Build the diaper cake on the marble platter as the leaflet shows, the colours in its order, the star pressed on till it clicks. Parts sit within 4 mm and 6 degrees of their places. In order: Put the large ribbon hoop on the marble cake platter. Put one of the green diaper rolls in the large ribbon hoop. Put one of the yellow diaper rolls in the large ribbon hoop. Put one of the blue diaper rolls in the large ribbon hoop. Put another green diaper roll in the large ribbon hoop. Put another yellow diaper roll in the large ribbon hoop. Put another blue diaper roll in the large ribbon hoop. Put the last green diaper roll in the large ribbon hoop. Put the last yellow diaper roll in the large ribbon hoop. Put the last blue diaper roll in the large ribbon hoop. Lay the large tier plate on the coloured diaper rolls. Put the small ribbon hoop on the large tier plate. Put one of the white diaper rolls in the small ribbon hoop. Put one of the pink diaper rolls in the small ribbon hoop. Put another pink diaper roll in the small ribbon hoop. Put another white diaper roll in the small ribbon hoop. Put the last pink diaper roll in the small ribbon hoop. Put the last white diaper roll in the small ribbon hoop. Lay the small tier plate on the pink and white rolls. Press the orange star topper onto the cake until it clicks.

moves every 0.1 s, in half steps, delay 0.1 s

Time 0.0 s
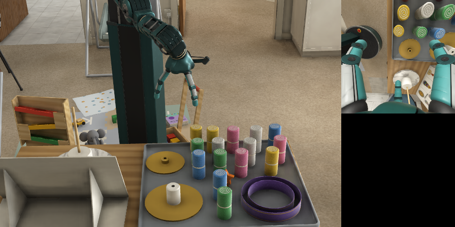C529 R504697637500600500457500410148t500416653i573542653m427542653e468633680

hold
B499500506
B496500521
R502500501 B493500539
R505500504 B491500549
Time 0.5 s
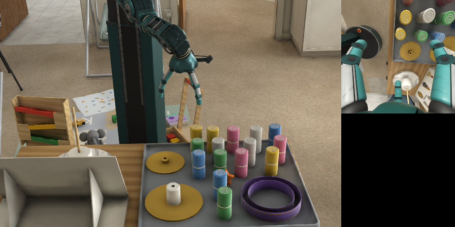C529 R512698642500600500462500407148t500416653i573542653m427542653e474633683

R506498505 B492500547
B494500532
R497500498 B497500513
R492500494 B500500502
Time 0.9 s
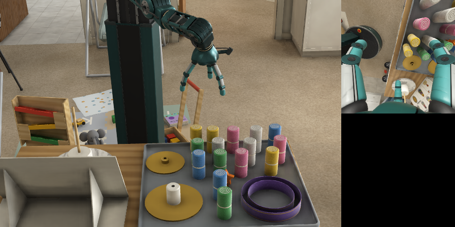C529 R527697653500600500472500404148t500416653i573542653m427542653e484633689

R492500494 B500500500
B499500503
B499500505
B499500507
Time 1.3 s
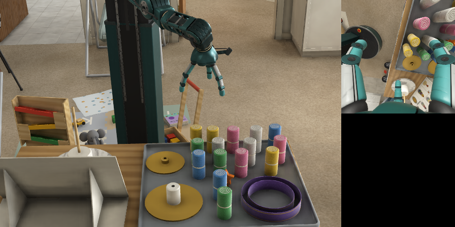C529 R527698653500600500472500404148t500416653i573542653m427542653e484633690

B498500509
B498500511
B498500512
B498500512
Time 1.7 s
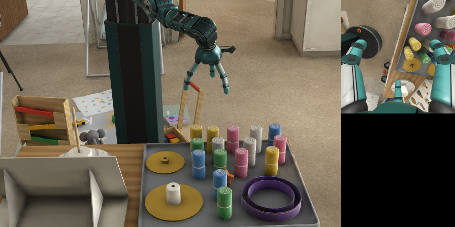C529 R531697657500600500475500403148t500416653i573542653m427542653e487633692

B498500513
B498500514
B497500515
B497500516
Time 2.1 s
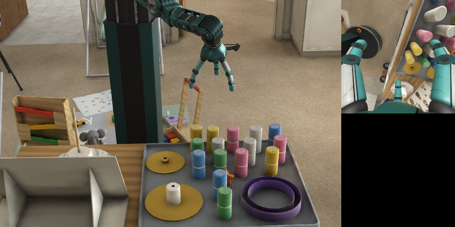C529 R536698661500600500479500402148t500416653i573542653m427542653e491633695

B497500517
B497500518
B496500518
B497500518
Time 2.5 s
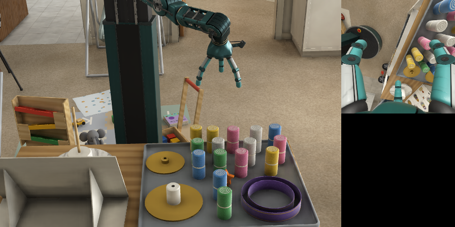C529 R542697668500600500484500401148t500416653i573542653m427542653e495633699

B497500518
B497500517
B496500517
B497500518
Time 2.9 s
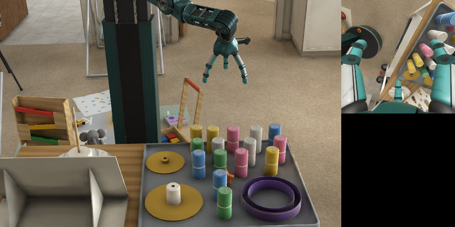C529 R548697675500600500490500401148t500416653i573542653m427542653e500633703

B497500517
B497500516
B497500515
B497500515
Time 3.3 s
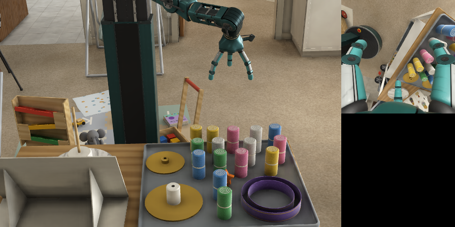C529 R554697681500600500495500400148t500416653i573542653m427542653e503633707

B497500514
B498500513
B498500512
R500500500 B498500511
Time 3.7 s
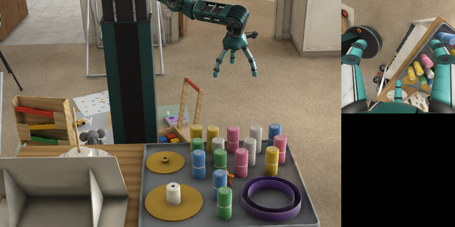C529 R558697687500600500499500400148t500416653i573542653m427542653e506633711

B498500509
B499500507
B499500506
B499500505
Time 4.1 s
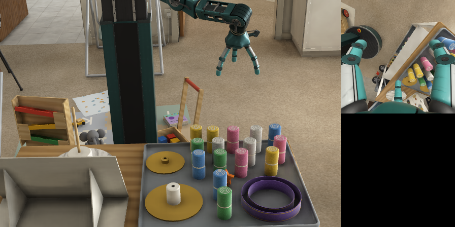C529 R560697690500600500501500400148t500416653i573542653m427542653e508633713

B499500503
hold
hold
hold
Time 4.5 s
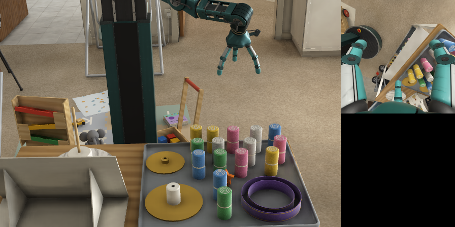C529 R560697691500600500501500400148t500416653i573542653m427542653e509633714

hold
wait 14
R495510491497494498500t500503500i497498500m503498500
R491520480495486493500t500509500i493496500m507496500
R482530468493476492500t500512500i490494500m510494500
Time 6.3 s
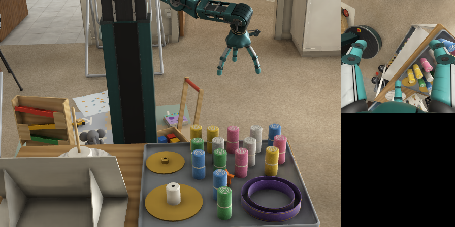C529 R560699690501600499505499400148t500418653i571541653m429541653e508634713

R477536461490470490500t500510500i491495500m510495500
R473538460490466490500t500508500i491495500m509495500
R470538461489466491500t500505500i491495500m509495500
R471532459491466493500t500505500i491495500m509495500
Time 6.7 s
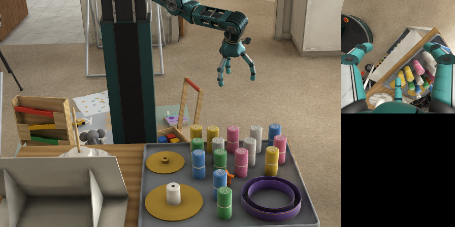C529 R555706682510599494527491404121t500431653i559534653m441534653e504639711

R470530464492464494500t500506500i491495500m509495500
R467526464492464494500t500507500i491495500m509495500
R465526467492464497500t500508500i490494500m510494500
R463522466492464497500t500508500i490494500m510494500
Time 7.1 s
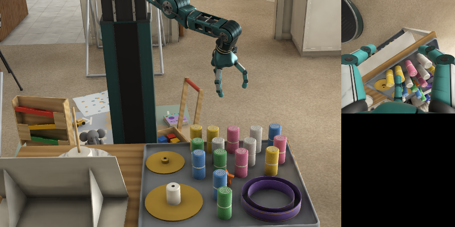C529 R548713674517598491550484415100t500438653i549528653m451528653e500641708

R463520466492464497500t500508500i490494500m510494500
R462520467494462498500t500508500i490494500m510494500
R464516469494462498500t500508500i490494500m510494500
R461512469494464501500t500509500i495497500m505497500
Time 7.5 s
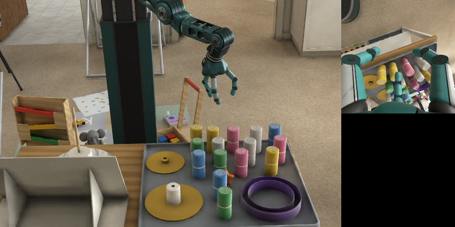C529 R540717666522597492571479433075t500448653i537521653m463521653e496645706

R458510472494464501500t500512500i496497500m504498500
R458508472494462501500t500512500
R457508474494464501500t500508498i488493496m512493496
R457504474494464501500t500502500i499499500m501499500
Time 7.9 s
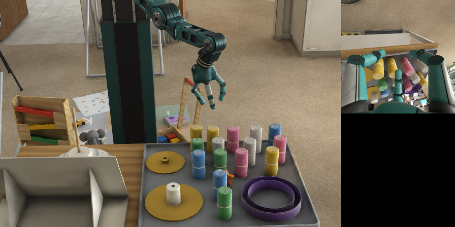C529 R532719660523597495587477456058t500461653i532518653m468518653e491651706

R453502476496462502500t500502500
R452500477496462502500
R451498481496464502500
R447494483496464502500
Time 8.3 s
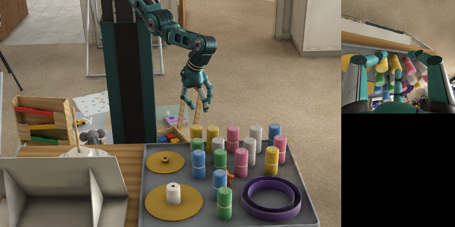C529 R521720655524597499596476483054t500464653i530518653m470518653e485658706

R444490487496464502500
R442488490495462503500
R441486491495462503500
R441484494495464503500
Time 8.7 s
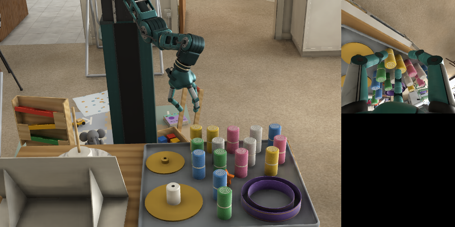C529 R509717652522598502597478510055t500464653i531518653m469518653e477666709

R441482494495464503500
R438480497496462505500
R437480499496462505500
R438478502495464506500
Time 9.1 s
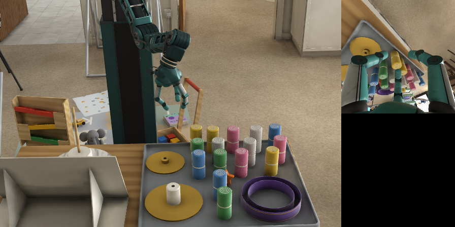C529 R496713651519598504591481537055t500464653i531518653m469518653e470673712

R436476503493464505500
R436476503495464506500
R437476506495462506500
R437476506495464506500
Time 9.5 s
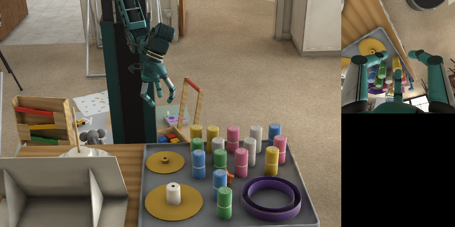C529 R482708652514599504578487561055t500464653i531518653m469518653e463678715

R437476506494464508500
R438476507495464509500
R439476510495464509500
R443478508494468511500
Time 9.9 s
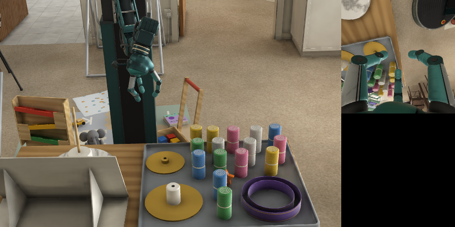C529 R468703653507600503559493580055t500464653i531518653m469518653e457681718

R448482507495472509500
R462486506497478508500
R476490504498486506500
R489494501498492503500
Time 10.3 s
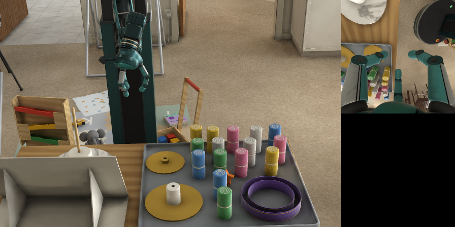C529 R458699655501600500543499590055t500464653i531518653m469518653e454683720

hold
R500500500
hold
hold
B501500505
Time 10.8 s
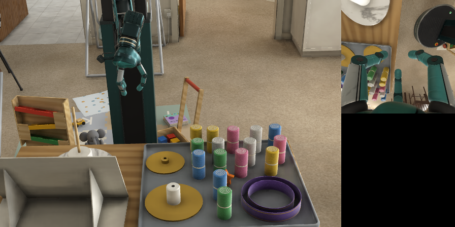C529 R457699655500600500541500591055t500464653i531518653m469518653e453683720

B503500513
B505500523
B507500532
B509500540
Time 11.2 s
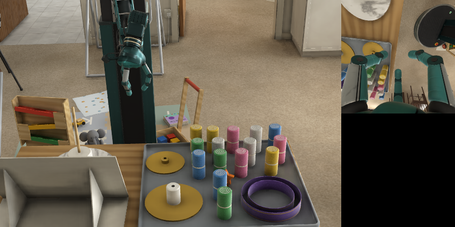C529 R465699654500600500535500594055t500464653i531518653m469518653e457683719

R503500500 B511500548
B512501556
B513501563
B515501568
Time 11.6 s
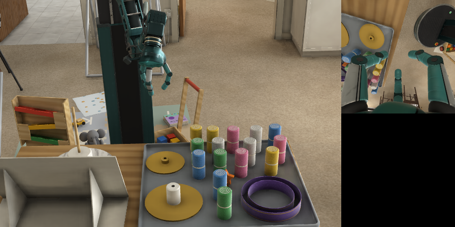C529 R487699654500600500520500598055t500464653i531518653m469518653e468683717

R502500501 B516501572
B517501576
B517501579
B518501582
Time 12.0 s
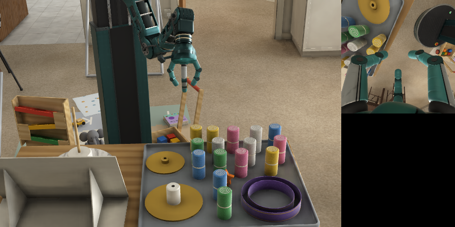C529 R516699661500600500497500600055t500464653i531518653m469518653e483683718

B518502583
B518502582
B518502580
R500500500 B517501577
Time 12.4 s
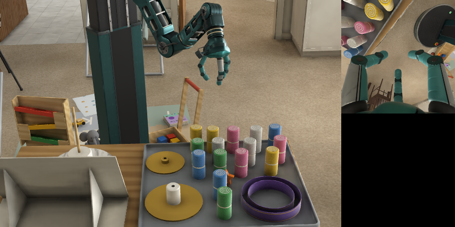C529 R545699675500600500473500596055t500464653i531518653m469518653e499683722

B516501574
B515501570
B514501565
B513501558
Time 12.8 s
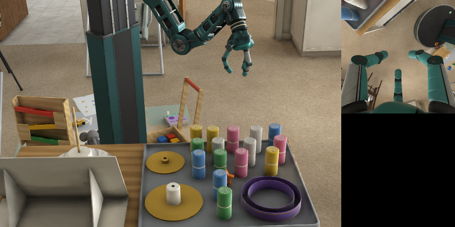C529 R567699692500600500453500588055t500464653i531518653m469518653e512683729

B512501551
B510501544
R498500499 B507501535
B505501526
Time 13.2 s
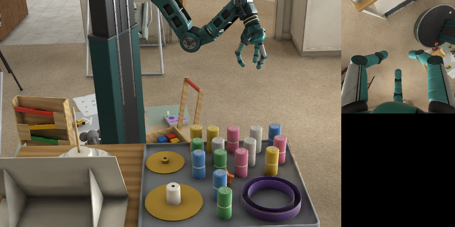C529 R578699705500600500441500581055t500464653i531518653m469518653e519683734

B504501517
R497498498 B502501508
B506501501
B518500498
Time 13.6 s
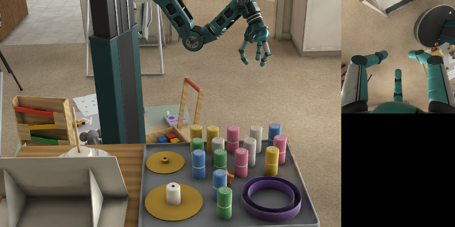C529 R581699708500600499439501579055t500464653i531518653m469518653e521684735

B534500494
B546500492
B554500491
B558500490
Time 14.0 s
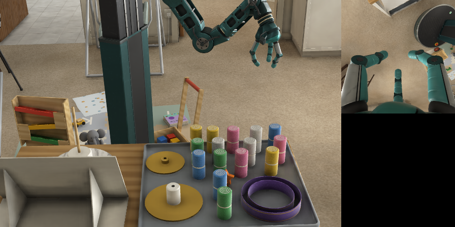C529 R597699699500600499440501580055t500464653i531518653m469518653e537684726

R500500500 B558499490
B553499491
B543500494
B530500497
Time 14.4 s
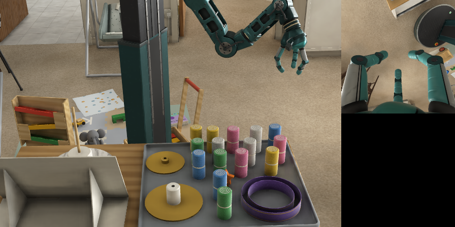C529 R616699685500600500441500581055t500464653i531518653m469518653e557683714

B515500497
B504500495
B500500490
B501500480
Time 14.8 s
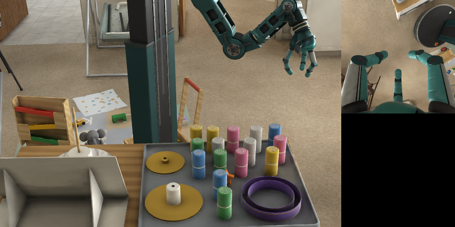C529 R618699681500600500443500582055t500464653i531518653m469518653e560683711

B502500469
R505504494 B503500458
R502502494502502501500 B504500449
B505499441
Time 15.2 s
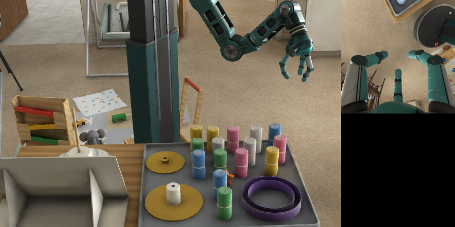C529 R612699666500600500454500589055t500464653i531518653m469518653e557683703

B506499433
B506499428
B506499424
B506499421
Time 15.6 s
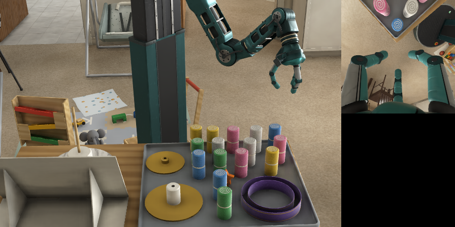C529 R596699643500600500474500596055t500464653i531518653m469518653e552683690

R498500499 B507499419
B507499419
B506499420
B506499423
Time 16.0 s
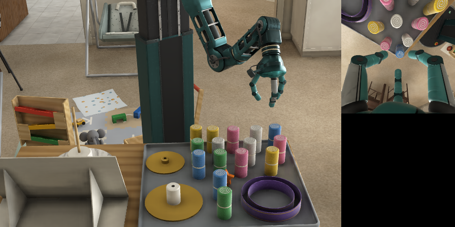C529 R574699620500600500498500600055t500464653i531518653m469518653e541683677

B506499428
B505499434
R502500501 B504499441
B504499449
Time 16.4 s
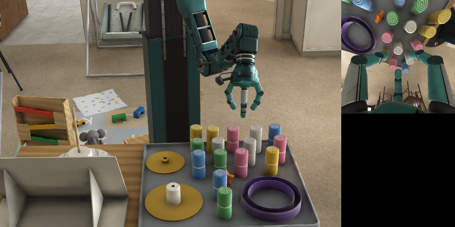C529 R551699606500600500518500598055t500464653i531518653m469518653e531683669

B504500458
B503500468
B502500477
R502500501 B501500487
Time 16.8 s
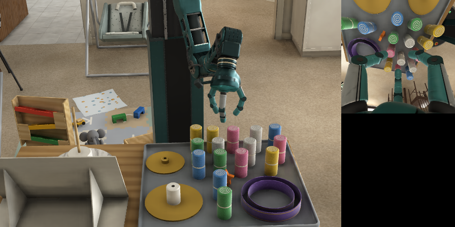C529 R538699601500600500528500596055t500464653i531518653m469518653e525683665

R503500502
hold
hold
hold
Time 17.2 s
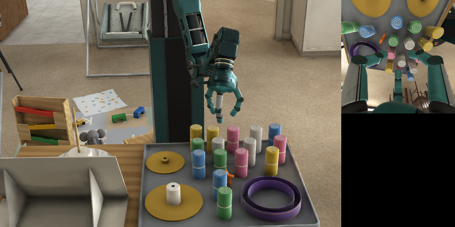C529 R538699601500600500529500596055t500464653i531518653m469518653e525683665

hold
R508514486
R518530474
R528546461502500501500
R535558449
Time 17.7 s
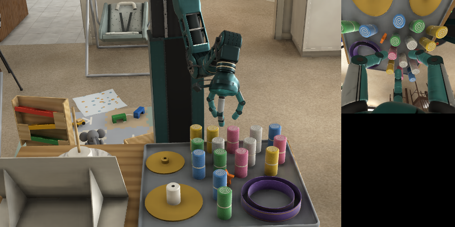C529 R540703597500600501529500596055t500464653i531518653m469518653e526682664

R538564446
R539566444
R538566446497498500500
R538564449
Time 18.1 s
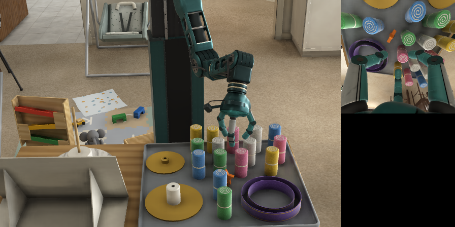C529 R549717586499600502528499596055t500464653i531518653m469518653e530678659

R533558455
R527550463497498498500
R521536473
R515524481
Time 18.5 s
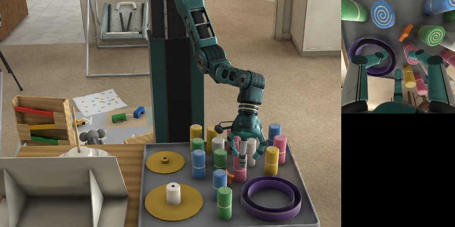C529 R555729577499600501527499596054t500464653i530517652m469518653e533672652

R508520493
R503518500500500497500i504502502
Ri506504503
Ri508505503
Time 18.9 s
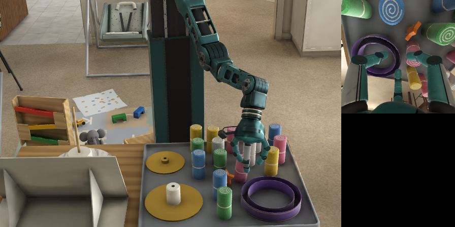C529 R557729574500600500526500596051t500464653i526515650m469518653e534670651

Ri509505504
R498514509i510506504
R497512510i511506505
R496510512i511507505
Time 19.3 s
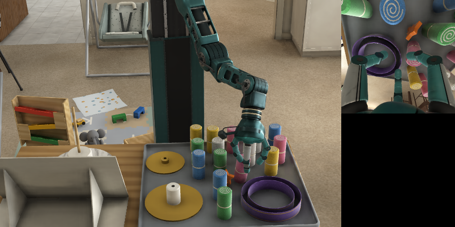C529 R557729575500600500526500596052t500464653i528516651m469518653e534670651

R496510512i510506504
R496510512
R496508512
R494506511i504502502
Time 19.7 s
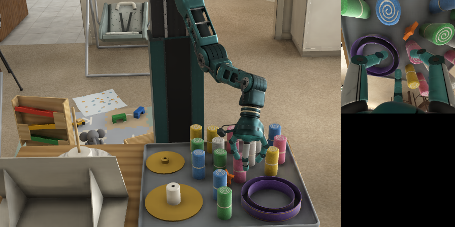C529 R556728576500600500526500596057t500464653i534520653m469518653e533672653

R493502512i503502501
R493496512
R495488506i502501501
R499484502i501500500
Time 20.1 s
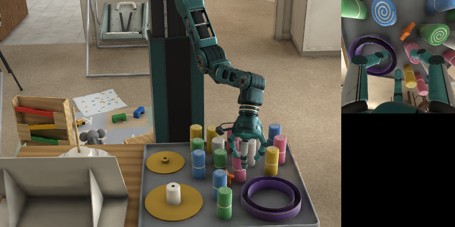C529 R555727578500600500526500596059t500464653i536521654m469518653e532674655

R500488500i496498499
R500496500i495497498
hold
hold
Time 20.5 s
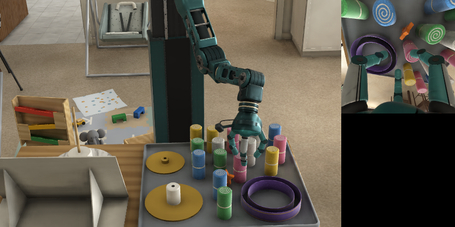C529 R555725578500600500527500596056t500464653i533519653m469518653e532674655

hold
R498500499
R496502492500492500500
R492504484500484500500
R491510475500476500500
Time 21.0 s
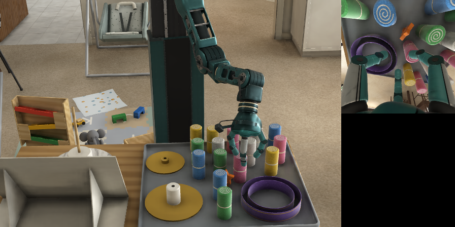C529 R554726577500600500523500597056t500464653i532518653m469518653e531674654

R491516470498472499500
R492520468498470499500
R494520472500472500500
R496516479500478500500
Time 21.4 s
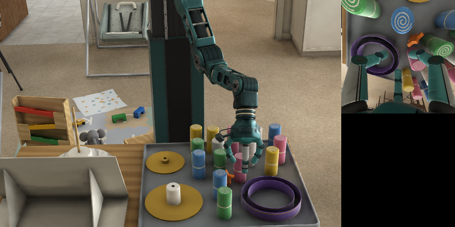C529 R552729571500600500502500600055t500464653i532518653m469518653e529670650

R497512485498484499500
R497506490
hold
hold
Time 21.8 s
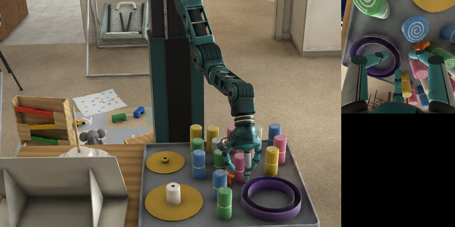C529 R552731568500600500493500600055t500464653i532518653m469518653e529669648

hold
R500504503
R500518500e502520501
R500534500e500536500
R500542500e500544500
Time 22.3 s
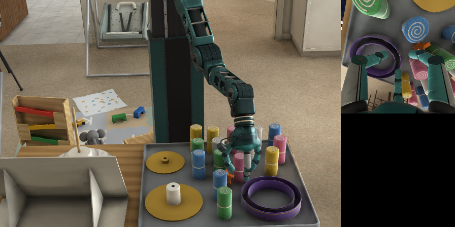C529 R552734568501600500493500600055t500464653i532518653m469518653e529673648

R500538500e500542500
R500528500e500532500
R500512500
hold
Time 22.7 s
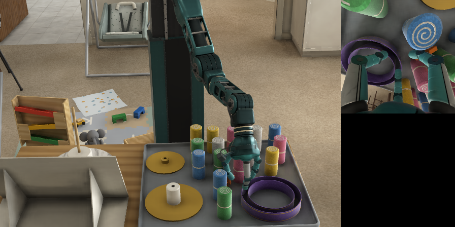C529 R552741568501600500493500600055t500464653i532518653m469518653e529680648

hold
hold
R500516500499498502500
R499532502
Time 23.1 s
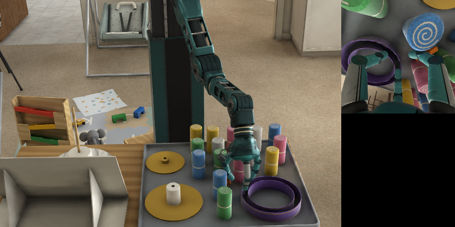C529 R552741568501600500493500600055t500464653i532518653m469518653e529679648

R500538503
R500534500
R500522500
R500508500
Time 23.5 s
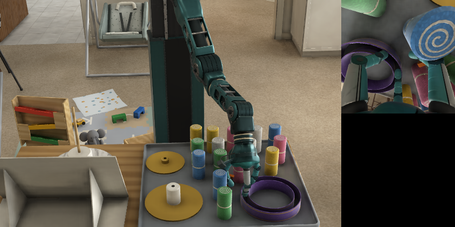C529 R552749568500600500492500600055t500464653i532518653m469518653e529678647

hold
hold
Rt500505500i495497500m505497500
hold
Rt500505500m505497500
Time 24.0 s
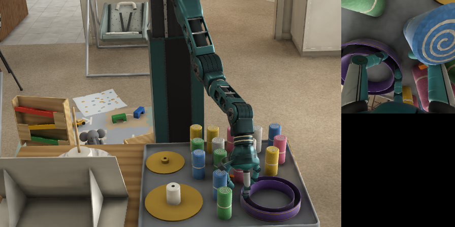C529 R552749568500600499492501600049t500468653i529517653m472516653e529678647

Rt500505500i495497500m505497500
Rt500505500i495497500m505497500
Rt500505500i495497500m505497500
Rt500505500i495497500m505497500
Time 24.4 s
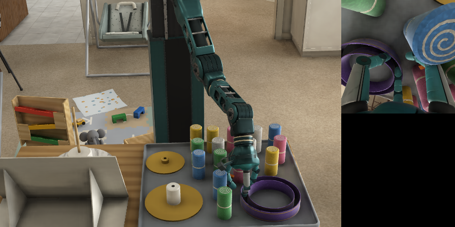C529 R552749568500600499492501600036t500474652i523514653m477513653e529678647

Rt500505500i495497500m505497500
Rt500505500i495497500m505497500
Rt500505500i495497500m506497500
Rt500505500i495497500m506497500
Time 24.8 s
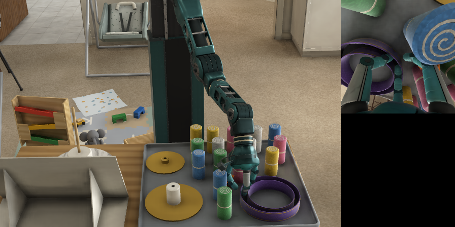C529 R552749568500600499492501600024t500480652i518510653m483510653e529678647

Rt500505500i495497500m506497499
Rt500505500i495497500m506497499
Rt500505500i495497500m506497500
Rt500505500i495497500m505497500
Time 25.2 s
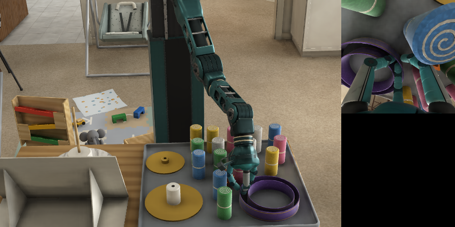C529 R552749568500600499492501600011t500486653i512507653m489506653e529678647

Rt500505500i495497500m505497500
Rt500505500i494497499m506497499
Rt500505500i499499499m501499499
Rt500506500
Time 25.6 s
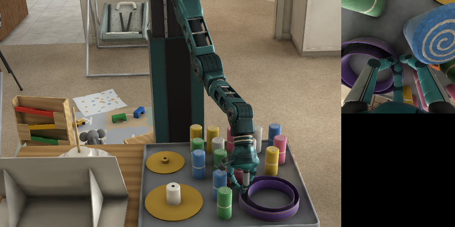C529 R552749568500600499492501600003t500491653i510506654m492504654e529678647

Rt500512493i482490489m517490489
Rt500522484i468482475m531482475
Rt500530475i459477461m539478461
Rm537479462
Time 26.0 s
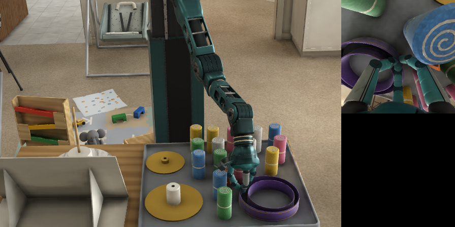C529 R552749568500600499492501600000t500494651i508505652m495503652e529678647

Rt500529478
hold
hold
R500480500
R500456500
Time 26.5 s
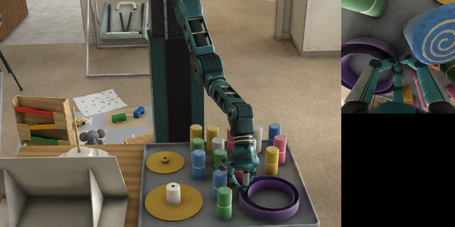C529 R552748568500600499492501600000t500494651i508505652m495503652e529679648

R500430500
R494412501501502498500
R480402502501510498500
R463402504500516497500
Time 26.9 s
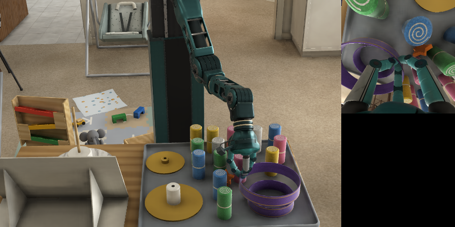C529 R550730569501600499495501600000t500494651i508505652m495503652e528680649

R443410511497522498500
R425424517497526498500
R413440523500526500500
R405454529502526501500
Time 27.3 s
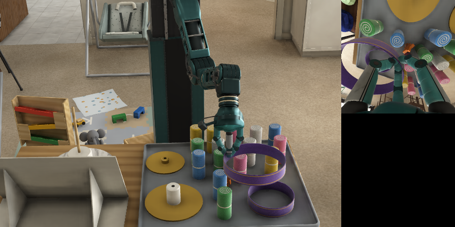C529 R536714572502600496512503599000t500494651i508505652m495503652e522683650

R401466534500526503500
R399472537500524503500
R399476540500524503500
R401478541500524503500
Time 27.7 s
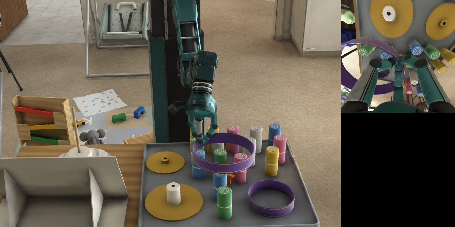C529 R515707580500600495530504595000t500494651i508505652m495503652e514687654

R400478543500524503500
R400476543500524503500
R402474543498524503500
R404474544498524503500
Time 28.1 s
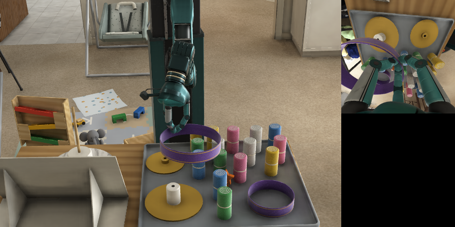C529 R493702589498600494546506589000t500494651i508505652m495503652e505690657

R404474547496524502500
R404472547496524502500
R406472548495524503500
R407472549495526503500
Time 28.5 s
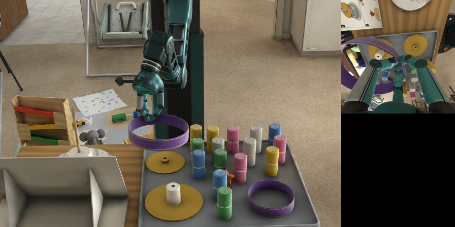C529 R473696599495599491561510579000t500494651i508505652m495503652e496691659

R411474552495524503500
R409472553495524503500
R410474556495524503500
R410476556493524502500
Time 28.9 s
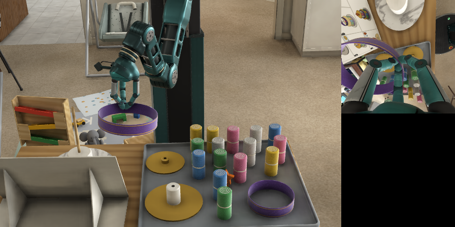C529 R453690611491599488574515566000t500494651i508505652m495503652e487690662

R410476556492526504500
R411478557492528504500
R412482560491528505500
R413488561489530504500
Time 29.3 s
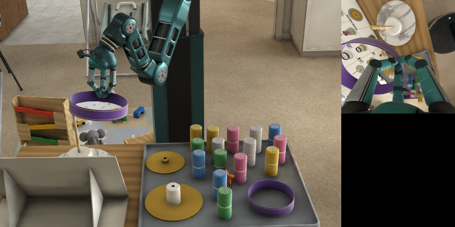C529 R434685623486598483585520548000t500494651i508505652m495503652e477690667

R420504559490528503500
R432524551492524501500
R459556529498516499500
R485584506508506493500
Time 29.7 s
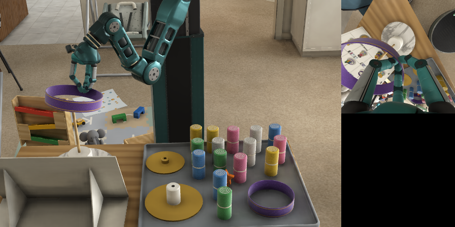C529 R419691633483597480592522532000t500494651i508505652m495503652e474692676

R498598496512500492500
R499598494512500492500
R498598496510500490500
R497598498512500489500
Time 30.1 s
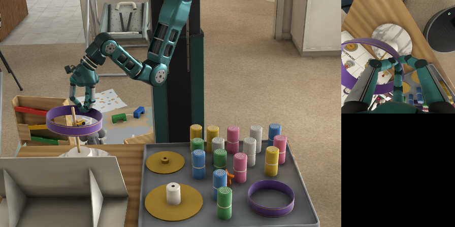C529 R419712632491599489594512533000t500494651i508505652m495503652e479697680

R498598499512500489500
R498596496510500490500
R498584496509500492500
R500568497508500493500
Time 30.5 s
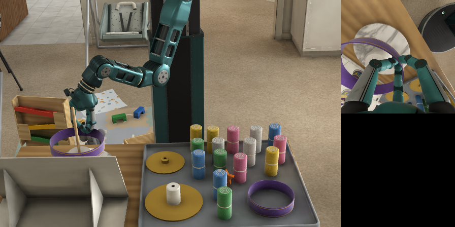C529 R418733632499600498594501534000t500494651i508505652m495503652e481698682

R500548500504500495500
R500530500
R500514500500500500500
hold
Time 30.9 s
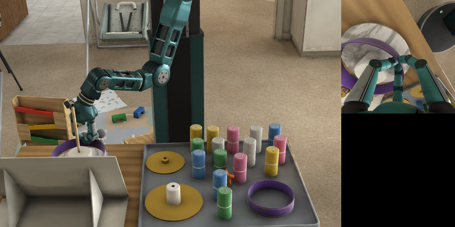C529 R418740632501600500594499534000t500494651i508505652m495503652e481698682

hold
hold
R500512503
R500526503
R502530501
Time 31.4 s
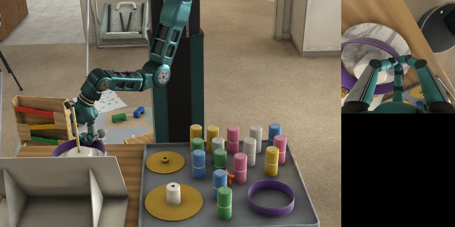C529 R418742632501600500594499534000t500494651i508505652m495503652e482698682

R500526500
R500516500
hold
hold
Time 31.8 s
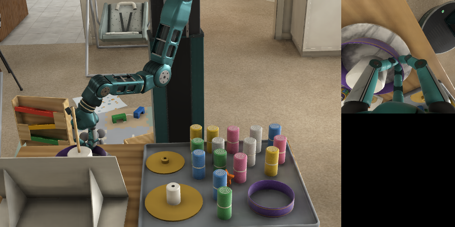C529 R418746632501600500594499534000t500494651i508505652m495503652e482698683

Rt500528478i476486481
Ri509505500
Rm536479463
Ri509505499
Ri509505498
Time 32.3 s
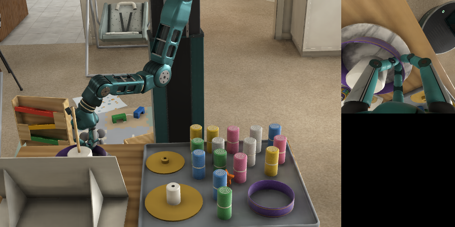C529 R418746632501600500594499534003t500495651i516509652m495503651e482698683

Ri505503500
Ri502501501
Ri499499502
hold
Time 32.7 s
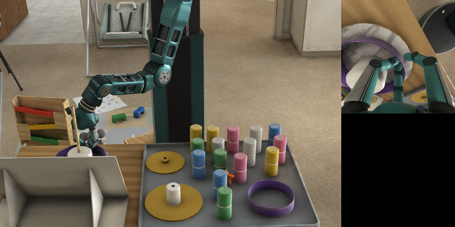C529 R418746632501600500594499534006t500495651i520512652m495503651e482698683

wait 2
Rt500510493i503502500m522487482
Rt500485501m491505500
Rt500484501
Rt500483502m491505500
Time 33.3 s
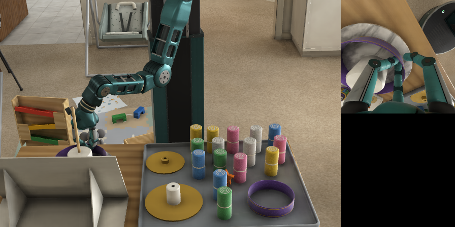C529 R418746632501600500594499534012t500489651i521512653m494503650e482698683

Rm488507502
Rm489506502
hold
hold
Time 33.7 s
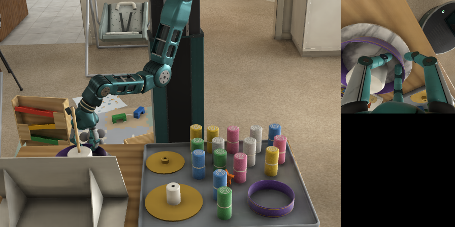C529 R418746632501600500594499534032t500475653i522513653m481511652e482698683

hold
R500484500
R500468500
R498464499
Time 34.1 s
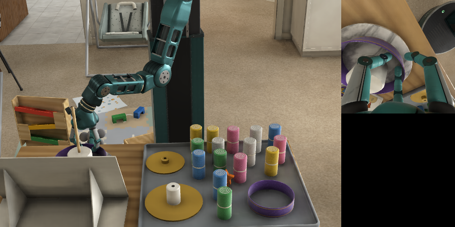C529 R418744632501600500594499534034t500475653i522513653m478513653e482698682

R500470500
R500482500
hold
hold
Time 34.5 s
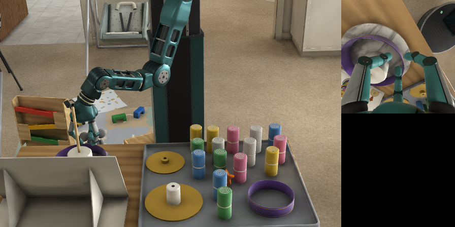C529 R418739632501600500594499534034t500475653i522513653m478513653e481698682

hold
R520488501498498499500t500495500i504502500m496503500
R545474498t500490500i509505500m491505500
R569470483497492498500t500490500
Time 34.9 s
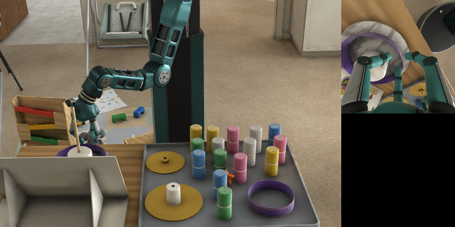C529 R423736632502600499594499534042t500470653i525515653m475514653e483699683

R584474467495486496500
R589482448492482497500
R585490435492480497500
R577494428492480497500
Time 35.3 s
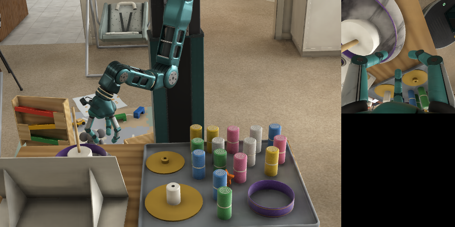C529 R441732622503600495589499546055t500464653i531518653m469518653e490700682

R577496426491480495500
R577498426491480495500
R578498424491480495500
R577496426490482497500
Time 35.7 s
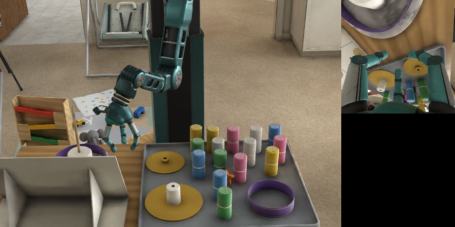C529 R458732605507599490581500559055t500464653i531518653m469518653e494699677

R577496426490482497500
R578496427490482497500
R578496427490482497500
R580494428490482497500
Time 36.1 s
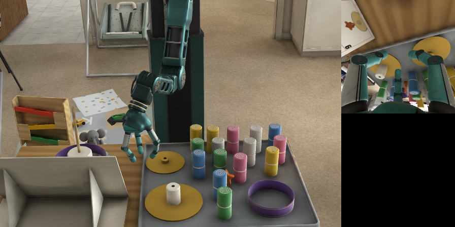C529 R475731589511598484572503569055t500464653i531518653m469518653e498697670

R580492431491482498500
R580492431490482497500
R582492432490482497500
R583492433490482497500
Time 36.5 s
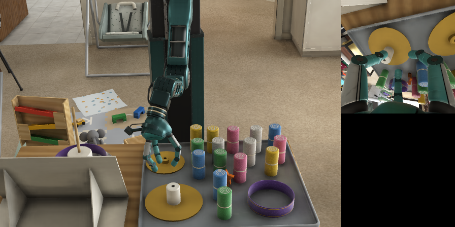C529 R493729574515597479562507578055t500464653i531518653m469518653e503694663

R583490433490482497500
R585488435488482498500
R587488436488482498500
R587488439490482497500
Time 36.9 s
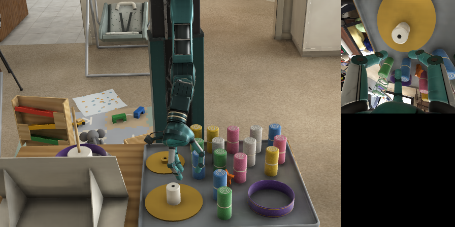C529 R511727560519595475551512585055t500464653i531518653m469518653e509688654

R586486440490482497500
R582484445487484497500
R574486452488486498500
R559490465491490498500
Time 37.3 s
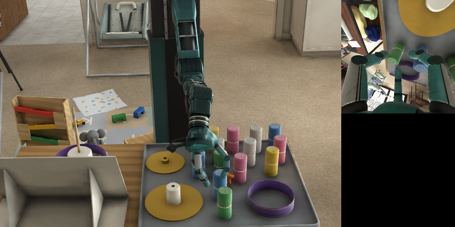C529 R529724548524592470541518590055t500464653i531518653m469518653e515680646

R539492477494492498500
R520494488
hold
hold
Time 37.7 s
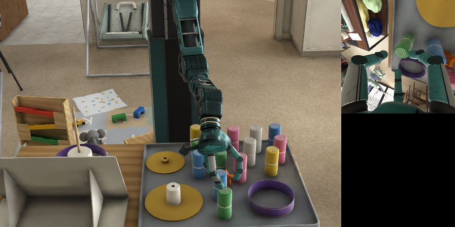C529 R535723544526592469538520590055t500464653i531518653m469518653e517677643

hold
hold
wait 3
R497514500
R497530500
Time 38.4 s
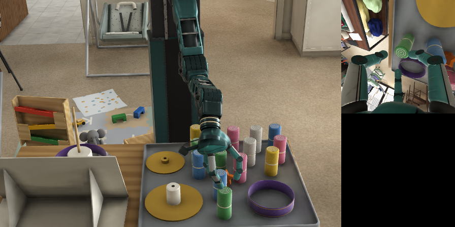C529 R534724544526591469538520590055t500464653i531518653m469518653e517678644

R499538502
R500540500
R500538500
R500532500
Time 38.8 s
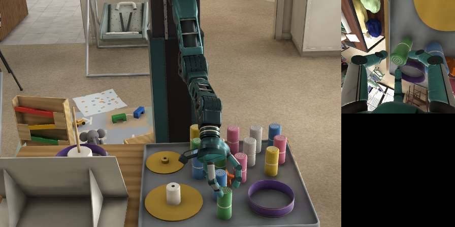C529 R534732545526592469538520590055t500464653i531518653m469518653e517677643

R500518500
hold
hold
Rt500504500i497498500m503498500
Rt500506500i495497500m505497500
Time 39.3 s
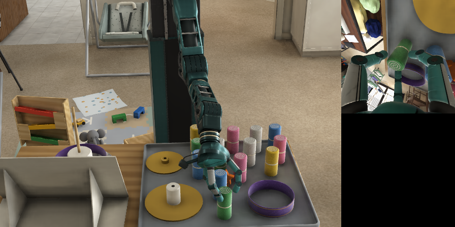C529 R534735544526591469538520590054t500464653i531518653m470518653e517677643

hold
Rt500506500i495497500m505497500
Rt500501500i495497500m502499500
Ri495497500m501500500
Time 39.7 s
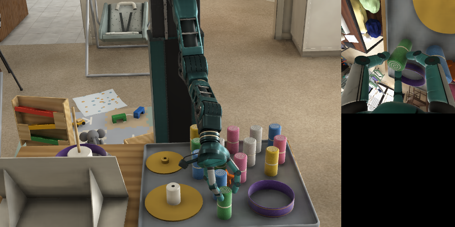C529 R534735544526591469538520590044t500469653i525514653m473515653e517677643

R500502500t500503499i498499499m503498499
Rt500508497i494496497m508495497
Rt500513496i489494495m514492495
Rt500514495i486492494m516490493
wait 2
R500476500
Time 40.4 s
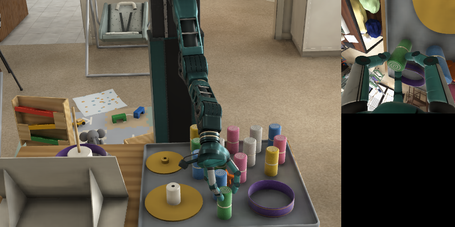C529 R534735545526592469538520590040t500471652i523513652m475515653e517677643

R494452501
R467440507500506500500
R436442513502514501500
R414450519504518501500
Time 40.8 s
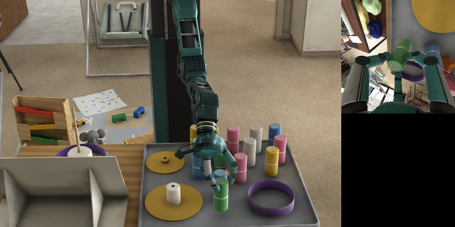C529 R527724546524592468542520588040t500471652i523513652m475515653e514680646

R404458521504520501500
R399464525504520501500
R399466527504518501500
R402466530503518502500m515490494
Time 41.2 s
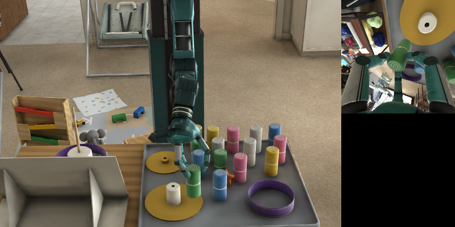C529 R506715551519593467554518582040t500471652i523513652m475515653e506683648

R401466531503518502500m515490494
R401466531503518502500m514490494
R403468533503518502500m514490494
R401470534503520502500m514490494
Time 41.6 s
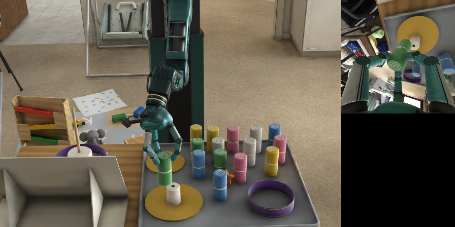C529 R484708558513593467565517574040t500471652i523513652m475515653e499684650

R401470534503518502500m514490494
R402468537502518501500m514490494
R402470537500518503500m514490494
R402472537500518503500m514489494
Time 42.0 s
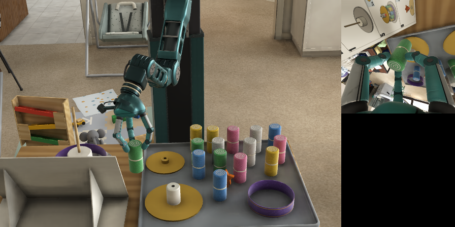C529 R463702566507594466574518565040t500471652i523513652m475515653e490683651

R403472538502518501500m514489494
R402472540502520501500m514489494
R402474540500518503500m514489494
R402476540500518503500m514489494
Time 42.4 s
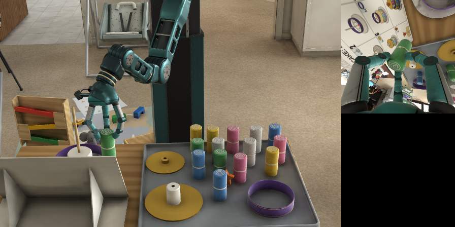C529 R441696574501594466582518554040t500471652i523513652m475515653e480681653

R404478541500518503500m514489494
R404480544499520504500m514489494
R403482545496520505500m514489494
R406490551498520503500m514489494
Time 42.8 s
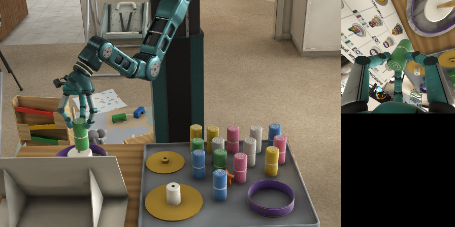C529 R420692583495594465589521541040t500471652i523513652m475515653e471678655

R410500556498520503500m514489494
R418516562496524502500m514489494
R430534569496526499500m514489494
R449552574497526498500m514489494
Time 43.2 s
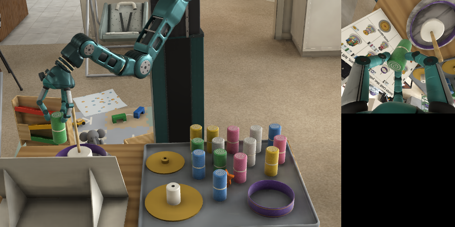C529 R402695597488593464594522525040t500471652i523513652m475515653e465679662

R468566576497526498500m514488494
R485570570495522496500m514488494
R496566563497518498500m514488494
R500552548498514499500m514488494
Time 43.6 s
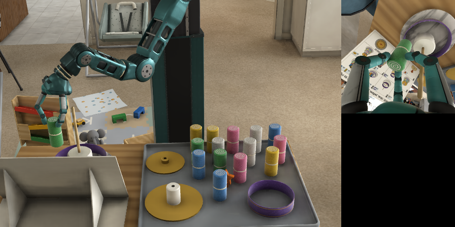C529 R397709612485592464598520509040t500471652i523513652m475515653e469688673

R502536532500510500500m513488494
R500518516m513488494
R501504506500502500500i488492495m514488494
R500500500m514488494
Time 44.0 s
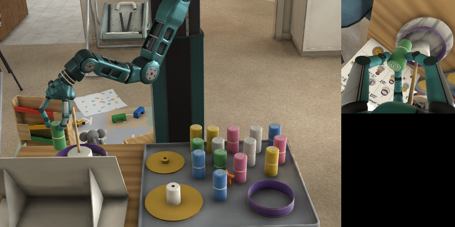C529 R398714616483592464598520504040t500471652i523513652m475515653e471691676

Rm514488494
R501500498m513488494
R503506500501500498500m513488494
R503516500m513488494
R502522501m514488494
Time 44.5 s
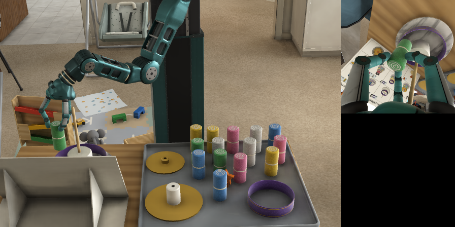C529 R398715616484592465598519504040t500471652i523513652m475515653e471691676

R502526501m514488493
R500534500m513488494
R500544500i488493495m513488494
R502548501m513488494
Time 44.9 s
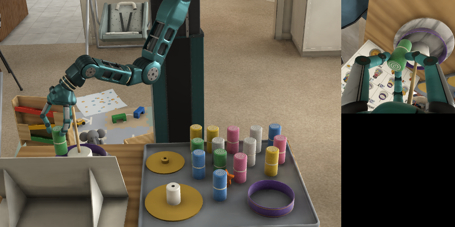C529 R398721616484592465598519504040t500471652i523513652m475515653e473693678

R502546501m513488494
R500538500m513488494
R500528500m513488494
R500516500m513488493
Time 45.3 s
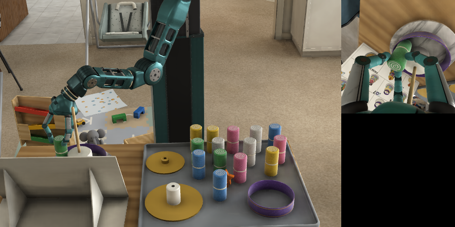C529 R398731616484592465598519504040t500471652i523513652m475515653e474694679

Rm513488493
Rm513488493
Ri489493495m513488494
Rt500509497i491494497m510491496
Rt500503499i497498499m503497499
Rt500499500i501500500m499500500
Rt500499500i501501500
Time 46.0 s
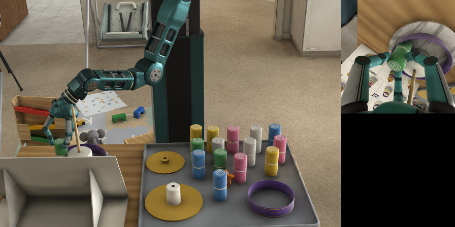C529 R398732616484592465598519504043t500469653i524514652m473515653e475694679

Rt500498500i502501500m499501500
Rt500498500i502501500m498501500
Rt500497500i503502500m497502500
hold
Ri503502500m499501500
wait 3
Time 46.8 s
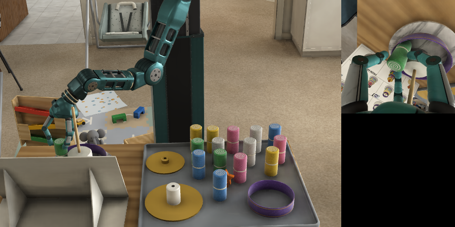C529 R398732616484592465598519504051t500466653i529517653m470517653e475694679

R500480500t500499500i501501500
R500458500
R500442500
R498436499503500500500
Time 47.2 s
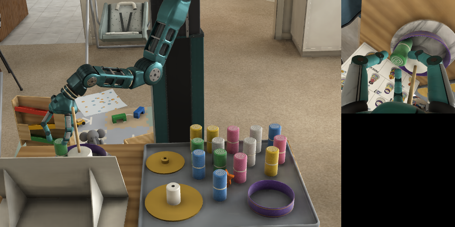C529 R398724616484592465598519504053t500465653i530517653m470517653e473693678

R494426495505500497500
R489416491509498495500
R494402488513496493500
R508396483517494491500
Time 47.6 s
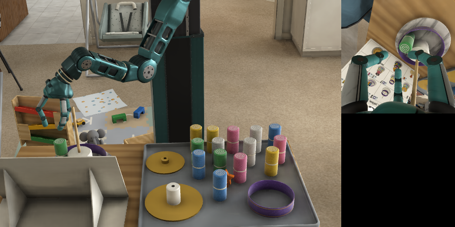C529 R397707615487595470599516506053t500465653i530517653m470517653e466686671

R535404482520488491500
R562420480521482493500
R585444480521480496500
R599466481517478498500
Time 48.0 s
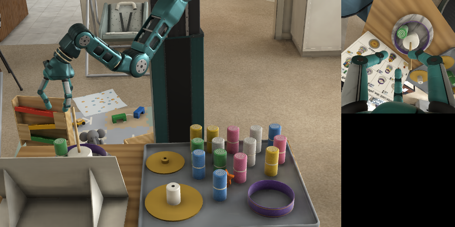C529 R409689611494598483598509519053t500465653i530517653m470517653e464677660

R607486480514478498500
R610502480514478498500
R610512480514476498500
R607518480512478497500
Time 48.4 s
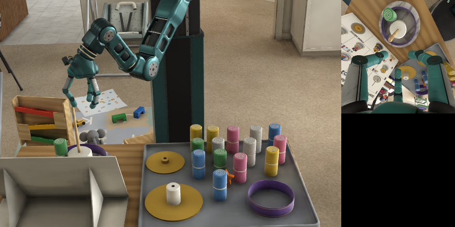C529 R432688607496600493593506536053t500465653i530517653m470517653e475680656

R606522479510478497500
R604526478508478496500
R604528478509480495500
R604528478508480496500
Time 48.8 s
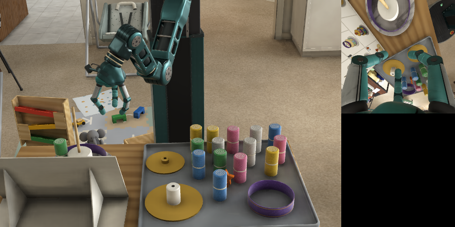C529 R455694603499600499586501551053t500465653i530517653m470517653e487685654

R604530478508480496500
R606532479508480496500
R605532481508480496500
R603532482507480498500
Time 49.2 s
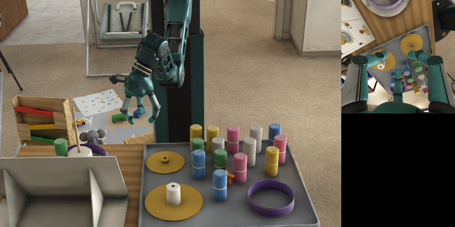C529 R477700599500600505578496563053t500465653i530517653m470517653e499687654

R604530485505480497500
R605530486505480497500
R606528489505480497500
R606528489505478497500
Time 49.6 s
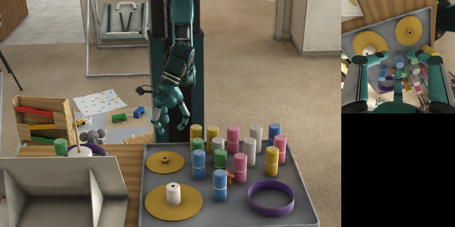C529 R500707596501599510567492574053t500465653i530517653m470517653e510689655

R606528492502478497500
R607526493502480497500
R606526495502478497500
R606524495502478497500
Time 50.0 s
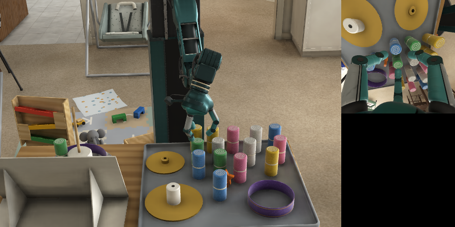C529 R523713594500599513554489583053t500465653i530517653m470517653e520689656

R608524499502478494500
R607524500502480494500
R608524502501480496500
R607522503501478496500
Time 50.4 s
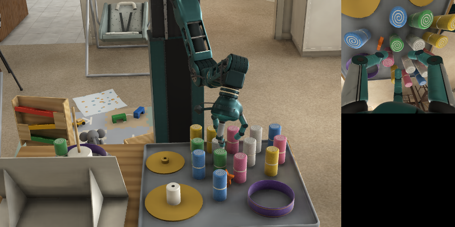C529 R546718594501599515540486591053t500465653i530517653m470517653e530687657

R607522506501478496500
R605524506499480494500
R597520506499482494500
R586518507499484494500
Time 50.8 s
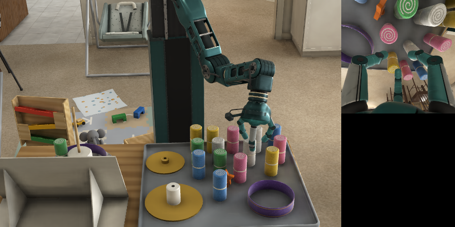C529 R569723596501599516525484596053t500465653i530517653m470517653e539683657

R566512507499488494500
R543508506498492496500
R520502503
hold
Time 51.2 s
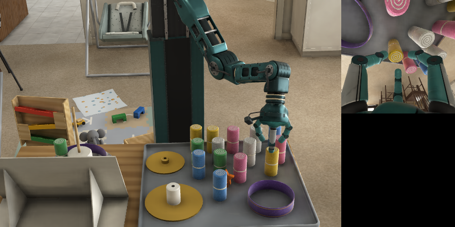C529 R580725597502599515518485597053t500465653i530517653m470517653e544681657

hold
hold
R500512500
R500522500
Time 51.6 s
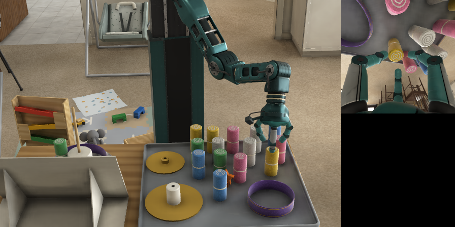C529 R580726597503599515518485597053t500465653i530517653m470517653e544681658

R500528500
R500530500
R498528499
R500524500
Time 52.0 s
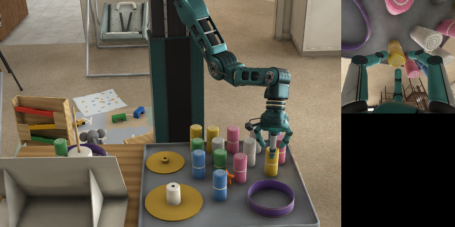C529 R579732597502599515518485597053t500465653i530517653m470517653e543682658

R500514500
hold
hold
Rt500504500i497498500m503498500
R500500500501498498500t500506500i495497500m505497500
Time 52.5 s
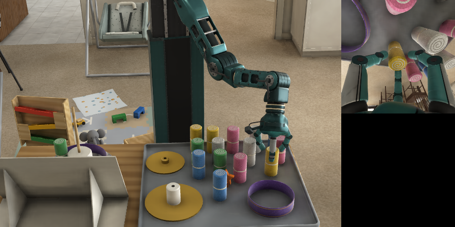C529 R579734597503599515519485597052t500465653i530517653m471517653e543682659

hold
R500500500500500500500t500506500i495497500m505497500
Rt500506500i495497500m505497500
Rt500501500i495497500m501500500
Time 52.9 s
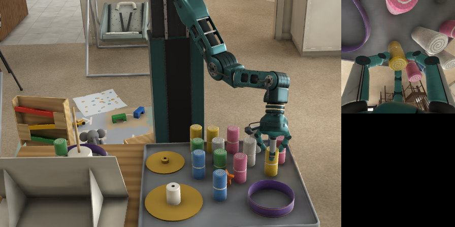C529 R580734597503599515518484597041t500472653i524514653m475515654e543682659

Rt500504499i497498499m505497498
Rt500508496i492495496m510494495
Rt500510496i490494495m512493495
hold
hold
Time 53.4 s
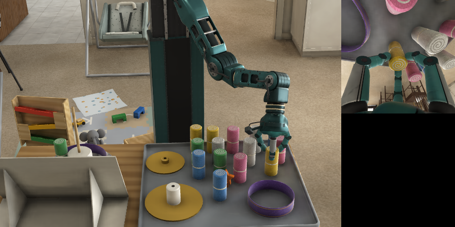C529 R580734597503599515518484597039t500472653i523513652m475514653e543682659

hold
R500474500
R497448500
R487424497500504500500
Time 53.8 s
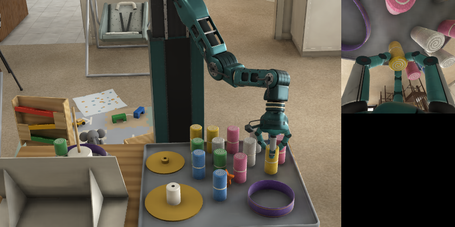C529 R579729597503599515518485597039t500472653i523513652m475514653e543682658

R471412495500508500500
R449410493500514500500
R431420494502518501500t500510496i489494495m513492494
R415436494502520501500t500512496i487493495m515491494
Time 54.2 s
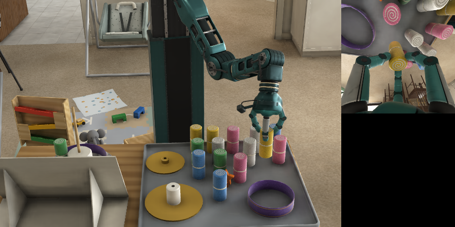C529 R570710596505599514527485595039t500472652i523513652m476514653e541680655

R405450494502520501500i487492494
R397466495502522501500m515491494
R394480495502522501500
R393490497500520503500
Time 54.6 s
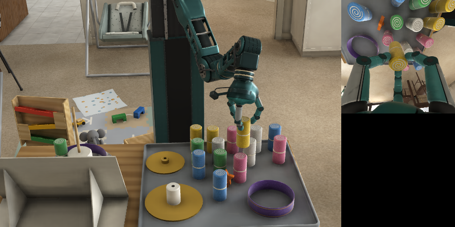C529 R548702595507599514542485590038t500472653i523513652m476514653e531682652

R392498498499520504500t500510497i489494496m513492495
R392504501499520504500t500509497i490495496m511493495
R392506504500520503500i491495496m511493496
R393508507500520503500m511493496
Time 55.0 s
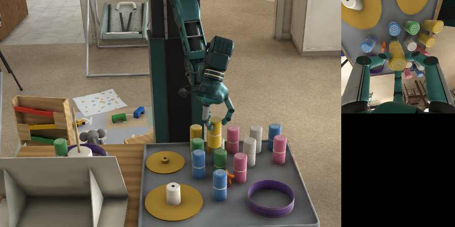C529 R525703595507599512555486582039t500472653i523513652m476514653e520685652

R393508510499520504500m511493496
R395508514499520504500
R395506516500520503500
R394504521500522503500
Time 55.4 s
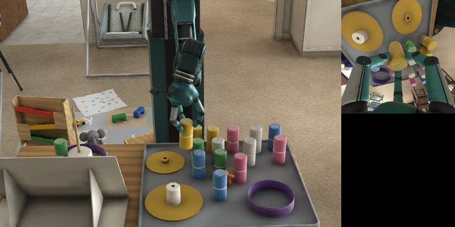C529 R502704597507599511567487573039t500472653i523513652m475514653e509688654

R396504525499524502500
R395502529499524502500
R397498530499522502500
R399498535499524502500
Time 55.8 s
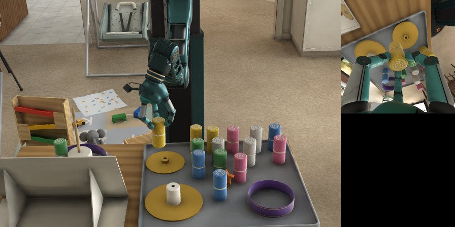C529 R480705603508599508579488560039t500472653i523513652m475514653e498689657

R399496537499526502500
R401494539500524500500
R401492541500524500500
R401492544500526500500
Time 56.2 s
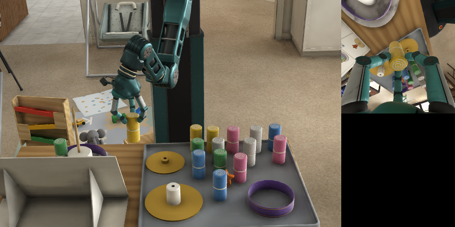C529 R458704612510599506589488545039t500472653i523513652m475514653e487689660

R403490545499526502500i490495496m511492495
R403490545497526500500i491495497m511493496
R403488545498526499500
R403488545498526499500
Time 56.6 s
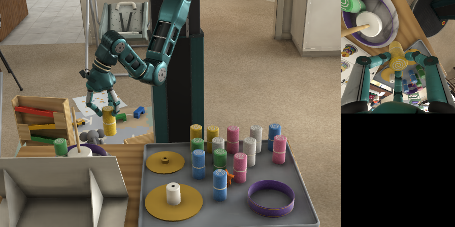C529 R437701621512599503596488527039t500472653i523513652m475514653e476687663

R401490544498528499500i490495496m511492495
R401494539500530497500i490495497m511492496
R400496530500530497500i490495496m511492495
R409504509500528497500t500510496i488494495m513491494
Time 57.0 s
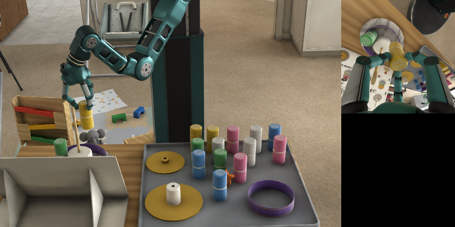C529 R415700630515599499599485505039t500472653i523513652m476514653e463681666

R422512489501526498500t500512496i487493495m514490494
R450514476503518500500t500512495i486493494m515490493
R477514471503510502500i486493494m515490493
R493508479i486493494m514490493
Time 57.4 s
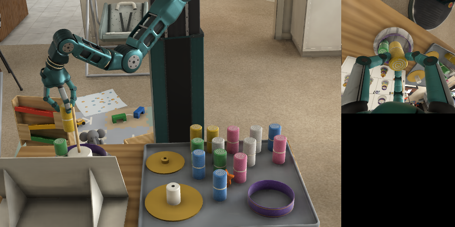C529 R403703626516599499598484491038t500473652i523513652m476514652e457673663

R501502493500502503500t500510496i489494495m512491495
Rt500508497i491496496m510493496
Rm510493496
Ri491496497m510492496
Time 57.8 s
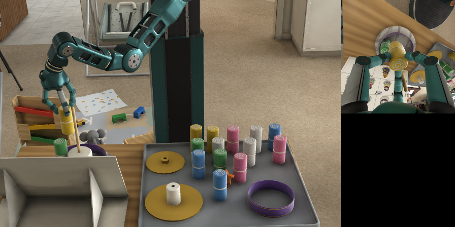C529 R403703625515599499598485490039t500472652i523513652m476514652e457673663

Ri491496497m510492496
Ri491496497m510492496
R503498500i490495497m510492496
Ri490495497m510492496
Ri490495497m510492496
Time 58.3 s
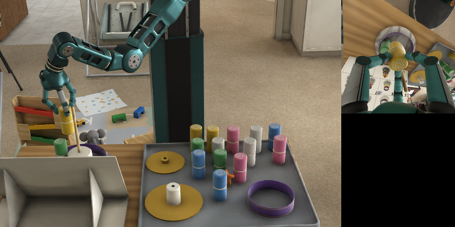C529 R404703625515599499598485490039t500472652i523513652m476514653e457673663

Ri490495496m510492496
Ri490495496m510492496
R500506500i490496496m510492496
R500518500i491496496m510492496
R502528501i491496496m510492496
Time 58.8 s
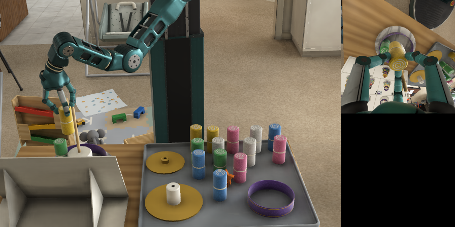C529 R404704625515599499598485490039t500472652i523513652m475514653e457674663

R500534500i491496496m510492495
R500542500i491496497m510492496
R500552500i491496497m510492496
R500554500i491496497m510492496
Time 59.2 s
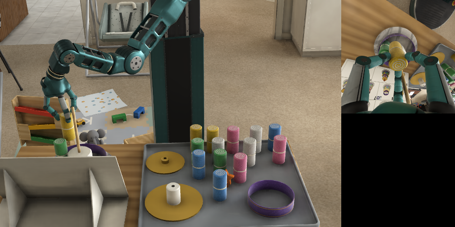C529 R404712625515599499598485490039t500472652i523513652m476514652e459677665

R502554501i491496497m510492496
R502552501i491496497m510492496
R500550500i491496497m510492496
R500546500i490496497m510492496
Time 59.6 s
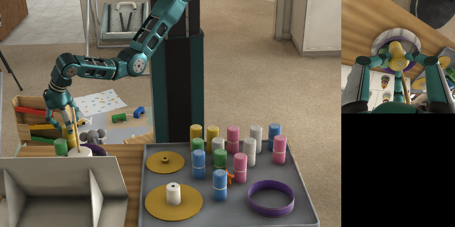C529 R404724625515599499598485490039t500472652i523513652m476514652e461679666

R500538500i490496497m511492496
R500524500i490496497m511492496
R500510500i491496496m511492495
Ri491496496m511492495
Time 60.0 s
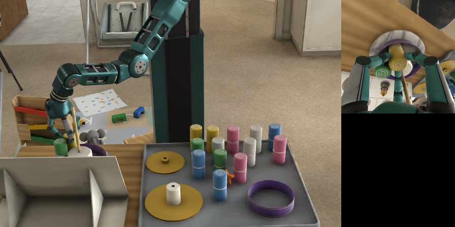C529 R404731625515599499598485490039t500472652i523513652m476514653e462680667

Ri491496496m511492495
Ri491496497m510492496
Rt500504499i495498499m505496498
Rt500499500i500500501m501500500
Ri501500500m499500500
Rt500498500i501501500m499501500
Rt500498500i502501500m498501500
Rt500497500i503501500m498501500
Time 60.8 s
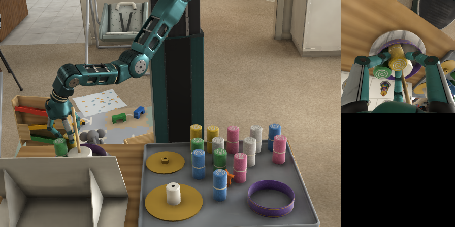C529 R404731625515599499598485490044t500469653i525515653m473515653e462680667

Rm498501500
Ri502501500
Ri502501500
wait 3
R500480500t500496500i503502500m497502500
R500458500
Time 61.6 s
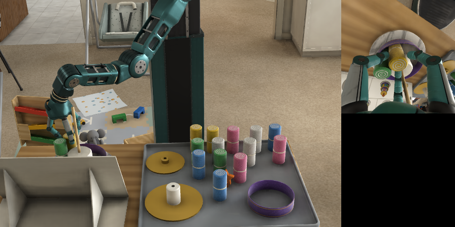C529 R404731625515599499598485490049t500467653i528516653m472516653e462680667

R497440495497500500500t500497500
R491434485496502502500
R491436463488498506500
R506444441484492508500
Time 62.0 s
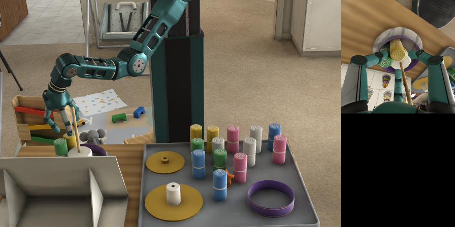C529 R402718623513599496599486490056t500464653i531518653m469518653e460677664

R539460434489484504500
R573478440494476501500
R591492450498472499500
R595496458500472497500
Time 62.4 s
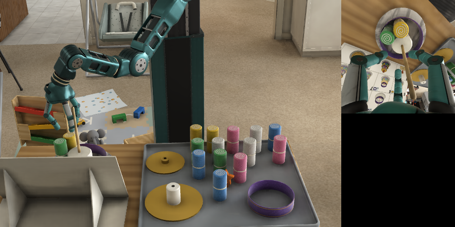C529 R413711609512599490599489505056t500464653i531518653m469518653e466678660

R596500459500472497500
R598504457498472496500
R598506457497476498500
R597508455494478498500
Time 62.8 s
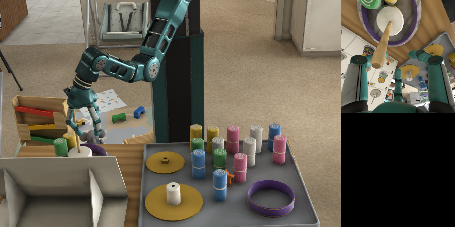C529 R434711600515599492596487525056t500464653i531518653m469518653e476683657

R596510453491480498500
R594510452490480497500
R596512453490482497500
R596514456490482497500
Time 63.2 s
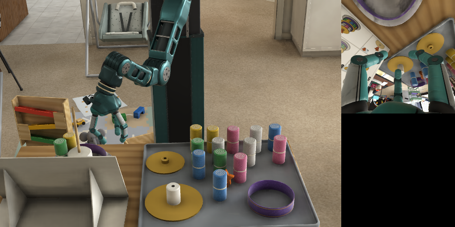C529 R454713590518598489591488540056t500464653i531518653m469518653e486686656

R599516459490482497500
R599514461490482497500
R599514466490482497500
R600516467491480498500
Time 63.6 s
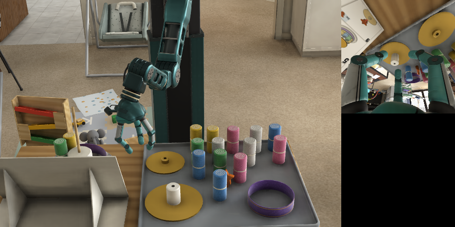C529 R476716581521597484584490553056t500464653i531518653m469518653e495689657

R600516470491480498500
R601516473491480498500
R602516474490480497500
R604514472490480497500
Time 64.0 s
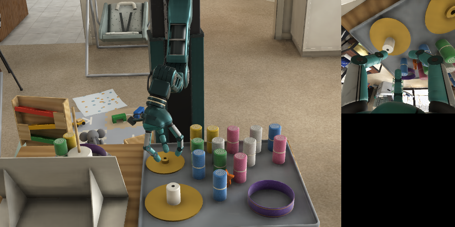C529 R498720575524595482575493565056t500464653i531518653m469518653e504690657

R602512474490480497500
R601510475490480497500
R596510479490482497500
R586508481491484495500
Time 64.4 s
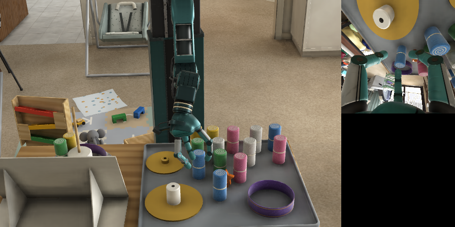C529 R520722569529593479565497576056t500464653i531518653m469518653e512690657

R565506485491488495500
R543504491492492497500
R521502496
hold
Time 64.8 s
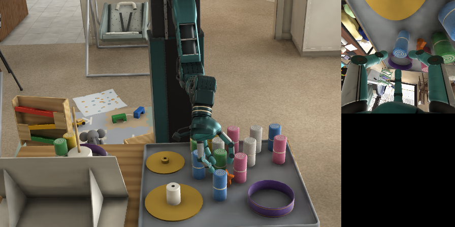C529 R533724567533591476558500581056t500464653i531518653m469518653e515690657

R500500500
R500500500500498500500
hold
R500500500500500500500
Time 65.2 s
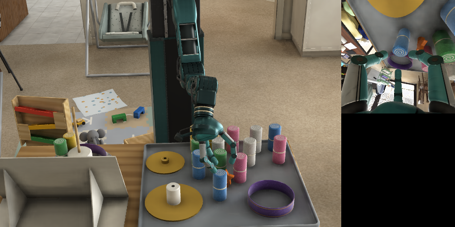C529 R533724566533591476558500582056t500464653i531518653m469518653e515690657

R500502500
R499516502
R499530502
R500538500
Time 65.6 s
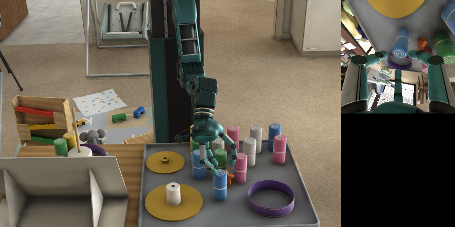C529 R533727567533591477558500582056t500464653i531518653m469518653e515690658

R498540499
R500540500
R500534500
R500520500
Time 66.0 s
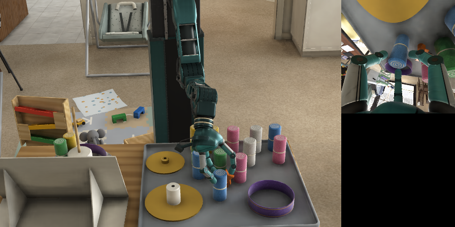C529 R533735566533591477558500582056t500464653i531518653m469518653e515691659

hold
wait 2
Rt500505500i495497500m505497500
hold
Rt500505500m505497500
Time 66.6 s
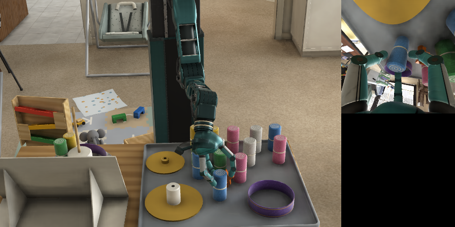C529 R533736566533591476558500582051t500466653i529517653m471517653e515691659

Rt500505500i495497500m505497500
Rt500505500i495497500m505497500
Rt500501500i495497500m501499500
Rt500503499i496498498m505497498
Rt500508497i491495496m511494495
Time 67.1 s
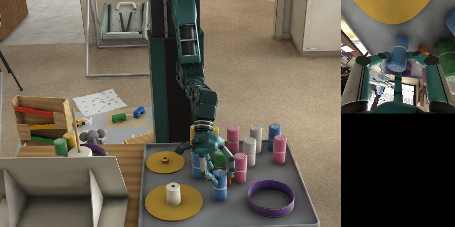C529 R533736566533591476558500582043t500470653i525514653m474515654e515691659

Rt500512495i486492493m516491493
hold
Rm514492494
Rt500511496
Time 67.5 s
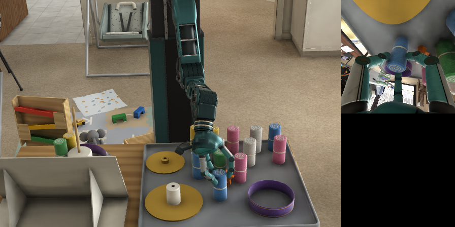C529 R533736566533591476558500582040t500471652i524514652m476514652e515691659

hold
hold
R499474502
R492452504500504500500
R460450515503516502500
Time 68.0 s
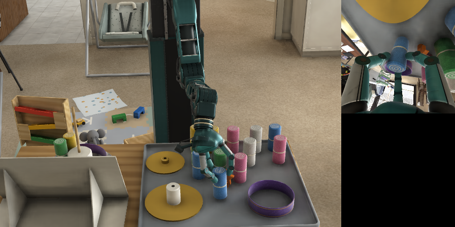C529 R532731567533591476559500581040t500471652i524514652m476514652e515691659

R425464530508528503500
R405474539508534503500
R400482543506536502500
R400486546505536504500
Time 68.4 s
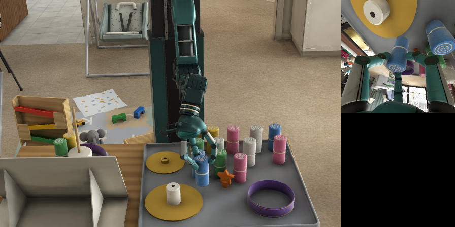C529 R514725574525593473576498565040t500471652i524514652m476514652e510694663

R400486549506538505500
R402484550506538502500
R401484551506536502500
R401484551503536502500
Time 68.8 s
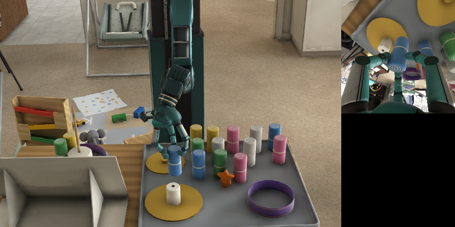C529 R492721585516594470591498542040t500471652i524514652m476514652e505696668

R402486553503536502500
R404484554503538502500
R405482555503538502500
R407482556502538501500
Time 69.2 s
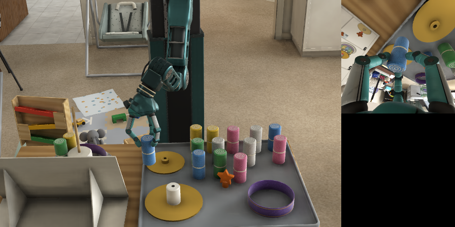C529 R471718596506595469599499515040t500471652i524514652m476514652e499698671

R407484556502536501500i487491494m513491495
R407482556500538503500i487491494m513491495
R407480559500538503500i487491494m513491495
R410480559500538503500i487491494m513491494
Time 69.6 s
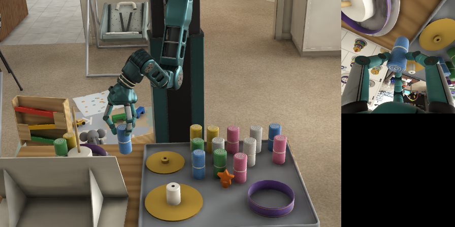C529 R451714609496595468599499487040t500471652i524514652m476514652e493698673

R408480558499538502500i487491494m513491494
R408478558498538503500i487491494m513491494
R407478556498538503500i487491494m512491495
R412478550498536503500i488491494m512491495
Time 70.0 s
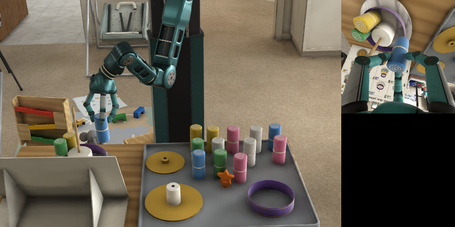C529 R431709621486594469592500460040t500471652i524514652m476514652e485696674

R418480542498532503500i488491494m512491495
R436482529498526503500i488491494m512491495
R455486518498518503500i488491494m512491495
R478494508i488491494m512491495
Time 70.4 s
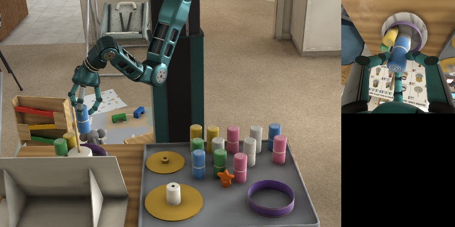C529 R416706628479593470582500443040t500471652i524514652m476514652e478693673

R493498502i488491494m512491495
Ri488491495m512491495
R500498500500502500500i488491495m512491495
Ri488491495m512491495
Ri488490494m512491495
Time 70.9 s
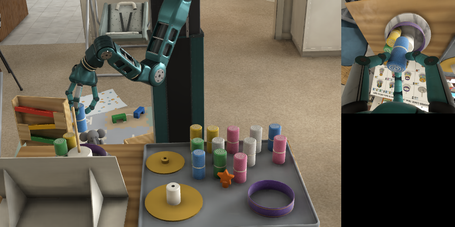C529 R415705628478593470581501442040t500471652i524514652m476514652e477693673

R503502500i488490494m512491495
R503512500i488490494m512491495
R502524501i488490494m512491495
R500532500i488490494m512491495
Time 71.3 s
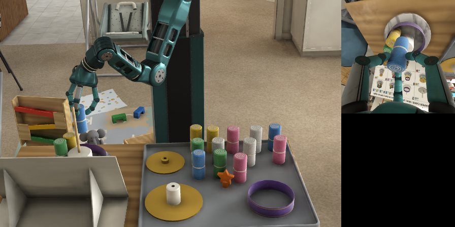C529 R415708628478593470581501442040t500471652i524514652m476514652e478694674

R500538500i488490494m512491495
R500546500i488490494m512491495
R500552500i488490494m512490495
R502556501i488490494m512490495
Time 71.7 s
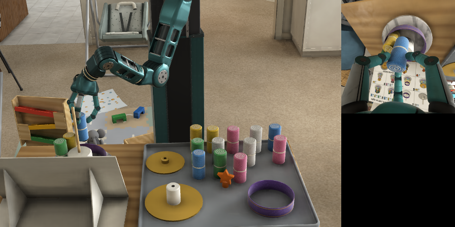C529 R415718628478593470581501442040t500471652i524514652m476514652e481696677

R502554501i488490494m512490495
R500552500i488490494m512490495
R500546500i488490494m512490495
R502540501i488490494m512490495
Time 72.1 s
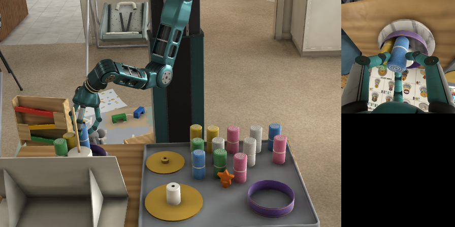C529 R415729628478593470581500442040t500471652i524514652m476514652e484698681

R500532500i488490494m512490495
R500518500i488490494m512490495
Ri488490494m512490495
Ri488490495m512490495
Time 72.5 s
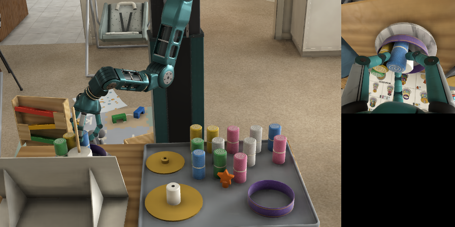C529 R415733628478593470581501442040t500471652i524514652m476514652e485699682

Ri488490495m512490495
Rt500509497i491492496m509492496
Rt500503499i497497499m503497499
Rt500499500i501500500m499500500
Rt500499500i501501500
Rt500498500i502501500m499501500
Rt500498500i502501500m498501500
Rt500497500i503502500m497502500
Rt500498500i502501500m498501500
Ri502501500m498501500
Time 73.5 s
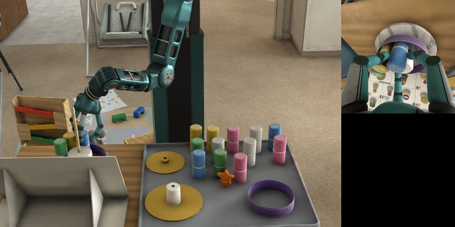C529 R415733628478593470581501442050t500467652i529516653m472516653e485699682

hold
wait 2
R500480500t500499500i501501500m499501500
R500460500
R501444498t500499500
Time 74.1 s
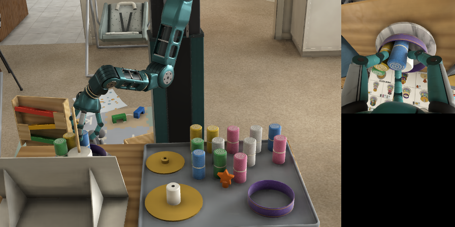C529 R415729628478593470581501442052t500466652i530517653m471517653e484698681

R507440498500498500500
R532456495505488497500
R563478491511476496500
R587496487512468494500
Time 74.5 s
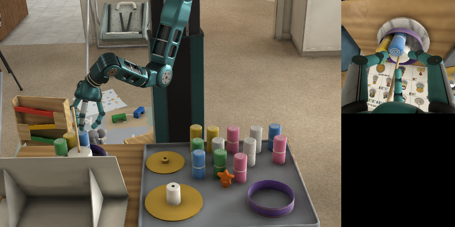C529 R422720627482594472586501449053t500465652i530517653m470517653e485698679

R596504485512466494500
R603508480512464494500
R603508477512466494500
R603508477509466495500
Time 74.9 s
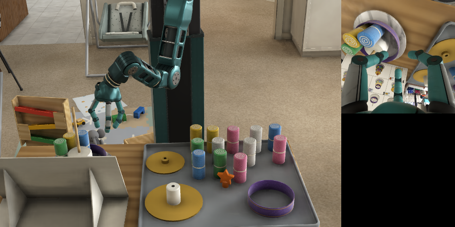C529 R444721623492597477596502473053t500465652i530517653m470517653e493701680

R603506480508464493500
R605506481508464493500
R603506482507464495500
R605506484507464495500
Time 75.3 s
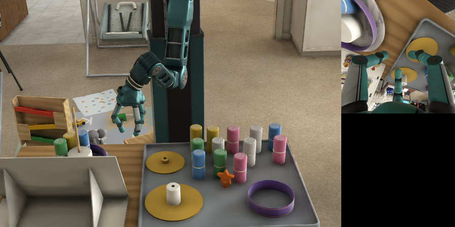C529 R467723619500598482600500499053t500465652i530517653m470517653e501702682

R604504485507464495500
R604504485504462495500
R605504486504462495500
R604504488504464495500
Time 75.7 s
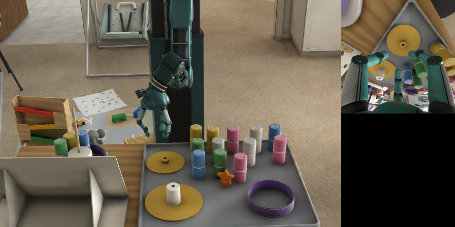C529 R490723616507599487596497527053t500465652i530517653m470517653e507703683

R604504488502464494500
R600506490502464494500
R589508491501468496500
R568508495501476496500
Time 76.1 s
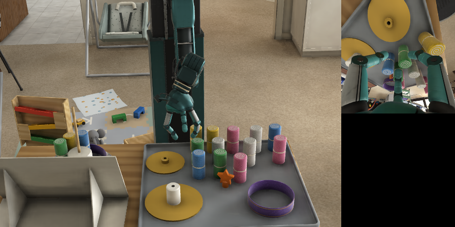C529 R511725614512599492586494550053t500465652i530517653m470517653e512703683

R548506497502484497500
R524502499501492498500
hold
R500500500
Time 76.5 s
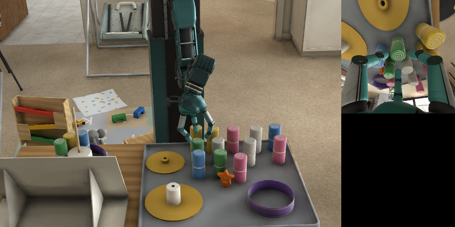C529 R518726614514599493582492557053t500465652i530517653m470517653e513702682

hold
R500502500
R500510500
R499520502
R499528502
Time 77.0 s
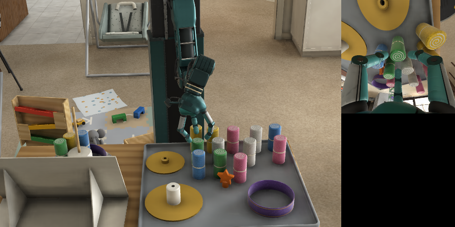C529 R518728614514599493582492557053t500465652i530517653m470517653e513703684

R500530500
R500528500
R500524500
R500514500
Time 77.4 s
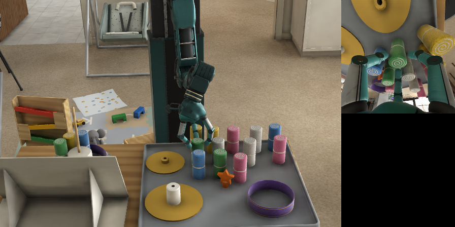C529 R518734614514599494582492557053t500465652i530517653m470517653e512704686

hold
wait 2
Rt500505500i495497500m505497500
hold
Rt500505500
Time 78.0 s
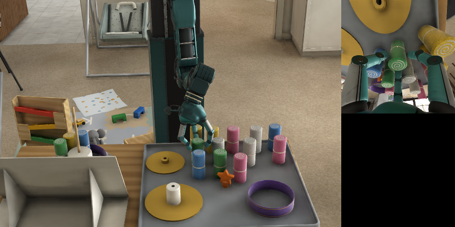C529 R518734614514599493582492557048t500468652i528516653m472516653e512704687

Rt500505500i495497500m505497500
Rt500502500i495497500m505497500
Rt500499500m501500500
Rt500504499i495497498m506497498
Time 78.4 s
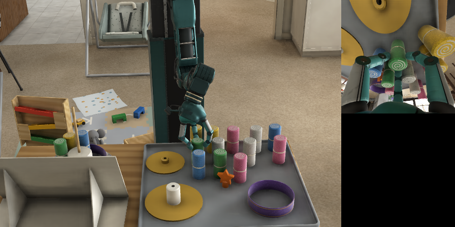C529 R518734614514599493582492557041t500470653i524514653m475514654e512704687

Rt500509497i491495496m511494495
Rt500510497
Ri491495496
Rt500508497
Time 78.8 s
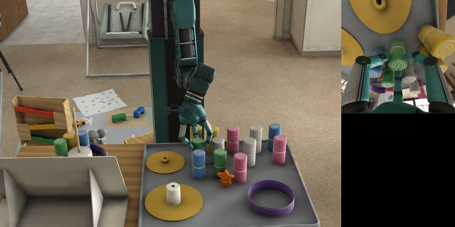C529 R518734614514599493582492557039t500472652i523513653m476514653e512704687

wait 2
R500476500
R493452499
R462446503500502500500
R427454506503504500500
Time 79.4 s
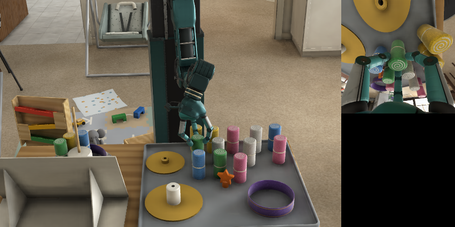C529 R516728614514599493582492556039t500472652i523513653m476514653e512703684

R405464507503504500500
R397470508503506500500
R394474511503506502500
R394474511
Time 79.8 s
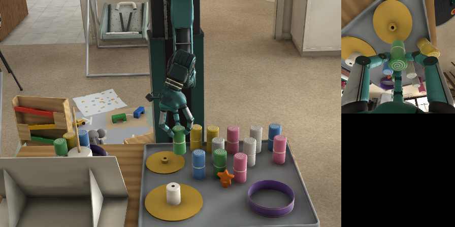C529 R496720616514599494584491553039t500472652i523513653m476514653e505702680

R395476514502504501500t500509497i490494495m511492495
R395476514500506500500m511492495
R394476515m511492495
R395476516500504503500i490494496m511492495
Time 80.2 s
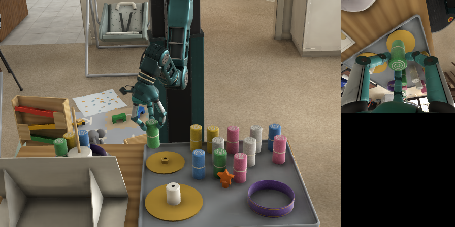C529 R473715619514599494586491550039t500472652i523513652m476514653e496700677

R395476519500504503500
R397474520499504502500i489493496m512492495
R395474519499504502500
R397474518
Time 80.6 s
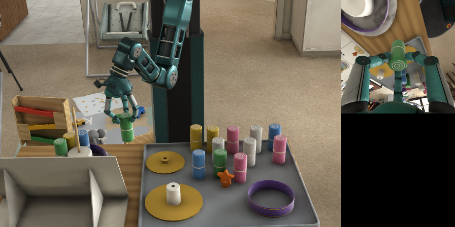C529 R450710623513599494587491548039t500472652i523513652m476514652e484696674

R402474514499502502500t500510496i488493495m512491494
R410476508498500503500m512491495
R430482498498498503500m512491495
R452488493499496502500m512491495
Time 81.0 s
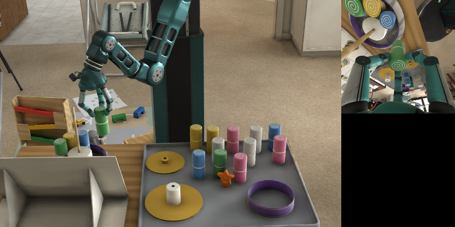C529 R430705625512599493588493548038t500472652i523513652m476514652e472690672

R475494493i488492494m513491494
Rm513491494
Rm513491494
Ri488492495m513491494
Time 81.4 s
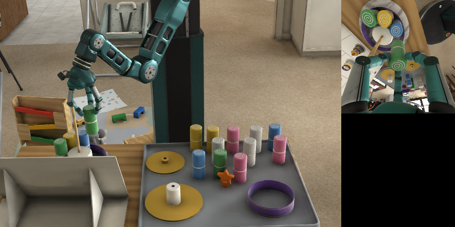C529 R425704624512599493587493549038t500472652i523513652m476514652e470688671

Rt500511496i487492495m514490494
Ri487492495m514490494
R500506500m513490494
R502516501i487492494m513490494
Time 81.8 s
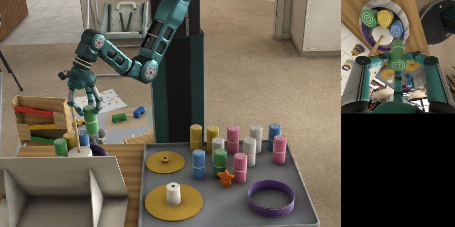C529 R425704624512599493587493549038t500472652i523513652m476514652e470688671

R502526501499500502500i487492494m513490494
R500532500i487492494m513490494
R500542500m513490494
R500552500m513490494
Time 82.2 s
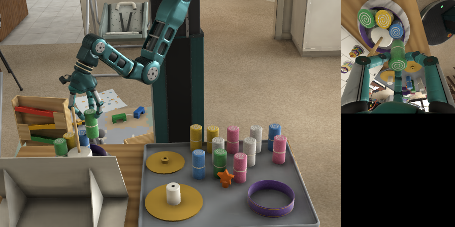C529 R425710624511599492587494549038t500472652i523513652m476514652e473691674

R502556501m513490494
R502554501m513490494
R500552500m513490494
R500552500m513490494
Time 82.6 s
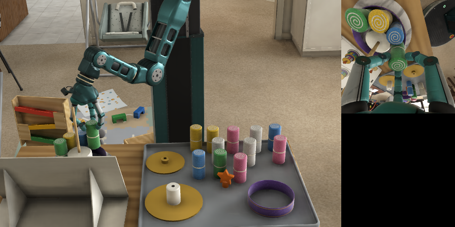C529 R425722624512599492587494549038t500472652i523513652m476514652e477694677

R500546500m513490494
R500536500m513490494
R500524500m513490494
R500510500m513490494
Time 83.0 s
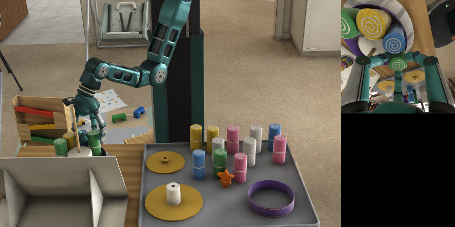C529 R425731624512599492587494549038t500472652i523513652m476514652e479696679

Rm513490494
Ri488492494m513490494
Ri488492494m513490494
R500500500t500506498i494496497m507495497
Rt500499500i500500501m501500500
Ri501500500m499500500
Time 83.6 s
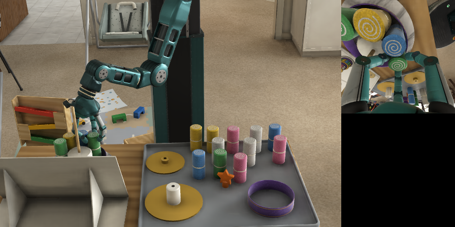C529 R425731624511599492587494549041t500471652i524514653m475514653e479696680

Rt500498500i501501500m499501500
Rt500498500i502501500m498501500
Rt500497500i502501500m498501500
Ri502501500m498501500
Rt500499500i503502500m498501500
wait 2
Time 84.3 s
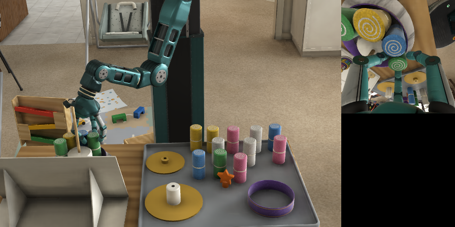C529 R425731624511599492587494549048t500467652i527516652m472516653e479696680

hold
hold
R500480500t500497500i503502500m497502500
R503458502
R517446511500500497500t500497500i502501500
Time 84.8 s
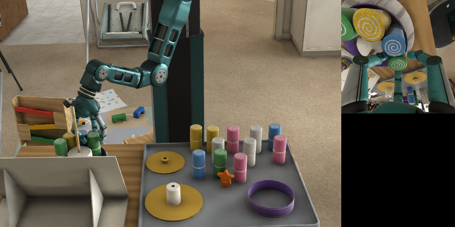C529 R425729624511599492587494549052t500466652i530517653m470517653e478696679

R537448521497498495500
R567466525497494495500
R589484522498490493500
R603496512498486493500
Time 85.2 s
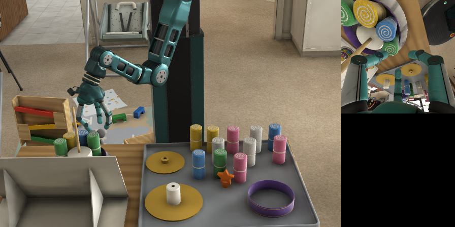C529 R436720628514599490585493552055t500464652i531518653m469518653e483699682

R604498501499484494500
R605500496499482494500
R603502495499482494500
R605504499497482495500
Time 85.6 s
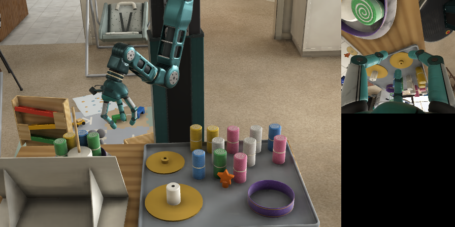C529 R458719629518598491578491562056t500464652i531518653m469518653e494702687

R606502502496482492500
R603502505496482492500
R602502507496484492500
R603500508496484492500
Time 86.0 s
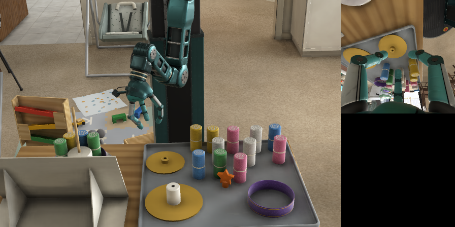C529 R481720629523597491569490572056t500464652i531518653m469518653e502705693

R603498508495482491500
R602498510495482491500
R602500510495480491500
R602504510493480489500
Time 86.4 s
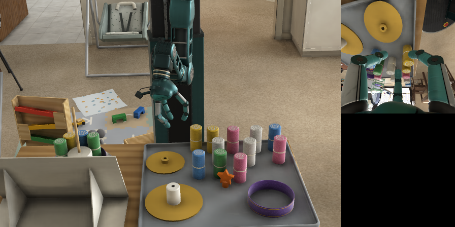C529 R503719631530595491559489580056t500464652i531518653m469518653e507706700

R601506511493480489500
R594512513495482491500
R584518510495484491500
R563520507496488492500
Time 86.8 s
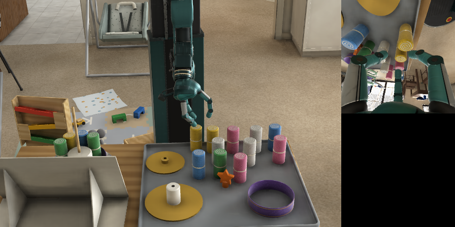C529 R524721634537593492546490588056t500464652i531518653m469518653e508706707

R543516504497490495500
R522510502
hold
R500500500
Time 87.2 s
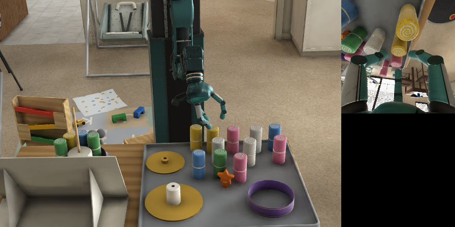C529 R532724635539592492541490591056t500464652i531518653m469518653e508706710

hold
R500502500
R498514499
R498528499501500498500
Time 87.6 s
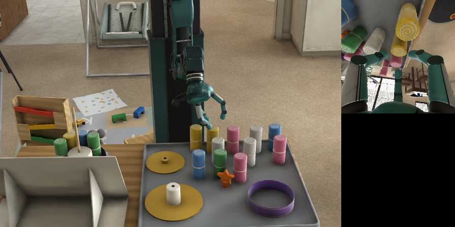C529 R532725635540591492541490591056t500464652i531518653m469518653e508706710

R500536500
R499540502
R499540502
R500534500
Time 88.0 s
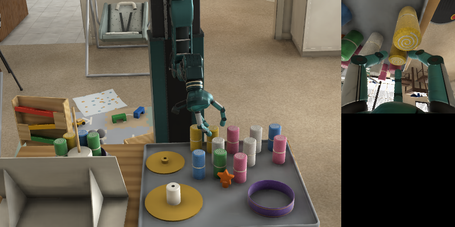C529 R532733635540591493540489591056t500464652i531518653m469518653e507706715

R500520500
hold
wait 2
Rt500505500i496497500m505497500
hold
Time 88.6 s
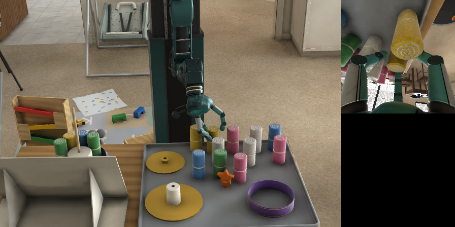C529 R532736635540591493541489591055t500464652i531518653m469518653e507706716

Rt500505500i496497500m505497500
Rt500505500i495497500m505497500
Rt500505500m505497500
Rt500499500i495497500m501499499
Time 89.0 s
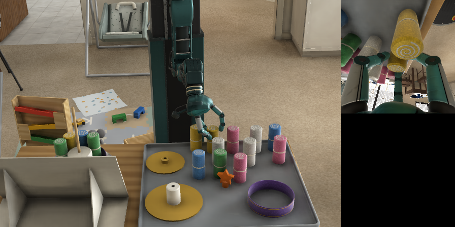C529 R532736635540591493541489591043t500470653i526515653m474515653e507706716

Rt500502499i497498499m504498498
Rt500507498i492496497m510494496
Rt500512496i488493494m514492494
Rt500513496i487492494m515491494
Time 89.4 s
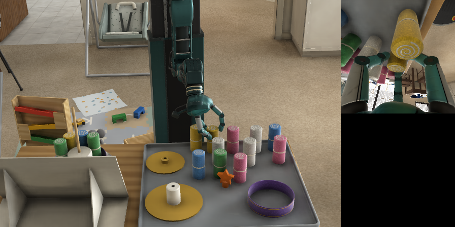C529 R532736635540591493541489591041t500470653i524514653m475514652e507706716

hold
hold
R500476500
R501450498
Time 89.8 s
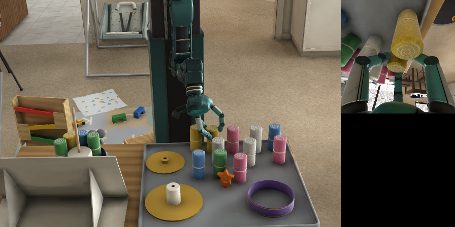C529 R532736635540591493541489591040t500471652i524514652m476514652e507706715

R497424490500506497500
R492410484499512494500
R478404473499520492500
R460412463501528493500
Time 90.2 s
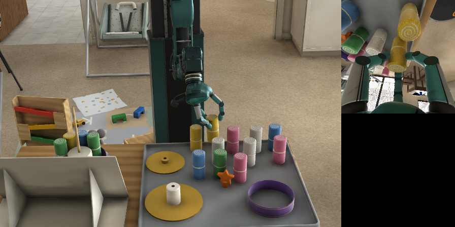C529 R531719633542590489546489588040t500471652i524514652m476514652e509706703

R434436458501532496500
R413460459502534501500
R399478466503532505500i488492495m513491495
R396490471505530507500i488492494m513491495
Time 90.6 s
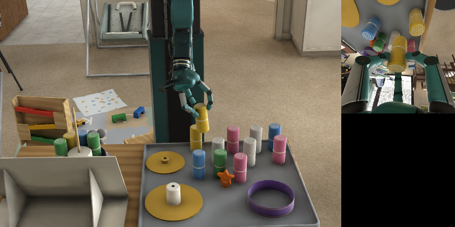C529 R516706624540589479565488575040t500471652i524514652m476514652e506704688

R393498477505530507500i488492494m513491495
R392500481505532507500i488491494m513491495
R392502486505532507500i488491495m513491495
R390502487503530505500i488491495m513491495
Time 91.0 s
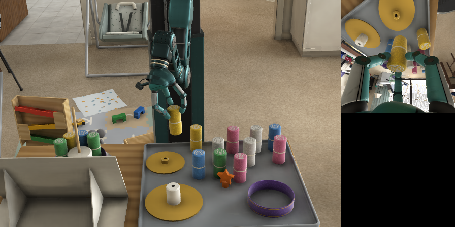C529 R492706619532591475581488558040t500471652i524514652m476514652e500702682

R391502490502530504500i488491495m513491495
R391500490502530504500i488491495m512491495
R392500491502530504500i488491495m512491495
R392498491501530506500t500512495i488491494m512491495
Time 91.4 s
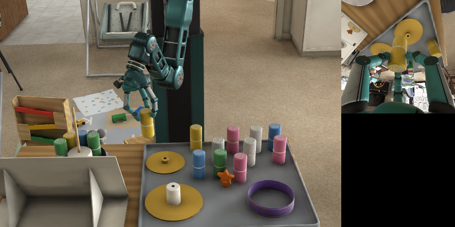C529 R469706616524593471592488538040t500471652i524514652m476514652e491699678

R392498491499530504500i488491494m512491495
R391498493500528503500i488491494m512491495
R397498495500526503500t500512496i488491494m512491495
R407496495498524503500i488491494m512491495
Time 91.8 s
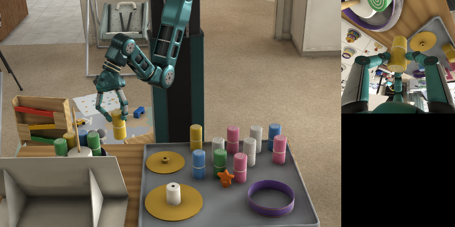C529 R445706615516593467598490518040t500471652i524514652m476514652e482695674

R428496497498520503500i488491494m512491495
R452498500499514502500i488491495m512491495
R477498500i488491495m512491495
Ri488491495m512490495
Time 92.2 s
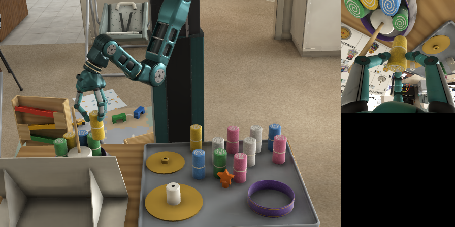C529 R431705614511593464599490506040t500471652i524514652m476514652e476692673

Ri488490494m512490495
Ri488490494m512490495
R500502500i488490494m512490495
R500512500i488490494m512490495
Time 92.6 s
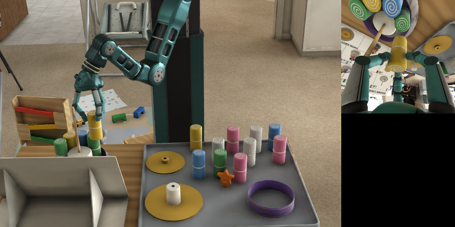C529 R431705614510593464599491506040t500471652i524514652m476514652e477692673

R503524500i488490494m512490495
R503532500i488490494m512490495
R500536500i488490494m512490495
R500546500i488490494m511490495
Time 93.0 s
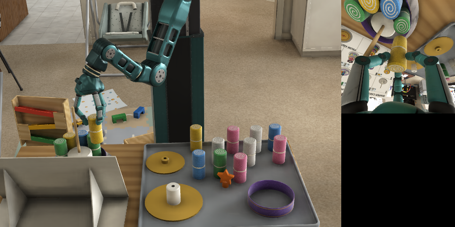C529 R431711614510593464599491506040t500471652i524514652m476514652e479694675

R500554500i489490494m511490495
R500556500i489490494m511490495
R500554500i489490494m511490495
R502552501i489490494m511490495
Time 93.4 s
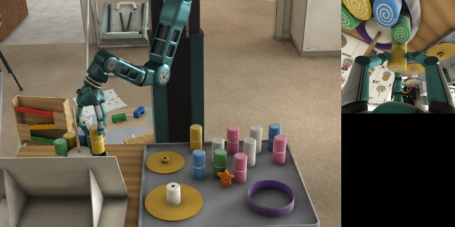C529 R431722614511593464599491506040t500471652i524514652m476514652e482697679

R502548501i489490494m511490495
R500540500i489490494m511490495
R500530500i489490494m511490495
R500518500i489490494m511490495
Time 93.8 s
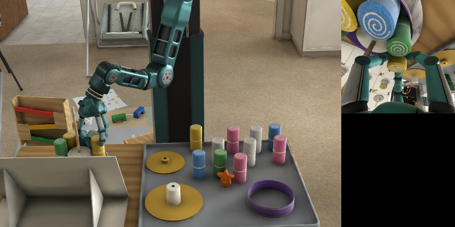C529 R431732614511593464599491506040t500471652i524514652m476514652e485699681

Ri489490495m511490495
Ri489490495m511490495
Ri489490495m511490495
Rt500509497i492492497m508492497
Rt500503499i497497499m503497499
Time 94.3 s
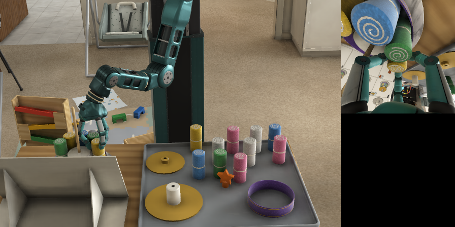C529 R431733614510593464599491506040t500471652i524514652m476514652e485699682

Rt500499500i501500500m499500500
Rt500499500m499501500
Rt500498500i502501500m499501500
Rt500498500m498501500
Rt500497500i503502500m497501500
hold
Rt500499500m498501500
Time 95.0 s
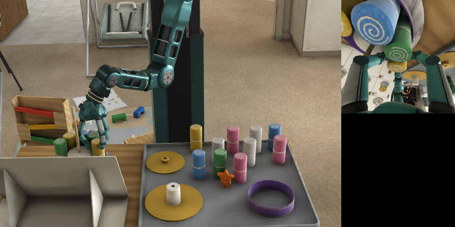C529 R431733614510593464599491506049t500466653i528516652m472516653e485699682

hold
Ri501501500
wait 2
R500482500t500498500i502501500m498501500
R500462500
R500448500
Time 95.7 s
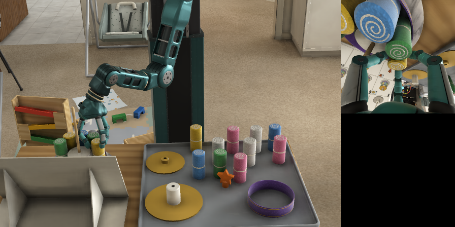C529 R431729614510593464599491505053t500465653i530517652m470517653e484698681

R504446501
R526456503503494500500
R553472507506486499500
R581488508507480501500
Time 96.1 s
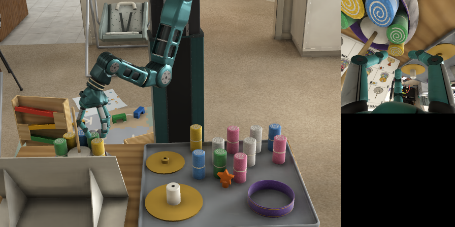C529 R436720615512593466599491510055t500464653i531518652m469518653e484698679

R599500507506476502500
R606504508504472501500
R607504506504472498500
R607502503504472498500
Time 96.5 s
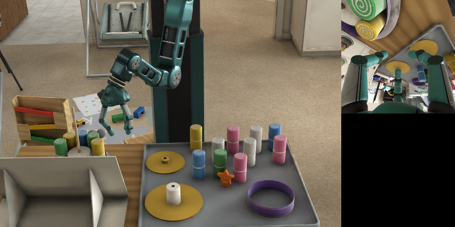C529 R459720616516595472596492528055t500464653i531518652m469518653e494702684

R607500500503474500500
R607500500502472501500
R607500503501472498500
R606500505501472498500
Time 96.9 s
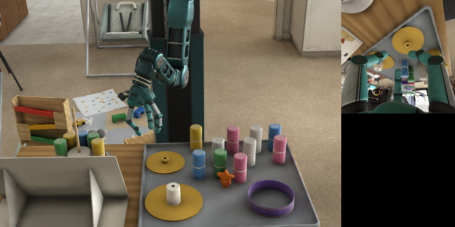C529 R482720617520595478588492547055t500464653i531518652m469518653e502704688

R605500506500472500500
R606500508498472499500
R605500509500472497500
R605498512500472497500
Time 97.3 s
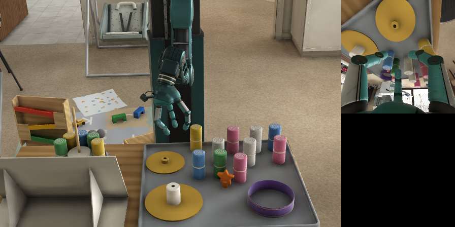C529 R505720619524595482576492564055t500464653i531518652m469518653e507705692

R607498513498470496500
R606498515498470496500
R604496516495472496500
R604496516495472496500
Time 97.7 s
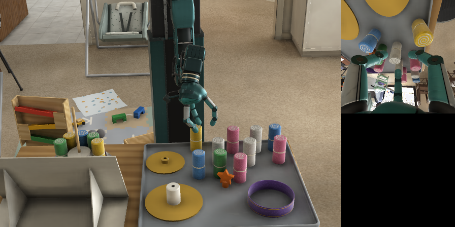C529 R528720622529595486561493579055t500464653i531518652m469518653e511705694

R604496516497472495500
R604496516497472495500
R605496519495472493500
R603498521494472495500
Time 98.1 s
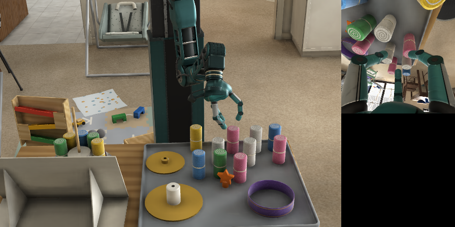C529 R551719626534594490543494590055t500464653i531518652m469518653e515705694

R603500521495472496500
R603504521497472495500
R602508522495472493500
R595514522494474495500
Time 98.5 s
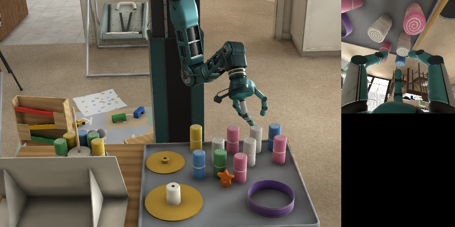C529 R573720631538592494523497597055t500464653i531518652m469518653e520704693

R583516520495478496500
R564518515495484496500
R543514511497490498500
R519508505500494497500
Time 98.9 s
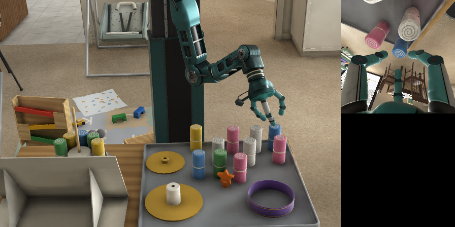C529 R588723635540592496510500599055t500464653i531518652m469518653e524704693

R506502499
hold
hold
hold
R499514502
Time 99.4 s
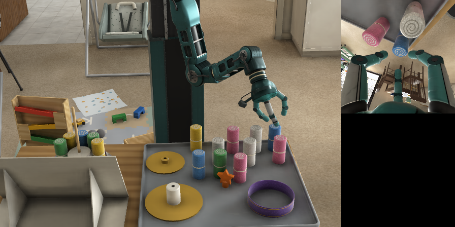C529 R588724635541591497509500600055t500464653i531518652m469518653e524704693

R499530502
R500540500
R500542500
R500540500
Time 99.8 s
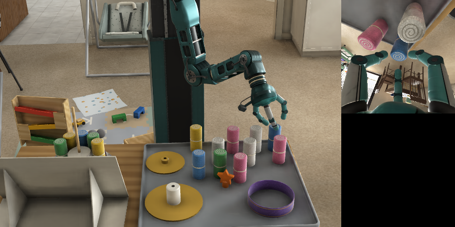C529 R588730635541591497509500600055t500464653i531518652m469518653e521704695

R500534500
R499520502
hold
hold
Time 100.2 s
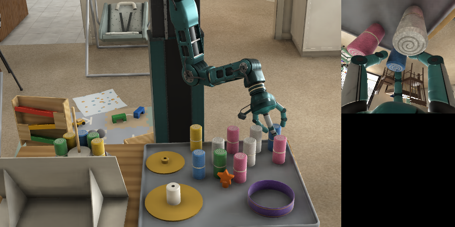C529 R588736635541591497509500600055t500464653i531518652m469518653e520705697

hold
Rt500503500i498499500m503498500
Rt500505500i496498500m505497500
Rt500505500
Rt500505500i496498500m505497500
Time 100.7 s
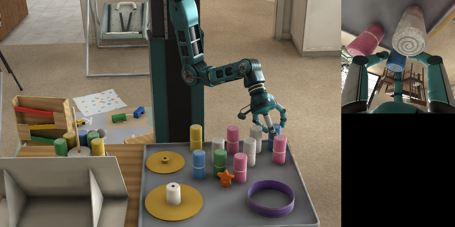C529 R588736635541591496509500600047t500468653i528516652m473516653e520705697

Rt500505500i496498500m505497500
Rt500501500i496498500m502499500
Rt500501499i499500500m502499499
Rt500506498i495497498m507496497
Rt500511497i490494496m513493495
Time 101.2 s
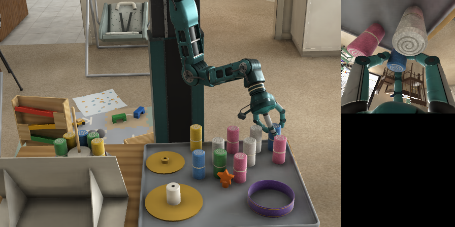C529 R588736635541591496509500600044t500469653i526515653m474515653e520705697

Rt500513496i486492494m516491493
hold
hold
R500476500
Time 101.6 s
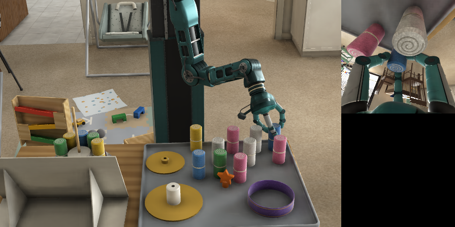C529 R588736635541591496509500600040t500471653i525514652m476514652e520705697

R500450497m514492495
R497426490500504500500
R494410482500508500500
R482402471502514501500
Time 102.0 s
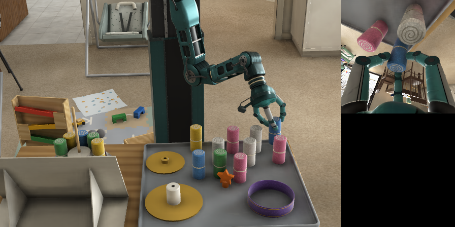C529 R588724634541591495511500599040t500471653i525514652m476514652e525703692

R469408462503522502500
R450426453503530502500
R434448448505534504500
R425468446505536504500
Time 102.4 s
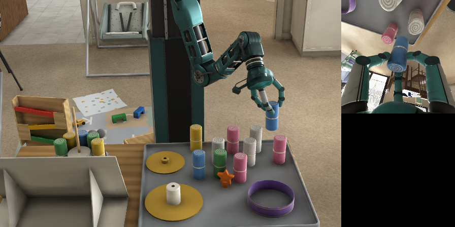C529 R580706625539592490529499596040t500471653i525514652m476514652e531699681

R421484448505538504500
R419496451505538504500
R418502453505538504500
R417506457502538504500
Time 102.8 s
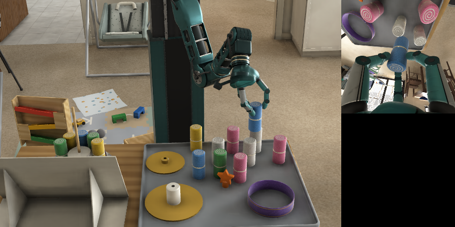C529 R562703614533593483554496584040t500471653i525514652m476514652e528697675

R414506460502538504500
R413506464502538504500
R413504464500538503500
R412504469500538503500
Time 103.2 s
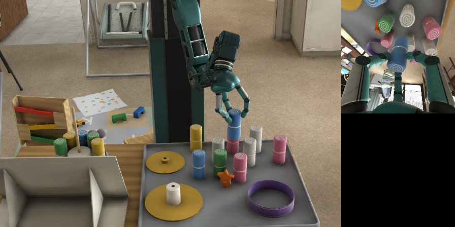C529 R544705606525594477576496565040t500471653i525514652m476514652e523697672

R411504470500538503500
R410504475500538503500
R411502478499538502500i488491494m513491494
R408500481498536503500i488491494m513491494
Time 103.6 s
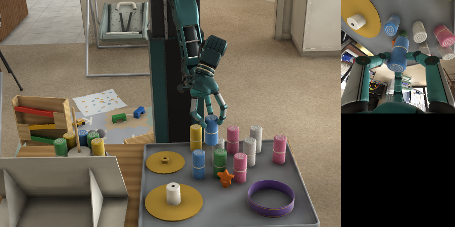C529 R524706599517594471591496541040t500471653i525514652m476514652e518696669

R407500482498536503500i488491494m513491494
R406500487498538503500i488491495m513491495
R405498491498538503500i488491495m513491495
R404498495498538503500i488491495m513491495
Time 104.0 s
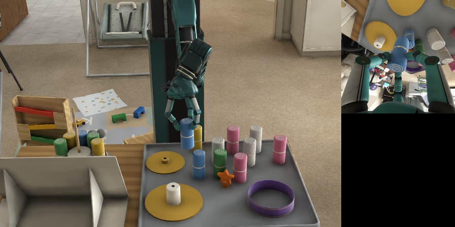C529 R504706596507594466599498515040t500471653i525514652m476514652e511696666

R404498498496538502500i488491495m513491495
R399498502498538503500t500512495i488491494m513491494
R397496505498538503500i488491494m513491494
R397496508498536503500i488491494m513491494
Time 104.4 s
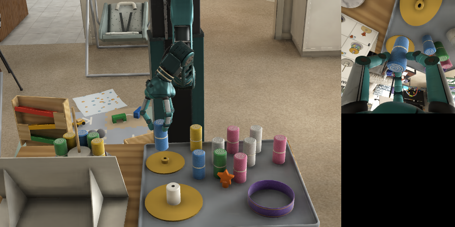C529 R482705595496593464599500487040t500471652i525514652m476514652e504694663

R396498509498536503500t500512496i488491495m513491495
R393498510498534503500i488491495m513491495
R392496511498530503500i488491495m513491495
R393496512499526502500i488491495m513491495
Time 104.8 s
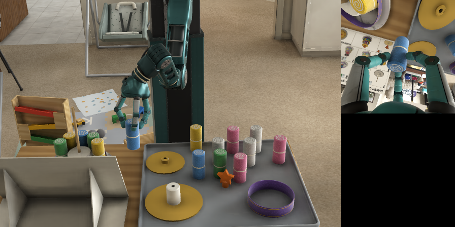C529 R459704597485592465592500462040t500471652i525514652m476514653e495692661

R396498515500524500500i488491495m513491495
R402500517500520500500i488491495m513491494
R412502517498518499500i488491495m513491494
R435504515500514497500i488491495m513491494
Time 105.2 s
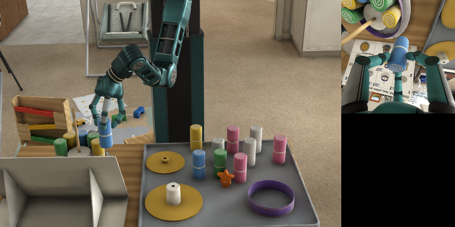C529 R436705601480592467585500447040t500471652i525514652m476514652e485688660

R456502511500510500500i488490495m513491495
R479500507i488490495m513491495
R493500502i488490495m512491495
Ri488490495m513491495
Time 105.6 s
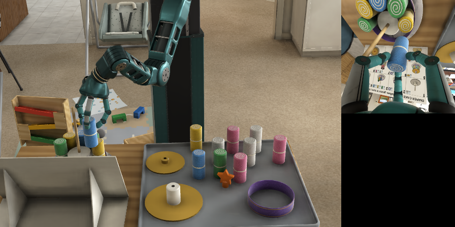C529 R428705603479592468582499442040t500471652i525514652m476514653e482687660

Ri488490494m513491494
Ri488490494m513491494
R503510500501500498500i488490494m513491494
R503522500i488490495m512491495
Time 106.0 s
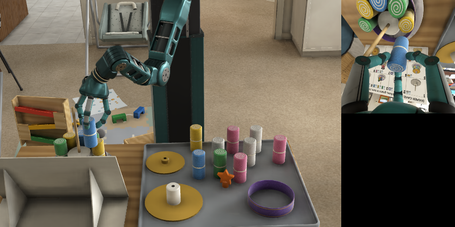C529 R428706603479593469581499442040t500471652i525514652m476514652e482687660

R500532500i489490495m512491495
R500536500i489490495m512491495
R502546501i488490495m512491495
R502554501i488490495m512490495
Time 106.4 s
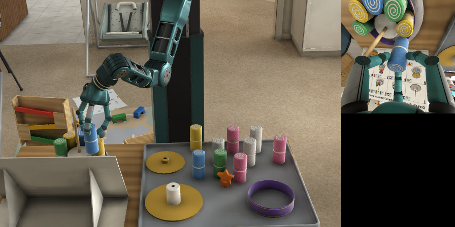C529 R428714603479593469581499442040t500471652i525514652m476514652e484689662

R500556500i488490495m512490495
R500554500i488490494m512490494
R500552500i489490494m512490494
R502550501i489490494m512490494
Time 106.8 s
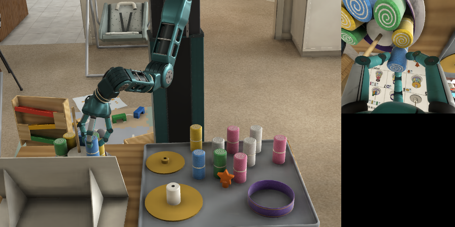C529 R428726603479593469582499442040t500471652i525514652m476514652e485692666

R500540500i489490495m512490495
R500532500i489490495m512490495
R500516500i489490495m512490495
R502506501i489490495m512490495
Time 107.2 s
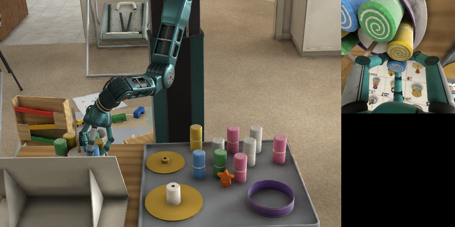C529 R428733603479593469582499442040t500471652i525514652m476514652e486693667

Ri489489495m512490495
Ri489489495m512490495
Rt500509497i491492496m509493496
Rt500503499i497497499m503497499
Rt500499500i501500500m499500500
Rt500499500i501501500
Rt500498500i502501500m499501500
Rt500498500i502501500m498501500
Rt500497500i503502500m497502500
Ri502501500m498501500
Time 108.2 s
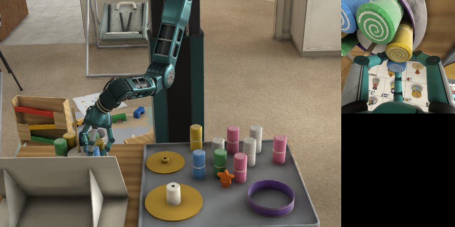C529 R429733603479593469582499442046t500468653i527516652m473515653e486693667

Rm498501500
hold
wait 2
R500480500t500499500i501501500m499501500
R500460500
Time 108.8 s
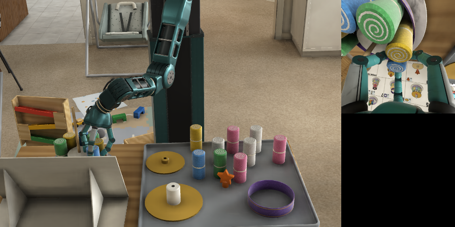C529 R429733603479593469582499442051t500466653i529517652m471517653e486693667

R500448500
R503446500501498498500
R521454496504490501500
R542470492509478502500
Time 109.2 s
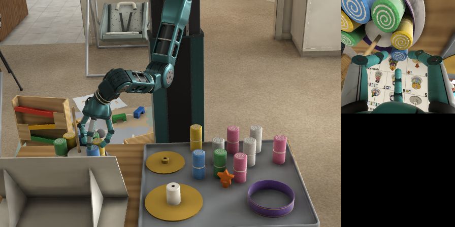C529 R429721603480593469582499443053t500465653i530517652m470517653e485691664

R559486490510470503500
R567496489510466503500
R573502489512464504500
R576502488512464504500
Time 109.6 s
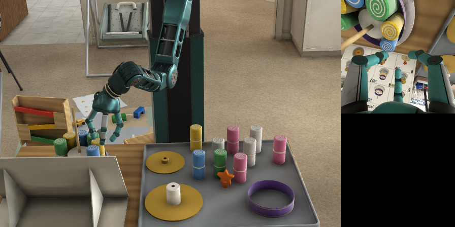C529 R442719601484595472593505463053t500465653i530517652m470517653e492694666

R578502488509464505500
R580504489509464505500
R580502489508464503500
R581502491508462503500
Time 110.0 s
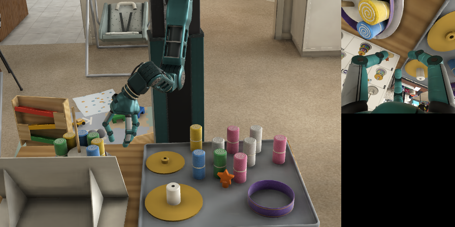C529 R459720598487596476599511490053t500465653i530517652m470517653e499696668

R581502491508462503500
R580502492509464505500
R579502494508464503500
R579502494508462503500
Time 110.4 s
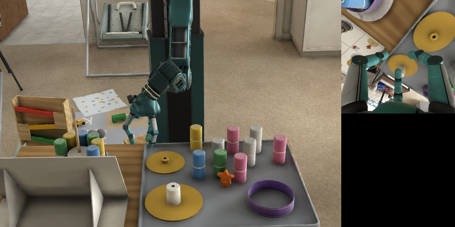C529 R477720597490597478597514518053t500465653i530517652m470517653e506698670

R578502495506462505500
R581502495506464505500
R579502497505464504500
R579500497505462504500
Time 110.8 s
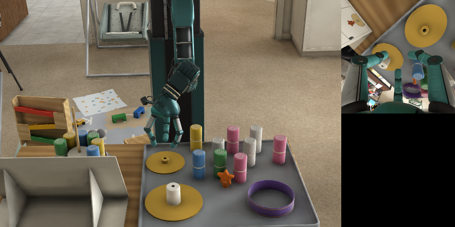C529 R494720596492598481588516545053t500465653i530517652m470517653e511699672

R578500498505462504500
R580502499505464504500
R580502499505464504500
R580504499505462504500
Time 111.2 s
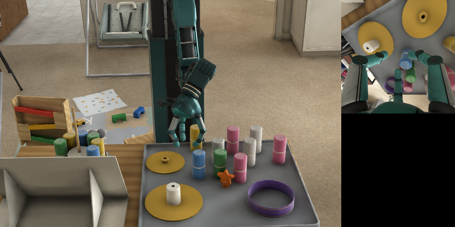C529 R511721595493598482572517568053t500465653i530517652m470517653e516699674

R577506500503462502500
R574510500503464502500
R567514502505466504500
R557516502503468505500
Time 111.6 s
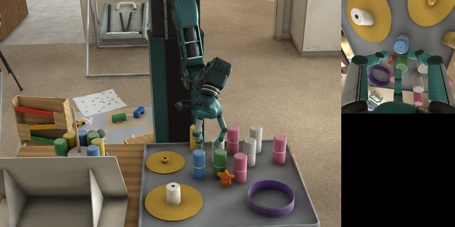C529 R528722595495599484550516585053t500465653i530517652m470517653e520699675

R543516504502476504500
R528514504503484502500
R512508502502492501500
R503502500
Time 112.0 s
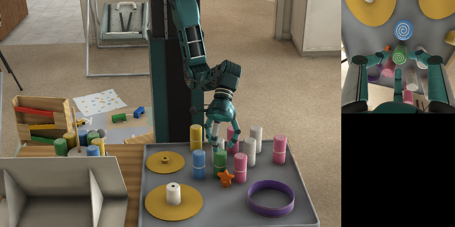C529 R536726596494599486535516592053t500465653i530517652m470517653e522699676

hold
hold
R500510500
R500522500
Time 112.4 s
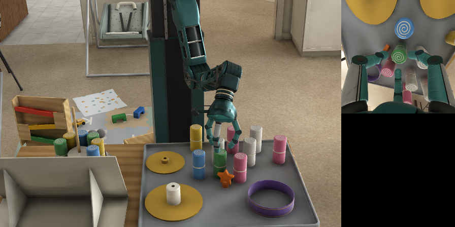C529 R536726596494599485535516592053t500465653i530517652m470517653e522699676

R500528500
R500528500
R500528500
R500524500
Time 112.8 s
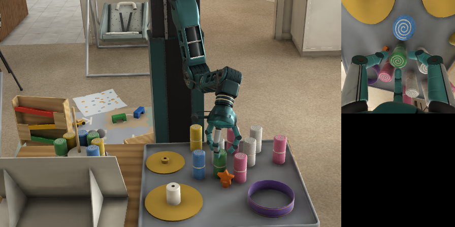C529 R536732596494599485535516592053t500465653i530517652m470517653e521700678

R500514500
hold
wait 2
Rt500505500i496498500m505497500
hold
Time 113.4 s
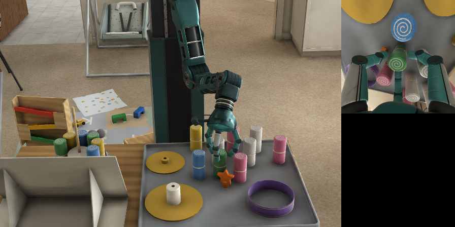C529 R536734596494599485535516592053t500465653i530517652m470517653e521700678

Rt500505500i496498500m505497500
Rt500505500i496498500m505497500
Rt500506499i496498500m505497499
Rt500500499i496498500m501499499
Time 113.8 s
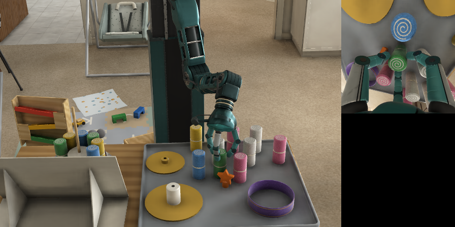C529 R536734596494599485535516592041t500471653i525515652m475514653e521700678

Rt500503499i498499499m504497498
Rt500507498i493496497m510494496
Rt500512496i489493495m514492494
Rt500513495i486492494m516491493
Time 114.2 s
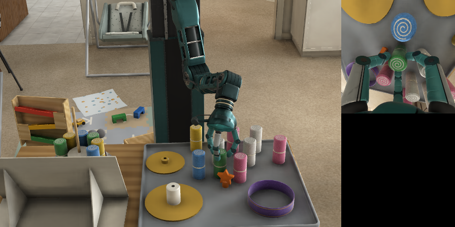C529 R536734596494599485535516592039t500472652i524514652m476514653e521700678

Rt500508497i491495496m511493495
Ri491495497m511493496
hold
hold
R500478500
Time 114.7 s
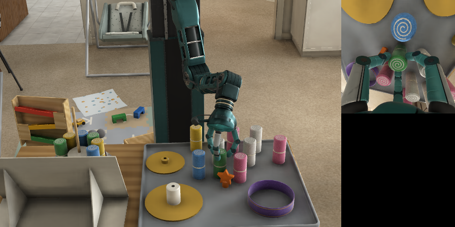C529 R536734596494599485535516592039t500472652i524514652m476514653e521700678

R498452499
R498428493498502496500
R493412487498506493500
R480406477496510492500
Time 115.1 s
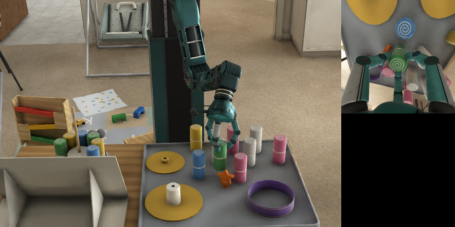C529 R535720595496599484537516592039t500472652i524514652m476514653e522698673

R464410471497514490500
R441426474499518494500
R422442479501520498500
R409462486503518500500
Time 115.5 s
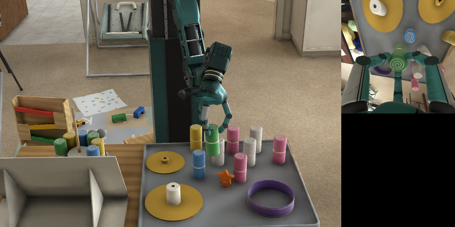C529 R524704589499599483549515586039t500472652i524514652m476514653e520693662

R401476493503516502500
R397488498505518504500
R396494499505518504500
R396496499505516504500
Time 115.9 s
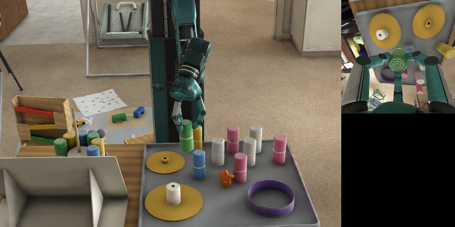C529 R502700588496599487559513580039t500472652i524514652m476514653e511691658

R396496502503516505500
R396498502502516504500
R395498504503518502500
R397498505502516501500
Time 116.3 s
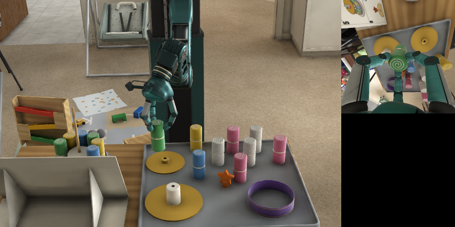C529 R479700589492599490568513572039t500472652i524514652m476514653e502689656

R395498506500516503500
R397496508500516503500
R399496509500516503500i490495496
R397498510502514501500
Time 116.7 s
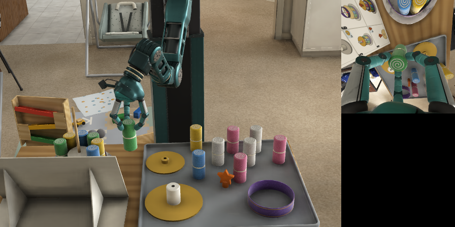C529 R457699590490599492576513564039t500472652i524514652m476514653e491686655

R397500510502514501500
R396504512500514503500
R400506513500514503500t500510497i488494495m513492494
R406510515499514502500i487493495m515491494
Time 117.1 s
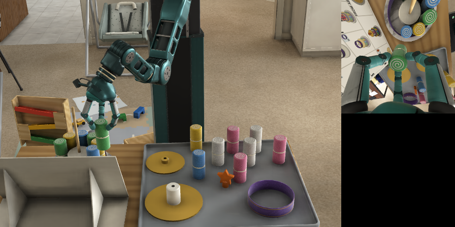C529 R434700593489599494582512555039t500472652i524514652m476514653e481682654

R418512514499512502500t500511496i486493494m515491493
R437514512499508502500i486493494
R457512509499506502500i486493494
R479506504t500509497i489494496m513492495
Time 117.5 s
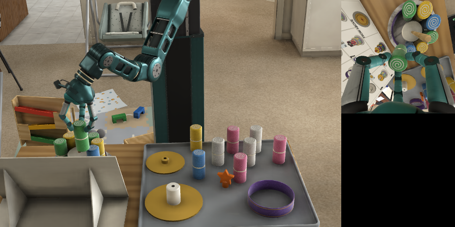C529 R420703596488599495586513550038t500473652i524514652m476514652e474680656

R494500501t500508498i491495497m511493496
hold
hold
R502512501i490495496
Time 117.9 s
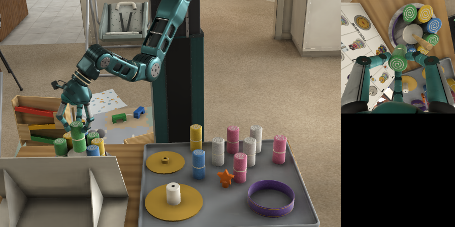C529 R419703596488599494586513549039t500472653i524514652m476514653e474680656

R502524501498500499500
R500534500
R500538500
R500546500
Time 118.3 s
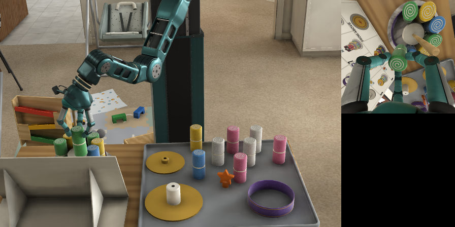C529 R419710596488599494586513549039t500472653i524514652m476514653e475682658

R500552500
R502554501
R502552501
R500552500
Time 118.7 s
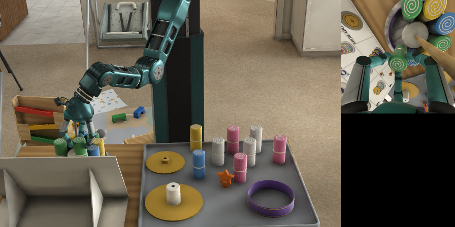C529 R419722596489599494586513549039t500472653i524514652m476514653e477685660

R500548500
R500542500
R500532500
R500516500
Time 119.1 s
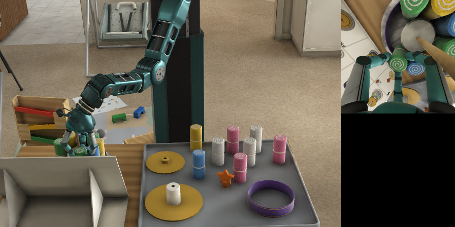C529 R419731596488599494586513549039t500472653i524514652m476514653e478687662

R500504500
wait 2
Rt500504498i495498498m506496498
Rt500501500i499500500m501500500
Rt500499500i501500500m499500500
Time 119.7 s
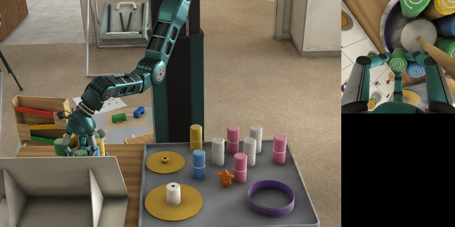C529 R419731596488599494586513549040t500472653i524514652m476514653e478687662

Rt500498500i501501500m499501500
Rt500498500i502501500m498501500
Rt500497500i502501500m498501500
Rt500497500i503502500m497502500
Ri502501500
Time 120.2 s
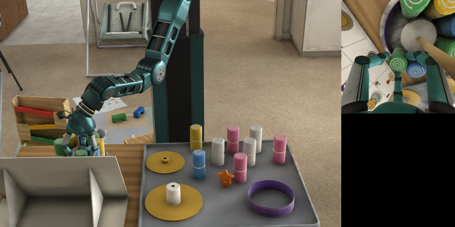C529 R419731596488599494586513549048t500468653i528516652m472516653e478687662

Rm498501499
hold
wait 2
R502480501t500498499i502501500m499501500
R504458501
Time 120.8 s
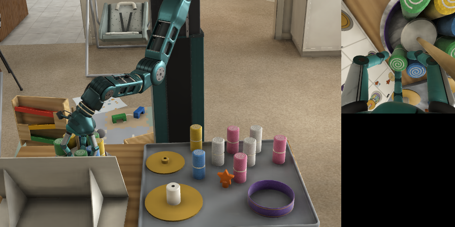C529 R419730596488599494586513549050t500467653i528516652m471517652e478687662

R516440502502498504500
R535438507505494504500
R564452515506492505500
R588472521505490504500
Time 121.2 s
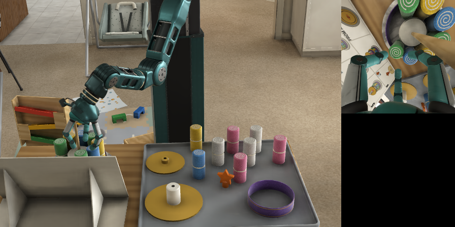C529 R427718597485599495584515552053t500465652i530517652m470517652e481688662

R599490530503492502500
R601502534502492501500
R599510535501492498500
R597512536500492497500
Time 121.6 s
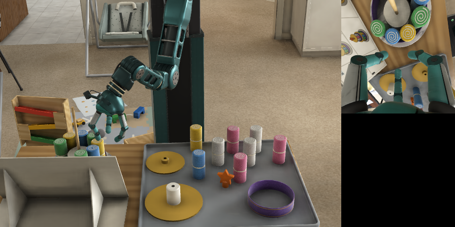C529 R448717604484599495580516558053t500465652i530517652m470517652e493696670

R595512537498490496500
R596512540498490496500
R597512541498490496500
R596510543498490496500
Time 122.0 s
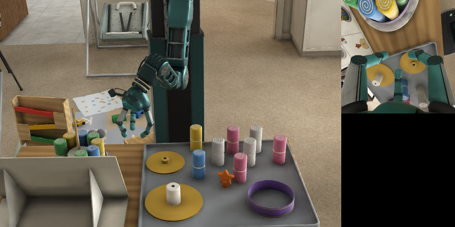C529 R469719612486599491576516563053t500465652i530517652m470517652e502702682

R595510545500488497500
R593508543498488496500
R592508545498488493500
R594508546498486493500
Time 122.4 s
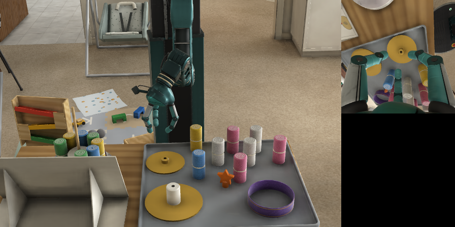C529 R489721622490599488571516569053t500465652i530517652m470517652e508705694

R592510548498484493500
R591510549498484493500
R584512549498486493500
R575514544498486493500
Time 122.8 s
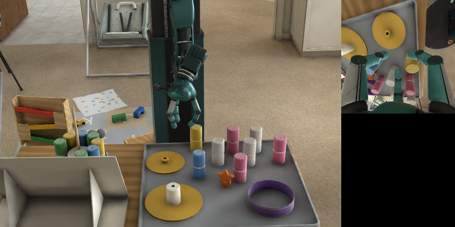C529 R508723632495599485563515576053t500465652i530517652m470517652e508706707

R556514532499488494500
R538512523501492496500
R521508512500494497500
hold
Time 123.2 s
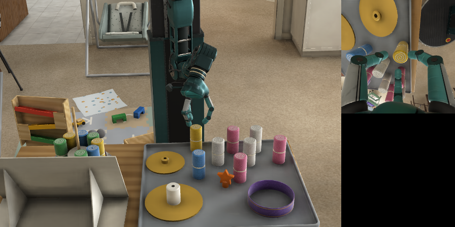C529 R517725638498599484558514580053t500465652i530517652m470517652e506706712

R500500500
hold
R500502500
R500510500
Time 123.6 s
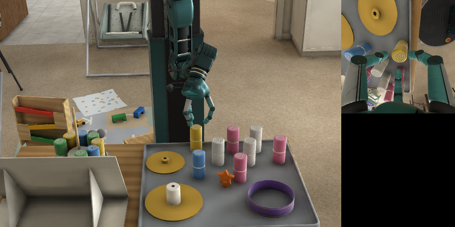C529 R517725638499599484558514580053t500465652i530517652m470517652e506706712

R500522500
R500530500
R500530500
R500528500
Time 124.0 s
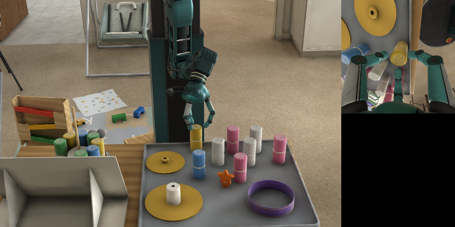C529 R517731638499599484558514581053t500465652i530517652m470517652e505706715

R500524500
R500516500
hold
hold
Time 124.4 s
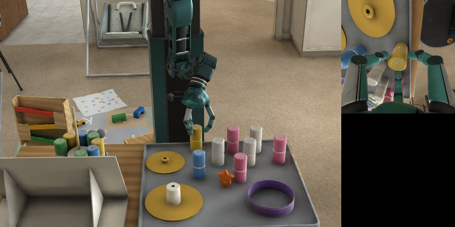C529 R517734638499599484558514581053t500465652i530517652m470517652e504705717

hold
Rt500504500i496498500m504498500
hold
Ri496498500m504498500
Rt500504500i496498500m504498500
Ri496498500m504498500
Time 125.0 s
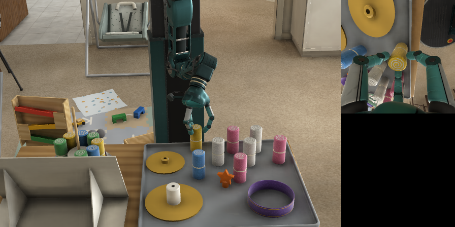C529 R517734638499599484558514581044t500469652i526515652m474515652e504705717

Rt500504500i496498500m504498500
Rt500500501i499499499m501499499
Rt500504498i494496497m506496497
Rt500508497i489494495m511493495
Rt500511495i486492494m514492494
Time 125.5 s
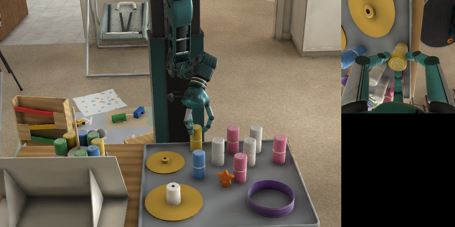C529 R517734638499599484558514581040t500471652i524514652m476514652e504705717

Rt500510497
hold
hold
R498474499
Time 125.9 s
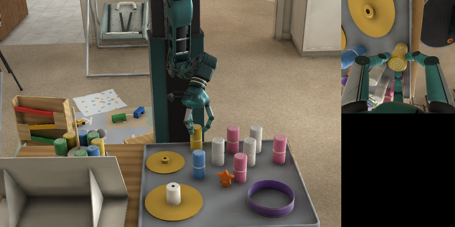C529 R517734638499599484558514581039t500472652i523514652m476514652e504705717

R492450497500504500500
R469446481502516501500
R440454463503530502500
R419462451503536502500
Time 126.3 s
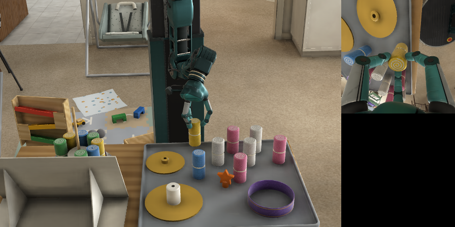C529 R513725635497599484564514576039t500472652i523514652m476514652e508706708

R410468449502538501500
R406470448500536503500
R405470450500534503500
R405470450500532503500
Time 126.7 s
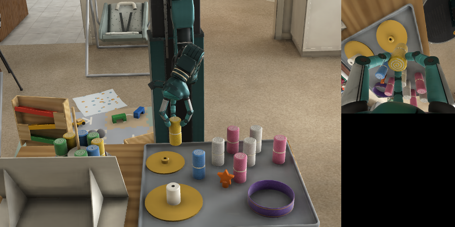C529 R493718624493599487582513556039t500472652i523514652m476514652e509705690

R403470451500530503500
R402468453500530503500
R404466454500528503500
R401466457499528502500
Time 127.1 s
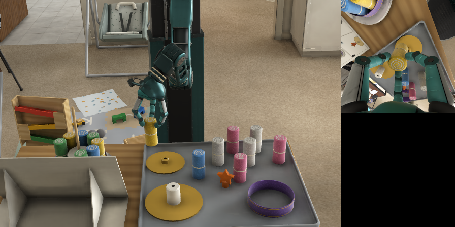C529 R472711614489599490592514536039t500472652i523514652m476514652e502699673

R401466460499528502500
R400466462500528500500
R399470463500528500500
R396474466499526502500
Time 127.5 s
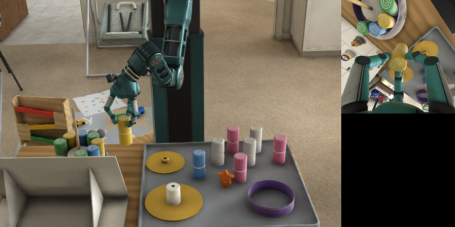C529 R451704606488599493598513517039t500472652i523514652m476514652e491690660

R395478468499526502500
R393484471499526502500
R393492474497526500500
R398504480496524502500
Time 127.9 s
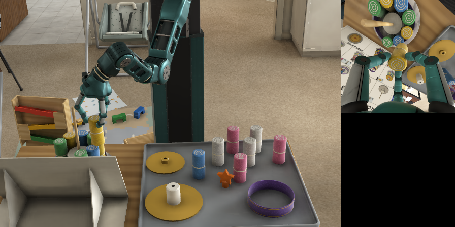C529 R428700599487599495599513497039t500472652i523514652m476514652e478677651

R407512485496520502500
R426514490496516502500
R451514494496512502500t500510496i488493495
R477510497
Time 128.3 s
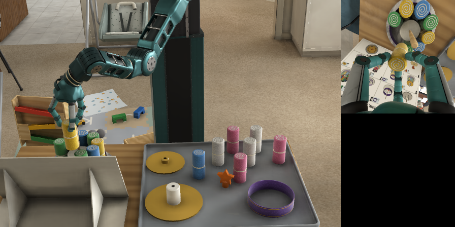C529 R410703596487599495598512483039t500472652i523514652m476514652e469669648

hold
hold
hold
R500512500
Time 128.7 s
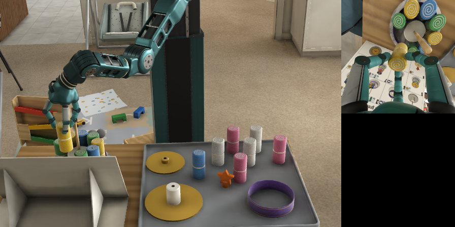C529 R408703596486599495597513482039t500472652i523514652m476514652e469669648

R500524500
R502534501
R503538500
R501546498
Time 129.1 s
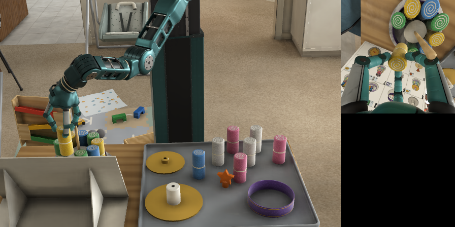C529 R408709596486599495597513482039t500472652i523514652m476514652e469671649

R500554500
R500554500
R500552500
R502552501
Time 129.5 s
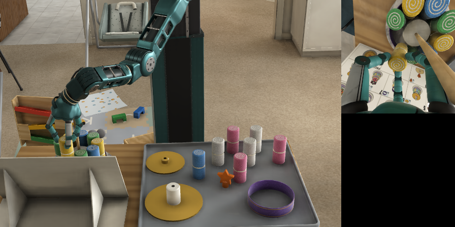C529 R408720596486599495597513482039t500472652i523514652m476514652e470672650

R502550501
R500540500
R500530500
R500516500
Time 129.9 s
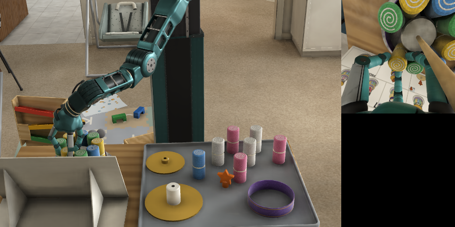C529 R408730596486599495597513482039t500472652i523514652m476514652e470673651

hold
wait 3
Rt500505498i494497498m506496498
R500500500t500499500i499500500m501500500
Ri501500500m499500500
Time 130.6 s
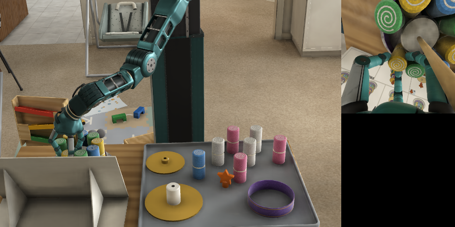C529 R408731596486599495597513482039t500472652i524514652m476514652e470673651

Rt500499500i501501500m499501500
Rt500498500i502501500m498501500
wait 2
Ri502501500m499501500
Rt500499500m498501500
Ri502501500
hold
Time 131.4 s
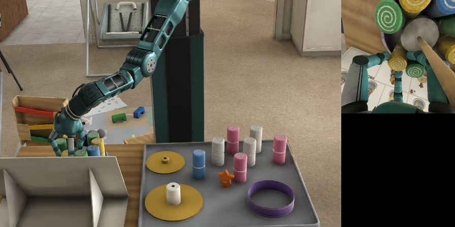C529 R408731596486599495597513482049t500468652i528516652m472516652e470673651

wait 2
R500480500
R503458500
R510442500503498500500
R524440499505496497500
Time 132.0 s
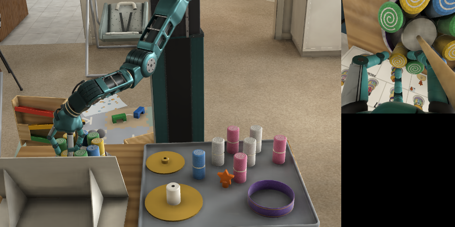C529 R409726596486599495597513482049t500468652i528516652m472516652e471673651

R555448495505492491500
R585462493506486487500
R602480494505482484500
R607494493502480481500
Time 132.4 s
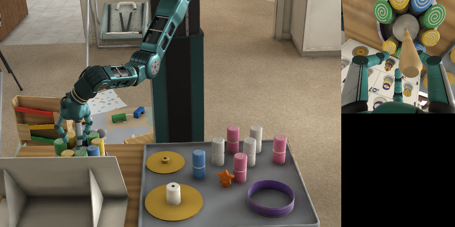C529 R422715595493600497599507490049t500467652i528516652m472516652e477677651

R607506493498480480500
R607512493495480481500
R606516495494480482500
R606516495494480482500
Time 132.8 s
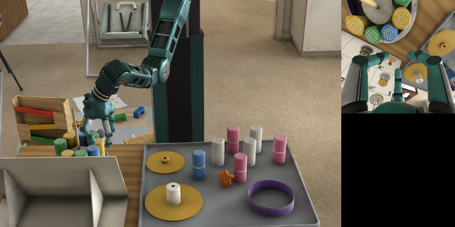C529 R446717594506600495600494505049t500467652i528516652m472516652e486684654

R606514495494480482500
R605514496494478482500
R607514500494478482500
R607512500491480483500
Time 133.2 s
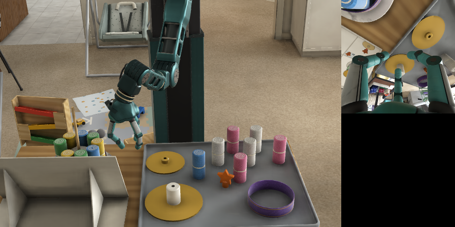C529 R469720593519598492596483521049t500467652i528516652m472516652e494690658

R606512502491480483500
R606510505491480483500
R606508505489480481500
R603508505489482481500
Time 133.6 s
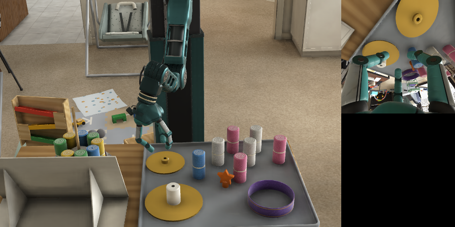C529 R492722594532594489589473536049t500467652i528516652m472516652e501694664

R599508507489484481500
R591506508491484483500
R569504506493488487500
R547502504495492491500
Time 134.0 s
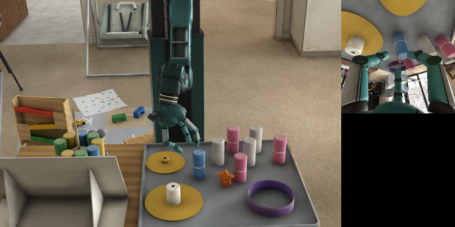C529 R513723595545588487580466549049t500467652i528516652m472516652e506697669

R524500501497496495500
R507500501
R500500500
hold
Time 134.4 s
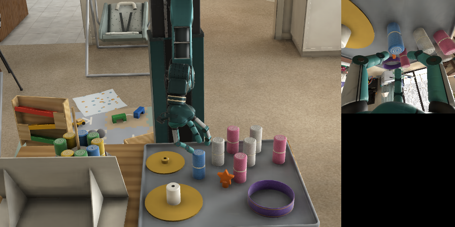C529 R518723595548587487578465552049t500467652i528516652m472516652e507698670

R500502500t500496500i503502500m497502500
R500510500
R500520500
R500528500
R498532499
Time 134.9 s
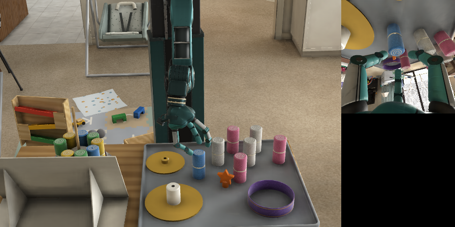C529 R518726595548587487578465552056t500464652i531518652m469518652e507699672

R499536502
R499536502
R500534500
R500528500
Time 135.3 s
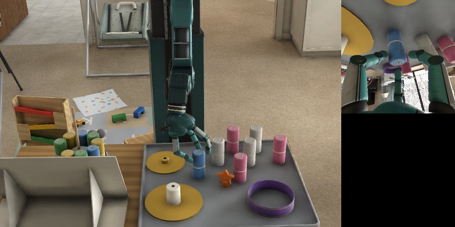C529 R518734595548587487578464552056t500464652i531518652m469518652e507700674

R500516500
hold
R500500500
hold
Rt500502500i498499500m502499500
R500500500t500504500i496498500m504498500
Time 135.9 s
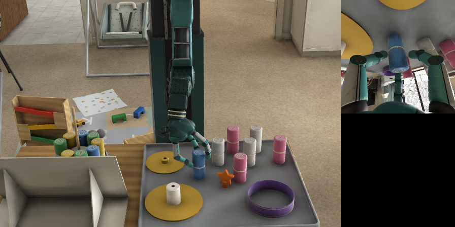C529 R518737595548587487578465552056t500464652i531518652m469518652e507700675

hold
Rt500504500i496498500m504498500
Rt500504500i496498500m504498500
Ri496498500m504498500
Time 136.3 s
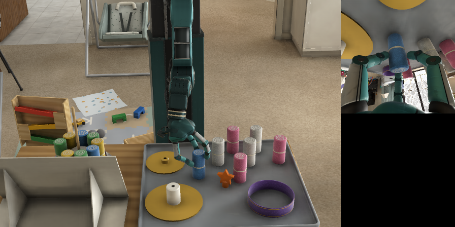C529 R518737595548587487578465552046t500468652i527515652m473516653e507700675

Rt500499500i496498500m501500500
Rt500502500i497498499m504498499
Rt500507498i492496497m509495497
Rt500511496i488493494m514492494
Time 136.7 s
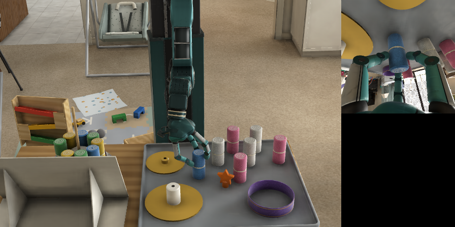C529 R518737595548587487578465552044t500469652i525515652m474515653e507700675

Rt500511496i487492494m514492494
hold
Ri488493495
Rm512493495
hold
R500496500
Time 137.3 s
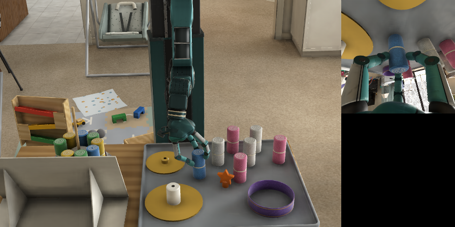C529 R518737595548587487578465552042t500470652i524514652m475514652e507700675

R500476500
R494456498
R467446497502508501500
R433444495503516502500
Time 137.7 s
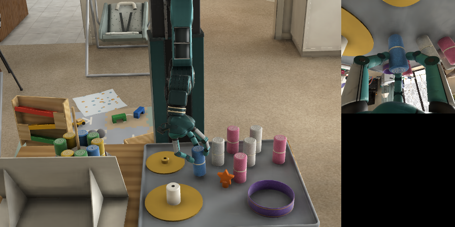C529 R517731595548587486578465551041t500470652i524514652m475514652e506699673

R411450493503520502500
R401458493503522502500
R398462493503522502500
R397464495503520502500i489492495m511492496
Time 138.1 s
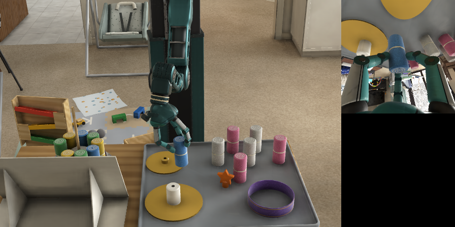C529 R497720594544588481586465537041t500470652i524514652m475514652e498695667

R398464496502520501500i489492495m511492496
R398462496502520501500i489492495m511492496
R397462498500520503500i489492495m511492495
R399462499500520503500i489492495m511492495
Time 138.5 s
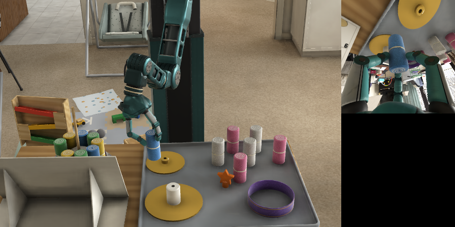C529 R475712592540588476591466524041t500470652i524514652m475514652e488690661

R398462500500520503500i489491495m511492495
R398462503500520503500i489491495m511492496
R398462506499520502500i489491495m510492496
R398462506499520502500i489491495m510492496
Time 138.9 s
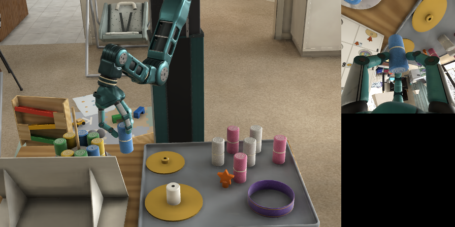C529 R452704593535589470594467510041t500470652i524514652m475514652e476683658

R398460506499520502500i489491495m511492496
R398460506498522503500i489491495m511492496
R398462506496522505500i489491495m510492496
R400464507496520505500i489491495m511492496
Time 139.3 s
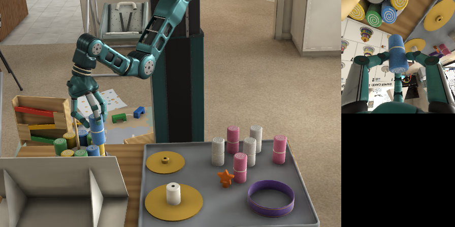C529 R430696594529589464595468496041t500470652i524514652m475514652e464674656

R399466512496520505500i489491495m511492496
R399472515496522505500i489491495m510492496
R403496523498526503500i489491495m510492496
R414522529499530502500t500511496i489491495m510491496
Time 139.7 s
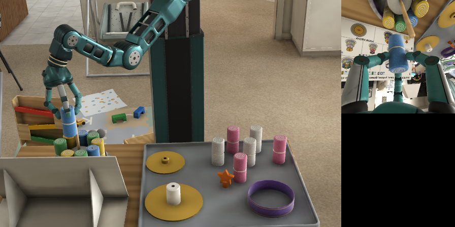C529 R408690596520588458594470482041t500470652i524514652m475514652e454665657

R445552531500528500500i489490495m510491496
R479570529502524497500i489490495m510491496
R504566521504518495500i489490495m510491496
R512548514502512497500i490490495m510491496
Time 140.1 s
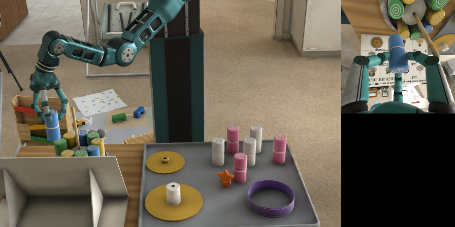C529 R398701603514588455588468464041t500470652i524514652m475514652e453668662

R508524506i490490495m510491496
Ri490490495m510491496
Ri490490495m510491496
Ri490490495m510491496
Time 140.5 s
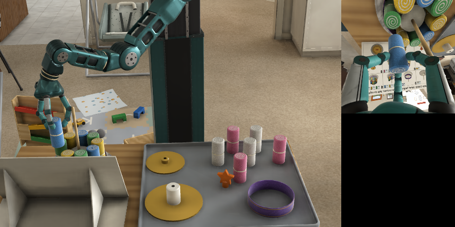C529 R399706604513589455586468461041t500470652i524514652m475514652e455670662

R503502500i490490495m510491496
R503510500i490490495m510491496
R502522501502500501500i490490495m510491496
R500530500i490490495m510491496
R500538500i490490495m510491496
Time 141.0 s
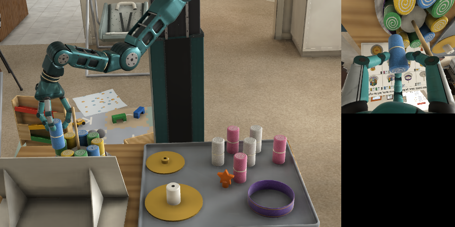C529 R399709604513589456586468461041t500470652i524514652m475514652e456672663

R500546500i490490495m510491496
R502554501i490490495m510491496
R500556500i490490495m510491496
R500554500i490490495m509491496
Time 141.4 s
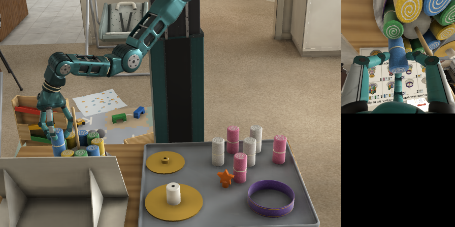C529 R399720604513589456586468461041t500470652i524514652m475514652e457674664

R500552500i490490495m509491496
R502548501i490490495m509491496
R500540500i490490495m509491496
R500532500i490490495m509491496
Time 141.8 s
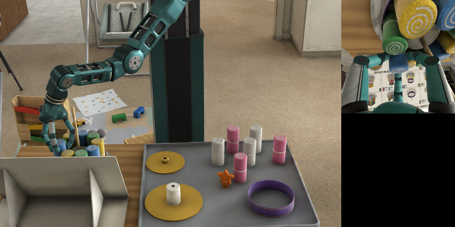C529 R399731604513589456586468461041t500470652i524514652m475514652e458675664

R500516500i490490495m509491496
Ri490489495m509491496
Ri490489495m509491496
Rt500512496i490489495m509491496
Rt500509497i493492496m507493497
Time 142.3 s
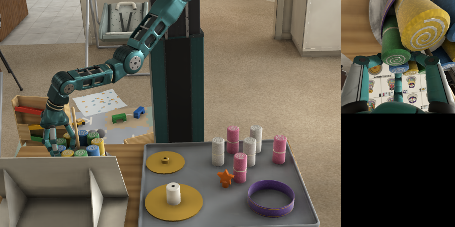C529 R399734604513589456586468460044t500469652i526515652m474515652e458675665

Rt500503499i497497499m502498499
Rt500499500i501500500m499500500
Rt500498500
Rt500498500i502501500m499501500
Rt500498500m499501500
hold
Rt500500499
Rt500501500i502501500m498501500
Rt500500501
Rt500499501i502501500m498501500
hold
Rt500499500
R500498500t500499500i501501500m499501500
R500482500
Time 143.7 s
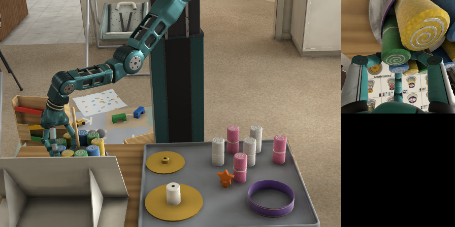C529 R399734604513589456586468460052t500466653i529517652m471517652e458675665

R500464500
R500452500
R500448500
R497448495500496503500
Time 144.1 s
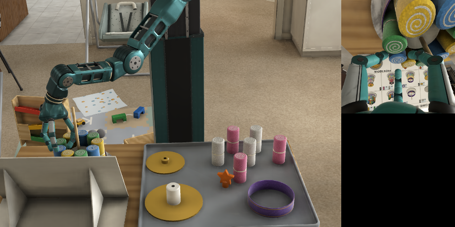C529 R399724604512589456586469460053t500465653i530517652m470517652e458675664

R494458485501490506500
R492470471501482508500
R492482455502474514500
R504492447505470517500
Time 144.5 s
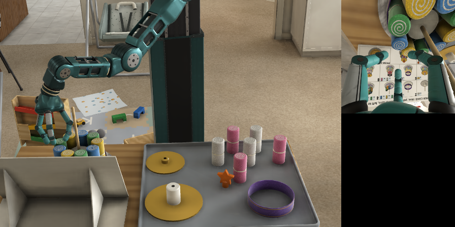C529 R398718598512590458593475472053t500465653i530517652m470517652e456670660

R519496444505468517500
R543500442507466513500
R565504444511466512500
R584506449513468510500
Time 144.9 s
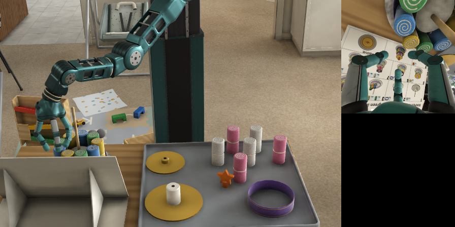C529 R406718586512594467599486494053t500465653i530517652m470517652e460667653

R596510453512470507500
R601512460512470507500
R603514467514468508500
R601514473514468508500
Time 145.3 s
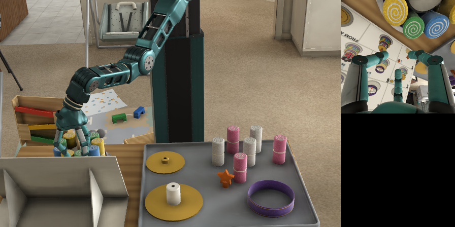C529 R427720577512597479598492516053t500465653i530517652m470517652e472671648

R604514475512470507500
R605512476511470506500
R606512479511468506500
R606512482509468507500
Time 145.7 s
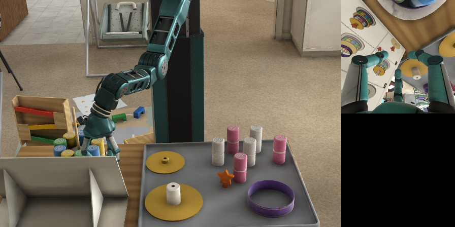C529 R450723573510599490592495538053t500465653i530517652m470517652e484675646

R606512482509470507500
R605512481508468506500
R606516479508468506500
R603520477505466507500
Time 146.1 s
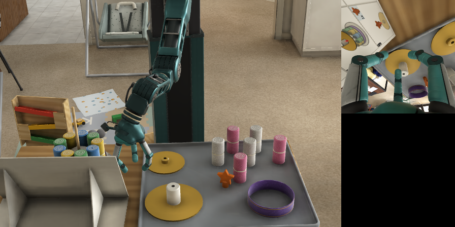C529 R472726569505600499581497559053t500465653i530517652m470517652e496678644

R598524473502466507500
R589528471499466504500
R577528474499470504500
R556526481499476502500
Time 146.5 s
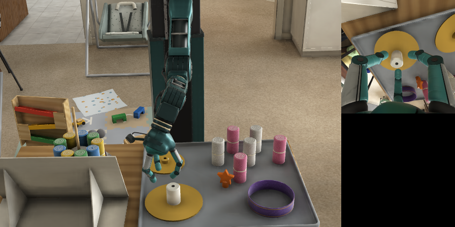C529 R491732563501600501564499577053t500465653i530517652m470517652e505677642

R537522489499484502500
R517512495499492502500
hold
R500500500
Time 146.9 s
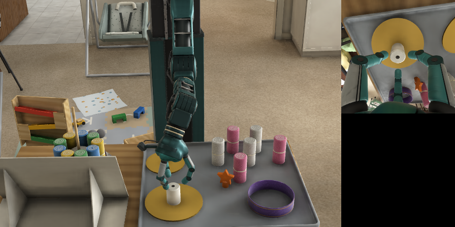C529 R496735562499600500558500581053t500465653i530517652m470517652e508676642

hold
R500502500
R500516500
R502530501
R502536501
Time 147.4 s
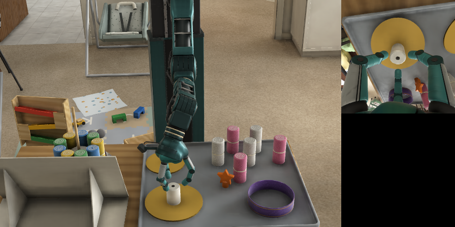C529 R496738562500600500558500581053t500465653i530517652m470517652e508676642

R500534500
R500520500
R500506500
hold
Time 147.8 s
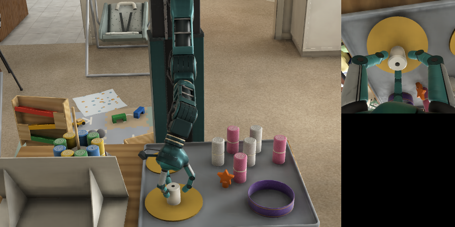C529 R497743562500600500558500581053t500465653i530517652m470517652e508676642

hold
Rt500505500i496498500m504498500
hold
Rt500505500
Rt500505500i497498500m504498500
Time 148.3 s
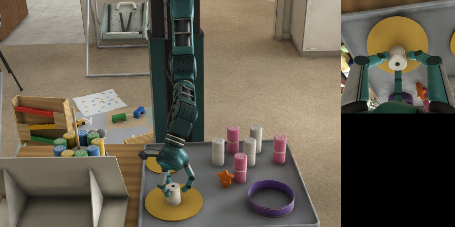C529 R497743562500600500558500581045t500470653i527515652m473516652e508676642

Rt500505500i497498500m504498500
Rt500505500i497498500
Rt500500499i499500500m499500500
Rt500508497i492495497m509495497
Rt500515494i483490492m518490492
Rt500521491i476486487m525486487
hold
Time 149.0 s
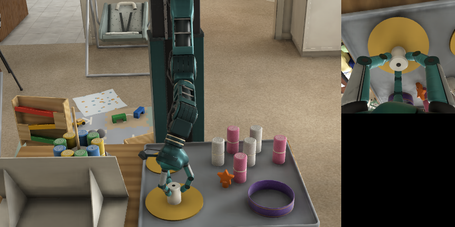C529 R497743562500600500558500581037t500475652i524514651m476514652e508676642

Ri477487488
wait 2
R500476500
R499448502
R488424511501504498500
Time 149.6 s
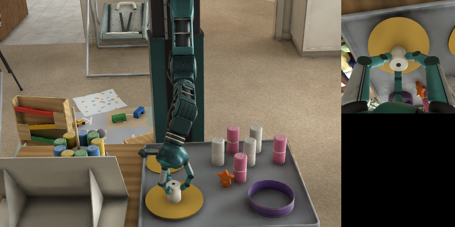C529 R496737562500600500558501581037t500475652i524514651m476514652e508677642

R477414525504510498500
R463410534506516499500
R449412541507518501500
R438418546507518501500
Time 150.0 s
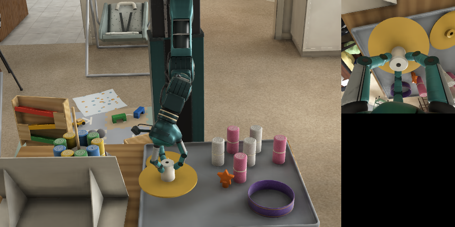C529 R489719569500600502566498575037t500475652i524514651m476514652e504678644

R433424546506518502500
R427426544504518501500
R424428542503518502500
R421430539503518502500
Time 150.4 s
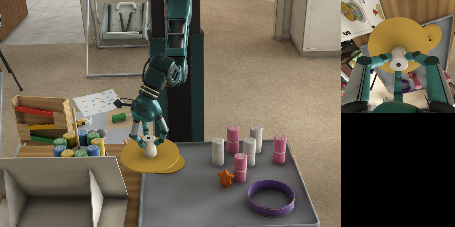C529 R474703578500600504575497566037t500475652i524514651m476514652e497677644

R419432538502516501500
R416434538500516503500
R416436538500516503500
R418438539500514503500
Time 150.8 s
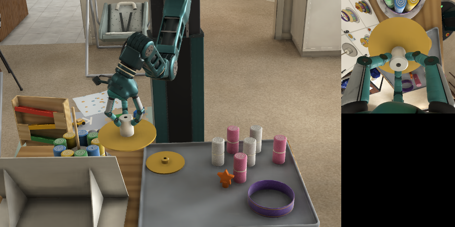C529 R456689586499600504583499556037t500475652i524514651m476514652e487673642

R416440541499514502500
R416446545499514502500
R413452549499516502500
R411464552499516502500
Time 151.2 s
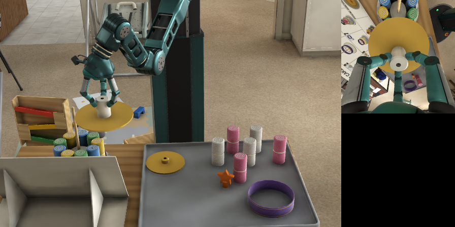C529 R438677596498600503588500547037t500475652i524514651m476514652e475667643

R410480556497516500500
R414496557496514499500
R424506554497514498500
R441512542498510499500
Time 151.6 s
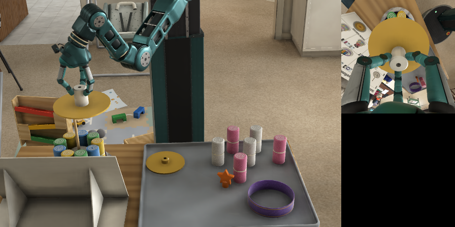C529 R420675608500600501593500536037t500475652i524514651m476514652e464666649

R461510530498508499500
R482506516
hold
hold
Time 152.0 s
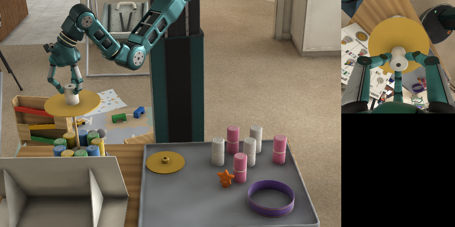C529 R414677612500600500594499533037t500475652i524514651m476514652e461666652

hold
R498504499499500502500
R498508499
R498510499499500502500
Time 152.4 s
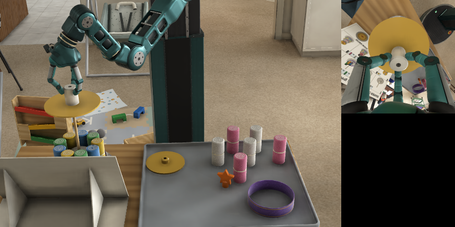C529 R414678612500600500594500533037t500475652i524514651m476514652e461667653

R500508500
R500510500
R500510500
R500510500
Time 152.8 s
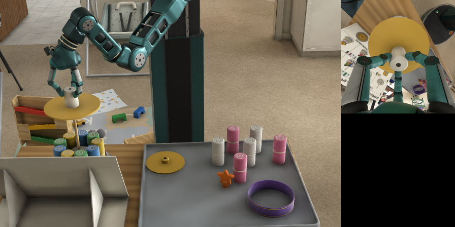C529 R414680611499600500594501533037t500475652i524514651m476514652e462669653

R500510500
hold
hold
hold
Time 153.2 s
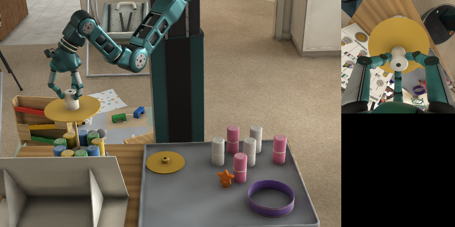C529 R414681611499600499594501533037t500475652i524514651m476514652e462669654

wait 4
R502512501
R502528501
R502540501
R500546500
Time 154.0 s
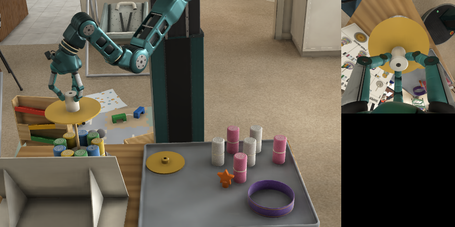C529 R414685611499600500594501533037t500475652i524514651m476514652e464672655

R500550500
R500552500
R500550500
R500550500
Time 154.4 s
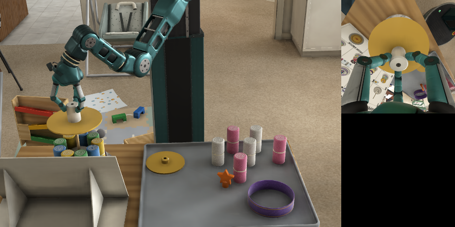C529 R414696611499600500594501533037t500475652i524514651m476514652e466677659

R502550501
R502550501
R500548500
R500546500
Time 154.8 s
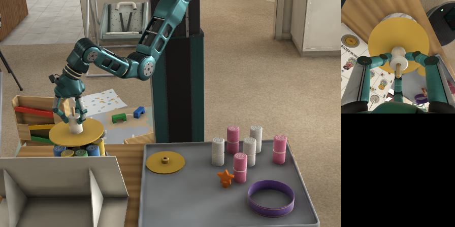C529 R414707611499600500594501533037t500475652i524514651m476514652e469682662

R500536500
R502526501
R500514500
hold
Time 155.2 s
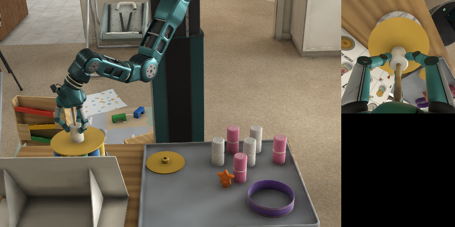C529 R414714611499600500594501533037t500475652i524514651m476514652e470684663

hold
hold
Rt500510497i488494496m513493495
Rt500499500i499500500m501500500
Ri501500500m499500500
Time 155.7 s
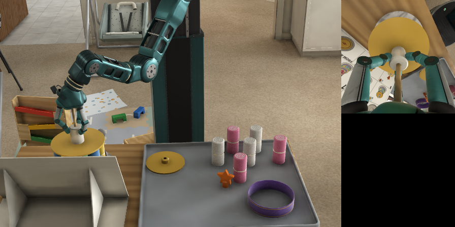C529 R414715611499600499594501533037t500474652i524514652m476514652e470684663

Rt500499500i501501500m499501500
Rt500499499i501501499m499501499
Rt500498500i502501500m498501500
Rt500497500i503502500m497502500
Rt500497500i502501500m498501500
Rt500497500
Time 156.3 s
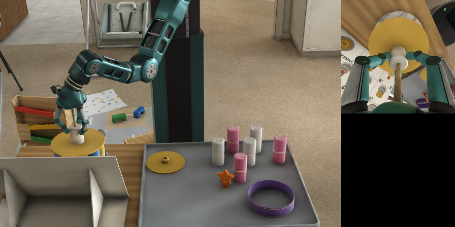C529 R414714611499600499594501533046t500470652i527516652m473516652e470684663

hold
Rt500498500
Ri501500500
Ri501500501
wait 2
R500486500
R500470500
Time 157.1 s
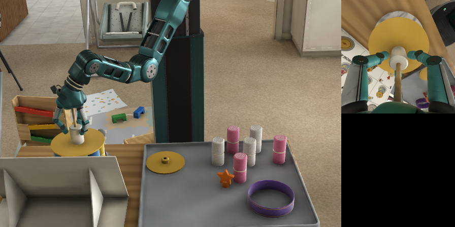C529 R414714611499600500594501533049t500467652i529517653m472516652e470683663

R500464500
R502470501
R502484501
hold
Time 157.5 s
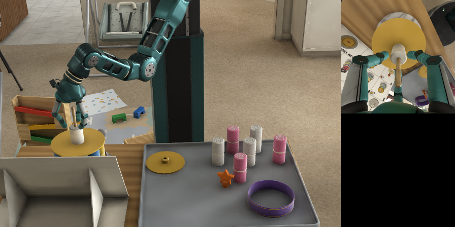C529 R414708612499600499594501533049t500467652i529517653m472516652e469682662

hold
R518492486502494501500t500502500i497498500m501499501
R540486473502486501500t500505500i495497500m503498501
R564490458502480504500
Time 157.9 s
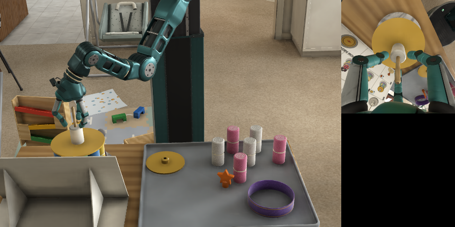C529 R417706610499600500593501536048t500468652i528516653m472516652e471682660

R581500452502478504500t500504500i495497500m505497500
R591510450502476501500t500504500i496498500m505497500
R594518452502474501500t500501500i497499499m503498499
R594522455502474501500t500508498i490494496m510494496
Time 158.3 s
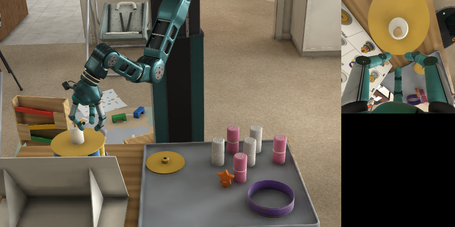C529 R434707600496600501586503551036t500473652i522513653m477513653e481684657

R595524461500476500500t500501500i498499499m502499499
R595526463500476500500t500507497i491495496m510494496
R597528465499476502500t500499501i504502502m497502502
R596528466499476502500t500499501
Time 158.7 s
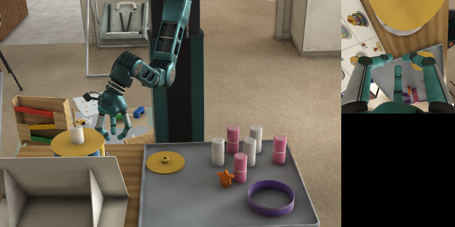C529 R454712591495600501575503567022t500478651i516509650m484509650e491688657

R597528467499476502500
R596528469499476502500
R598528470499476502500
R599528471500476500500
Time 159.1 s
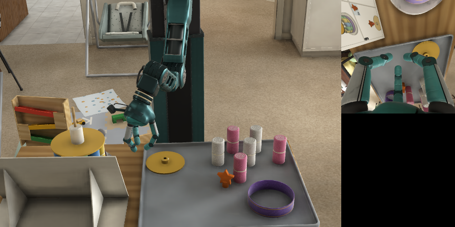C529 R475719584493600499561505579030t500476652i520512652m480512652e501690658

R598526473499474502500
R600526474497474500500
R600526477497476500500
R600524477497476500500
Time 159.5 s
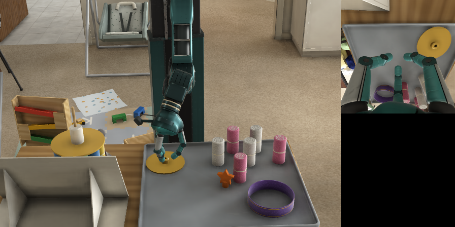C529 R497724578492600497545506589031t500476652i520512652m480512652e510691658

R601524478496474502500
R600524480496474502500
R600524480496474502500
R600524480496474502500
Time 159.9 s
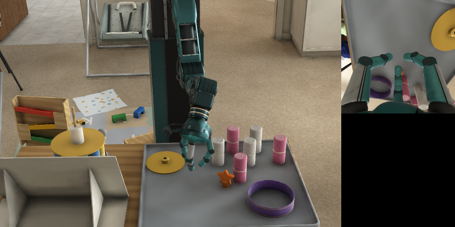C529 R519730574491599493528509596031t500476652i520512652m480512652e518689657

R602524481496474502500
R600522480496474502500
R599522479496476499500
R592524481496476499500
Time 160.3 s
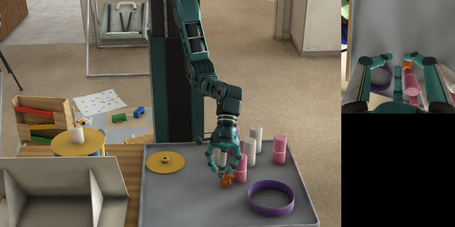C529 R540735569491599489508511599031t500476652i520512652m480512652e527685654

R582524483494478501500
R563522488494482501500
R542516495496486499500
R521510499
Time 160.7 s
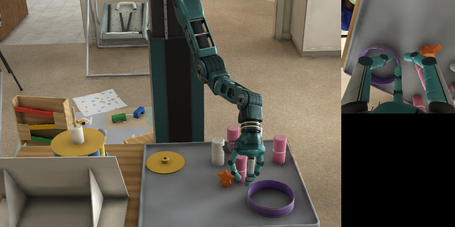C529 R556740566492599485493514599031t500476652i520512652m480512652e533681652

hold
R498500499500500500500
hold
hold
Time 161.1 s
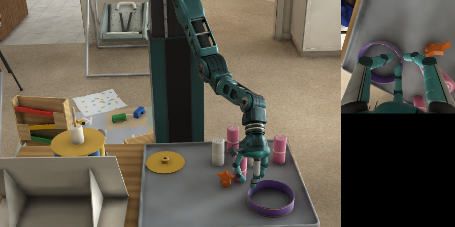C529 R558741566492598484491515599031t500476652i520512652m480512652e533681652

hold
hold
R500500500
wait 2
R501512498
R501524498
R500530500
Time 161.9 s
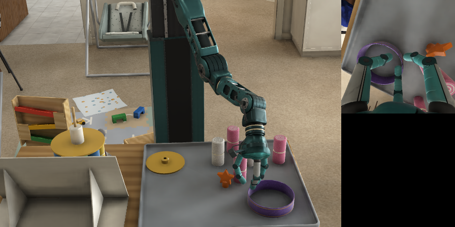C529 R558743565492598484492515599031t500476652i520512652m480512652e534680651

R500532500
R500530500
R500522500
R500512500
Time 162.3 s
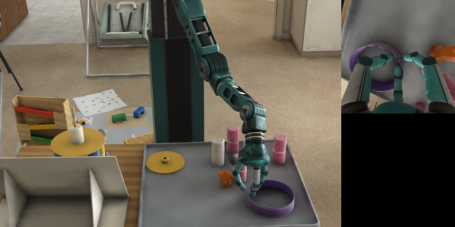C529 R558749565492599485492515599031t500476652i520512652m480512652e534679650

hold
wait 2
Rt500504500i496498500m504498500
hold
Rt500505500i496498500m504497500
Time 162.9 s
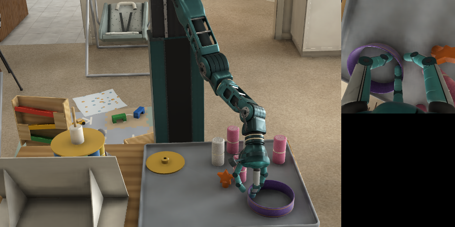C529 R558750565492598484492515599028t500478652i519511652m481511653e534679650

Rt500504500i496498500m505497500
Rt500504500i496498500
Rt500504500i496498500m505497500
Rt500504500i496497500m505497500
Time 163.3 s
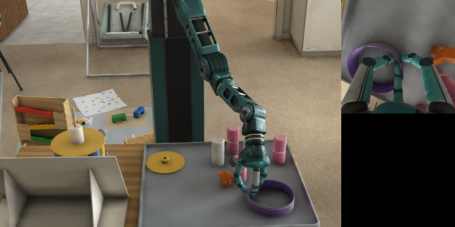C529 R558750565492598484492515599017t500483652i515508652m486508653e534679650

Rt500504500i496497500m505497500
Rt500504500i496497500m505497500
Rt500504500i495497500m505497500
Rt500504500i499500499m505497499
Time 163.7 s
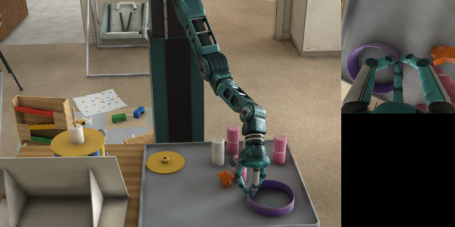C529 R558750565492598484492515599007t500488652i511506653m491505653e534679650

Rt500505500i500500499m505497499
Rt500501500i497499499m503498499
Rt500511493i482489489m517490488
Rt500522485i468482476m530483474
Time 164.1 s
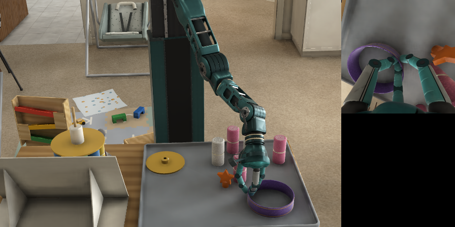C529 R558750565492598484492515599003t500491653i511506653m493504654e534679650

Rt500530477i461477462m538478460
hold
Rt500527479m536479462
hold
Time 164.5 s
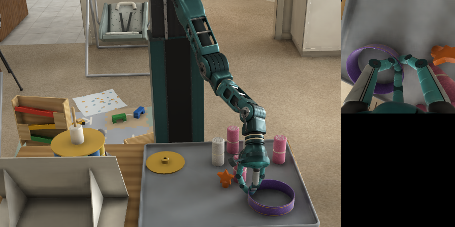C529 R558750565492598484492515599000t500494650i509505652m495503652e534679650

hold
R500480500
R496458502
R475442503500508500500
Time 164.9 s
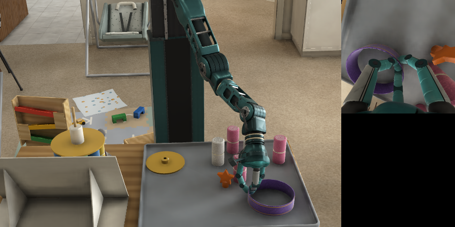C529 R558747565493598484492515599000t500494650i509505652m495503652e534680651

R449436506503518500500
R426440510503526500500
R411450516503530500500
R403452520503532500500
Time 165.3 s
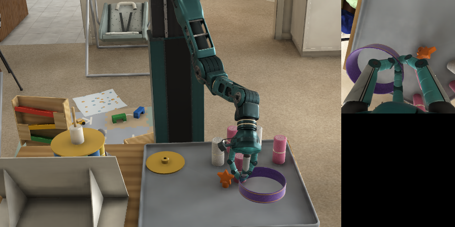C529 R546734567491599486506514599000t500494650i509505652m495503652e528685655

R402454524503530500500
R402456527503528502500
R402456530502528504500
R404456531500528503500
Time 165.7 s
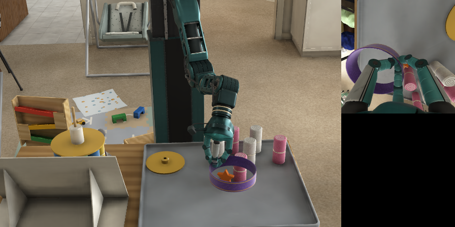C529 R525724573488599490527513595000t500494650i509505652m495503652e520689657

R403456533502528501500
R401456534502528501500
R402456537500528503500
R403458538500528503500
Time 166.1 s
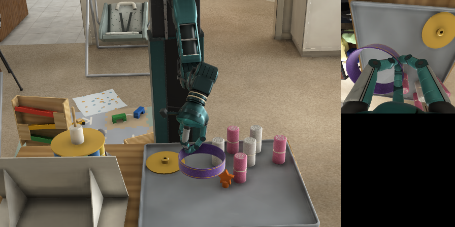C529 R504715580486599492546513588000t500494650i509505652m495503652e513691659

R405460539500528503500
R406458541499528502500
R408458542500528500500
R408458545500528500500
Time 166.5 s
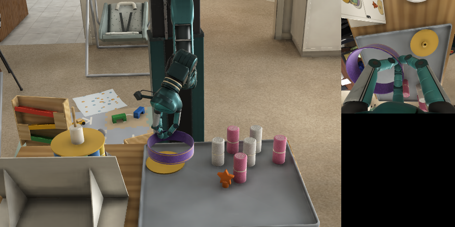C529 R484706589484599494563515577000t500494650i509505652m495503652e505691658

R408456545499528502500i463478464
R410456546499526502500
R410456549499526502500
R410456549498526503500
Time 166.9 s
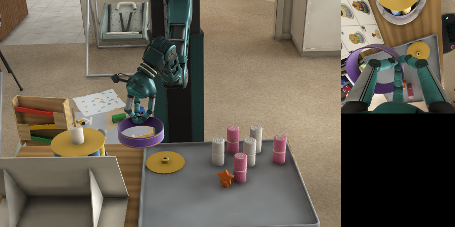C529 R464697599483599496577515562000t500494650i509505652m495503652e496689657

R412458550498526503500
R412458553498528503500
R412460556498528503500
R412464556496528502500
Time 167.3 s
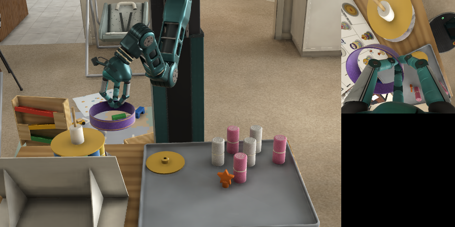C529 R445687610481598498587518545000t500494650i509505652m495503652e486686657

R411468557496530502500
R411476557494532501500
R415490555494532501500
R441530540498522499500
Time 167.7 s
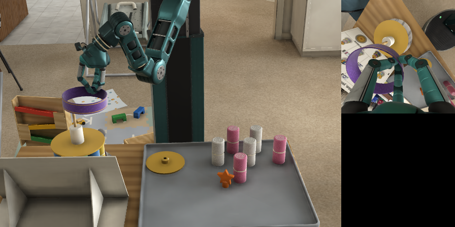C529 R426682623480598498595520523000t500494650i509505652m495503652e474683659

R471570518502510497500
R492592504505504497500
R498598499507502495500
R500594497507500495500
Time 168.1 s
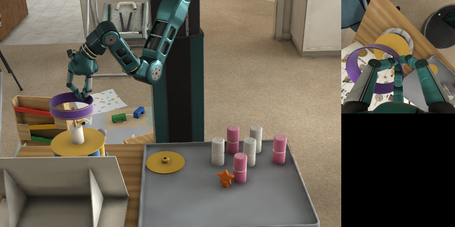C529 R420696627483599502597516516000t500494650i509505652m495503652e476689667

R498584499505498497500
R498562499502498497500
R500540500501500498500
R501520498
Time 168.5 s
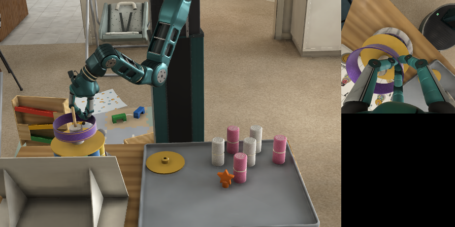C529 R419712626486599505598512517000t500494650i509505652m495503652e479692671

R501506498500500500500
hold
hold
hold
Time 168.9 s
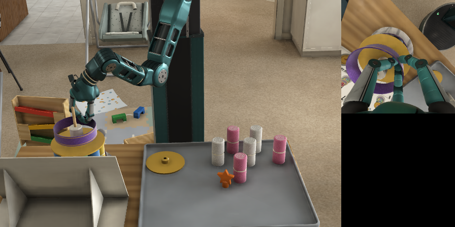C529 R419714626487599506598512517000t500494650i509505652m495503652e480693671

R502500501
R502504501
R500512500501500498500
R500520500
R500522500
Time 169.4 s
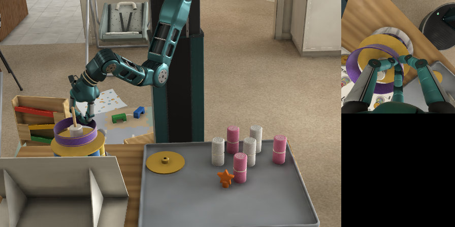C529 R419716626487599506598512517000t500494650i509505652m495503652e480693671

R500522500
R500520500
R500514500
hold
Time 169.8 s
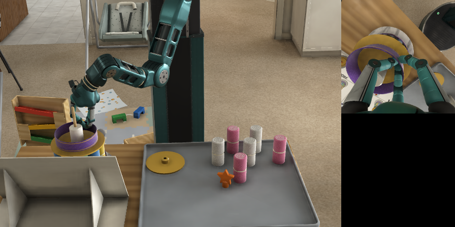C529 R419720626487599506598512517000t500494650i509505652m495503652e481694672

hold
hold
Ri493496493
Ri509505499
hold
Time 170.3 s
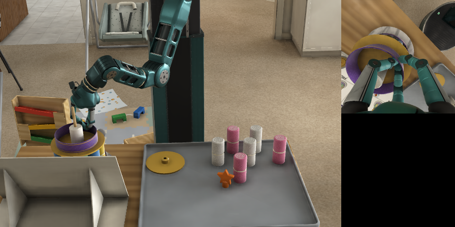C529 R419721626487599506598512517000t500494650i511506651m495503652e481694673

Ri509505499
Ri510506500
Ri504502501
Ri500500502
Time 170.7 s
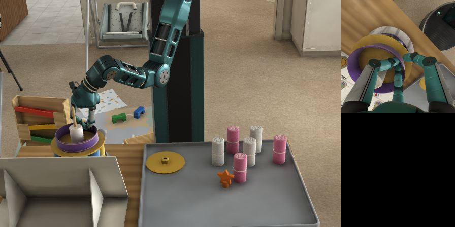C529 R419721626487599506598512517007t500495650i522512651m495503652e481694673

hold
hold
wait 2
Rt500492500i503502500m505497494
Rt500482502m491505500
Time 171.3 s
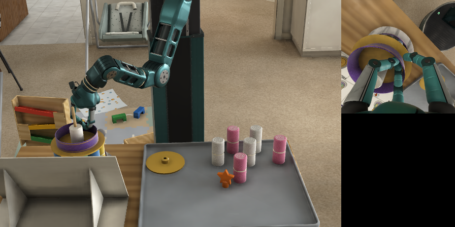C529 R419721626487599506598512517005t500495650i519511652m495503652e481694673

Rt500481503m491505500
Rm489506501
Rm488507502
Rm490506502
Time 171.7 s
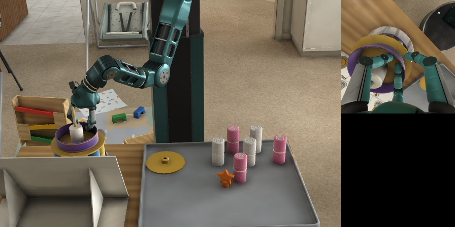C529 R419721626487599506598512517027t500475652i522513653m487507651e481694673

hold
hold
hold
R500482500
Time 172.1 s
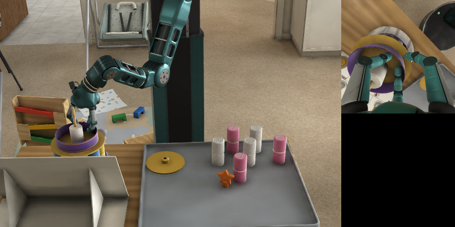C529 R419721626487599506598512517034t500474653i522513653m479512653e481694673

R500466500
R500460500
R500466500
R500480500
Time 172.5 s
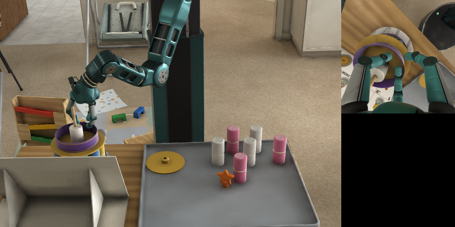C529 R419714626487599506598512517034t500474653i522513653m479512653e479692670

hold
hold
R521490496498496499500t500498500i502501500m497501500
R543480494498492499500t500492500i507504500m493504500
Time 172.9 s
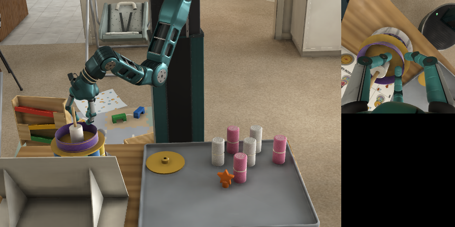C529 R420712626487599506598512517034t500474653i522513653m478512653e480692670

R570478492500486500500t500491500i508504500m492505500
R590484492501480498500
R601494491504478495500
R604504491504478495500
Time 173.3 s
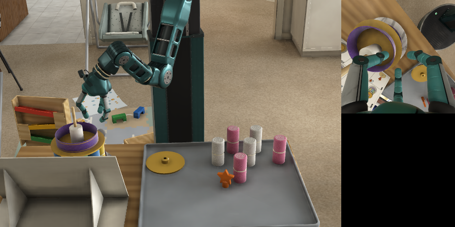C529 R436708624487599504595511529052t500466653i530517653m471517653e488695671

R605510494505476497500
R606512495505476497500
R603512495504476495500
R605512496502476494500
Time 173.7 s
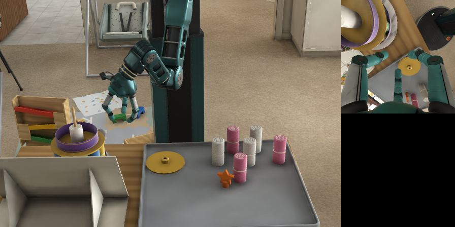C529 R459710623488599505589508545053t500465653i530517653m470517653e498699675

R604514498502476494500
R602514500502474494500
R604512501502474494500
R604512501501474496500
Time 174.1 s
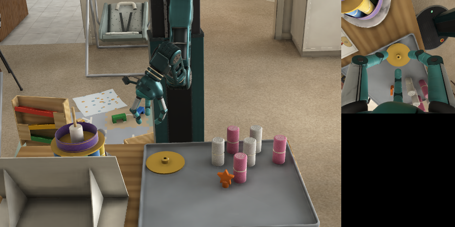C529 R481713623490599505579505561053t500465653i530517653m470517653e506702680

R604512504501474496500
R603512505502474494500
R605510506501474493500
R605510506501474493500
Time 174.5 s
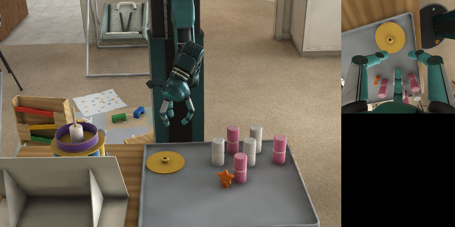C529 R504716624492600504565502576053t500465653i530517653m470517653e513703684

R603508508499474494500
R605508509499474494500
R604510511501474493500
R603510512501472493500
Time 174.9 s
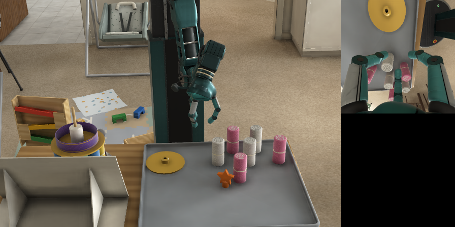C529 R526718626495600502549501587053t500465653i530517653m470517653e518703686

R601508514499472494500
R603510515499474494500
R603512515498474493500
R600514515498474493500
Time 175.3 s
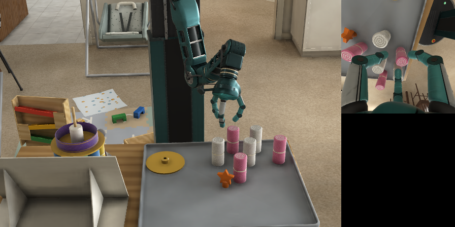C529 R549720629498600501531499595053t500465653i530517653m470517653e525702687

R593520518499476494500
R580524518500478497500
R561522513498482499500
R539518508498488499500
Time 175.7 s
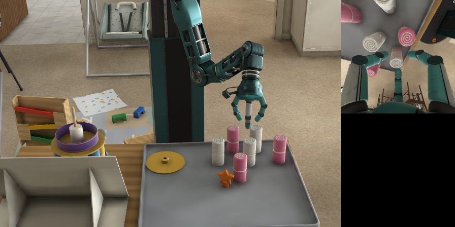C529 R568724632499600500514500599053t500465653i530517653m470517653e529701688

R519510505
R506504502501498498500
hold
hold
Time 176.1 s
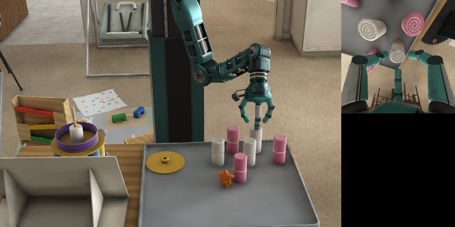C529 R572726633500600500510500600053t500465653i530517653m470517653e530701688

R498514499
R498530499
R500538500
R500536500
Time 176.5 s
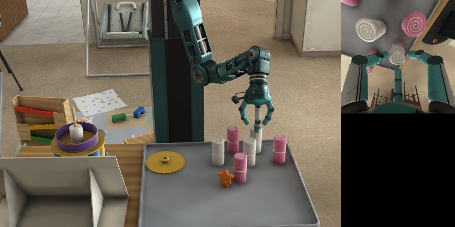C529 R571730633500600500510500600053t500465653i530517653m470517653e528702690

R499522502
hold
R500500500
hold
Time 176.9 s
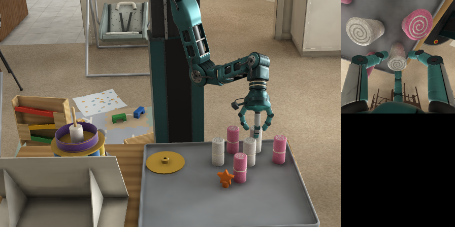C529 R571734633500600500510500600053t500465653i530517653m470517653e527702690

Rt500503500i497498500m503498500
Rt500506500i495497500m505497500
hold
Rt500506500i495497500m505497500
Rt500506500i495497500m505497500
Rt500501500m501499500
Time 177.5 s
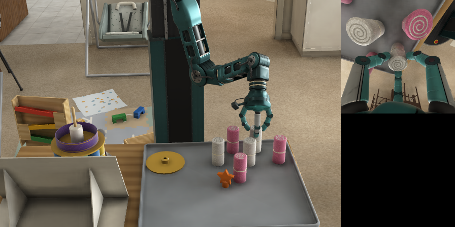C529 R571734633500600500510500600041t500471653i525514653m475515653e527702690

Rt500503498i497498498m504498498
Rt500508497i492495496m510494496
Rt500512496i488493495m514492494
Rt500509497i490494496m511494495
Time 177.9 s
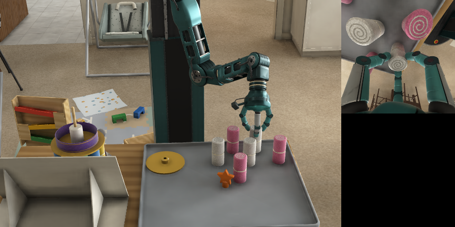C529 R571734633500600500510500600039t500472653i524514652m476514653e527702690

hold
Rm510494496
hold
hold
R500474500
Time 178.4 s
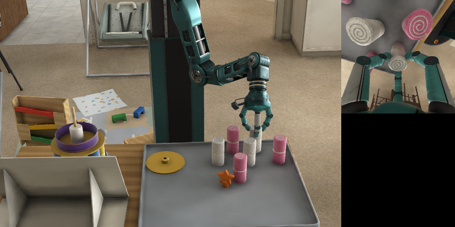C529 R571734633500600500510500600039t500472653i524514652m476514652e527702690

R498446499
R492422494497502498500
R482408488495506496500
R465404477492514494500
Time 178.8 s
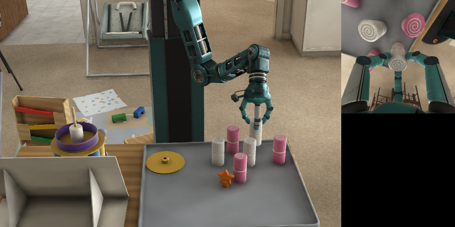C529 R570722632501600499511501599039t500472653i524514652m476514652e531700686

R448412466492520494500t500510496i489493495m512492495
R429434454494524495500t500511496i487493495m514492495
R417456447496526499500t500512495i487492494m514491494
R409476444499528502500t500510496i489493495m512492495
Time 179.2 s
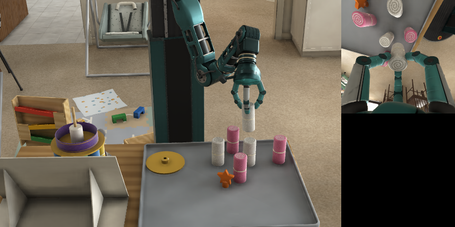C529 R558705624505600493526506596038t500473652i523514652m476514652e531698678

R407488444501530506500t500508497i491495497m510494496
R403496446502530507500
R400500449505530507500t500510497i490494496m511493496
R399502453506530505500t500511496i488493495m513492495
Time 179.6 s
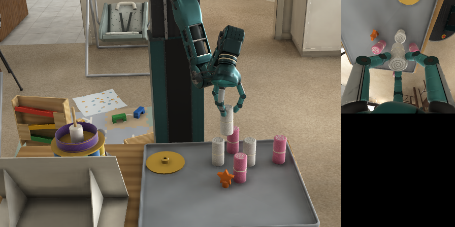C529 R537703612501600493546505589039t500472652i524514652m476514652e525696669

R398500455505532504500t500512496i487492494m514491494
R396496461505532504500m514491494
R395490462505532504500m514491494
R394488467503532502500m514491494
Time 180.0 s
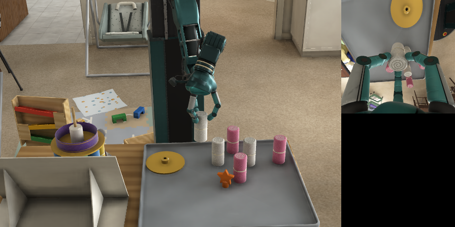C529 R515702603498600499566503575038t500473652i523513652m476514652e517692661

R394486470503532500500
R393482474503532500500
R392480478503530500500t500511496i489493495m512492494
R392480481502530501500t500512496i487492495m514491494
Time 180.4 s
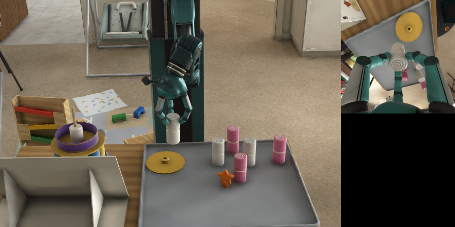C529 R492699597498600502582500558038t500473652i523513652m476514652e506686652

R393480484502528501500m514491494
R392480488500528500500m514491494
R389482491500526500500t500511496i488493495m512492495
R388482496499526502500t500512495i487492494m514491494
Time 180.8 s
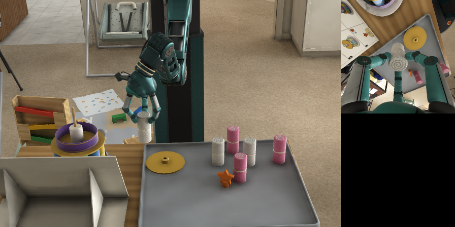C529 R468695594500600504592499539038t500473652i523513652m476514652e493680647

R390480500499524502500m514491494
R392480504499524502500m514491494
R391480506497524500500t500512496m514491494
R392480511496524502500
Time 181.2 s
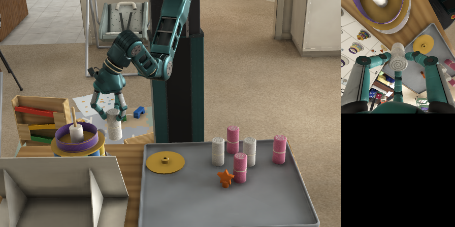C529 R444691594500600503598499521038t500473652i523513652m476514652e480672644

R392482517496522502500m514491494
R400486520497520500500m513491494
R410488520497518500500m513491494
R432492518499514502500m513491494
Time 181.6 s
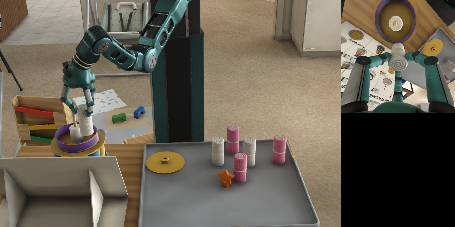C529 R422688597501600501600499505038t500473652i523513652m476514652e468664645

R455496515499510502500t500510496i489493495m511492495
R478500508t500509497i491494496m510493496
Ri492494497m509493496
Ri491494497m509493496
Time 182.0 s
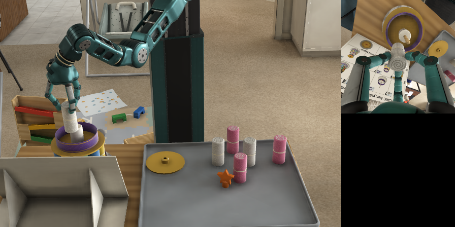C529 R413687600501600500600499499038t500472652i523514652m476514652e464662646

Ri491494496m509493496
R500498500i491494496m509493496
Ri491494496m509493496
R500506500m509493496
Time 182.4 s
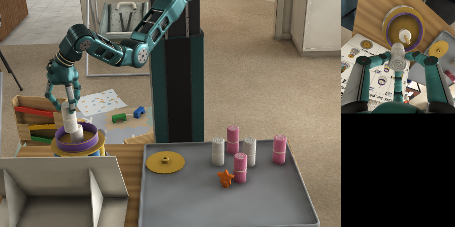C529 R413687600500600500600500499038t500472652i524514652m476514652e464662646

R502520501m509493496
R502532501m509493496
R500540500m509493496
R500546500m509493496
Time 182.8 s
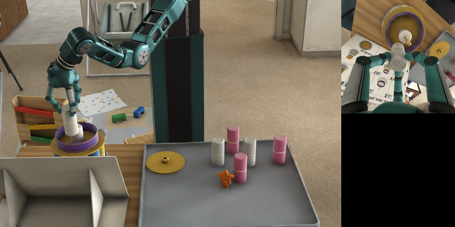C529 R413692600500600500600500499038t500472652i524514652m476514652e465665647

R500552500i491494497m509493497
R500552500i491494497m509493497
R500542500i491494496m509492496
R502528501i491494496m509492496
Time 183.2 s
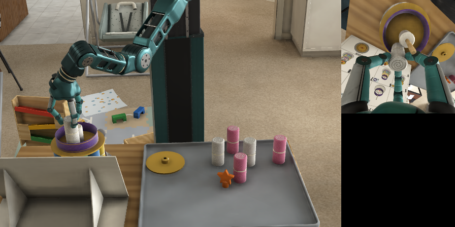C529 R413703600500600501600500499039t500473652i524514652m476514653e467669650

Ri491494496m509492496
Rm509492496
Ri491494497m509492496
Ri491494497m509492496
R500500500t500504498i496497498m505496498
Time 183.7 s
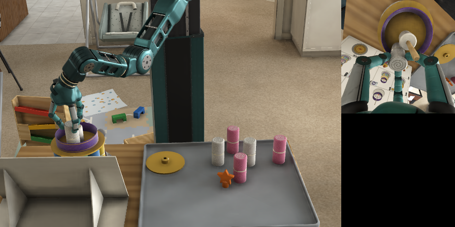C529 R413705600500600500600500499039t500472652i524514652m476514653e467670650

Rt500499500i499500500m500500501
Ri501500500m499500500
Rt500499500i501501500m498501500
Rt500498500i502501500
Rt500497500i502501500m498501500
Rt500497500i503502500m497502500
hold
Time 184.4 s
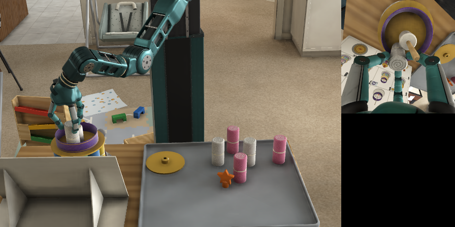C529 R413705600500600500600500499047t500468653i527516653m472516653e467670650

hold
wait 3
R500480500t500496500i503502500m497502500
R504460498
R520450491500494503500
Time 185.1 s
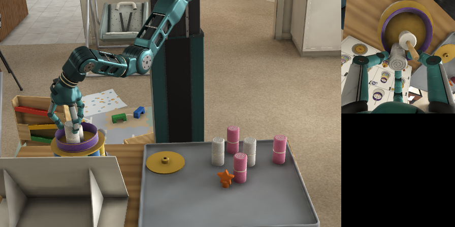C529 R413702600500600500600500499053t500465653i529517653m470517653e467668649

R542456482501488506500
R570476473500484510500
R592496468498478512500
R602510471498476512500
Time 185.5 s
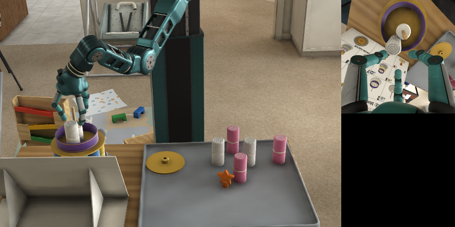C529 R424695596495600500599505509057t500463653i531518653m468518653e476672647

R602516474498478512500
R601520478498480509500
R602522481497480508500
R602524484497478508500
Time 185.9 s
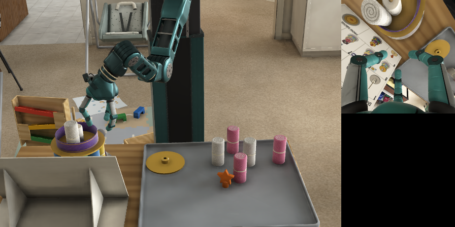C529 R446699590487599496596514525057t500463653i531518653m468518653e490681649

R602524484497478510500
R602522487497478510500
R603522490497478508500
R604522491497476508500
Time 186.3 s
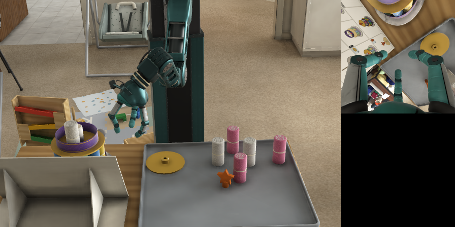C529 R468703587480598491589522540057t500463653i531518653m468518653e503688655

R605522494495476509500
R603522495495476509500
R605522496495476509500
R604520498495474509500
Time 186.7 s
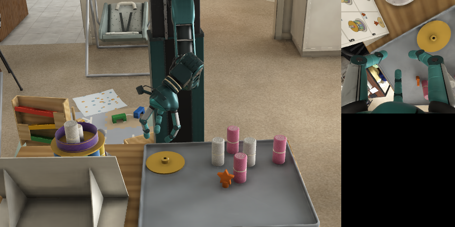C529 R491708585476596484579529554057t500463653i531518653m468518653e514693661

R602520500495474509500
R603520502495474509500
R603522505495474509500
R603520505495472509500
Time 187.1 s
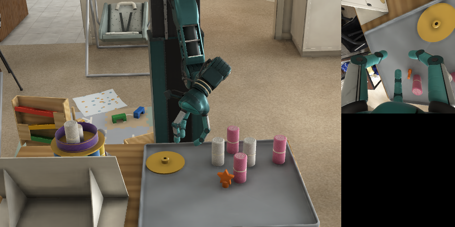C529 R513712585472593475564537567057t500463653i531518653m468518653e523695668

R603522505495472509500
R603524508495472509500
R599526510495472509500
R591528511497474510500
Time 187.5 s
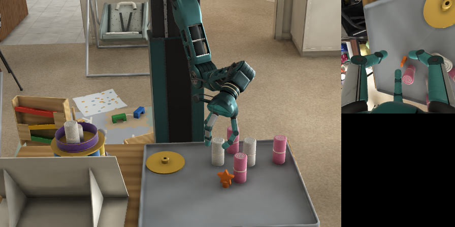C529 R535717587471590466546544577057t500463653i531518653m468518653e529696673

R581530511497476510500
R562526508498480509500
R541520507498486506500
R519510505499492502500
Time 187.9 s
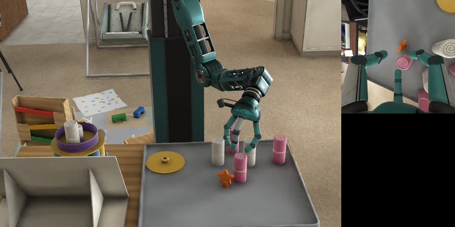C529 R551723588470587460530548582057t500463653i531518653m468518653e533696676

R506504502
hold
hold
R498516499
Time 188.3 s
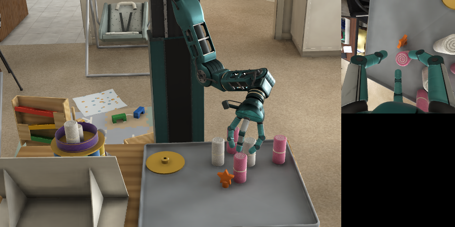C529 R553724589471587459528549583057t500463653i531518653m468518653e533697677

R500532500
R499542502
R500544500
R500544500
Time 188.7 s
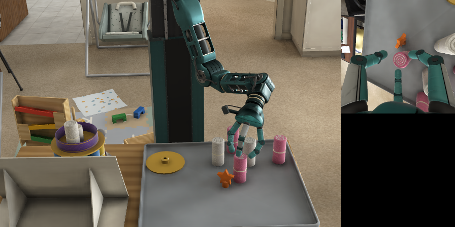C529 R552731589471587459528548583057t500463653i531518653m468518653e532697678

R500538500
R500522500
R500508500
hold
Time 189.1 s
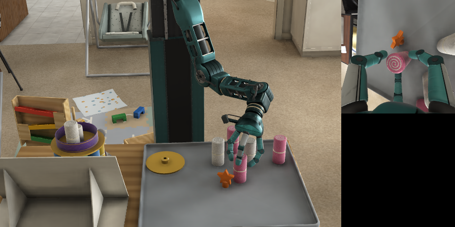C529 R552737589471587459528548583057t500463653i531518653m468518653e532697678

hold
Rt500506500i495497500m505497500
hold
Rt500506500m505497500
Rt500506500i495497500m505497500
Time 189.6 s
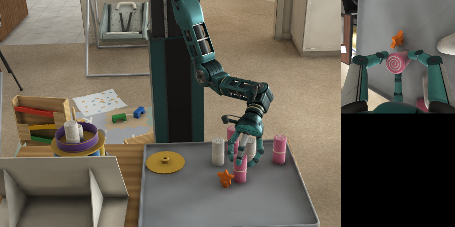C529 R552737589471587459528548583048t500468653i528516653m472516653e532697678

Rt500506500i495497500m505497500
Rt500503499i497498499m504498499
Rt500506497i491495496m509495496
Rt500510495i486492493m515492493
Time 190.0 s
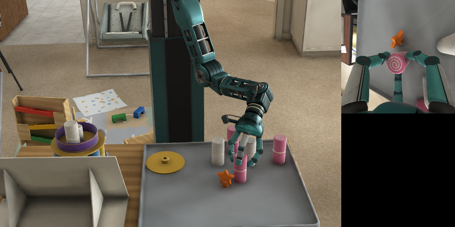C529 R553737589471587459528548583044t500471653i526515653m473515653e532697678

Rt500511496i485492494m515491493
hold
Rt500509497i486492494
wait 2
R500476500
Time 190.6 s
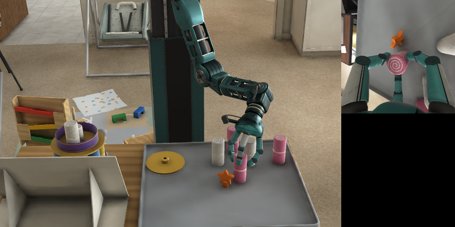C529 R552737589471587459528548583041t500473652i526515652m474515652e532697678

R496454502502502501500
R480446509503512500500
R459450519504524498500
R445458521507532498500
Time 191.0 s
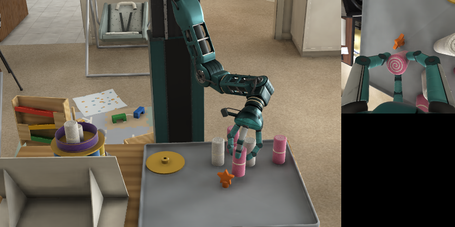C529 R549728590469587462533547582041t500473652i526515652m474515652e532697677

R437466519507536498500
R427470511504538498500t500508497i485493494m515493494
R422470505503538500500i485493494m515493494
R413468500502538501500i485493494m515493494
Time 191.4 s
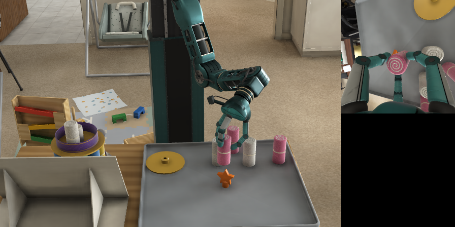C529 R535721594463589474554544572041t500473651i526515652m474515652e530696673

R408466496500538503500i485493494m516493494
R404466493500536503500i485493494m516493494
R401466493500536503500i485493494m516493494
R401466496502536501500i485493494m516493494
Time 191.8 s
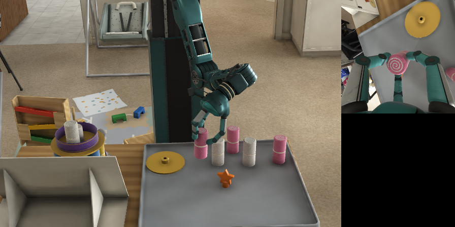C529 R515714593456589486571544555041t500473651i526515652m474515653e526694666

R400466497502538501500t500508498i485493494m516493494
R400466497500538500500i485493494m516493494
R400466500500536500500i484493494m516494494
R401464503499534502500i484493494m516494494
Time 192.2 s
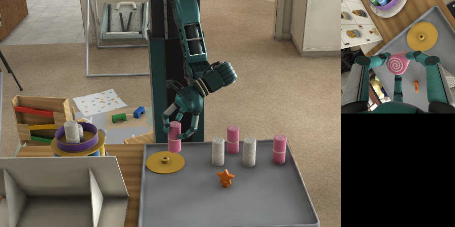C529 R493706593455589499584543533041t500473652i526515652m474515653e519689657

R401462506500534503500i484493494m516494494
R400462507502534501500i484493494m516494494
R401464509500534500500i484494494m516494494
R400464510500532500500i484494494m516494494
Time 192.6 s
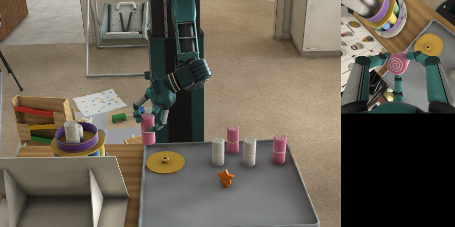C529 R472699595456589511589543511041t500473652i525515652m474515653e509683649

R402462511500530500500i484494494m516494494
R402460514499530502500i484494494m516494494
R404462518499528502500i484494494m516494494
R404462521500526500500i484494494m516494494
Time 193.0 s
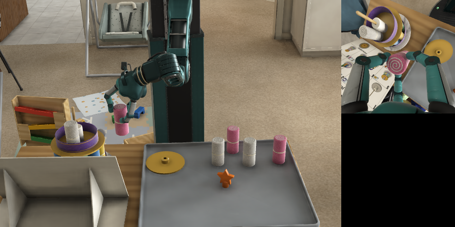C529 R450690598459589520590543490041t500473652i526515652m474515653e497675642

R404462521500526500500i484494494m516494494
R410464520497524500500i484494493m517495493
R420470521497520500500i484494493m517495493
R441478517497514500500i484494494m517495494
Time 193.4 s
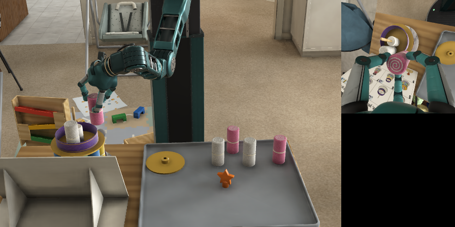C529 R430683603464589527586543473041t500473652i525515652m474515652e484666639

R460484512499508502500i485494494m517495493
R481492505499504502500i485494494m517495493
R494496501i484494494m517495493
Rt500508497i484494494m517495493
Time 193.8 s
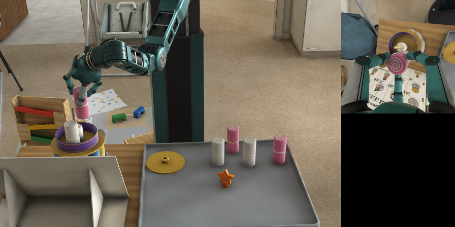C529 R423680605466590528584543467041t500472652i526515652m474515652e480664638

Ri484494494m517495494
Ri484495495m517495494
Rt500507498i484495495m517495494
Ri484494494m517495494
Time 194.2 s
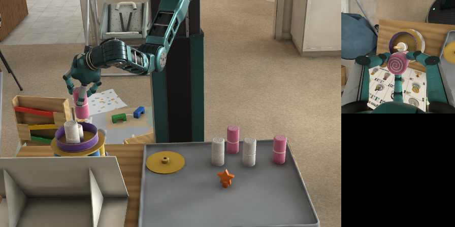C529 R423680605465590528584543467041t500473652i526515652m474515652e480664638

R502500501i483494494m517495494
Ri483494494m517495494
Ri483494494m517495494
Ri484494494m517495494
Ri484494494m517495494
R500504500i483494494m517495494
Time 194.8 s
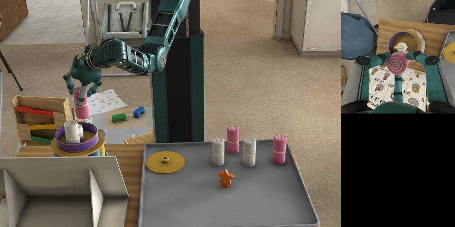C529 R423680605465590528584543468041t500472652i526515652m474515652e480664638

R500514500500502500500i483494494m517495494
R500524500500504500500i483494494m517495494
R500530500i484494494m517495494
R500540500i484495494m517495494
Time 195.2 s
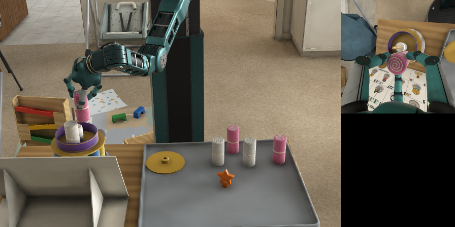C529 R423685605466590529584543466041t500472652i525515652m474515652e481665639

R500550500i483494494m517495494
R502558501i483494494m517495494
R502558501i483494494m517495494
R500556500t500507498i483495494m517495494
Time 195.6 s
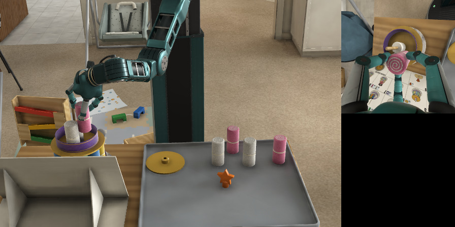C529 R423697605466590529584543466041t500472652i525515652m474515652e482669642

R500552500i483495494m517495494
R500546500i483495494m517495494
R501540498i483495494m517496494
R501526498i483495494m517496494
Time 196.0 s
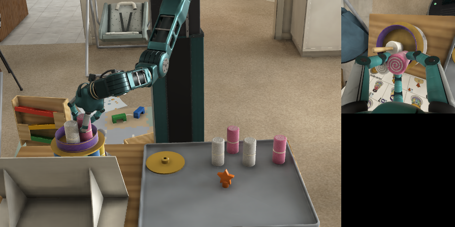C529 R423707605466590529584543466041t500472652i525515652m474515652e482671643

Ri483495494m518496494
Ri483495493m518496494
Ri483495494m518496494
Ri483495494m518496494
R500500500t500503499i491497497m509498497
Rt500501500i500500501m501500500
Rt500499500i501500500m499500500
Rt500498500i501501500m499501500
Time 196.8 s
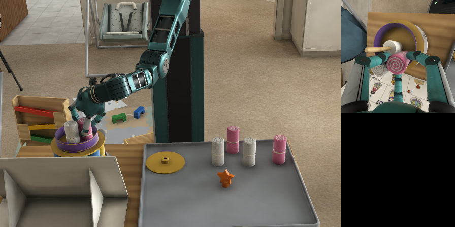C529 R423708605466590528584543466045t500471652i527516653m473516653e482671643

Rt500498500i502501500m498501500
Rt500497500i502501500m498501500
Ri502501500m498501500
Rt500497500
hold
hold
Rt500499500
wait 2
R500482500
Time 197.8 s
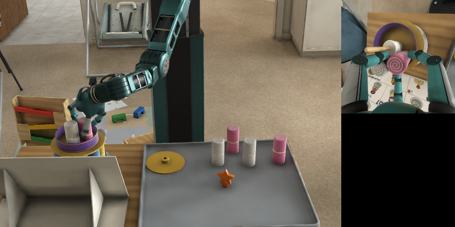C529 R423708605466590528584543466052t500466652i529517653m470517653e482672643

R500462500
R500448500
R503446500
R515456497502496497500
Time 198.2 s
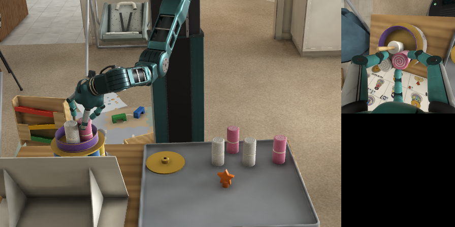C529 R423698605466590528584543466052t500466652i529517653m470517653e482670642

R533472493506490492500
R560496486511482486500
R583518482513478480500
R596530482513474477500
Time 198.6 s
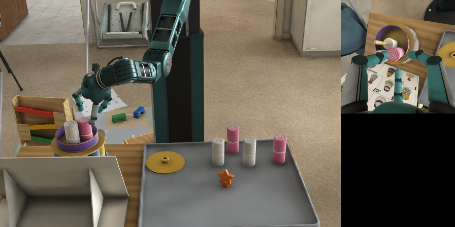C529 R435697602471591531591536479052t500466652i529517653m470517653e487671641

R600534483513472477500
R600534483512472479500
R602534484509472479500
R602534487507472478500
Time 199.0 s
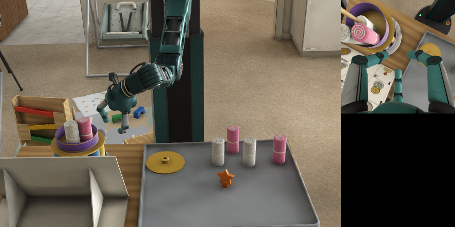C529 R458704598479592533598522502052t500466652i529517653m470517653e497675642

R604534488506472479500
R606532489506472479500
R606530492506472479500
R603528495505472478500
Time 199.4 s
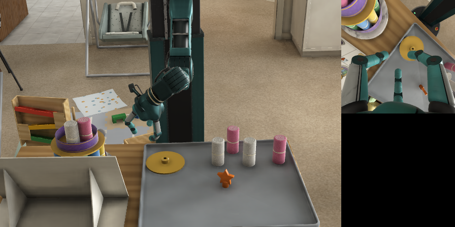C529 R480711596486593534597506523052t500466652i529517653m470517653e507678644

R605528496505472478500
R605528499503472480500
R606524502503472480500
R606522505502472478500
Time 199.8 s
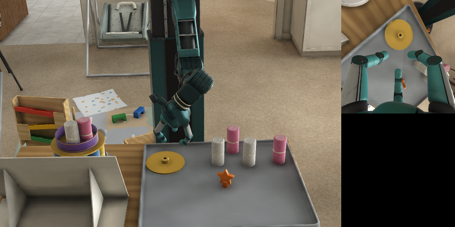C529 R503717596492593535590491543052t500466652i529517653m470517653e516681646

R609520507503472477500
R608516512503474477500
R607512513500476477500
R607510516500478477500
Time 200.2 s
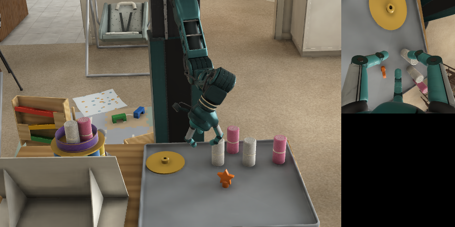C529 R527721598500593535576477560052t500466652i529517653m470517653e524682649

R605508519503478477500
R605506522503478477500
R607504523501480476500
R605504525499480476500
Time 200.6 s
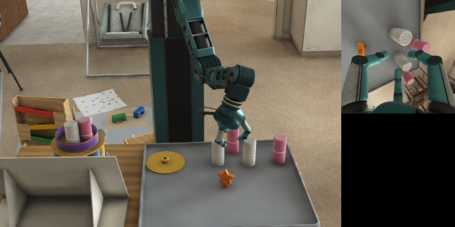C529 R550722603510592538561464571052t500466652i529517653m470517653e531682652

R605502525499480476500
R604502526500480474500
R603502528498480473500
R596500527497482475500
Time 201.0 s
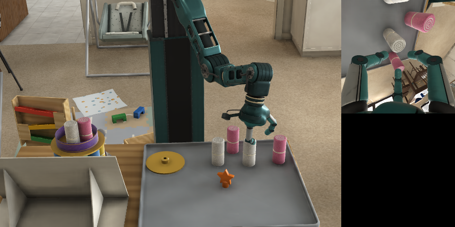C529 R574723609520590539542456579052t500466652i529517653m470517653e538682655

R587498526497486478500
R566498519499490482500
R544500515500492487500
R521500506
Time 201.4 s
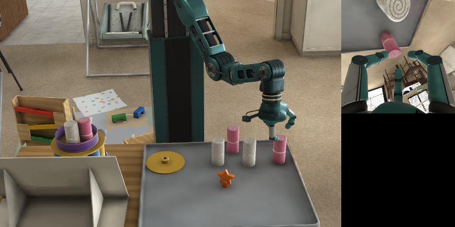C529 R589722614528587541528452583052t500466652i529517653m470517653e542682657

hold
hold
hold
R500500500
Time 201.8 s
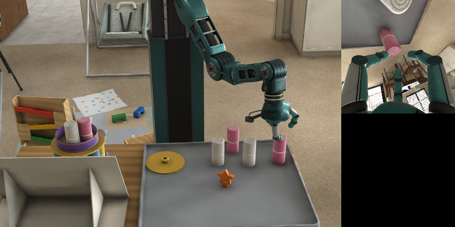C529 R589722614529587541528452583052t500466652i529517653m470517653e542682657

R500502500t500498500i502501500m498501500
R500510500
R500520500t500498500i502501500
R500528500
R500532500
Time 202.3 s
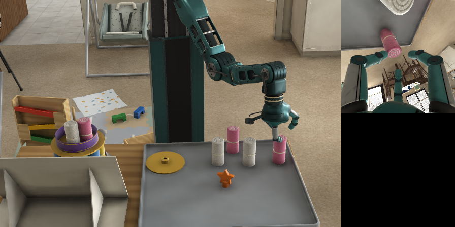C529 R589725614529587541528452583056t500464652i531518653m469518653e542682658

R499536502
R499536502
R500534500
R500528500
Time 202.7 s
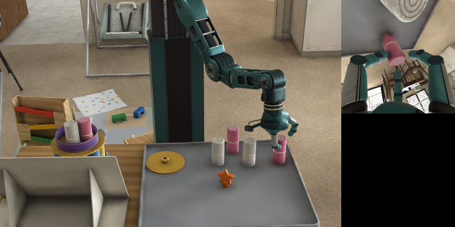C529 R589733614529587541528451583056t500464652i531518653m469518653e541683659

R500516500
hold
hold
hold
hold
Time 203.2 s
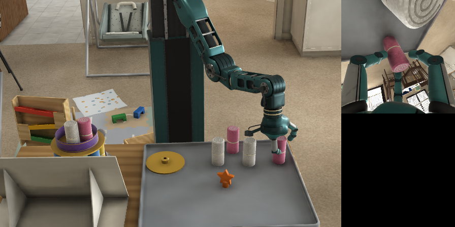C529 R589736614529587541528452583056t500464652i531518653m469518653e541684659

Rt500505500i495497500m505497500
hold
Rt500505500
Rt500505500i495497500m505497500
Rt500505500i495497500m505497500
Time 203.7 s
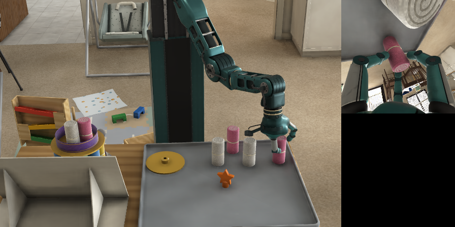C529 R589736614529587541528452583046t500469653i527516653m473516653e541684659

Rt500501500i497498499m503498499
Rt500505498i492495497m508495497
Rt500509496i487493494m513492494
Rt500512496i486492494m514492494
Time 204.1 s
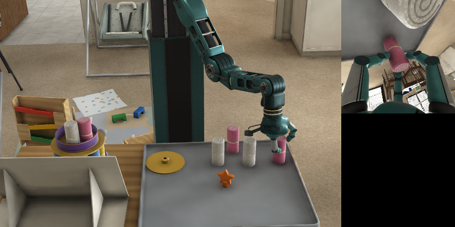C529 R589736614529587541528452583043t500470652i526515653m475515653e541684659

Ri486492494
Rt500510496
hold
hold
hold
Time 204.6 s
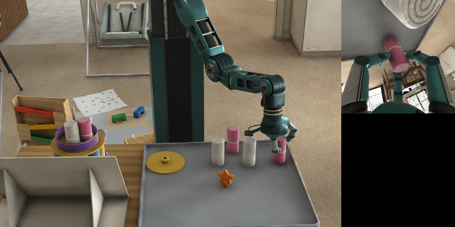C529 R589736614529587541528452583042t500471652i525515652m475514652e541684659

hold
hold
R500500497
hold
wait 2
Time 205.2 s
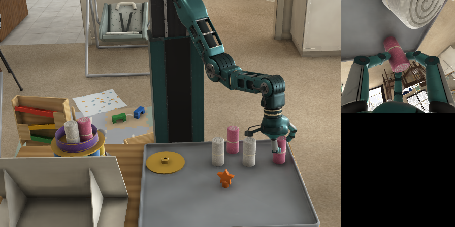C529 R589736614529587541528452583042t500471652i525515652m475514652e541684659

R499476502
R497452498500502500500
R477442477498508499500
R456442455500516497500
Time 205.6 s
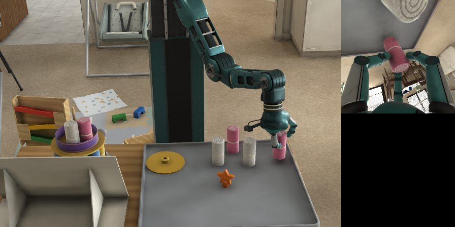C529 R588728612530587539530452583042t500471652i525515652m475514652e540683658

R436450442501522498500
R423462436502524501500
R414468437502524501500
R412470443504524501500
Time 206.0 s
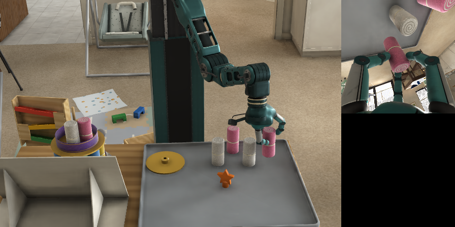C529 R572719598537586534543452576042t500471652i525515652m475514652e533679650

R409472451506522502500
R404474457505522504500
R402474463505520504500
R399474466506520502500
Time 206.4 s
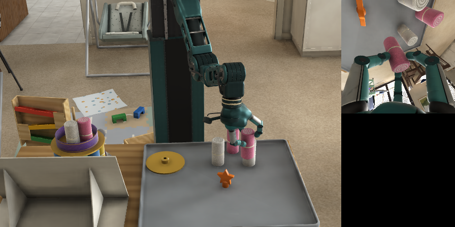C529 R552713589541586531556450566042t500471652i525515652m475514652e524676643

R400474469508520503500
R400476475508518503500
R398474478506518502500
R397474482506520502500
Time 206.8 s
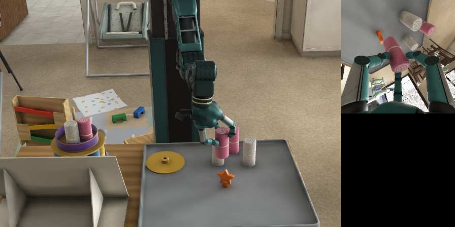C529 R530707583544585529565447554042t500471652i525515652m475514652e512671638

R396472484504520501500
R396474486503520502500
R396472489503520502500
R397472492503520502500
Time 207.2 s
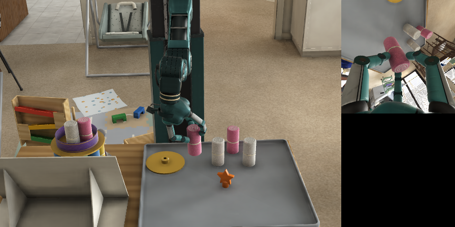C529 R508702580548584525573446542042t500471652i525515652m475514652e500665634

R395472494502520501500
R396470496502522501500
R395470501500522503500
R397468505500520503500
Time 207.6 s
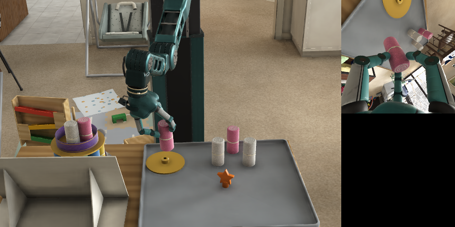C529 R485695579550585518579447529042t500471652i525515652m475514652e487659633

R399468509499520502500
R399466512498520503500
R399466515498520503500
R400466517496522502500
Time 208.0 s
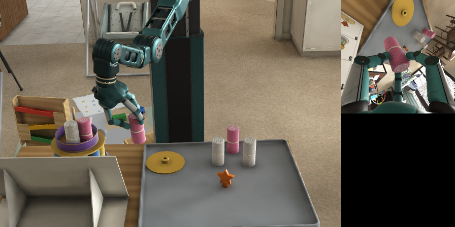C529 R463688581551585509584448517042t500471652i525515652m475514652e474652635

R400466520496522502500
R402466524496520502500
R401468529495520503500
R401470531493522505500
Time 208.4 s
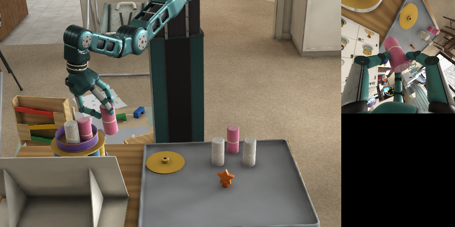C529 R441681585551586498586449506042t500471652i525515652m475514652e462645639

R402474537493524505500
R404478541493524505500
R404484547493524505500
R408490552493522505500
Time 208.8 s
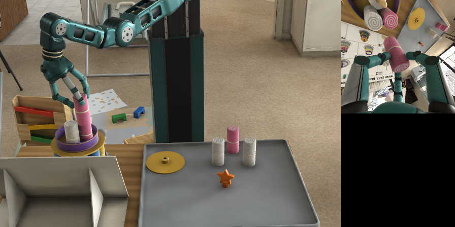C529 R420676594546587485588452492042t500471652i525515652m475514652e451640646

R417502554496522505500
R429508551500520503500
R451510543502516501500
R469510529502510501500
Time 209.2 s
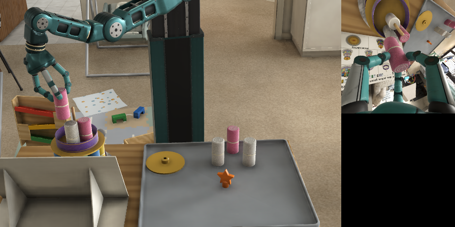C529 R404678604542588478586454480042t500471652i525515652m475514652e444640654

R488508516
hold
R500500500
hold
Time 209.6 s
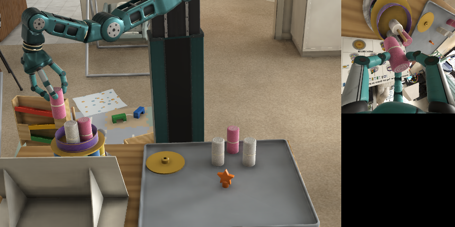C529 R403679606541588477586454479042t500471652i525515652m475514652e443640655

hold
R502506501500504500500
R503512502500508500500
R503522500
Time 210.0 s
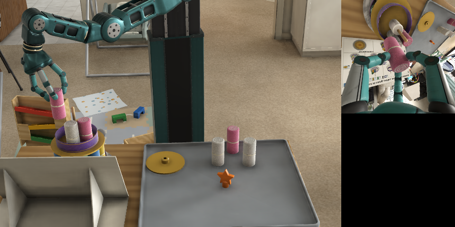C529 R403680606541588476586454476042t500471652i525515652m475514652e443642655

R501532498
R500544500
R502556501
R502560501
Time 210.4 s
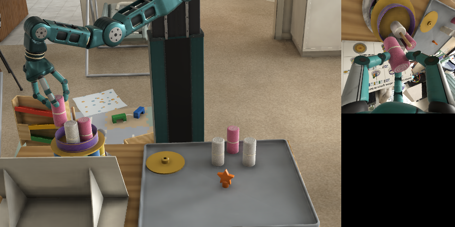C529 R403689606541588476585454476042t500471652i525515652m475514652e444647656

R500560500
R500558500
R500554500
R500544500
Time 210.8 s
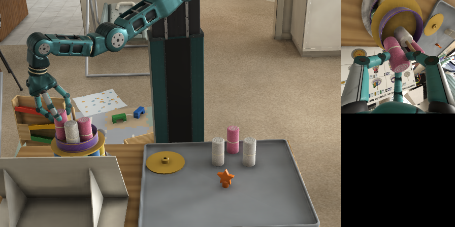C529 R403702606541588476585454476042t500471652i525515652m475514652e446651657

R500536500
R500520500
R500506500
hold
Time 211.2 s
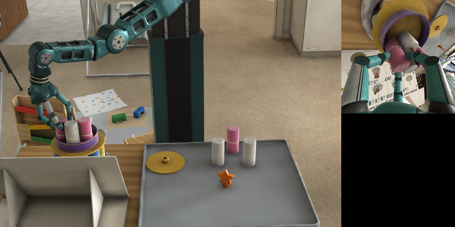C529 R403707606541588476585454476042t500471652i525515652m475514652e446652657

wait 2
Rt500507498i490493496m510495496
Rt500502499i496498499m504498499
Rt500499500i501500500m499500500
Rt500499500i501501500m499501500
Rt500498500i501501500m498501500
Rt500498500i502501500m498501500
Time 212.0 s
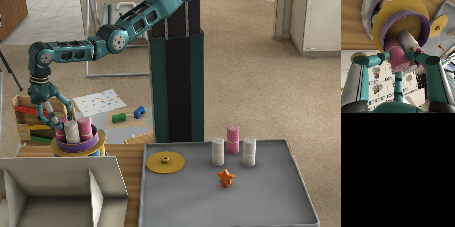C529 R403707606541588476585454476048t500467652i528516653m472516653e446652657

Rt500497500m498501500
Rt500499500i502501500m498501500
Rt500499500m498501500
Ri501501500
Rt500499500
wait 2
R500482500t500498501i502501500m499501500
R500462500
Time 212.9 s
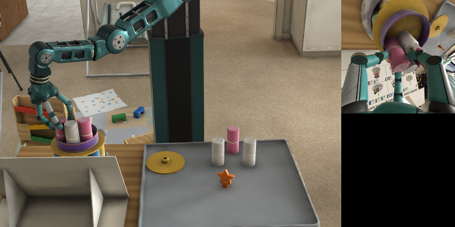C529 R403706606541588476585454476052t500465652i530517653m470517653e446652657

R500448500t500499500
R503446500
R511446496500496500500
R523448490500490500500
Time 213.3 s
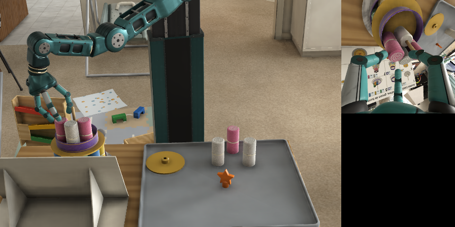C529 R403695606540588476586454476055t500464652i531518653m469518653e446650656

R547462479501480498500
R572480470501470498500
R592498468501464498500
R600508467501462498500
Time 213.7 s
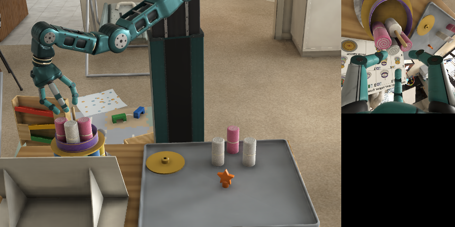C529 R415689602544588483588454491055t500464652i531518653m469518653e452653651

R602516471500464500500
R602522474500468500500
R604530478500470500500
R603532482498470499500
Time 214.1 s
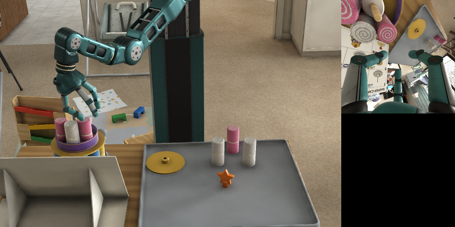C529 R437692596546589495588455513055t500464652i531518653m469518653e464664647

R602534487498470499500
R603534490498470499500
R605536494497472500500
R605536496497472500500
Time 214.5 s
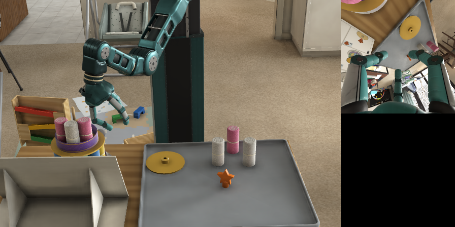C529 R459700593546589505583455533055t500464652i531518653m469518653e477674648

R605534499498472499500
R603530502498472499500
R605530506497472500500
R605530509497472500500
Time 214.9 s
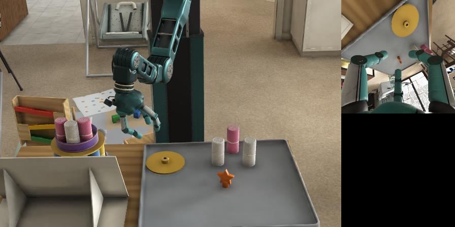C529 R482707594544589513574456551055t500464652i531518653m469518653e490682650

R605528512498472499500
R607524513497474498500
R607522516496474499500
R605522519497474500500
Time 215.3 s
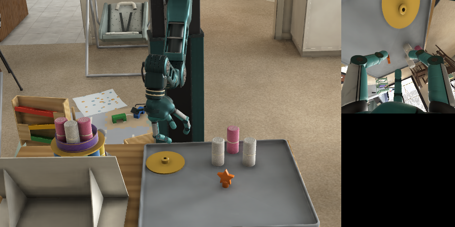C529 R505713597540589519562458566055t500464652i531518653m469518653e502688654

R605522522497474500500
R605520522497474498500
R604518524497474498500
R605518525496474499500
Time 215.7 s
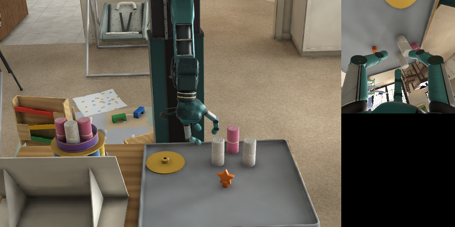C529 R528717601536590525548460578055t500464652i531518653m469518653e513691659

R606518528496474499500
R603516528494474498500
R596516530494476498500
R586514527494480498500
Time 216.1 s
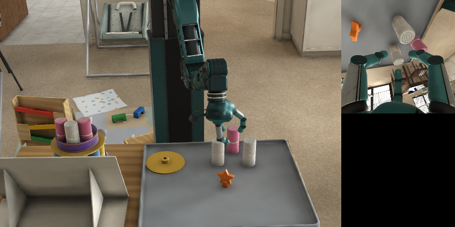C529 R550721608531591528532463587055t500464652i531518653m469518653e522693664

R563510520495484496500
R543506514497490498500
R521504506
R506500502
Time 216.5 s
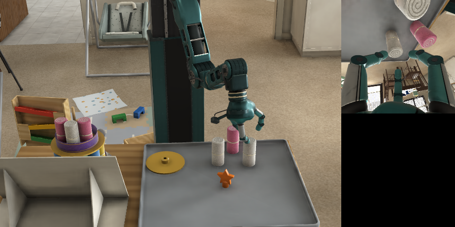C529 R563723612529592528522465591055t500464652i531518653m469518653e526693666

R500500500
hold
R500502500500498500500
R500514500
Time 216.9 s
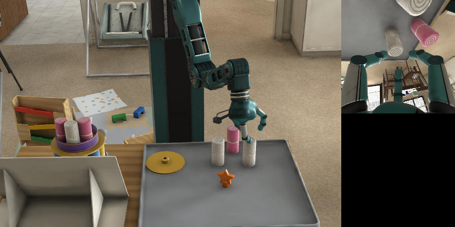C529 R563724612529591528522465591055t500464652i531518653m469518653e526693666

R500530500
R500538500
R499540502
R497538500
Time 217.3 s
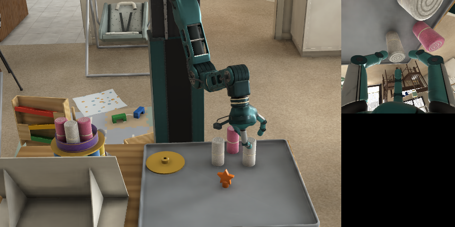C529 R563731612529591529521465591055t500464652i531518653m469518653e525695668

R498534499
R500522500
hold
hold
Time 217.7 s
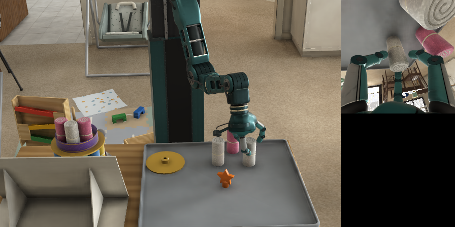C529 R563736612529591529521465591055t500464652i531518653m469518653e525696669

hold
Rt500505500i495497500m505497500
hold
Ri495497500
Rt500505500i495497500m505497500
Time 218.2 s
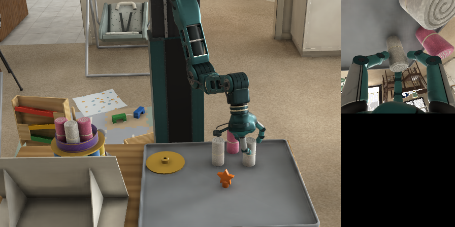C529 R563736612529592528521465591046t500469652i527516653m473515653e525696669

Rt500505500i495497500m505497500
Rt500499500i498499500m501500500
Rt500504498i494497497m506497497
Rt500508497i489494495m511494495
Rt500512495i485492493m515491493
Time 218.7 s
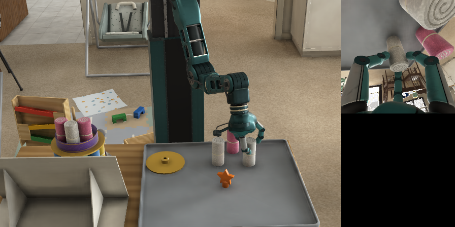C529 R563736612529592528521465591042t500470652i525514653m475515653e525696669

Rt500512496
Rt500511496m513492495
hold
hold
R500476500
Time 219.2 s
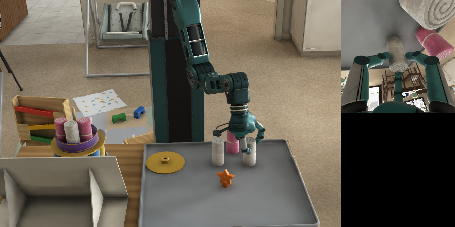C529 R563736612529592528521465591040t500471652i524514652m476514652e525696669

R495452496501502498500
R475440480498508499500
R449440465497514500500
R428444453497518500500
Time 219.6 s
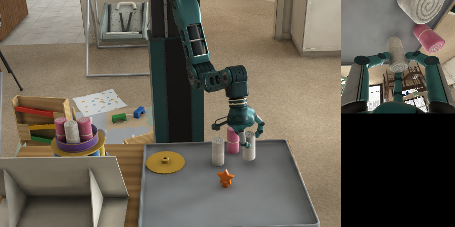C529 R559726609530592526525466591040t500471652i524514652m476514652e524694665

R414454450499520502500
R408460452500520503500
R405464458500518503500
R402466466500516503500
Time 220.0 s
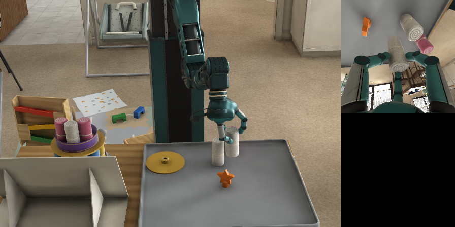C529 R541716599533592521538467586040t500471652i524514652m476514652e517690657

R400464469500516503500
R399464476502516504500
R399466479502516504500
R397466482502516504500
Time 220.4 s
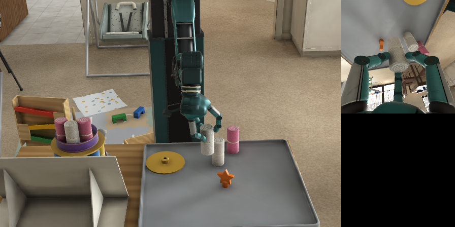C529 R519708592533593518549467581040t500471652i524514652m476514652e507685651

R396466486503514502500i487491494m512492495
R395466491502514501500i487491494m512492495
R395466494500516503500i487491494m512492495
R396464496500516503500i488491494m512492495
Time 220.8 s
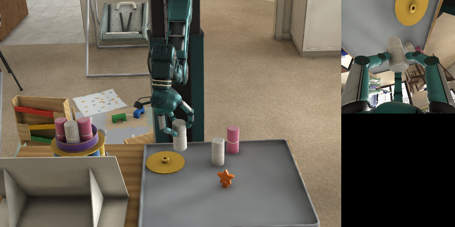C529 R497701589534593515558467574040t500471652i524514652m476514652e496680646

R396464499500516503500i488491494m512492495
R396464502500516503500i488491494m512492495
R397462505498516503500i488491495m512492495
R399460509498516503500i488491495m512492495
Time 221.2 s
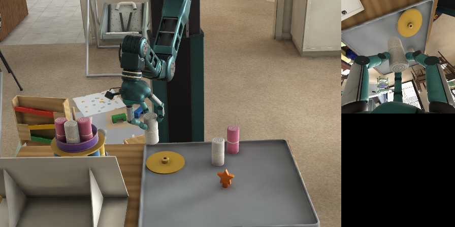C529 R474693589534593511567467566040t500471652i524514652m476514652e483673644

R400460513498516503500i488491495m512491495
R401456516498516503500i488491495m512491495
R401454519498514503500i488491495m512491495
R405454524499514504500i488491495m511491495
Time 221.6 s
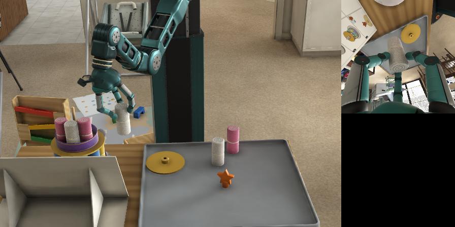C529 R452684592534594505575470558040t500471652i524514652m476514652e470665644

R406452528499516504500i488491495m511491495
R407450534498516503500i488491495m511491495
R409452538496516505500i488491495m511491495
R410456543498516506500i488490495m511491495
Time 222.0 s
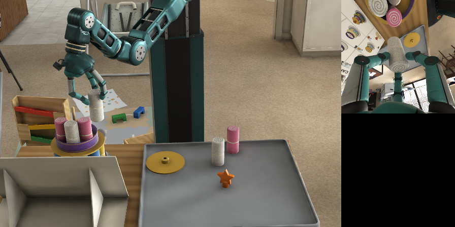C529 R432674598532595500582472550040t500471652i524514652m476514652e458656647

R409462548499516504500i488490495m511491495
R409474553498518503500i488490494m511491495
R414492557499522502500t500511496i488490494m511491495
R432524553501522498500i488490494m511491495
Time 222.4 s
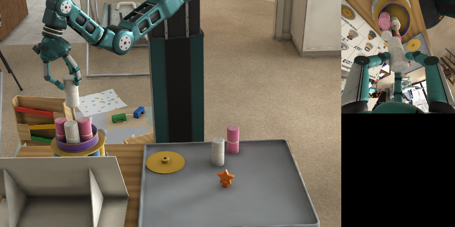C529 R412668609529595494589475539040t500471652i524514652m476514652e447650654

R452550544501520496500i488490495m511491495
R479554529501514493500i488490495m511491495
R496544515501508493500i488490495m511491495
R502524504i488490494m511491495
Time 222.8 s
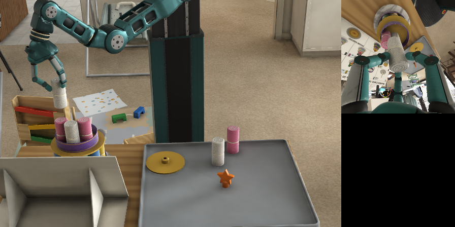C529 R404677617533594491592471527040t500471652i524514652m476514652e445654660

Ri488490494m511491495
Ri488490494m511491495
Ri488490495m511491495
R502500501i489490495m511491495
R502510501498500499500i489490495m511491495
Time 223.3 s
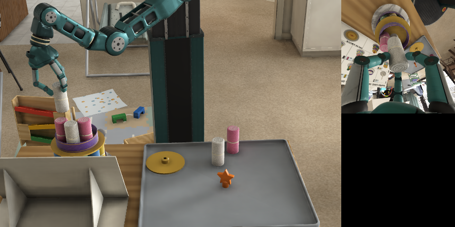C529 R404679617533594491592470527040t500471652i524514652m476514652e445655660

R502522501i489490495m511491496
R502532501i489490495m511491496
R500538500i489490495m511491496
R500546500i489490495m511490495
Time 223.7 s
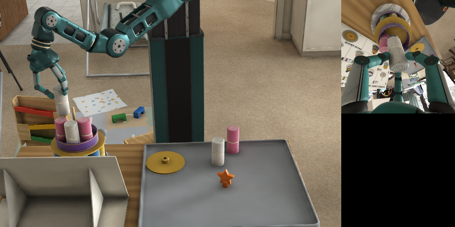C529 R404684617534594490591470527040t500471652i524514652m476514652e446659661

R500554500i489490495m511490495
R501554498499500502500i489490495m511490495
R502554501i489490495m511490495
R500552500i489490495m511490495
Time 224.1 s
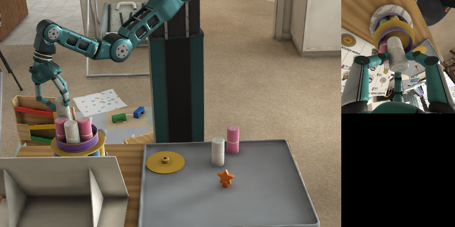C529 R404695617534594490592470527040t500471652i524514652m476514652e449665663

R500550500i489490495m511490495
R500540500i489490495m511490495
R502532501t500512496i489490495m511490495
R500518500i489489495m511490495
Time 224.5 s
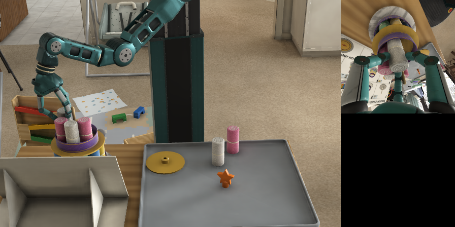C529 R404705617534594490592470527040t500471652i524514652m476514652e451668665

Ri489489495m511490495
Ri489489495m511490495
Ri489489495m511490495
Rt500509497i492492496m508493496
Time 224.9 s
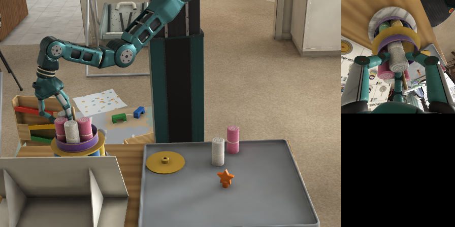C529 R404707617533594490592470527040t500471652i524514652m476514652e451669665

Rt500503499i497497499m503497499
Rt500499500i501500500m499500500
Rt500499500i501501500
Rt500498500i502501500m498501500
Rt500498500i502501500m498501500
Rt500498500m498501500
hold
Ri502501500m498501500
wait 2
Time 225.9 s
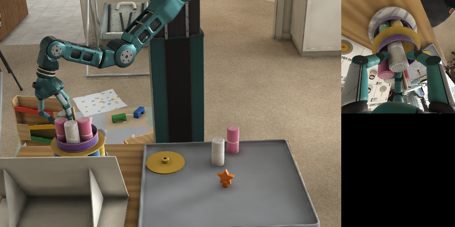C529 R404707617533594490592470527050t500467652i529517652m471516652e451669665

hold
R502482501
R502462501
R500448500
R501446498
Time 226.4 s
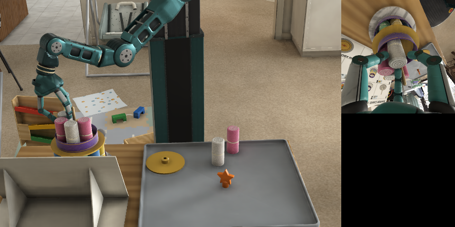C529 R404701617533594490592470527050t500467652i529517652m471517652e450666664

R512448489497496500500
R527456478495490503500
R554464464491484505500
R579476455488478508500
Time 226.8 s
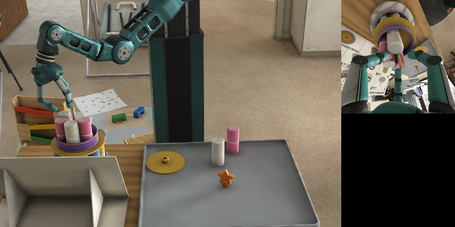C529 R408691614532594489591473532050t500467652i529517652m471517652e452666661

R595490458485476509500
R601502465487476507500
R603516480489478504500
R604526491489480504500
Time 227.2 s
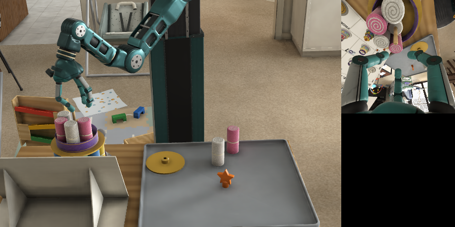C529 R428689606528595484585483550050t500467652i529517652m471517652e464676660

R604532501492482504500
R602534507493484502500
R602536510493484502500
R601536511492482504500
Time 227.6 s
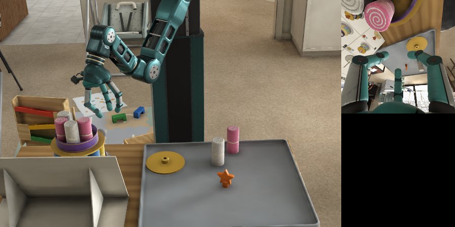C529 R450696606527595482579490561050t500467652i529517652m471517652e478689665

R601534514492482504500
R602532517492482504500
R603530518490482503500
R602530520490482503500
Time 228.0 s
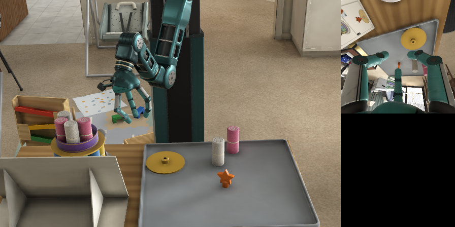C529 R472704609525594479570497571050t500467652i529517652m471517652e492698675

R601528521490480503500
R601528524490480503500
R601528527489480501500
R601526527490478500500
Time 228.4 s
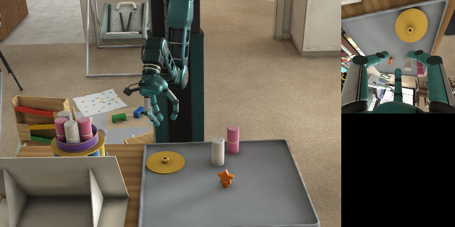C529 R495710614526593476559504581050t500467652i529517652m471517652e504704689

R600524528490478500500
R600524531488478498500
R599526535488476498500
R598524537488476498500
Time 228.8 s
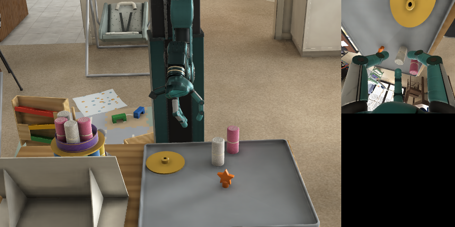C529 R517715620530592473545512589050t500467652i529517652m471517652e508706705

R597522536488474498500
R595522537487474497500
R588520537488474496500
R579518535490476497500
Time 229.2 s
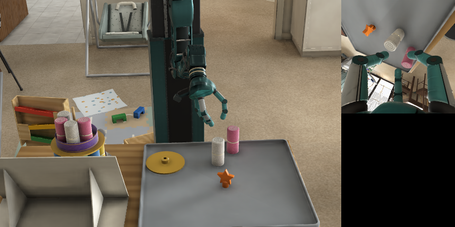C529 R537720628535589471528520594050t500467652i529517652m471517652e505705717

R562514528492480497500
R544510519494486498500
R523506510497492498500
hold
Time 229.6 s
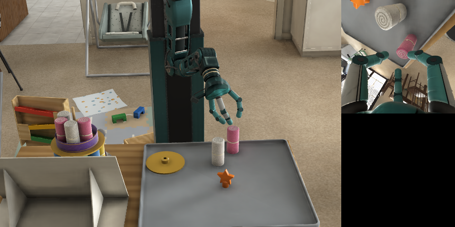C529 R550722634540587471515525596050t500467652i529517652m471517652e501705720

hold
R498514499t500497500i503501500m497502500
R500528500
R500538500t500497500
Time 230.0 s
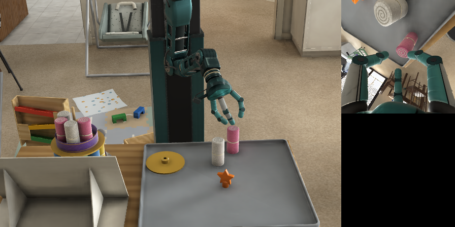C529 R550724634541587471515525596053t500465652i530517652m470517652e501705722

R500542500
R500542500
R500538500
R500522500
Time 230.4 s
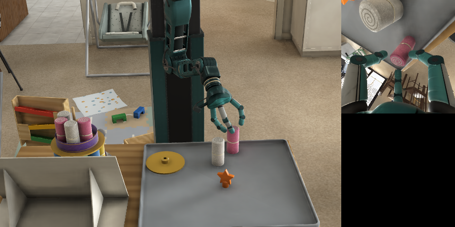C529 R550733634541587472515524596057t500463652i532518653m468518652e499704724

R500508500
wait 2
Rt500502500i497499500m502499500
Rt500505500i496497500m504497500
hold
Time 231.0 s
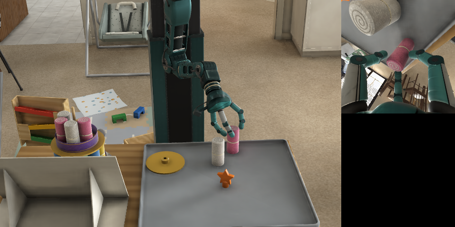C529 R550735634541587471515525596055t500464652i531518653m469518652e499704724

Rt500504500i496497500m504498500
Rt500504500i496497500m504498500
Rt500504500i496497500m504498500
Rt500499500i499500500m504497500
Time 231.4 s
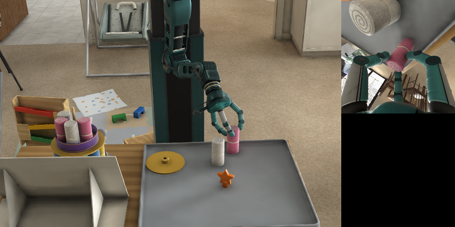C529 R550735634541587471515525596045t500469653i526515653m473515653e499704724

Rt500503499i495497498m505497498
Rt500508497i489494496m510494496
Rt500513496i485491494m513492494
hold
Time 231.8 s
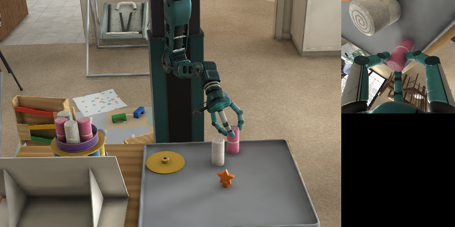C529 R550735634541587471515525596042t500470652i525514652m475514652e499704724

Rt500511496
Ri487492494
hold
Ri487492494
R500496500
R497476500
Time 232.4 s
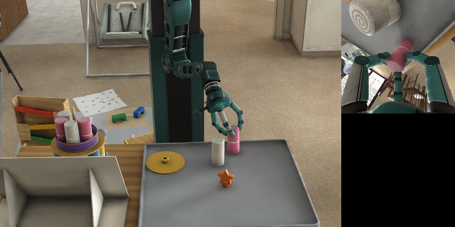C529 R550735634541587471515525596041t500471652i525514652m475514652e499704724

R493456499500502500500
R467452494502514504500
R437458489503526505500
R420466485506532505500
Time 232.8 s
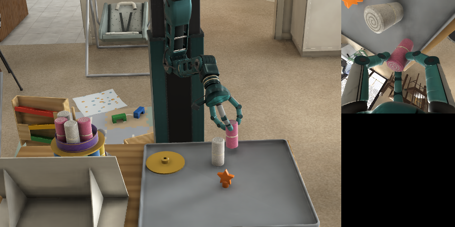C529 R545727633537587469521524595041t500471652i525514652m475514652e501704723

R413474484507536508500
R411478483507538508500
R412478482505538507500
R411478480502536507500
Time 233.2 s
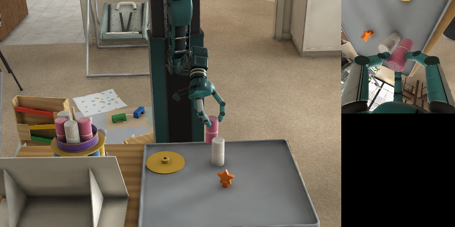C529 R526721630525590465544521587041t500471652i525514652m475514652e505705720

R409476479502536507500
R408474481502538507500
R408470481501538506500
R408468484502538504500
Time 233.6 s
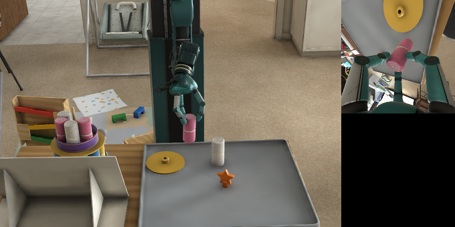C529 R506716625512591461565522572041t500471652i525514652m475514652e508706712

R406466487500538503500
R405464491499538504500
R407464495499538504500
R406462497499538502500
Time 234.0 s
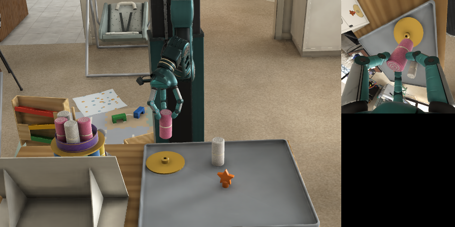C529 R486708623499591459582524551041t500471652i525514652m475514652e507706700

R406460497499538502500
R403460497499538502500i487491494m512492495
R403460497497538500500i487491494m512492495
R404458498497538500500i488491494m512492495
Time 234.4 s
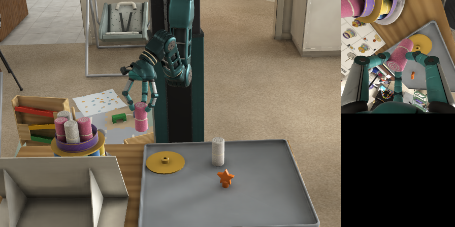C529 R465700622488591460594524526041t500471652i525514652m475514652e501703687

R403456500498538503500i488491494m512492495
R403456500498536503500i488491494m512492495
R402456501497536500500i488491495m512492495
R402456501496536499500i488491495m512492495
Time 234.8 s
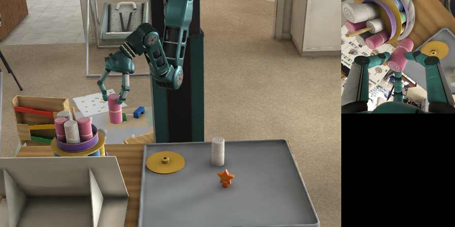C529 R443691622477590463597525499041t500471652i525514652m475514652e489697674

R403456503496536499500i488491495m512492495
R411458503497532500500i488491494m512492495
R421462503496528502500i488491494m512492495
R438470504496522502500i488491494m512492495
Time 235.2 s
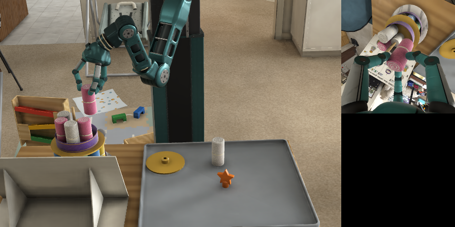C529 R423682623469589467594523475041t500471652i525514652m475514652e477689665

R458480505497516500500i488491495m512492495
R480490502i488491495m512492495
Ri488491495m512492495
R500500500i488491494m512492495
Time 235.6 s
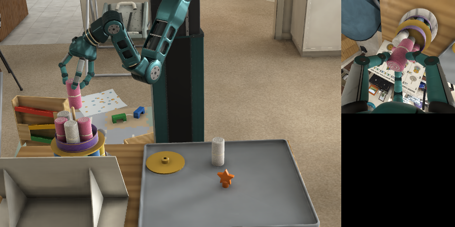C529 R415678624466589469591522465041t500471652i525514652m475514652e473686664

Ri488491494m512492495
Ri488491494m512492495
Ri488491495m512492495
Ri488491495m512492495
Ri488490495m512491495
R502500501i488490494m512491495
Ri488490494m511491495
Ri488490494m511491495
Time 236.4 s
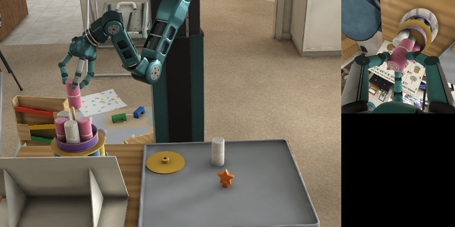C529 R415678624466589469591523465041t500471652i525514652m475514652e474686664

Ri488490494m511491495
R500504500i488490494m511491495
R500512500500498500500i488490494m511491495
R502522501500496500500i488490494m511491495
R502530501i488490494m511491495
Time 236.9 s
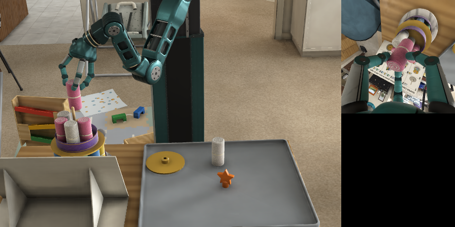C529 R415681624467589468592523467041t500471652i525514652m475514652e475688666

R500540500i488490494m511491495
R500550500i488490494m511491495
R500556500i488490494m511491495
R500556500i488490494m511491495
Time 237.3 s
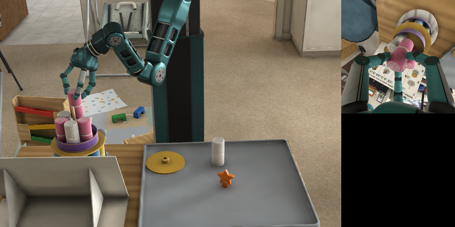C529 R415691624467589468592523467041t500471652i525514652m475514652e479692671

R500556500i488490494m511491495
R500554500i488490494m511491495
R500548500i488490494m511491495
R502538501i488490494m511491495
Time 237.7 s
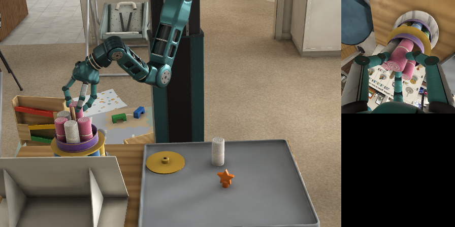C529 R415703624467589468592523467041t500471652i525514652m475514652e483696676

R502526501i488490494m511491495
Ri488490494m511491495
Ri488490494m511491495
Ri488490494m511491495
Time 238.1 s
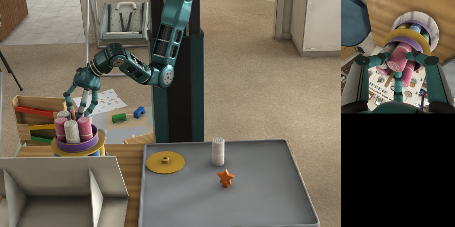C529 R415706624466589468592523467044t500469652i526515653m474515652e485697678

R500500500i488490494m511491495
Rt500505499i494495498m506495498
Rt500501500i499500500m501500500
Rt500499500i501500500m499500500
Rt500499500i501501500m499501500
Rt500498500i502501500m498501500
Rt500497500i502501500m498501500
hold
Rt500499500i502501500m498501500
Ri502501500
hold
hold
Rt500499500
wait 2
R500480500t500498500i502501500m498501500
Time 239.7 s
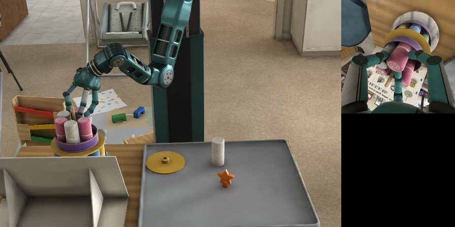C529 R415706624467589468592523467052t500465652i530517653m471517653e485697678

R500460500
R500446497m498501500
R504446498502498501500
R525460494503488502500
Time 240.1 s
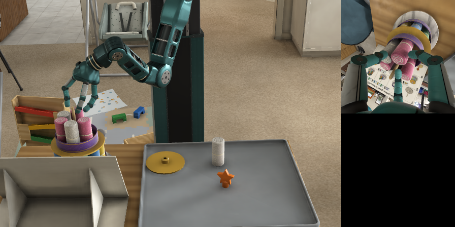C529 R415697624466589468592523467056t500464652i531518653m469518653e481694673

R547480489506478505500
R568502485507470508500
R582516483508466509500
R589524484508464509500
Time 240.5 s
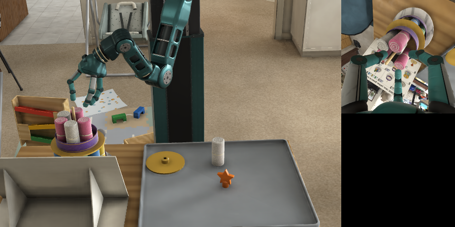C529 R427695621468589466595528485056t500464652i531518653m468518653e488698676

R592526484505464509500
R594528485505464509500
R595530486507462508500
R596528489505462507500
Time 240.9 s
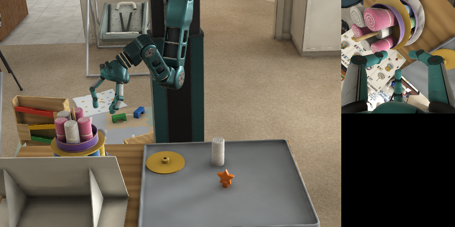C529 R447700618471588463593536512056t500464652i531518653m468518653e499703685

R596528489502464507500
R594528491502462507500
R591526491502462507500
R592524494502462507500
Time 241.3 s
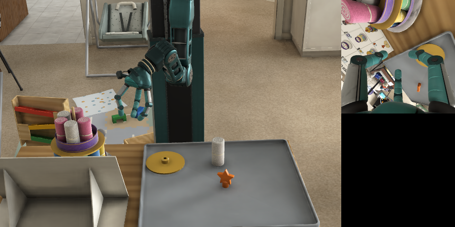C529 R467706615477588458583540538056t500464652i531518653m468518653e506706697

R591526495503462505500
R589526497503462505500
R591524495501462506500
R591524498501462506500
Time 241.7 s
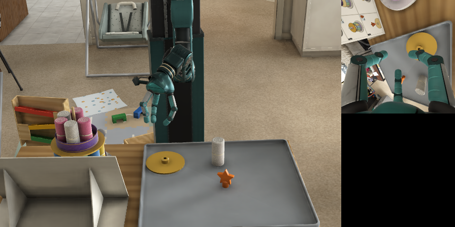C529 R487711614484588454567543560056t500464652i531518653m468518653e508706706

R591524498501462506500
R591524498499462504500
R592526499500462503500
R593526502500462503500
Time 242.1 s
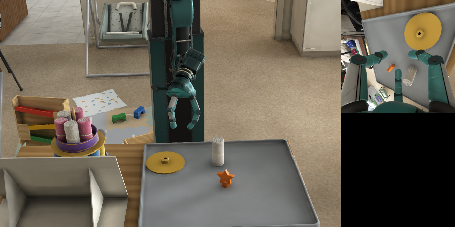C529 R508717614493587451546546576056t500464652i531518653m468518653e507706712

R592524504499462504500
R589522504499462504500
R582520503499466502500
R563518504499474502500
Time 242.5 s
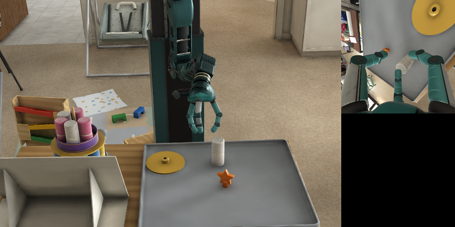C529 R527721614503587451521548585056t500464652i531518653m468518653e505706714

R543512504499482502500
R522506502
hold
hold
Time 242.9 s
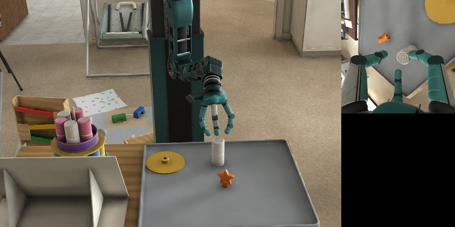C529 R535724615508587451512549587056t500464652i531518653m468518653e505706714

hold
hold
R500516500
R500532500
R500542500
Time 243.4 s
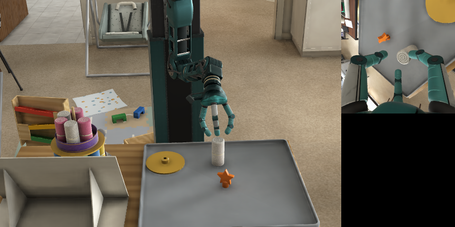C529 R535726615508587451512548587056t500464652i531518653m468518653e504706715

R500544500
R500542500
R500538500
R500524500
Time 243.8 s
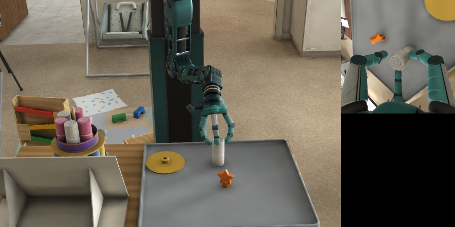C529 R535735615508587451512548587056t500464652i531518653m468518653e503705717

hold
hold
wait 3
R501498498
hold
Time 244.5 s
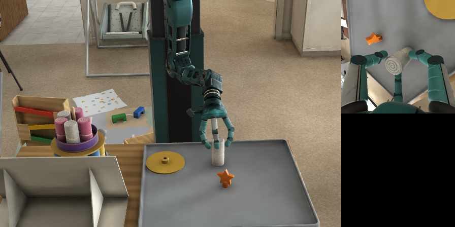C529 R535737615508587451512548587056t500464652i531518653m468518653e503705717

hold
hold
Rt500505500i495497500m505497500
hold
Rt500505500i495497500
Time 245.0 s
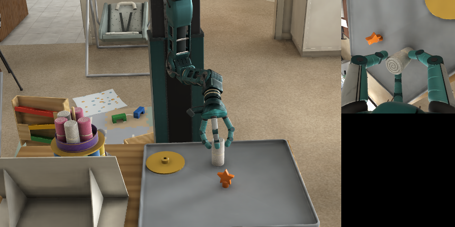C529 R535737614508587450512549587049t500467652i528516653m471516653e503705717

Rt500505500i495497500m505497500
Rt500505500i495497500m505497500
Rt500502499i497498499m503498499
Rt500506497i491495496m508495496
Rt500510496i486492494m513492494
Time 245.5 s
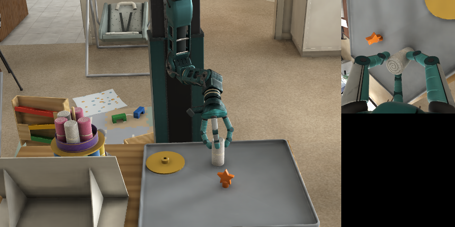C529 R535737615508587451512548587044t500470652i526515653m474515653e503705717

Rt500511496i485492493m514492493
Ri486492494m514492494
Rt500509497
hold
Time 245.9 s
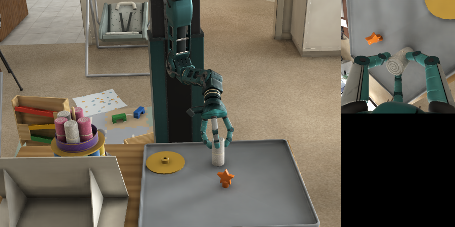C529 R535737615508587451512548587041t500471651i525514652m474515652e503705717

hold
R498476499
R493452499501502498500
R466440498501512498500
R434440496503524500500
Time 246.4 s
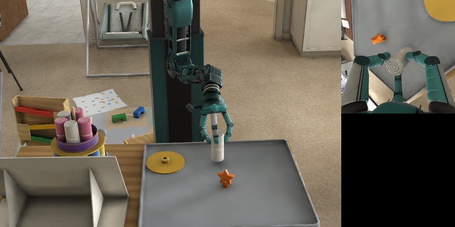C529 R532729614507587451515548586041t500472651i525514652m474515652e504706715

R411444496504530501500
R404450495504534501500
R400452497503536502500
R399452499502534504500
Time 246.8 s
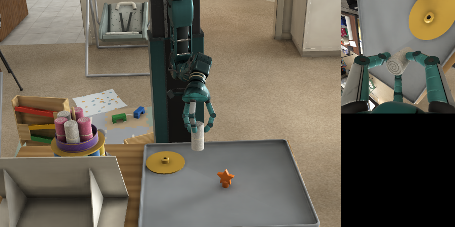C529 R512717614495588453535546582041t500472651i525514652m474515652e507706712

R399452499502534504500
R399454499503534502500
R399454502503534502500
R398452503500534503500
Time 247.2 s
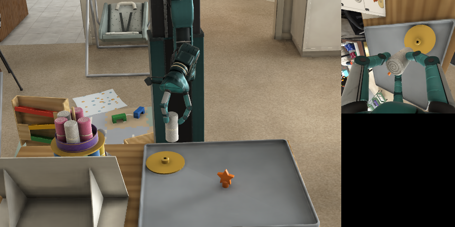C529 R490707614483589457554545571041t500472651i525514652m474515652e508706702

R398452506500534503500
R399452509502532501500
R400452507502532501500i485493494
R400452507502532501500i485493494
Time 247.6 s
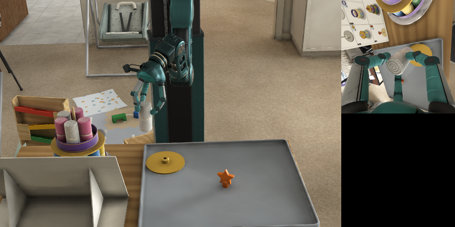C529 R468697616473589463569545557041t500472651i525514652m474515652e504704689

R400452510502530501500i485493494
R400452510499530502500i485493494
R400452510499530502500i485493494
R400454507500528500500i485493494
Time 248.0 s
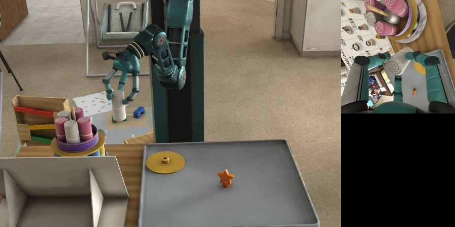C529 R446687618466589469580545540041t500472651i525514652m474515652e494699676

R402462501500526500500i485493494
R410470498500524500500i485493494m515493495
R428478494497518500500i485493494m515493495
R451488491497512500500i485494494m515493495
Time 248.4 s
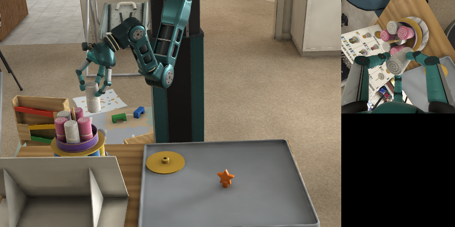C529 R427680618462589475586544526041t500472651i525514652m474515652e483692667

R477496494i485494494m515493494
R494498498t500508498i485494494m515493494
Ri485494494m515493494
Ri485494494m515493494
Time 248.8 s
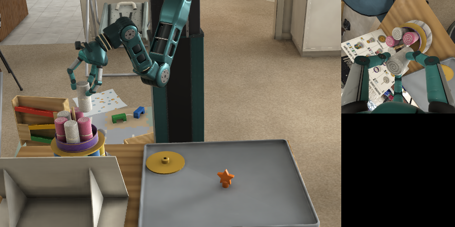C529 R424680617461589475587544524041t500471652i525514652m474515652e482691666

Ri485494494m515493494
Ri485494494m515493494
R500504500i485494494m515493494
R502512501498502499500i485494494m515493494
R502522501498504499500i485494494m515493494
R500530500i485494494m515493494
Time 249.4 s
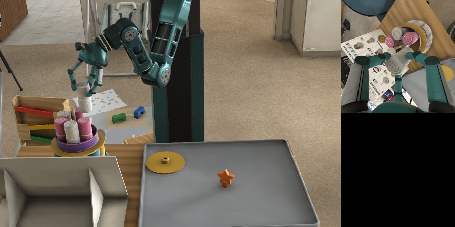C529 R424682617462589475587544522041t500471652i525514652m474515652e483692668

R501538498i485494494m515493494
R500550500i485494494m515493494
R500558500i485494494m515493494
R502558501i485494494m515493494
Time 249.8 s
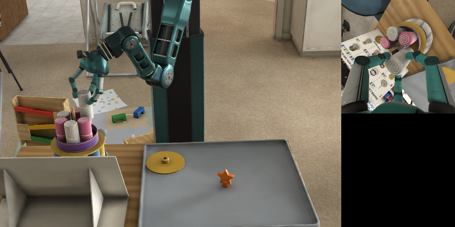C529 R424691617461589476587544522041t500471652i525514652m474515652e487696674

R502554501i485494494m515493494
R500552500i485494494m515493494
R500548500i484494494m515493494
R500540500i484495494m515493494
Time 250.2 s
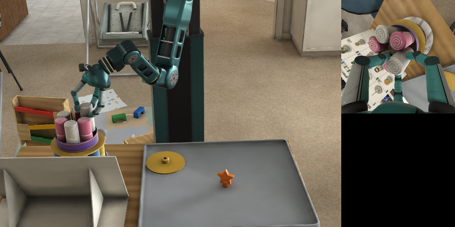C529 R424703617461589476587544522041t500471652i525514652m474515652e491700680

R500526500i484495494m515493494
Ri484495494m515493494
R500502500i484495494m515493494
Ri484495494m515493494
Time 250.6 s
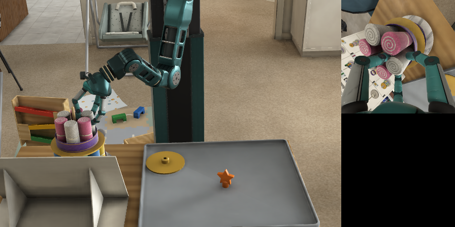C529 R424708617461589475587544522041t500471652i525514652m474515652e492701681

Ri484495494m515493494
Rt500504499i492497497m508497497
Rt500499500i499500500m501500500
Ri501500500m499500500
Rt500498500i501501500m499501500
Rt500498500i502501500m498501500
Rt500497500i502501500m498501500
Ri502501500m498501500
Ri502501500
Rt500499500
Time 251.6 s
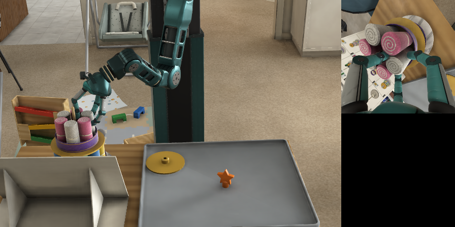C529 R424708617461589475587544522051t500466652i529517653m470517653e492700681

hold
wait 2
R500484500
R500464500
R500452500
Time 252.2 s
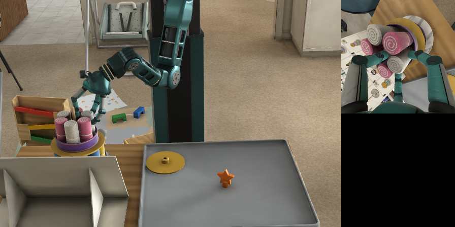C529 R424704617461589475587544522051t500466652i529517653m470517653e490700680

R503450500
R515452497502498497500
R531462494504494495500
R556494491508488493500
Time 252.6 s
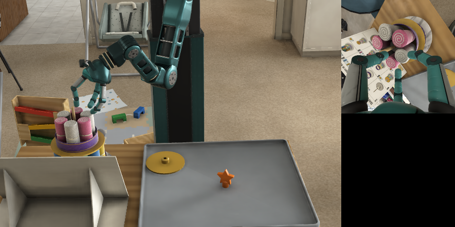C529 R427694616463590476587542524051t500466652i529517653m470517653e488697674

R578526488512484492500
R588548488513484487500
R586558491513484487500
R579564497513486487500
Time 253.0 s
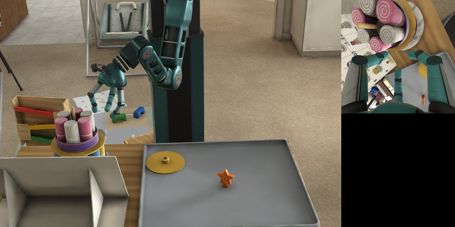C529 R445703614473594480587533538051t500466652i529517653m470517653e495699677

R577570500513486487500
R573574502513486487500
R572574503513488487500
R572574503513488487500
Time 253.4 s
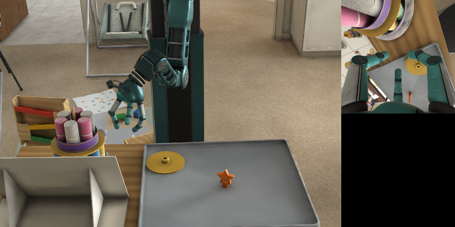C529 R461719615483598487585521549051t500466652i529517653m470517653e501703683

R572574503510488487500
R570574505510486487500
R572572506511486486500
R567566505510488487500
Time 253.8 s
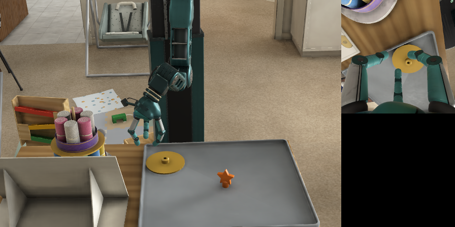C529 R477734616493600495581509558051t500466652i529517653m470517653e505704689

R562560506509490489500
R549548506507492491500
R533532503503494492500
R517516501501496496500
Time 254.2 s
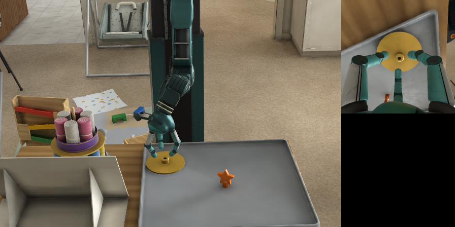C529 R488745617500600500578501563051t500466652i529517653m470517653e507705692

hold
hold
hold
R500512500t500504501i495497500m505497500
R500524500
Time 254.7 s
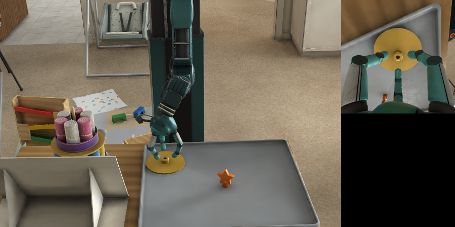C529 R489746617500600500577500564051t500466652i529517653m470517653e507705692

R500530500t500505500i495497500m505497500
R500528500i497498499m503498499
R499518502t500507498i493496497m508496497
Rt500502499i497498499m503498499
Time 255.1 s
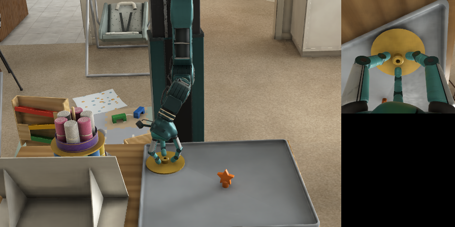C529 R489752617500600500577500564039t500471652i524514652m476514652e507705693

Rt500505499i493496498m507496498
R502500501t500499501i503502502m497502502
Rt500500501i501500501m499500501
R500500500t500503501i499499502m501499502
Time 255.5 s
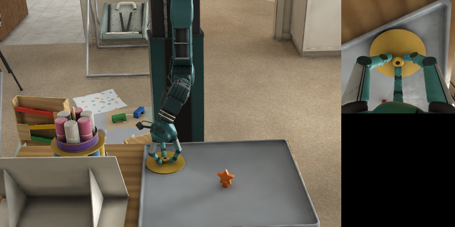C529 R489752617500600500577500564031t500475652i520512652m480512652e507705694

hold
Rt500505500i496498500m504498500
Rt500505500i495497500m505497500
Rt500500499i495497500m503498500
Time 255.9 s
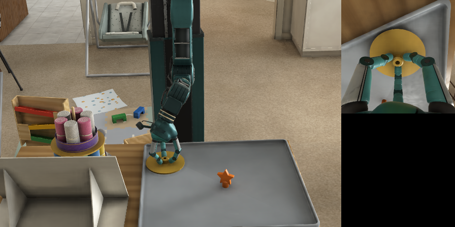C529 R489752617500600500577500564026t500478653i518510653m482511653e507705694

Rt500502499i498499499m502499499
Rt500508497i491495495m509495495
Rt500514495i485491491m516491491
Rt500517492i481489488m520488488
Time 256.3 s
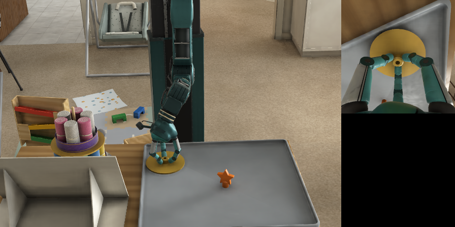C529 R489752617500600500577500564023t500480652i516510652m483510652e507705694

hold
Rt500515493m519489489
Ri482490490
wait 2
R500480500
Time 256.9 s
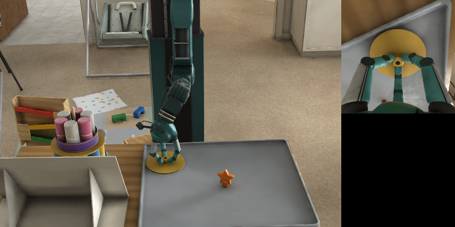C529 R489752617500600500577500564022t500480652i516509652m483510652e507705694

R500458500
R500430497
R496410499502502501500
R475404493502510501500
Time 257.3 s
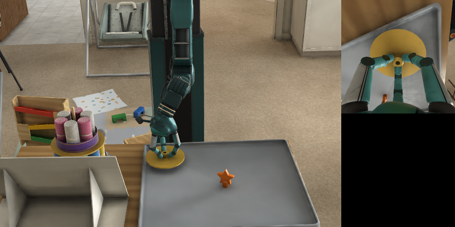C529 R489741617500600499577500564022t500480652i516509652m483510652e507704690

R450412486502518501500
R431418481502522501500
R425422482502524501500
R425424482502524501500
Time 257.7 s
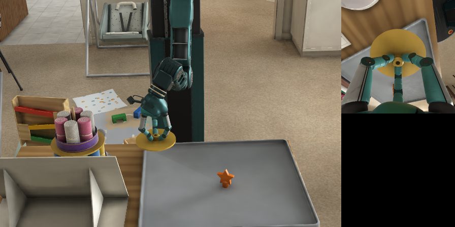C529 R478722614499600500585501553022t500480652i516509652m483510652e502700676

R424422483500522503500
R424424483499520502500
R424424486499520502500
R423426488500522503500
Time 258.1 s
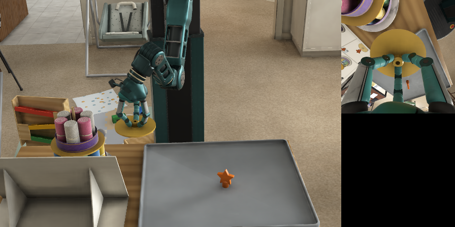C529 R461706611499600500592501538022t500480652i516509652m483510652e492692662

R420426488499522502500
R418430491499520502500
R414436496499520502500
R406448499499522502500
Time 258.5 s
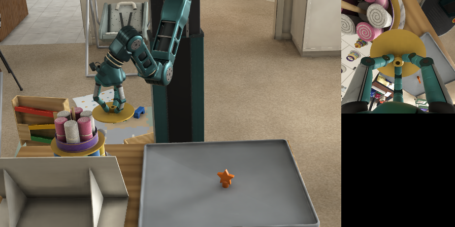C529 R444691608498600500597502523022t500480652i516509652m483510652e480680652

R401462503500524500500
R403482510500522500500
R410500513500520497500
R430510514500516497500
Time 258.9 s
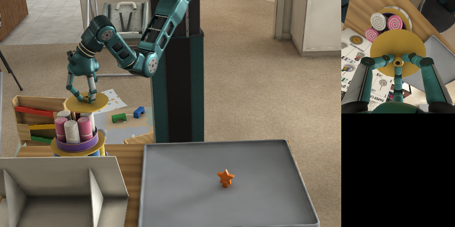C529 R423684610499600500600501507022t500480652i516509652m483510652e467671651

R453510511498512499500
R477508507
hold
hold
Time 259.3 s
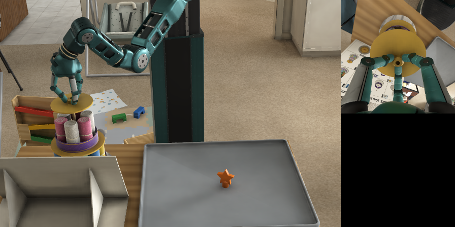C529 R414686612500600500600500499022t500480652i516509652m483510652e464669652

hold
R503506500499500502500
R503512500498500503500
R502514501
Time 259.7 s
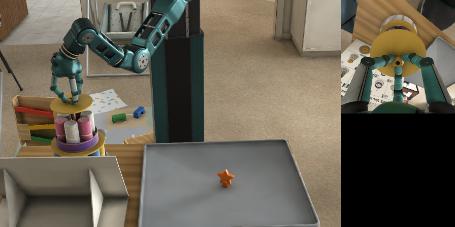C529 R414687612499600499600501500022t500480652i516509652m483510652e465671653

R500514500
R500512500
R500512500
R500508500
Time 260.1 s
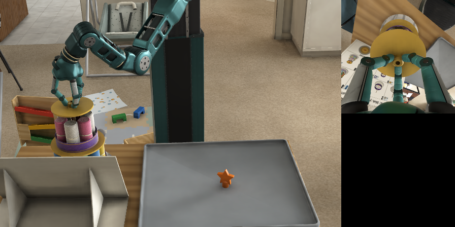C529 R414690612499600499600501500022t500480652i516509652m483510652e466672654

hold
hold
R500510500
R500520500
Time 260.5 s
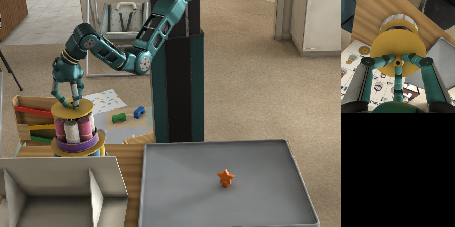C529 R414691612499600499600501500022t500480652i516509652m483510652e466673654

R500524500
R500522500
R502520501
R500518500
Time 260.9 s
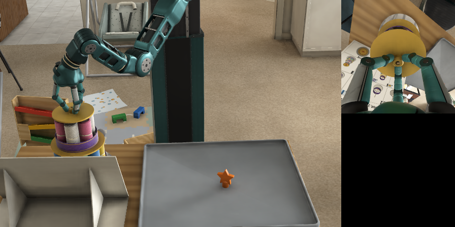C529 R414696612499600499600501500022t500480652i516509652m483510652e467675655

R500510500
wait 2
Rt500511495i486493493m515491492
Rt500504499i495497498m505497498
Rt500499500i501500500m499500500
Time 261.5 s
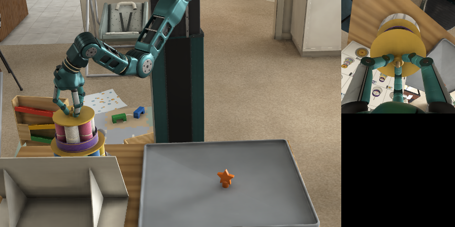C529 R414698612499600499600501500022t500480652i516509652m483510652e467676656

Rt500499500m499501500
Rt500498500i501501500m499501500
Rt500498499i502501499m498501499
Rt500497499i503501499m498501499
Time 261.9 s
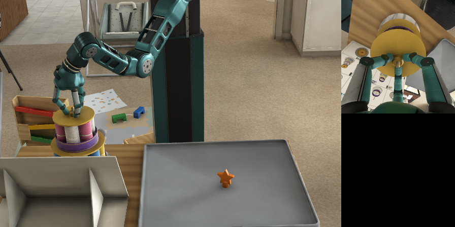C529 R414698612499600499600501500027t500477653i518511652m481511653e467676656

Ri502501500m498501500
Rt500499500i502501500
Ri502501501
Rm499501500
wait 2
R500476500t500497500i503502500m497502500
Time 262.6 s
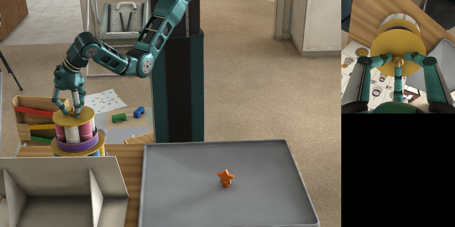C529 R414698612499600499600501500033t500475652i521512652m479512652e467676656

R505452497
R526444480498498499500
R551452461498496496500
R575478450500496497500
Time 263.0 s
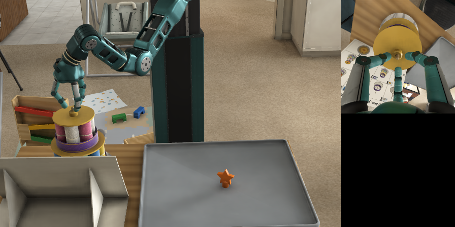C529 R418689609499600498600501501039t500473652i524514652m476514652e468671651

R588506450501496496500
R594528455502496494500
R593538464501498493500
R592544471501498493500
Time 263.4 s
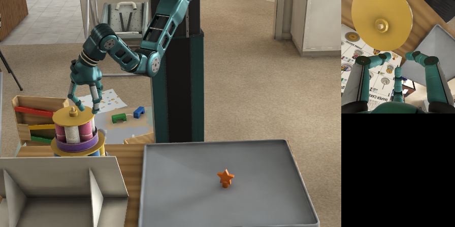C529 R437690599503600498600498503039t500472652i524514652m476514652e478673647

R592546474502498494500
R594546472502498494500
R595544473502498494500
R595544473501498496500
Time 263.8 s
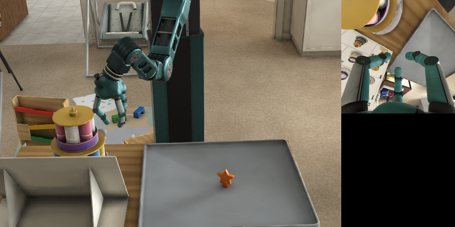C529 R457700593507600500600493505039t500472652i524514652m476514652e489678646

R595542473499496494500
R595542476499496494500
R597540477498496496500
R599540479498496496500
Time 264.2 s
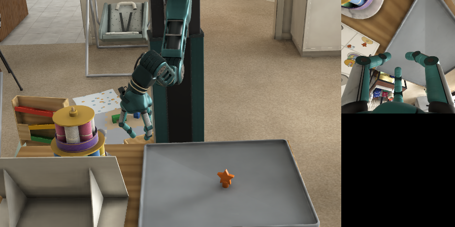C529 R478709587510600500599490507039t500472652i524514652m476514652e500681647

R597540480497496495500
R598540483497496495500
R599540484497496495500
R598540486497496495500
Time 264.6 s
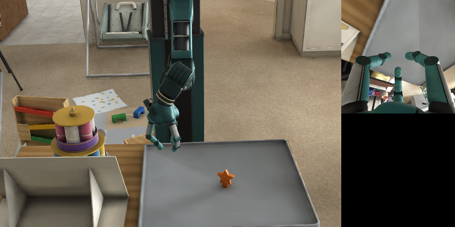C529 R499718583513599498599487510039t500472652i524514652m476514652e510682648

R598540489497496495500
R600538490497496495500
R599536491495498496500
R593534492494498495500
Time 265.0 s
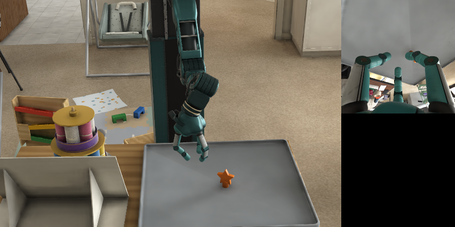C529 R521727581516599497598484513039t500472652i524514652m476514652e519682648

R583532495494496495500
R565524495495496496500
R544514496497498498500
R522506497497500498500
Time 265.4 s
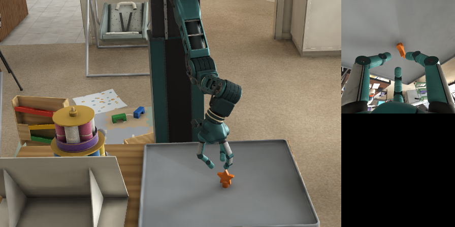C529 R537733579519598493597483516039t500472652i524514652m476514652e525681649

hold
hold
hold
hold
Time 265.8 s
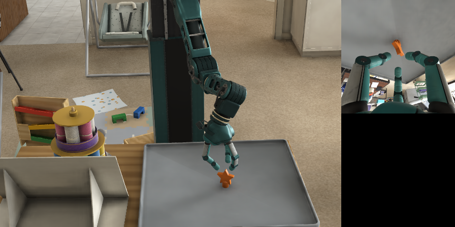C529 R539733579519598492597482516039t500472652i524514652m476514652e526681649

R499516502
R497532500
R498540499
R500540500
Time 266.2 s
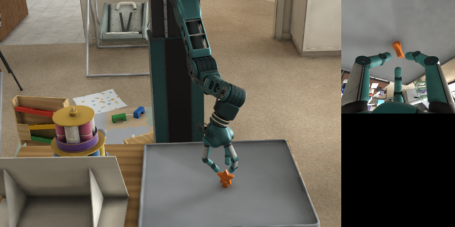C529 R538738579519598492597482516039t500472652i524514652m476514652e525682650

R500540500
R500536500
R500520500
hold
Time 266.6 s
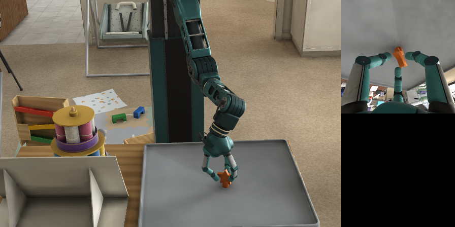C529 R538746579520598493597482516039t500472652i524514652m476514652e525682650

hold
hold
Rt500504500i496498500m504498500
hold
Ri496498500m504498500
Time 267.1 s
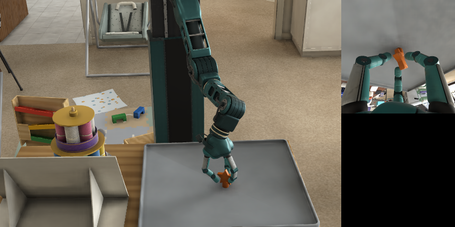C529 R538746579519598492597482516034t500475652i522513653m478513652e525682650

Rt500504501i496497500m504498500
Ri496497500m504498500
Rt500504500i496497500m504498500
Rt500506500i495497500m504498500
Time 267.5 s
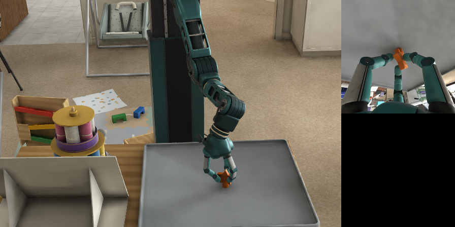C529 R538746579519598492597482516025t500479653i518510653m482510652e525682650

Rt500506500i495497500m504498500
Rt500505500i495497500m504498500
Rt500501500i500500499m505497500
Ri500500499m505497500
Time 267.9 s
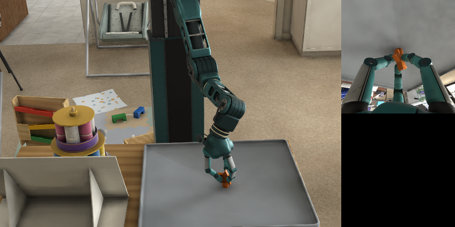C529 R538746579519598492597482516017t500484653i516509654m485508653e525682650

Rm505497500
Rt500502499i497499499m502499499
Rt500514493i482490490m516491489
Rt500525485i468482477m529483476
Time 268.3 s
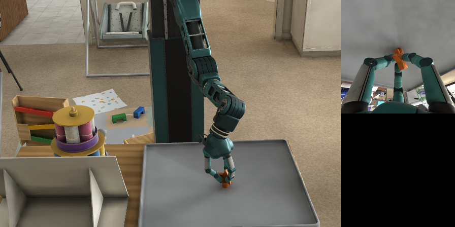C529 R538746579519598492597482516013t500486652i516509653m490506652e525682650

Rt500531479i460477465m536479465
Rt500524482m532481469
Rt500522484
Rm531482470
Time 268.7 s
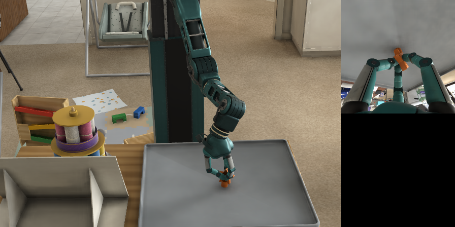C529 R538746579519598492597482516005t500494648i516509653m494504649e525682650

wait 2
R500478500
R497452500
R482430501
R460422502503498500500
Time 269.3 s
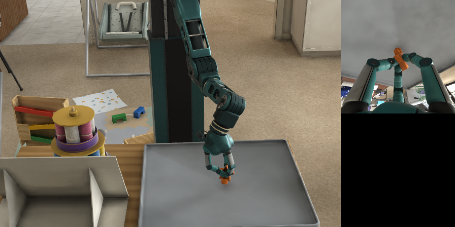C529 R538739579519598492597482516005t500494648i516509653m494504649e525682650

R433430503506496499500
R411442503506494499500
R401452506506494499500
R399454509504494498500
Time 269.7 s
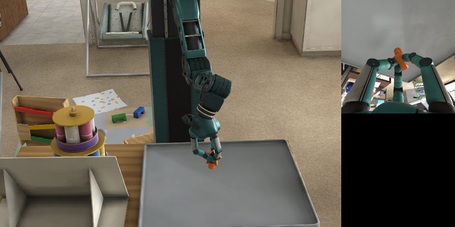C529 R522725580520598495596481519005t500494648i516509653m494504649e516683648

R400454510503494500500
R399454512503492500500
R400454513501492498500
R399454515500494500500
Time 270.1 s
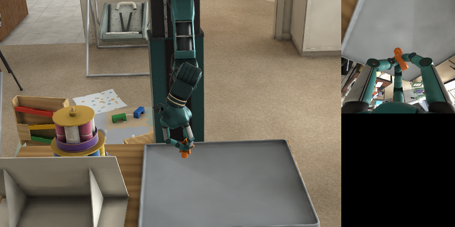C529 R501715582521598499595479523005t500494648i516509653m494504649e505682647

R400454517500494500500
R400454520500494500500
R400454523500492500500
R402454524500492500500
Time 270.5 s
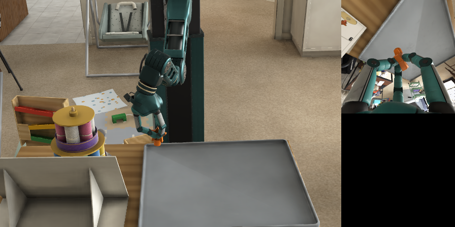C529 R479705586522598499594479528005t500494648i516509653m494504649e493679646

R403454525500494500500
R404454528500494500500
R405452529499492502500
R404452531499492502500
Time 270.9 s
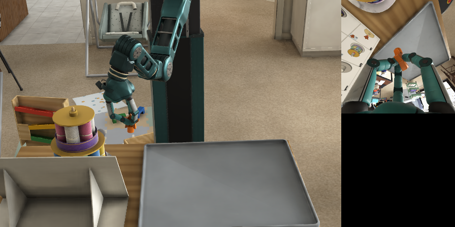C529 R458695592522597500592479533005t500494648i516509653m494504649e480674646

R406454532497492500500
R404456534497492500500
R405458537499492502500
R403462538498492503500
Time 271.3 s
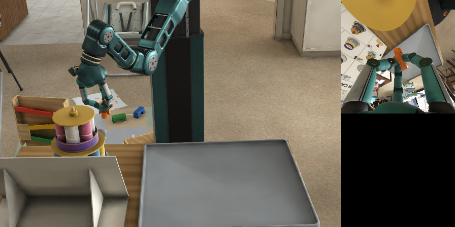C529 R437685599522598500590480539005t500494648i516509653m494504649e467667648

R408472539496492502500
R416482538496492502500
R434492532
R454500522499496502500
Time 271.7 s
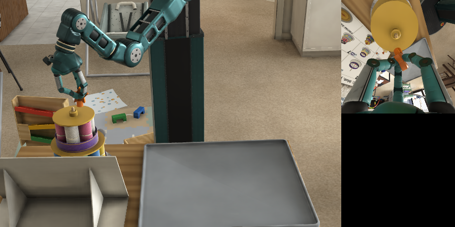C529 R418680607521598499588482545005t500494648i516509653m494504649e456662653

R478502511
hold
hold
hold
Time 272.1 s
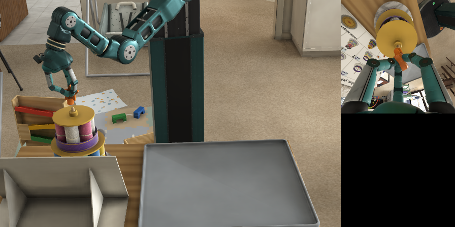C529 R414680610521598499587482546005t500494648i516509653m494504649e454661654

hold
R500502500502500497500
R500504497508498493500
R500504497511496493500
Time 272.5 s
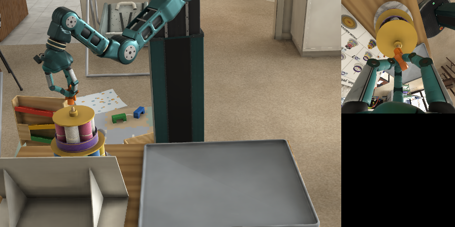C529 R414680610522598501587480546005t500494648i516509653m494504649e454660654

R500504497511496493500
R498504499511498493500
R498502499507498495500
hold
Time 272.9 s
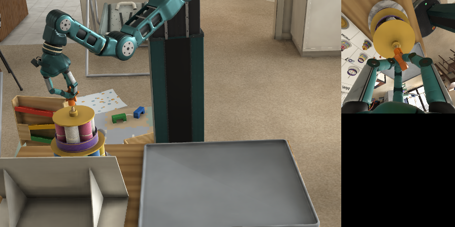C529 R414681609527596509584472546005t500494648i516509653m494504649e453655652

hold
hold
R502504501
R500510500
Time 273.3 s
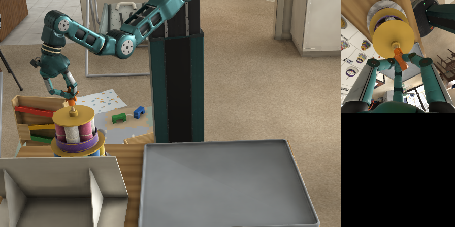C529 R414682609527596509584471546005t500494648i516509653m494504649e453656652

R500512500
R500512500
R500512500
R500512500
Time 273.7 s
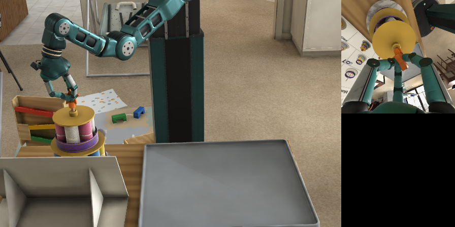C529 R414684609528596509584471546005t500494648i516509653m494504649e453657652

R500508500
hold
R500500500
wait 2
R500504500
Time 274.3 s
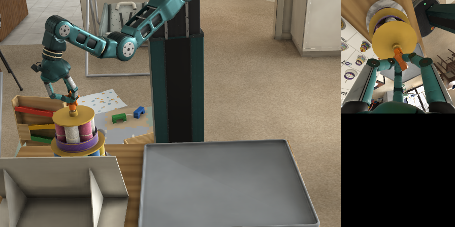C529 R414685609528596509584471546005t500494648i516509653m494504649e453658653

R500510500
R500512500
R500510500
R500508500
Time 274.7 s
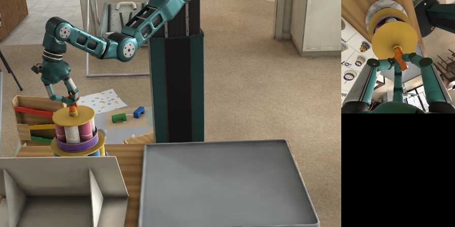C529 R414687609528596509584471546005t500494648i516509653m494504649e454658653

R500510500
hold
R500508500503500500500
hold
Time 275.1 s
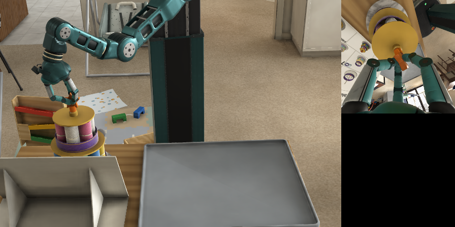C529 R414687609527596509584472546005t500495648i516509653m494504649e454658653

hold
R500506500
R500504500
R500502500
R500500500
R500498500
R500496500
hold
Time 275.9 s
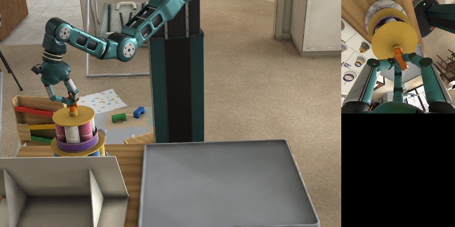C529 R414687609528596510584471546005t500494648i516510653m494504649e454658653

hold
Rt500518487i463479470m528484474
Rt500504496i478487485m512493489
Rt500486503i498499497m492505501
Rt500480505i506503500m484509503
Rt500478505i507504500m481511504
Rt500487502
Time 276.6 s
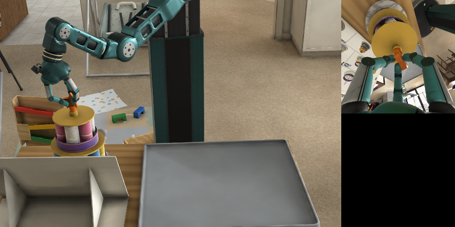C529 R414686609527596510584471546029t500476652i520512652m482510651e454658653

Rt500497500i503502500m494503501
Rm500500501
Rt500502500i499500500m502499500
hold
hold
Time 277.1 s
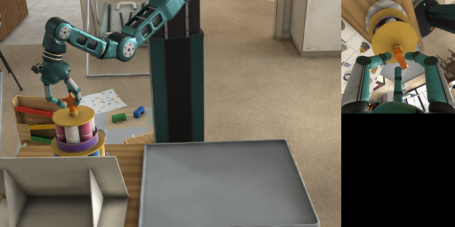C529 R414687609527596510584471546036t500473652i523513652m477513653e454658652

hold
R500480500t500494500i505503500m495503500
R502458501t500489500i510506500m490506500
R507434498498500503500t500484500i514508500m486508500
R513424493495500506500t500486500i513507500m487507500
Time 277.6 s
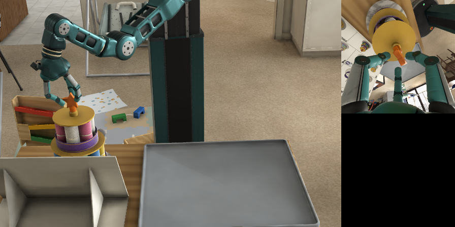C529 R414681609527596510584471546050t500466652i529517653m471517653e453654651

R535444485487502513500
R559476478481502521500
R575494476477500525500t500499500
R584498477477500525500
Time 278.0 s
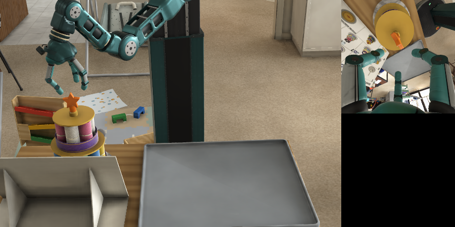C529 R422671605515599499587487547073t500455652i539522652m461522653e460661649

R588498486476500524500
R590496492474500523500
R588496496475498521500
R581496498478498518500
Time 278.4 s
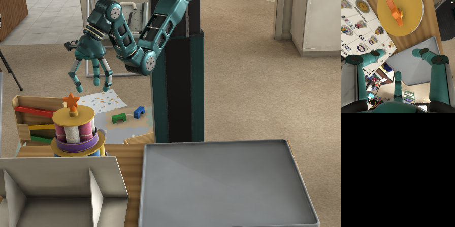C529 R441670602496598479587513547074t500455652i539523652m461522653e476675650

R562496498483498515500
R544496499487498510500
R523498500
hold
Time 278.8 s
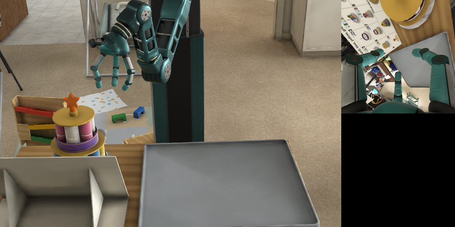C529 R453669601487594467584528546074t500455652i539523652m461522653e485681651

hold
hold
hold
hold
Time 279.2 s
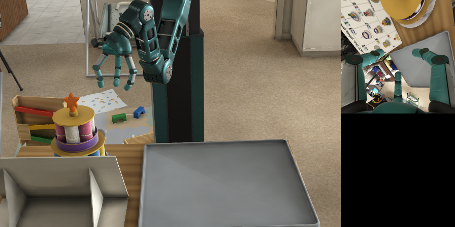C529 R453669601487594468585527546074t500455652i539523652m461522653e485681651

hold
hold
hold
hold
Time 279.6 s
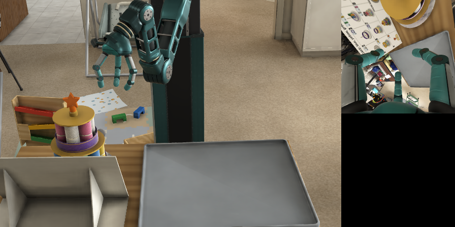C529 R453669601487594468585527546074t500455652i539523652m461522653e485681651

hold
hold
hold
hold
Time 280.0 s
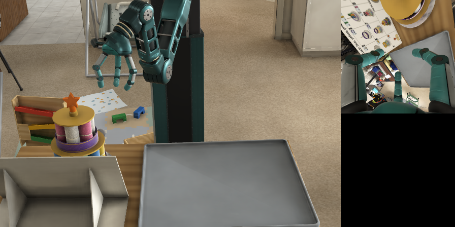C529 R453669601487594468584527546074t500455652i539523652m461522653e485681651

done
